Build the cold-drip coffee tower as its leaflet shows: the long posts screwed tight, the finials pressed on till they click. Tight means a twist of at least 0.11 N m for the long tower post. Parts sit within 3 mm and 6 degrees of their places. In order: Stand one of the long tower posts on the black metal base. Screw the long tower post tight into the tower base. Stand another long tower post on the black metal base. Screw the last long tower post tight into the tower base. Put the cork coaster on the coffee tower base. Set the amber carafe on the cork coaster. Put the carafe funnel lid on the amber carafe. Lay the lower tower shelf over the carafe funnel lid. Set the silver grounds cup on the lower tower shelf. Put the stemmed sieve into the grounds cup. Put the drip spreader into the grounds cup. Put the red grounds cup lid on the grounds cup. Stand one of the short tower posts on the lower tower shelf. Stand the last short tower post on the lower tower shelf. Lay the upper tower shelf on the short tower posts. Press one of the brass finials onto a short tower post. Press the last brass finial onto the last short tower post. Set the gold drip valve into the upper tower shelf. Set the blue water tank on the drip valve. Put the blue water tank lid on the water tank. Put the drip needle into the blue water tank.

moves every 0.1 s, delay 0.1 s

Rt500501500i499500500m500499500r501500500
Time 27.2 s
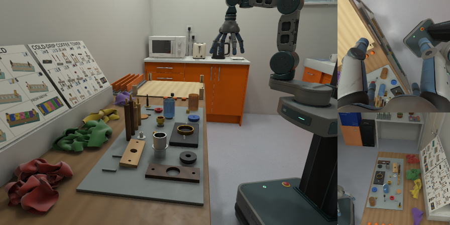C521 R582525565500600500517500401160t500407658i593500658m500593658r407500658e640469526

R499498501t500512500i488500500m500488500r512500500e497500493
R499496501e492499481
R500495498t500511499i489500499m500489499r511500499e492499480
Rt500511499i490500499m500490499r510500499e496500489
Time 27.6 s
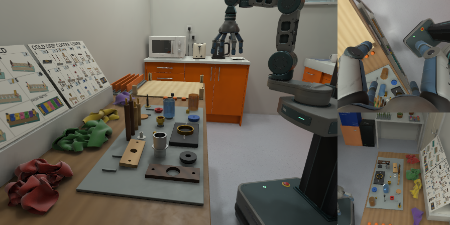C521 R582525565500600500517500401145t500418658i583500658m500583658r417500658e639469523

Rt500512500i489500500m500489500r511500500
Rt500512500i488500500m500488500r512500500
Rt500513500i488500500m500488500r512500500
Rt500512500i488500500m500488500r512500500
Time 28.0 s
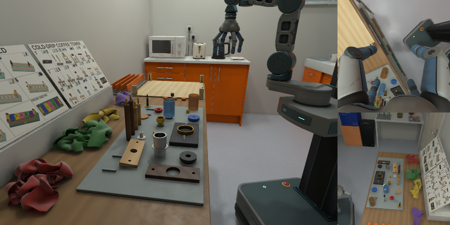C521 R582524565500600500517500401118t500433657i570500658m500570658r430500658e638469520

Rt500512500i488500500m500488500r512500500
R500496500t500512500i488500500m500488500r512500500e500497500
R500489500t500512500i488500500m500488500r512500500e500489500
R500481500t500512500i488500500m500488500r512500500e500481500
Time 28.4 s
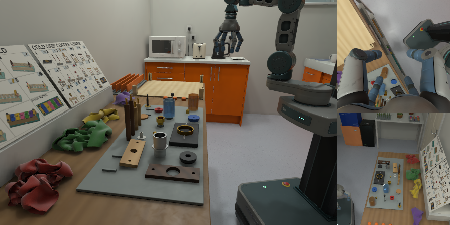C521 R582522565500600500517500401088t500448657i556500658m500556658r444500658e638468520

R500475500t500512500i488500500m500488500r512500500e499478500
R500473500t500512500i488500500m500488500r512500500e499478500
R500475500t500505500i488500500m500488500r512500500e500479500
R500480500t500504500i494500500m500494500r506500500e500479500
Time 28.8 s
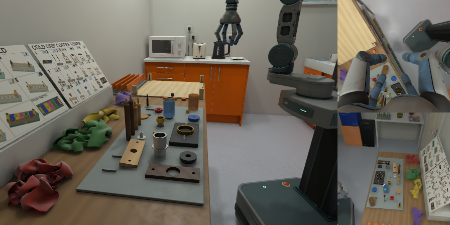C521 R582512565500600500517500401059t500463657i542500658m500542658r458500658e638460520

R500487500i495500500m500495500r505500500e501479500
R500494500t500505499i494500498m500494498r506500498
Rt500501500i498500500m500498500r502500500
hold
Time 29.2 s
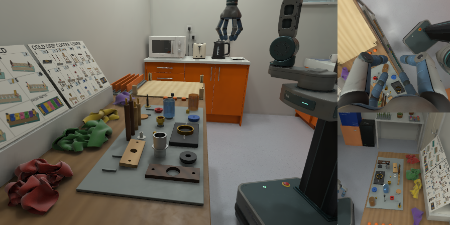C521 R582507565500600500517500401048t500467657i534500657m500534657r466500657e638452520

hold
Rt500499500
B500500502
B501500509
B502500523
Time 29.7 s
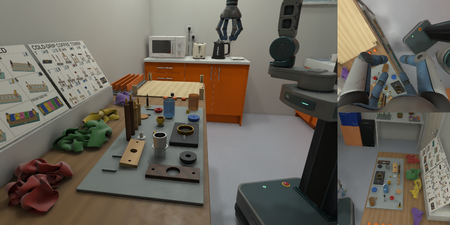C521 R582507565500600500517500401050t500466657i535500658m500535658r465500658e638452520

R499500499 B503500538
R499500498 B504500550
B505500559
B505500566
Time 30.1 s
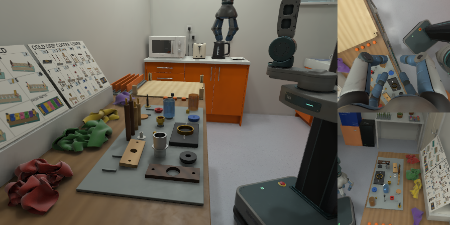C521 R572507552500600500529500404050t500466657i535500658m500535658r465500658e634452515

B506500571
B506500573
R499500499 B506500573
B506500569
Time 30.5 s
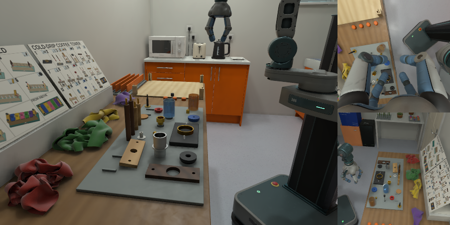C521 R558507526500600500549500413050t500466657i535500658m500535658r465500658e627452504

B505500562
B504500553
R501500502 B504500541
B503500528
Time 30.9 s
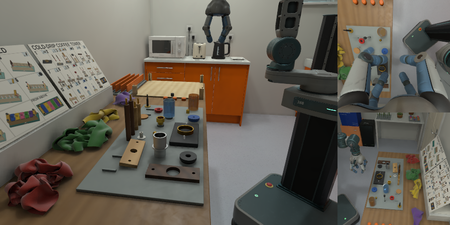C521 R551507503500600500564500423050t500466657i535500658m500535658r465500658e623452493

R500500501 B501500514
B501500501
B504500488
B508500477
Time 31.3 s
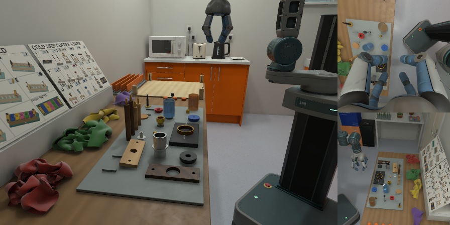C521 R551507499500600500566500425050t500466657i535500658m500535658r465500658e622452490

R499500501 B512500466
B516499457
R500500501 B519499448
B522499442
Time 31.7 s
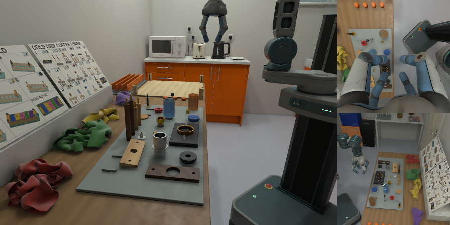C521 R548507509500600500557500418050t500466657i535500658m500535658r465500658e618452492

R500500500 B524499436
B526498430
B527498425
B528498424
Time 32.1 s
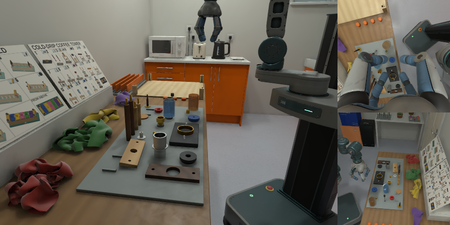C521 R547507528500600500539500408050t500466657i535500658m500535658r465500658e612452497

R500500500 B529498424
B529498423
B528498425
B527498428
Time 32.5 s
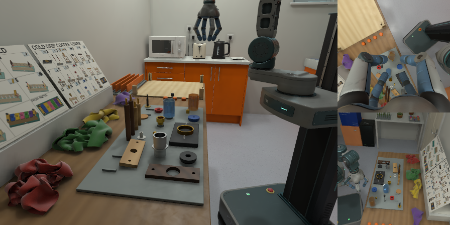C521 R550507550500600500517500401050t500466657i535500658m500535658r465500658e606452504

B525498434
B522499441
B519499449
B516499455
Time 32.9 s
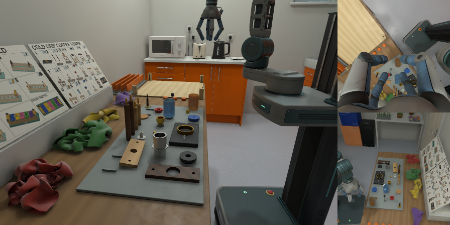C521 R556507567500600500497500400050t500466657i535500658m500535658r465500658e602452511

B513499464
R500500499 B509499475
B505499486
R499499499
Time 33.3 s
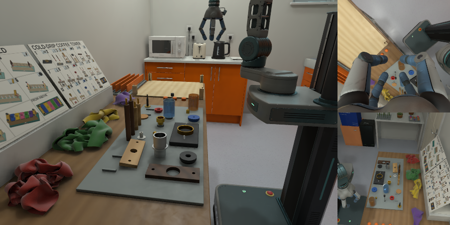C521 R560507574500600500487500401050t500466657i535500658m500535658r465500658e601452515

hold
R500500500
hold
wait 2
R499500500 B500500500
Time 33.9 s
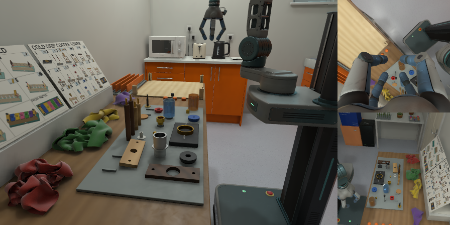C521 R560507574500600500487500401050t500466657i535500658m500535658r465500658e600452515

R490501499500498500500
R473504496500496500500
R450507490500492500500
R428511481500489500500
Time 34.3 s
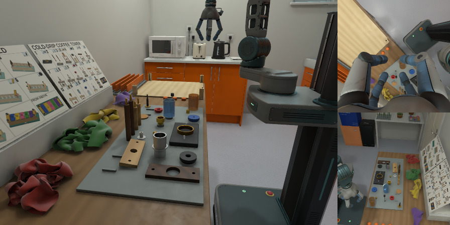C521 R553508573500600500491500400050t500466657i535500658m500535658r465500658e598452516

R410516468500486500500
R395521451500483500500
R386526430501481501500
R385531406501480501500
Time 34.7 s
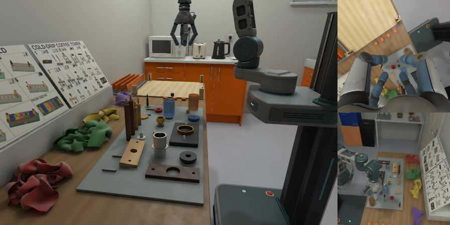C521 R513516557501600499513499401050t500466657i535500658m500535658r465500658e577455519

R392536384500479501500
R406539367500479501500
R425541358500479502500
R447541356500481502500
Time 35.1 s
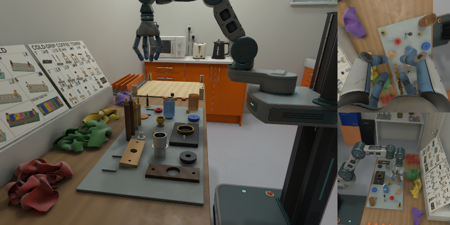C521 R471531506501600500542499409050t500466657i535500658m500535658r465500658e545463503

R467538365500483502500
R484533382500485502500
R495527406499488501500e486519453
R500519435499492501500e492515468
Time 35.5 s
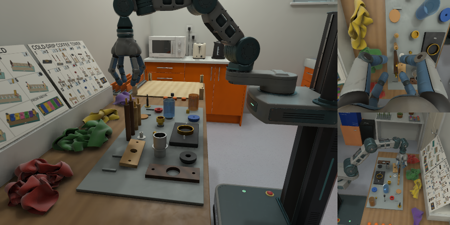C521 R459547452501600501563500422050t500466657i535500658m500535658r465500658e529473473

R501510467
R501503488499499501500
hold
hold
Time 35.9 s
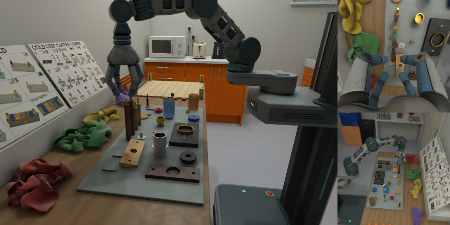C521 R460551439500600500567500425050t500466657i535500658m500535658r465500658e527477464

hold
R500505500
R500511500
R500519500
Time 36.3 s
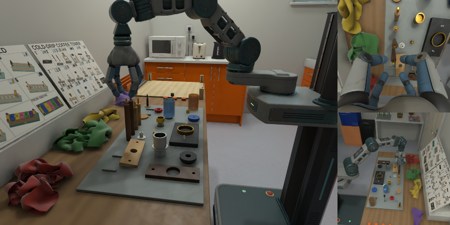C521 R460552439500600500567500425050t500466657i535500658m500535658r465500658e527477464

R499524500
R499526500
R498526500
R500521500
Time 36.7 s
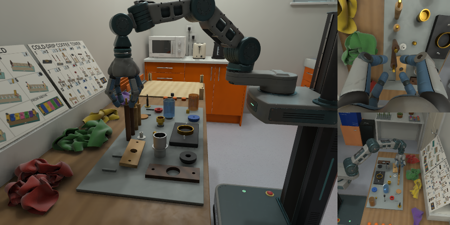C521 R459562439500600500567500425050t500466657i535500658m500535658r465500658e525480464

R501515500
R501507500
hold
hold
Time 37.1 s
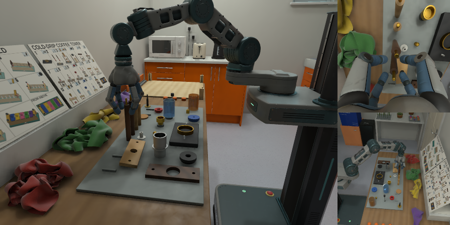C521 R460568439500600500567500425050t500466657i535500658m500535658r465500658e524482464

hold
Rt500505500i495500500m500495500r505500500
hold
Rt500505500i495500500m500495500r505500500
Rt500505500i495500500m500495500r505500500
Rt500505500i495500500m500495500r505500500
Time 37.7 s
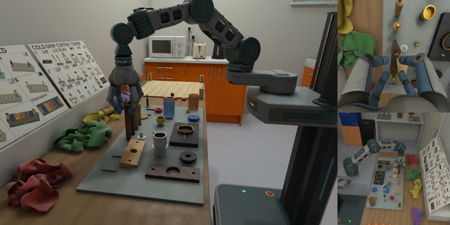C521 R460568439500600500567500425041t500470657i530500658m500530658r470500658e524482464

Rt500505500i495500500m500495500r505500500
Rt500505500i495500500m500495500r505500500
Rt500505500i495500500m500495500r505500500
Rt500505500i495500500m500495500r505500500
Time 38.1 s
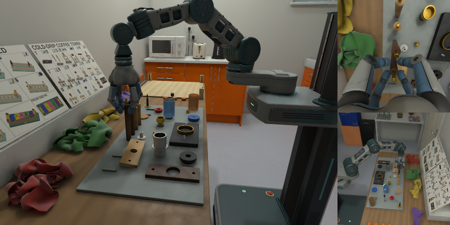C521 R460568439500600500567500425029t500477657i525500658m500525658r475500658e524482464

Rt500505500i495500500m500495500r505500500
Rt500505500i494500500m500494500r506500500
Rt500505500i494500500m500494500r506500500
R500495500t500500499i499500500m500499500r506500500
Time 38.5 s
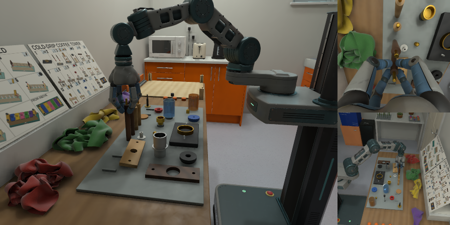C521 R460568439500600500567500425018t500483658i519500658m500519658r481500658e524482464

R500487501t500506497i490500495m500490495r509500495
R503476500500499500500t500518490i473500483m500472483r526500484
R509465500t500526483i460500470m500461471r537500471
R519467498500494500500t500521488i467500478m500467478r531500479
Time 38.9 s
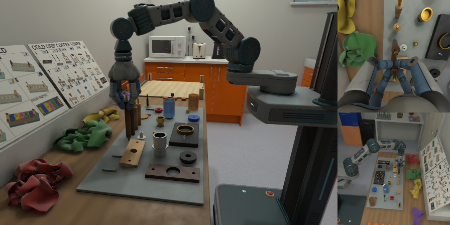C521 R460562439500600500567500426014t500484657i517500658m500517658r484500658e526480464

R529478498500488500500t500521487i466500476m500466476r532500477
R535489498500484500500t500523486i464500474m500464474r534500475
R535493498500481499500t500525484i461500470m500461470r537500471
R534495497500480499500t500528481i458500465m500458465r540500466
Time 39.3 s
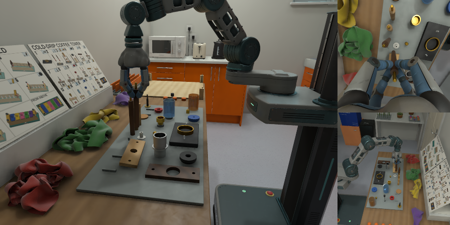C521 R471552438499600500577500437013t500485656i517500657m500517657r485500657e536470467

R533497496500481499500i458500466r540500467
R533498497500481500500m500458466
R533498498500481500500
R533498499500481499500
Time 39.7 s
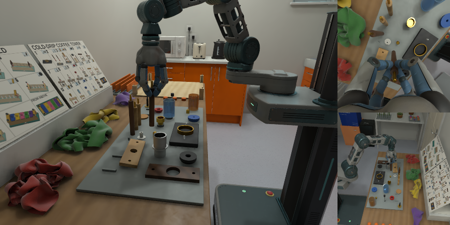C521 R485551437499600499592501461012t500485656i517500657m500517657r485500657e546463471

R533498498501481499500
R533500497501480499500
R533501497500480499500
R534504498500482499500
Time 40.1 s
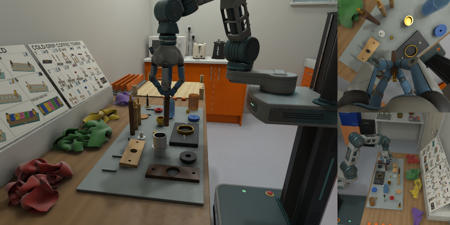C521 R500550436499600500599501489012t500485656i517500657m500517657r485500657e555459475

R536508498500486499500
R530513497500490500500
R518517497
R507514498
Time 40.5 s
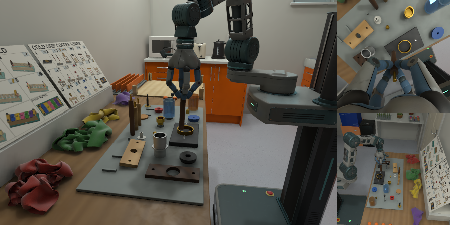C521 R514554435499600500599501511012t500485656i517500657m500517657r485500657e562456478

R502507499500500499500
hold
hold
hold
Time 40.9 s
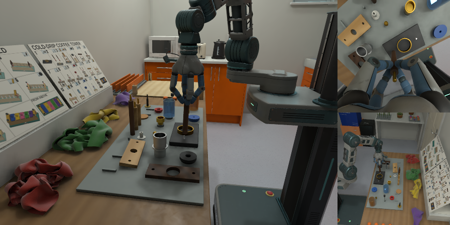C521 R516558435500600500599500512012t500485656i517500657m500517657r485500657e562457477

R499501499
R499502499
R499503499
R499504500t500527482m501458466
R499505501
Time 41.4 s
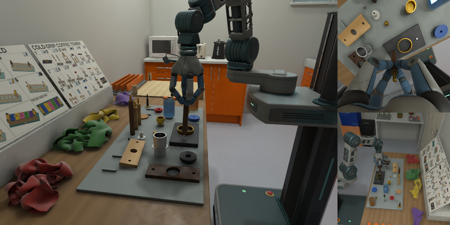C521 R515559434500600500599500512012t500485656i517500657m500517657r485500657e561457477

R500506501
R499506500
R498505499m501458466
R497504499m501458466
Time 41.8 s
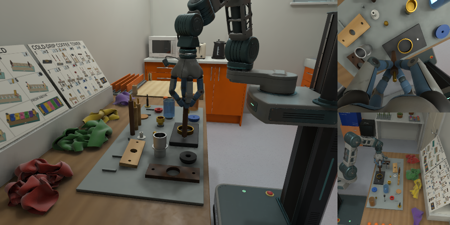C521 R515561434500600500599500512012t500485656i517500657m500517657r485500657e560457476

R498503500m501458466
Rm501458466
Rm501458465r540500466
Rm501458465
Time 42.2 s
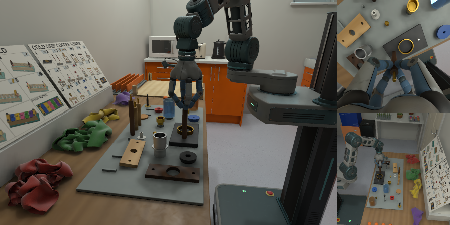C521 R515562434500600500599500512012t500485656i517500657m500517657r485500657e559458475

Rm501458465
Rm501458465
R499501501500509501500m502458466
R500501501500530501500m502458465
R500501501500548500500m502458465
R499501501500556500500m502458465e499501501
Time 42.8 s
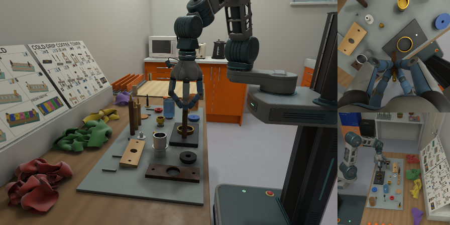C521 R515562434500600500599500484012t500485656i517500657m500517657r485500657e559458475

R499501501500558500500m502458466
R499501502500558500500m502458466
R499501501500557500500m502458465
R499501501500557500500m502458465
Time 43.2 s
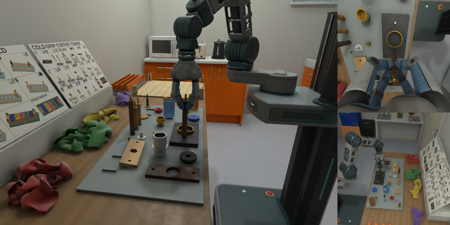C521 R514562434500600500555500416012t500485656i517500657m500517657r485500657e559458475

R499501501500557500500i458500465m502458465
R499501501501557500500m502458465
R499501502501558500500m502458466
R500501501500558500500m502458466
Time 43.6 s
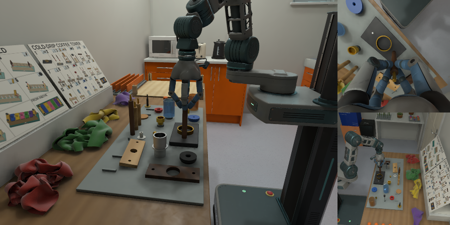C521 R514562435500600500475500403012t500485656i517500657m500517657r485500657e559457474

R500501501500557500500m502458466
R500501501500557500500m502458466
R500501501500557500500m502458466
R500501501500557500500t501526483m502458466
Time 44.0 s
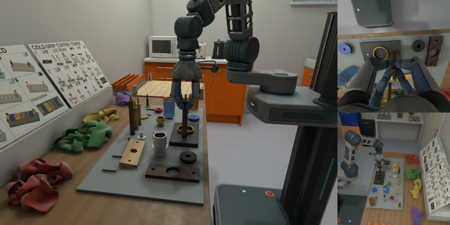C521 R515562435500600500411500454012t500485656i517500657m500517657r485500657e560456473

R500501501500557500500m502458465e499501498
R500501500500557499500m502458465
R500501500500557499500t501527483m502458466
R500501500500557500500m502458465
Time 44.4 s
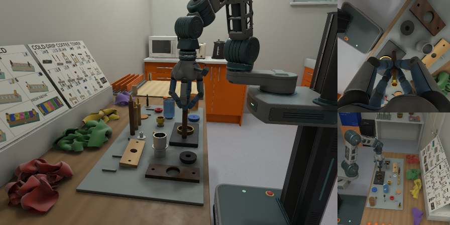C521 R515562435500600500406500535012t500485656i517500657m500516657r485500657e560455473

R500501500500557500500m502458465
R500501499500557500500m502458465
R499501499500557500500m502458465
R499501499500557500500m502458465
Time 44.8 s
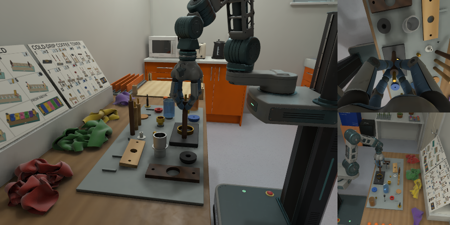C521 R515562434500600500463500593012t500485656i516500657m500517657r485500657e561455470

R499501499500557500500m502458465
R499501500500556500500m502458465e500500497
R499501500500547500500m502458465
R499501500500526500500m503458465
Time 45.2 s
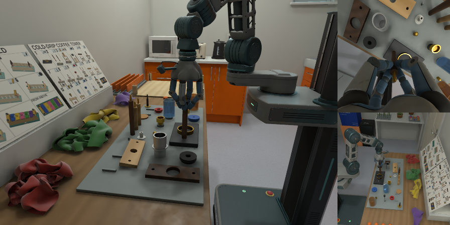C521 R515562434500600500543500590012t500485656i516500657m500517657r485500657e562454468

R499501500500509500500m503458465
Rm503458465
Rm503458465
R500500500500500500500t501526483m503458465
Rt501526483m503458465
Rt501526483m503458465
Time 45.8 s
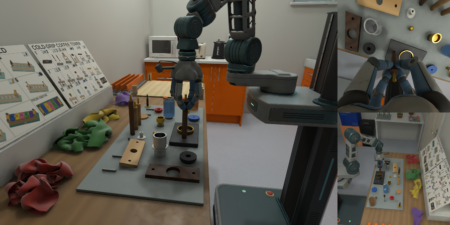C521 R515562434500600500556499583012t500485656i516500657m500517657r485500657e562454468

Rt501526483m503458465
R500500500500499500500t501519489i468500478m502468478r531500479
R500501500500497500500t500506497i490500495m501490495r510500495
R499501500499493500500t500499500i501500500m500501500r499500500
R499501501499484500500t500497500i503500500m500503500r497500500
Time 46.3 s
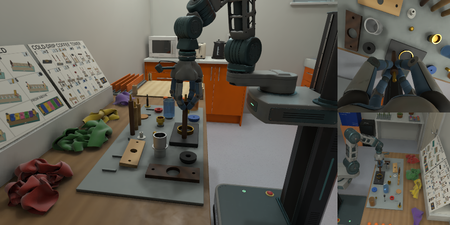C521 R515562434500600500554499584014t500484657i517500657m500518657r484500657e562454468

R499501501500473501500t500495500i505500500m500505500r494500500
R500501500500459501500t500489500i510500499m500510499r489500499
R500500500500449500500i508500500m500508499r489500499
R500499501500445500500t500494501m500505500r494500500
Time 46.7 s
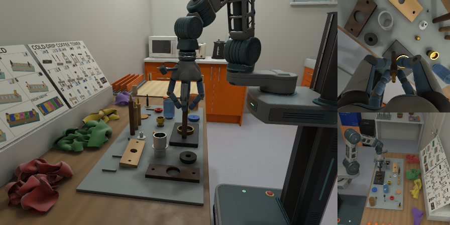C521 R515563434500600500509500600030t500476657i524500657m500525657r476500657e561454469

R500500501500444500500
R500500500500443500500r501500500
R500500500500443500500r501500500
R501500500500444500500
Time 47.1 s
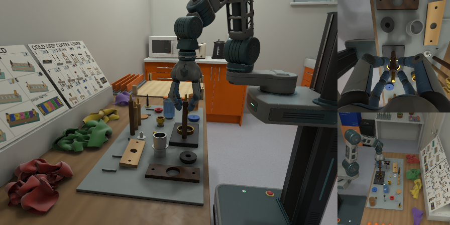C521 R515563435500600500433500574037t500472658i527500657m500528657r472500657e561455471

R501500500500444500500
R500500500500444500500
R500500500500443500500
R500500501500443500500
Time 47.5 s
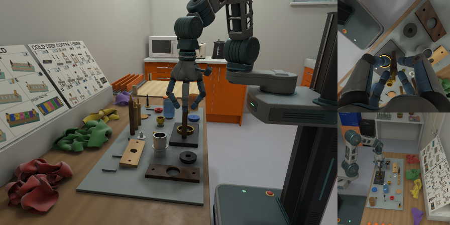C521 R515563435500600500400500500037t500472658i527500657m500528657r472500657e560456472

R500500501500444500500
R500501500501444500500
R500501499501444500500
R500501499500444500500
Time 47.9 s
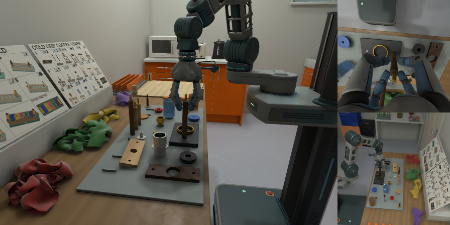C521 R515563435500600500433500426037t500472658i527500657m500528657r472500657e560456473

R501500500500443500500
R501500501500443500500
R500500500500444500500
R499500500500444500500
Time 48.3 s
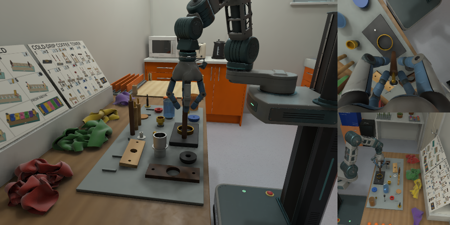C521 R515563435500600500510500400037t500472658i527500657m500528657r472500657e560457474

R500500501500444500500
R501500501500444500500
R500500501500443500500
R499500500500443500500
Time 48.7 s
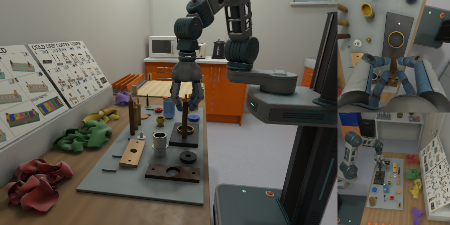C521 R515563435500600500580500440037t500472658i527500657m500528657r472500657e559457475

R499500500500449500500
R500499500500469501500
hold
R500500500500499500500
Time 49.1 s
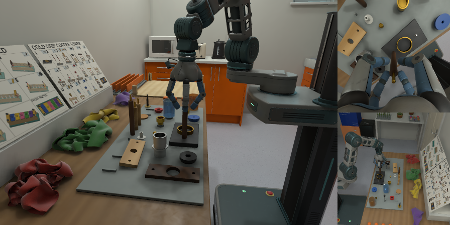C521 R515563435500600500600500495037t500472658i527500657m500528657r472500657e559458475

hold
hold
Rt500506500i496500500m500495500r504500500
hold
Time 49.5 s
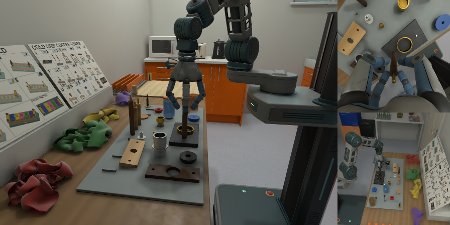C521 R515563435500600500600500495037t500472658i527500657m500528657r472500657e559458475

Rt500506500i496500500m500495500r504500500
Rt500506500i496500500m500495500r504500500
Rt500506500i496500500m500495500r504500500
Rt500506499i496500500m500495500r504500500
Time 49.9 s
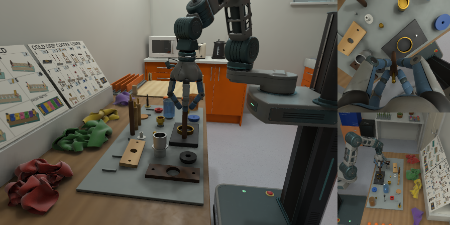C521 R515563435500600500600500495022t500481658i522500657m500522657r477500657e559458475

Rt500506499i496500500m500495500r504500500
Rt500501499i496500500m500499500r504500500
R501500500500505500500i496500500r504500500
R501500500500525500500i495500500m500500499r499500500
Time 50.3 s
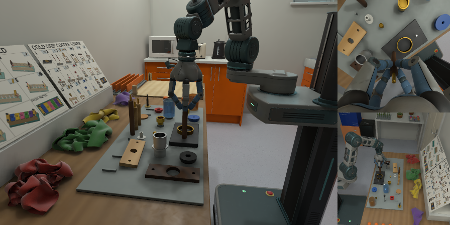C521 R515563435500600500600500494017t500483658i518500657m500519658r481500658e559458475

R501500501500544500500t500502499i499500499m500497499r502500499e501501503
R500500501500553500500t500514493i481500489m500479489r520500489
R500499500500555500500t500524485i467500476m500464476r536500476
R499499499500556500500t500529480i460500468m500457467r543500466
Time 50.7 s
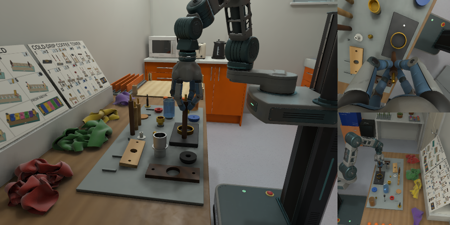C521 R515563435500600500577500436014t500485657i515500656m500518657r482500657e559458475

R499499500500556500500m500458467
R499499500500555500500
R499499500500555500500
R499499500500555500500
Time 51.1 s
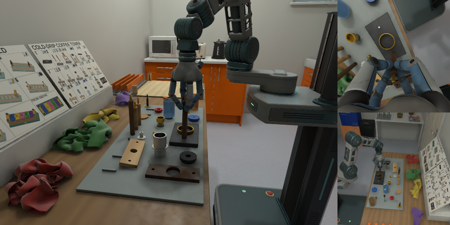C521 R515563435500600500506500400012t500485656i515500656m500517657r483500657e559457474

R499499501500556500500
R498499501500556500500
R498499501500555500500
R498499501500555500500
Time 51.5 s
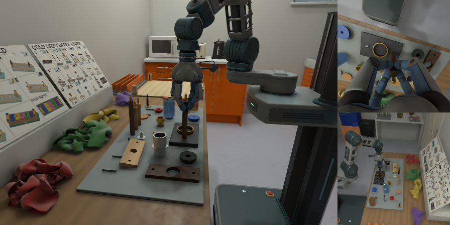C521 R515563435500600500432500427012t500485656i515500656m500517657r483500657e560456474

R498499501501556500500
R498499502500556500500
R498498502500556500500
R499498502500555500500e500500501
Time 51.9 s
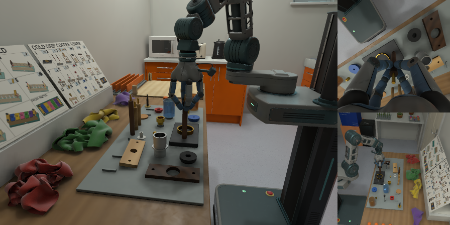C521 R515563434500600500400500499012t500485656i515500656m500517657r483500657e560456472

R499498502500555500500
R499498503500556500500
R500498502500556500500
R500498502500556500500
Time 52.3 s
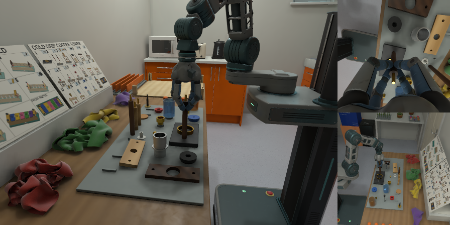C521 R515563434500600500431500572012t500485656i514500656m500517657r483500657e560455471

R500499502500555500500
R501499502500555500500
R501499502500555500500
R501499502500556500500
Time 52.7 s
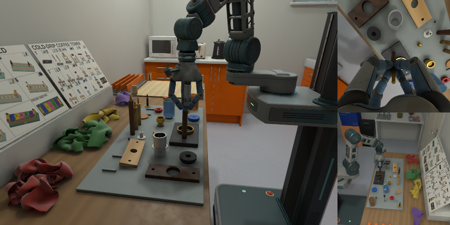C521 R515563434500600500505500600012t500485656i514500656m500517657r483500657e561455469

R501499501500550500500
R501499501500530500500t500527482m499459467r542500466
R501499501500511500500m499459467
Rm499459467
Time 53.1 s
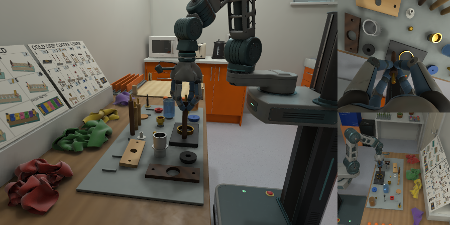C521 R515563434500600500559501581012t500485656i514500656m500517657r483500657e562454468

Rm499459467
Rt500520488i471500480m499469479r532500478
R501499500500497500500t500506497i491500495m500490495r510500495
R501498500500493500500t500499500i501500500m500501500r499500500
R501498500500484500500t500497500i503500500m500503500r497500500
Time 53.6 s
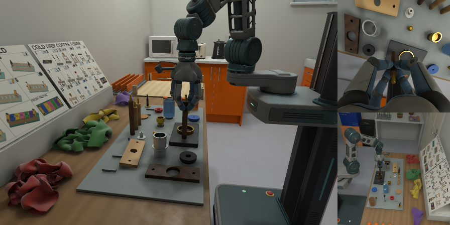C521 R515563434500600500558500581013t500485656i515500656m500517657r482500657e562454468

R502499500500473500500t500495500i505500500m500505500r495500500
R501500501500460500500t500490500i510500500m500509500r490500500
R500500500500449500500t500489500i511500500r493500500
R499500499500444500500t500494501i507500501m500505500
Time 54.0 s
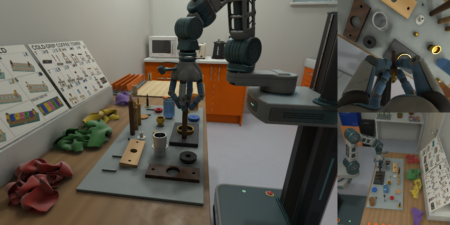C521 R515563435500600500524500597026t500478657i521500657m500523657r477500657e561454469

R500500499500444500500
R500500500500444500500
R500499500500443500500t500501500i499500500e498503507
R500499500500443500500
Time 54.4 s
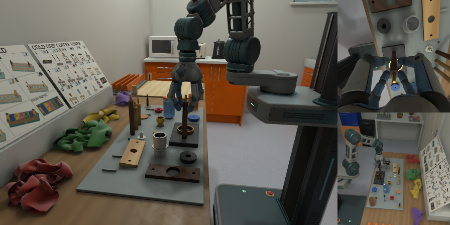C521 R515563434500600500445500583037t500472658i528500658m500528657r472500657e561455470

R501500500500444500500
R500501499500444500500
R500500499500444500500
R500500500500444500500
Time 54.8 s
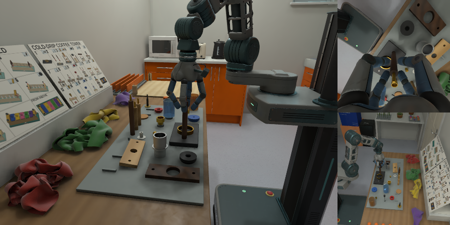C521 R515563434500600500401500515036t500473658i528500658m500528657r472500657e560456472

R500500500500443500500
R500500500500443500500
R499500500500444500500
R500500500500444500500
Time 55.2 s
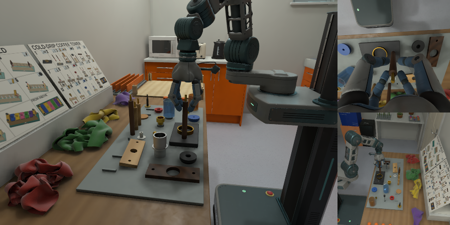C521 R515563434500600500423500436036t500473658i528500657m500528657r472500657e560456473

R500499500500444500500
R501499500500444500500
R501499500500443500500
R500500500501443500500
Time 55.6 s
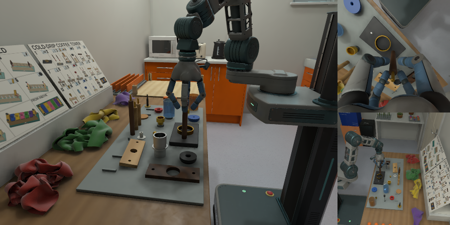C521 R515563434500600500495500400036t500473658i528500657m500528657r472500657e559457474

R500500500500444501500
R500500500500444500500
R500500501500444500500
R499500501500443500500
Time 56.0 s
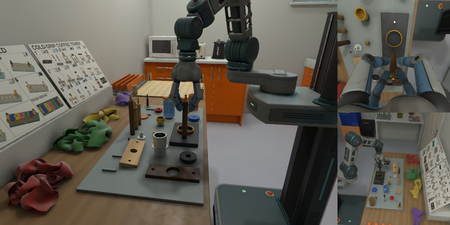C521 R515563434500600500570500429036t500473658i527500657m500528657r472500657e559458474

R500500500500449500500
R500500500500469501500
hold
hold
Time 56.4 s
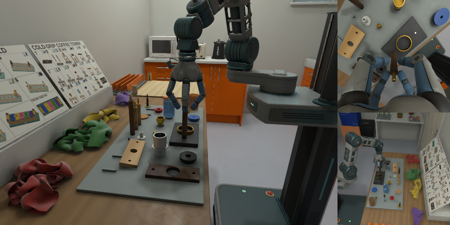C521 R515563434500600500599500489036t500473658i527500657m500528657r472500657e559458475

Rt500501500i499500500m500499500r501500500
R500499500500500500500t500505500i495500500m500495500r505500500
Rt500505500
Rt500505500i495500500m500495500r505500500
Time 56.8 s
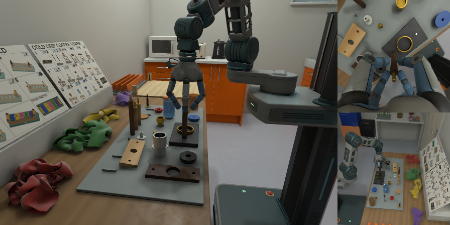C521 R515563434500600500600500491031t500475658i525500658m500525657r475500657e559458475

Rt500505500i495500500m500495500r505500500
Rt500505500i495500500m500495500r505500500
Rt500505500i495500500m500495500r505500500
Rt500505500i495500500m500495500r505500500
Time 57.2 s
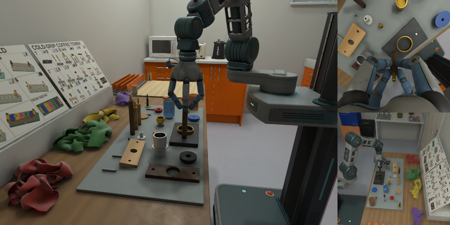C521 R515563434500600500600500491019t500481658i520500658m500520657r481500657e559458475

Rt500500499i500500499m500498500r505500500
R500501500500514500500t500503498i497500498m500497498r502500499
R500501500500536500500t500515492i478500488m500480488r519500489
R500501501500550500500t500524486i465500477m500467477r532500477
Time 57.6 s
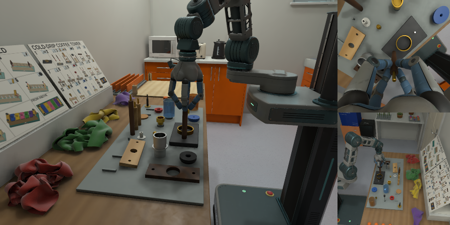C521 R515563434500600500597500476016t500482657i519500658m500518658r483500658e559458475

R500500501500554500500t500530480i457500466m500458467r541500467
R501500500500555500500e500501501
R501500500500555500500
R501500500499554500500r539500468
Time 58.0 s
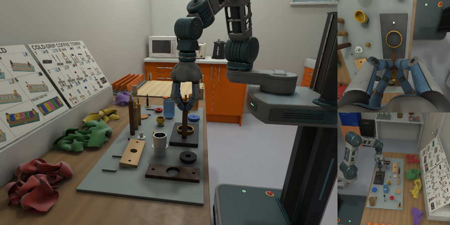C521 R514563434499600500551501414012t500484657i517500657m500516656r485500657e559458474

R501500499499554499500
R502500499500555499500
R502500499500555500500
R502500499500554500500
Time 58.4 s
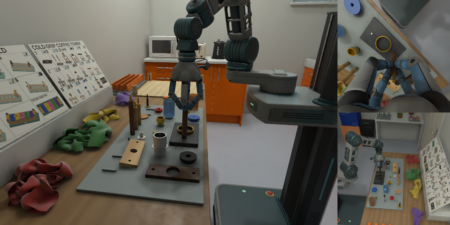C521 R514563435500600500473500404012t500484656i517500657m500516656r485500656e559457474

R501500499500554500500
R501500499500555500500
R501500499500555500500
R501500498500554500500
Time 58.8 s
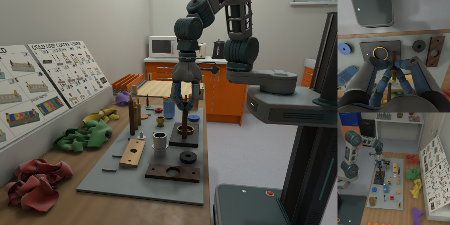C521 R515563435500600500412500453012t500485656i517500657m500516657r485500657e560456473

R501500498499554500500
R501500498499554500500
R501500498500554500500
R501500499500555500500
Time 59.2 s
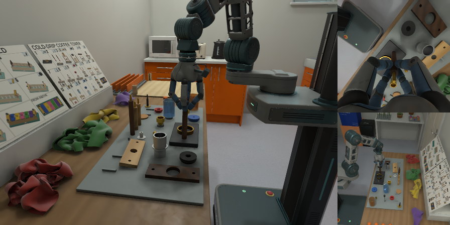C521 R515563435500600500405500531012t500485656i517500657m500516657r485500656e560456472

R500500499500555500500e500499500
R500499499500554500500
R500499500500554500500
R500499500500555500500
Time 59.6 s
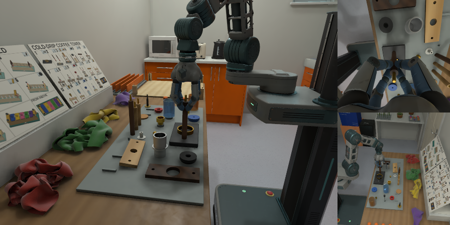C521 R515563435500600500456500590012t500485656i517500657m500516657r485500656e560455471

R500500500500555500500
R500500499500555500500
R500500499500554500500
R500500499500540500500
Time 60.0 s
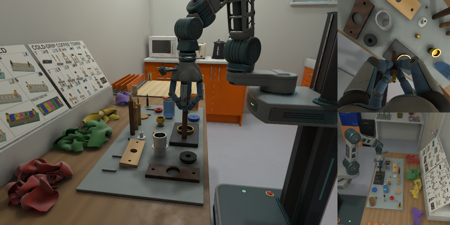C521 R515563434500600500535500594012t500485656i517500657m500516657r485500656e561454469

R500500500500519500500
hold
hold
R501500500500498500500t500520488i468500479m501469479r530500479
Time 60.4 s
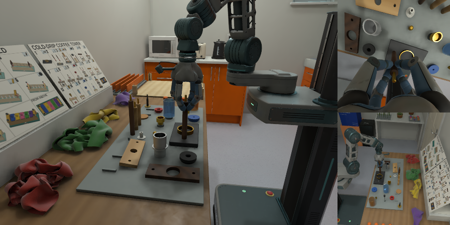C521 R515564434500600500558500581012t500485656i517500657m500516657r485500656e561454468

R501500500500495500500t500506497i490500495m500490495r510500495
R500500500500485500500t500499500i501500500m500501500r499500500
R500500500500474500500t500497500i503500500m500503500r497500500
R500500500500461500500t500495500i505500500m500505500r494500500
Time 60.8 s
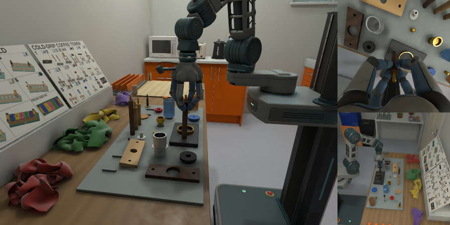C521 R515563434500600500545500589016t500483657i519500657m500518657r483500657e561454468

R500500500500450500500t500490500i509500500m500510500r489500500
R500500500500445500500m500509500
R500500501500444500500i505500500m500505500r494500500
R500500501500443500500
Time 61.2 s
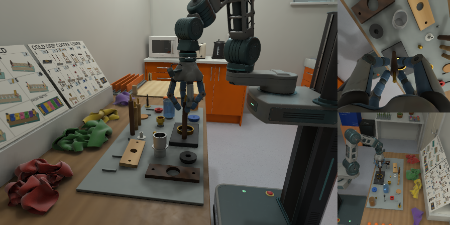C521 R515563434500600500474500597035t500473657i527500657m500527657r473500657e561455469

R500499501500443500500
R500500501500444500500
R500501501500444500500
R500500500500444500500
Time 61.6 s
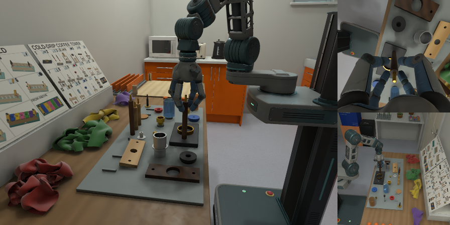C521 R515563435500600500411500546036t500472657i528500657m500527657r472500657e560455471

R500499500500443500500e498504506
R500500500500443500500
R500500500500444500500
R500500499500444500500
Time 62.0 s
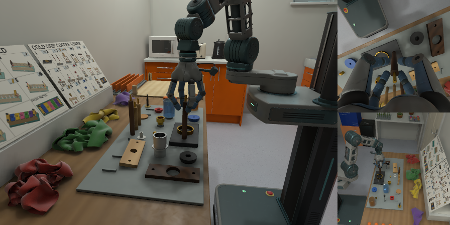C521 R515563435500600500406500465036t500472657i528500657m500527657r472500657e560456473

R501500499500444500500
R501500501500444500500
R500500500500443500500
R499500500500443500500
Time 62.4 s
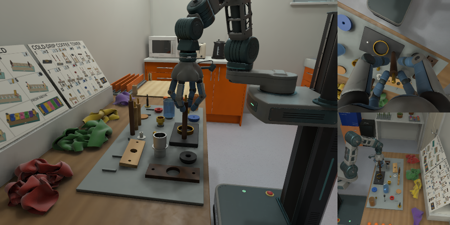C521 R515563435500600500463500407036t500472657i528500657m500527657r472500657e560457474

R500500500500444500500
R500500500500444500500
R500500500500444501500
R500500500500444501500
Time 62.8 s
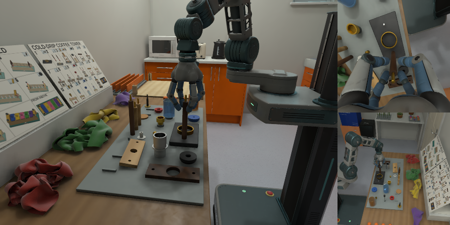C521 R515563434500600500544500410036t500472657i528500657m500527657r472500657e559457475

R501500500500443500500
R501500500500443500500
R500501501500448500500
R500500500500467501500
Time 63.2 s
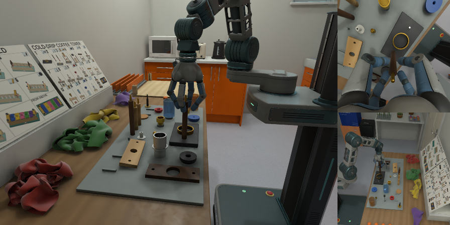C521 R515564434500600500596500472036t500472657i528500657m500527657r472500657e559458475

R500500500
R500500500500498500500
hold
hold
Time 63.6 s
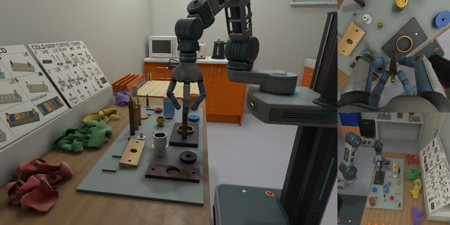C521 R515564434500600500600500492036t500472657i528500657m500527657r472500657e559458475

Rt500504500i495500500m500496500r504500500
hold
Rt500504500i495500500m500496500
Rt500504500i495500500m500496500r504500500
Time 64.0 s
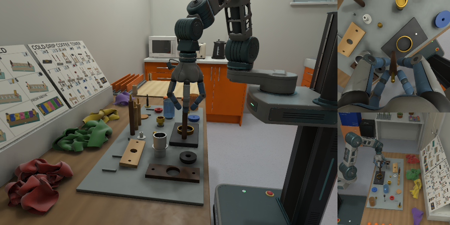C521 R515564434500600500600500491030t500476657i524500657m500524657r475500657e559458475

Rt500504500i495500500m500496500r504500500
Rt500504500i495500500m500496500
Rt500504500i495500500m500496500r504500500
Rt500502500i495500500m500496500r504500500
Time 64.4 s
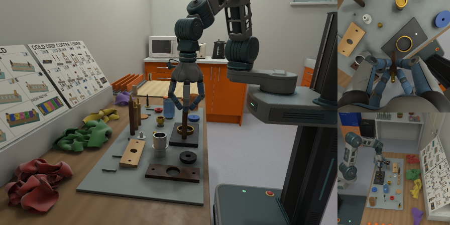C521 R515564434500600500600500491021t500480657i519500658m500520657r479500657e559458475

R500500500500504500500t500499500i499500500m500496500r504500500
R500500500500522500500i500500499m500496500r499500500
R500500500500542500500m500496500r499500500
R500500500500553500500t500507497i488500495m500492496r510500496
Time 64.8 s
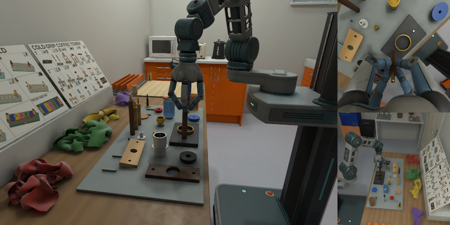C521 R515564434500600500595500470018t500479657i518500658m500517658r481500658e559458475

R500500500500555500500t500518491i472500484m500475484r527500485
R499499500500555500500t500527483i460500470m500462470r540500471
R499499501500555500500t500528481i458500466m500460466r542500466e500501501
R500499501500555500500m500461467
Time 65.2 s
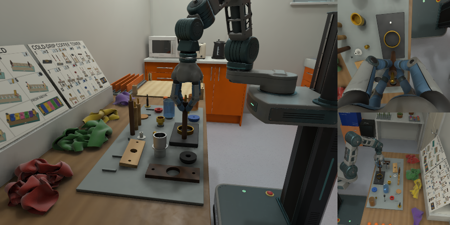C521 R515564434500600500545500410013t500482656i514500657m500514656r483500657e559457474

R500498501500555500500i459500467
R499498501500555499500t500527483
R500498501500555499500m500461468
R500498502500555500500
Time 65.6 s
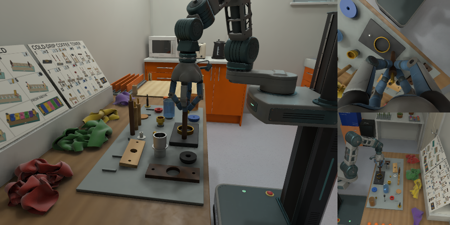C521 R515564434500600500466500406012t500482656i514500657m500514656r483500657e559457474

R500498502500555500500
R501498502500555500500
R502498502500554499500
R502498503500554499500
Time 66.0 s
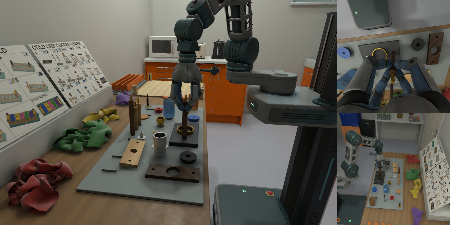C521 R515564434499600500408499460012t500482656i514500657m500514656r483500657e559456473

R503498503500555499500
R503498502501555500500
R503498502501555499500
R503498502500555499500e501499501
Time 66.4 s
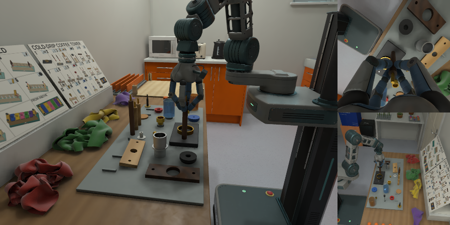C521 R514564435500600500408499538012t500482656i514500657m500514656r483500657e560456471

R503498501500554500500
R503498501500554500500
R503498500500554500500
R503498500500554500500
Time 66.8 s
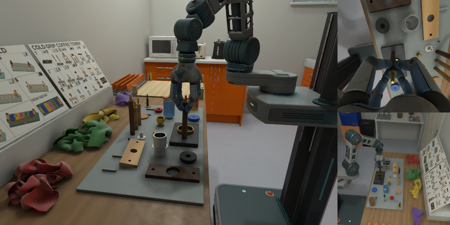C521 R515564435500600500464500593012t500482656i514500657m500514656r483500657e560455470

R503498500500555500500
R502498499500555500500
R502498499500551500500i459501466r542501467
R502498499499532500500
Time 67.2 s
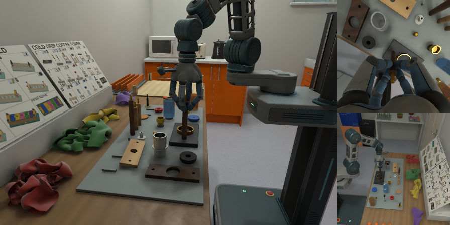C521 R515564435500600500542500591012t500482656i514500657m500514656r483500657e561455468

R501498499
R501498499500501500500
hold
Rt500521488i467501476m499470478r534501477
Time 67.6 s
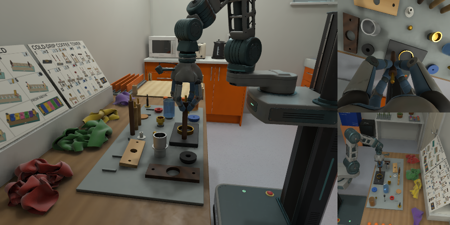C521 R515564435500600500559500581012t500482656i514500657m500514656r483500657e562454468

R501498498500497500500t500507497i488500494m500489494r512500494
R501498498500494500500t500499500i501500500m500501500r499500500
R501498498500485500500t500497500i503500500m500503500r497500500
R501499499500474500500t500495500i504500500m500504500r495500500
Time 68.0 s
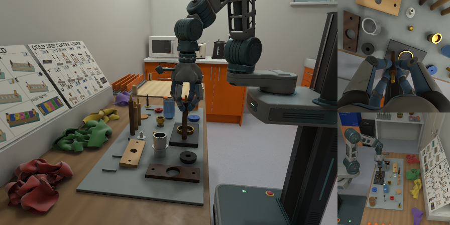C521 R515564435500600500554500584017t500481657i517500657m500516657r481500657e561454467

R500500500500460500500t500491500i511500499m500511499r491500499e497502507
R500500500500449500500t500494501i511500499m500511500r493500500
R499500500499444499500i508500500m500507501
R499500499499444499500i502500501
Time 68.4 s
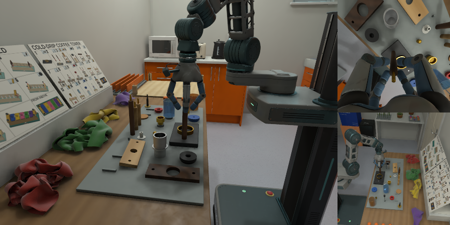C521 R515564435500600500494500600034t500473657i527500657m500526657r474500657e561455469

R499500500500444500500
R500499501500443500500i499500500
R501499500500443500500
R501500499500444500500
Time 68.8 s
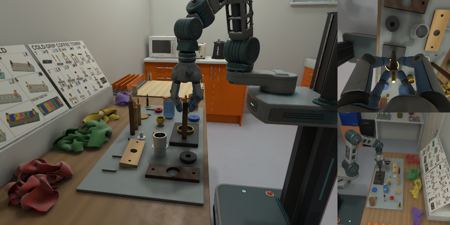C521 R515564435500600500422500563036t500473657i528500658m500527658r473500657e560456471

R501501499500444500500
R500500500500444500500
R499500501500444500500
R499500500500443500500
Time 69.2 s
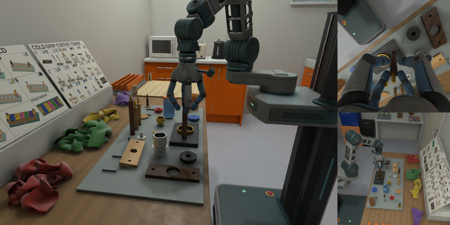C521 R515564435500600500401500485036t500473657i527500657m500527658r473500657e560456472

R500500500500443500500
R500500500500444500500
R500500500500444500500
R500500500500444500500
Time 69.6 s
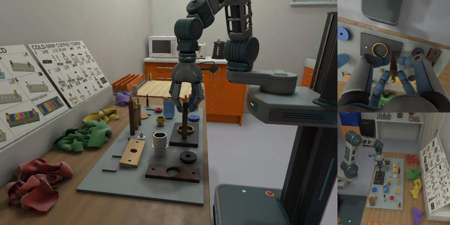C521 R515564434500600500445500417036t500473657i527500657m500527658r473500657e559457473

R500500500500444500500
R500500500500443500500
R500500500500443500500
R500500500500444500500
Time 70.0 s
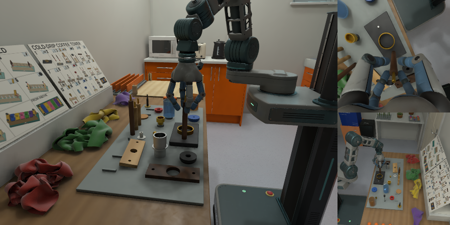C521 R515564434500600500525500403036t500473657i527500657m500527658r473500657e559457474

R500500500500444500500
R500500500500444501500
R500500500500443501500
R500500500500447500500
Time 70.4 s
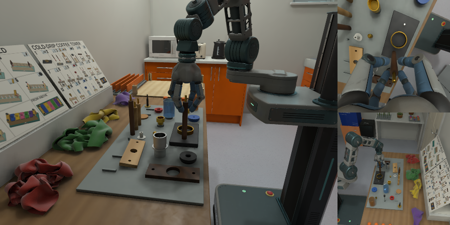C521 R515564434500600500588500453036t500473657i527500657m500527658r473500657e559458474

R500500500500467500500
R500500500500488500500
hold
hold
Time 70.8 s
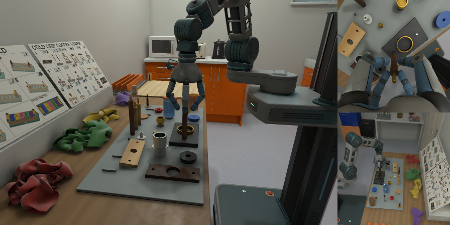C521 R515564434500600500600500492036t500473657i527500657m500527658r473500657e559458475

Rt500505500i496500500m500494499r504500500
hold
Rt500505500i496500500m500495500
Rt500505500i496500500m500496500r504500500
Rt500505500i496500500m500496500r504500500
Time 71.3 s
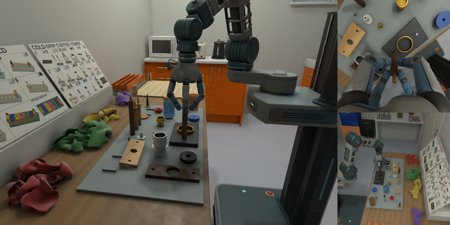C521 R515564434500600500600500491025t500478657i524500657m500522657r477500657e559458474

Rt500505500i496500500m500495500r504500500
Rt500505500i495500500m500496500r504500500
Rt500500499i495500500m500501500r504500500
R500500500500503500500t500499500i500500501m500501500r504500501
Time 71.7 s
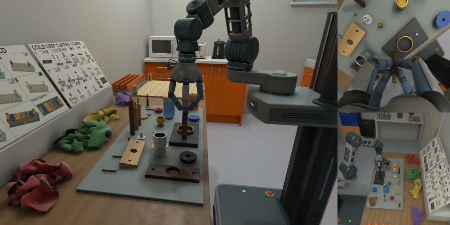C521 R515564434500600500600500491017t500483658i519500658m500519658r481500657e559458475

R500500500500522500500i501500500r504500501
R500500500500542500500t500507497i490500495m500490496r508500496
R500501500500551500500t500519490i472500483m500473484r524500484e499501500
R500501500500553500500t500528482i459500470m500461471r537500470
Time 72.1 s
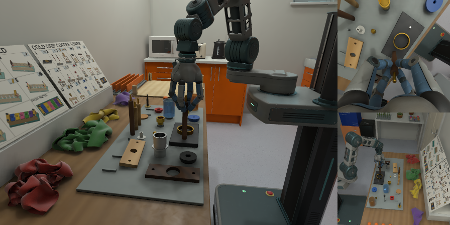C521 R514564434500600500588500453015t500483657i519500658m500518657r484500658e559458474

R500500500500553500500t500529480i457500466m500459467r539500467
R501499500500553500500t500528481m500460468
R501499500500554500500r538500468
R501499499500554500500
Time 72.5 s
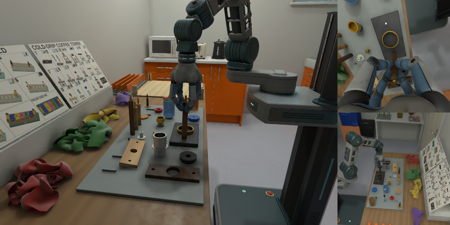C521 R514564434500600500529500404012t500485656i517500657m500516656r486500656e559458474

R501499499500553500500
R501499499500553500500
R501499498500553500500
R501499498500553500500
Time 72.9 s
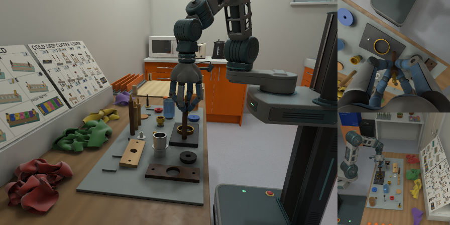C521 R514564435500600501452501412012t500485656i517500657m500516656r486500656e559457473

R501499498499553501500
R501499498500553501500e501500501
R501499498500553500500
R500499499499553500500
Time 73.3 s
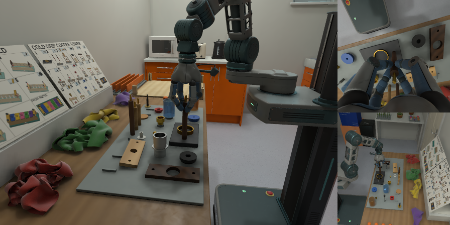C521 R515564435500600501404500472012t500485656i517500657m500516656r486500656e559457473

R500499498499553500500
R500499498500551500500m500460468r538500469
R500499498500540500500
R500499498500528500500
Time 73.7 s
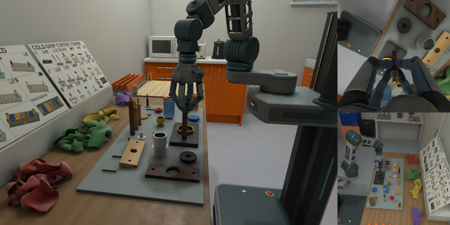C521 R515564435500600500411500545012t500485656i517500657m500516656r486500656e559456472

R500498498500521500500
R500498498500520500500
R500498498500520501500
R499498499500520501500
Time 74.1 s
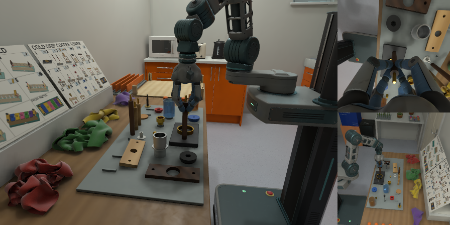C521 R515564435500600500430500572012t500485656i517500657m500516656r486500656e559456471

R499498499500520500500
R499498499499520500500
R498498499499520500500
R498498500500520500500
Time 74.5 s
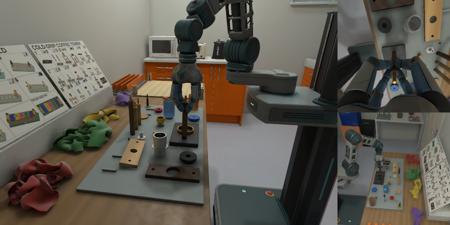C521 R515564435500600500455500589012t500485656i517500657m500516656r486500656e560455470

R498498500500520500500
R498498500500521501500i457500466r537500470
R498498499500521501500
R497498499500520500500
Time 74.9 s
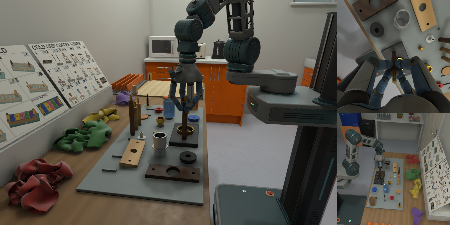C521 R515565434500600500483500599012t500485656i517500657m500516656r486500656e560455470

R498498500500520500500
R498498500500520500500
R498498500500520500500
R499498500500521501500
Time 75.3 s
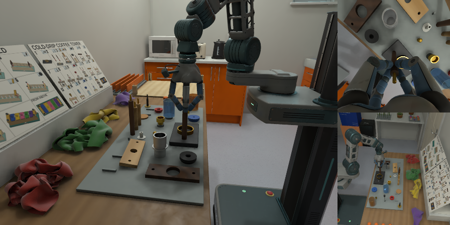C521 R515565434501600500513500599012t500485656i517500657m500516656r486500656e560455469

R499498500500521501500
R499498499500520500500
R498499500500520500500
R498499500500520500500
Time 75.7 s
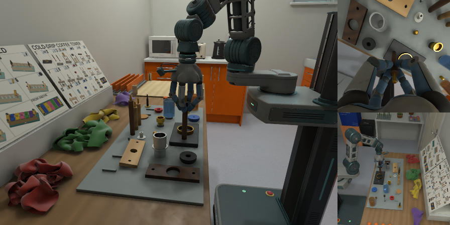C521 R515565434500600500542500591012t500485656i517500657m500516656r486500656e560455468

R499498500500521500500
R499498500500520500500
R499498500500519501500
R499498500500517501500e505499495
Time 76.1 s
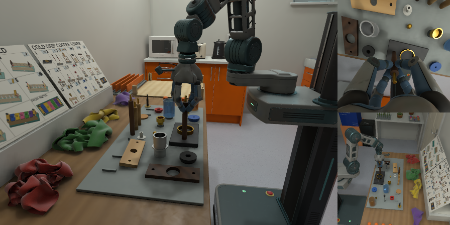C521 R515565434500600500567500574012t500485656i517500657m500516656r486500656e561454467

R498498501500517500500m500459467r537500471e509497483
R498498500500518500500e513497473
R499498500500517500500e514498471
R499498501500513501500e511499478
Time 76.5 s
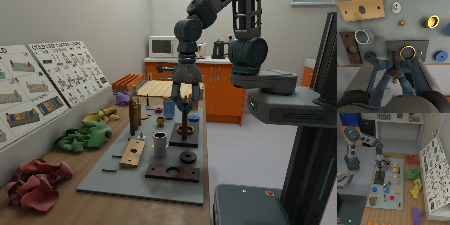C521 R515565434501600500583500555012t500485656i517500657m500516656r486500656e564454460

R500500500500495500500e496500509
hold
R500500501
hold
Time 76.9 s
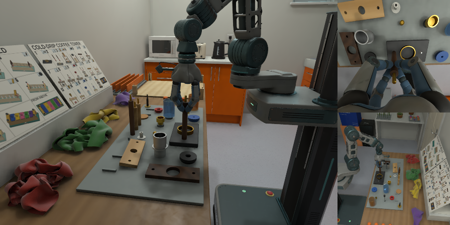C521 R515565434501600500582500557012t500485656i517500657m500516656r485500657e564454459

hold
R500500501500502500500
R500500500500503500500t500525484i461500470m499462471r534500475e503500494
R500499500500504500500t500524485i462500471m499463472r533500476e504500491
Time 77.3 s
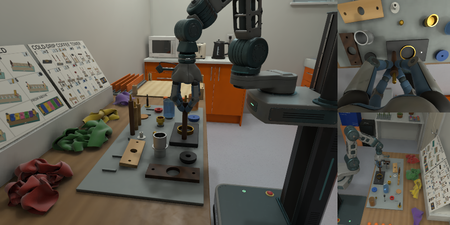C521 R515565434500600500583500555012t500485656i517500657m500516656r485500656e564454459

R500499500500504500500t500525484i461500470m499462471r534500475e504500492
Rt500527482i458500466m499459466r537500471
Rm499459466
Rm499459466
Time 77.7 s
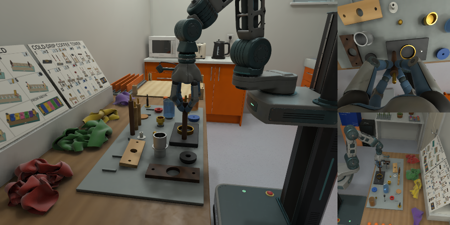C521 R515565434501600500585500553012t500485656i517500657m500516656r485500656e566454457

Rm499459466
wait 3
R499498500m499459466
Rm499459466
Rm499459466
Rm499459466
Rm499458466
Rt500514492i476500486m499476486r521500488
Rt500501500i499500500m500500499r499500500
R500497500t500498500i502500500m500502500r498500500e503499496
R500497500t500496500i504500500m500504500r496500500e505499495
R501493500t500489499i510500499m500509499r490500499e508499496
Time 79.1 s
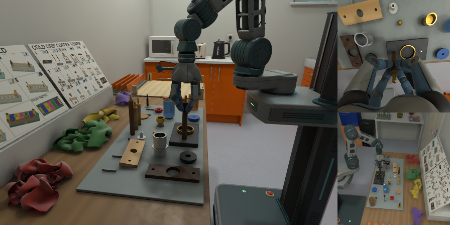C521 R515564434500600500585500552018t500483657i519500658m500520657r482500657e566453456

R502486500t500483500i517500499m500517499r482500499e512499497
R502476500t500487501i513500500m500513500r486500500e517498499
R500467500
R491462503501497500500t500498501m500502501
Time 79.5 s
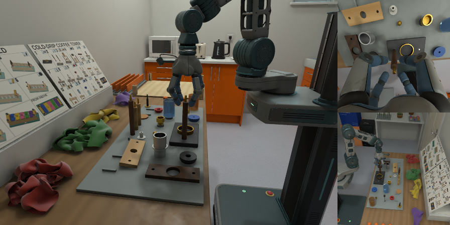C521 R515556434500600499585500552047t500467657i533500657m500534657r467500657e571453455

R478463507501492500500
R468472510500483499500
R463484512500475499500
R462492513500469500500
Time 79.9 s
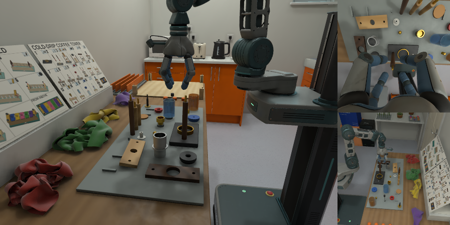C521 R505542437500600500575500566050t500466657i534500657m500535657r466500657e571453457

R463496513500468500500
R464498513500468500500
R464501514500468501500
R465503514500468501500
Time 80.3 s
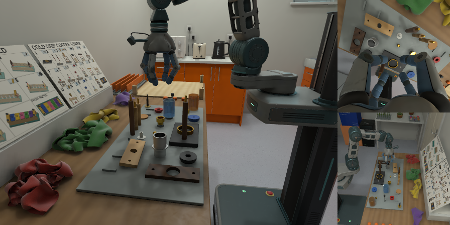C521 R490541442501600500537499593050t500466657i534500657m500535657r466500657e558455460

R465504515500468501500
R464505514500468500500
R463506513499468500500
R464510513499472501500
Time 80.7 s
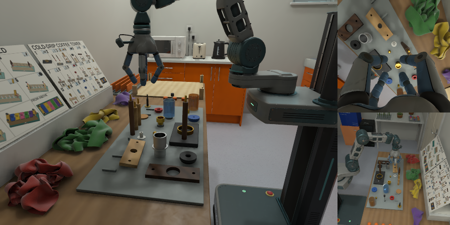C521 R474543448501600501490499600050t500466657i534500657m500535657r466500657e544460462

R466514513500479501500
R475517510500488501500
R487518504500495501500
R496513501
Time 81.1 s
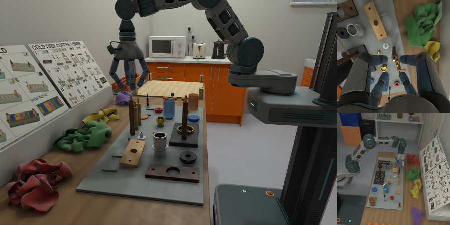C521 R462549453501600500464500593050t500466657i534500657m500535657r466500657e532469464

hold
R500501500
hold
hold
hold
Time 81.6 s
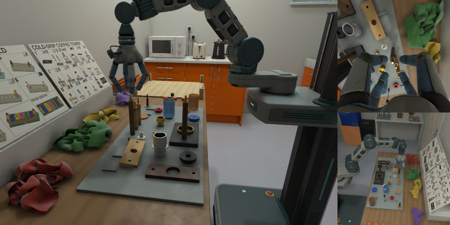C521 R461551453500600500464500593050t500466657i534500657m500535657r466500657e531470464

hold
R501500500
hold
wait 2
R500506499
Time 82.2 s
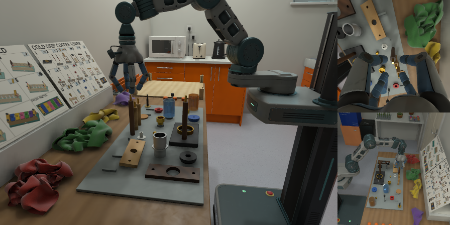C521 R462551453500600500464500593050t500466657i534500657m500535657r466500657e531470464

R501512498499499500500
R501518497
R502522499
R502524499
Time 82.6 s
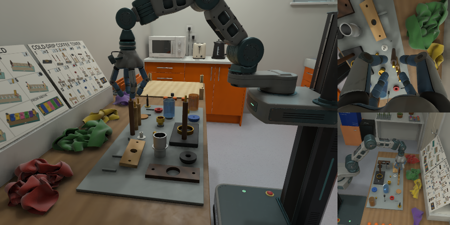C521 R462557452500600500463500593050t500466657i534500657m500535657r466500657e530471464

R502524500
R501520500
R500514500
R501508500
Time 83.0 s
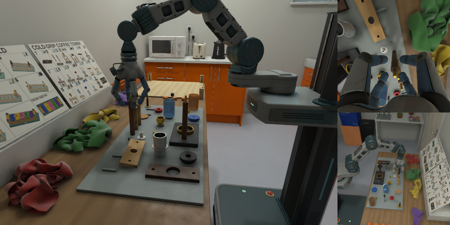C521 R463566452500600500463500593050t500466657i534500657m500535657r466500657e528473464

hold
hold
hold
Rt500505500i496500500m500495500r504500500
hold
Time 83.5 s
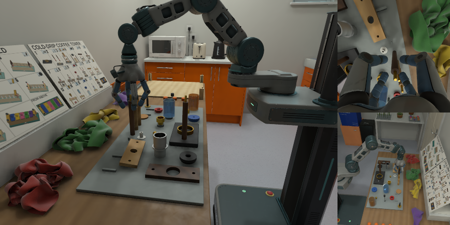C521 R463568452500600499463500593050t500466657i534500657m500535657r466500657e528473464

Rt500505500i496500500m500495500
Rt500505500i496500500m500495500r504500500
Rt500505500i496500500m500495500
Rt500505500i496500500m500495500r504500500
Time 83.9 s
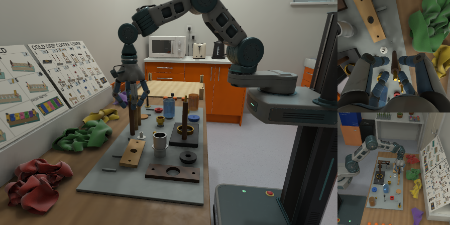C521 R463568452500600499463500593038t500472658i530500657m500529657r470500657e528473464

Rt500505500i496500500m500495500r504500500
Rt500505500i496500500m500495500
Rt500505500i496500500m500495500r504500500
Rt500505500i496500500m500495500
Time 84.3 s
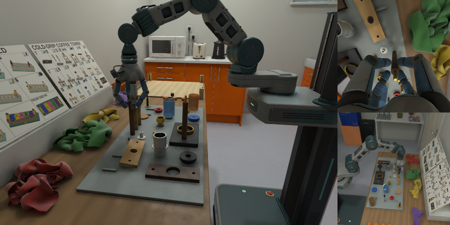C521 R463568452500600499463500593025t500479658i525500657m500523657r474500657e528473464

Rt500505500i496500500m500495500r504500500
Rt500505500i496500500m500495500r504500501
R500498500t500501500i496500501m500499500
R500491500t500500499i501500500m500500499r504500500
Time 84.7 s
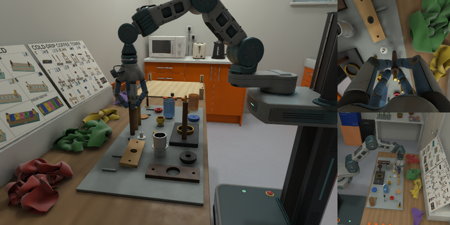C521 R463568452500600499463500593016t500484658i521500657m500519658r479500657e528473464

R501481500r505500500
R507470502500498500500i501500499r505500500
R514464503500493500500r505500500
R521468505500479500500r505500500
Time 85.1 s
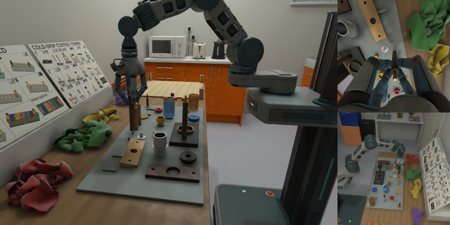C521 R464560452500600499462500593018t500483657i522500658m500520658r484500658e531470464

R525477506500464499500r503500500
R525486506501456499500t500511495i482500492m500483492r516500491
R523491506501453499500t500521487i466500480m500467479r532500477
R521495506500452499500t500528480i457500467m500458467r541500464
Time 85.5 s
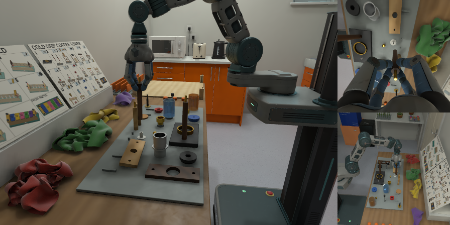C521 R473550454499600500425500566015t500484657i522500657m500518657r487500658e541462468

R520497506500451499500r539500466
R521498505500451500500t500525483
R522498503500452500500r538500467
R523498504500452499500
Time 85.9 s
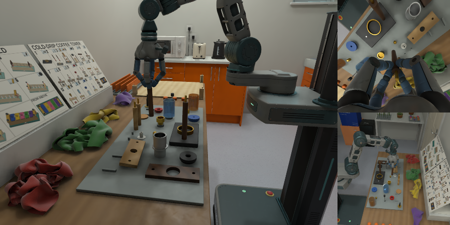C521 R482548457499600500400499501011t500487655i521500657m500517656r489500656e548458473

R522499505500452499500e515495515
R521500506500452499500
R521501506500452500500
R521502504500452500500
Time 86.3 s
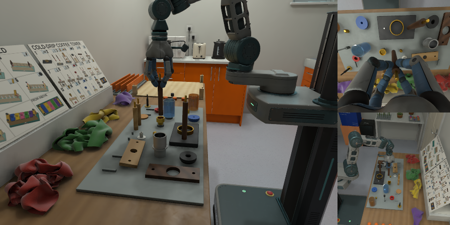C521 R491548459500600500424500435011t500487655i521500657m500517656r489500656e556456479

R521502504500451500500
R521502505500451499500
R521502505500452499500r536500470
R521502504500452500500t500522485i455500466r534500472
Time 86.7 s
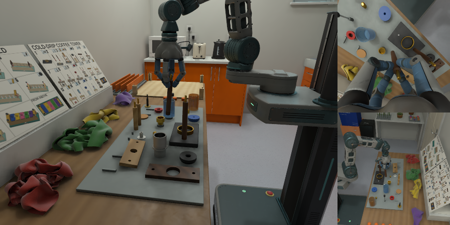C521 R500549461500600500485500401009t500488654i523500658m500517656r491500655e562454484

R521502504500452500500
R522503505500452500500
R523505505500453500500
R527508507500458500500t500522486m501459467r533501473
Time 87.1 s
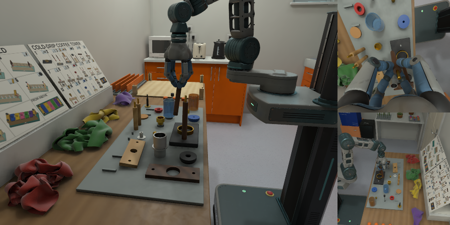C521 R509550463500600500553500415009t500488654i523500658m500517656r491500655e569453489

R528511508500466499500i455501465m501459467r533501473
R519515506500480499500i455501465m501459466r533501473
R507517503i455501465m502459466r533501473
R501512501500499500500t501522486i455501464m502459466r533501473
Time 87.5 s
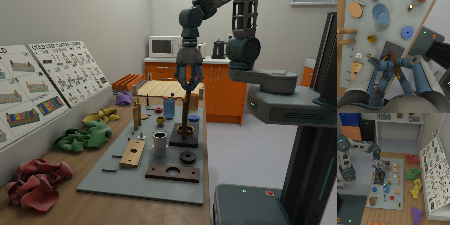C521 R520555466500600500587500451009t500488654i523500658m500517656r491500655e575452493

Rt501522486i454501464m502459466r533501473
Rt501521486i454501464m502459466r533501474
Rt501521486i454501464m502459466r532501474
Rt501521486i454501464m502459466r532501474
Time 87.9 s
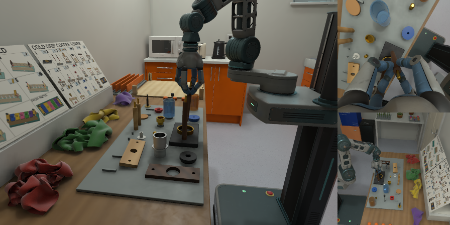C521 R520558466500600500587500451009t500488654i523500658m500517656r491500655e574453493

R501501499t501521487i454501464m503459466r532501475
R503502499t501521487i454501464m503459466r532501475
R502503499t501521486i454501463m503459465r532501475
R500504499t501521486i454501463m503459465r532502475
R499504499t501521487i454501463m503459465r531502476
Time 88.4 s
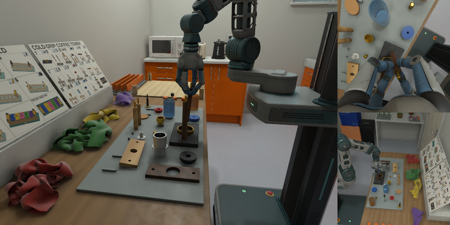C521 R521558466500600500587500451009t500488654i523500658m500517656r491500655e574453493

R499504499t501521487i454501463m503459465r531502476
R499504499t501521487i454501462m503458465r531502476
R497504498t501521487i454501462m503458465r531502476
R496503498t501521487i454501462m503458465r531502477
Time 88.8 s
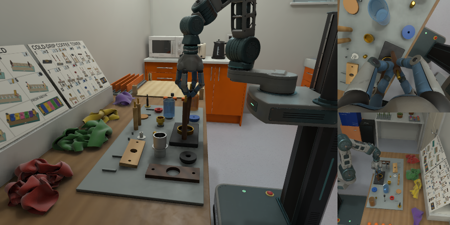C521 R520560465500600500587500451009t500488654i523500657m500516656r491500655e572453492

R495502497t501521487i453502462m503458465r530502477
R495502497t501521487i453502462m503458464r530502477
R495503497t501521487i453502462m504458464r530502477
R496503498t501521487i453502461m504458464r530502477
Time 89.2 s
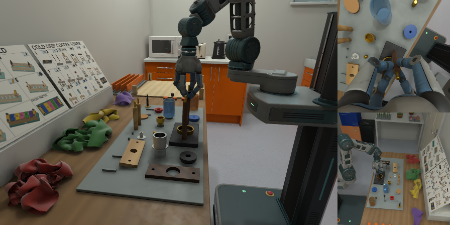C521 R519561464501600500587500451009t500488655i523500657m500516656r491500655e570453490

R499502499t501521486i453502461m504459465r530502477
R500500500t501521486i453502461m504459465r530502477
Rt501521487i453502461m504459465r530502478
Rt501521487i453502461m504458465r529502478
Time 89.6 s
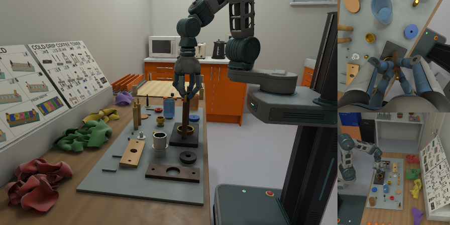C521 R518562464501600500587499451009t500488655i522500657m500516656r491500655e569453490

Rt501520487i453502461m504459465r529502478
Rt501520487i453502461m504459465r529502478
Rt501520487i453502461m504458465r529502479
R499500499500511501500t501515491i458502469m505464472r521502486
R499500500500532501500t501512494i462502473m505468477r516502490
R499500500499548501500t502513493i460502471m505465474r519502489
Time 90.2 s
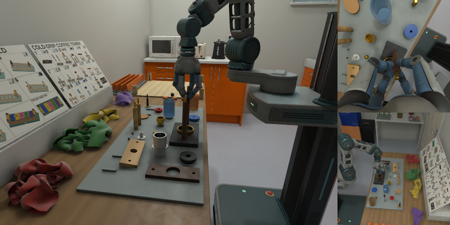C521 R518562464501600501584500446010t500488655i523500657m500517656r491500655e569453490

R500500500499553501500t502517491i457502467m505462470r523502485
R501500499500553501500t502520488i453502461m505459465r527502481
R501500499500553500500t502521487i453502460m504458463r528502479
R502501498499553500500t502521487i453502460m505458463r528502480
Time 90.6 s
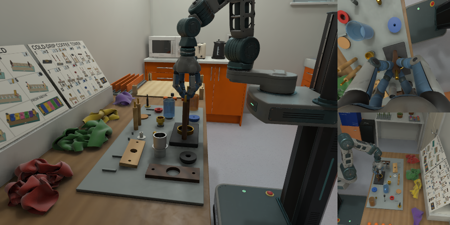C521 R517562465500600501527501404010t500487655i523500657m500516656r491500656e570453489

R502501497499553500500t502521487i453502460m505458463r528502480
R502501495500553500500t502521487i453502460m505458464r528502480
R502501495500553500500t502521487i453502460m505458464r527502480
R502501494500553501500t502521487i453502460m505459465r527502481
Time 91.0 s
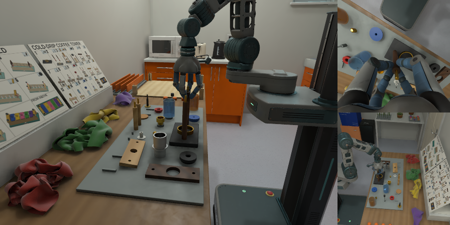C521 R518562466501600500451501413009t500487655i522500657m500516656r491500656e571453487

R501501493500553501500t502521487i453502460m505459465r527502481
R501501492500553501500t502521487i453502460m505459465r527502481
R500501492499553501500t500525482i456500468m500461469r537500467
R499501491499552501500
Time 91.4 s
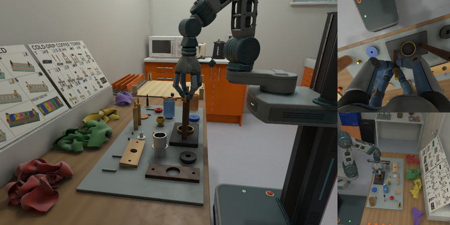C521 R519562467500600501404501474010t500487655i522500657m500516656r491500656e573452484

R498501491499552500500
R496501491500553500500
R496501491500553501500
R495501491500553501500
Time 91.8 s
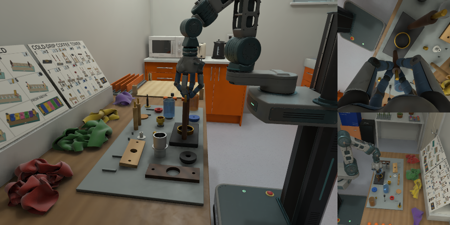C521 R520562466501600500413501549009t500488655i522500657m500516656r491500655e574452480

R495501491500552501500
R494501491500552500500
R494501492499553500500e496500489
R494501493499553501500
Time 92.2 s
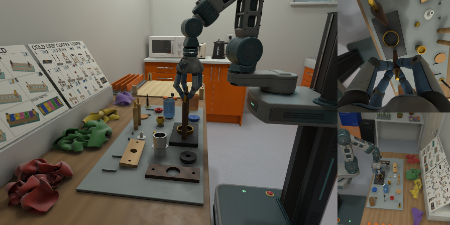C521 R521562465500600501473500596009t500488655i522500657m500517656r491500655e575452475

R494502494500552501500
R494502495500553500500
R493501496499553500500
R494501497499541501500
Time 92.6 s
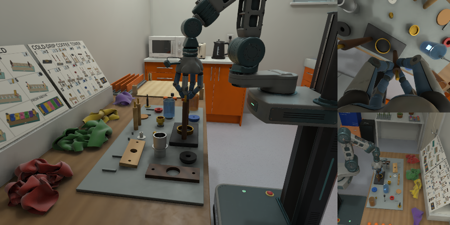C521 R520562464501600501549499587009t500488655i523500657m500517656r491500655e575452470

R495501498500521501500
hold
hold
R499500500500500500500
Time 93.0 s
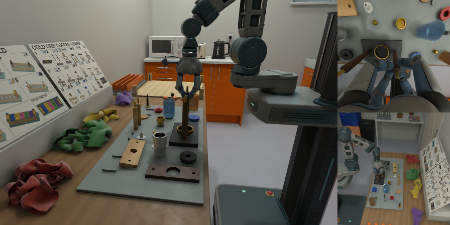C521 R520562463500600501578499562009t500488654i523500657m500517656r491500655e575452467

hold
hold
Rr535500469
R500500500500500500500
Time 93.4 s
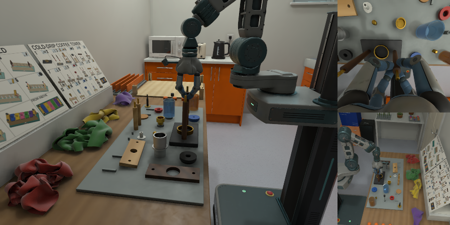C521 R520562463500600501578499562009t500488655i523500657m500517656r491500655e575452467

hold
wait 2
Rt500522485i457500469m500462471r534500471
R498500500499497500500t500511493i477500488m500480488r518500488
R496501499498493500500t500499500i501500500m500501500r499500500
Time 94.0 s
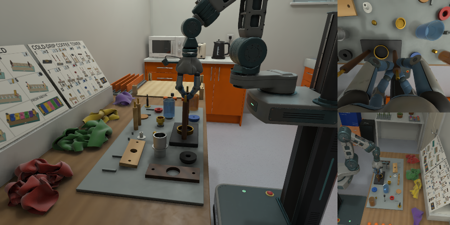C521 R520562463500600502578499562009t500488655i523500657m500516656r492500655e576452466

R496501499498485500500t500498500i502500500m500502500r498500500
R496501500499475500500t500496500i504500500m500504500r496500500
R497501501499461500500t500490501i508500499m500507499r485500500
R498500501499449500500t500489502i506500500m500507499r482500501
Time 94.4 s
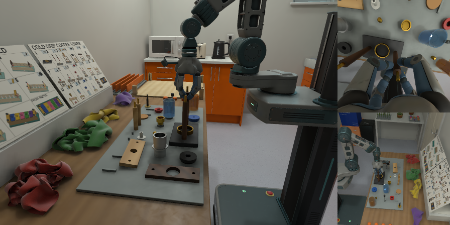C521 R519562463500600501563499577018t500486655i525500658m500523658r488500656e575452468

R500500501499444500500t500491502i501500500m500506499
R501500500500443500500t500495501i497500500m500503500r494500501
R501500501500443500500t500497501m500499501
R500501501500444500500r501500501
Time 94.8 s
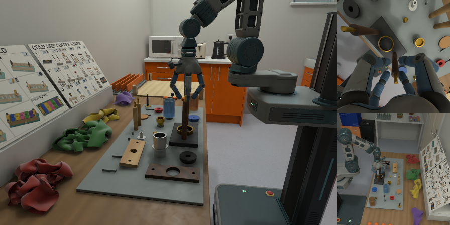C521 R519562463500600500490500599037t500474657i529500657m500530657r472500657e574452473

R500501501500444500500
R501500501500444500500
R501499501500444500500
R501500501500443499500
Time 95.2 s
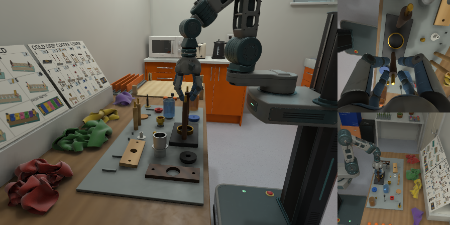C521 R519563464500600500420500560036t500473657i528500657m500528658r472500658e573452478

R500500500500443499500
R499500500500444500500
R500500500500444500500
R501500500500444500500
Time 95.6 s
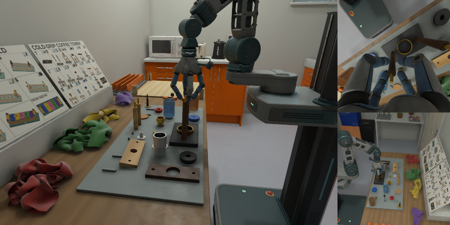C521 R519563464500600500402500480036t500473657i527500657m500528658r473500658e572452482

R500500500500444500500
R500499500500444500500
R500499500500444499500
R500500500500443500500
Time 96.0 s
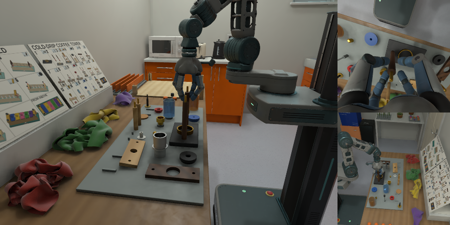C521 R519562464500600500449500414036t500473657i527500657m500528658r473500658e571452485

R500500501500443500500
R500499501500444500500
R500499500500444500500
R500500500500444500500
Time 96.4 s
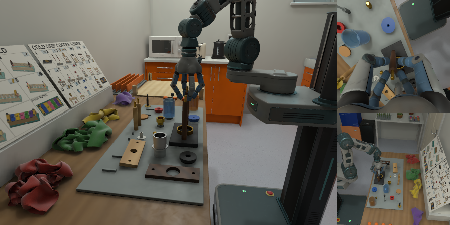C521 R519562464500600500529500404036t500473657i527500657m500528658r473500658e570453488

R500500500500444500500
R500501499500447500500
R500500499500466500500
R500500500
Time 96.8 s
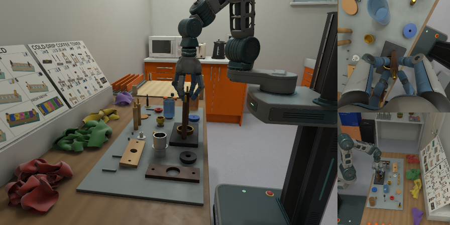C521 R519562464500600500590500456036t500473657i527500657m500528658r473500658e570453490

hold
hold
Rt500505500i496500500m500494500r506500500
hold
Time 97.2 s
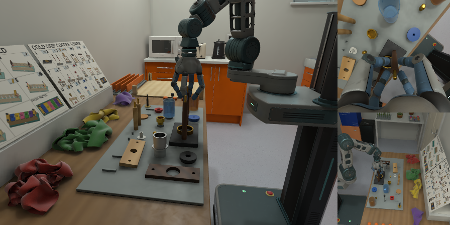C521 R519562464500600500594500465036t500473657i527500657m500528658r473500658e570453490

Rt500505500i496500500m500494500r506500500
Rt500505500i496500500m500494500r506500500
Rt500505500i496500500m500494500r506500500
Rt500505500i501500500m500494500r506500500
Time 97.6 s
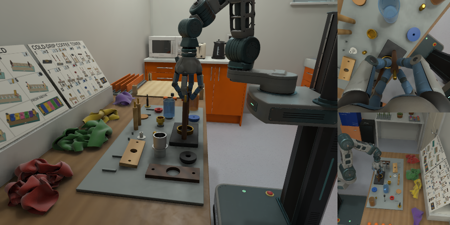C521 R519562464500600500594500465021t500480658i523500657m500520658r480500658e570453490

Rt500501500i501500500m500494500r506500500
Rm500494500r506500500
R500500500500512500500m500499500r506500500
R500500500500533500500m500500499r506500500
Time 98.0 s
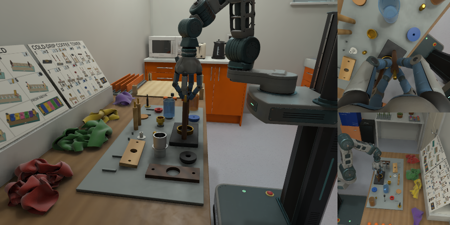C521 R519562464500600500593500463016t500481658i524500658m500515659r487500658e570453490

R500500500500549500500t500508497i490500496m500488494r509500495
R500500501500554500500t500520489i473500485m500471482r525500482
R502500501500555500500t500529481i459500472m500460469r538500467
R503500501500555499500t500531479i458500469m500459466r540500464
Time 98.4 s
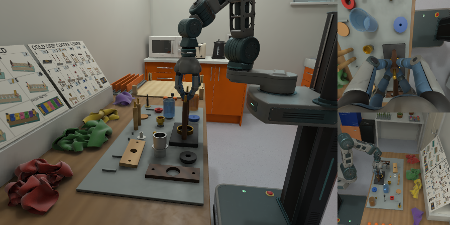C521 R518562464499600500548500412011t500482658i522500657m500512657r490500657e570453489

R504499500500555499500
R504499499500554499500t500530480r539500465
R504500499500554499500
R503500498500554499500
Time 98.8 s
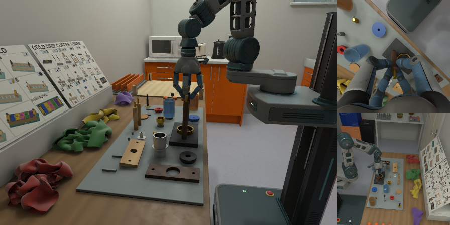C521 R518562465499600500469500405010t500482657i522500657m500511657r490500657e571452487

R503500496500554499500e501500496
R503500495500554500500e501500496
R502499493499554501500e502499493
R501499492499554500500e502499491
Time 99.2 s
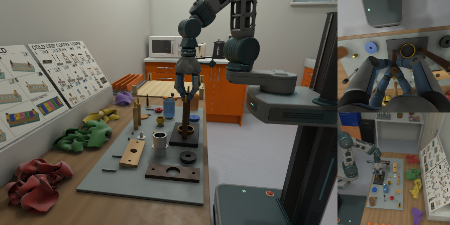C521 R518563466500600501410500457010t500482657i521500657m500511657r490500657e571452485

R500500492499554500500
R499500492499554500500
R499500491499553501500
R498501490499553501500
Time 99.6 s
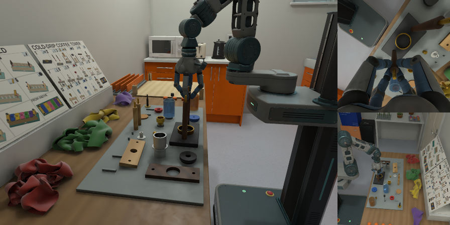C521 R520562467501600501407501536010t500482657i521500657m500511657r490500657e572452482

R496501490499554501500
R495501490500554501500
R494501491500554501500
R494501491499553502500
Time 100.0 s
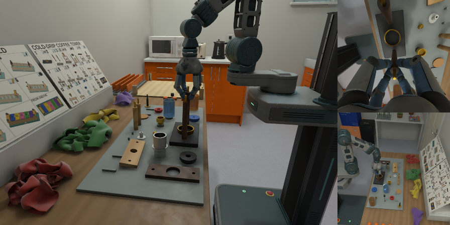C521 R521563466502600501462499592010t500482657i521500657m500512657r490500657e574452477

R494500491499553502500
R494499491499554502500
R494499492500554501500
R495500492500553501500
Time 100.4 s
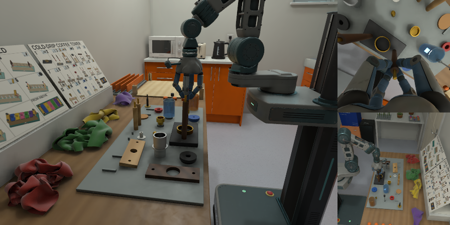C521 R520563466501600500540499591010t500483657i522500657m500512657r490500657e575452471

R495500493499541501500
R496499494499520501500
R496499495
hold
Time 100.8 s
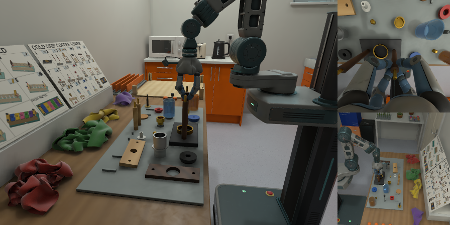C521 R520563465501600500579499562010t500483657i522500657m500511657r491500657e575452467

hold
R500500499500500500500
hold
hold
R499500499
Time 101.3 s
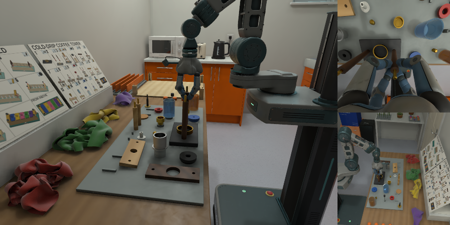C521 R520563465501600501579499561010t500482657i522500657m500511657r491500657e575452467

R500500500500500500500
hold
hold
hold
R498500498500496500500t500522487i468500480m500469478r530500478
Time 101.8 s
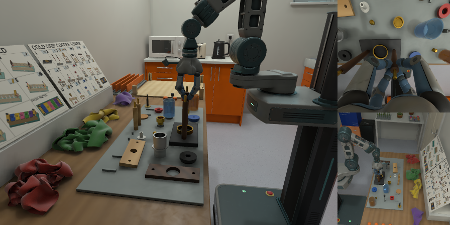C521 R520563465501600501580499561010t500482657i522500657m500511657r491500657e575452467

R496499497499492501500t500507497i490500496m500490495r509500495
R496499497499484501500t500499500i501500500m500501500r499500500
R496500497499474501500t500497500i503500500m500503500r497500500
R496500498499460500500t500494499i505500499m500505499r494500499
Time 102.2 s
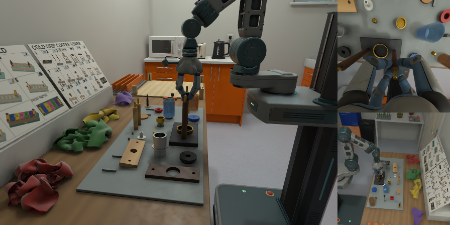C521 R520563465500600500572499569013t500482657i524500657m500513658r489500657e575452467

R497500499500448500500t500491500i509500499m500512498r482500499
R498499500500443501500i508500500m500512498r485500500
R499499501499443500500i502500501m500510498
R500500502500444500500t500499501i496500501m500503500r497500501
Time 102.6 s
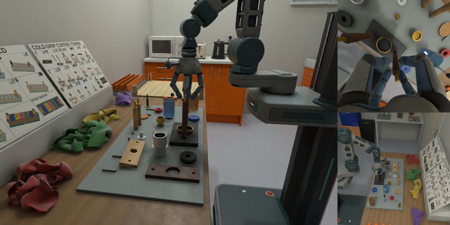C521 R519563464500600500511500599034t500473657i532500657m500526657r476500657e575452471

R499500502500444500500m500499501
R500500501500444500500m500497501
R500500502500444500500
R500500502500443500500
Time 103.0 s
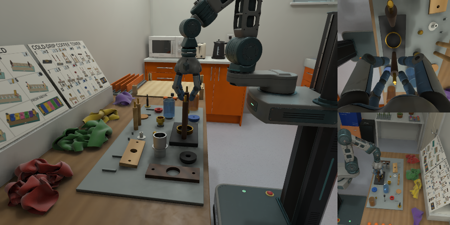C521 R519562465500600500434500575037t500472658i528500658m500529657r473500658e574452477

R500500501500443499500
R500500501500444499500
R500501501499444500500
R500501501499444500500
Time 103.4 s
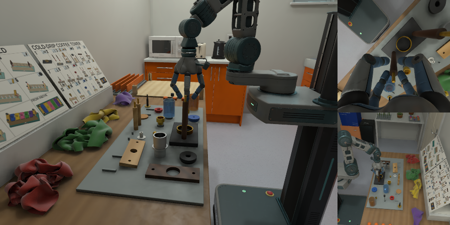C521 R519563466500600501400500501036t500472658i528500658m500528657r473500658e572452481

R500500500500444500500
R500500500500444500500
R500500500500443500500
R500500500500443500500
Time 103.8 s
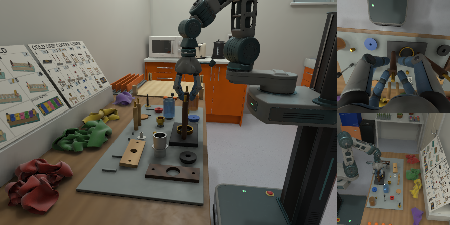C521 R518563466500600500431500427036t500472658i528500658m500528657r473500658e571452485

R500500499500444500500
R500500500500444500500
R500500501500444500500
R500499500500444500500
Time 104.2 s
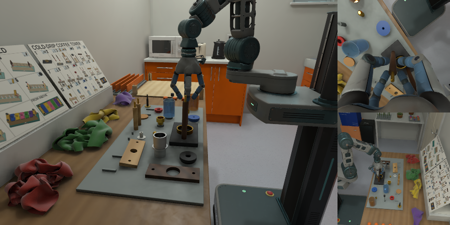C521 R518563466500600500508500400036t500472658i528500658m500528657r473500658e570453488

R501500500500444500500
R500500500500443500500
R500499501500447500500
R500499501500467500500
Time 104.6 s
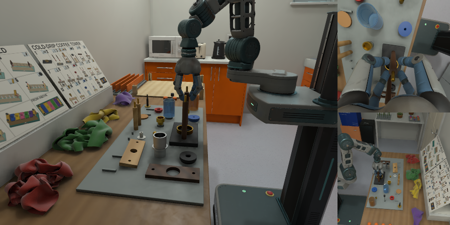C521 R519563465500600500579500439036t500472658i528500658m500528657r473500658e570453490

hold
R500500500499498500500
hold
R500500500
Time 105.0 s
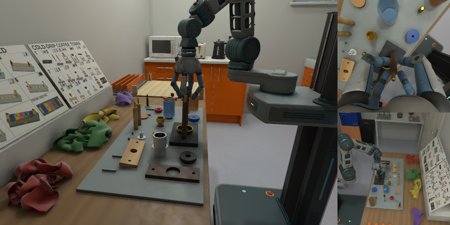C521 R519563466500600500594500465036t500472658i528500658m500528657r473500658e570453491

Rt500506500i494500500m500495500r505500500
hold
Rt500506500i494500500m500495500r505500500
Rt500506500i494500500m500495500r505500500
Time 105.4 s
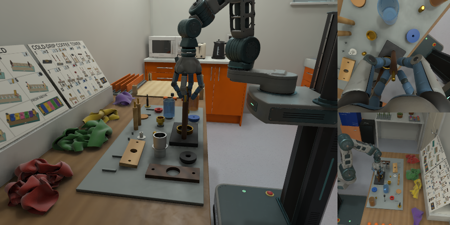C521 R519563466500600500594499465029t500477658i524500658m500524657r476500658e570453491

Rt500506500i494500500m500495500r505500500
Rt500504500i494500500m500495500r505500500
Rt500500499i497500500m500495500r506500500
Ri499500499m500495500r506500500
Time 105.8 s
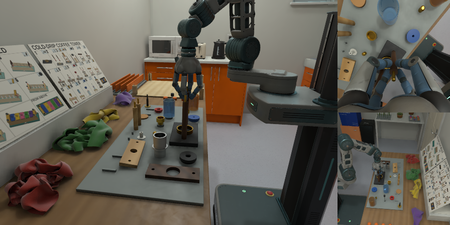C521 R518563466500600500594500465018t500481659i518500658m500519657r481500658e570453491

R500500500500504500500t500503499i496500499m500499500r502500499
R500501500501523500500t500515493i479500489m500484490r518500489
R500501500501543500500t500524487i466500478m500471480r530500479
R501500499500553500500t500525485i464500474m500467476r534500475
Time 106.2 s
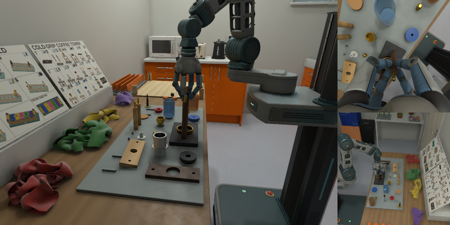C521 R518563466500600500588500453015t500482658i517500658m500516658r483500658e570453490

R501500500500555500500t500527484i461500471m500465474r537500472
R501500500500555500500t500529481i458500467m500462470r540500468
R501500499500555500500t500530480i457500465m500460468r542500466
R501500499500555500500
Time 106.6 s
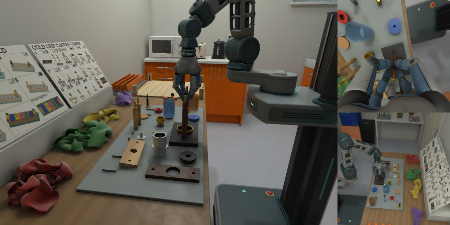C521 R518563466500600500528500404013t500484657i516500658m500515657r484500657e570453488

R501500499500554500500
R501500500500554500500
R501499500500555500500
R501500499500555500500e501500496
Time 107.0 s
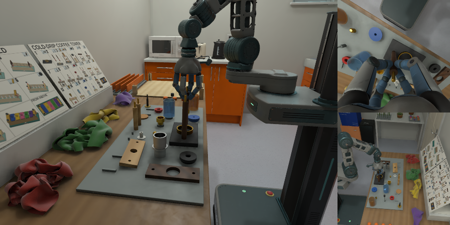C521 R518563466500600500450500413012t500484657i516500658m500515657r484500657e571452486

R501500499500555500500
R502500499499555500500
R502500499500555500500
R502500498500554499500
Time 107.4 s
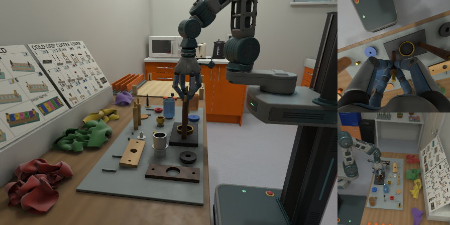C521 R518563466500600500403500477012t500484657i516500658m500515657r484500657e572452484

R502500498500554499500
R502500498500555500500
R502500498500555500500
R502500498500554500500
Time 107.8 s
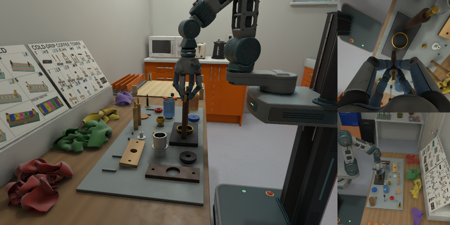C521 R518563466500600500416500555012t500484657i516500658m500515657r484500657e573452479

R501500498500554500500
R501500498500555500500
R501500498500555500500
R501500498500555500500
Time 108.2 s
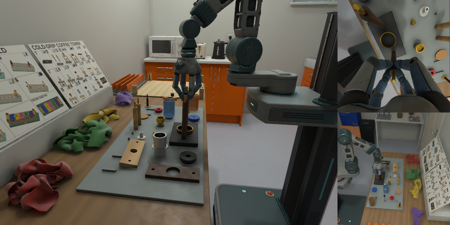C521 R519563466500600500482500598012t500484657i516500658m500515657r484500657e574452474

R501500498500555500500
R501500499500554500500t500529481m500460467r542499465
R501500499500551500500
R501500499500532500500
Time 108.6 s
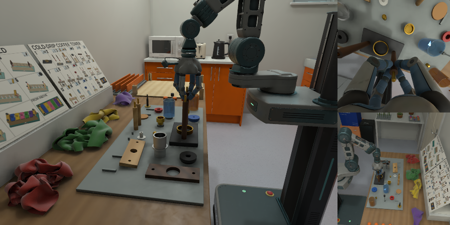C521 R519563466500600500559500581012t500484657i516500658m500515657r485500657e574452469

R501500499500512500500
hold
hold
R501500499500497499500t500522487i465499475m500468477r533499476
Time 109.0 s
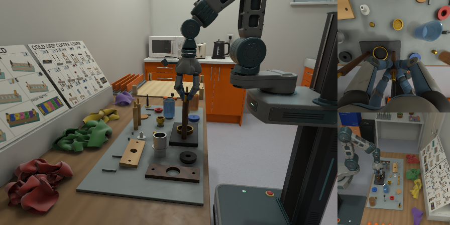C521 R519563466500600500580500560012t500484657i516500658m500515656r485500657e575452467

R501500499500494499500t500508497i487500494m500488494r512500494e499500505
R501500499500485500500t500499500i501500500m500501500r499500500
R500500500499474500500t500497500i503500500m500503500r497500500
R500500499500460500500t500495499i505500499m500505499r495500499
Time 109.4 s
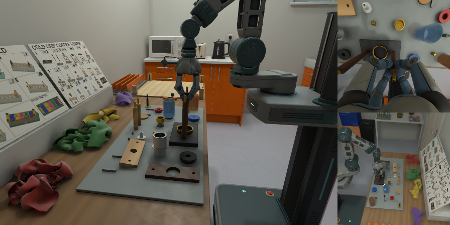C521 R519563466500600500574500568015t500482658i517500658m500516657r483500658e575452468

R500500499500448500500t500490500i510500499m500510500r489500500
R500499500500444500500t500492500i510500499m500511500r491500500
R499499500500444500500i506500500m500507501
R499500500500444500500t500499500i501500500m500502500
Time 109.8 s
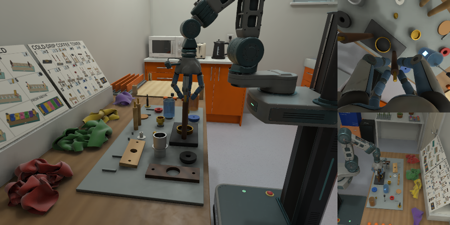C521 R519563466500600500514500599033t500473657i527500657m500525657r474500657e574452472

R499501500500443500500
R500500501500443499500m500499500
R500500501500444499500
R500500500499444500500
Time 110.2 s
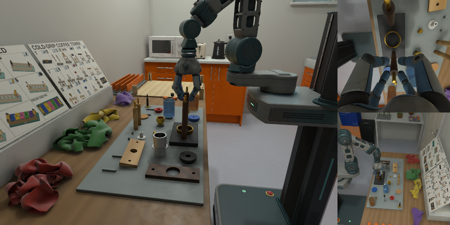C521 R519563466500600501435500576037t500472657i528500657m500528657r472500657e573452477

R500500500499444500500
R500500501500444500500
R500500501500444500500
R500500500500443500500
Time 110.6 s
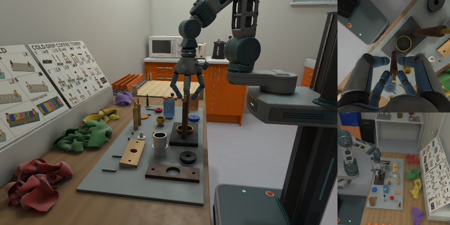C521 R519563466500600500400500504036t500472657i528500657m500527657r472500657e572452482

R500500499500443500500
R500500499500444500500
R500500500500444500500
R500500500500444500500
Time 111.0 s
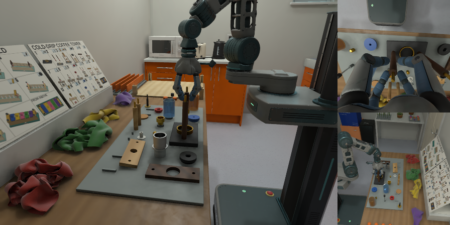C521 R518563466500600500430500428036t500472657i528500657m500527657r472500657e571452485

R500500500500444500500
R500500500500444500500
R500500500500444500500
R500500500500443500500
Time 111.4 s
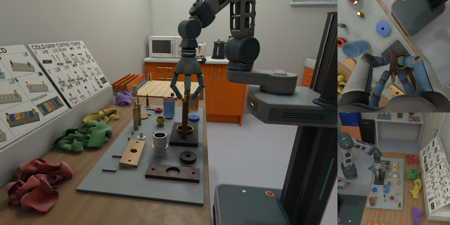C521 R518563466500600500506500400036t500472657i528500657m500527657r472500657e570453488

R500500500500443500500
R500499500500444500500
R500499501500448500500
R500500500500467500500
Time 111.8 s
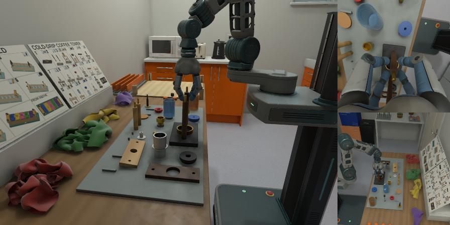C521 R518563465500600500578500437036t500472657i528500657m500527657r472500657e569453490

R500500500500488500500
R500500500
hold
Rt500504500i495500500m500496500r504500500
hold
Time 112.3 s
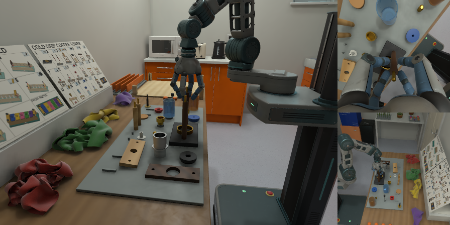C521 R518563466500600500593500463036t500472657i528500657m500527657r472500657e569453490

Rt500505500i495500500m500496500r504500500
Rt500505500i495500500m500496500r505500500
Rt500505500i495500500m500496500
Rt500505500i495500500m500496500r505500500
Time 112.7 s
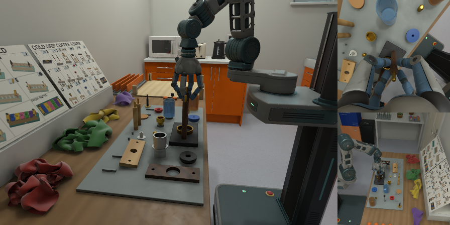C521 R518563466500600500593500462026t500478657i522500657m500523657r477500657e569453490

Rt500505500i495500500m500496500r505500500
Rt500501500i499500500m500496500r505500500
R500500500500503500500t500499500m500496500r505500500
R501500500500522500500t500502500i497500499m500499500r501500500
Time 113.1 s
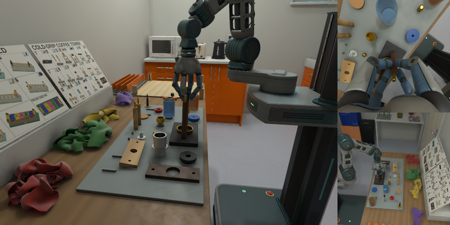C521 R518563466500600500593500462017t500482658i519500658m500518657r482500658e569453490

R501500500500542500500t500514494i480500490m500484491r517500491
R500500500500553500500t500523486i466500478m500470480r531500479
R500500500500555500500t500531478i457500465m500459467r542500465
R501500500500555500500t500530479i458500466m500461468r541500466
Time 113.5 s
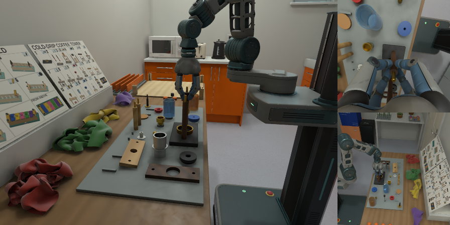C521 R518563466500600500562500422014t500483657i517500657m500516657r484500657e570453489

R501500500500554500500m500461469
R501499500500554500500t500529481
R501499500500555500500
R501499499500555500500
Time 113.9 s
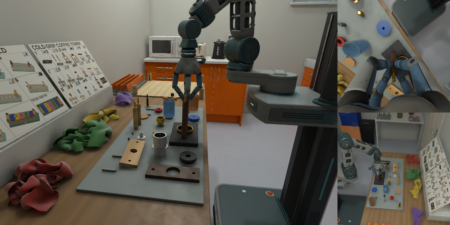C521 R518563466500600500487500401012t500484657i516500657m500515656r484500657e571453487

R501499499500554500500
R501499499500554499500e500499496
R501499499500555499500
R501499499500555500500
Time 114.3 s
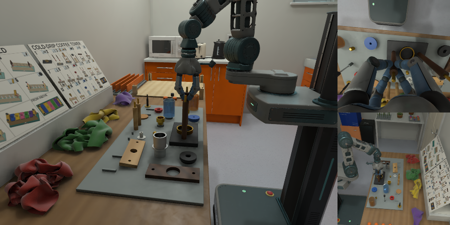C521 R518563466500600500419500441012t500484657i516500657m500515656r484500657e571452485

R501499499500554500500
R501499499500554500500
R501500499500554500500
R501500499500554500500
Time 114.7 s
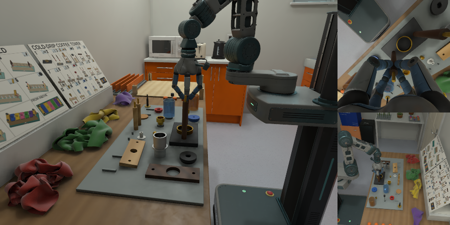C521 R518563466500600500402500518012t500484657i516500657m500515656r484500657e572452482

R501500499500555500500
R501500499500555500500
R501500499500554500500
R501499499500554500500
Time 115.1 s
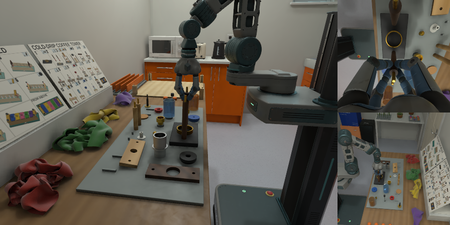C521 R519563466500600500445500583012t500484657i516500657m500515656r484500657e573452477

R501499499500555500500
R501499499500555500500
R500499499500554500500
R500499499500554500500e500500491
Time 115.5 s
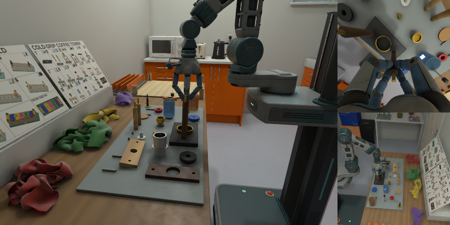C521 R519563466500600500522500598012t500484657i516500657m500515656r485500657e574452472

R500500499500551500500
R500500499500532500500
R500499499500512500500i459499467r541499466
hold
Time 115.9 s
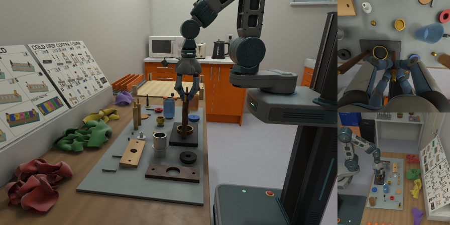C521 R519564466500600500578500562012t500484657i516500657m500515656r485500657e574452468

Ri459499467r541499466
Rt500522486i467499477m500469478r533499476
R500500499500498500500t500508496i488500494m500489494r512500494
R500500499500494500500t500499500i501500500m500501500r499500500
R500500499500485500500t500497500i503500500m500503500r497500500
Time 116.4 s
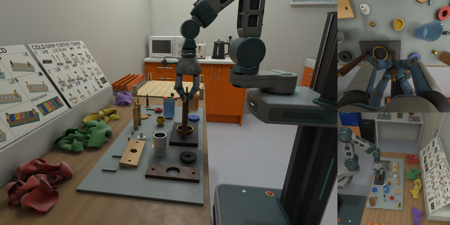C521 R519563466500600500579500561013t500483657i517500657m500516656r484500657e574452468

R500500499500474500500t500495500i504500500m500505500r495500500
R500500500500460500500t500490500i509500499m500510500r489500500
R500500500500450500500t500492500i510500499m500510500r491500500
R500500501500445499500i506500500m500506501
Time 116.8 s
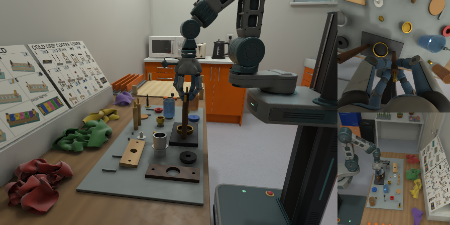C521 R519563465500600500551500586026t500477657i522500657m500522657r478500657e574452470

R500500501500444499500
R500500501499444500500i499500500
R500500500499444500500i499500500
R500500501500443500500
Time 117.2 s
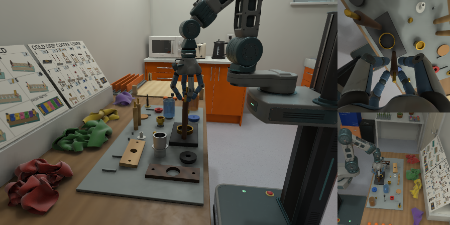C521 R519564466500600500472500596037t500472657i528500657m500528658r473500657e573452475

R500500501500443500500
R500500501500444500500
R500500501500444500500
R500500500500444500500
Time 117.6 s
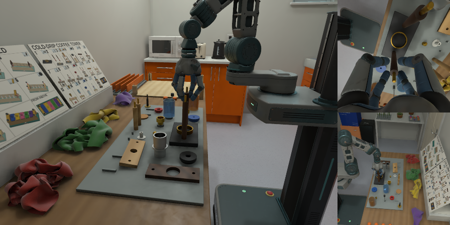C521 R519563466500600500410500543037t500472657i527500657m500528658r472500657e572452480

R500499500500444500500
R500499500500444500500
R500500500500444499500
R500501500500444499500
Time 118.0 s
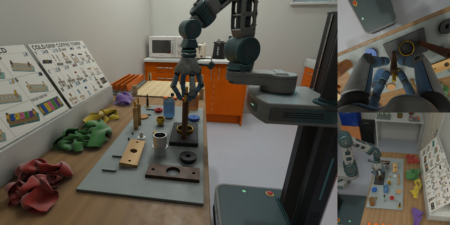C521 R518563466500600500407500463037t500472657i527500657m500528658r472500657e572452484

R499500500500444500500
R500500500500443500500
R500500499500443500500
R500500499500444500500
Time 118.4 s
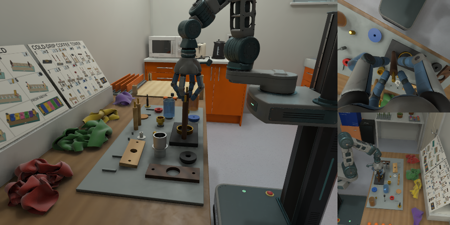C521 R518563466500600500465500406037t500472657i527500657m500528658r472500657e570452487

R500499500500444500500
R500499500500444500500
R500500500499444500500
R500500500499444500500
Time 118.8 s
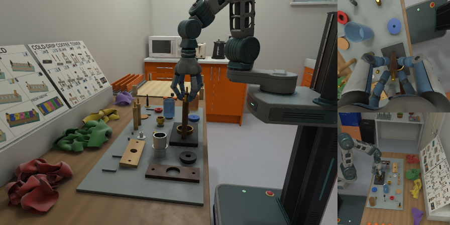C521 R518563466500600500546500411037t500472657i527500657m500528658r472500657e569453489

R500500501500447500500
R500500500500466501500
R500500500
hold
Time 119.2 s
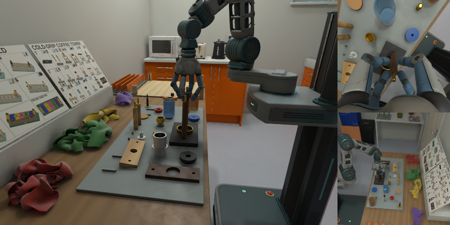C521 R518563465500600500593500462037t500472657i527500657m500528658r472500657e569453490

hold
Rt500504500i496500500m500495499r504500500
Rm500495499
Rt500504500i496500500m500495500r504500500
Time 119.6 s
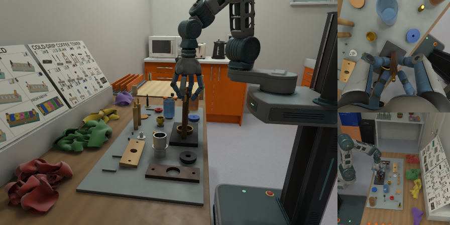C521 R518563466500600500593500463035t500473657i527500657m500527657r473500657e569453491

Rt500504500i496500500m500496500r504500500
Rt500504500i496500500m500496500r504500500
Rt500504500i496500500m500496500r504500500
Rt500504500i496500500m500496500r504500500
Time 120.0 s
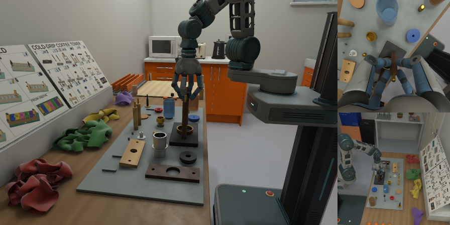C521 R518563466500600500593500463024t500479657i522500657m500521657r478500657e569453491

Rt500504500i496500500m500496500r504500500
Rt500499500i495500500m500496500r504500500
Ri501500500m500501500r505500500
Rt500511495i484500492m500484492r516500492
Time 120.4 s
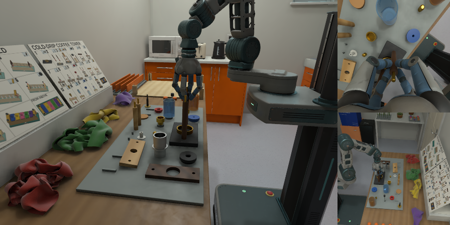C521 R518563466500600500593500463018t500481657i518500658m500518658r482500658e569453491

Rt500523488i468500479m500469479r531500479
R500500500500503500500t500524486i465500475m500466476r534500475
R500500500500521500500t500520489i469500479m500470480r530500479
R501500500500541500500
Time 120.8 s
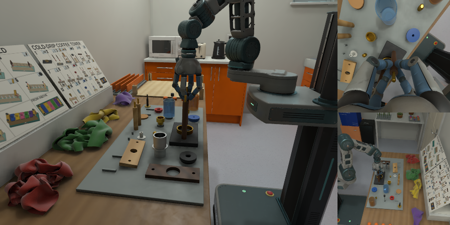C521 R518564466500600500591500458013t500484656i517500657m500516656r485500657e569453491

R501500500500551499500t500521487i467500477m500469478r531500477
R500500500500552499500t500524485i464500473m500465474r535500473
R501500500500552500500t500526483i461500469m500462470r538500469
R501499500500553500500t500527482i459500467m500460468r539500467
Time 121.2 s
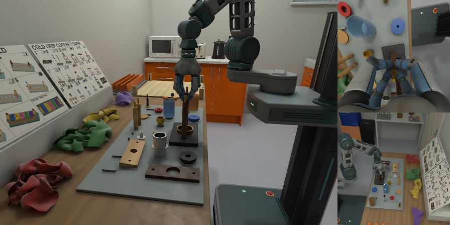C521 R518564466500600500540500408013t500484656i516500657m500516656r485500657e569453489

R501500500500553500500
R501500500500552499500
R501499500500552499500
R501499500500552500500
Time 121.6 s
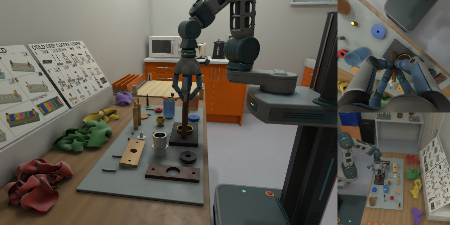C521 R518564466500600500464500407012t500484656i516500657m500515656r485500657e570452487

R501499500500553500500e502500497
R501499500500553500500
R501499500500552499500
R501499499500552500500
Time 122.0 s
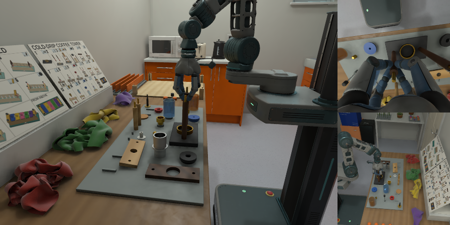C521 R518564466500600500409500459012t500484656i516500657m500515656r485500657e571452485

R501499499500552500500
R501500499500552500500
R501500499500553500500
R501499499500553500500
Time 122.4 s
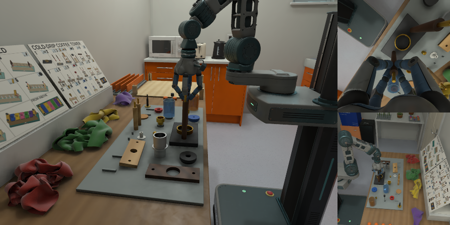C521 R519564466500600500406500534012t500484656i516500657m500515656r485500657e572452481

R501499499500552500500
R501500499500550500500
R501500499500539500500
R500500499500528500500
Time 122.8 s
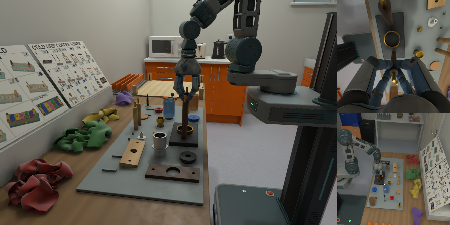C521 R519564466500600500454500589012t500484656i516500657m500516656r485500657e573452477

R500500499500522500500
R500500499500521500500
R501500499500520500500
R501500500500520500500
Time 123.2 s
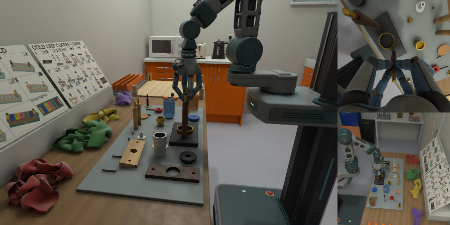C521 R519564466500600500486500599012t500484656i516500657m500515656r485500657e573452474

R500500500500520500500i459501467r539501468
R500499500500521500500
R500499499500521500500
R500499499500520500500
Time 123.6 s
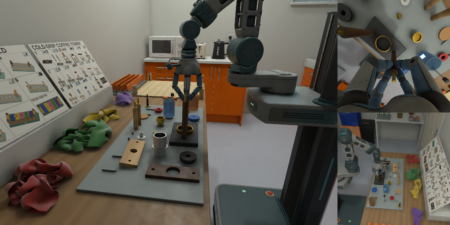C521 R519564466500600500517500599012t500484656i516500657m500515656r485500657e573452472

R500499500500520500500e500500500
R500499500500521500500
R500499500500521500500
R500499500500521500500
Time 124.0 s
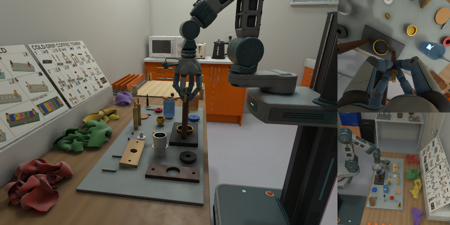C521 R519564466500600500546500589012t500484656i516500657m500515656r485500657e573452471

R500499500500521500500
R500499501500520500500
R500499501500515500500i459501467r539501469
R500499500500510500500i459501467r539501469
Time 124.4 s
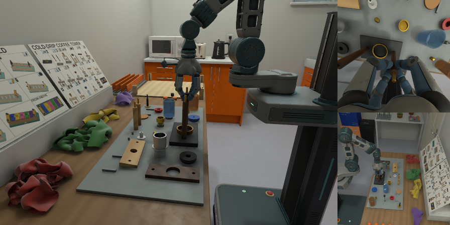C521 R519564466500600500569500572012t500484656i516500657m500515656r485500657e573452469

R500500500500498500500i459501467r539501469
Ri459501466r539501468
R500500500500498500500i459501466r539501468
Ri459501466r539501468
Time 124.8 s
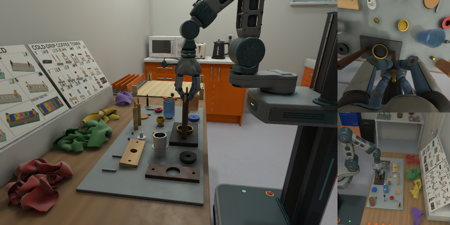C521 R519564466500600500568500573012t500484656i516500657m500516656r485500657e573452469

Ri459501466r539501468
Rt500518489i471501481m500472481r527501482
R500499500t500504498i493500497m500493497r507500497
R500498500t500498500i502500500m500502500r498500500
R500498500t500497500i503500500m500503500r497500500
R500495500t500494500i507500500m500507500r492500500
R500486501t500479500i521500499m500521499r478500499
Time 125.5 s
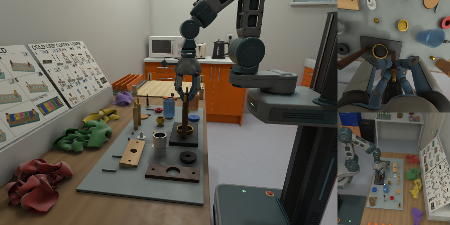C521 R519563466500600500569500572019t500481656i520500657m500519657r481500657e574452469

R500476501t500479501i521500500m500521500r478500500
R499464502t500486501i515500500r485500500
R493459505500501500500m500507501
R480466515500503499500
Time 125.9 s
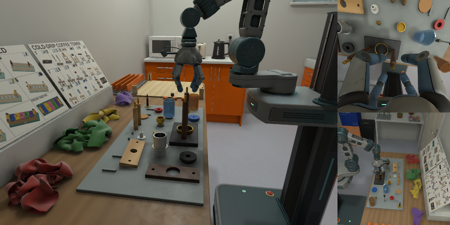C521 R518551466500600500569500572060t500460657i540500657m500539657r461500657e581452469

R467481523500506499500
R458503527500509499500
R456520527500511500500
R459528527500511500500
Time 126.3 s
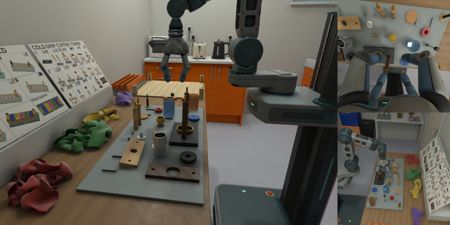C521 R504546475501600500576499565062t500460657i541500657m500541658r460500657e572452472

R461531527500510501500
R461532526500510501500
R461534524500510501500
R462537524501510501500
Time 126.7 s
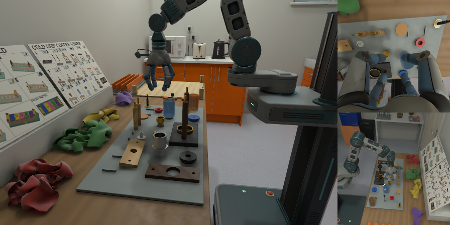C521 R487559486502600499585499553062t500460657i541500657m500541658r460500657e550457477

R464541523501509502500
R467544521500508502500
R470545518500506501500
R476544513500504501500
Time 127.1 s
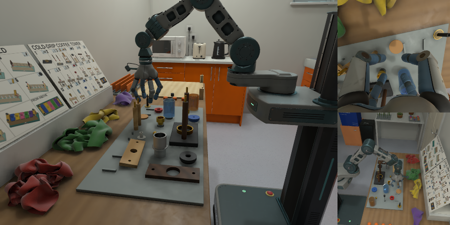C521 R472577495501600499591499542062t500460657i541500657m500541658r460500657e532469484

R483540508
R492531505
R497521503
R500510501
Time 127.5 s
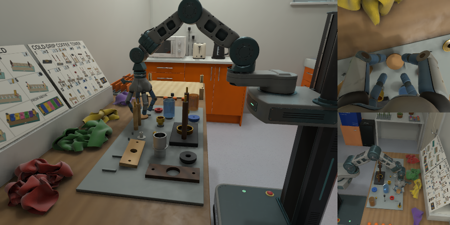C521 R466592498501600499592499540062t500460657i541500657m500541658r460500657e521481487

hold
hold
hold
R500505500
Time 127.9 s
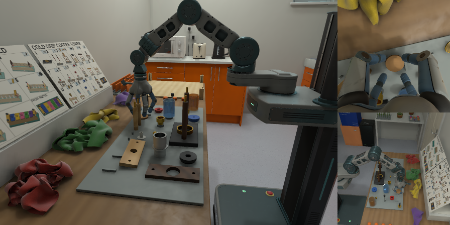C521 R466593499500600499592500540062t500460657i541500657m500541658r460500657e521482488

R500509501501501501500
R500511501
R500509500
R500506500
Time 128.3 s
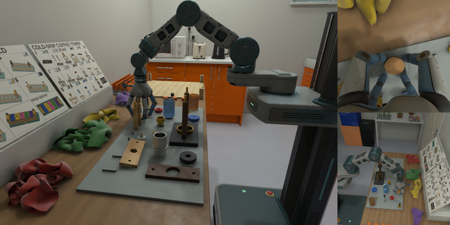C521 R466597499500600500592500539062t500460657i541500657m500541658r460500657e520484488

hold
hold
hold
Rt500505500i495500500m500495500r504500500
hold
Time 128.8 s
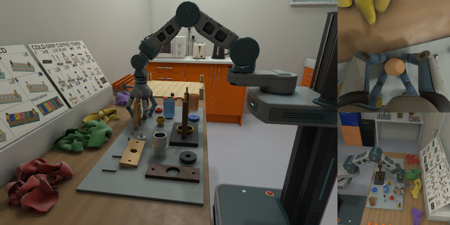C521 R466598499500600500592500539061t500460657i541500657m500541658r460500657e519485488

Rt500505500m500494500r504500500
Rt500505500i495500500m500494500r504500500
Rt500502500i495500500m500499500r504500500
Rt500499500i501500500r504500500
Rt500503499i496500499m500494498r503500499
Rt500507498i492500497m500489497r507500498
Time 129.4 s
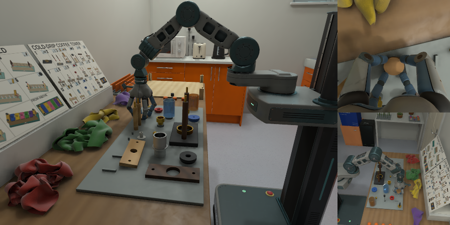C521 R466597499500600500592500539052t500465658i536500658m500536658r466500658e519484488

Rr506500498
Rr506500498
Rt500503499i496500499
Rt500503499i495500499m500493498r505500499
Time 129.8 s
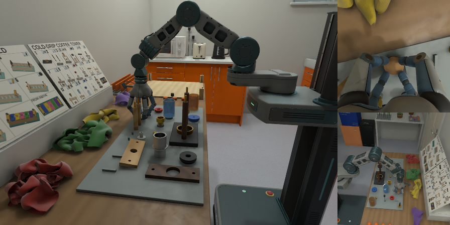C521 R466597499499600500592500539039t500471656i528500655m500529656r471500656e519484488

Rt500504499i495500499m500493498r505500499
Rt500504499i494500498m500492498r506500498
Rt500504499i493500498m500491497r507500498
R500498500t500505498i491500497m500490496r508500497
R501490500t500506498i490500497m500489496r509500497
R504476498t500507498i489500496m500488495r510500496
R508462494t500508497i488500495m500486494r511500495
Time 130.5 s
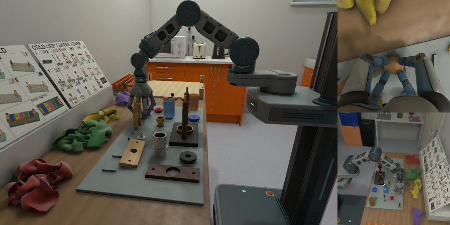C521 R466595499500600500592500539037t500472656i528500656m500528656r472500656e520483488

R513456488500499500500i487500494m500485494r513500495
R518456481500498500500
R523457475500497499500
R527458471500496499500
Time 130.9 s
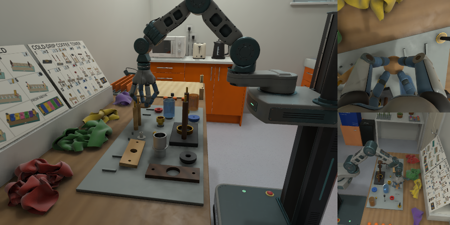C521 R471578494499600500592501540036t500472656i528500656m500528656r472500656e530471483

R529460470500495499500
R531462470500494499500e540476485
R532463469500494499500
R534465470499494499500
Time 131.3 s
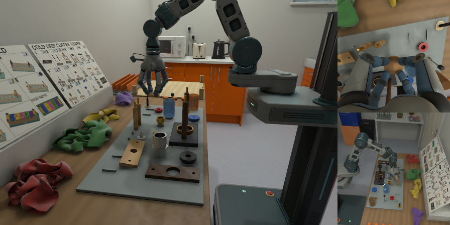C521 R484561482498600501589501546036t500472656i528500656m500528656r472500656e546459475

R534467467499494498500
R533470466500494498500
R533474465500494499500
R534478464500493499500
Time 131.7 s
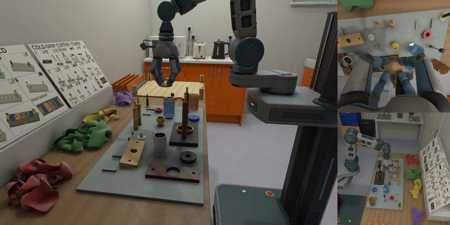C521 R498547469499600500584501554036t500472656i528500656m500528656r472500656e565453469

R534493465500494498500
R531516468500495498500
R525537474
R517549484
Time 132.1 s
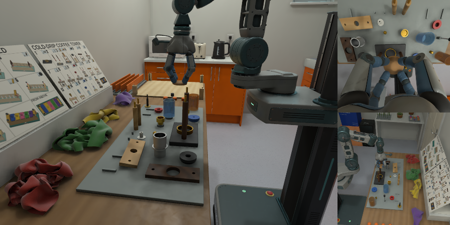C521 R512545455499600501580500561036t500472656i528500656m500528656r472500656e578452465

R509555492499499500500
R503557497
R501555499
R500550500
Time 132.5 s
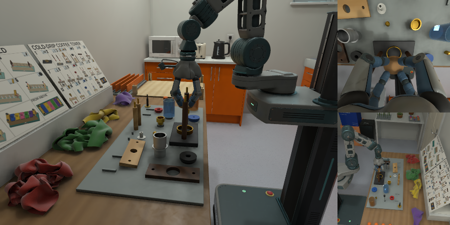C521 R517567450500600500579500562036t500472656i528500656m500528656r472500656e568453461

R500540501t500508497i489500496m500487494r511500495
R500528501t500505499i494500499m500494498r505500498
R500498500500500500500t500495505i509500507m500509507r492500507
R500488500t500495505i509500507m500509508r492500507
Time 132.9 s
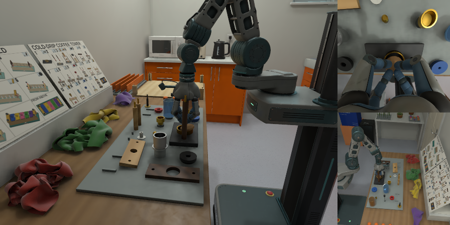C521 R517585450500600500579500562012t500482653i514500650m500512650r485500650e552457457

Rt500498504i506500506m500507506r494500506
Rt500503501i499500502m500499502r501500502
Rt500505500i496500500m500496500r504500500
Rt500506500i495500500m500495500r505500500
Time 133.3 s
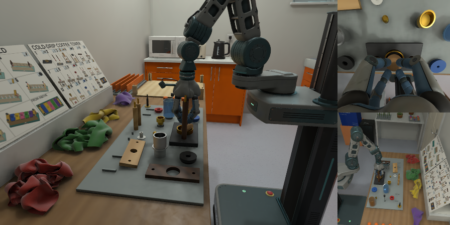C521 R517582450501600500579499562023t500479658i521500658m500520657r478500658e555456458

Rt500506500i495500500m500495500r505500500
Rt500506500i495500500m500495500r505500500
Rt500506500i495500500m500495500r505500500
Rt500506500i495500500m500495500r505500500
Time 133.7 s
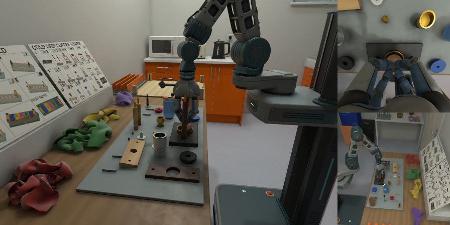C521 R517582450501600500579500562009t500486658i516500657m500514657r484500658e555456458

Rt500506500i495500500m500495500r505500500
Rt500498500i503500500m500504500r497500500
R502501500t500483500i515500499m500516499r485500499
R504502500r486500499
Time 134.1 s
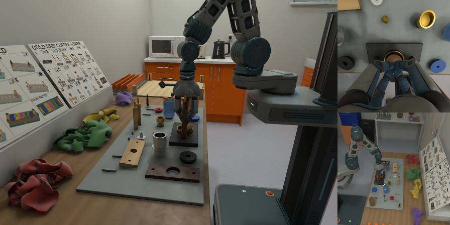C521 R517582450501600500579500562003t500489659i513500658m500512658r487500659e555456458

R505503500t500488499
R505503500m500505500
R505504500
R505504500
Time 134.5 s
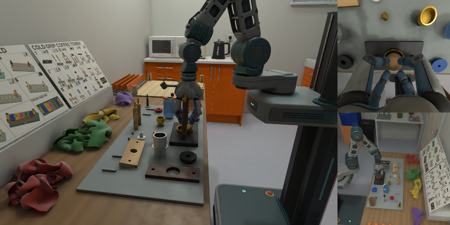C521 R519583450501600500579500562034t500473658i527500657m500527657r473500658e555456457

R506504500
R505503500
R504503500
R503504499
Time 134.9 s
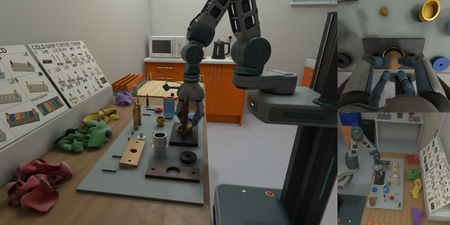C521 R521585450500600500579500562035t500473658i528500657m500527657r473500658e555456457

R503505499
R501505500
R499505500
R498504501
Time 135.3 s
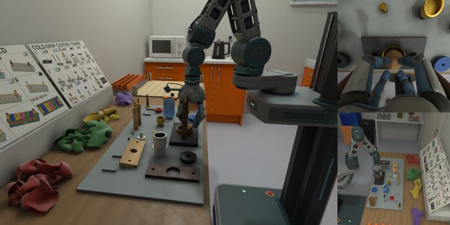C521 R522587450501600500579499562035t500473658i528500657m500527657r473500658e553457456

R497502501
R496502501
R496502501
R495501501
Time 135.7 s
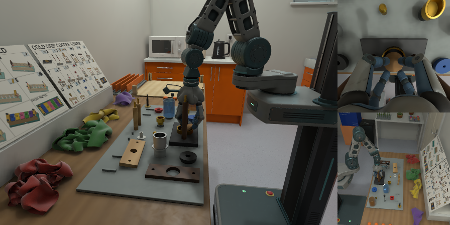C521 R521588450501600500579499562035t500473658i528500657m500527657r473500658e551458456

R496500501
R499499501
R501497500
R501495500
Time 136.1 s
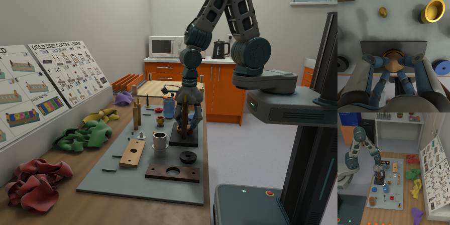C521 R519588450500600500579499562035t500473658i528500657m500527657r473500658e550458456

R501494500
R501494501
R501495500
R500497500
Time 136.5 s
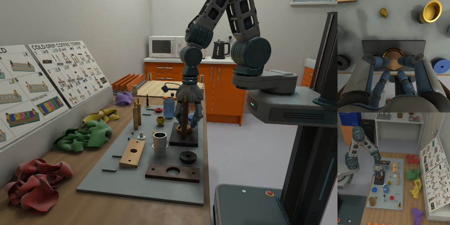C521 R520586450500600500579499562035t500473658i528500657m500527657r473500658e553457457

hold
hold
hold
hold
R501502500
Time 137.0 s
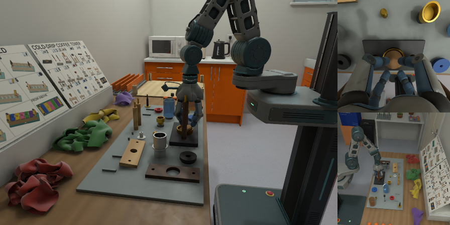C521 R520585450501600500579500562035t500473658i528500657m500527657r473500658e553457457

R502505500
R502506500
R500506500
R499506500
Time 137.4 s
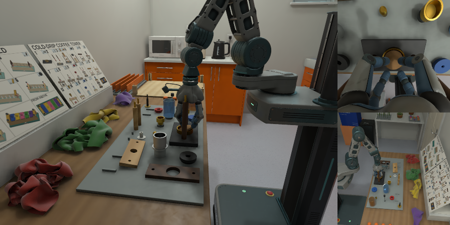C521 R520587450501600500579499562035t500473658i528500657m500527657r473500658e552457457

R497504501
R496502502
R495501502
R495501502
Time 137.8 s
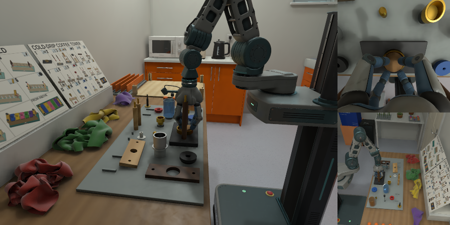C521 R519589450501600501579499562035t500473658i528500657m500527657r473500658e550458456

hold
R500499501
R502498500
R502497499
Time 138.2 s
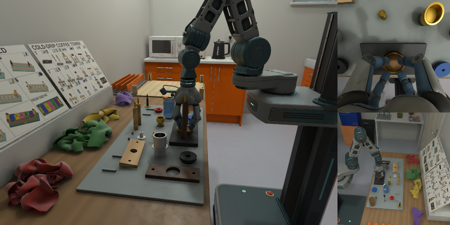C521 R518589450501600501578499562035t500473658i528500657m500527657r473500658e549459456

R501495499
R501494500
R500494501
R500495501
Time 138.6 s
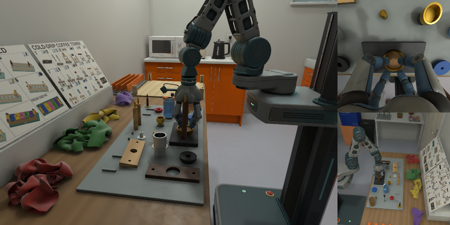C521 R519587450501600500578499562035t500473658i528500657m500527657r473500658e551458457

hold
hold
R500499500t500499500m500501500r499500500
R499491500t500487500i512500500m500513500r487500500
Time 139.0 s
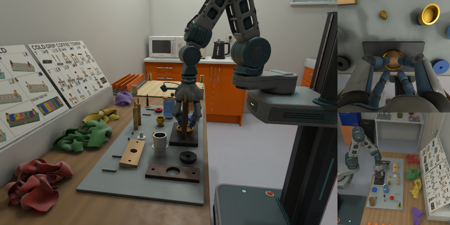C521 R519586450501600500579499562035t500473658i528500657m500527657r473500658e552457457

R500480500t500478500i522500500m500522500r478500500
R500466500
R501456500
R501448502
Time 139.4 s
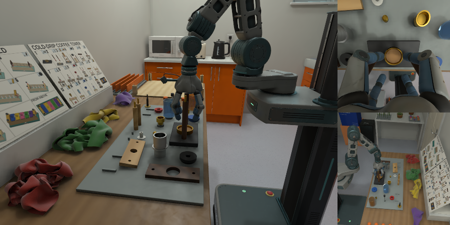C521 R519575450500600500579500562075t500452658i547500658m500547658r453500658e560454459

R501444504
R501443508
R502445512e533502512
R504451520e528503514
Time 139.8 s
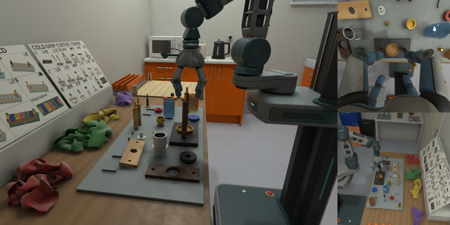C521 R519551453499600500579501562079t500451658i550500657m500549657r451500658e580452463

R507458529
R508467540500499499500
R508475548500498499500
R509488554500498499500
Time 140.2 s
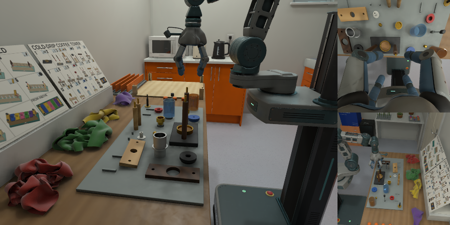C521 R522535466499600500578501563079t500451658i550500657m500549657r451500658e592454468

R511500556500498499500
R511510555501498499500
R509515555501498500500
R509517555501498500500
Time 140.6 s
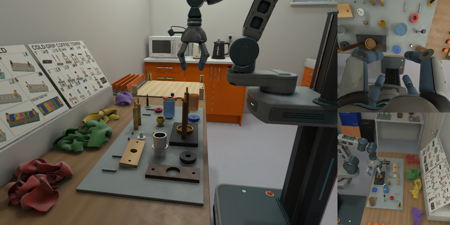C521 R526536490500600499576500565079t500451658i550500657m500549657r451500658e594455473

R509516555
R510516552501499500500e490496522
R511517550501498500500e490496524
R512520551e487496525
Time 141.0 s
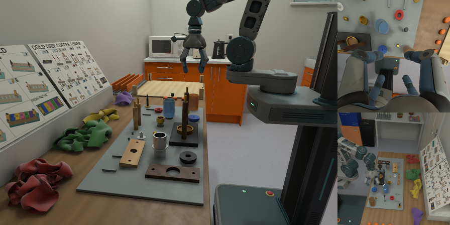C521 R530543512500600500574500567079t500451658i550500657m500549657r451500658e590454480

R512524548500499500500e485497527
R509535535
R505545520
R502548508
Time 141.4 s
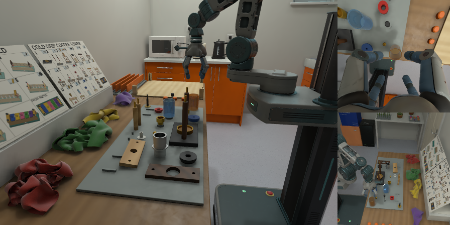C521 R534556530501600499573501568079t500451658i550500657m500549657r451500658e583452492

R501544502
R500534500
R499524499
R499512499
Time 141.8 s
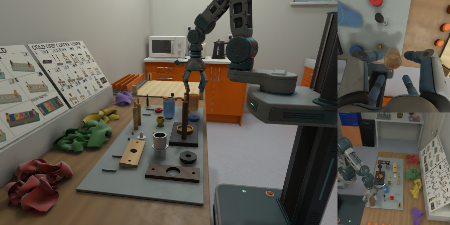C521 R534572531501600499573500568079t500451658i550500657m500549657r451500658e572453502

hold
hold
R500500499
R500501499
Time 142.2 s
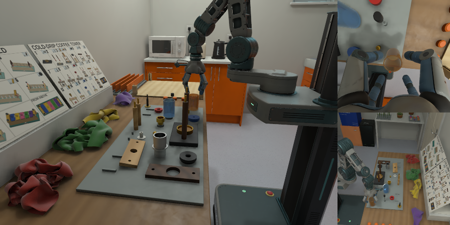C521 R534574531500600500573500568079t500451658i550500657m500549657r451500658e570453503

R500505499
R500511499501500500500
R500517499
R500520499
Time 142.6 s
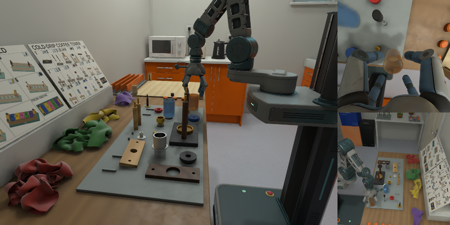C521 R534578531500600500573500568079t500451658i550500657m500549657r451500658e568454504

R500518499500499501500
R499513499
R500507500
R500502500
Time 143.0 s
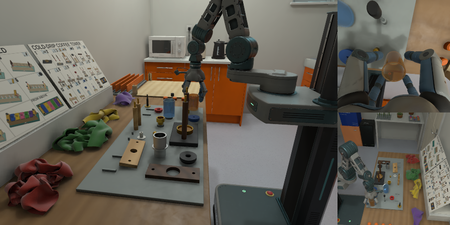C521 R534584531500600500573500569079t500451658i550500657m500549657r451500658e562456509

hold
hold
Rt500505500i495500500m500495500r505500500
hold
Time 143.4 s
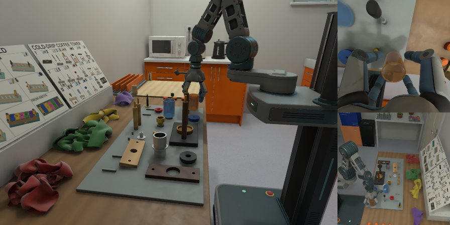C521 R534585531499600500573500569079t500451658i550500657m500549657r451500658e562456509

Rt500505500i495500500m500495500r505500500
Rt500506500i495500500m500495500r505500500
Rt500506500i495500500m500495500r506500500
Rt500506500i495500500m500495500r506500500
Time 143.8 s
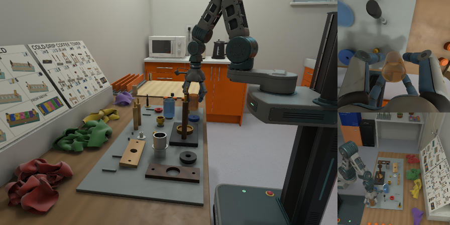C521 R534585531499600500573500569065t500458658i543500657m500543658r457500658e562456509

Rt500506500i495500500m500495500r505500500
Rt500506500i495500500m500495500r505500500
Rt500506500i495500500m500495500r505500500
Rt500500499i495500500m500499500r506500500
R500499500t500504499i497500499m500496499r504500499
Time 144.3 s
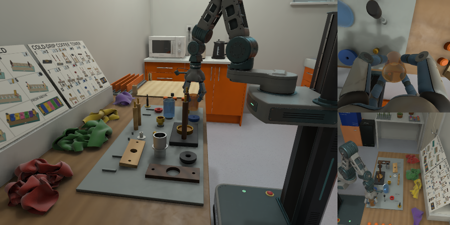C521 R534584531499600500573500569054t500465658i537500658m500538658r463500658e562456509

R499491499t500508497i490500497m500489496r511500496
R498480497t500513496i483500494m500482494r518500493
R498468492t500514495i481500493m500480493r520500492
R497459486t500513495r519500493
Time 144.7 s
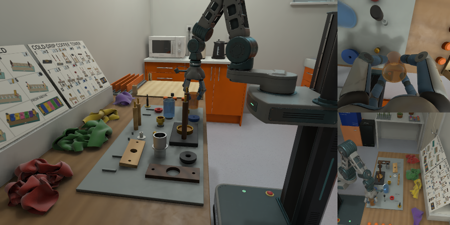C521 R533580530499600500573500569052t500466657i536500657m500537657r465500658e565455506

R495456479
R493457472
R491459465500499499500e530501468
R489461459
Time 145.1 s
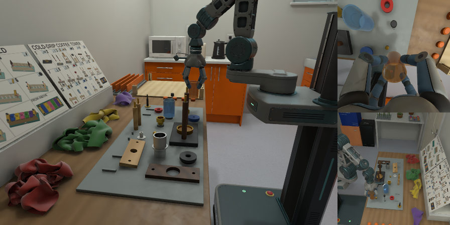C521 R532563522499600501573500569051t500467657i536500657m500537657r465500657e579452490

R489464456499498499500
R489467454
R489470453499498499500
R488472452
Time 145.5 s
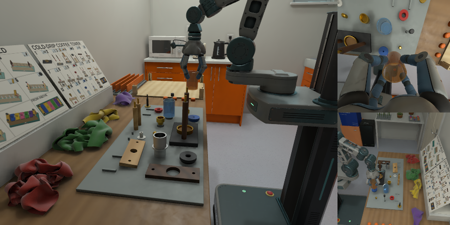C521 R527547504499600501571500570051t500467657i536500657m500537657r465500657e590454479

R487474452499498500500
R488477452499498500500
R489478450499498500500
R488479446500498499500
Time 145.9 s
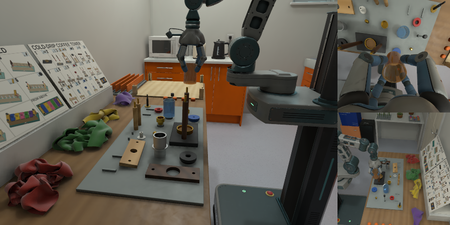C521 R523536484499600501570500572051t500467657i536500657m500537657r465500657e593455473

R488484444500498499500e489497491
R488493446499498500500e487496491
R489511455
R490530464
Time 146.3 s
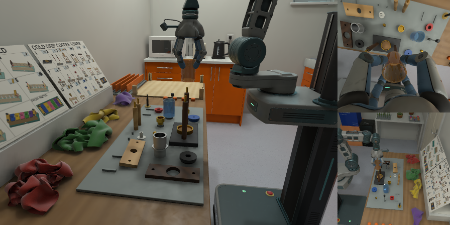C521 R518529460500600501568499574051t500467657i536500657m500537657r465500657e589453469

R494546479
R499553493
R502555501
R502555503
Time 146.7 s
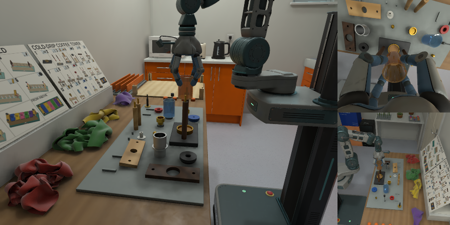C521 R516546450501600501567499574051t500467657i536500657m500537657r465500657e580452464

R501552502
R501546502
R500535502
R499523502
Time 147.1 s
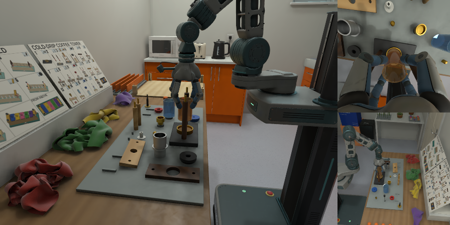C521 R516568450501600500567499574051t500467657i536500657m500537657r465500657e566453461

R499511501
hold
R501500501
hold
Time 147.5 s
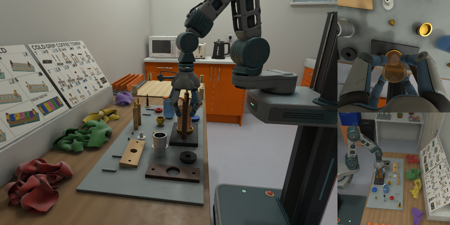C521 R516574450500600500567500574051t500467657i536500657m500537657r465500657e561454460

hold
hold
hold
R502500499
Rt500512496i481501493m501480493r518501493
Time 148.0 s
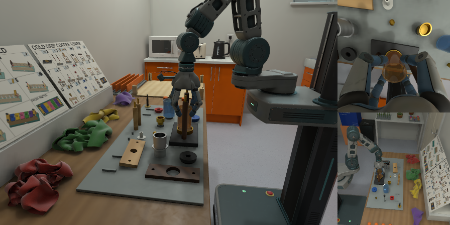C521 R516574450500600500567500574051t500467657i536500657m500537657r465500657e561454460

R501502499
R500503500
R500504501
R501505501
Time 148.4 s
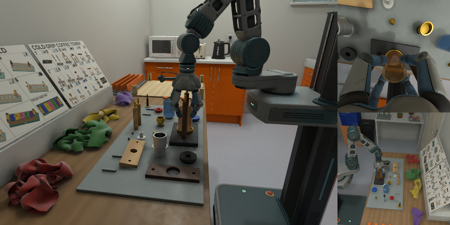C521 R516575450500600500567500574051t500467657i536500657m500537657r465500657e561454460

R500505500
R500504500i481501493m501480493r518501493
R500504500t500511496i481501493m501480493r518501493
R500504500i481501493m501480493r518501493
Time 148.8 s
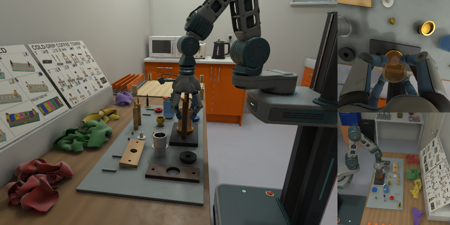C521 R516577450500600500567500574051t500467657i536500657m500537657r465500657e559454459

R500503500i481501493m501480493r518501493
R500502500i481501493m501480493r518501493
Ri481501493m501481493r518501493
R500502501i481501493m501481493r518501493
Ri481501493m501481493r518501493
Ri481501493m501481493r518501493
R500502500500500499500t500506498i490501497m501490497r509501497
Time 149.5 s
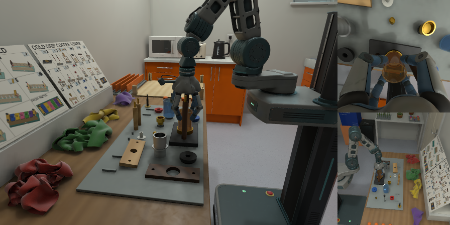C521 R516578450500600500567500574051t500466657i536500657m500536657r465500657e558455459

R501501500t500501500i501500500m500500501r501500500
Rt500498500i502500500m500502500r498500500
R501500500t500496500i504500500m500504500r496500500
R501494500t500489500i510500500m500510500r490500500
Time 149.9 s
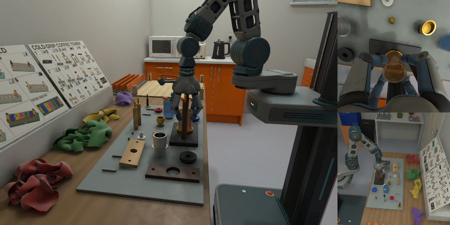C521 R517578450500600500567500574054t500465657i538500657m500538658r464500658e558455459

R500486499t500489500m500509500r490500500
R500474499t500493500i505500500m500505500r494500500
R499463500m500501500
R500454500
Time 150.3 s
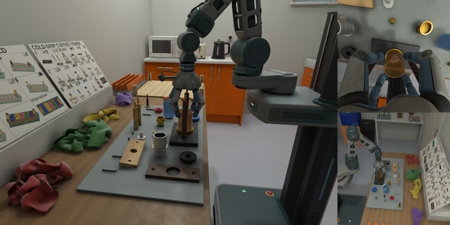C521 R517572450500600500567500574074t500454657i546500657m500547658r454500658e563453460

R500448499e536497510
R500447494501498500500
R500449487501494499500
R500459478500487499500
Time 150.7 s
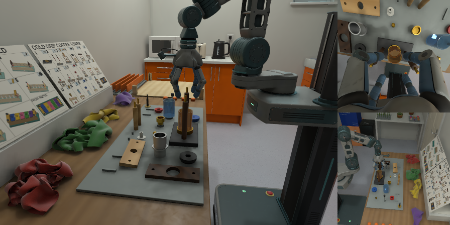C521 R516551449499600500567500575073t500454657i546500657m500546658r454500658e579452464

R500474471500477499500
R500489468500470499500
R500498467500467499500
R500505467500466499500
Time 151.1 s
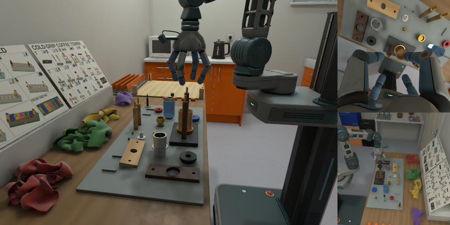C521 R517539438500600501541500591073t500454657i546500657m500546658r454500658e581452463

R500510467499467500500
R500515467499467500500
R500519467499467500500
R501526468500467500500
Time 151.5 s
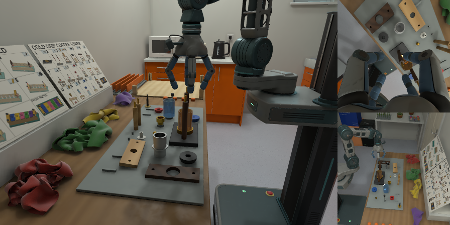C521 R517543424500600500493500600073t500454657i546500657m500546658r454500658e575452458

R501533470500468500500
R500539473499472500500
R497545477499479500500
R497549482499487501500
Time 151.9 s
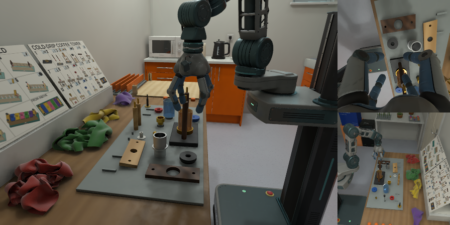C521 R517557411501600501449500586073t500454657i546500657m500546658r454500658e565454449

R499552487499494501500
R501551492499498501500
R501548495
R501539498
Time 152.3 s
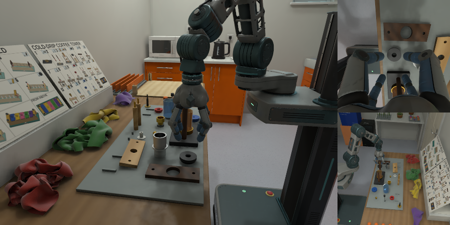C521 R517578405501600501438500578073t500454657i546500657m500546658r454500658e554461437

R501528500
R500516502
hold
hold
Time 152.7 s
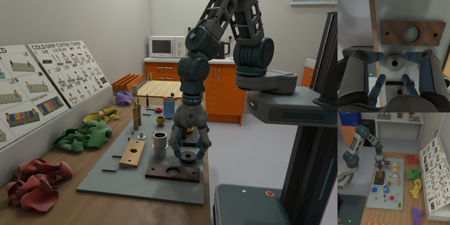C521 R517591405500600501438500578073t500454657i546500657m500546658r454500658e548466431

R500500500
hold
R500503500
R499508500
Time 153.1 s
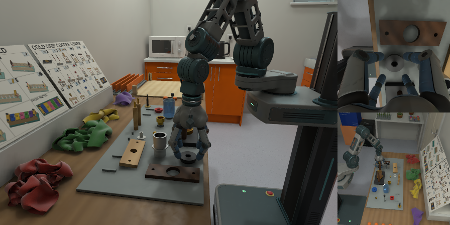C521 R517592405500600500438500579073t500454657i546500657m500546658r454500658e548466431

R498512500
R498514500499500500500
R500511500
hold
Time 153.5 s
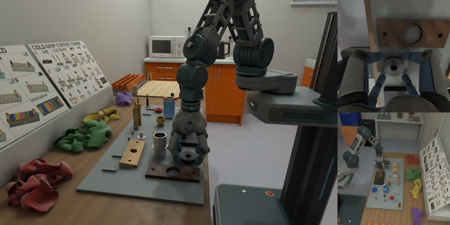C521 R517597405500600500438500579073t500454657i546500657m500546658r454500658e545469429

hold
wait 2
Rt500505500i495500500m500495500r506500500
hold
Rt500505500i495500500m500494500
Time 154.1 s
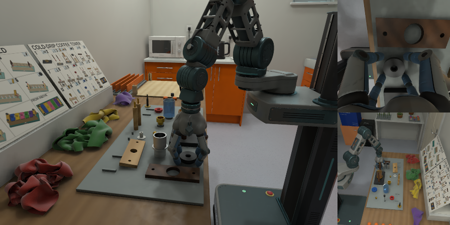C521 R517597405500600499438500579072t500455657i546500657m500546658r455500658e544470429

Rt500505500i495500500m500494500r506500500
Rt500505500i495500500m500495500r505500500
Rt500505500i495500500m500494500r505500500
Rt500505500i495500500m500495500r505500500
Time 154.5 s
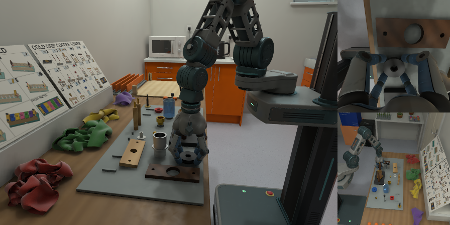C521 R517597405500600499438500579057t500462657i539500657m500538658r462500658e544470429

Rt500502500i499500500m500499500r505500500
R500495500t500503499i496500498m500495498r505500498
R499487499t500507497i488500496m500487495r511500495
R499475499t500512496i481500494m500480493r518500493
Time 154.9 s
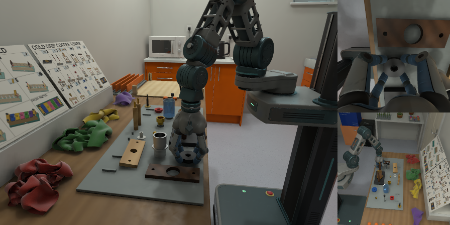C521 R517596404500600500438500579053t500464658i537500657m500536658r465500658e545469429

R500462499t500512496i481500494m500480493r519500493
R500453503m500481493r518500493
R500447508i482500493
R501446513
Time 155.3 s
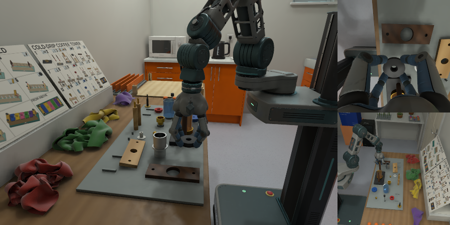C521 R516579405500600499438500579051t500465657i536500657m500535657r466500657e552462435

R503449517501499499500
R503453522
R500454527501498499500e522490535
R498457533500498500500e521493535
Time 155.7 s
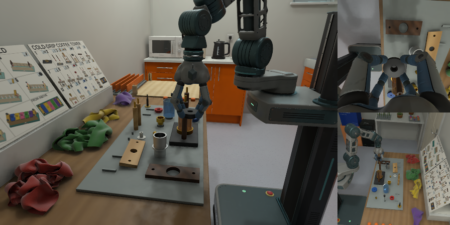C521 R517558413500600499437500578051t500465657i536500657m500535657r466500657e564454449

R499461538500498499500
R500467542501498499500
R499473545501497499500
R499486548501497499500
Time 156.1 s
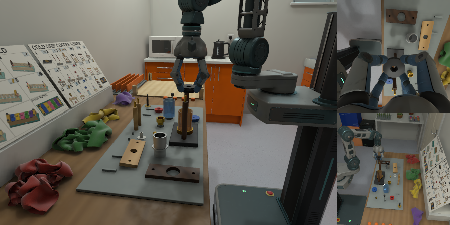C521 R517542429500600499434500575051t500465657i536500657m500535657r466500657e574452463

R500504550501497499500
R501524542
R501540528501499500500
R500547515
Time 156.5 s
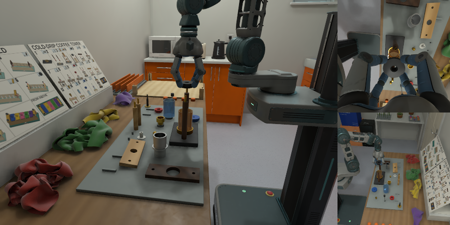C521 R517546448500600500432501573051t500465657i536500657m500535657r466500657e578452472

R499546507
R498538503
R499526501
R500515500
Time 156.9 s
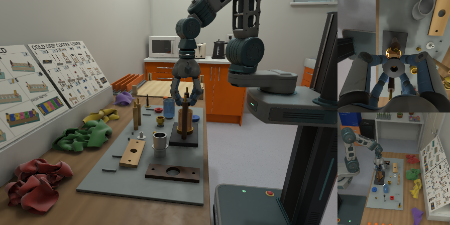C521 R516564450501600501431500573051t500465657i536500657m500535657r466500657e568452470

hold
hold
hold
R501500501
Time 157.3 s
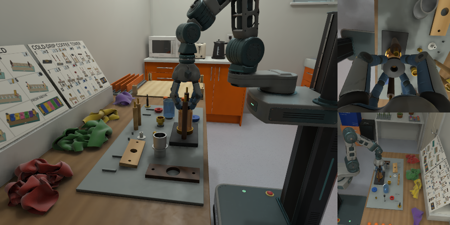C521 R516567450500600500431500573051t500465657i536500657m500535657r466500657e566453469

hold
R502501501
R502502500
R501503500
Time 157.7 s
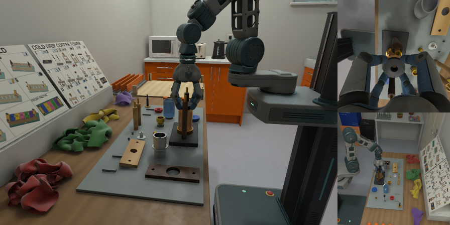C521 R517567451500600500431500573051t500465657i536500657m500535657r466500657e566453469

R500504500
R500505501
R500505501
R499505501
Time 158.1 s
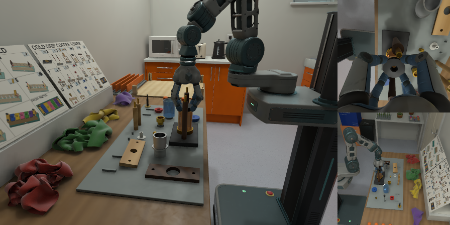C521 R517569451500600500431500573051t500465657i536500657m500535657r466500657e565453468

R499505500
R500505500
R500504500
R501504500
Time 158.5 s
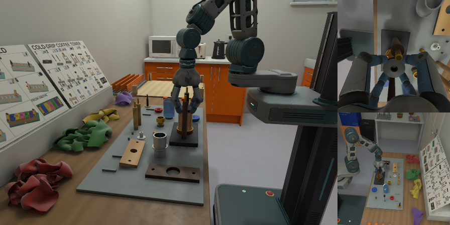C521 R517571451500600500431500573051t500465657i536500657m500535657r466500657e563453468

R501503500
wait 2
Rt500506498i491500497m501490497r509500497
Rt500501500i500500501m500501500r500500501
R501501500t500498500i502500500m500502500r498500500
R501499500t500496500i504500500m500504500r496500500
R500492498t500489500i510500500m500510500r489500500
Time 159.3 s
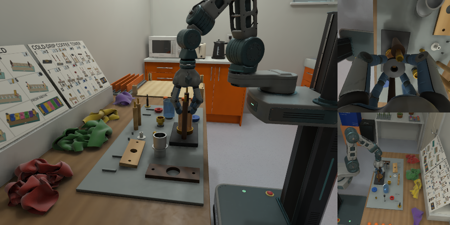C521 R517572451500600500431500573054t500464657i538500658m500537657r465500658e562453467

R499484494t500477500i522500500m500522500r476500500
R496480482t500472500i527500500m500527500r471500500
R493481469500501500500t500480500i520500500
R491486457500502500500
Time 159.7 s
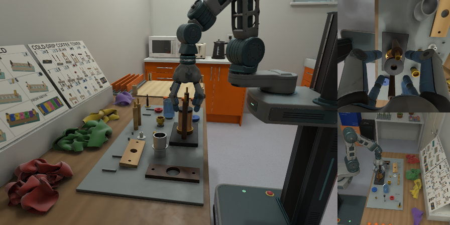C521 R516566448500600500431500573095t500442657i557500658m500556658r444500658e566453467

R491491452500502500500
R489495448500503500500
R488498446499503500500
R488500447499503500500
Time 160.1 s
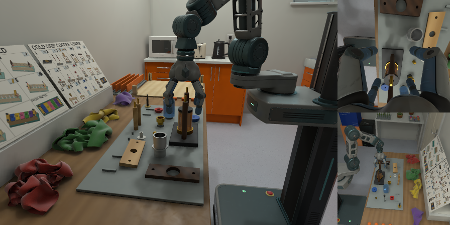C521 R512562428500600501434499575115t500433657i567500658m500567658r433500657e563454457

R489502449499503500500
R490505450500503500500
R490510451500503501500
R491518455499502501500
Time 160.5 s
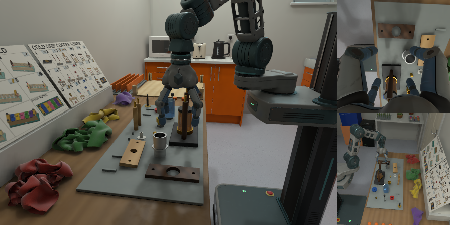C521 R508562405501600501438500578115t500433657i567500658m500567658r433500657e556458442

R491526460499502501500
R492535469
R494542478
R497543489
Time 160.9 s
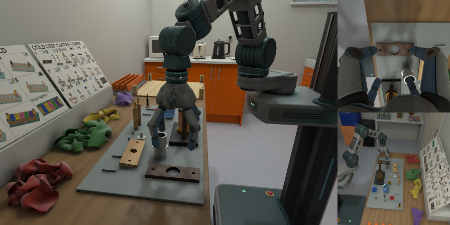C521 R505573388501600501440500580115t500433657i567500658m500567658r433500657e549467427

R498539497
R499530500
R500521500
R501511500
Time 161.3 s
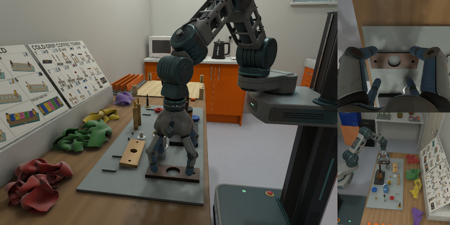C521 R504589385500600501440500580115t500433657i567500658m500567658r432500657e543476420

hold
hold
R500500501
hold
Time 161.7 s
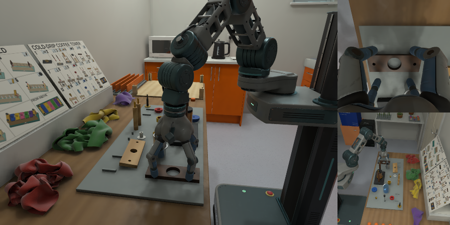C521 R504592385500600500440500580115t500433657i567500658m500567658r432500657e542477420

hold
hold
hold
R500500501
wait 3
R499505500
R499510500
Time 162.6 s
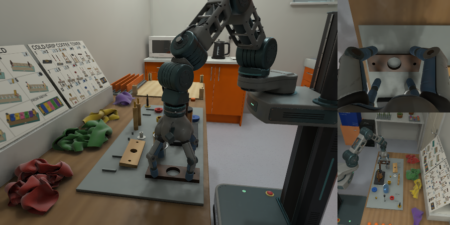C521 R504593385500600500440500580115t500433657i567500658m500567658r432500657e542477420

R500513500
R501512500
R501508500
hold
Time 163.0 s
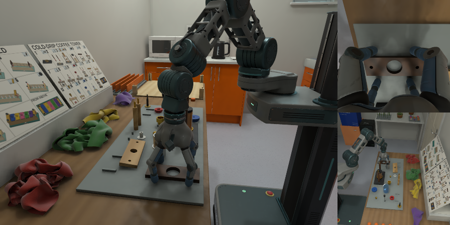C521 R504598385500600500440500580115t500433657i567500658m500567658r432500657e541480418

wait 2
Rt500505500i496500500m500495500r505500500
hold
Rt500505500i496500500m500495500r505500500
Rt500505500i495500500m500495500r505500500
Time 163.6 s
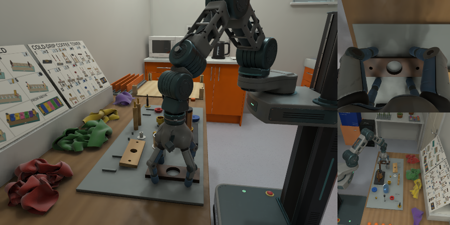C521 R504598385500600500440500580109t500436657i565500658m500564658r435500657e540480418

Rt500505500m500495500r505500500
Rt500505500i495500500m500495500r505500500
Rt500505500i495500500m500495500r505500500
Rt500505500i495500500m500495500r505500500
Rt500505500i495500500m500495500r505500500
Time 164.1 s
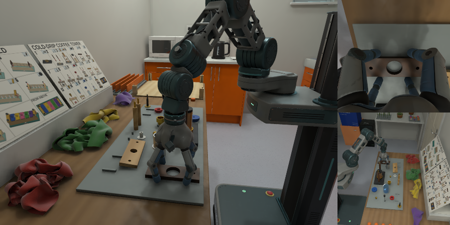C521 R504598385500600500440500580095t500444657i558500658m500557658r442500657e540480418

Rt500505500i495500500m500495500r505500500
Rt500505500i495500500m500495500r505500500
Rt500499500i495500500m500499500r501500500
Rt500502500i497500500m500497500r503500500
Rt500507498i490500498m500489498r511500498
Rt500513498i483500497m500482497r518500497
R500495500t500513498i480500496m500480496r521500496
R500487499t500512498
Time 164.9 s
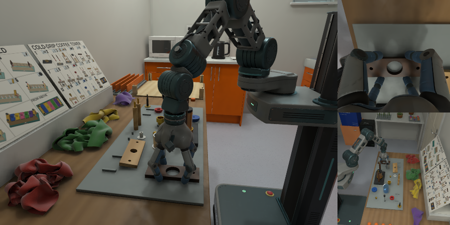C521 R504598385500600500440500580081t500450657i551500657m500551657r448500657e540480418

R500475500r519500496
R501464501
R501456505
R500453509500499499500
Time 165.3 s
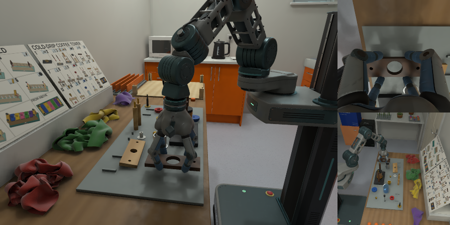C521 R504586385500600500440500580081t500450657i551500657m500551657r449500657e544474421

R499452514500496499500
R501451520500492499500
R505454525501486500500
R510459531501478500500
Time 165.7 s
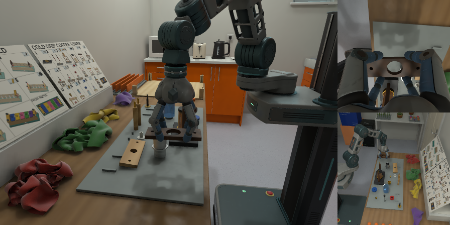C521 R504565392500600499433501574081t500450657i551500657m500551657r449500657e550464431

R511464536501472499500e518483538
R509469539501469499500
R507475541500468499500
R507480540500468499500
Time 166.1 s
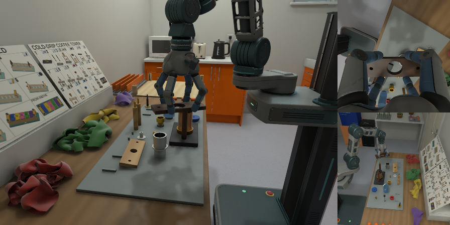C521 R508551407500600500409500542081t500450657i550500657m500551657r449500657e559457446

R507484540501467499500
R508486540501467499500
R509488539501468500500
R510490541500468500500
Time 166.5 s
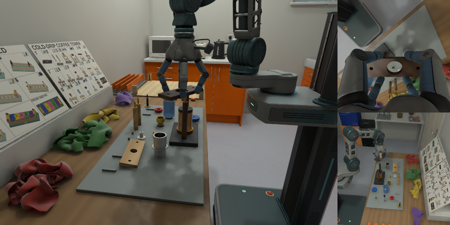C521 R511544424500600500400500494081t500450657i550500657m500551657r449500657e565453461

R509493542500468499500
R509495542501468499500
R509500540501473500500
R508508537500481500500
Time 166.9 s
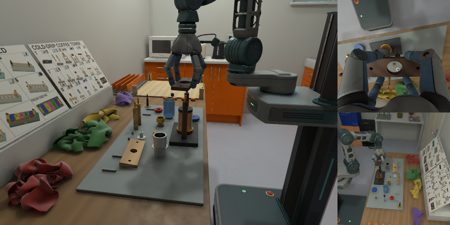C521 R515541442500600500414500450081t500450657i550500657m500550657r449500657e573452474

R505514528500489499500
R502516513
R501513502
hold
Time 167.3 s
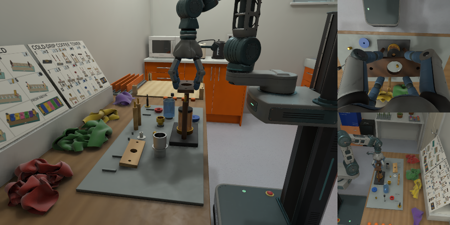C521 R517547451501600499422500438081t500450657i550500657m500550657r449500657e575452481

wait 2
Rm499481496
hold
Rm499481496
Rm499481496
Rm499481496
Rm499481496
Rm499481496
R499500500m499481496
R499501501m498481496
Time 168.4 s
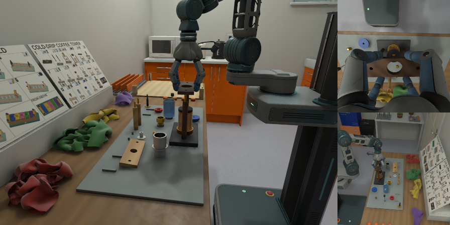C521 R517548451500600500421500438081t500450657i550500657m500550657r449500657e575452480

R499502502i482499496m498481496r519499496
R500503502500501500500i482499496m498481496r519499496
R501504501i482499496m498481496r519499496
R501505500i482499496m498481496r519499496
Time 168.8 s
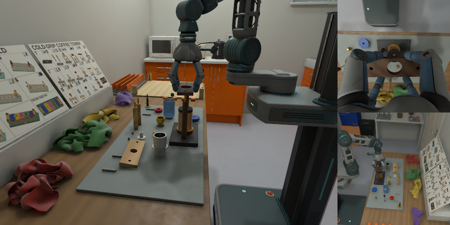C521 R516549451500600500421500439081t500450657i550500657m500550657r449500657e574452480

R500505500i482499496m498481496r519499496
R500505501i482499496m498481496r519499496
R500505501i482499496m498481496r519499496
R500504500i482499496m498481496r519499496
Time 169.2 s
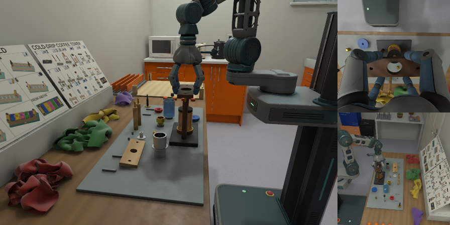C521 R516551452501600500421500439081t500450657i550500657m500550657r449500657e573452480

R500504499i482499496m498481496r519499496
R500505499i482499496m498481496r519499496
R500505500i482499496m498481496r519499496
R500505500i482499496m498481496r519499496
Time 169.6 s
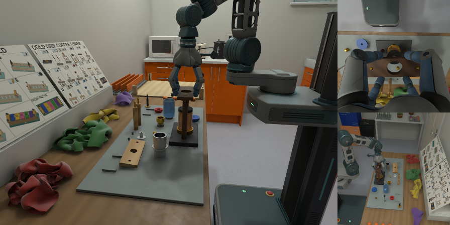C521 R516553451501600500421500439081t500450657i550500657m500550657r449500657e572452479

R500505501i482499496m498481496r519499496
R500505501i482499496m498481496r519499496
R500504501i482499496m498481496r519499496
R500503500i482499496m498481496r519499496
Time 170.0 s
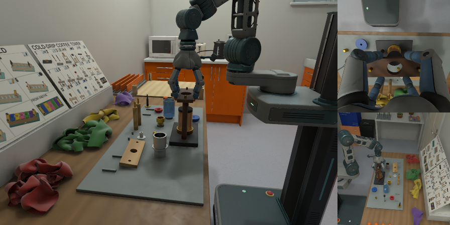C521 R516556452501600500421500439081t500450657i550500657m500550657r449500657e571452479

R499502500i482499496m498481496r519499496
Ri482499496m498481496r519499496
Ri482499496m498481496r519499496
Ri482499496m498481496r519499496
Ri482499496m498481496r519499496
Rt500509498i487499497m498486497r514499497
Rt500503499i495500499m499495499r505500499
R499500500t500499500i501500500m500501500r499500500
R499499499t500497500i503500500m500503500r497500500
R500497499t500495500i505500500m500505500r495500500
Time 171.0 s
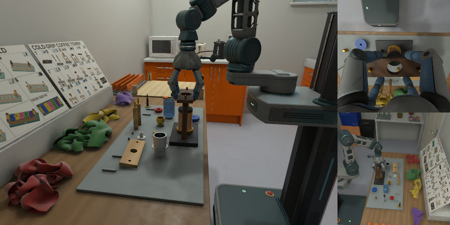C521 R516556452500600500421500439084t500449657i552500657m500552657r447500657e571452479

R500491500t500489500i510500500m500511500r489500500
R501487501t500489500i510500500
R501491501t500494500i506500500m500506500r495500500
R501497500t500500501i501500500m500501500
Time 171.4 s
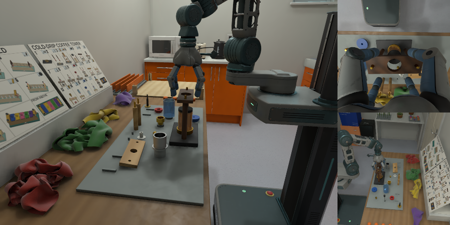C521 R516552452500600500421500439105t500437657i562500657m500561657r438500657e573452479

Rr501500500
Rt500501500
R500499500t500506500i494500500m500494500r506500500
R499492498t500512500i488500500m500488500r512500500
R496484495t500512500i488500500m500488500r512500500
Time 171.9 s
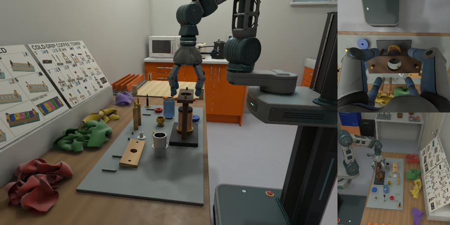C521 R516552451501600500421500439098t500442658i559500657m500559657r441500657e573452480

R489482484t500512500i488500500m500488500r512500500
R482485472t500502500i497500500m500497500r503500500
R477491462t500506499i491500499m500491499r509500499
R474497457t500502500i498500500m500498500r502500500
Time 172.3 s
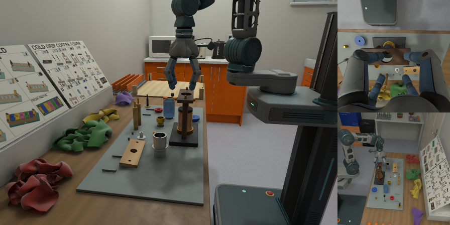C521 R511545443501600500421500439076t500453658i548500658m500548658r452500657e571452476

R473504456500499501500t500507498i491500498m500491498r509500498
R473510457500499501500t500501500i499500500m500499500r501500500
R474517460t500504499i493500499m500493499r506500499
R475525464t500498501i502500501m500502501r499500501
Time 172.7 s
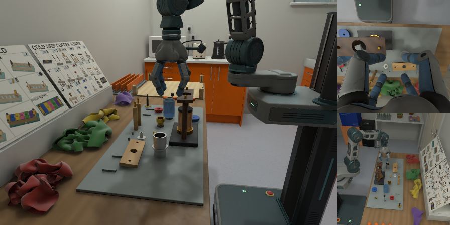C521 R500547424501600500421501438065t500458657i542500657m500542657r458500656e558455462

R479536470i502500501
R484544477r497500501
R491546486
R497542494
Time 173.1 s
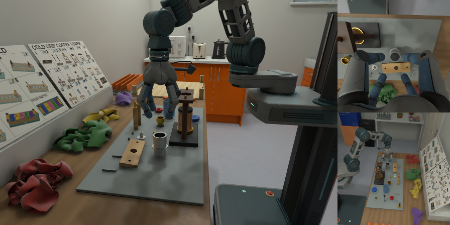C521 R492563412501600501421501438067t500457657i543500657m500543657r457500657e545463449

R501532499
R501520501
R501510501
hold
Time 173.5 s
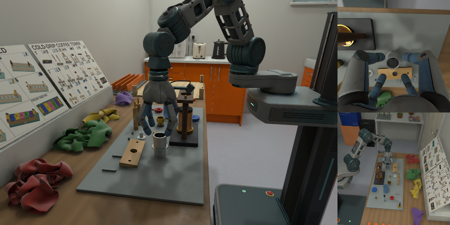C521 R492575411500600500421500438068t500456657i543500658m500543657r457500657e540468445

hold
hold
R500505501
R500511502
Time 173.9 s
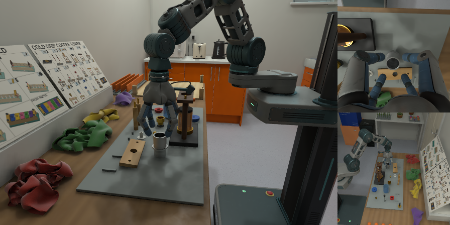C521 R492575411500600500421500438068t500456657i543500658m500543657r457500657e540468445

R501518502
R501520501
R500518500500499500500
R499514500
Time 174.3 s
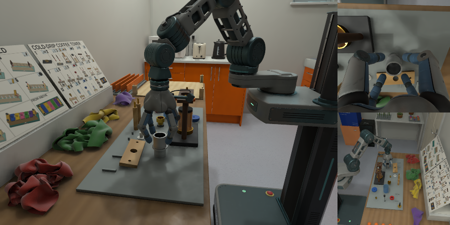C521 R492583412500600500421500438068t500456657i543500658m500543657r457500657e538470443

R500508501
hold
hold
hold
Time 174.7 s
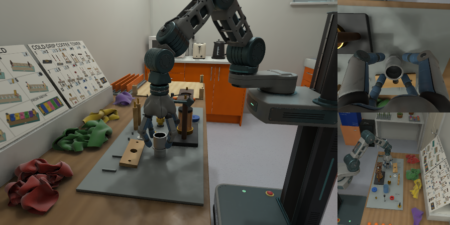C521 R492586412500600500422500438068t500456657i543500658m500543657r457500657e536472442

Rt500505500i495500500m500495500r505500500
hold
Rt500505500i495500500m500495500
Rt500505500i495500500m500495500r505500500
Rt500505500i495500500m500495500r505500500
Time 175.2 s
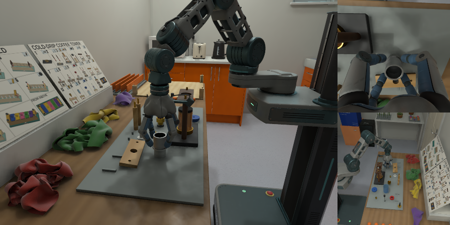C521 R492586412500600500422500438057t500462657i538500658m500538657r461500657e536472443

Rt500505500i495500500m500495500
Rt500505500i495500500m500495500r505500500
Rt500505500i495500500m500495500r504500500
Rt500505500i495500500m500495500r504500500
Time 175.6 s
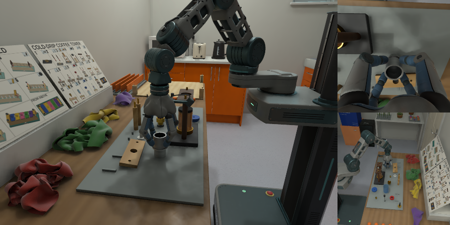C521 R492586412500600500422500438045t500468657i532500657m500532657r467500657e536472443

Rt500505500i495500500m500495500r504500500
R500498500t500499500i499500500m500500499r504500500
R500490500t500501499i498500499m500498499r501500500
R501479501t500506498i491500497m500491497r507500498
R502465502t500511496i484500494m500484495r513500495
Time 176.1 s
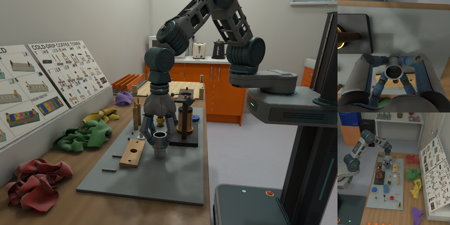C521 R492584412500600500422500438042t500470658i530500658m500531657r470500658e537471443

R502455504t500514495i480500492m500480492r519500492
R503448506t500513495
R504445509
R506444512
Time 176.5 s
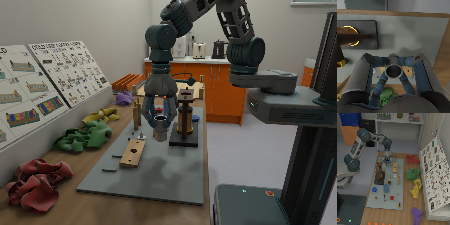C521 R493566413500600500422500438038t500472657i528500657m500529657r471500657e544464449

R508446514t500512495
R512450519
R517455525
R523465534
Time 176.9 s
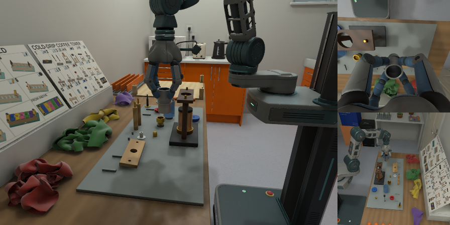C521 R497544420500600500422499438038t500472657i528500657m500529657r471500657e555457457

R528476541
R531487545501501499500
R531495546
R528501544e530498533
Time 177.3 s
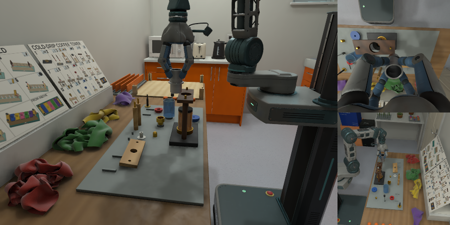C521 R508533436499600500422499438038t500472657i528500657m500529657r471500657e569452471

R523506538
R513512525
R504515509
R500511501
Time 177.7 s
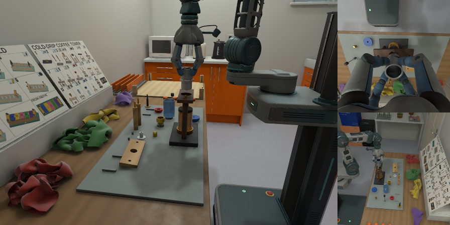C521 R517535451500600500421500438038t500472657i528500657m500529657r471500657e579452482

hold
hold
hold
hold
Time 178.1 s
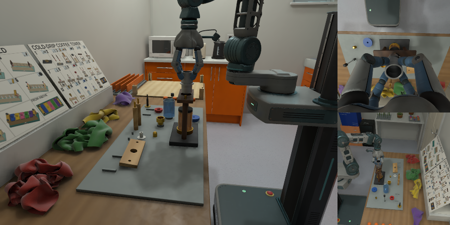C521 R517538452500600500421500438038t500472657i528500657m500529657r471500657e579452482

R500500499499500501500
R500500498
R499501499
R499503499
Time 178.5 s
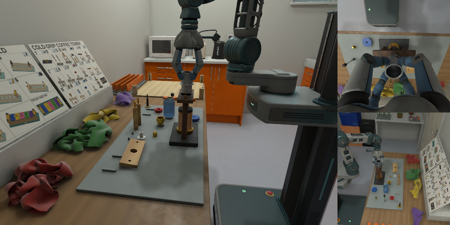C521 R517538451499600500421499438038t500472657i528500657m500529657r471500657e579452482

R499504499
R500504499
R500505500
R500505500
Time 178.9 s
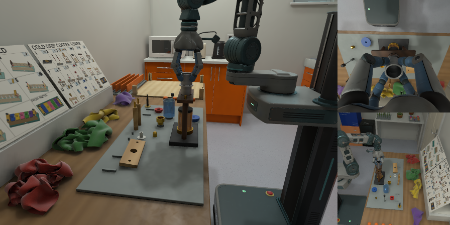C521 R516540451499600500421499438038t500472657i528500657m500529657r471500657e578452482

R500506500
R500506500
R500505500
R500504501
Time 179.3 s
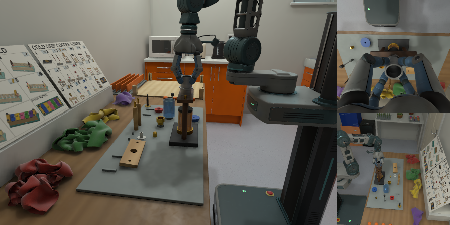C521 R516542451500600500421499438038t500472657i528500657m500529657r471500657e577452481

R500504501
R500505500
R500505499
R500505499
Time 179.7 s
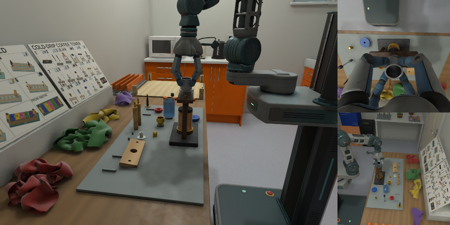C521 R516545451499600500421499438038t500472657i528500657m500529657r471500657e576452481

R501505500
R501505500t500511496r518500491
R501505499
R500505499
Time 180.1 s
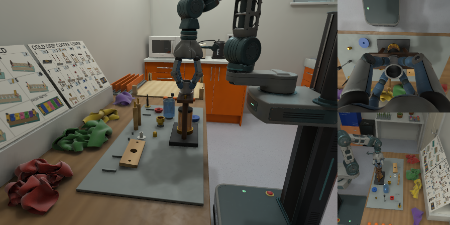C521 R516547451499600500421499438038t500472657i528500657m500529657r471500657e576452480

R500503500
R501502500
hold
hold
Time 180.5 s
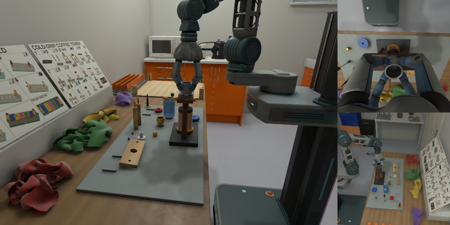C521 R517548451499600500421499438038t500472657i528500657m500529657r471500657e575452480

hold
R500501500t500506498i491500496m500490496r509500496
Rt500500501i501500500m500501500r500500501
R500500500t500498500i502500500m500502500r498500500
R500499500t500496500i504500500m500504500r496500500
R500494501t500490500i510500500m500509500r491500500
R500489501t500491500r490500500
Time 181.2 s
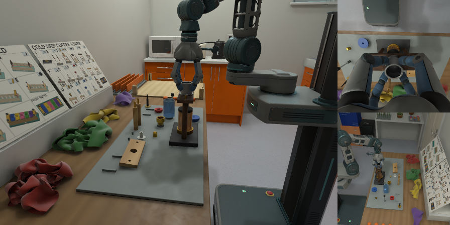C521 R517548451499600500421499438043t500470658i531500658m500532658r468500657e575452480

R500484501i506500500m500505500r495500500
R500482500
R500487500
hold
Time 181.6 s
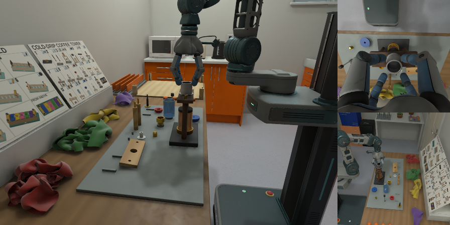C521 R517542451499600499421499438059t500461658i539500658m500539658r461500657e578452482

hold
hold
R498492502t500512500i487500500m500488500r512500500
R496485507
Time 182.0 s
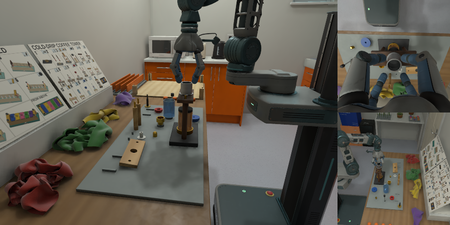C521 R517541451499600500421499438059t500461658i539500658m500539658r461500657e578452482

R489487520t500512500i488500500m500488500r512500500
R481493532t500503499i495500498m500495498r504500499
R476502542t500507497i490500496m500489496r510500496
R476510546t500503499i496500499m500496499r503500499
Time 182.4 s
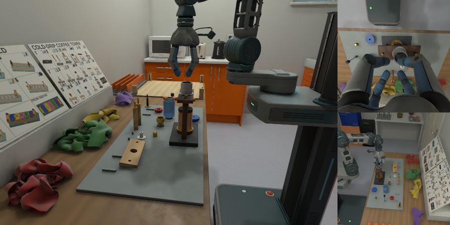C521 R512536458499600499421499438034t500474658i526500658m500526657r473500657e577452484

R476514547t500506498i491500497m500492497r508500497
R476515546t500508497i488500495m500488495r512500495
R476517545t500497502i504500502m500504502r496500502
R478518545t500495503r493500504
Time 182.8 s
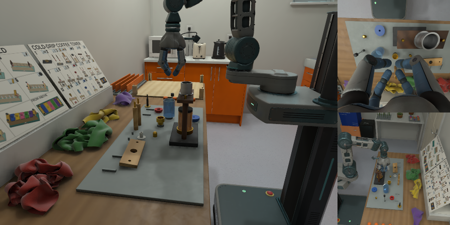C521 R501541478500600499421500438017t500481655i516500654m500517654r482500654e569452488

R480517545
R480516545r497500502
R479517545
R478520545
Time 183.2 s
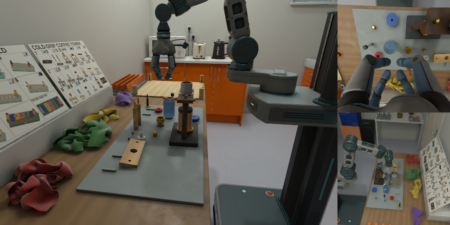C521 R492548497500600499421500438029t500476658i524500657m500524657r476500657e559455494

R477521544
R476521543501500500500
R477522543
R478522543
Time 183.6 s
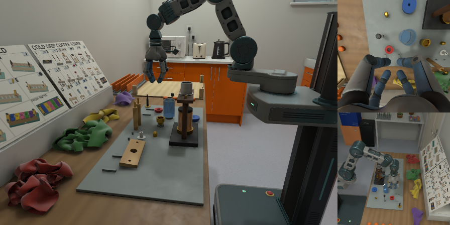C521 R482557516501600499421500438029t500476658i524500657m500524657r476500658e546462503

R478521543
R478521540
R481523534
R486524527
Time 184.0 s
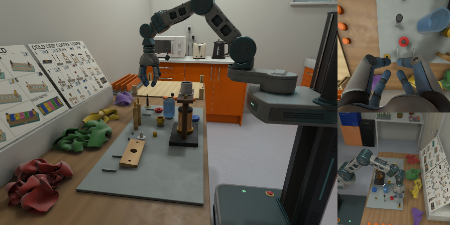C521 R473566534501600499422500438029t500476658i524500657m500524657r476500658e535473513

R491521516
R496517506
R499510500
hold
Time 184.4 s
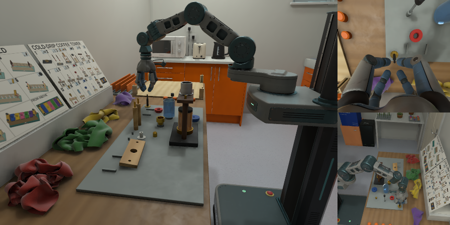C521 R469575542501600500421500438029t500476658i524500657m500524657r476500658e530482518

hold
hold
R501507499
R502513498501500500500
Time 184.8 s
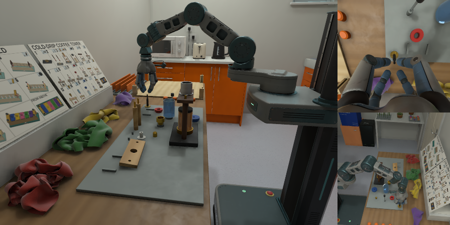C521 R469576542500600500421500438029t500476658i524500657m500524657r476500658e530482517

R501516498
R500515498
R500510499
hold
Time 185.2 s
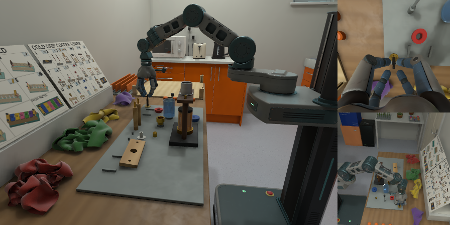C521 R469583541500600501421501438029t500476658i524500657m500524657r476500658e529484517

hold
hold
Rt500505500i495500500m500496500r505500500
hold
Rt500505500i495500500m500495500r505500500
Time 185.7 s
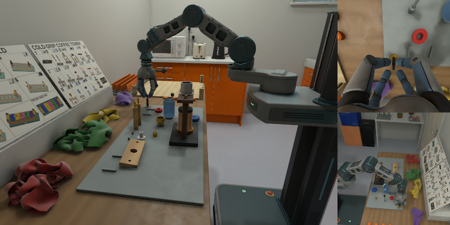C521 R469583541500600501421501438025t500478658i522500657m500523657r478500658e528484517

Rt500505500i495500500m500495500r506500500
Rt500505500i495500500m500495500r505500500
Rt500506500i495500500m500495500r506500500
Rt500506500i495500500m500495500r506500500
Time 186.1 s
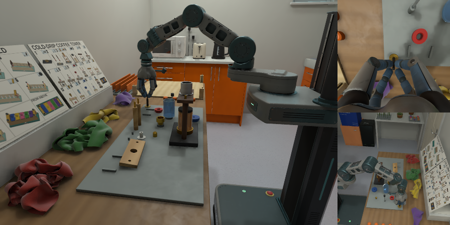C521 R469583541500600501421501438013t500485658i516500657m500517657r484500658e528484517

Rt500506500i495500500m500495500r506500500
Rt500506500i495500500m500495500r506500500
Rt500504499i495500500m500495500r506500499
R500499500i496500498m500496498r505500497
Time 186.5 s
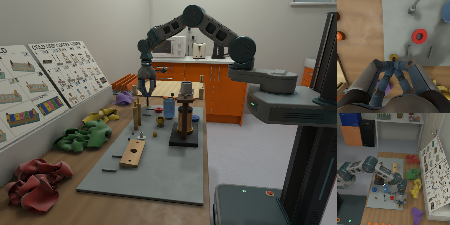C521 R469583541500600501421501438004t500490659i512500658m500513658r489500659e528484517

R502491498t500507495i490500494m500489494r511500493
R504481495t500512493i483500489m500483489r518500489
R508471486t500513492i482500488m500481488r519500488
R513465477t500512493i482500489
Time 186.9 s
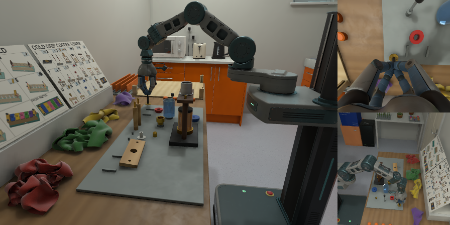C521 R470578540500600501421500438001t500491657i510500657m500512657r490500658e530481517

R516463467i483500490m500482489
R518465461r518500489
R519467458
R519468457
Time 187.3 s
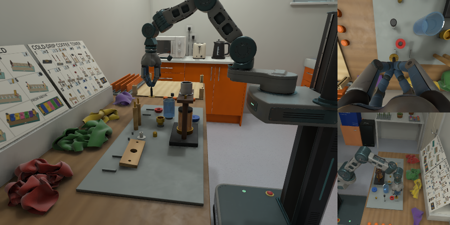C521 R477563526499600501421500438001t500492657i510500657m500512657r490500657e539468508

R520468457
R521468456
R522470455
R523473454
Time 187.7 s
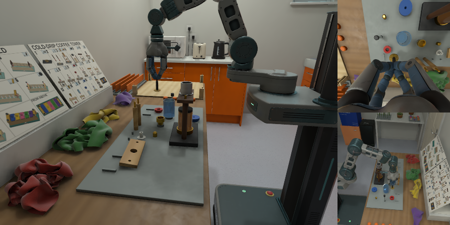C521 R486549507499600501421500438001t500492657i510500657m500512657r490500657e552458498

R524472453499500499500
R525470453e532492487
R525470454
R524472457
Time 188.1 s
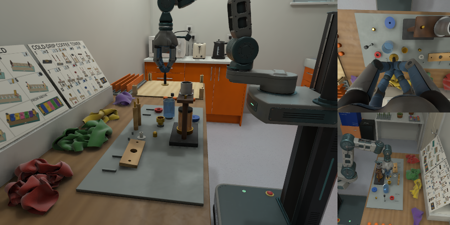C521 R497537488499600501421500438001t500492657i510500657m500512657r490500657e565453491

R522473457
R521474456
R523476454
R525479453
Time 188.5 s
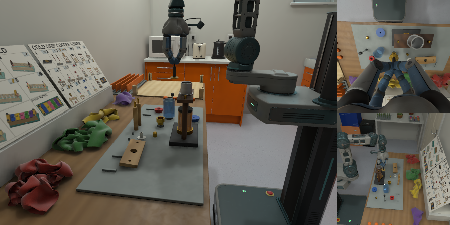C521 R506526470499600501421500438001t500492657i510500657m500512657r490500657e576452487

R525487455
R521495460
R513506474
R506514489
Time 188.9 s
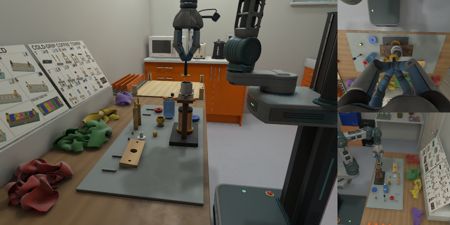C521 R516522452499600501421500438001t500492657i510500657m500512657r490500657e581452483

R501511498
hold
R500500500
hold
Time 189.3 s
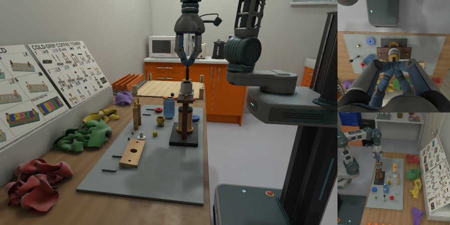C521 R517525451500600501421500438001t500492657i510500657m500512657r490500657e581452482

Rt500510494i483501489m500481488r518501489
R500501501498500501500i483501489r518501489
R499503501497500502500i483501489r518501489
R499504501i483501490r518501490
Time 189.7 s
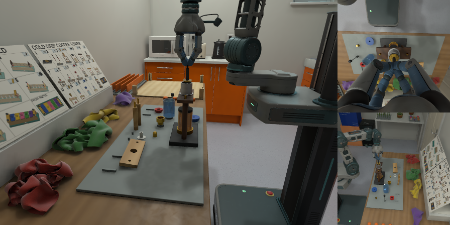C521 R517526451499600499421499438001t500492657i510500657m500512657r490500657e582453483

R500505501t500510495i483501490r518501490
R500505500i483501490r518501490
R500505501i483501490r518501489
R500505500i483501490r518502489
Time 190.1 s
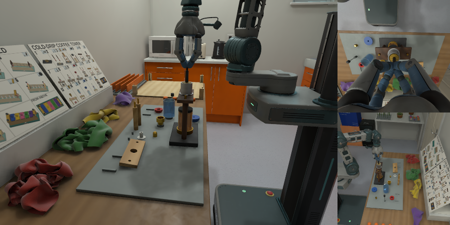C521 R517528451498600498421497438001t500492657i510500657m500512657r491500658e582453483

R500505499i483502490r518502489
R500506499i483502490r518502489
R500507500i483502490r518502489
R500507500i483502490r518502489
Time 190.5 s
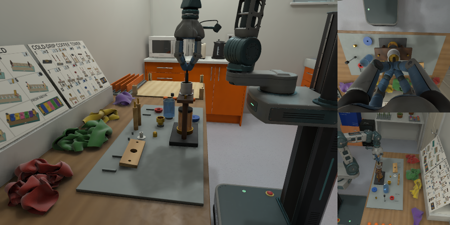C521 R517531451498600498421497438001t500492657i510500657m500512657r491500657e582453483

R500506500i483502490r518502489
R500505499i483502490m500480488r518502489
R501505499i483502490r518502489
R501506500i483502490r518502489
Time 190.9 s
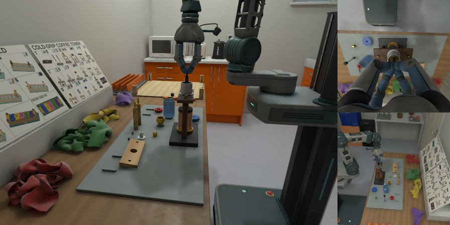C521 R517533451498600498421497438001t500492657i510500657m500512657r491500657e581452483

R500506500i483502490r518502489
R500505500i483502490r518502489
R500505500i483502490r518502489
R501506501i483502490r518502489
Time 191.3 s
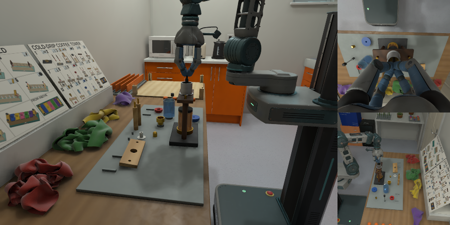C521 R517536451498600498421497438001t500492657i511500657m500512657r491500657e581452483

R501506501i483502490r518502489
R500505501i483502490r518502489
R500505501i483502490r518502489
R500506500i483502490r518502489
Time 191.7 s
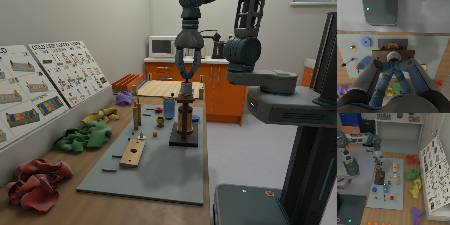C521 R517538451498600498421497438001t500492657i511500657m500512657r491500657e580452483

R500506500i483502490r518502489
R499506500i483502490r518502489
R499505500i483502490r518502489
R500506500i483502490r518502489
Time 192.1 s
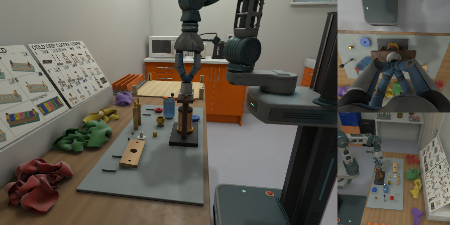C521 R517541451498600498421497438001t500492657i511500657m500512657r491500657e580452482

R500506500i483502490r518502489
R500506500i483502490m501480488r518502489
R500505500i483502490m501480488r518502489
R500504500i483503490m501480488r518503489
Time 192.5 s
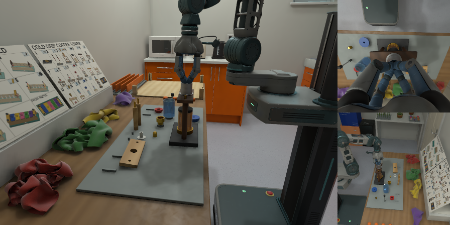C521 R517543451498600498421497438001t500492657i510500657m500512657r491500657e579452482

R500500500i483503490m501480488r518503489
Ri483503490m501480488r517503489
Ri483503490m501480488r517503489
Ri483503490m501480488r518503489
Ri483503490m501480488r518503490
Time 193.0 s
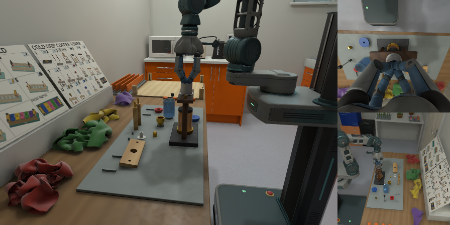C521 R517543451498600498421497438001t500492657i511500657m500512657r491500657e578452482

Ri483503490m501480488r517503490
Rt500507496i487502493m501485491r513502492
R500499500t500502499i496501498m500495498r505501498
Rt500499500i501500500m500501500r499500500
R500498500t500497500i503500500m500503500r497500500
R500496500t500495500i505500500m500505500r495500500
R500495500t500496500
R500494500t500496501i506500501m500506501
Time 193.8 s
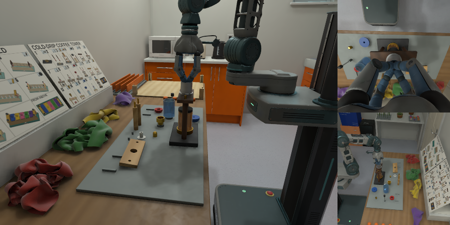C521 R517542451498600498421497438003t500490656i511500656m500512656r490500656e579452482

R500492500t500496501m500506501r495500501
R501491500t500497501i501500501m500500501
R501494500r499500500
Rt500499500
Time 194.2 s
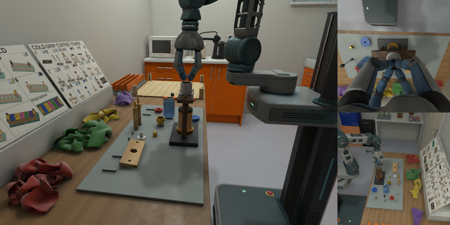C521 R517539451498600498421497438013t500485657i516500657m500517657r484500657e580452482

hold
Rm500499500
R500498501t500494500i506500500m500505500r494500500
R500490500t500488500i512500500m500511500r488500500
R497483499m500511500
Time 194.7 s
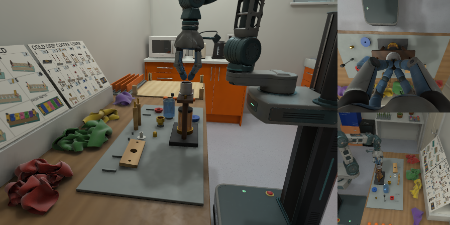C521 R517539451498600498421497438014t500484657i517500658m500517658r484500657e580452482

R483485496
R468493494
R459510494501500499500
R457525496
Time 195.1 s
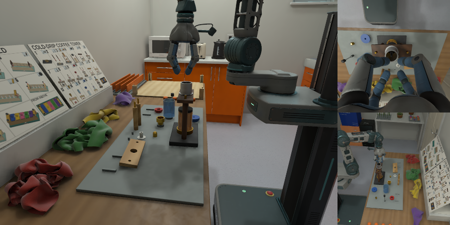C521 R510533450499600498421497438035t500473657i527500658m500527658r473500657e575452480

R458533496
R460535494
R464536494501500501500
R467538494
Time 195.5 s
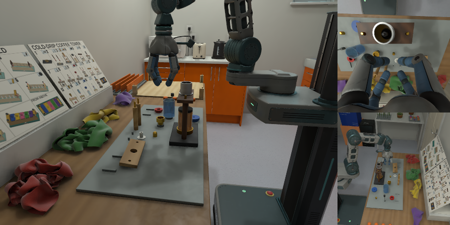C521 R492545447500600499421499438036t500473657i528500658m500528658r473500657e556455472

R470542494
R472545493500499500500
R474548494
R476549495500500501500
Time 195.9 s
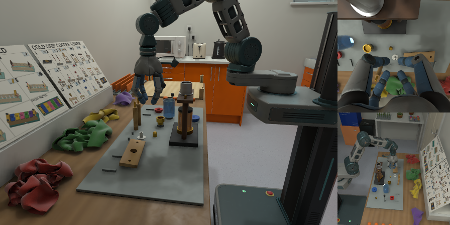C521 R479563445501600500422501438036t500473657i528500658m500528658r473500657e539464466

R483547497
R491542499
R496532500
R498521501
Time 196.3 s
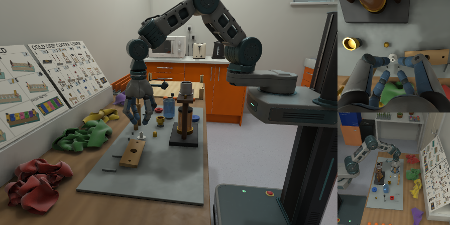C521 R472582443501600500422501438036t500473657i528500658m500528658r473500657e527475461

R499511501
hold
hold
hold
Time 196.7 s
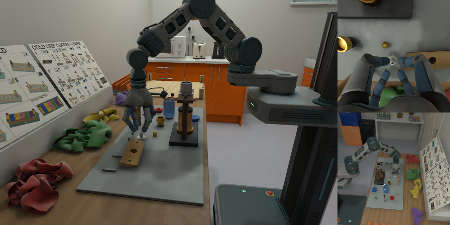C521 R471588443500600500422500438036t500473657i528500658m500528658r473500657e525478461

R501506501
R501513502
R501516502
R501515501
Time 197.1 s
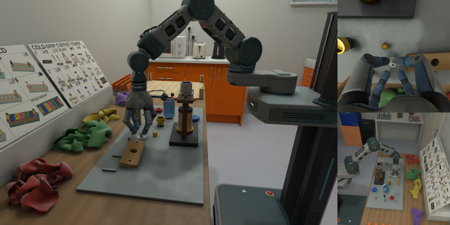C521 R472592444500600500422500438036t500473657i528500658m500528658r473500657e524479461

R501509500500500501500
R501504500
hold
hold
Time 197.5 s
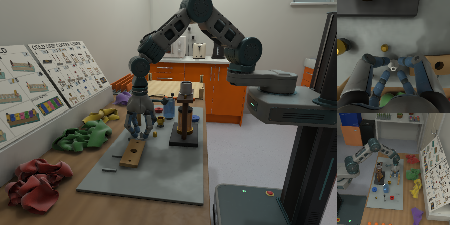C521 R472595444499600500422500438036t500473657i528500658m500528658r473500657e523481460

Rt500504500i495500500m500494500r505500500
hold
Rt500505500i495500500r505500500
Rt500505500i495500500m500494500r505500500
Rt500505500i495500500m500494500r505500500
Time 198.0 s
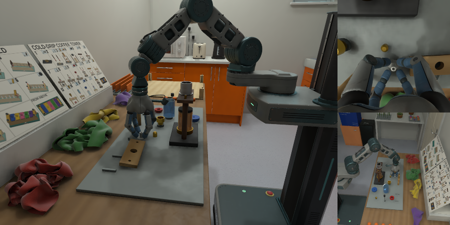C521 R472595444499600500422499438026t500477657i523500658m500522658r477500657e523481460

Rt500505500i495500500m500494500r505500500
Rt500505500i495500500m500494500r505500500
Rt500505500i495500500m500494500r505500500
Rt500505500i495500500m500494500r505500500
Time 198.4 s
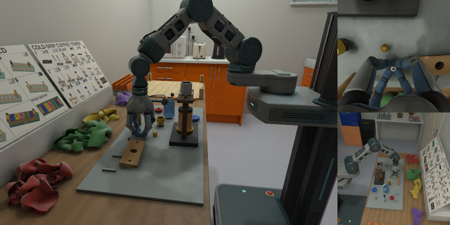C521 R472595444499600500422499438013t500483657i518500658m500516658r483500657e523481460

Rt500499500i494500500m500499499r501500500
R500495500t500502499i498500499m500496498r502500499
R500486499t500507497i492500496m500489495r509500496
R503473500t500511495i487500492m500483492r516500492
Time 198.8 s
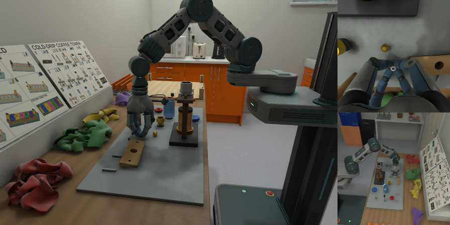C521 R472594444499600500422499438011t500484658i514500658m500514658r484500658e523481460

R508461502t500513493i482500489m500480488r520500489
R514454504m500480488r518500489
R519450505
R523449505
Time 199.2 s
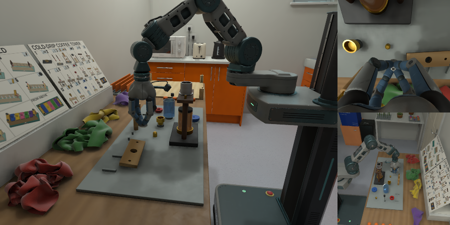C521 R475579445499600500422499438007t500486657i513500657m500513658r486500657e531471463

R526450504r518500490
R530453503
R533454503
R534455504
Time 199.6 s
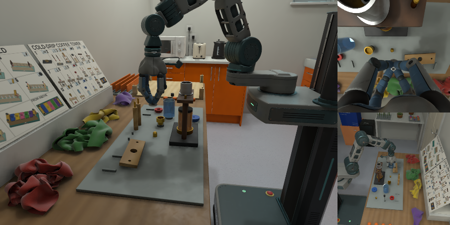C521 R486558446498600500422498438007t500486657i513500657m500513658r486500657e547459468

R534456505
R537458506501501498500
R542460507
R543471506
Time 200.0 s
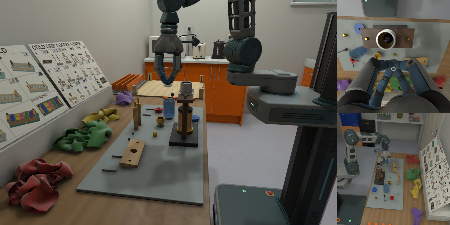C521 R501540449499600500421499438007t500486657i513500657m500513658r486500657e565453475

R539488505
R528503503
R513513501
R503513500
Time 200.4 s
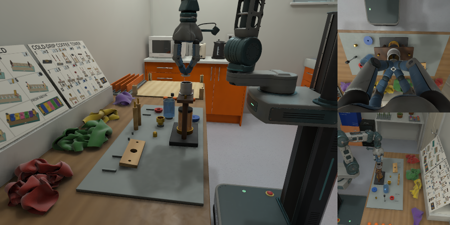C521 R516533451499600500421499439007t500486657i513500657m500513658r486500657e581452481

hold
R500501501
hold
hold
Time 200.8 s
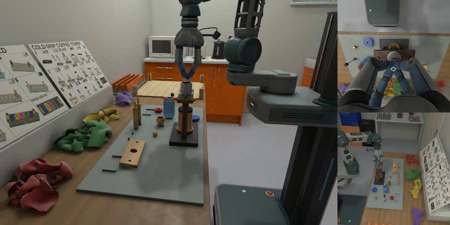C521 R517536451500600501421500439007t500486657i513500657m500513658r486500657e580452481

R499500499
R499500498
R498501499
R499503499
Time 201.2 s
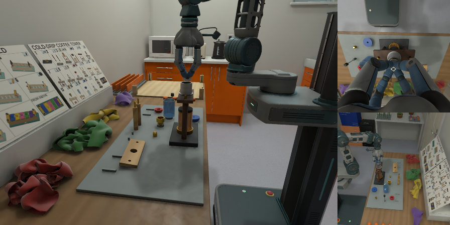C521 R517536451500600501421500439007t500486657i513500657m500513658r486500657e580452481

R499504500
R500504500
R500504500
R499505500
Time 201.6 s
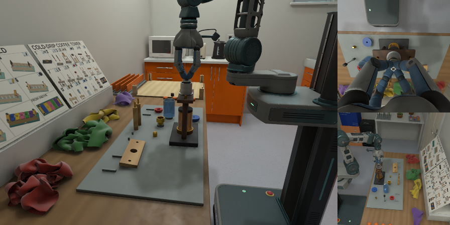C521 R516538451500600501421500439007t500486657i513500657m500513658r486500657e579452480

R499505500
R499505500
R499505500
R500505500
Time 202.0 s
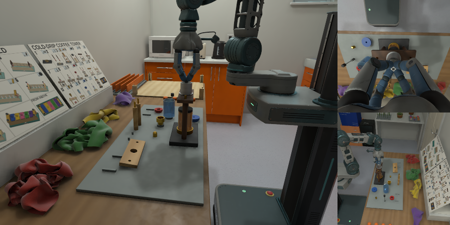C521 R516540451500600501421500439007t500486657i513500657m500513658r486500657e578452480

R500505500i484500491m499480489
R500505500m499480489
R500505500m499480488
R501504501m499480488
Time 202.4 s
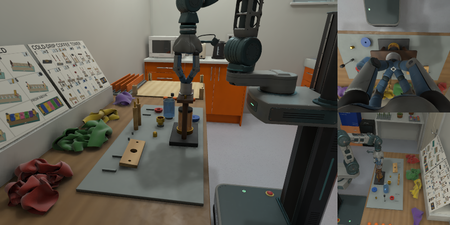C521 R516542451500600501421500439007t500486657i513500657m500512658r486500657e577452479

R500500500m499481489
Rm498481489
Rm498481488
Rm498481489
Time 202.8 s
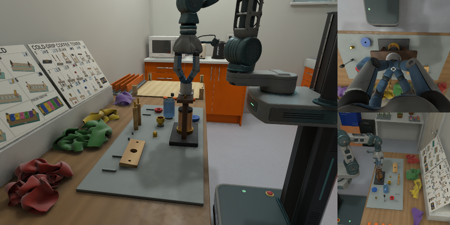C521 R516542451500600501421500439007t500486657i513500657m500512658r486500657e577452479

Rm498480488
Rm498480489
R500500500t500507496i489500494m499487493r512500494
R500499500t500502500i497500499m500497499r503500499
R501499500t500499500i502500500m500502500r498500500
R500498500t500497500i503500500m500504500r496500500
R500497500t500494499i506500499m500508499r494500499
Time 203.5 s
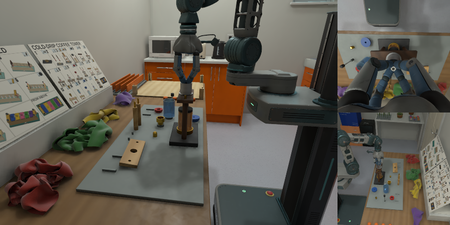C521 R516542451500600501421500439009t500485658i514500658m500514658r485500658e577452480

R500496500t500494500i506500500m500508499
R500495500t500497500i504500500m500505499r497500500
R500492500m500501500
R500492500
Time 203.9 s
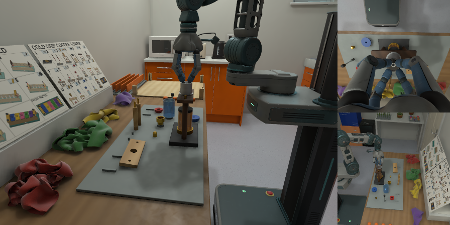C521 R516540451500600501421500439023t500479657i520500657m500521657r480500657e578452480

R500495500
hold
hold
R499493503t500497500i503500500m500503500r497500500
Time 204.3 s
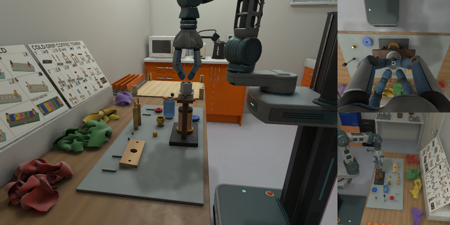C521 R516538451500600501421500439022t500479657i520500657m500521657r479500657e579452480

R497487508t500485500i515500500m500515500r486500500
R492490520499503500500t500479500i522500500m500521500r479500500
R486498533500507500500t500483500
R481507543500512500500m500510500
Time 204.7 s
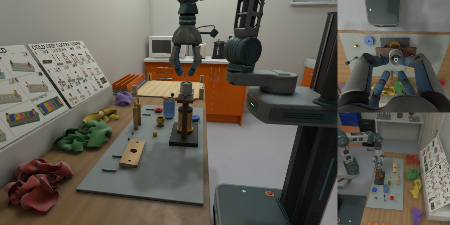C521 R514534454500600500420500440047t500466657i532500657m500532658r468500657e579452482

R480514546500516500500
R481519547500517500500
R482521546500517500500
R481521545501517501500
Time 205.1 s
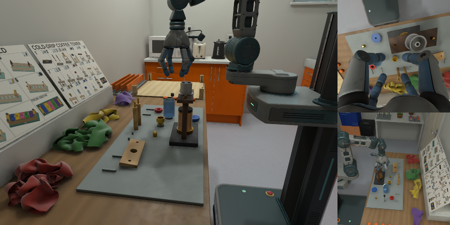C521 R506540473501600500409501458065t500458657i542500657m500542658r458500657e574452485

R480521544501517501500
R480523543500517501500
R481525543500517501500
R482528542501516501500
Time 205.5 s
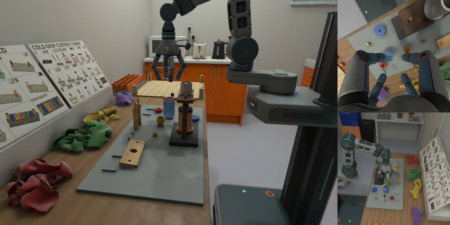C521 R498549492501600500402501481065t500458657i543500657m500542658r458500657e563454489

R483531539501515501500
R484534536501513501500
R485537534500511501500
R487541528500508500500
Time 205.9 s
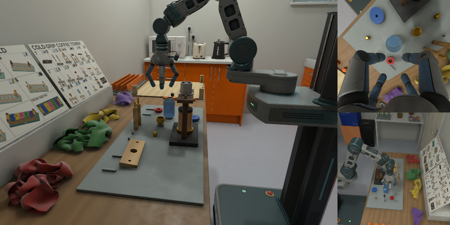C521 R490562509500600500400500503065t500458657i543500657m500542658r458500657e550459497

R489543522501505500500
R493543513501502501500
R497540506
R499531502
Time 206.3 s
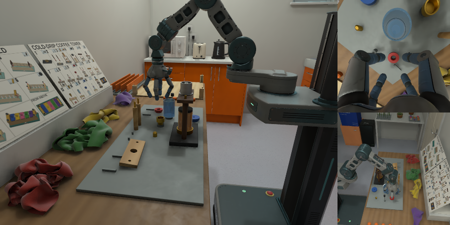C521 R486580519501600500401501512065t500458657i543500657m500542658r458500657e538468504

R500522500
R500512499
hold
hold
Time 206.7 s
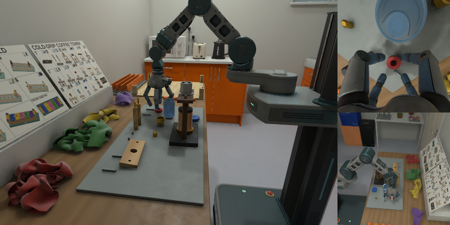C521 R486590519500600500401500512065t500458657i543500657m500542658r458500657e533472506

hold
R501506500
R502512500
R502516500
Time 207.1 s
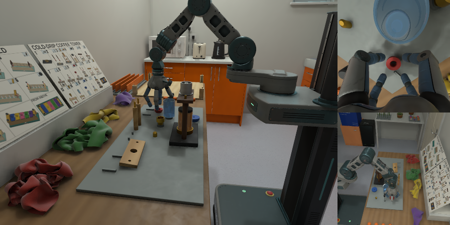C521 R486592519500600500401500512065t500458657i543500657m500542658r458500657e533473506

R501516500
R500510500
hold
R500500500
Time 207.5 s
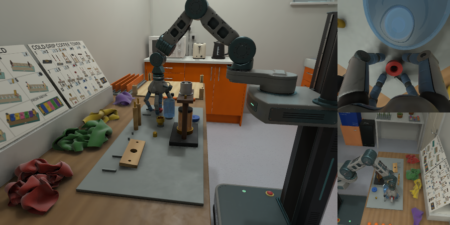C521 R486597519500600500401500512065t500458657i543500657m500542658r458500657e530476506

hold
Rt500505500i495500500m500495500r505500500
hold
Rt500505500m500495500r505500500
Rt500505500i495500500m500495500r505500500
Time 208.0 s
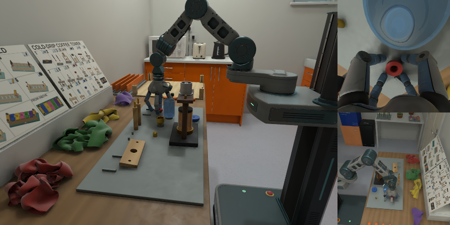C521 R486597519500600500401500512057t500462657i539500657m500538658r462500657e530476506

Rt500505500m500495500r505500500
Rt500505500i496500500m500495500r505500500
Rt500505500i496500500m500495500r505500500
Rt500505500i496500500m500495500r505500500
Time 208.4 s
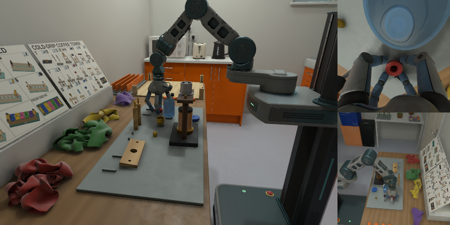C521 R486597519500600500401500512046t500468657i534500657m500533658r467500657e530476506

Rt500505500i496500500m500495500r505500500
Rt500499500i496500500m500499500r505500500
R500498500t500499500i496500500r499500500
R500491499t500504499i497500499m500494498r504500499
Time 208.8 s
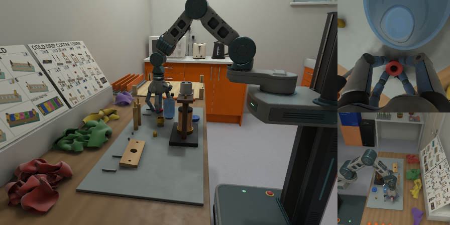C521 R486597519500600500401500512042t500470658i531500658m500531658r471500658e530476506

R501481498t500509497i490500496m500487495r512500495
R503468497t500510496i487500494m500484494r515500494
R504458494
R505454488500499500500t500509497i487500495m500484494
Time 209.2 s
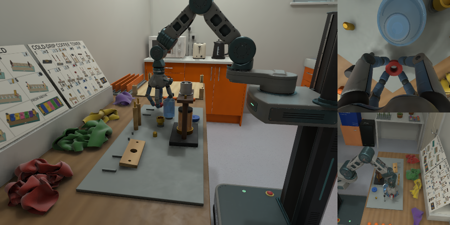C521 R487587519500600500401500512038t500472657i529500657m500529658r471500657e534471505

R508455480500498500500t500510496i486500494m500482493r516500493
R511456472500496500500t500512495i484500493m500481491r518500492
R513458466500494499500i483500493m500480491r519500492
R515462462500492499500
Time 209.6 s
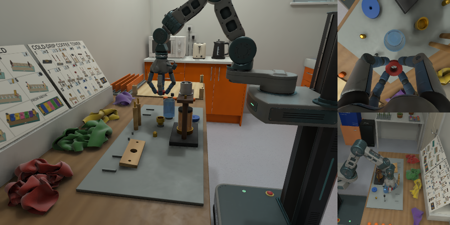C521 R491568509499600501400499508038t500472657i529500657m500529658r472500657e546461498

R516465460499491499500
R517468460499491499500
R518471459500491499500
R518473457500491499500
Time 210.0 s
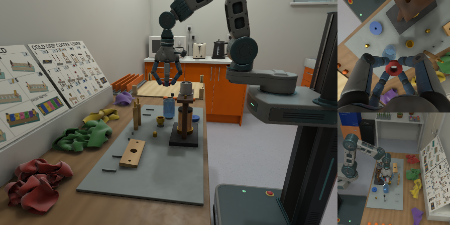C521 R498553493499600500400499495038t500472657i529500657m500529658r472500657e560454489

R518474455500490499500
R519474454500490499500
R520474454499490499500
R521476453499490499500
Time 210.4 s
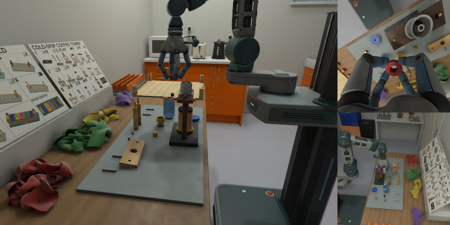C521 R506542474499600501402499481038t500472657i529500657m500529658r472500657e573452483

R520479454500490499500e515500495
R518488456500493499500
R515498462499495499500
R509508476
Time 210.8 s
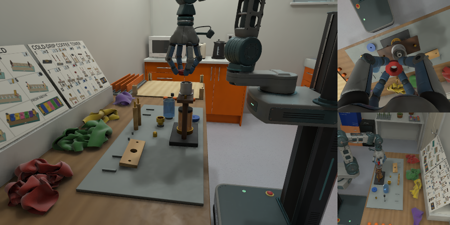C521 R514535456499600501405500470038t500472657i529500657m500529658r472500657e580452480

R503512489t500510497i486501495m501483493r515501494
R500509497t500509497i488501495m501485494r514501494
R500504500t500508497i489501496m501486494r513501495
R500501500500500500500i488501496m501485494r513501495
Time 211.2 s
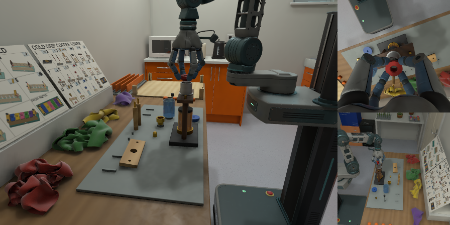C521 R516539451500600500405500468038t500472657i529500657m500529658r472500657e579452478

Ri488501496m501485494r513501495
R500499500
hold
R501501500
R502503500
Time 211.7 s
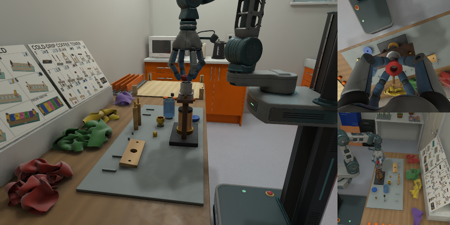C521 R516539451500600500405500468038t500472657i529500657m500529658r472500657e579452478

R502505500
R501505501
R500505501
R500505501i488501495m501485494r513501495
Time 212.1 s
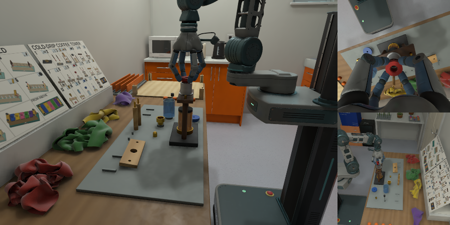C521 R517541451500600500405500468038t500472657i529500657m500529658r472500657e579452478

R501505500i488501495m501485494r513501495
R501505500i488501495m501485494r513501495
R500504500i488501495m501485494r513501495
Ri488501495m502485494r513501495
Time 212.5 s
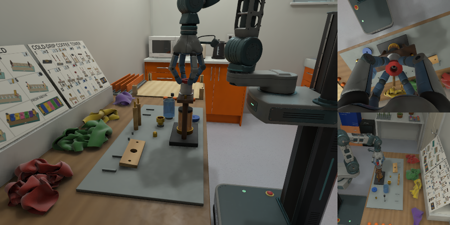C521 R517543451500600500405500468038t500472657i529500657m500529658r472500657e579452478

R500502500t500510496i487501494m502483493r515501494
Rt500511496i485501494m502481492r516501493
Rt500512495i483501493m502480491r518501492
Ri483501493m502480491r518501492
Rt500509497i487501495m501485494r514501495
Rt500503499i496500498m500495498r505500498
Rt500499500i501500500m500501500r499500500
R500500500t500497500i503500500m500503500r497500500
R501498500t500495500i505500500m500505500r495500500
R501490500t500490500i510500500m500509500r490500500
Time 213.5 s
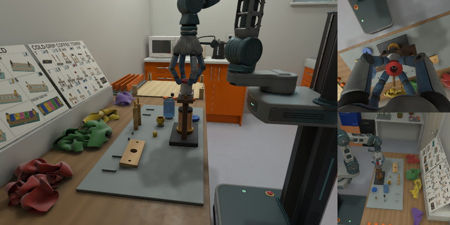C521 R517543451500600500405500468042t500470657i531500657m500531658r470500657e578452478

R499480500i507500500r492500500
R491471502t500495500m500504500
R481469504500499500500
R466485509500496500500
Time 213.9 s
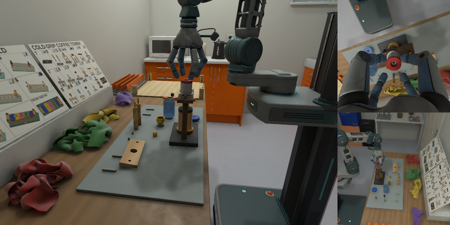C521 R515535451500600500405500468059t500461657i539500657m500539658r461500657e580452479

R454505513500493500500
R448520515500492500500
R448526514500492500500
R451528512501492500500
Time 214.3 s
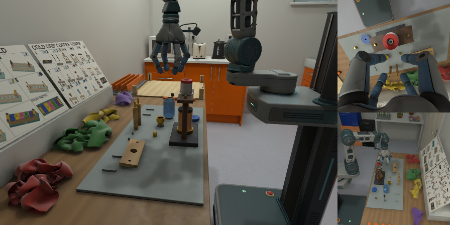C521 R498535456500600500408500460059t500461657i539500657m500539658r461500657e565453476

R452529511500492501500
R454531511500493502500
R456534511500493502500
R461535511500494501500
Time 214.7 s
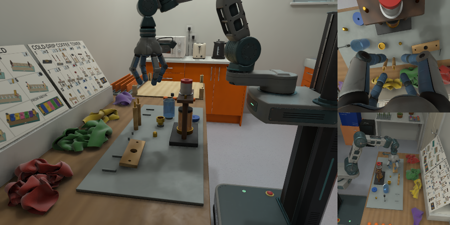C521 R478547460501600500413501450059t500461657i539500657m500539658r461500657e545460474

R468534510
R481528508500499501500
R492521503
R498512501
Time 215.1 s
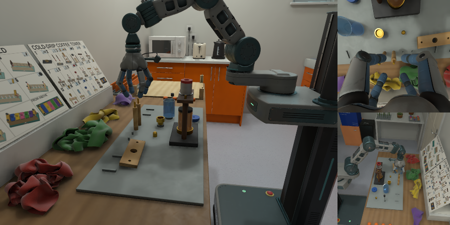C521 R465560464501600500416501446059t500461657i539500657m500539658r461500657e531470474

hold
R500501500500500501500
hold
hold
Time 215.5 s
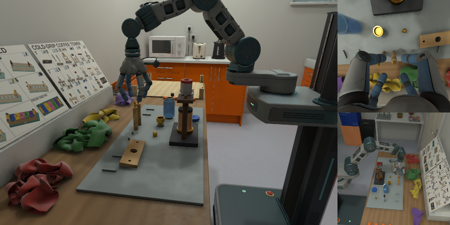C521 R464563464500600500416500445059t500461657i539500657m500539658r461500657e530470474

R499504500
R498509501
R497516500
R498521500
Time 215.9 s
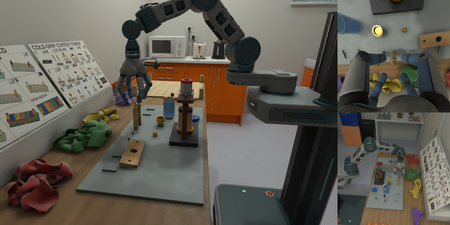C521 R464565464500600500416500445059t500461657i539500657m500539658r461500657e529471474

R498523499
R499523500
R500518500
R501512500
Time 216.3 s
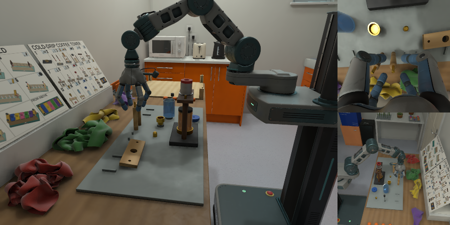C521 R463574464500600500416500445059t500461657i539500657m500539658r461500657e526475473

R501506500
hold
hold
hold
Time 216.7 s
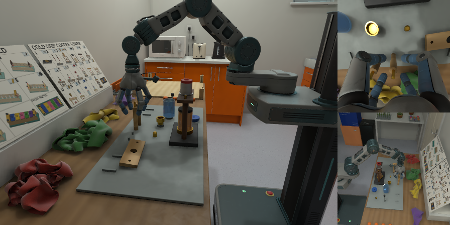C521 R463578464500600500416500445059t500461657i539500657m500539658r461500657e525476473

hold
Rt500504500i496500500m500494499r505500500
hold
Rt500504500m500495500r505500500
Rt500504500i496500500m500496500r505500500
Rt500504500m500496500r505500500
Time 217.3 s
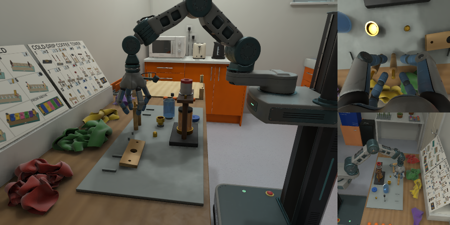C521 R463578464500600500416500445050t500465657i536500657m500534657r465500657e525476473

Rt500504500i496500500m500495500r505500500
Rt500504500i496500500m500496500r505500500
Rt500504500m500496500r505500500
Rt500504500i496500500m500496500r505500500
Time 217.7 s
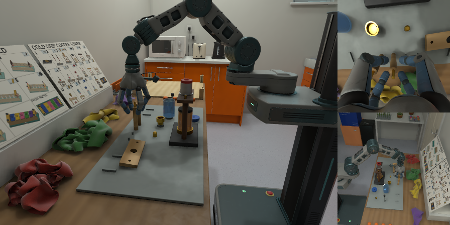C521 R463578464500600500416500445040t500470657i531500657m500529657r471500657e525476473

Rt500504500m500496500r505500500
Rt500504500i496500500m500496500r505500500
Rt500504500m500496500r505500500
Rt500504500i496500500m500496500r505500500
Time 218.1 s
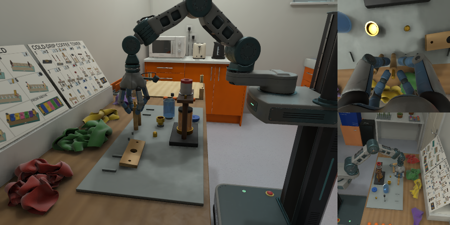C521 R463578464500600500416500445031t500475657i528500657m500525657r477500657e525476473

Rt500504500m500496500r505500500
Rt500504500i496500500m500496500r505500500
Rt500504500m500496500r505500500
Rt500504500i496500501m500496500r505500500
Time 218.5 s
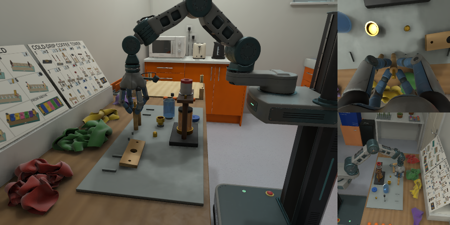C521 R463578464500600500416500445021t500480657i524500657m500520657r483500657e525476473

Rt500504500i496500501m500496500r505500500
R500498500t500501500i499500500m500499500r502500499
R500490500t500504497i493500496m500492496r508500495
R500480500t500509495i486500492m500485492r515500491
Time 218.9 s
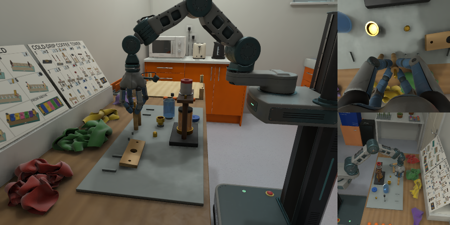C521 R463577464500600500416500445017t500482658i522500658m500518658r485500658e525476473

R505468498t500511494i482500490m500482490r518500489
R512460495500499500500r517500490
R521456490m500484491
R527455486500499500500r516500491
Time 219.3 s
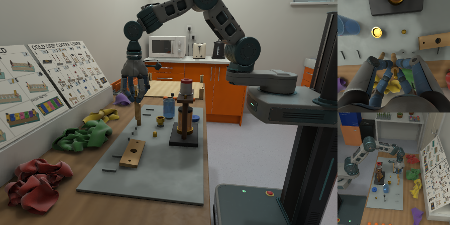C521 R466563463499600500417499445013t500484656i520500657m500516657r487500657e531470473

R532456482500498500500
R535458480500498499500
R538462479500498499500
R540465478500498499500
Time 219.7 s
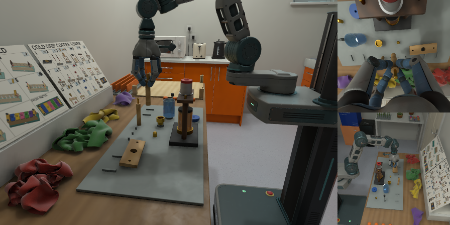C521 R480545455498600500418499443013t500484656i520500657m500516657r487500657e546459472

R541466477500498499500
R541467476500498498500
R541469477500497498500
R541472478500497499500
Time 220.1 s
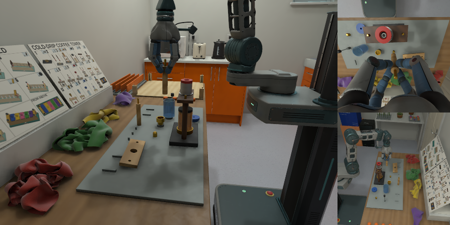C521 R497530446499600500420499440013t500484656i520500657m500516657r487500657e562453472

R541480478500498499500
R537490479
R523503485
R510512492500499499500
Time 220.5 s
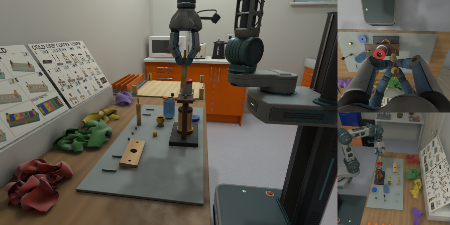C521 R513523437499600500421499438013t500484656i520500657m500516657r487500657e575452474

R502511498
R500504499
R500500500
hold
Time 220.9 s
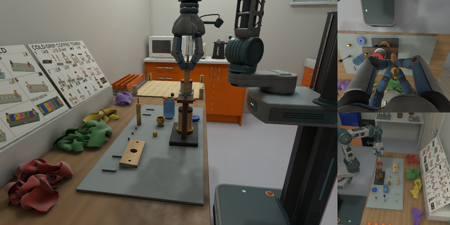C521 R515527436499600500422500438013t500484656i520500657m500516657r487500657e576452474

hold
R498500501498500499500
R497501502497500499500
R498502502497500500500
R500503501
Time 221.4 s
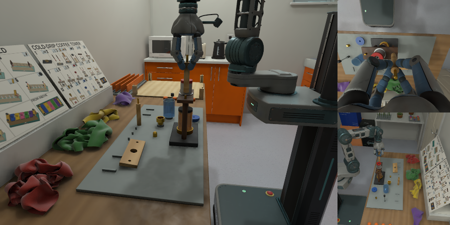C521 R514527436500600498422499438013t500484656i520500657m500516657r487500657e575452474

R501504500
R500505500
R500505499
R500505499
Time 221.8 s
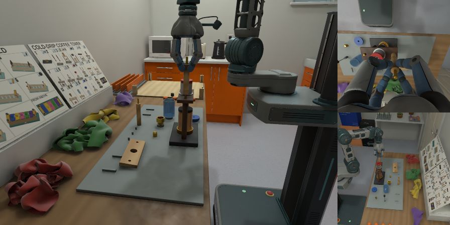C521 R514529436500600496422498438013t500484656i520500657m500516657r487500657e576452474

R501505499t500507497i485500492m501486493r513500493
R500505500t500505498i488500494m501489494r510500495
R500505500m501489494
R500505500
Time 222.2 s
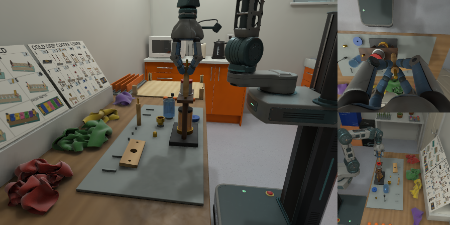C521 R514531436500600496422498438014t500484657i521500657m500516657r487500657e575452474

R501505500m501489494
R501505501
R500504500
R500504500
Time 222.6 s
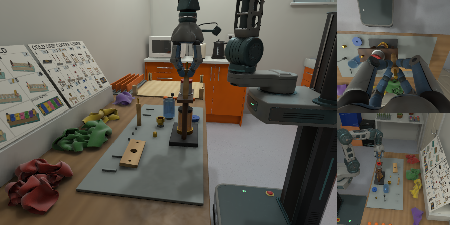C521 R514533436500600496422498438014t500484657i521500657m500517657r487500657e575452474

Rt500507497i486500493m501487494r512500494
Rt500508496i484500492m501485493r514500493
Rt500509495i482500490m501484491r516500491
Rm501484491
R500500500500500500500m501484492
Rt500509496i483500491m501484492
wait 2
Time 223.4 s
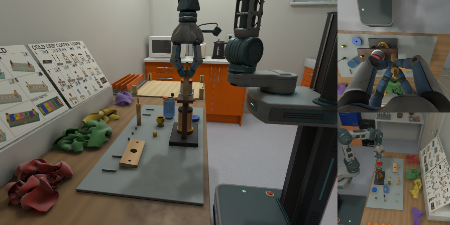C521 R514533436500600496422497438013t500484656i520500656m500516656r487500657e575452474

Rt500508496i485500492m501486493r513500493
R500501500t500503498i494500497m500494497r506500497
R500502500t500499500i501500500m500501500r499500500
Rt500497500i503500500m500503500r497500500
Rt500495500i504500500m500505500r495500500
Rt500488500i512500500m500512500r483500500
Rt500489501i510500501r485500501
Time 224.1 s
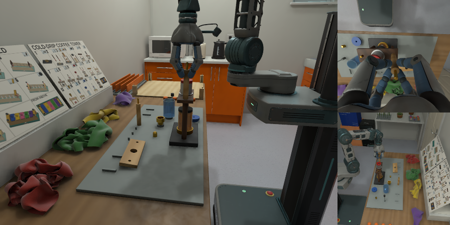C521 R514534436500600496422498438020t500480656i524500656m500519657r484500657e575452474

Ri504500501m500508501
hold
R500499500r499500500
R501498500
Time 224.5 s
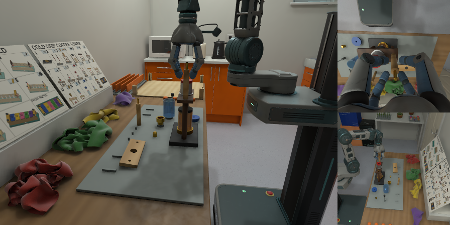C521 R514534436500600496422497438041t500470657i531500657m500530657r470500658e575452474

R501491500
R500482499
R499469499502500500500
R497459500504500500500
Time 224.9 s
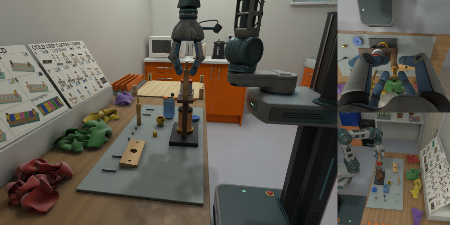C521 R514530436500600496422497438041t500470657i531500658m500530658r470500658e576452474

R491458507
R483464516502500499500
R471480527
R462498532
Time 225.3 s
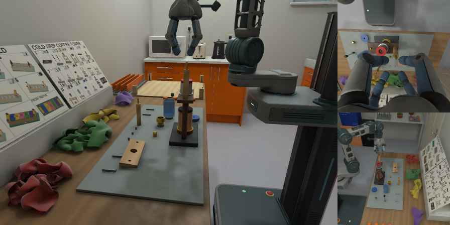C521 R511513439500600500422500438041t500470657i531500658m500530658r470500658e574452473

R459512534500501500500
R459519534
R460522533
R462525532
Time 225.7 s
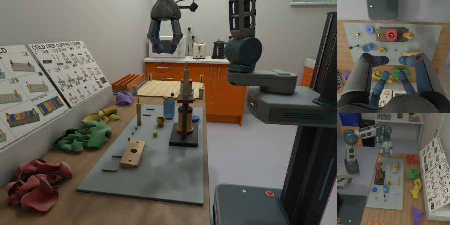C521 R494516452501600500421501438041t500470657i530500658m500530658r470500658e562453474

R463529532
R464531530
R466536529
R469542527
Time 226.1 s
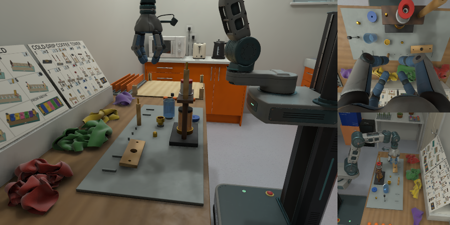C521 R478527465501600500421501438041t500470657i530500658m500530658r470500658e549458477

R474546524
R480547519
R487547513
R492546509
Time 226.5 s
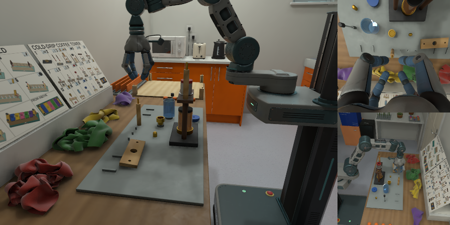C521 R467546475501600500421501438041t500470657i530500658m500530658r470500658e537465480

R496537505
R499526502
R500513500
hold
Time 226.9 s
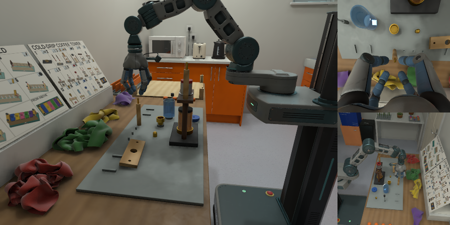C521 R465561478501600500421501438041t500470657i530500658m500530658r470500658e531469481

R500501500
hold
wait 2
R501504498
R502510497
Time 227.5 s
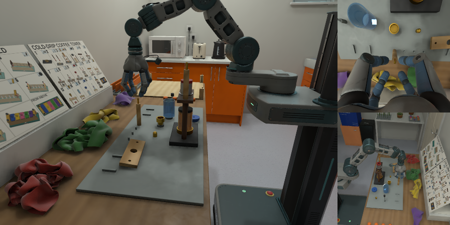C521 R465562478500600500421500438041t500470657i530500658m500530658r470500658e531470481

R502517496
R501521497
R501524499
R501524500
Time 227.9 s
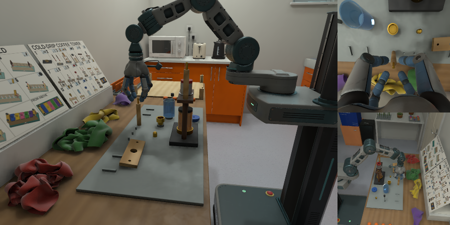C521 R465569476500600500421500438041t500470657i530500658m500530658r470500658e529471480

R500519500
R501514500
R501507500
hold
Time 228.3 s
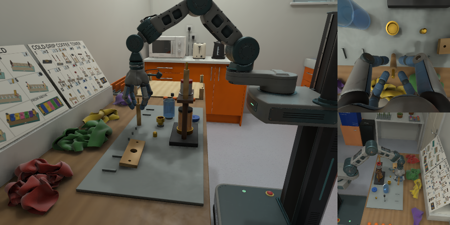C521 R465577476500600500421500438041t500470657i530500658m500530658r470500658e527474480

hold
Rt500504500i495500500m500495500r505500500
R500500500
Rt500504500i495500500m500495500r505500500
Rt500504500i495500500m500495500r506500500
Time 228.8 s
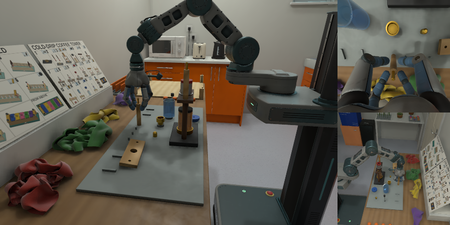C521 R466578476500600500421500438035t500473657i527500658m500527658r473500658e527474480

Rt500504500i495500500m500495500r505500500
Rt500505500i495500500m500495500r506500500
Rt500505500i495500500m500495500r506500500
Rt500505500i495500500m500495500r506500500
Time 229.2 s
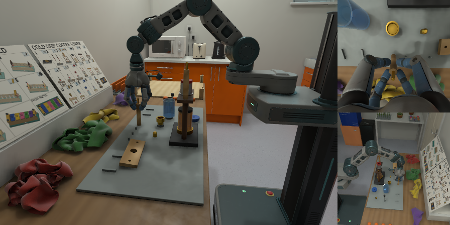C521 R466578476500600500421500438025t500477657i522500658m500521658r479500658e527474480

Rt500505500i495500500m500495500r506500500
Rt500505501i499500500m500497500r501500500
Rt500502499i495500498m500495498r505500498
Rt500506496i488500494m500488494r512500493
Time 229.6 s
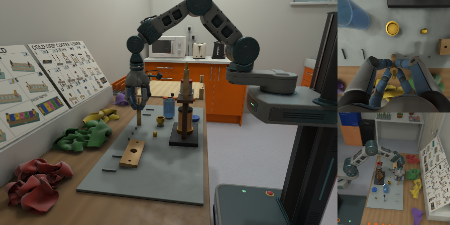C521 R466578476500600500421500438017t500482658i519500658m500518659r483500659e527474480

Rt500510493i481500490m500481489r519500489
Rt500511494i481500489m500481489r519500489
R500498500
R500491500m500482490r518500490
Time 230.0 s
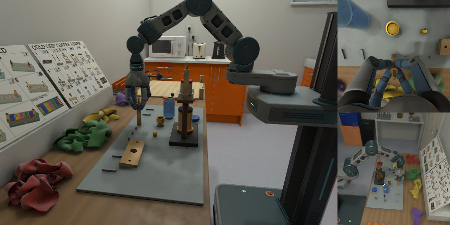C521 R466578476500600500421500438014t500483657i518500657m500517657r484500657e527474480

R500482499i482500490
R507470498
R515461498
R525458496
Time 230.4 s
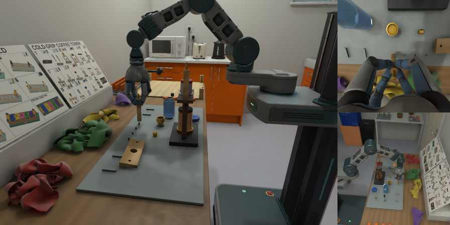C521 R466571476500600500421500438014t500483657i517500657m500517657r484500657e530471480

R532460493
R535462491
R536462491
R538462493
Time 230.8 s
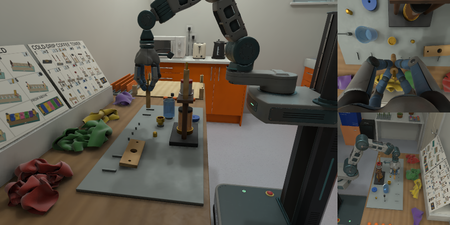C521 R479554473499600500421499438014t500483657i517500657m500517657r484500657e545460480

R540463494
R540464493
R539464492
R541465491
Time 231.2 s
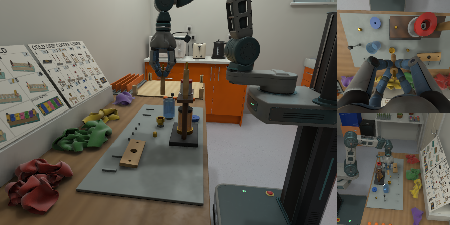C521 R495538470499600500421499438014t500483657i517500657m500517657r484500657e564453482

R543467492
R542477493
R537490494
R523503496
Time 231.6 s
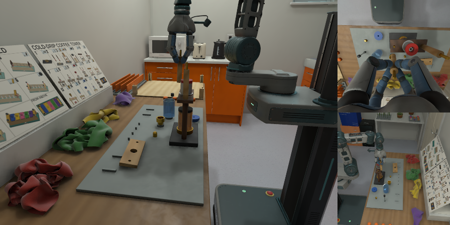C521 R513525467499600500421499438014t500483657i517500657m500517657r484500657e583452485

R510511497
R502509499
hold
R500500500
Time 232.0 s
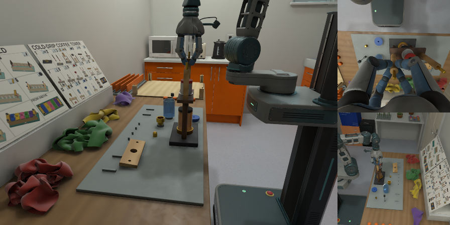C521 R519527466500600500421500438014t500483657i517500657m500517657r484500657e588453486

hold
hold
R499500500499500500500
R498500501497500499500
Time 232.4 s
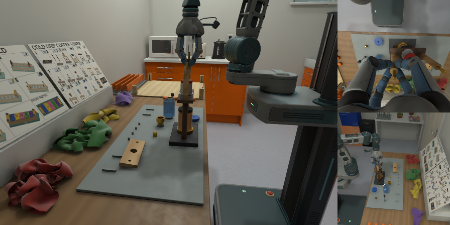C521 R519527466500600500421500438014t500483657i517500657m500517657r484500657e588453486

R498502501
R500503500
R501504500
R501504500
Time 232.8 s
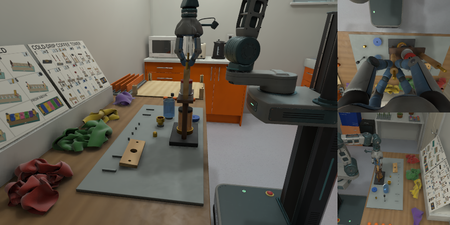C521 R518528466501600498421499438014t500483657i517500657m500517657r484500657e587453486

R500505500
R499505500
R500505500
R500505500
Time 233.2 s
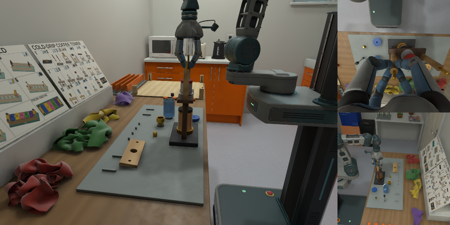C521 R518530466501600498421499438014t500483657i517500657m500517657r484500657e587453486

R500505500
R499504500
R500504500
R500504500
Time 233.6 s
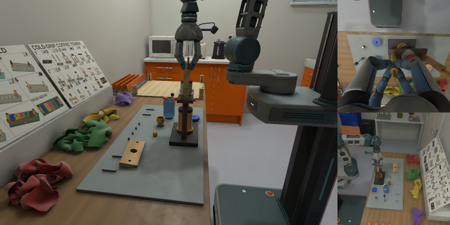C521 R518532466501600498421499438014t500483657i517500657m500517657r484500657e586453485

R500504500
R500503500
hold
hold
R500500500
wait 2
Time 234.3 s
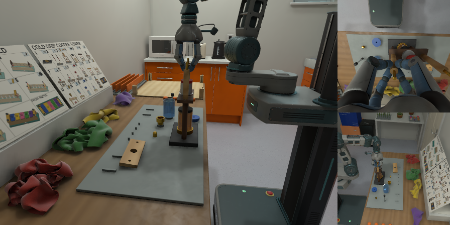C521 R518533466501600498421499438014t500483657i517500657m500517657r484500657e586453485

hold
Rt500506497i489500494m501489494r511500494
R500502499t500501499i498500499m500498499r502500499
Rt500498500i502500500m500502500r498500500
R501502499t500496500i504500500m500504500r496500500
Rt500492500i508500500m500508500r491500500
Rt500479501i520500500m500521500r478500500
Rt500470501i529500500m500529500r470500500
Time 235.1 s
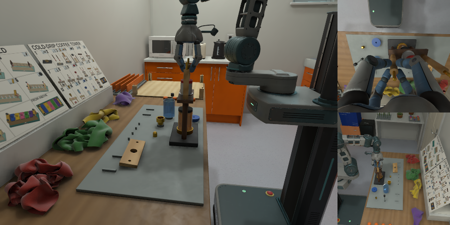C521 R518534466501600498421499438023t500479657i522500657m500521657r480500657e586453485

Rt500465501i535500500m500536500r464500500
Rt500475500i527500500m500527500r473500500
Rr484500499
Rm500507499
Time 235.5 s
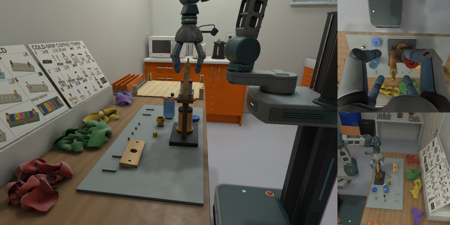C521 R518534466501600498421499438097t500441658i557500658m500557658r443500658e586453485

hold
hold
R500499500
R500495500
R499487500
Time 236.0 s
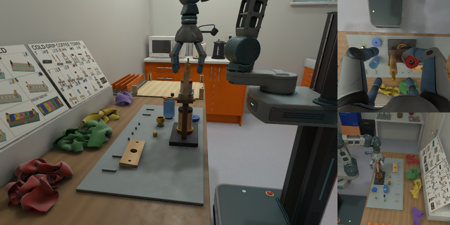C521 R518534466501600498421499438108t500436658i563500658m500563657r437500657e586453485

R498477498
R494465494502500501500
R488461486503500501500
R479467474
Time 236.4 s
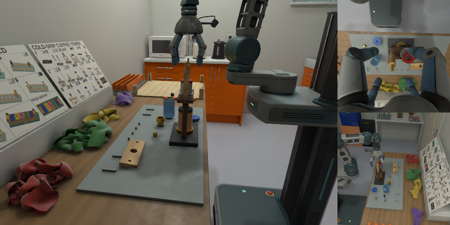C521 R517524465500600499421499438108t500436658i563500658m500563657r437500657e586453485

R471479466501499500500
R465492463500498500500
R465505462500498500500
R465517462
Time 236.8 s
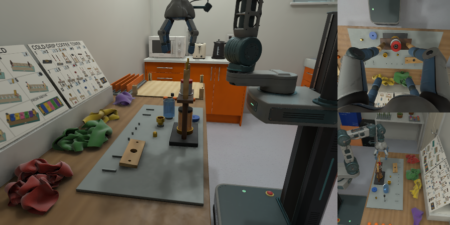C521 R506514452500600500422500437108t500436658i563500658m500563657r437500657e574452477

R465524461500499501500
R464526462500498502500
R465528464500498505500
R467532466500499508500
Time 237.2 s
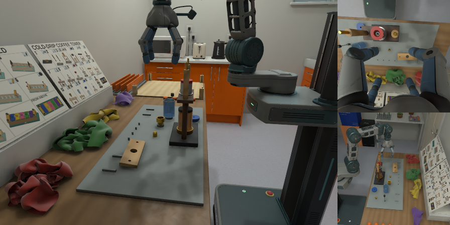C521 R492522436500600501424501436108t500436658i563500658m500563657r437500657e557455465

R470536468500499509500
R473541471500499507500
R475546475500499505500
R479549479500499503500
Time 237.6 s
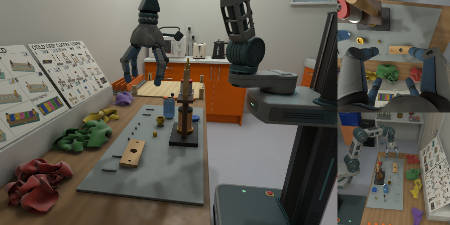C521 R479537422491600501425494434108t500436658i563500658m500564657r437500657e548460454

R483551483500499502500
R486552487
R489553489
R493556491
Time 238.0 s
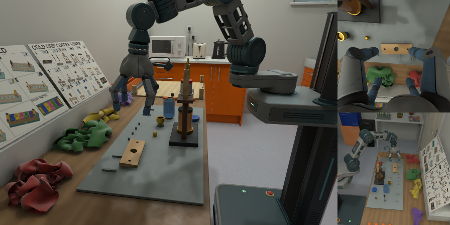C521 R471558415489599502426493434108t500436658i563500658m500564657r437500657e538469446

R496557493
R498553497
R499544500
R500532502
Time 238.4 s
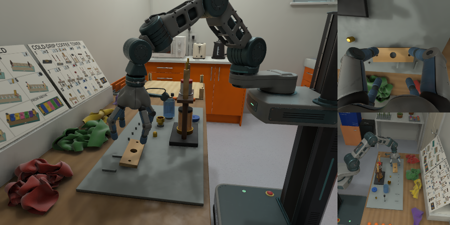C521 R469581412489599502426493434108t500436658i563500658m500564657r437500657e530479441

R501520502
R501510501
hold
hold
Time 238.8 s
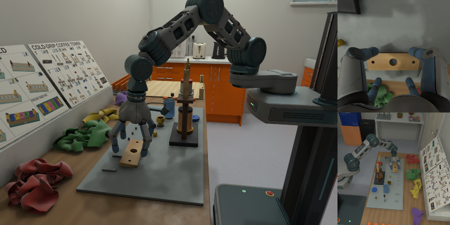C521 R469591412488599501426492434108t500436658i563500658m500564657r437500657e527483439

hold
R501505501500500501500
R501511502
R501514501
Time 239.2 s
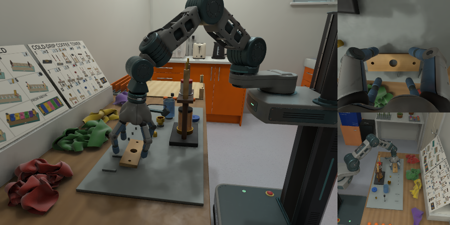C521 R469592412488599501426491434108t500436658i563500658m500564657r437500657e527483439

R501513500499500500500
R501508499
hold
R500501500
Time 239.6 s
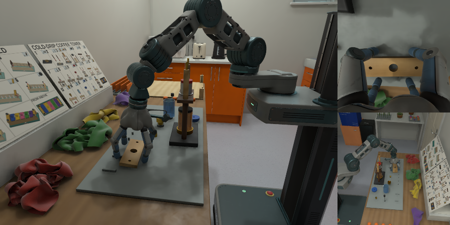C521 R469596412488599501426491434108t500437658i563500658m500564657r437500657e526486439

hold
Rt500505500i496500500m500495500r505500500
hold
R500501500m500495500r505500500
Rt500505500i496500500m500495500r505500500
Rt500505500i496500500m500495500r505500500
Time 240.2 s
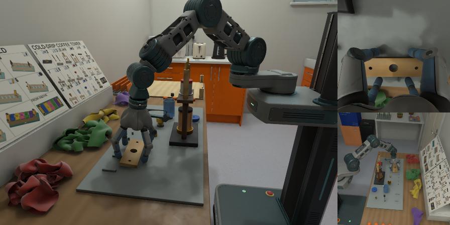C521 R470596412488599501426491434100t500440658i561500658m500559657r441500657e526486439

Rt500505500i495500500m500495500r505500500
Rt500505500i495500500m500495500r505500500
Rt500505500i495500500m500495500r505500500
R499500500t500505500i495500500m500495500r505500500
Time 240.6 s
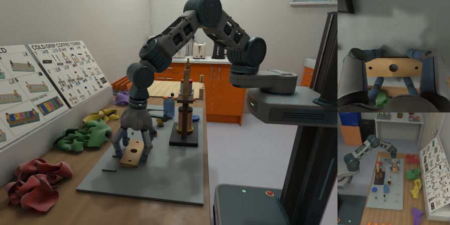C521 R469596412488599500426491434091t500444658i557500658m500554657r446500657e526486439

Rt500501500i495500500m500495500r500500501
Ri499500500m500499500r501500500
Rt500506499i492500499m500493499r509500499
Rt500511498i485500497m500485497r517500496
Rt500514498i479500496m500480496r521500496
R500499500i481500496r519500496
Rt500512498
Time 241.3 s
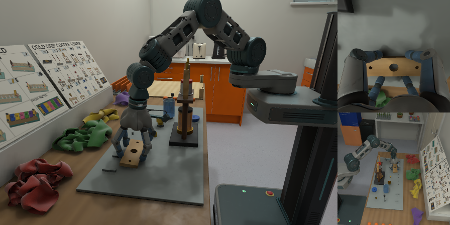C521 R469596412488599500426491434081t500449657i552500657m500549657r451500657e526486439

R500498500
R501491500
R502481500
R503470502
R504461504
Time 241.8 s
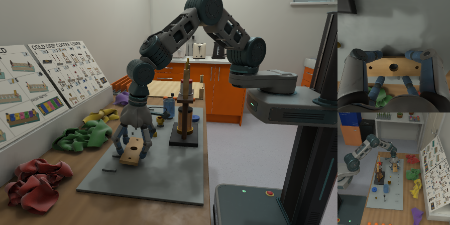C521 R469593412487599500426491434081t500449657i552500657m500549657r451500657e527483440

R504452505
R506447506
R510447508
R514449510
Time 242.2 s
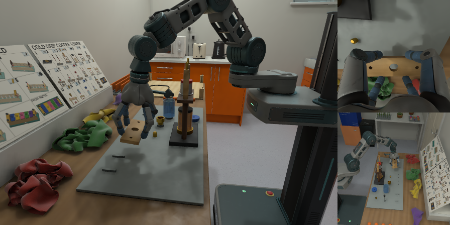C521 R471573414487599500426490434081t500449657i552500657m500549657r451500657e534472445

R516451513501501498500
R517452515501501497500
R520454517500501497500
R523455518500501497500
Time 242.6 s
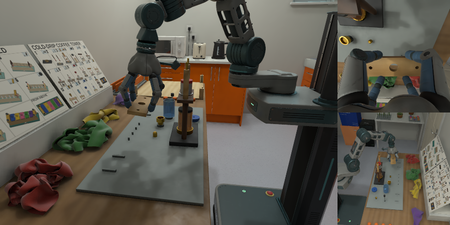C521 R478552419488599501425492434081t500449657i552500657m500549657r451500657e545462452

R527457521500501497500
R529458523500501496500
R530461526500502494500
R530463527500502492500
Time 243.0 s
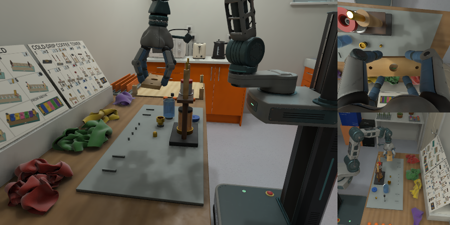C521 R489534428492600500424494435081t500449657i552500657m500549657r451500657e557455461

R531464527500501493500
R532464527500501496500
R534468527
R535475526501502499500
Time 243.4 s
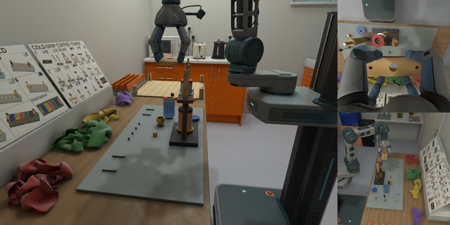C521 R502518439499600500423499437081t500449657i552500657m500549657r451500657e568452470

R532491524
R527506521
R516514513
R505515505
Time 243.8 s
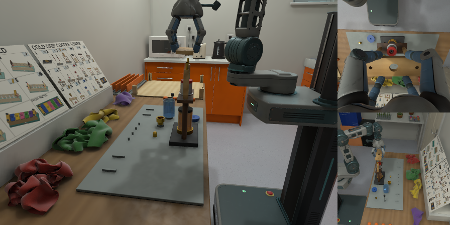C521 R515514450499600500422499438081t500449657i552500657m500549657r451500657e582452479

R500510500
hold
hold
hold
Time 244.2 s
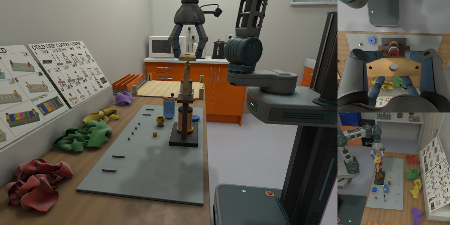C521 R517518451500600500422500438081t500449657i552500657m500549657r451500657e583453480

hold
R500501500
R500502500500501500500i482499497m499482496r519499496
R499504500i482499497m499482496r519499496
R499504500i482499497m499482496r519499496
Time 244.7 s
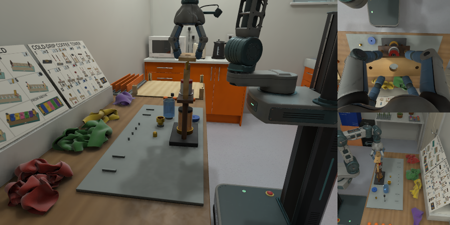C521 R516519451500600500421500439081t500449657i552500657m500549657r451500657e583453480

R500504500i482499497m499482496r519499496
R500504500i482499497m499482496r519499496
R500504500i482499497m499482496r519499496
R501505500i482499497m499482496r519499496
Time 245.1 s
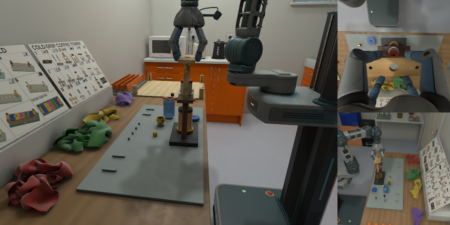C521 R516521451500600500421500439081t500449657i552500657m500549657r451500657e582452480

R501505500i482499497m499482496r519499496
R501504500i482499497m498482496r519499496
R501504500i482499497m498482496r519499496
R500505500i482499497m498482496r519499496
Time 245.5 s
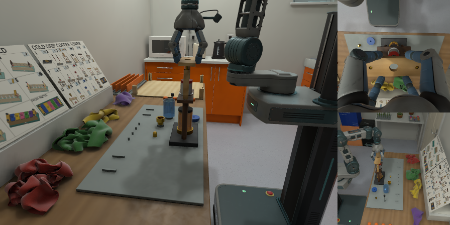C521 R517523451500600500421500439081t500449657i552500657m500549657r451500657e582453480

R500505500i482499497m498482496r519499496
R500506500i482499497m498482496r519499496
R500505500i482499497m498482496r519499496
R500505500i482499497m498482496r519499496
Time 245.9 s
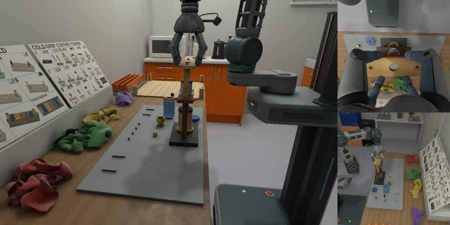C521 R517525451500600501421500439081t500449657i552500657m500549657r451500657e582452480

R500504500i482499497m498482496r519499496
Ri482499497m498482496r519499496
Ri482499497m498482496r519499496
R500502500i482499497m498482496r519499496
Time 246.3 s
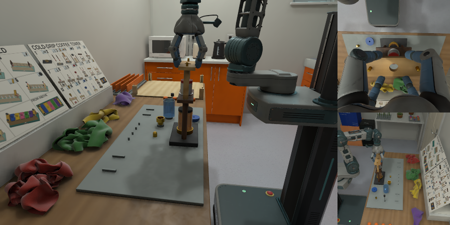C521 R517526451500600500421500439081t500449657i552500657m500549657r451500657e582452480

Ri482499497m498482496r519499496
Ri482499497m498482496r519499496
Rt500509499i487499498m499486497r514499497
Rt500503499i495500499m499495499r505500499
R500501500t500499500i501500500m500501500r499500500
R500500500t500497500i503500500m500503500r497500500
R500498500t500495500i505500500m500505500r495500500
R500492500t500490500i510500500m500512500r488500500
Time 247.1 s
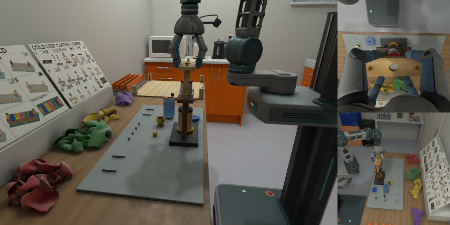C521 R517526451500600500421500439087t500446657i555500657m500552657r448500657e582452480

R500487500t500491500i509500500m500512500r489500500
R500490500t500496500i504500500m500507500r494500500
R500496500m500502500
Ri499500500m500499500
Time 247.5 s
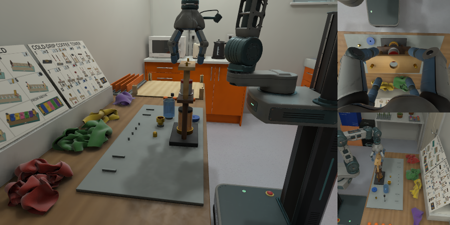C521 R517523451500600500421500439106t500437657i563500657m500562657r438500657e583453480

hold
R500499500t500507500i494500500m500494500r506500500
R501492502t500513500i488500500m500488500r512500500
R501484506t500512500i488500500m500488500r512500500
R503481518t500512500i488500500m500488500r512500500
R505484532t500512500i488500500m500488500r512500500
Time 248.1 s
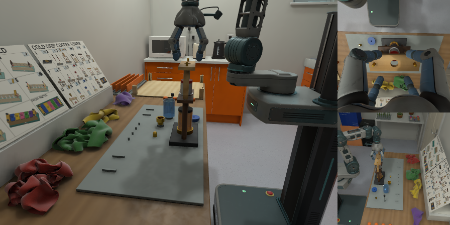C521 R517519452500600500421500439085t500449657i553500658m500553657r447500657e583453480

R508494545t500512500i488500500m500488500r512500500
R510506552t500512500i488500500m500488500r512500500
R510514553t500511500i488500500m500488500r512500500e518502519
R509518551t500501500i498500500m500498500r502500500e514501517
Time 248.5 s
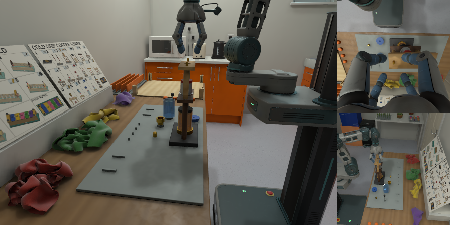C521 R520516469500600500421500439056t500464657i539500658m500539657r461500658e590454486

R506521549t500505498i491500497m500492497r508500497
R504525547t500501499i497500499m500498499r502500499
R505530544t500506498i491500497m500491497r509500497
R506534541t500509498i487500496m500487496r513500496
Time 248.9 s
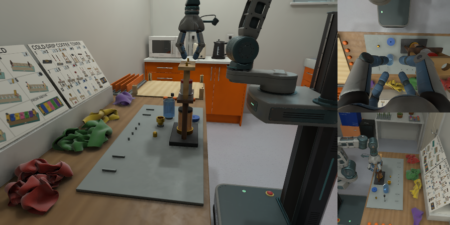C521 R522525490500600500421500439042t500470656i531500656m500531656r469500656e594454492

R506538536t500510497i485500494m500484494r516500494
R505541531t500498502i503500503m500503503r497500503
R504545526t500497502i503500503m500504503r497500503
R503548522t500494503i509500505m500509505r491500505
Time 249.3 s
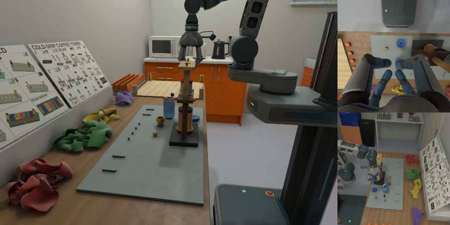C521 R525541506500600500421500438022t500478654i519500653m500519653r481500653e592453496

R501549519
R501550515
R501552511
R500553508i501500500m500501500
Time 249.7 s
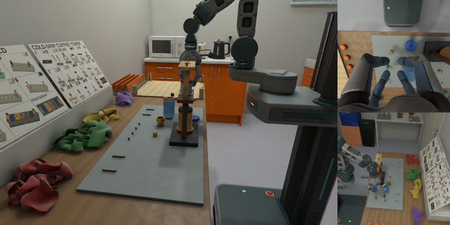C521 R525562514501600500421500439036t500472657i527500657m500527657r473500657e580452501

R499550505
R499545502
R499534499
R500523498500499501500
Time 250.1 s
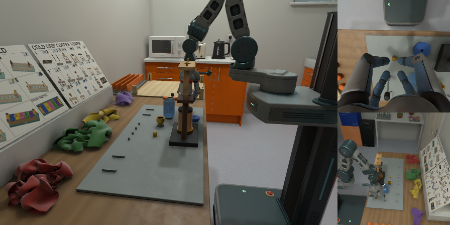C521 R525584517501600500421500439037t500472657i528500657m500528657r472500658e561456507

R500511498
hold
hold
hold
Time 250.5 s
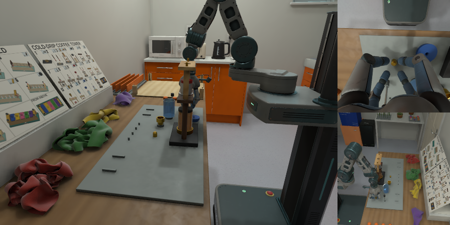C521 R525590517500600500422500438037t500472657i528500657m500528657r472500658e555459508

R500507500
R500514500
R499517500
R499516499
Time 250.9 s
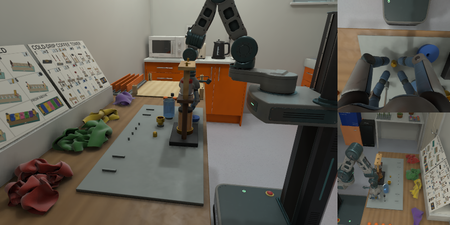C521 R525593516500600500422500438037t500472657i528500657m500528657r472500658e552461509

R499510499
hold
hold
hold
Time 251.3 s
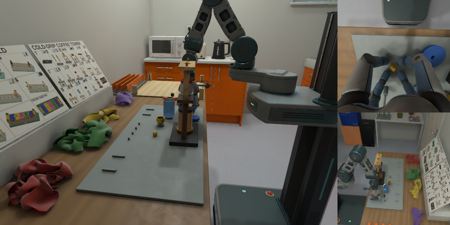C521 R525597516500600500422500438037t500472657i528500657m500528657r472500658e547464510

Rt500505500i495500500m500495500r505500500
hold
Rt500505500i495500500m500495500r505500500
Rt500505500i495500500m500495500r505500500
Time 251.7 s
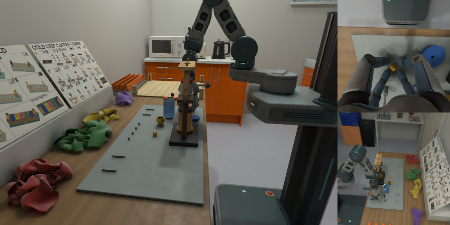C521 R525597516500600500422500438031t500475657i525500658m500525657r475500658e547463510

Rt500505500i495500500m500495500r505500500
Rt500505500i495500500m500495500r505500500
Rt500505500i495500500m500495500r505500500
Rt500505500i495500500m500495500r505500500
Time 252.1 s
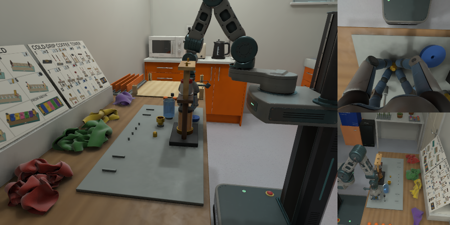C521 R525597516500600500422500438019t500481657i520500658m500520657r481500658e547463510

Rt500503500i495500500m500495500r506500500
Rt500503499i496500498m500496498r504500498
Rt500507496i490500494m500490494r511500494
Rt500511493i483500490m500483490r517500489
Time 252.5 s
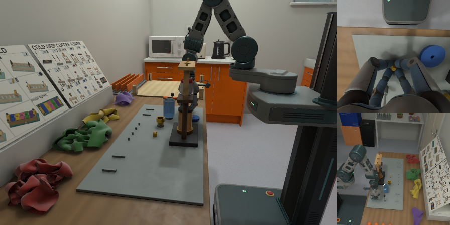C521 R525597516500600500422500438014t500484658i517500658m500517658r483500658e548463510

R500499500t500512493i482500490m500482490r519500489
R501490500r518500490
R501480500
R500469499
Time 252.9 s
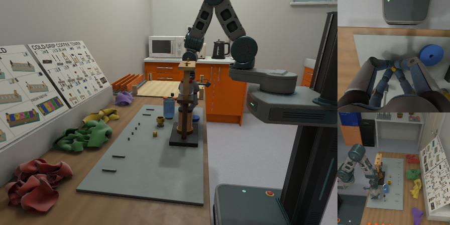C521 R525594516500600500422500438012t500485657i516500657m500516657r484500657e549462510

R498461497
R499454493
R500450489
R499449484
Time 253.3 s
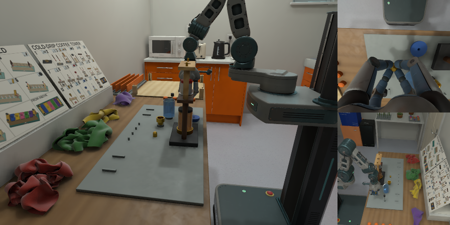C521 R525577514499600500422499438012t500485657i516500657m500516657r484500657e565455505

R496451480500500499500
R494452477
R494453474
R493454471
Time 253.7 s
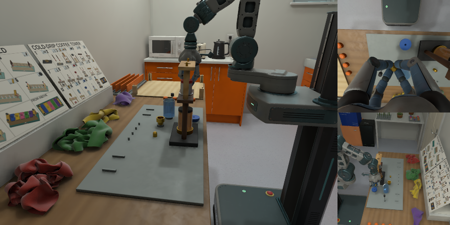C521 R523556506499600501421500438012t500485657i516500657m500516657r484500657e583452497

R492456469
R494458468
R496460467
R496459466
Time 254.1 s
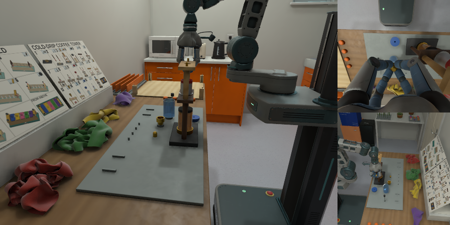C521 R521537493499600501421500438012t500485657i516500657m500516657r484500657e591453493

R495457465
R495459464
R496463464
R495473464
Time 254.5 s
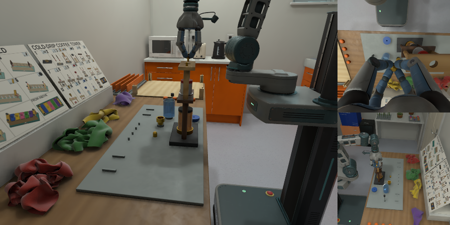C521 R520520478500600500421500438012t500485657i516500657m500516657r484500657e592454489

R495484466
R496499477
R499510490
R500510499
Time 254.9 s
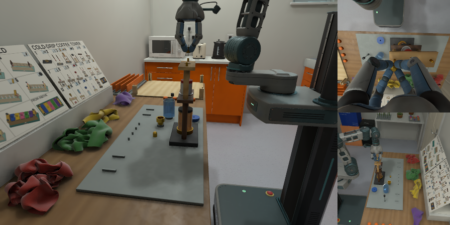C521 R518515466500600501421500438012t500485657i516500657m500516657r484500657e588453486

hold
R500500500
Rt500510495m500482490
hold
R500501499
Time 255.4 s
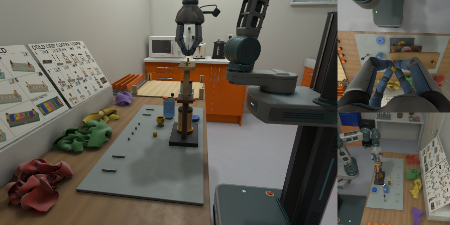C521 R518517466500600500421500438012t500485657i516500657m500516657r484500657e588453486

R500502499
R501504499
R501505500
R500505500
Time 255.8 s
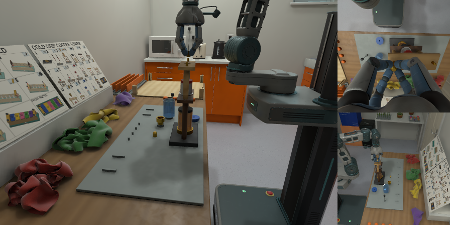C521 R519519466500600500422500438012t500485657i516500657m500516657r484500657e588453486

R500505500
R500506500
R500506500
R500505500
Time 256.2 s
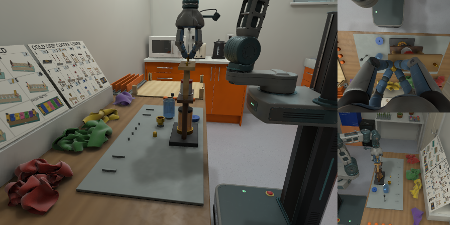C521 R518521466500600500422500438012t500485657i516500657m500516657r484500657e588453486

R501505500
R501504500
R501503500
hold
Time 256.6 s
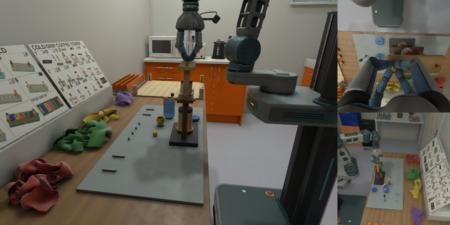C521 R519523466500600500422500438012t500485657i516500657m500516657r484500657e588453486

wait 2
R500501500t500505498i491500496m500491496r509500496
Rt500499500i499500500m500501500r499500500
R499501500t500498500i502500500m500502500r498500500
Rt500496500i504500500m500504500r496500500
Rt500490500i511500500m500510500r490500500
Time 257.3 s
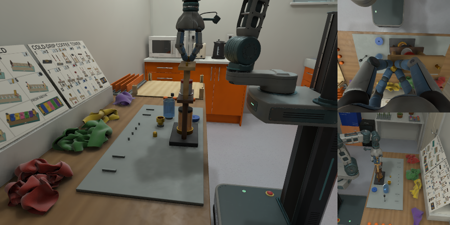C521 R519523466500600500422500438015t500483657i517500658m500518657r482500658e588453486

Rt500489500i511500500m500510500r489500500
Rr492500500
hold
hold
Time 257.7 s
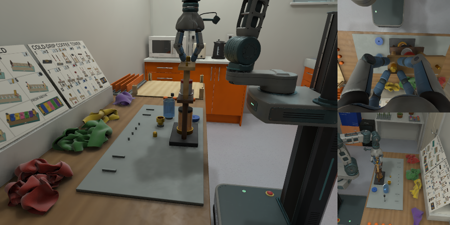C521 R519523466500600500422500438036t500472657i527500657m500527657r472500658e588453486

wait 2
R500499500
R500493500
R499484499
R496474497500501500500
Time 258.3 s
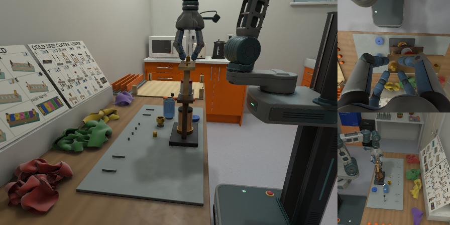C521 R519521466500600500422500438038t500471657i529500657m500528657r471500658e588453486

R492465493500503500500
R486466490500507500500
R480473489500513500500
R476482488500517500500
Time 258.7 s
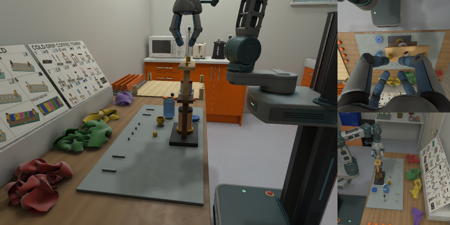C521 R514508463500600500417500444038t500471657i529500657m500528657r471500658e584453483

R475488488500519500500
R475493488500519500500
R475497488500520500500
R475504488500520500500
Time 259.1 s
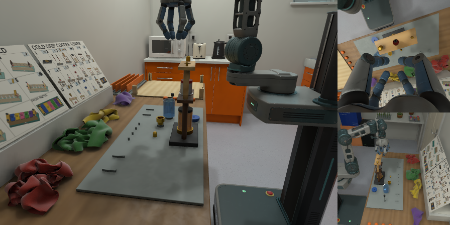C521 R504503458500600500405500469038t500471657i529500657m500528657r471500658e573452477

R475511487500519501500
R475522487500518501500
R477536488500517501500
R481547490500514501500
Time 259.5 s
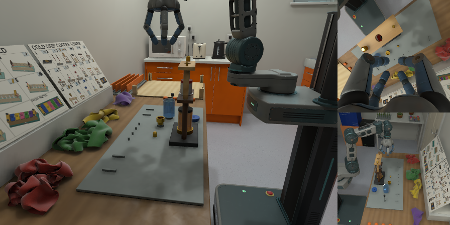C521 R493509452501600500400501497038t500471657i529500657m500528657r471500658e563453471

R487553493500510500500
R491555496500507501500
R493557497500504501500
R495557497
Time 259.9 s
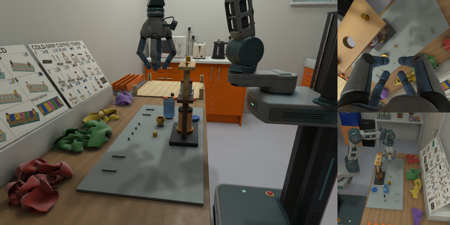C521 R488532449501600501401500512038t500471657i529500657m500529657r471500658e557455468

R496557497499500501500
R497556498499500501500
R498557500
R499557500
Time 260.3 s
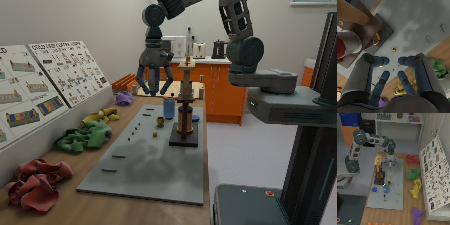C521 R486556448501600500401501513038t500471657i529500657m500529657r471500658e549458466

R499556500
R500552500
R501548500
R502540500
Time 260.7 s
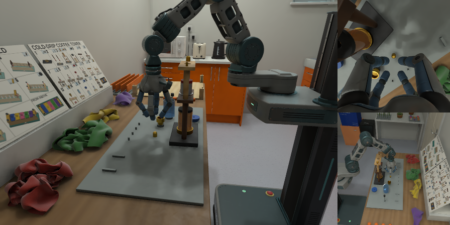C521 R485579448501600500401501513038t500471657i529500657m500529657r471500658e538465463

R501529499
R501517499
R500507500
hold
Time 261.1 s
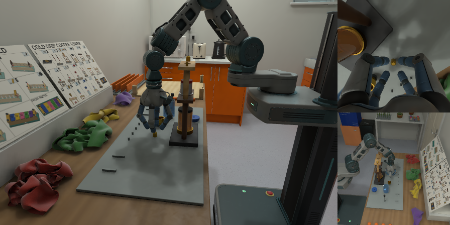C521 R485590448500600500401500513038t500471657i529500657m500529657r471500658e531470460

hold
hold
R501506500
R502512500
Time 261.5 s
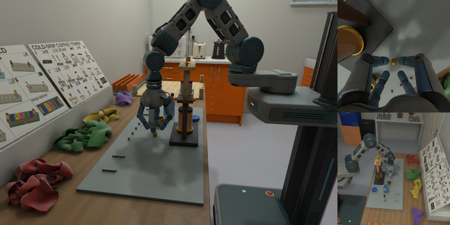C521 R485590448500600500401500512038t500471657i529500657m500529657r471500658e531470461

R501516500
R500514500500499500500
R500509500
hold
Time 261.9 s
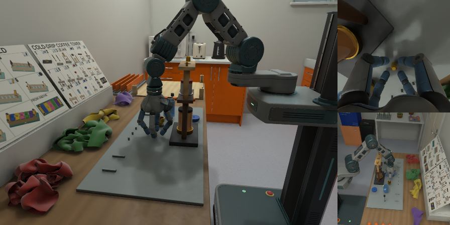C521 R486596448500600500401500512038t500471657i529500657m500529657r471500658e528473460

hold
hold
Rt500504501i495500500m500495500r506500500
hold
Rt500504500i495500500m500495500r506500500
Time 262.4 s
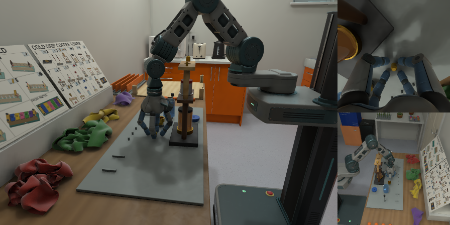C521 R486597448500600500401500512034t500473658i527500657m500526657r474500658e528474460

Rt500506500i495500500m500495500r506500500
Rt500506500i495500500m500495500r506500500
Rt500505500i495500500m500495500r506500500
Rt500506500i495500500m500495500r506500500
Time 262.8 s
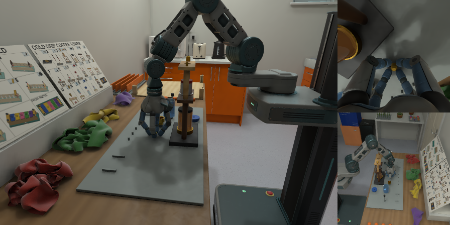C521 R486597448500600500401500512021t500480658i521500657m500521657r481500658e528474460

Rt500506500i495500500m500495500r506500500
Rt500506500i495500500m500495500r503500500
Rt500503498i496500498m500496498r505500497
Rt500507495i489500494m500489494r512500493
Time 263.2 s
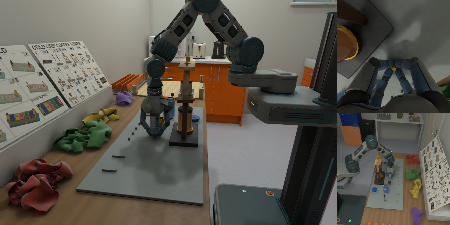C521 R486597448500600500401500512014t500484659i517500658m500518658r484500659e528474460

Rt500510493i484500490m500483490r518500489
R500498500t500508496i487500493m500487493r514500493
R500490500
R500480499
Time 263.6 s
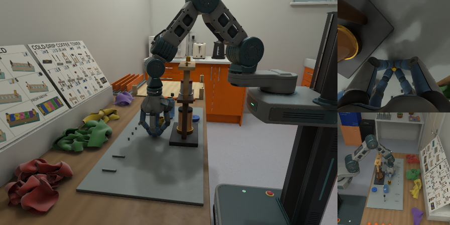C521 R486596448500600500401500511012t500485657i517500657m500516657r485500657e528474460

R501466499
R501456498t500508496i487500493m500487493r515500492
R501448498
R500445499t500509495i485500492m500485492r516500491
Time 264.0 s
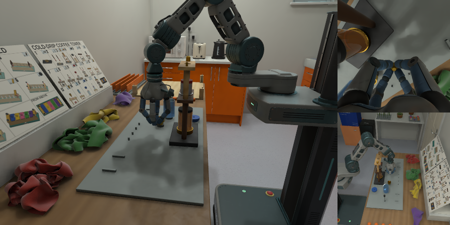C521 R486581447500600500401500511012t500485657i516500657m500516657r485500658e535467461

R500443501t500511495i483500491m500483491r518500490
R501443502m500482490r519500489
R502442500
R502442497t500511494
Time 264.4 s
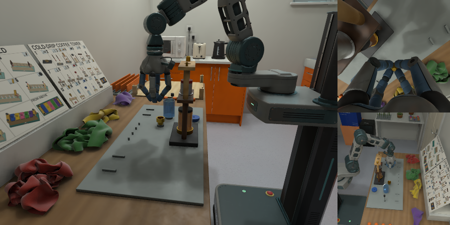C521 R487557448499600500401499511012t500485657i516500657m500516657r485500657e547459465

R504443496500499499500
R506445496500498499500
R508445496501496500500e515496505
R511445494501494500500e513497504
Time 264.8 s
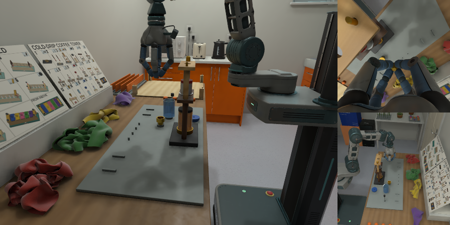C521 R489533446499600500400500509012t500485657i516500657m500516657r485500657e556455466

R518450492500491499500e516496502
R526458488500487499500
R532474485500483499500
R536490484500482499500
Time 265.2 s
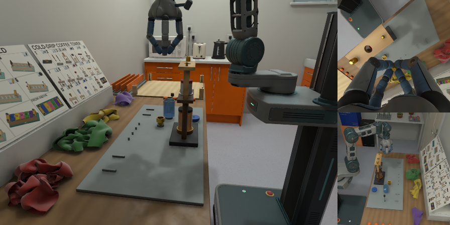C521 R498513442499600500400499494012t500485657i516500657m500516657r485500657e564453468

R537502485500482499500
R534507487500484499500
R523512492500491499500
R511515497500497500500
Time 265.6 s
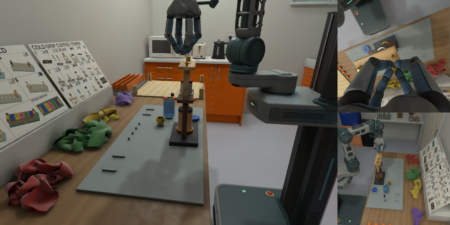C521 R512514436500600500405500470012t500485657i516500657m500516657r485500657e575452471

R504511500t500508496i485501492m500484492r516501492
Rt500509495i483501491m500483490r517501491
Rt500508496i485501492m500484491r516501492
Rt500507497i488501494m500487493r513501493
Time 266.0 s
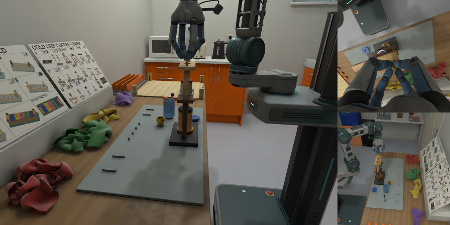C521 R514518436499600500405499469012t500485657i516500657m500516657r485500657e577452472

Ri488501494r513501493
R502499499i487501494r513501493
R504499499r513501493
R504501499
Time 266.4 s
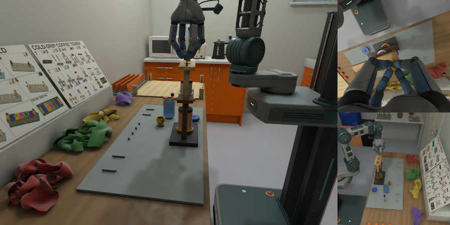C521 R514518436500600500405500469012t500485657i517500657m500517657r485500657e577452472

R502502499
R500504499
R500505500
R500505500
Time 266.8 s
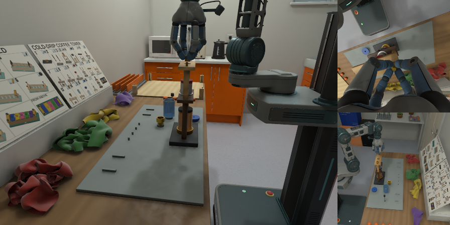C521 R515519435500600500405500469012t500485657i517500657m500517657r485500657e578452472

R500504500
R500504500
R500505501
R501505501
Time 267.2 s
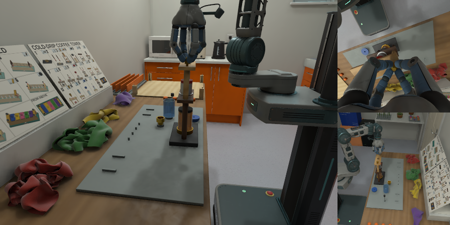C521 R515521435500600500405500469012t500485657i517500657m500517657r485500657e578452472

R501505500
R501504500
R500503500
Ri486501492m500486492r514501493
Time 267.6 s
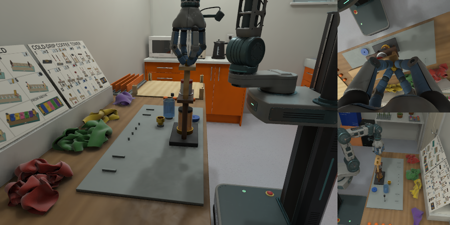C521 R515523435500600500405499469012t500485657i517500657m500516657r485500657e578452472

Rt500509496i484501492m500484492r515501492
Rt500510495i482501490m500483491r517501491
Ri482501490m500482490r518501490
Rt500508496i486501493m500486493r514501493
Rt500503499i495500498m500495498r505500498
R500501499t500499500i501500500m500501500r499500500
Rt500497500i503500500m500503500r497500500
Rt500495500i505500500m500505500r495500500
Rt500482499i517500499m500517499r482500499
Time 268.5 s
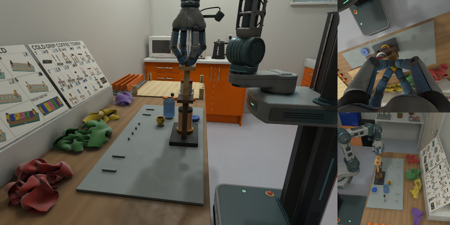C521 R515523435500600500405499469016t500483657i518500657m500518657r483500658e578452472

Rt500481500i517500500m500518500r481500499
Rt500487500m500513500r486500500
Ri505500500m500505500
Rm500501500
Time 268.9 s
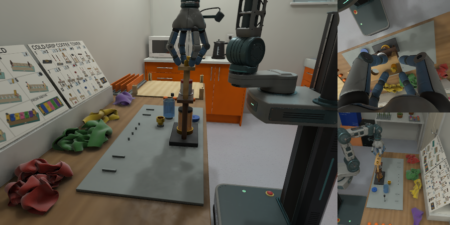C521 R515523435500600500405500469051t500465657i534500657m500535657r466500657e578452472

hold
R500499500
R500496500
R500489500
R499482502
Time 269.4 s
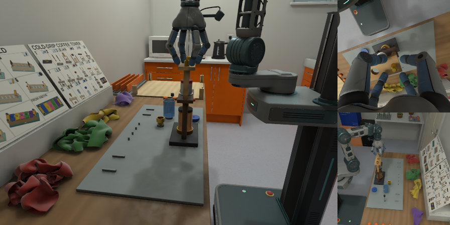C521 R515522435500600500405500469052t500464657i535500657m500536657r464500658e578452472

R494477510500503500500
R489476518500507499500
R486483521500512499500
R486492520501517500500
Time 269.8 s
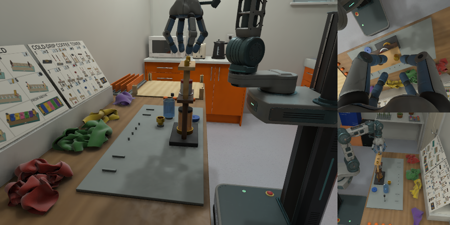C521 R512512440500600500403500476052t500464657i535500657m500536657r464500658e577452472

R488497518501519500500
R489500518500519500500
R488502519500518500500
R488503519500518500500
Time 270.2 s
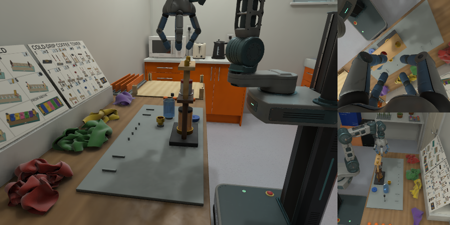C521 R507511448500600500400500503052t500464657i535500657m500536657r464500658e575452472

R489502519500518500500
R489502519500519501500
R488504518500519501500
R487508517500518500500
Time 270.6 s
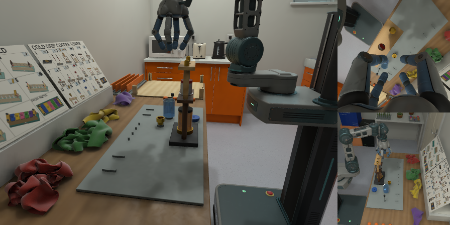C521 R502512456500600500405500530052t500464657i535500657m500536657r464500658e572452473

R488513517500518500500
R489518519500518500500
R490526520500518500500
R489533519500518501500
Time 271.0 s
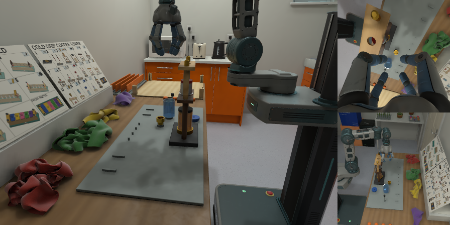C521 R497519464501600500416501555052t500464657i535500657m500536657r464500658e568452473

R489541517500515501500
R490547515500512501500
R492551512500508500500
R494553509500504500500
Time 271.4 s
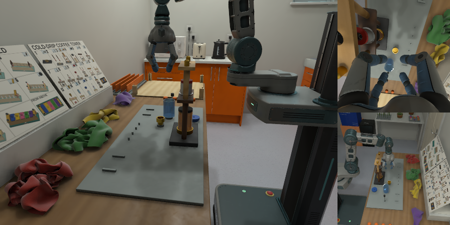C521 R492537471501600500430501571052t500464657i535500657m500536657r464500658e563453475

R496554507
R497555505501500501500
R497556502
R497555498500500501500
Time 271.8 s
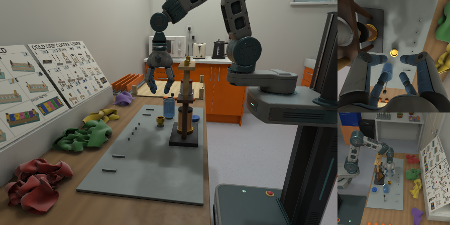C521 R490560474501600500432501573052t500464657i535500657m500536657r464500658e552456475

R499550498
R502543499
R502532500
R501521500
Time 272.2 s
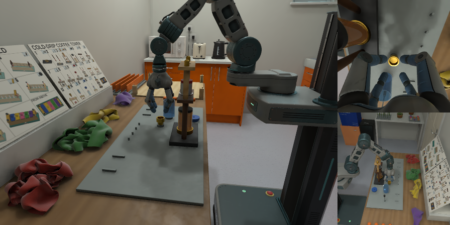C521 R490581473501600500432501573052t500464657i535500657m500536657r464500658e540462475

R501510500
R501503500
hold
hold
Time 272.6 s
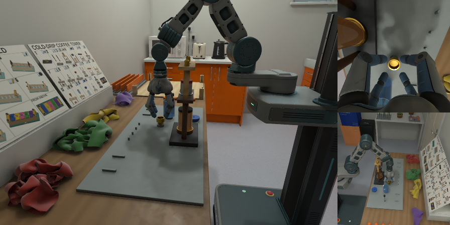C521 R491585473500600500432500573052t500464657i535500657m500536657r464500658e537464475

R499506502
R499513503
R499516503
R500515501500500501500
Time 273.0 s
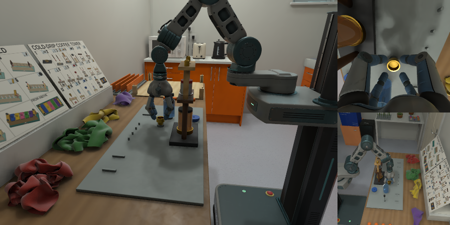C521 R490588474501600500431500573052t500464657i535500657m500536657r464500658e535466475

R500509500
hold
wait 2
Rt500504500i496500500m500496500r505500500
hold
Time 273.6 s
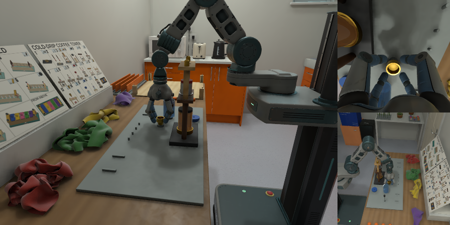C521 R490591474500600500431500573052t500464657i535500657m500536657r464500658e532468475

Rt500504500i496500500m500496500r506500500
Rt500504500i496500500m500496500r506500500
Rt500504500i496500500m500496500r505500500
Rt500504500i496500500m500496500r506500500
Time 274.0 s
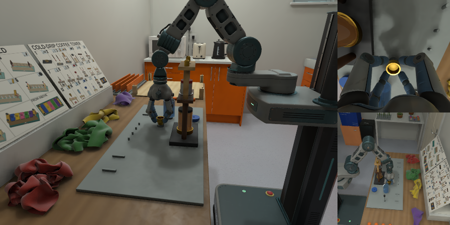C521 R490591474500600500431500573042t500470657i530500657m500531657r471500658e532468475

Rt500504500i496500500m500496500r506500499
Rt500504500i496500500m500496500r501500499
Rt500499500i501500500m500496500
Rt500499500i501500500m500499501
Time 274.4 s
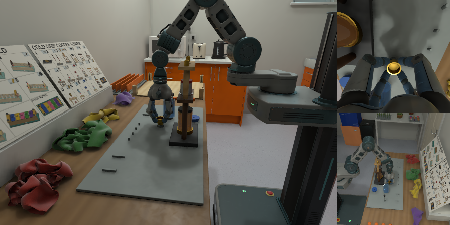C521 R490591474500600500431500573034t500474658i528500658m500527657r473500658e532468475

R500495501t500505498i492500497m500494498r509500497
R500487501t500510496i485500494m500487494r516500494
R501476500
R501465499r513500495
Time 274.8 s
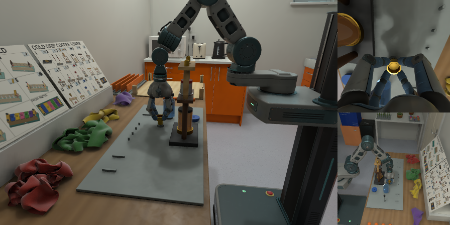C521 R490588474500600500431500573031t500474657i527500657m500525657r476500657e534466475

R501456499t500509496i485500494m500487494r515500494
R501450500t500511496i483500493m500485493r517500493
R501447501t500512495i481500492m500484492r518500492
R501447500
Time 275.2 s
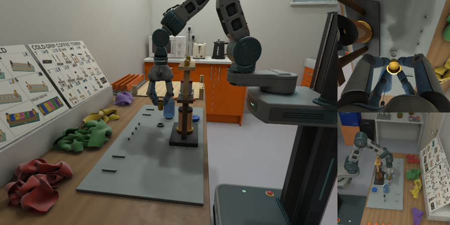C521 R491569474499600500431499573031t500475657i527500657m500525657r476500657e546459475

R502449498
R503449496
R505449495
R507449495500499499500
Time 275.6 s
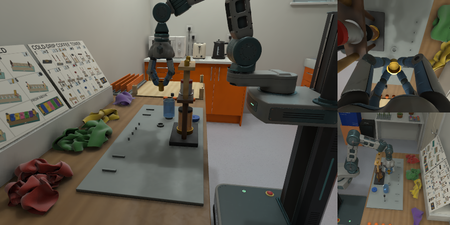C521 R492547473499600500431499573031t500475657i527500657m500524657r476500657e558454475

R509450493
R511451490500499499500
R515453485500498499500
R520457479500497499500
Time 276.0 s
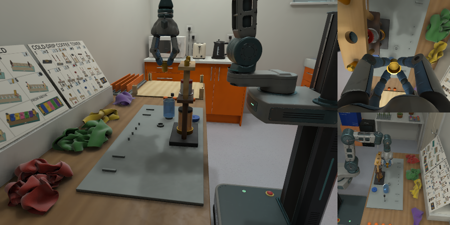C521 R496525470499600500430500572031t500475657i527500657m500524657r476500657e567452474

R527464473500497499500e523499497
R534473468500497499500r519500491
R535483468500496499500
R532494468
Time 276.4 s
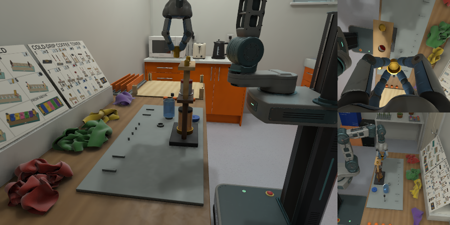C521 R509512458500600500427500569031t500475657i527500657m500524657r476500657e578452473

R523505475500498499500
R512513487
R504513497
R501507500
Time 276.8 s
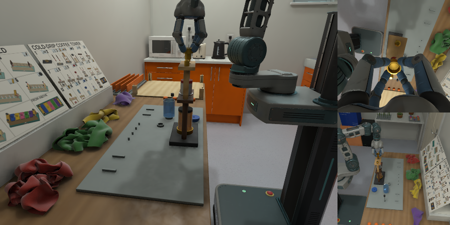C521 R517514450500600500426500567031t500475657i527500657m500524657r476500657e586453472

hold
hold
hold
R499500501
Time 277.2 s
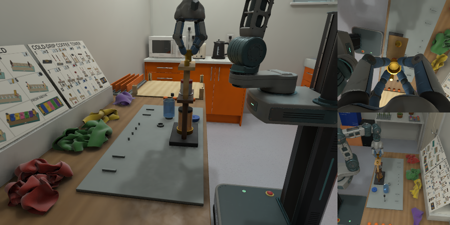C521 R517515450500600500426500567031t500475657i527500657m500524657r476500657e586453472

R499501502
R499503502
R500504501
R501504500
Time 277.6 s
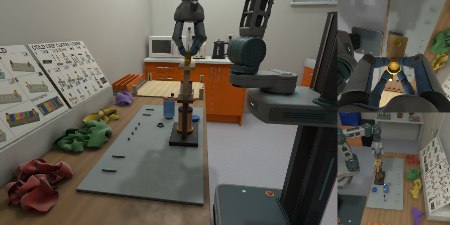C521 R517516451500600500426500567031t500475657i527500657m500524657r476500657e586453472

R501504499
R500505500
R500505501
R500505501
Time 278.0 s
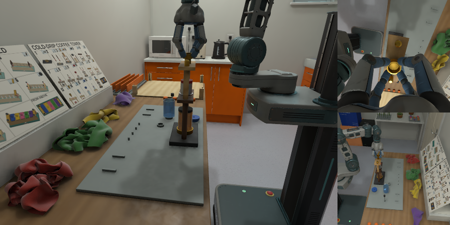C521 R517518451500600500426500567031t500475657i527500657m500524657r476500657e586453472

R500505501i481501491m501485493r519501490
R500506501
R500506501
R500505500
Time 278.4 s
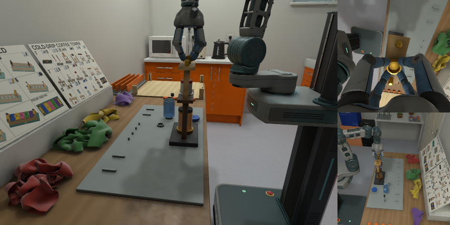C521 R517521451500600500426500567031t500475657i527500657m500524657r476500657e586453472

R501505500
R501504500i481501492r519501491
R500502500
R500501500
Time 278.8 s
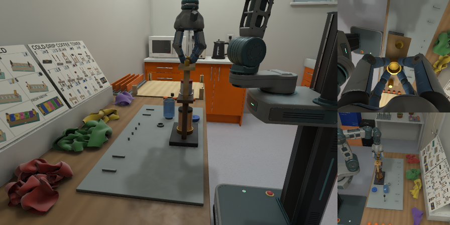C521 R517523451500600500426500567031t500475657i527500657m500524657r476500657e586453472

hold
hold
R500501500t500506498i490501496m500492497r510501496
R500500500t500500501i499500500m500499500r500500499
R500499500t500498500i502500500m500502500r498500500
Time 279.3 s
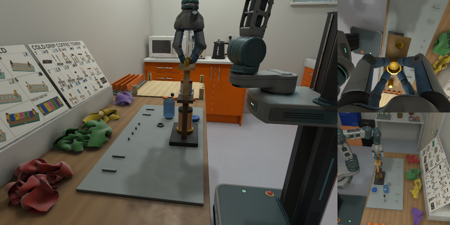C521 R517523451500600500426500567031t500475657i527500657m500525657r476500657e586453472

R500497500t500496500i504500500m500504500r496500500
R500489501t500490499i510500500m500511500r489500500
R500481505t500477500i522500500m500523500r476500500
R496476517500499500500t500481500i518500500m500520500r480500500
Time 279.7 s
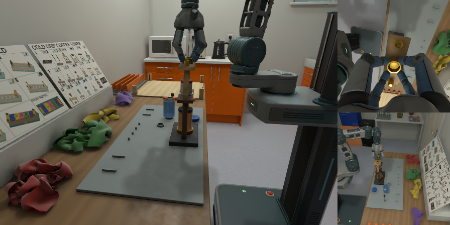C521 R517521451500600500426500567041t500469657i532500657m500530657r471500657e586453472

R491476530500497500500t500489500
R485485542500496500500
R482496550500495500500
R482506551500494500500
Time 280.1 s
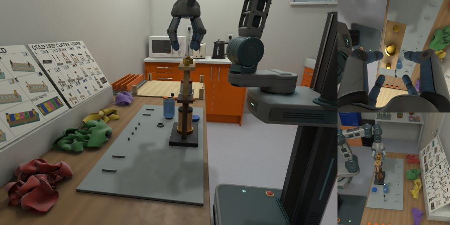C521 R513512462500600500423500564079t500451657i549500658m500549657r451500657e584453475

R484514549500493500500
R485524545501494500500
R485533541501495500500
R486542533501496501500
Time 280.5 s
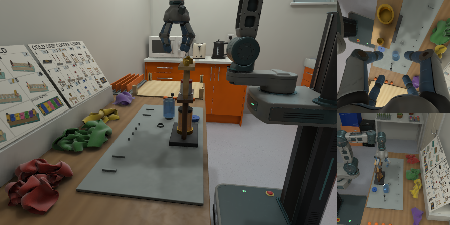C521 R506518483501600499418501557080t500451657i550500658m500550657r451500657e578452481

R488548526501497501500
R491552519
R494555515
R497556510500500501500
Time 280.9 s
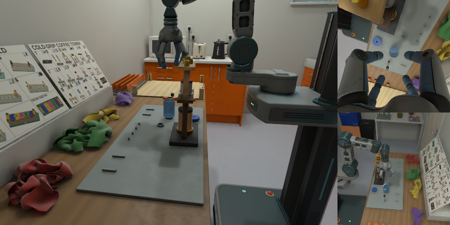C521 R501537495501600500415501553080t500451657i550500658m500550657r451500657e569452486

R498555506
R499552502
R499546500
R500535499
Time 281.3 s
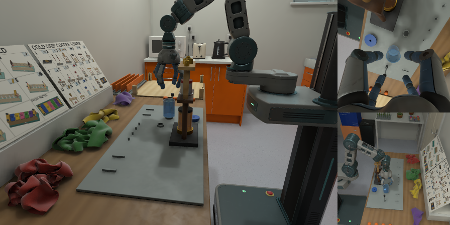C521 R499560499501600500415501553080t500451657i550500658m500550657r451500657e558455489

R501524499
R501512499
hold
hold
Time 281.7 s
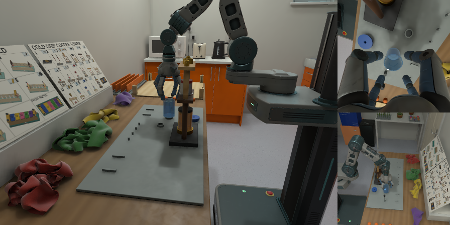C521 R500571498500600500415500553080t500451657i550500658m500550657r451500657e551457490

hold
R501505499
R502512498
R502519498
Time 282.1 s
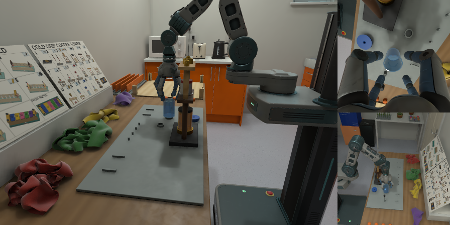C521 R500573498500600500415500553080t500451657i550500658m500550657r451500657e551457490

R501522499
R500519500501500500500
R499514500
R500507500
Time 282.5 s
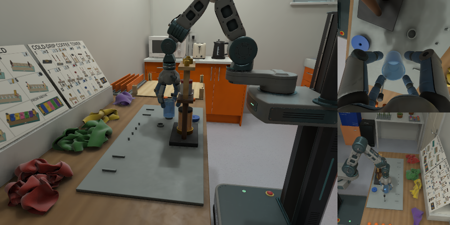C521 R500581498500600501415500553080t500451657i550500658m500550657r451500657e545460490

R500502500
hold
hold
Rt500505500i495500500m500495500r505500500
hold
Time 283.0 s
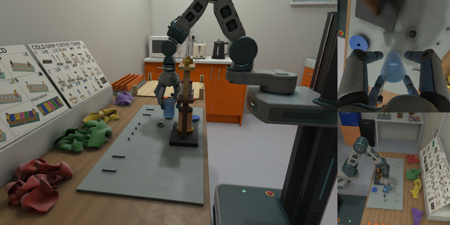C521 R500582498500600501415500553079t500451657i550500658m500549657r451500657e544461490

Rt500505500i495500500m500495500r505500500
Rt500505500i495500500m500495500r505500500
Rt500505500i495500500m500495500r505500500
Rt500505500i495500500m500495500r505500500
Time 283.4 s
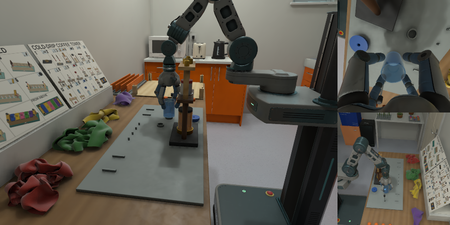C521 R500582498500600501415500553066t500458657i543500658m500543657r457500657e544461490

Rt500505500i495500500m500495500r505500500
Rt500505500i495500500m500495500r505500500
Rt500505500i495500500m500495500r505500500
Rt500505500i495500500m500495500r505500500
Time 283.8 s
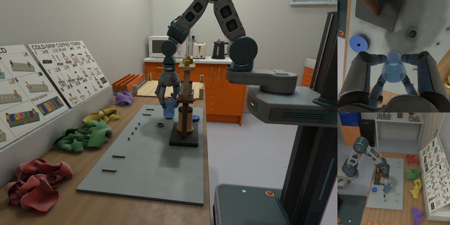C521 R500582498500600501415500553055t500464657i538500658m500538657r462500657e544461490

R500495500t500502499i497500499m500497499r503500499
R500487500t500506498i490500497m500490497r510500497
R500476500t500511496i483500494m500483494r517500494
R500464500t500512496i481500493m500481493r519500493
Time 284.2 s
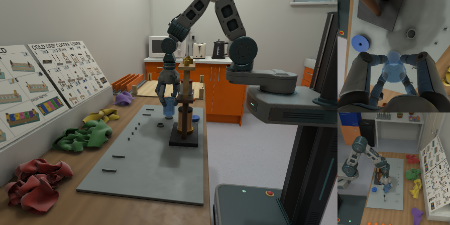C521 R500579498500600501415500553052t500465657i536500658m500536657r463500658e546459490

R500455499
R501450497
R503448495
R504446494
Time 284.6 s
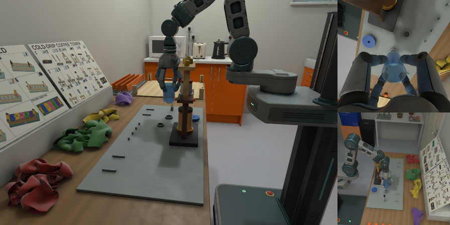C521 R500559497499600501415499553051t500466657i535500657m500536657r464500657e558454488

R504446493
R503445492499499499500
R503447490499498499500
R504449488500497499500
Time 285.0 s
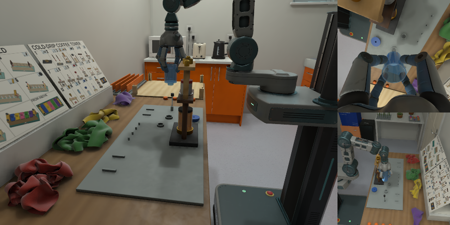C521 R502536494499600500415499552051t500466657i535500657m500536657r464500657e570452485

R506451484500495499500e512500498
R506451479500493499500
R508454475500492499500
R510458468500490499500
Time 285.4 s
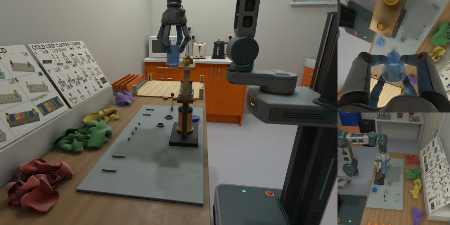C521 R504515487500600500411499545051t500466657i535500657m500536657r464500657e576452483

R512464462500488499500
R514469458500487500500
R515475455500487500500
R516480452500486499500
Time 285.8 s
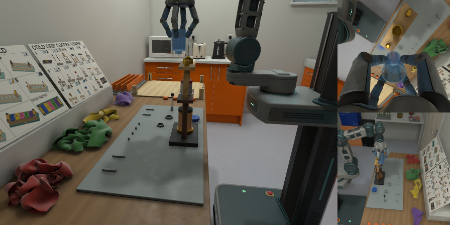C521 R510500471499600500404499529051t500466657i535500657m500536657r464500657e580452480

R515489455500487499500
R512499459499490499500
R508507470499494500500
R504514485
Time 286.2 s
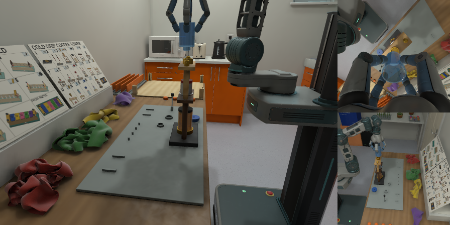C521 R516497452500600500401500513051t500466657i535500657m500536657r464500657e581452475

R501513496
hold
R500501500
hold
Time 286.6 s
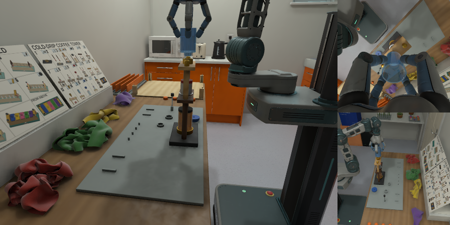C521 R516501450500600500401500512051t500466657i535500657m500536657r464500657e582452475

R500500500
R500500500
R501501501
R502502501
R502504501
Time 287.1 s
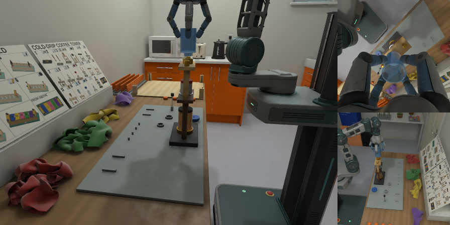C521 R517502450500600500401500512051t500466657i535500657m500536657r464500657e583453475

R501505500
R500505500
R500505500
R500505501
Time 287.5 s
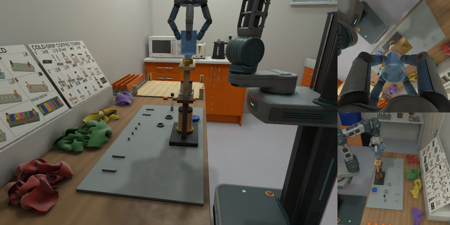C521 R517504450500600500401500512051t500466657i535500657m500536657r464500657e584453475

R501504501
R501504501
R501504501
R500504500
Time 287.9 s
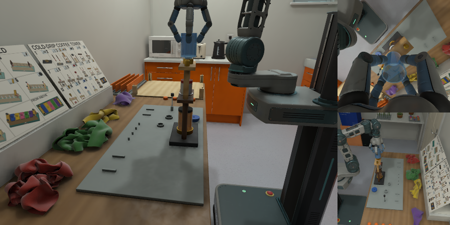C521 R517506451500600500401500512051t500466657i535500657m500536657r464500657e584453476

R500503499
R500503500
R500502501
hold
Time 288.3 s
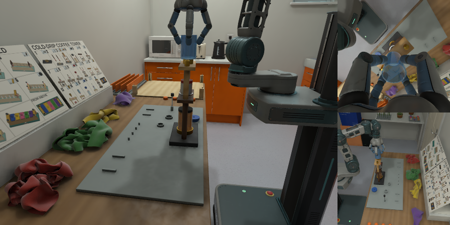C521 R517507451500600500401500512051t500466657i535500657m500536657r464500657e584453476

hold
Rt500508497i486500495m499486495r514500495
R500500500t500503499i495500499m500495499r505500499
R500499500t500499500i501500500m500501500r499500500
R500497501t500497500i503500500m500503500r497500500
R501490501t500495500i505500500m500505500r495500500
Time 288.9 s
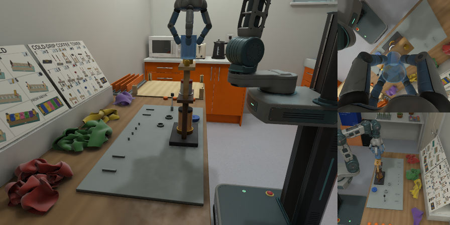C521 R517507451499600500401499512053t500465657i536500658m500537658r463500657e584453476

R501480501t500485500i514500500m500513500r486500500
R501466501t500488500i511500500m500511500r489500500
R503459505500499499500m500507500r493500500
R509470522500495499500
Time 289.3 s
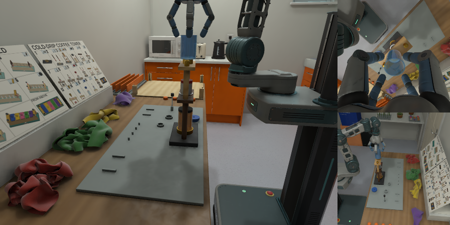C521 R518498451499600500401499512076t500452657i547500658m500547658r452500658e583453475

R514488540500491500500
R517507551500488500500
R516521551501486500500
R514533545501487499500
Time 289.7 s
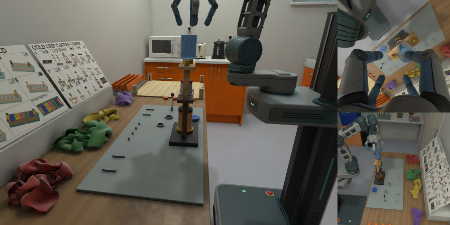C521 R523492466500600499400500500080t500450657i550500658m500549658r451500658e588453481

R513541538501490499500
R511547531500492500500
R509550524500493500500
R507552518500495500500
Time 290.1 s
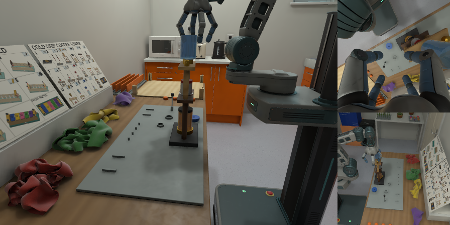C521 R528509482500600500401500484080t500450657i550500658m500549658r451500658e599456488

R506553514500497500500
R505553510
R504552508501499501500
R502553506
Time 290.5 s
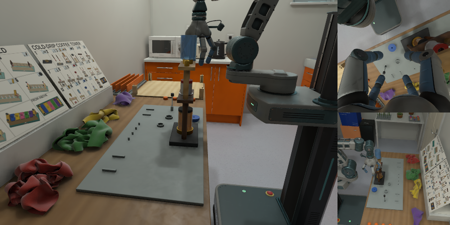C521 R530532489501600500402501478080t500450657i550500658m500549658r451500658e601456490

R501552505e481493510
R500544504e477491525
R501535503e476492529
R501530502e476495523
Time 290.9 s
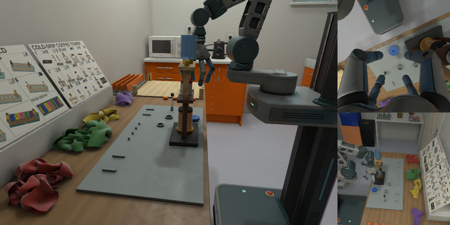C521 R531554491501600500403501477080t500450657i550500658m500549658r451500658e594453495

R499533501e472497514
R498543502e460501506
R497551502e450507501
R497552501e449514499
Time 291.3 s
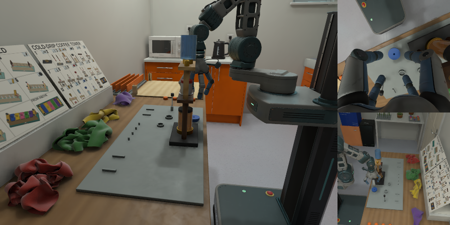C521 R531569492501600501403501478080t500450657i550500658m500549658r451500658e580452501

R499546500e458518497
R500534500499499501500e471517498
R499521500e483513499
R499510500500500501500e493506499
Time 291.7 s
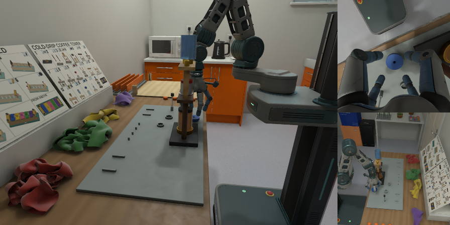C521 R531589492501600500403501477080t500450657i550500658m500549658r451500658e562459500

hold
hold
R499505500
R499511500
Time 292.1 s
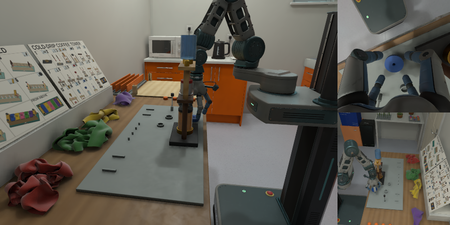C521 R531591492500600500403500477080t500450657i550500658m500549658r451500658e560460499

R499514500e490510499
R500513500e494509500
R500508500
hold
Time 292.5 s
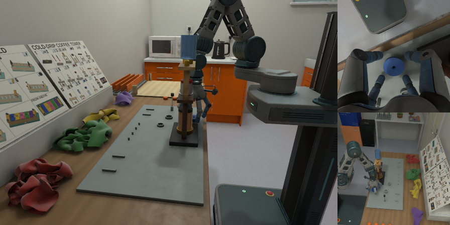C521 R530596492500600500403500477080t500450657i550500658m500549658r451500658e556464499

hold
hold
Rt500505500i495500500m500495500r505500500
hold
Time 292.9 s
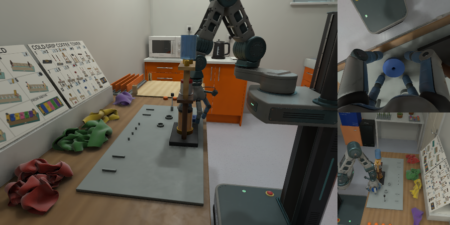C521 R530597492500600500403500477080t500450657i550500658m500549658r451500658e555465499

Ri495500500m500495500r505500500
Rt500504500i494500500m500495500r505500500
Rt500504500i494500500m500495500r505500500
Rt500504500i494500500m500495500r505500500
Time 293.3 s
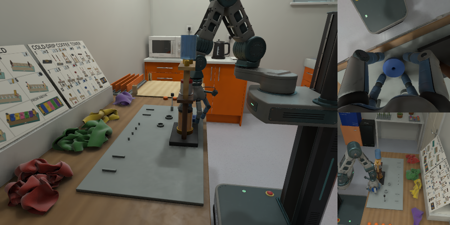C521 R530597492500600500403500477069t500456657i544500658m500544658r456500658e555465499

Rt500504500i494500500m500495500r505500500
Rt500504500i494500500m500495500r505500500
Rt500504500i494500500m500495500r505500500
Rt500504501i499500500m500495500r505500500
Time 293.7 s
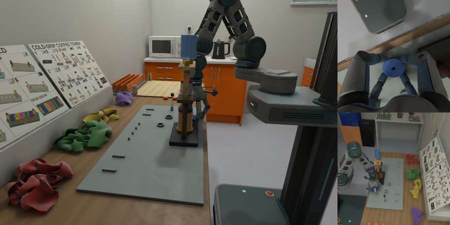C521 R530597492500600500403500477058t500461657i537500658m500538658r462500658e555465499

Rt500501501m500499500r500500499
Rt500503498i491500497m500492497r508500497
Rt500508496i483500494m500485494r515500494
Rt500512495i478500492m500480492r520500493
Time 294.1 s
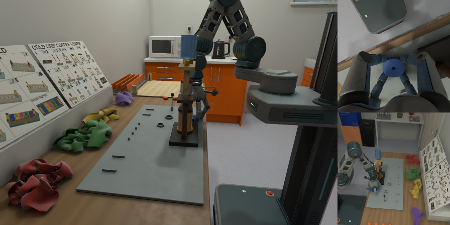C521 R530597492500600500403500477053t500463657i536500658m500536658r464500657e555464499

R500498500
R499491500
R498482499e519491506
R498470498e530486509
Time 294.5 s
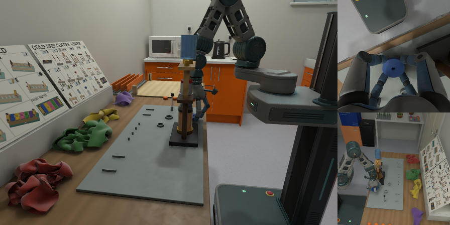C521 R530595492500600500403500477052t500464656i535500657m500535657r464500657e557464499

R500459499
R500450499
R499446500
R499444499
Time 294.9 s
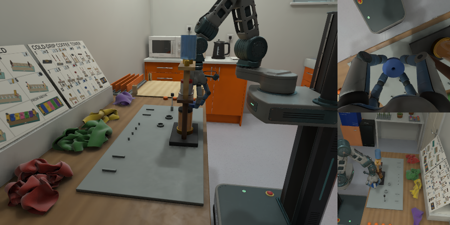C521 R530576491499600500403499477051t500464656i535500657m500535657r464500657e572456503

R499444497
R499444496
R499445497
R500446496
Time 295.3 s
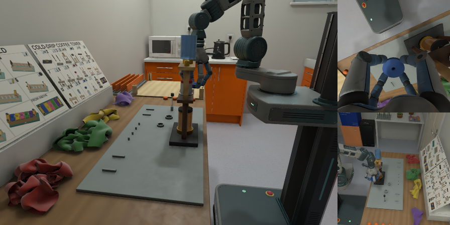C521 R529552490499600500403499477051t500464656i535500657m500535657r464500657e589452508

R500446494500499499500
R499447492500498499500
R498447492500498499500
R496448489500497499500
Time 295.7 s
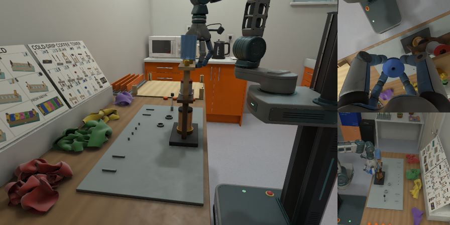C521 R529529488499600500403499475051t500464656i535500657m500535657r464500657e597452510

R495449486500495499500
R494449482501494499500
R492451479501492500500
R488457470500489500500
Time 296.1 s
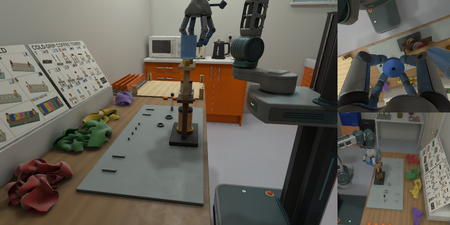C521 R528507481500600500405500469051t500464656i535500657m500535657r464500657e595452508

R485464461500487499500
R483474454500484499500
R483482451501483500500
R484491453500485500500
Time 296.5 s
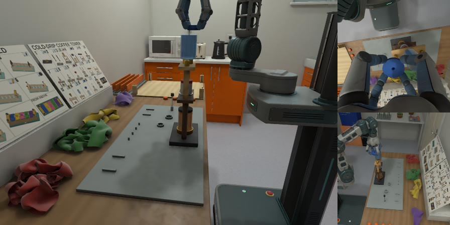C521 R522493465500600500413500450051t500464656i535500657m500535657r464500657e583452500

R485500459500489500500
R490509474500493500500
R496513489
R500509498
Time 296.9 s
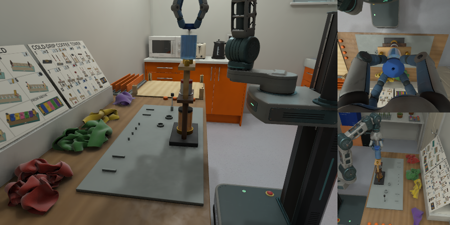C521 R517494451500600501421501438051t500464656i535500657m500535657r464500657e573453490

hold
hold
hold
hold
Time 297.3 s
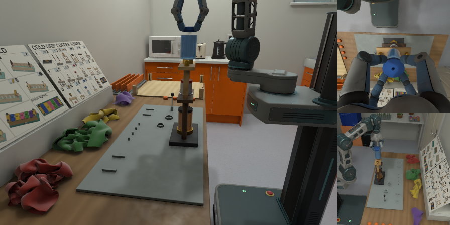C521 R517496451500600500421500438051t500464656i535500657m500535657r464500657e573453490

R499502499
R498504499
R498504499
R499504500
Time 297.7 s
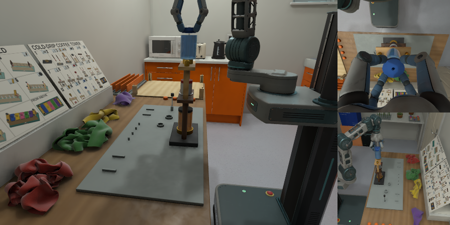C521 R517497450500600500421500438051t500464656i535500657m500535657r464500657e573453490

R500504500
R500504501
R500504501
R500504500
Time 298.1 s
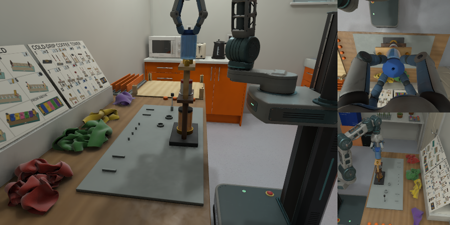C521 R516498450500600500421500438051t500464656i535500657m500535657r464500657e573453490

R500504500
R499504500
R499503500
R500502500
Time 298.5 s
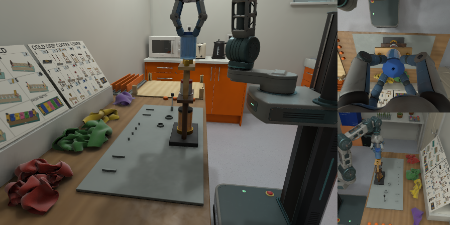C521 R516500450500600500421500438051t500464656i535500657m500535657r464500657e573453491

R501502500
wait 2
Rt500507498i485500495m500486495r514500496
R499501500t500502500i495500499m500495499r505500499
R499500500t500499500i501500500m500501500r499500500
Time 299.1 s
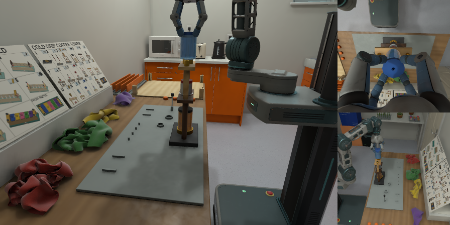C521 R516500450500600500421500438051t500464656i535500657m500535657r464500657e573453491

R499499500t500497500i503500500m500503500r497500500
R499497500t500495500i505500500m500505500r495500500
R500493500t500491501i510500500m500510500r492500500
R500489500t500494501i508500500m500508500
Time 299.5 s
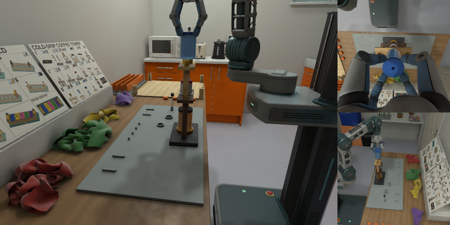C521 R516500450500600500421500438058t500461657i538500658m500538657r461500657e573453491

R500488500m500505500r496500500
R500493500
hold
hold
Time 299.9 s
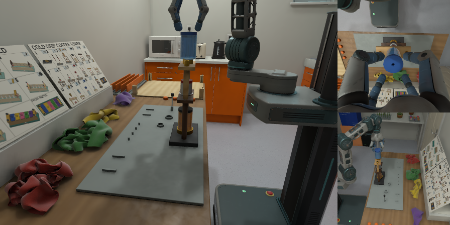C521 R516496450500600500421500438072t500455658i546500658m500546657r455500657e572453490

R500490501t500512500i487500500m500488500r512500500
R499482504
R497484519t500513500i487500500m500488500r512500500
R495492536t500506500i494500500m500495500r505500500
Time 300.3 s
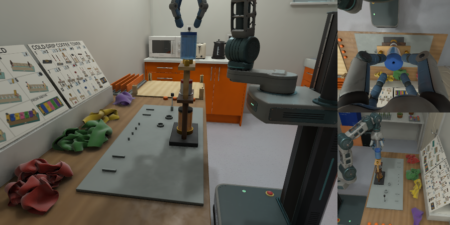C521 R516492451500600500421500438055t500464658i537500658m500538658r463500658e571453489

R495505547t500505500i494500500m500495500r505500500
R495518549t500502499i497500499m500498499r502500499
R494526549t500506498i491500497m500492497r508500497e514500525
R493529550t500502499i496500498m500497499r503500499
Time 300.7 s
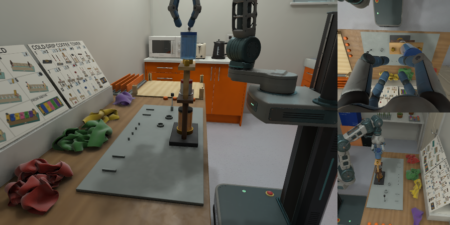C521 R514493469500600500421500438041t500471657i530500658m500531657r469500657e576452496

R493531550t500506498i491500496m500491497r509500497
R493532547t500508497i487500495m500487495r513500495
R493533545t500509497i487500495m500487495r513500495
R493533546t500494503i508500504m500506504r493500504
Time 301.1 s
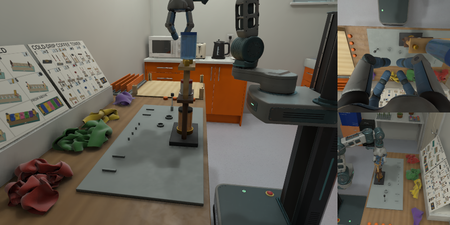C521 R510507489500600500422501438025t500478655i520500654m500522654r478500654e580453504

R493535545m500511505
R493539542i513500505r489500505
R494543537
R494545532t500499500m500502501
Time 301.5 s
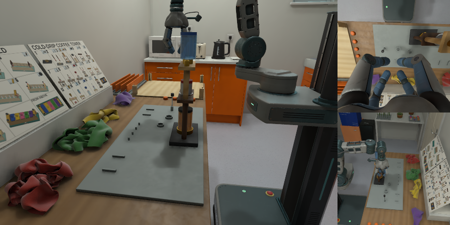C521 R507522508501600500422500438035t500473658i526500657m500526657r473500657e579454510

R495548527
R495550523e487510512
R496551518
R498552513
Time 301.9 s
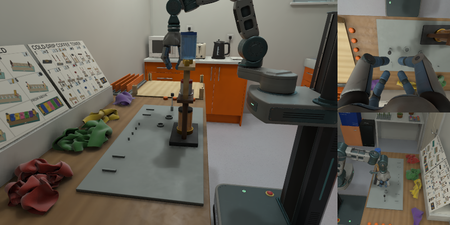C521 R505543520501600500421501438038t500472658i528500657m500528658r472500658e573457515

R498550506
R498546502
R499535500
R499523500
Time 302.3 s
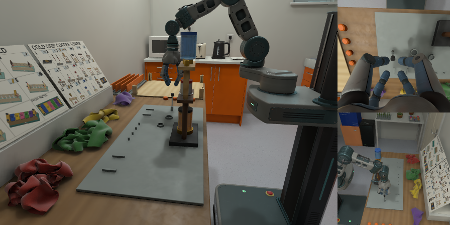C521 R504564524501600500421500438038t500472658i528500657m500528658r472500658e565462517

R499511499
hold
R500500500
hold
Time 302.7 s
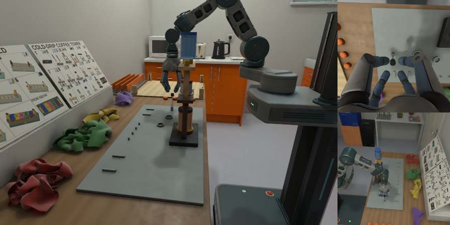C521 R504570524500600500421500438038t500472658i528500657m500528658r472500658e562464517

hold
hold
R502506501
R503512502
R502515502
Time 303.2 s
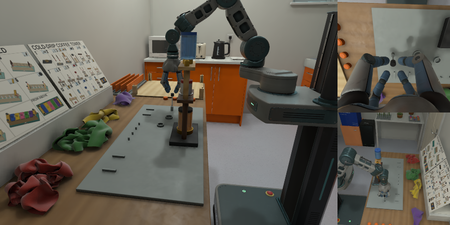C521 R504572524500600500421500438038t500472658i528500657m500528658r472500658e562464517

R501514501
R500509500
hold
hold
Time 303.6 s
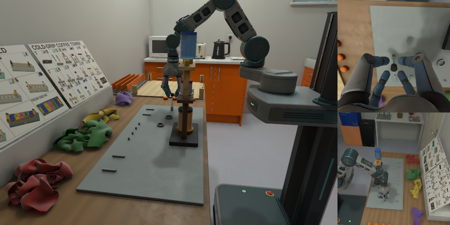C521 R504577525500600500421500438038t500472658i528500657m500528658r472500658e560466518

hold
Rt500505500i495500500m500495500r505500500
hold
Rt500505500i495500500m500495500r506500500
Rt500506500i495500500m500494500r506500500
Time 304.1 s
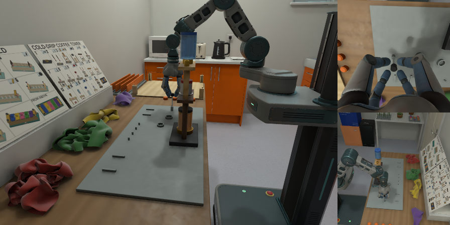C521 R504577525500600500421500438030t500476658i525500657m500525658r476500658e560466518

Rt500505500i495500500m500495500r505500500
Rt500506500i495500500m500494500r506500500
Rt500506500i495500500m500494500r506500500
Rt500506500i495500500m500494500r506500500
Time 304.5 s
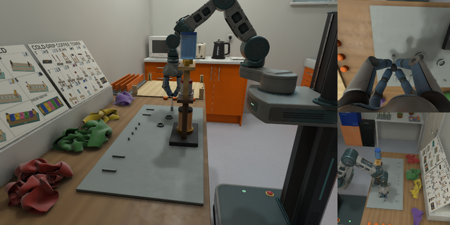C521 R504577525500600500421500438017t500482658i519500658m500519658r482500658e560466518

Rt500501500i495500500m500499500r501500500
Rt500505497i493500497m500492496r507500496
Rt500509495i487500493m500485492r514500492
Rt500510495m500485492r515500492
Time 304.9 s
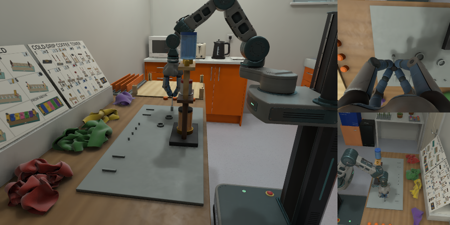C521 R504577525500600500421500438014t500484658i517500658m500517658r484500658e560466518

R500497500i488500493r513500493
R500491500
R500483501
R500477501
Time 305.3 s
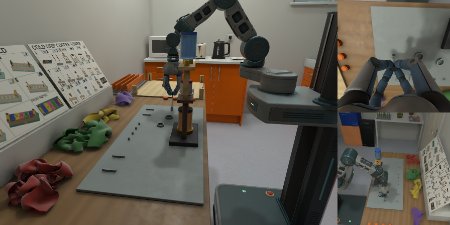C521 R504574525500600500421500438013t500485658i517500657m500517658r485500657e561465518

R500475501
R500479500
R499487499t500509495i487500493r514500493
Ri486500493m500484492r515500492
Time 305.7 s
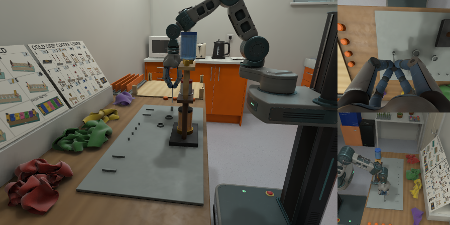C521 R505565525500600500421500438012t500485658i516500657m500517658r485500657e565462517

R500499500
hold
hold
hold
R499491500
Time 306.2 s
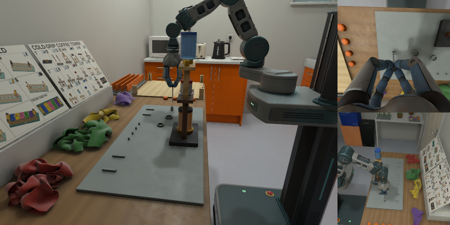C521 R505564525500600500421500438012t500485657i516500657m500517658r485500657e566461517

R500481499
R501470494
R502463488
R503457482t500510495i486500492m500483491
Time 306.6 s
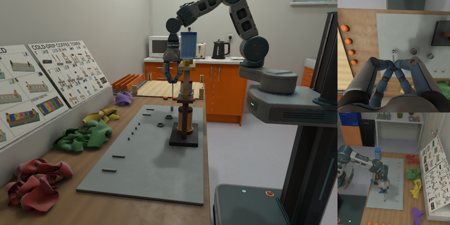C521 R505557524500600500421500438012t500485657i516500657m500517658r485500657e569459516

R504454478t500511495i484500491m500482490r517500491
R505454473499500500500t500511494i483500490m500481489r518500490
R505457470i483500491
R505459469
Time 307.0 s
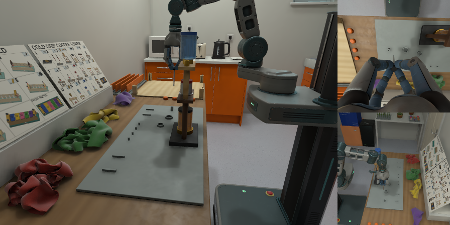C521 R506538515499600500421499438012t500485657i516500657m500516658r485500657e577455512

R506460469500500499500
R507459467
R508458466e504499493
R508457466
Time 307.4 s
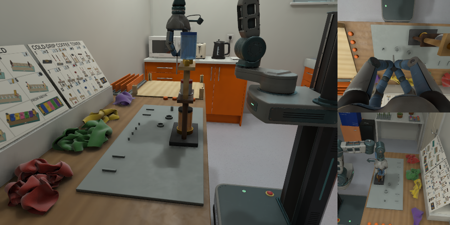C521 R509520502499600500421499438012t500485657i516500657m500516658r485500657e582453508

R508457468
R506459467499500500500
R505461466498500502500
R506460467497499504500
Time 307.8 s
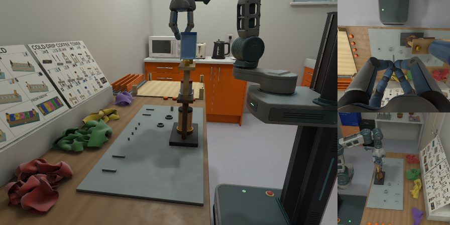C521 R513502488499600500421499439012t500485657i516500657m500516658r485500657e582453505

R507459468496500505500
R507459468496500505500
R507459466496500506500
R508460464496500506500
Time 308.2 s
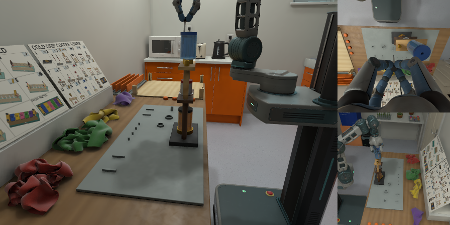C521 R515485474492600495422490439012t500485657i516500657m500516658r485500657e581452500

R509463463496500505500
R508476463
R505491465
R502505476
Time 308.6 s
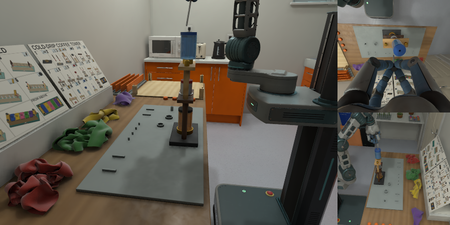C521 R519470459485598490423482439012t500485657i516500657m500517658r485500657e577452493

R501512489500499498500t500509496i486501493m499483491r516501492
R500510498t500507497i488501494m499485492r514501493
R499504500500500499500i489501494m499486492r513501493
Ri489501494m499485492r513501493
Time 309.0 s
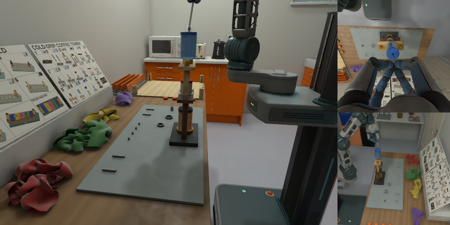C521 R520473453486599490423483439012t500485657i516500657m500517658r485500657e576452491

Ri488501494m499485492r513501493
hold
R501501501
R501503501
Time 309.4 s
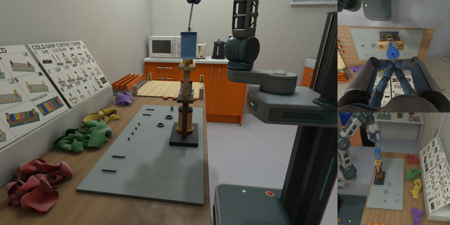C521 R520473453487599491422484439013t500485657i516500657m500517658r485500657e576452491

R500505501501500499500
R499505500501500498500
R498506499501500498500
R498506499502500498500
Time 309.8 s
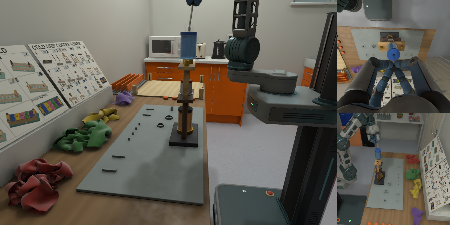C521 R520475453488599491422485439013t500485657i516500657m500517658r485500657e576452492

R498505499502500498500
R498504498501500498500
R498505499501500498500
R498505499502500498500
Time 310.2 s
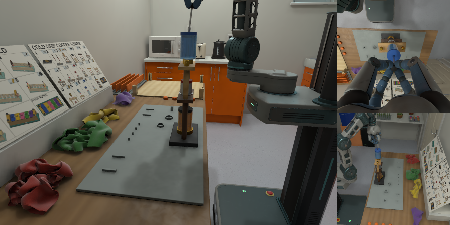C521 R519477452491599494422489439013t500485657i516500657m500517658r485500657e575452490

R497506499502500498500
R497506499501500498500
R498505499501500498500
R498505499502500498500
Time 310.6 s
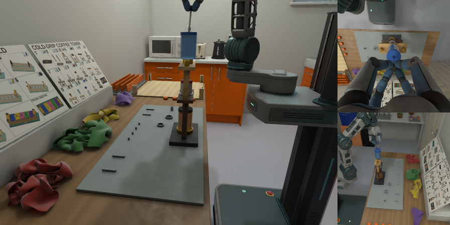C521 R518480452494600496422493438013t500485657i516500657m500517658r485500657e573452489

R498505498502500498500
R499505499501500498500
R499505499501500498500i488501494m499485492r513501493
R498505499502500498500i488501494m499485492r513501493
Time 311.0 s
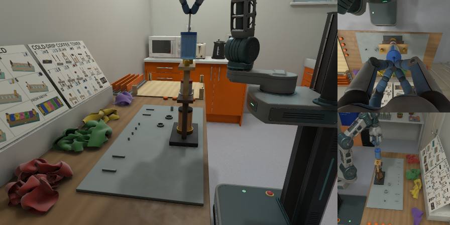C521 R517482451497600498422496438013t500485657i516500657m500517658r485500657e571453488

R498506498502500498500i488501494m499485492r513501493
R498506499t500507497i488501494m499485492r513501493
R499506500500500499500i488501494m499485492r513501493
R500505501i488501494m499485492r513501493
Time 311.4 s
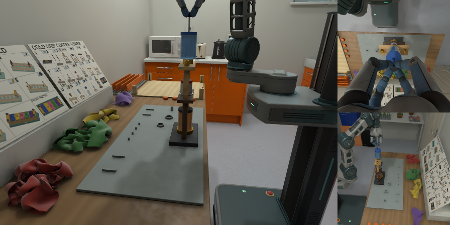C521 R517484451500600500421500438013t500485657i516500657m500517658r485500657e570453487

R501505500i488501494m499485492r513501493
R501505500i488501494m499485492r513501493
R500505500i488501494m499485492r513501493
R499505501i489501494m499485492r513501493
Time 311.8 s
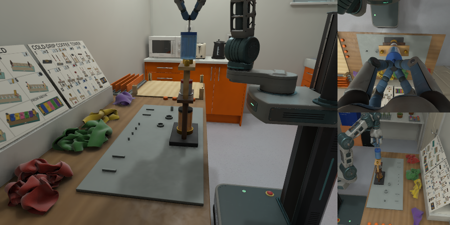C521 R517487451500600500421500438013t500485657i516500657m500517658r485500657e571453487

R500505501i489501494m499485492r513501493
R500505501i489501494m499485492r513501493
R500505500i488501494m499485492r513501493
R500506500i489501494m499485492r513501493
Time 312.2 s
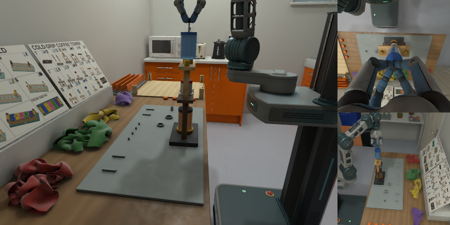C521 R517489451500600500421500438013t500485657i516500657m500517658r485500657e571453488

R501506500i489501495m499485492r513501493
R500505500i489501495m499485492r513501493
R499505500i489501495m499485492r513501493
R499505500i488501494m499485492r513501493
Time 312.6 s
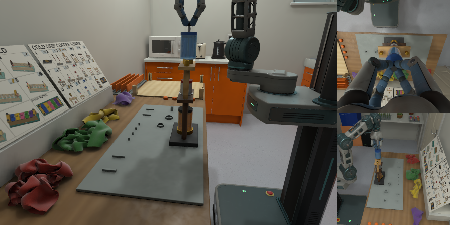C521 R517492451500600500421500438013t500485657i517500657m500517658r485500657e572453489

R500505500i488501494m499485492r513501493
R500505500i488501494m499485492r513501493
R500506500i488501494m499485492r513501493
R501506500i488501494m499485492r513501493
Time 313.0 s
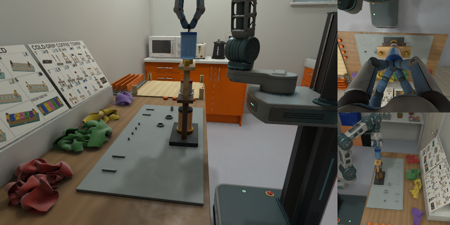C521 R516494451500600500421500438013t500485657i517500657m500517658r485500657e573453490

R501505500i488501494m499485492r513501493
R501503500i488501494m499485492r513501493
Ri488501494m499485492r513501493
R500500500i488501494m499485492r513501493
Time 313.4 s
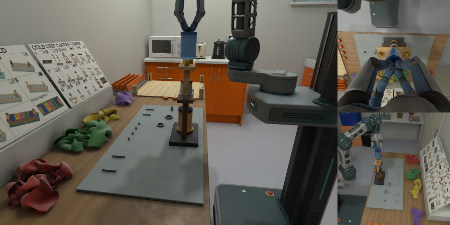C521 R517496451500600500421500438013t500485657i517500657m500517657r485500657e573453490

Ri489501494m499485492r513501493
Ri489501494m499485492r513501493
Ri489501494m499485492r513501493
Rt500504498i492501497m499490495r509501496
Rt500501499i498500499m500498499r502500499
R500499501t500498500i502500500m500502500r498500500
R500498501t500496500i504500500m500503500r496500500
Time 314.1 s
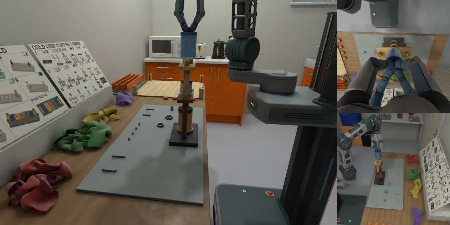C521 R517496451500600500421500438014t500484657i517500657m500517658r484500658e573453490

R500497500t500493500i507500500m500506500r493500500
R500496500t500487500i513500500m500512500r487500500
R500493500t500490500i509500500m500509500r490500500
R500487499
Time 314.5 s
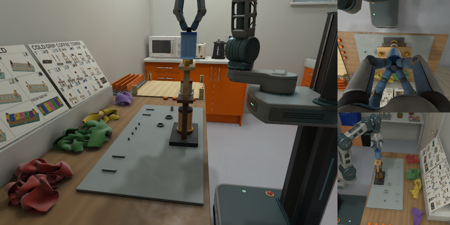C521 R517495451500600500421500438028t500476657i524500657m500524658r477500658e573453490

R501480499
R503473501
R509471503
R522480504
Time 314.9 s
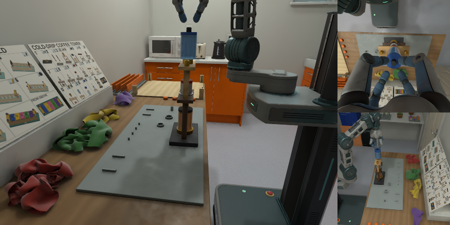C521 R517487451500600500421500438040t500470657i530500657m500529658r471500658e571453488

R534491505
R539497506e524498522
R536499506
R530500506
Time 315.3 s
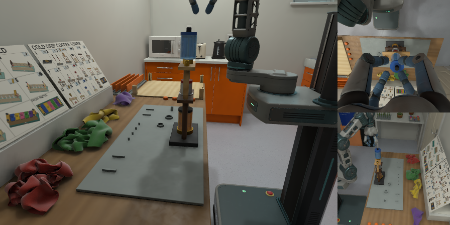C521 R530481453499600500421500438040t500470657i530500657m500529658r471500658e578452493

R522500504
R512500502
hold
hold
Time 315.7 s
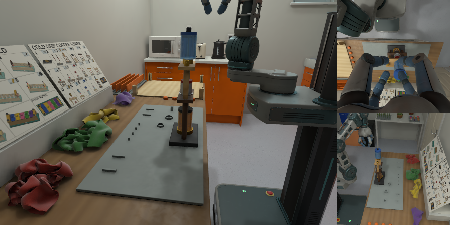C521 R539481455499600500421500438040t500470657i530500657m500529658r471500658e584452499

hold
hold
hold
hold
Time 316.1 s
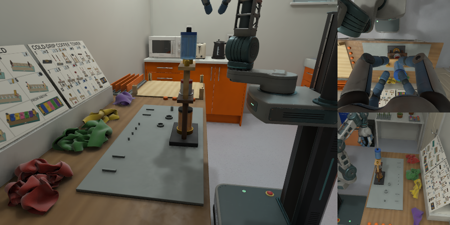C521 R539481455500600500421500438040t500470657i530500657m500529658r471500658e584452499

hold
hold
hold
hold
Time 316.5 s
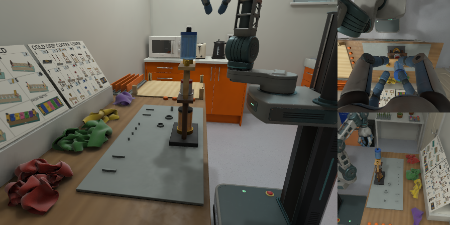C521 R539481455500600500421500438040t500470657i530500657m500529658r471500658e584452499

hold
hold
hold
hold
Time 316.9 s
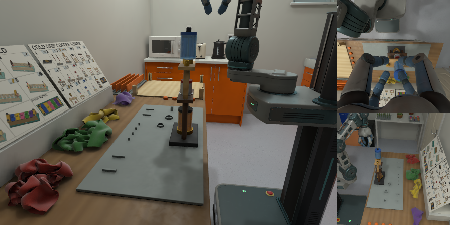C521 R539481455500600500421500438040t500470657i530500657m500529658r471500658e584452499

done
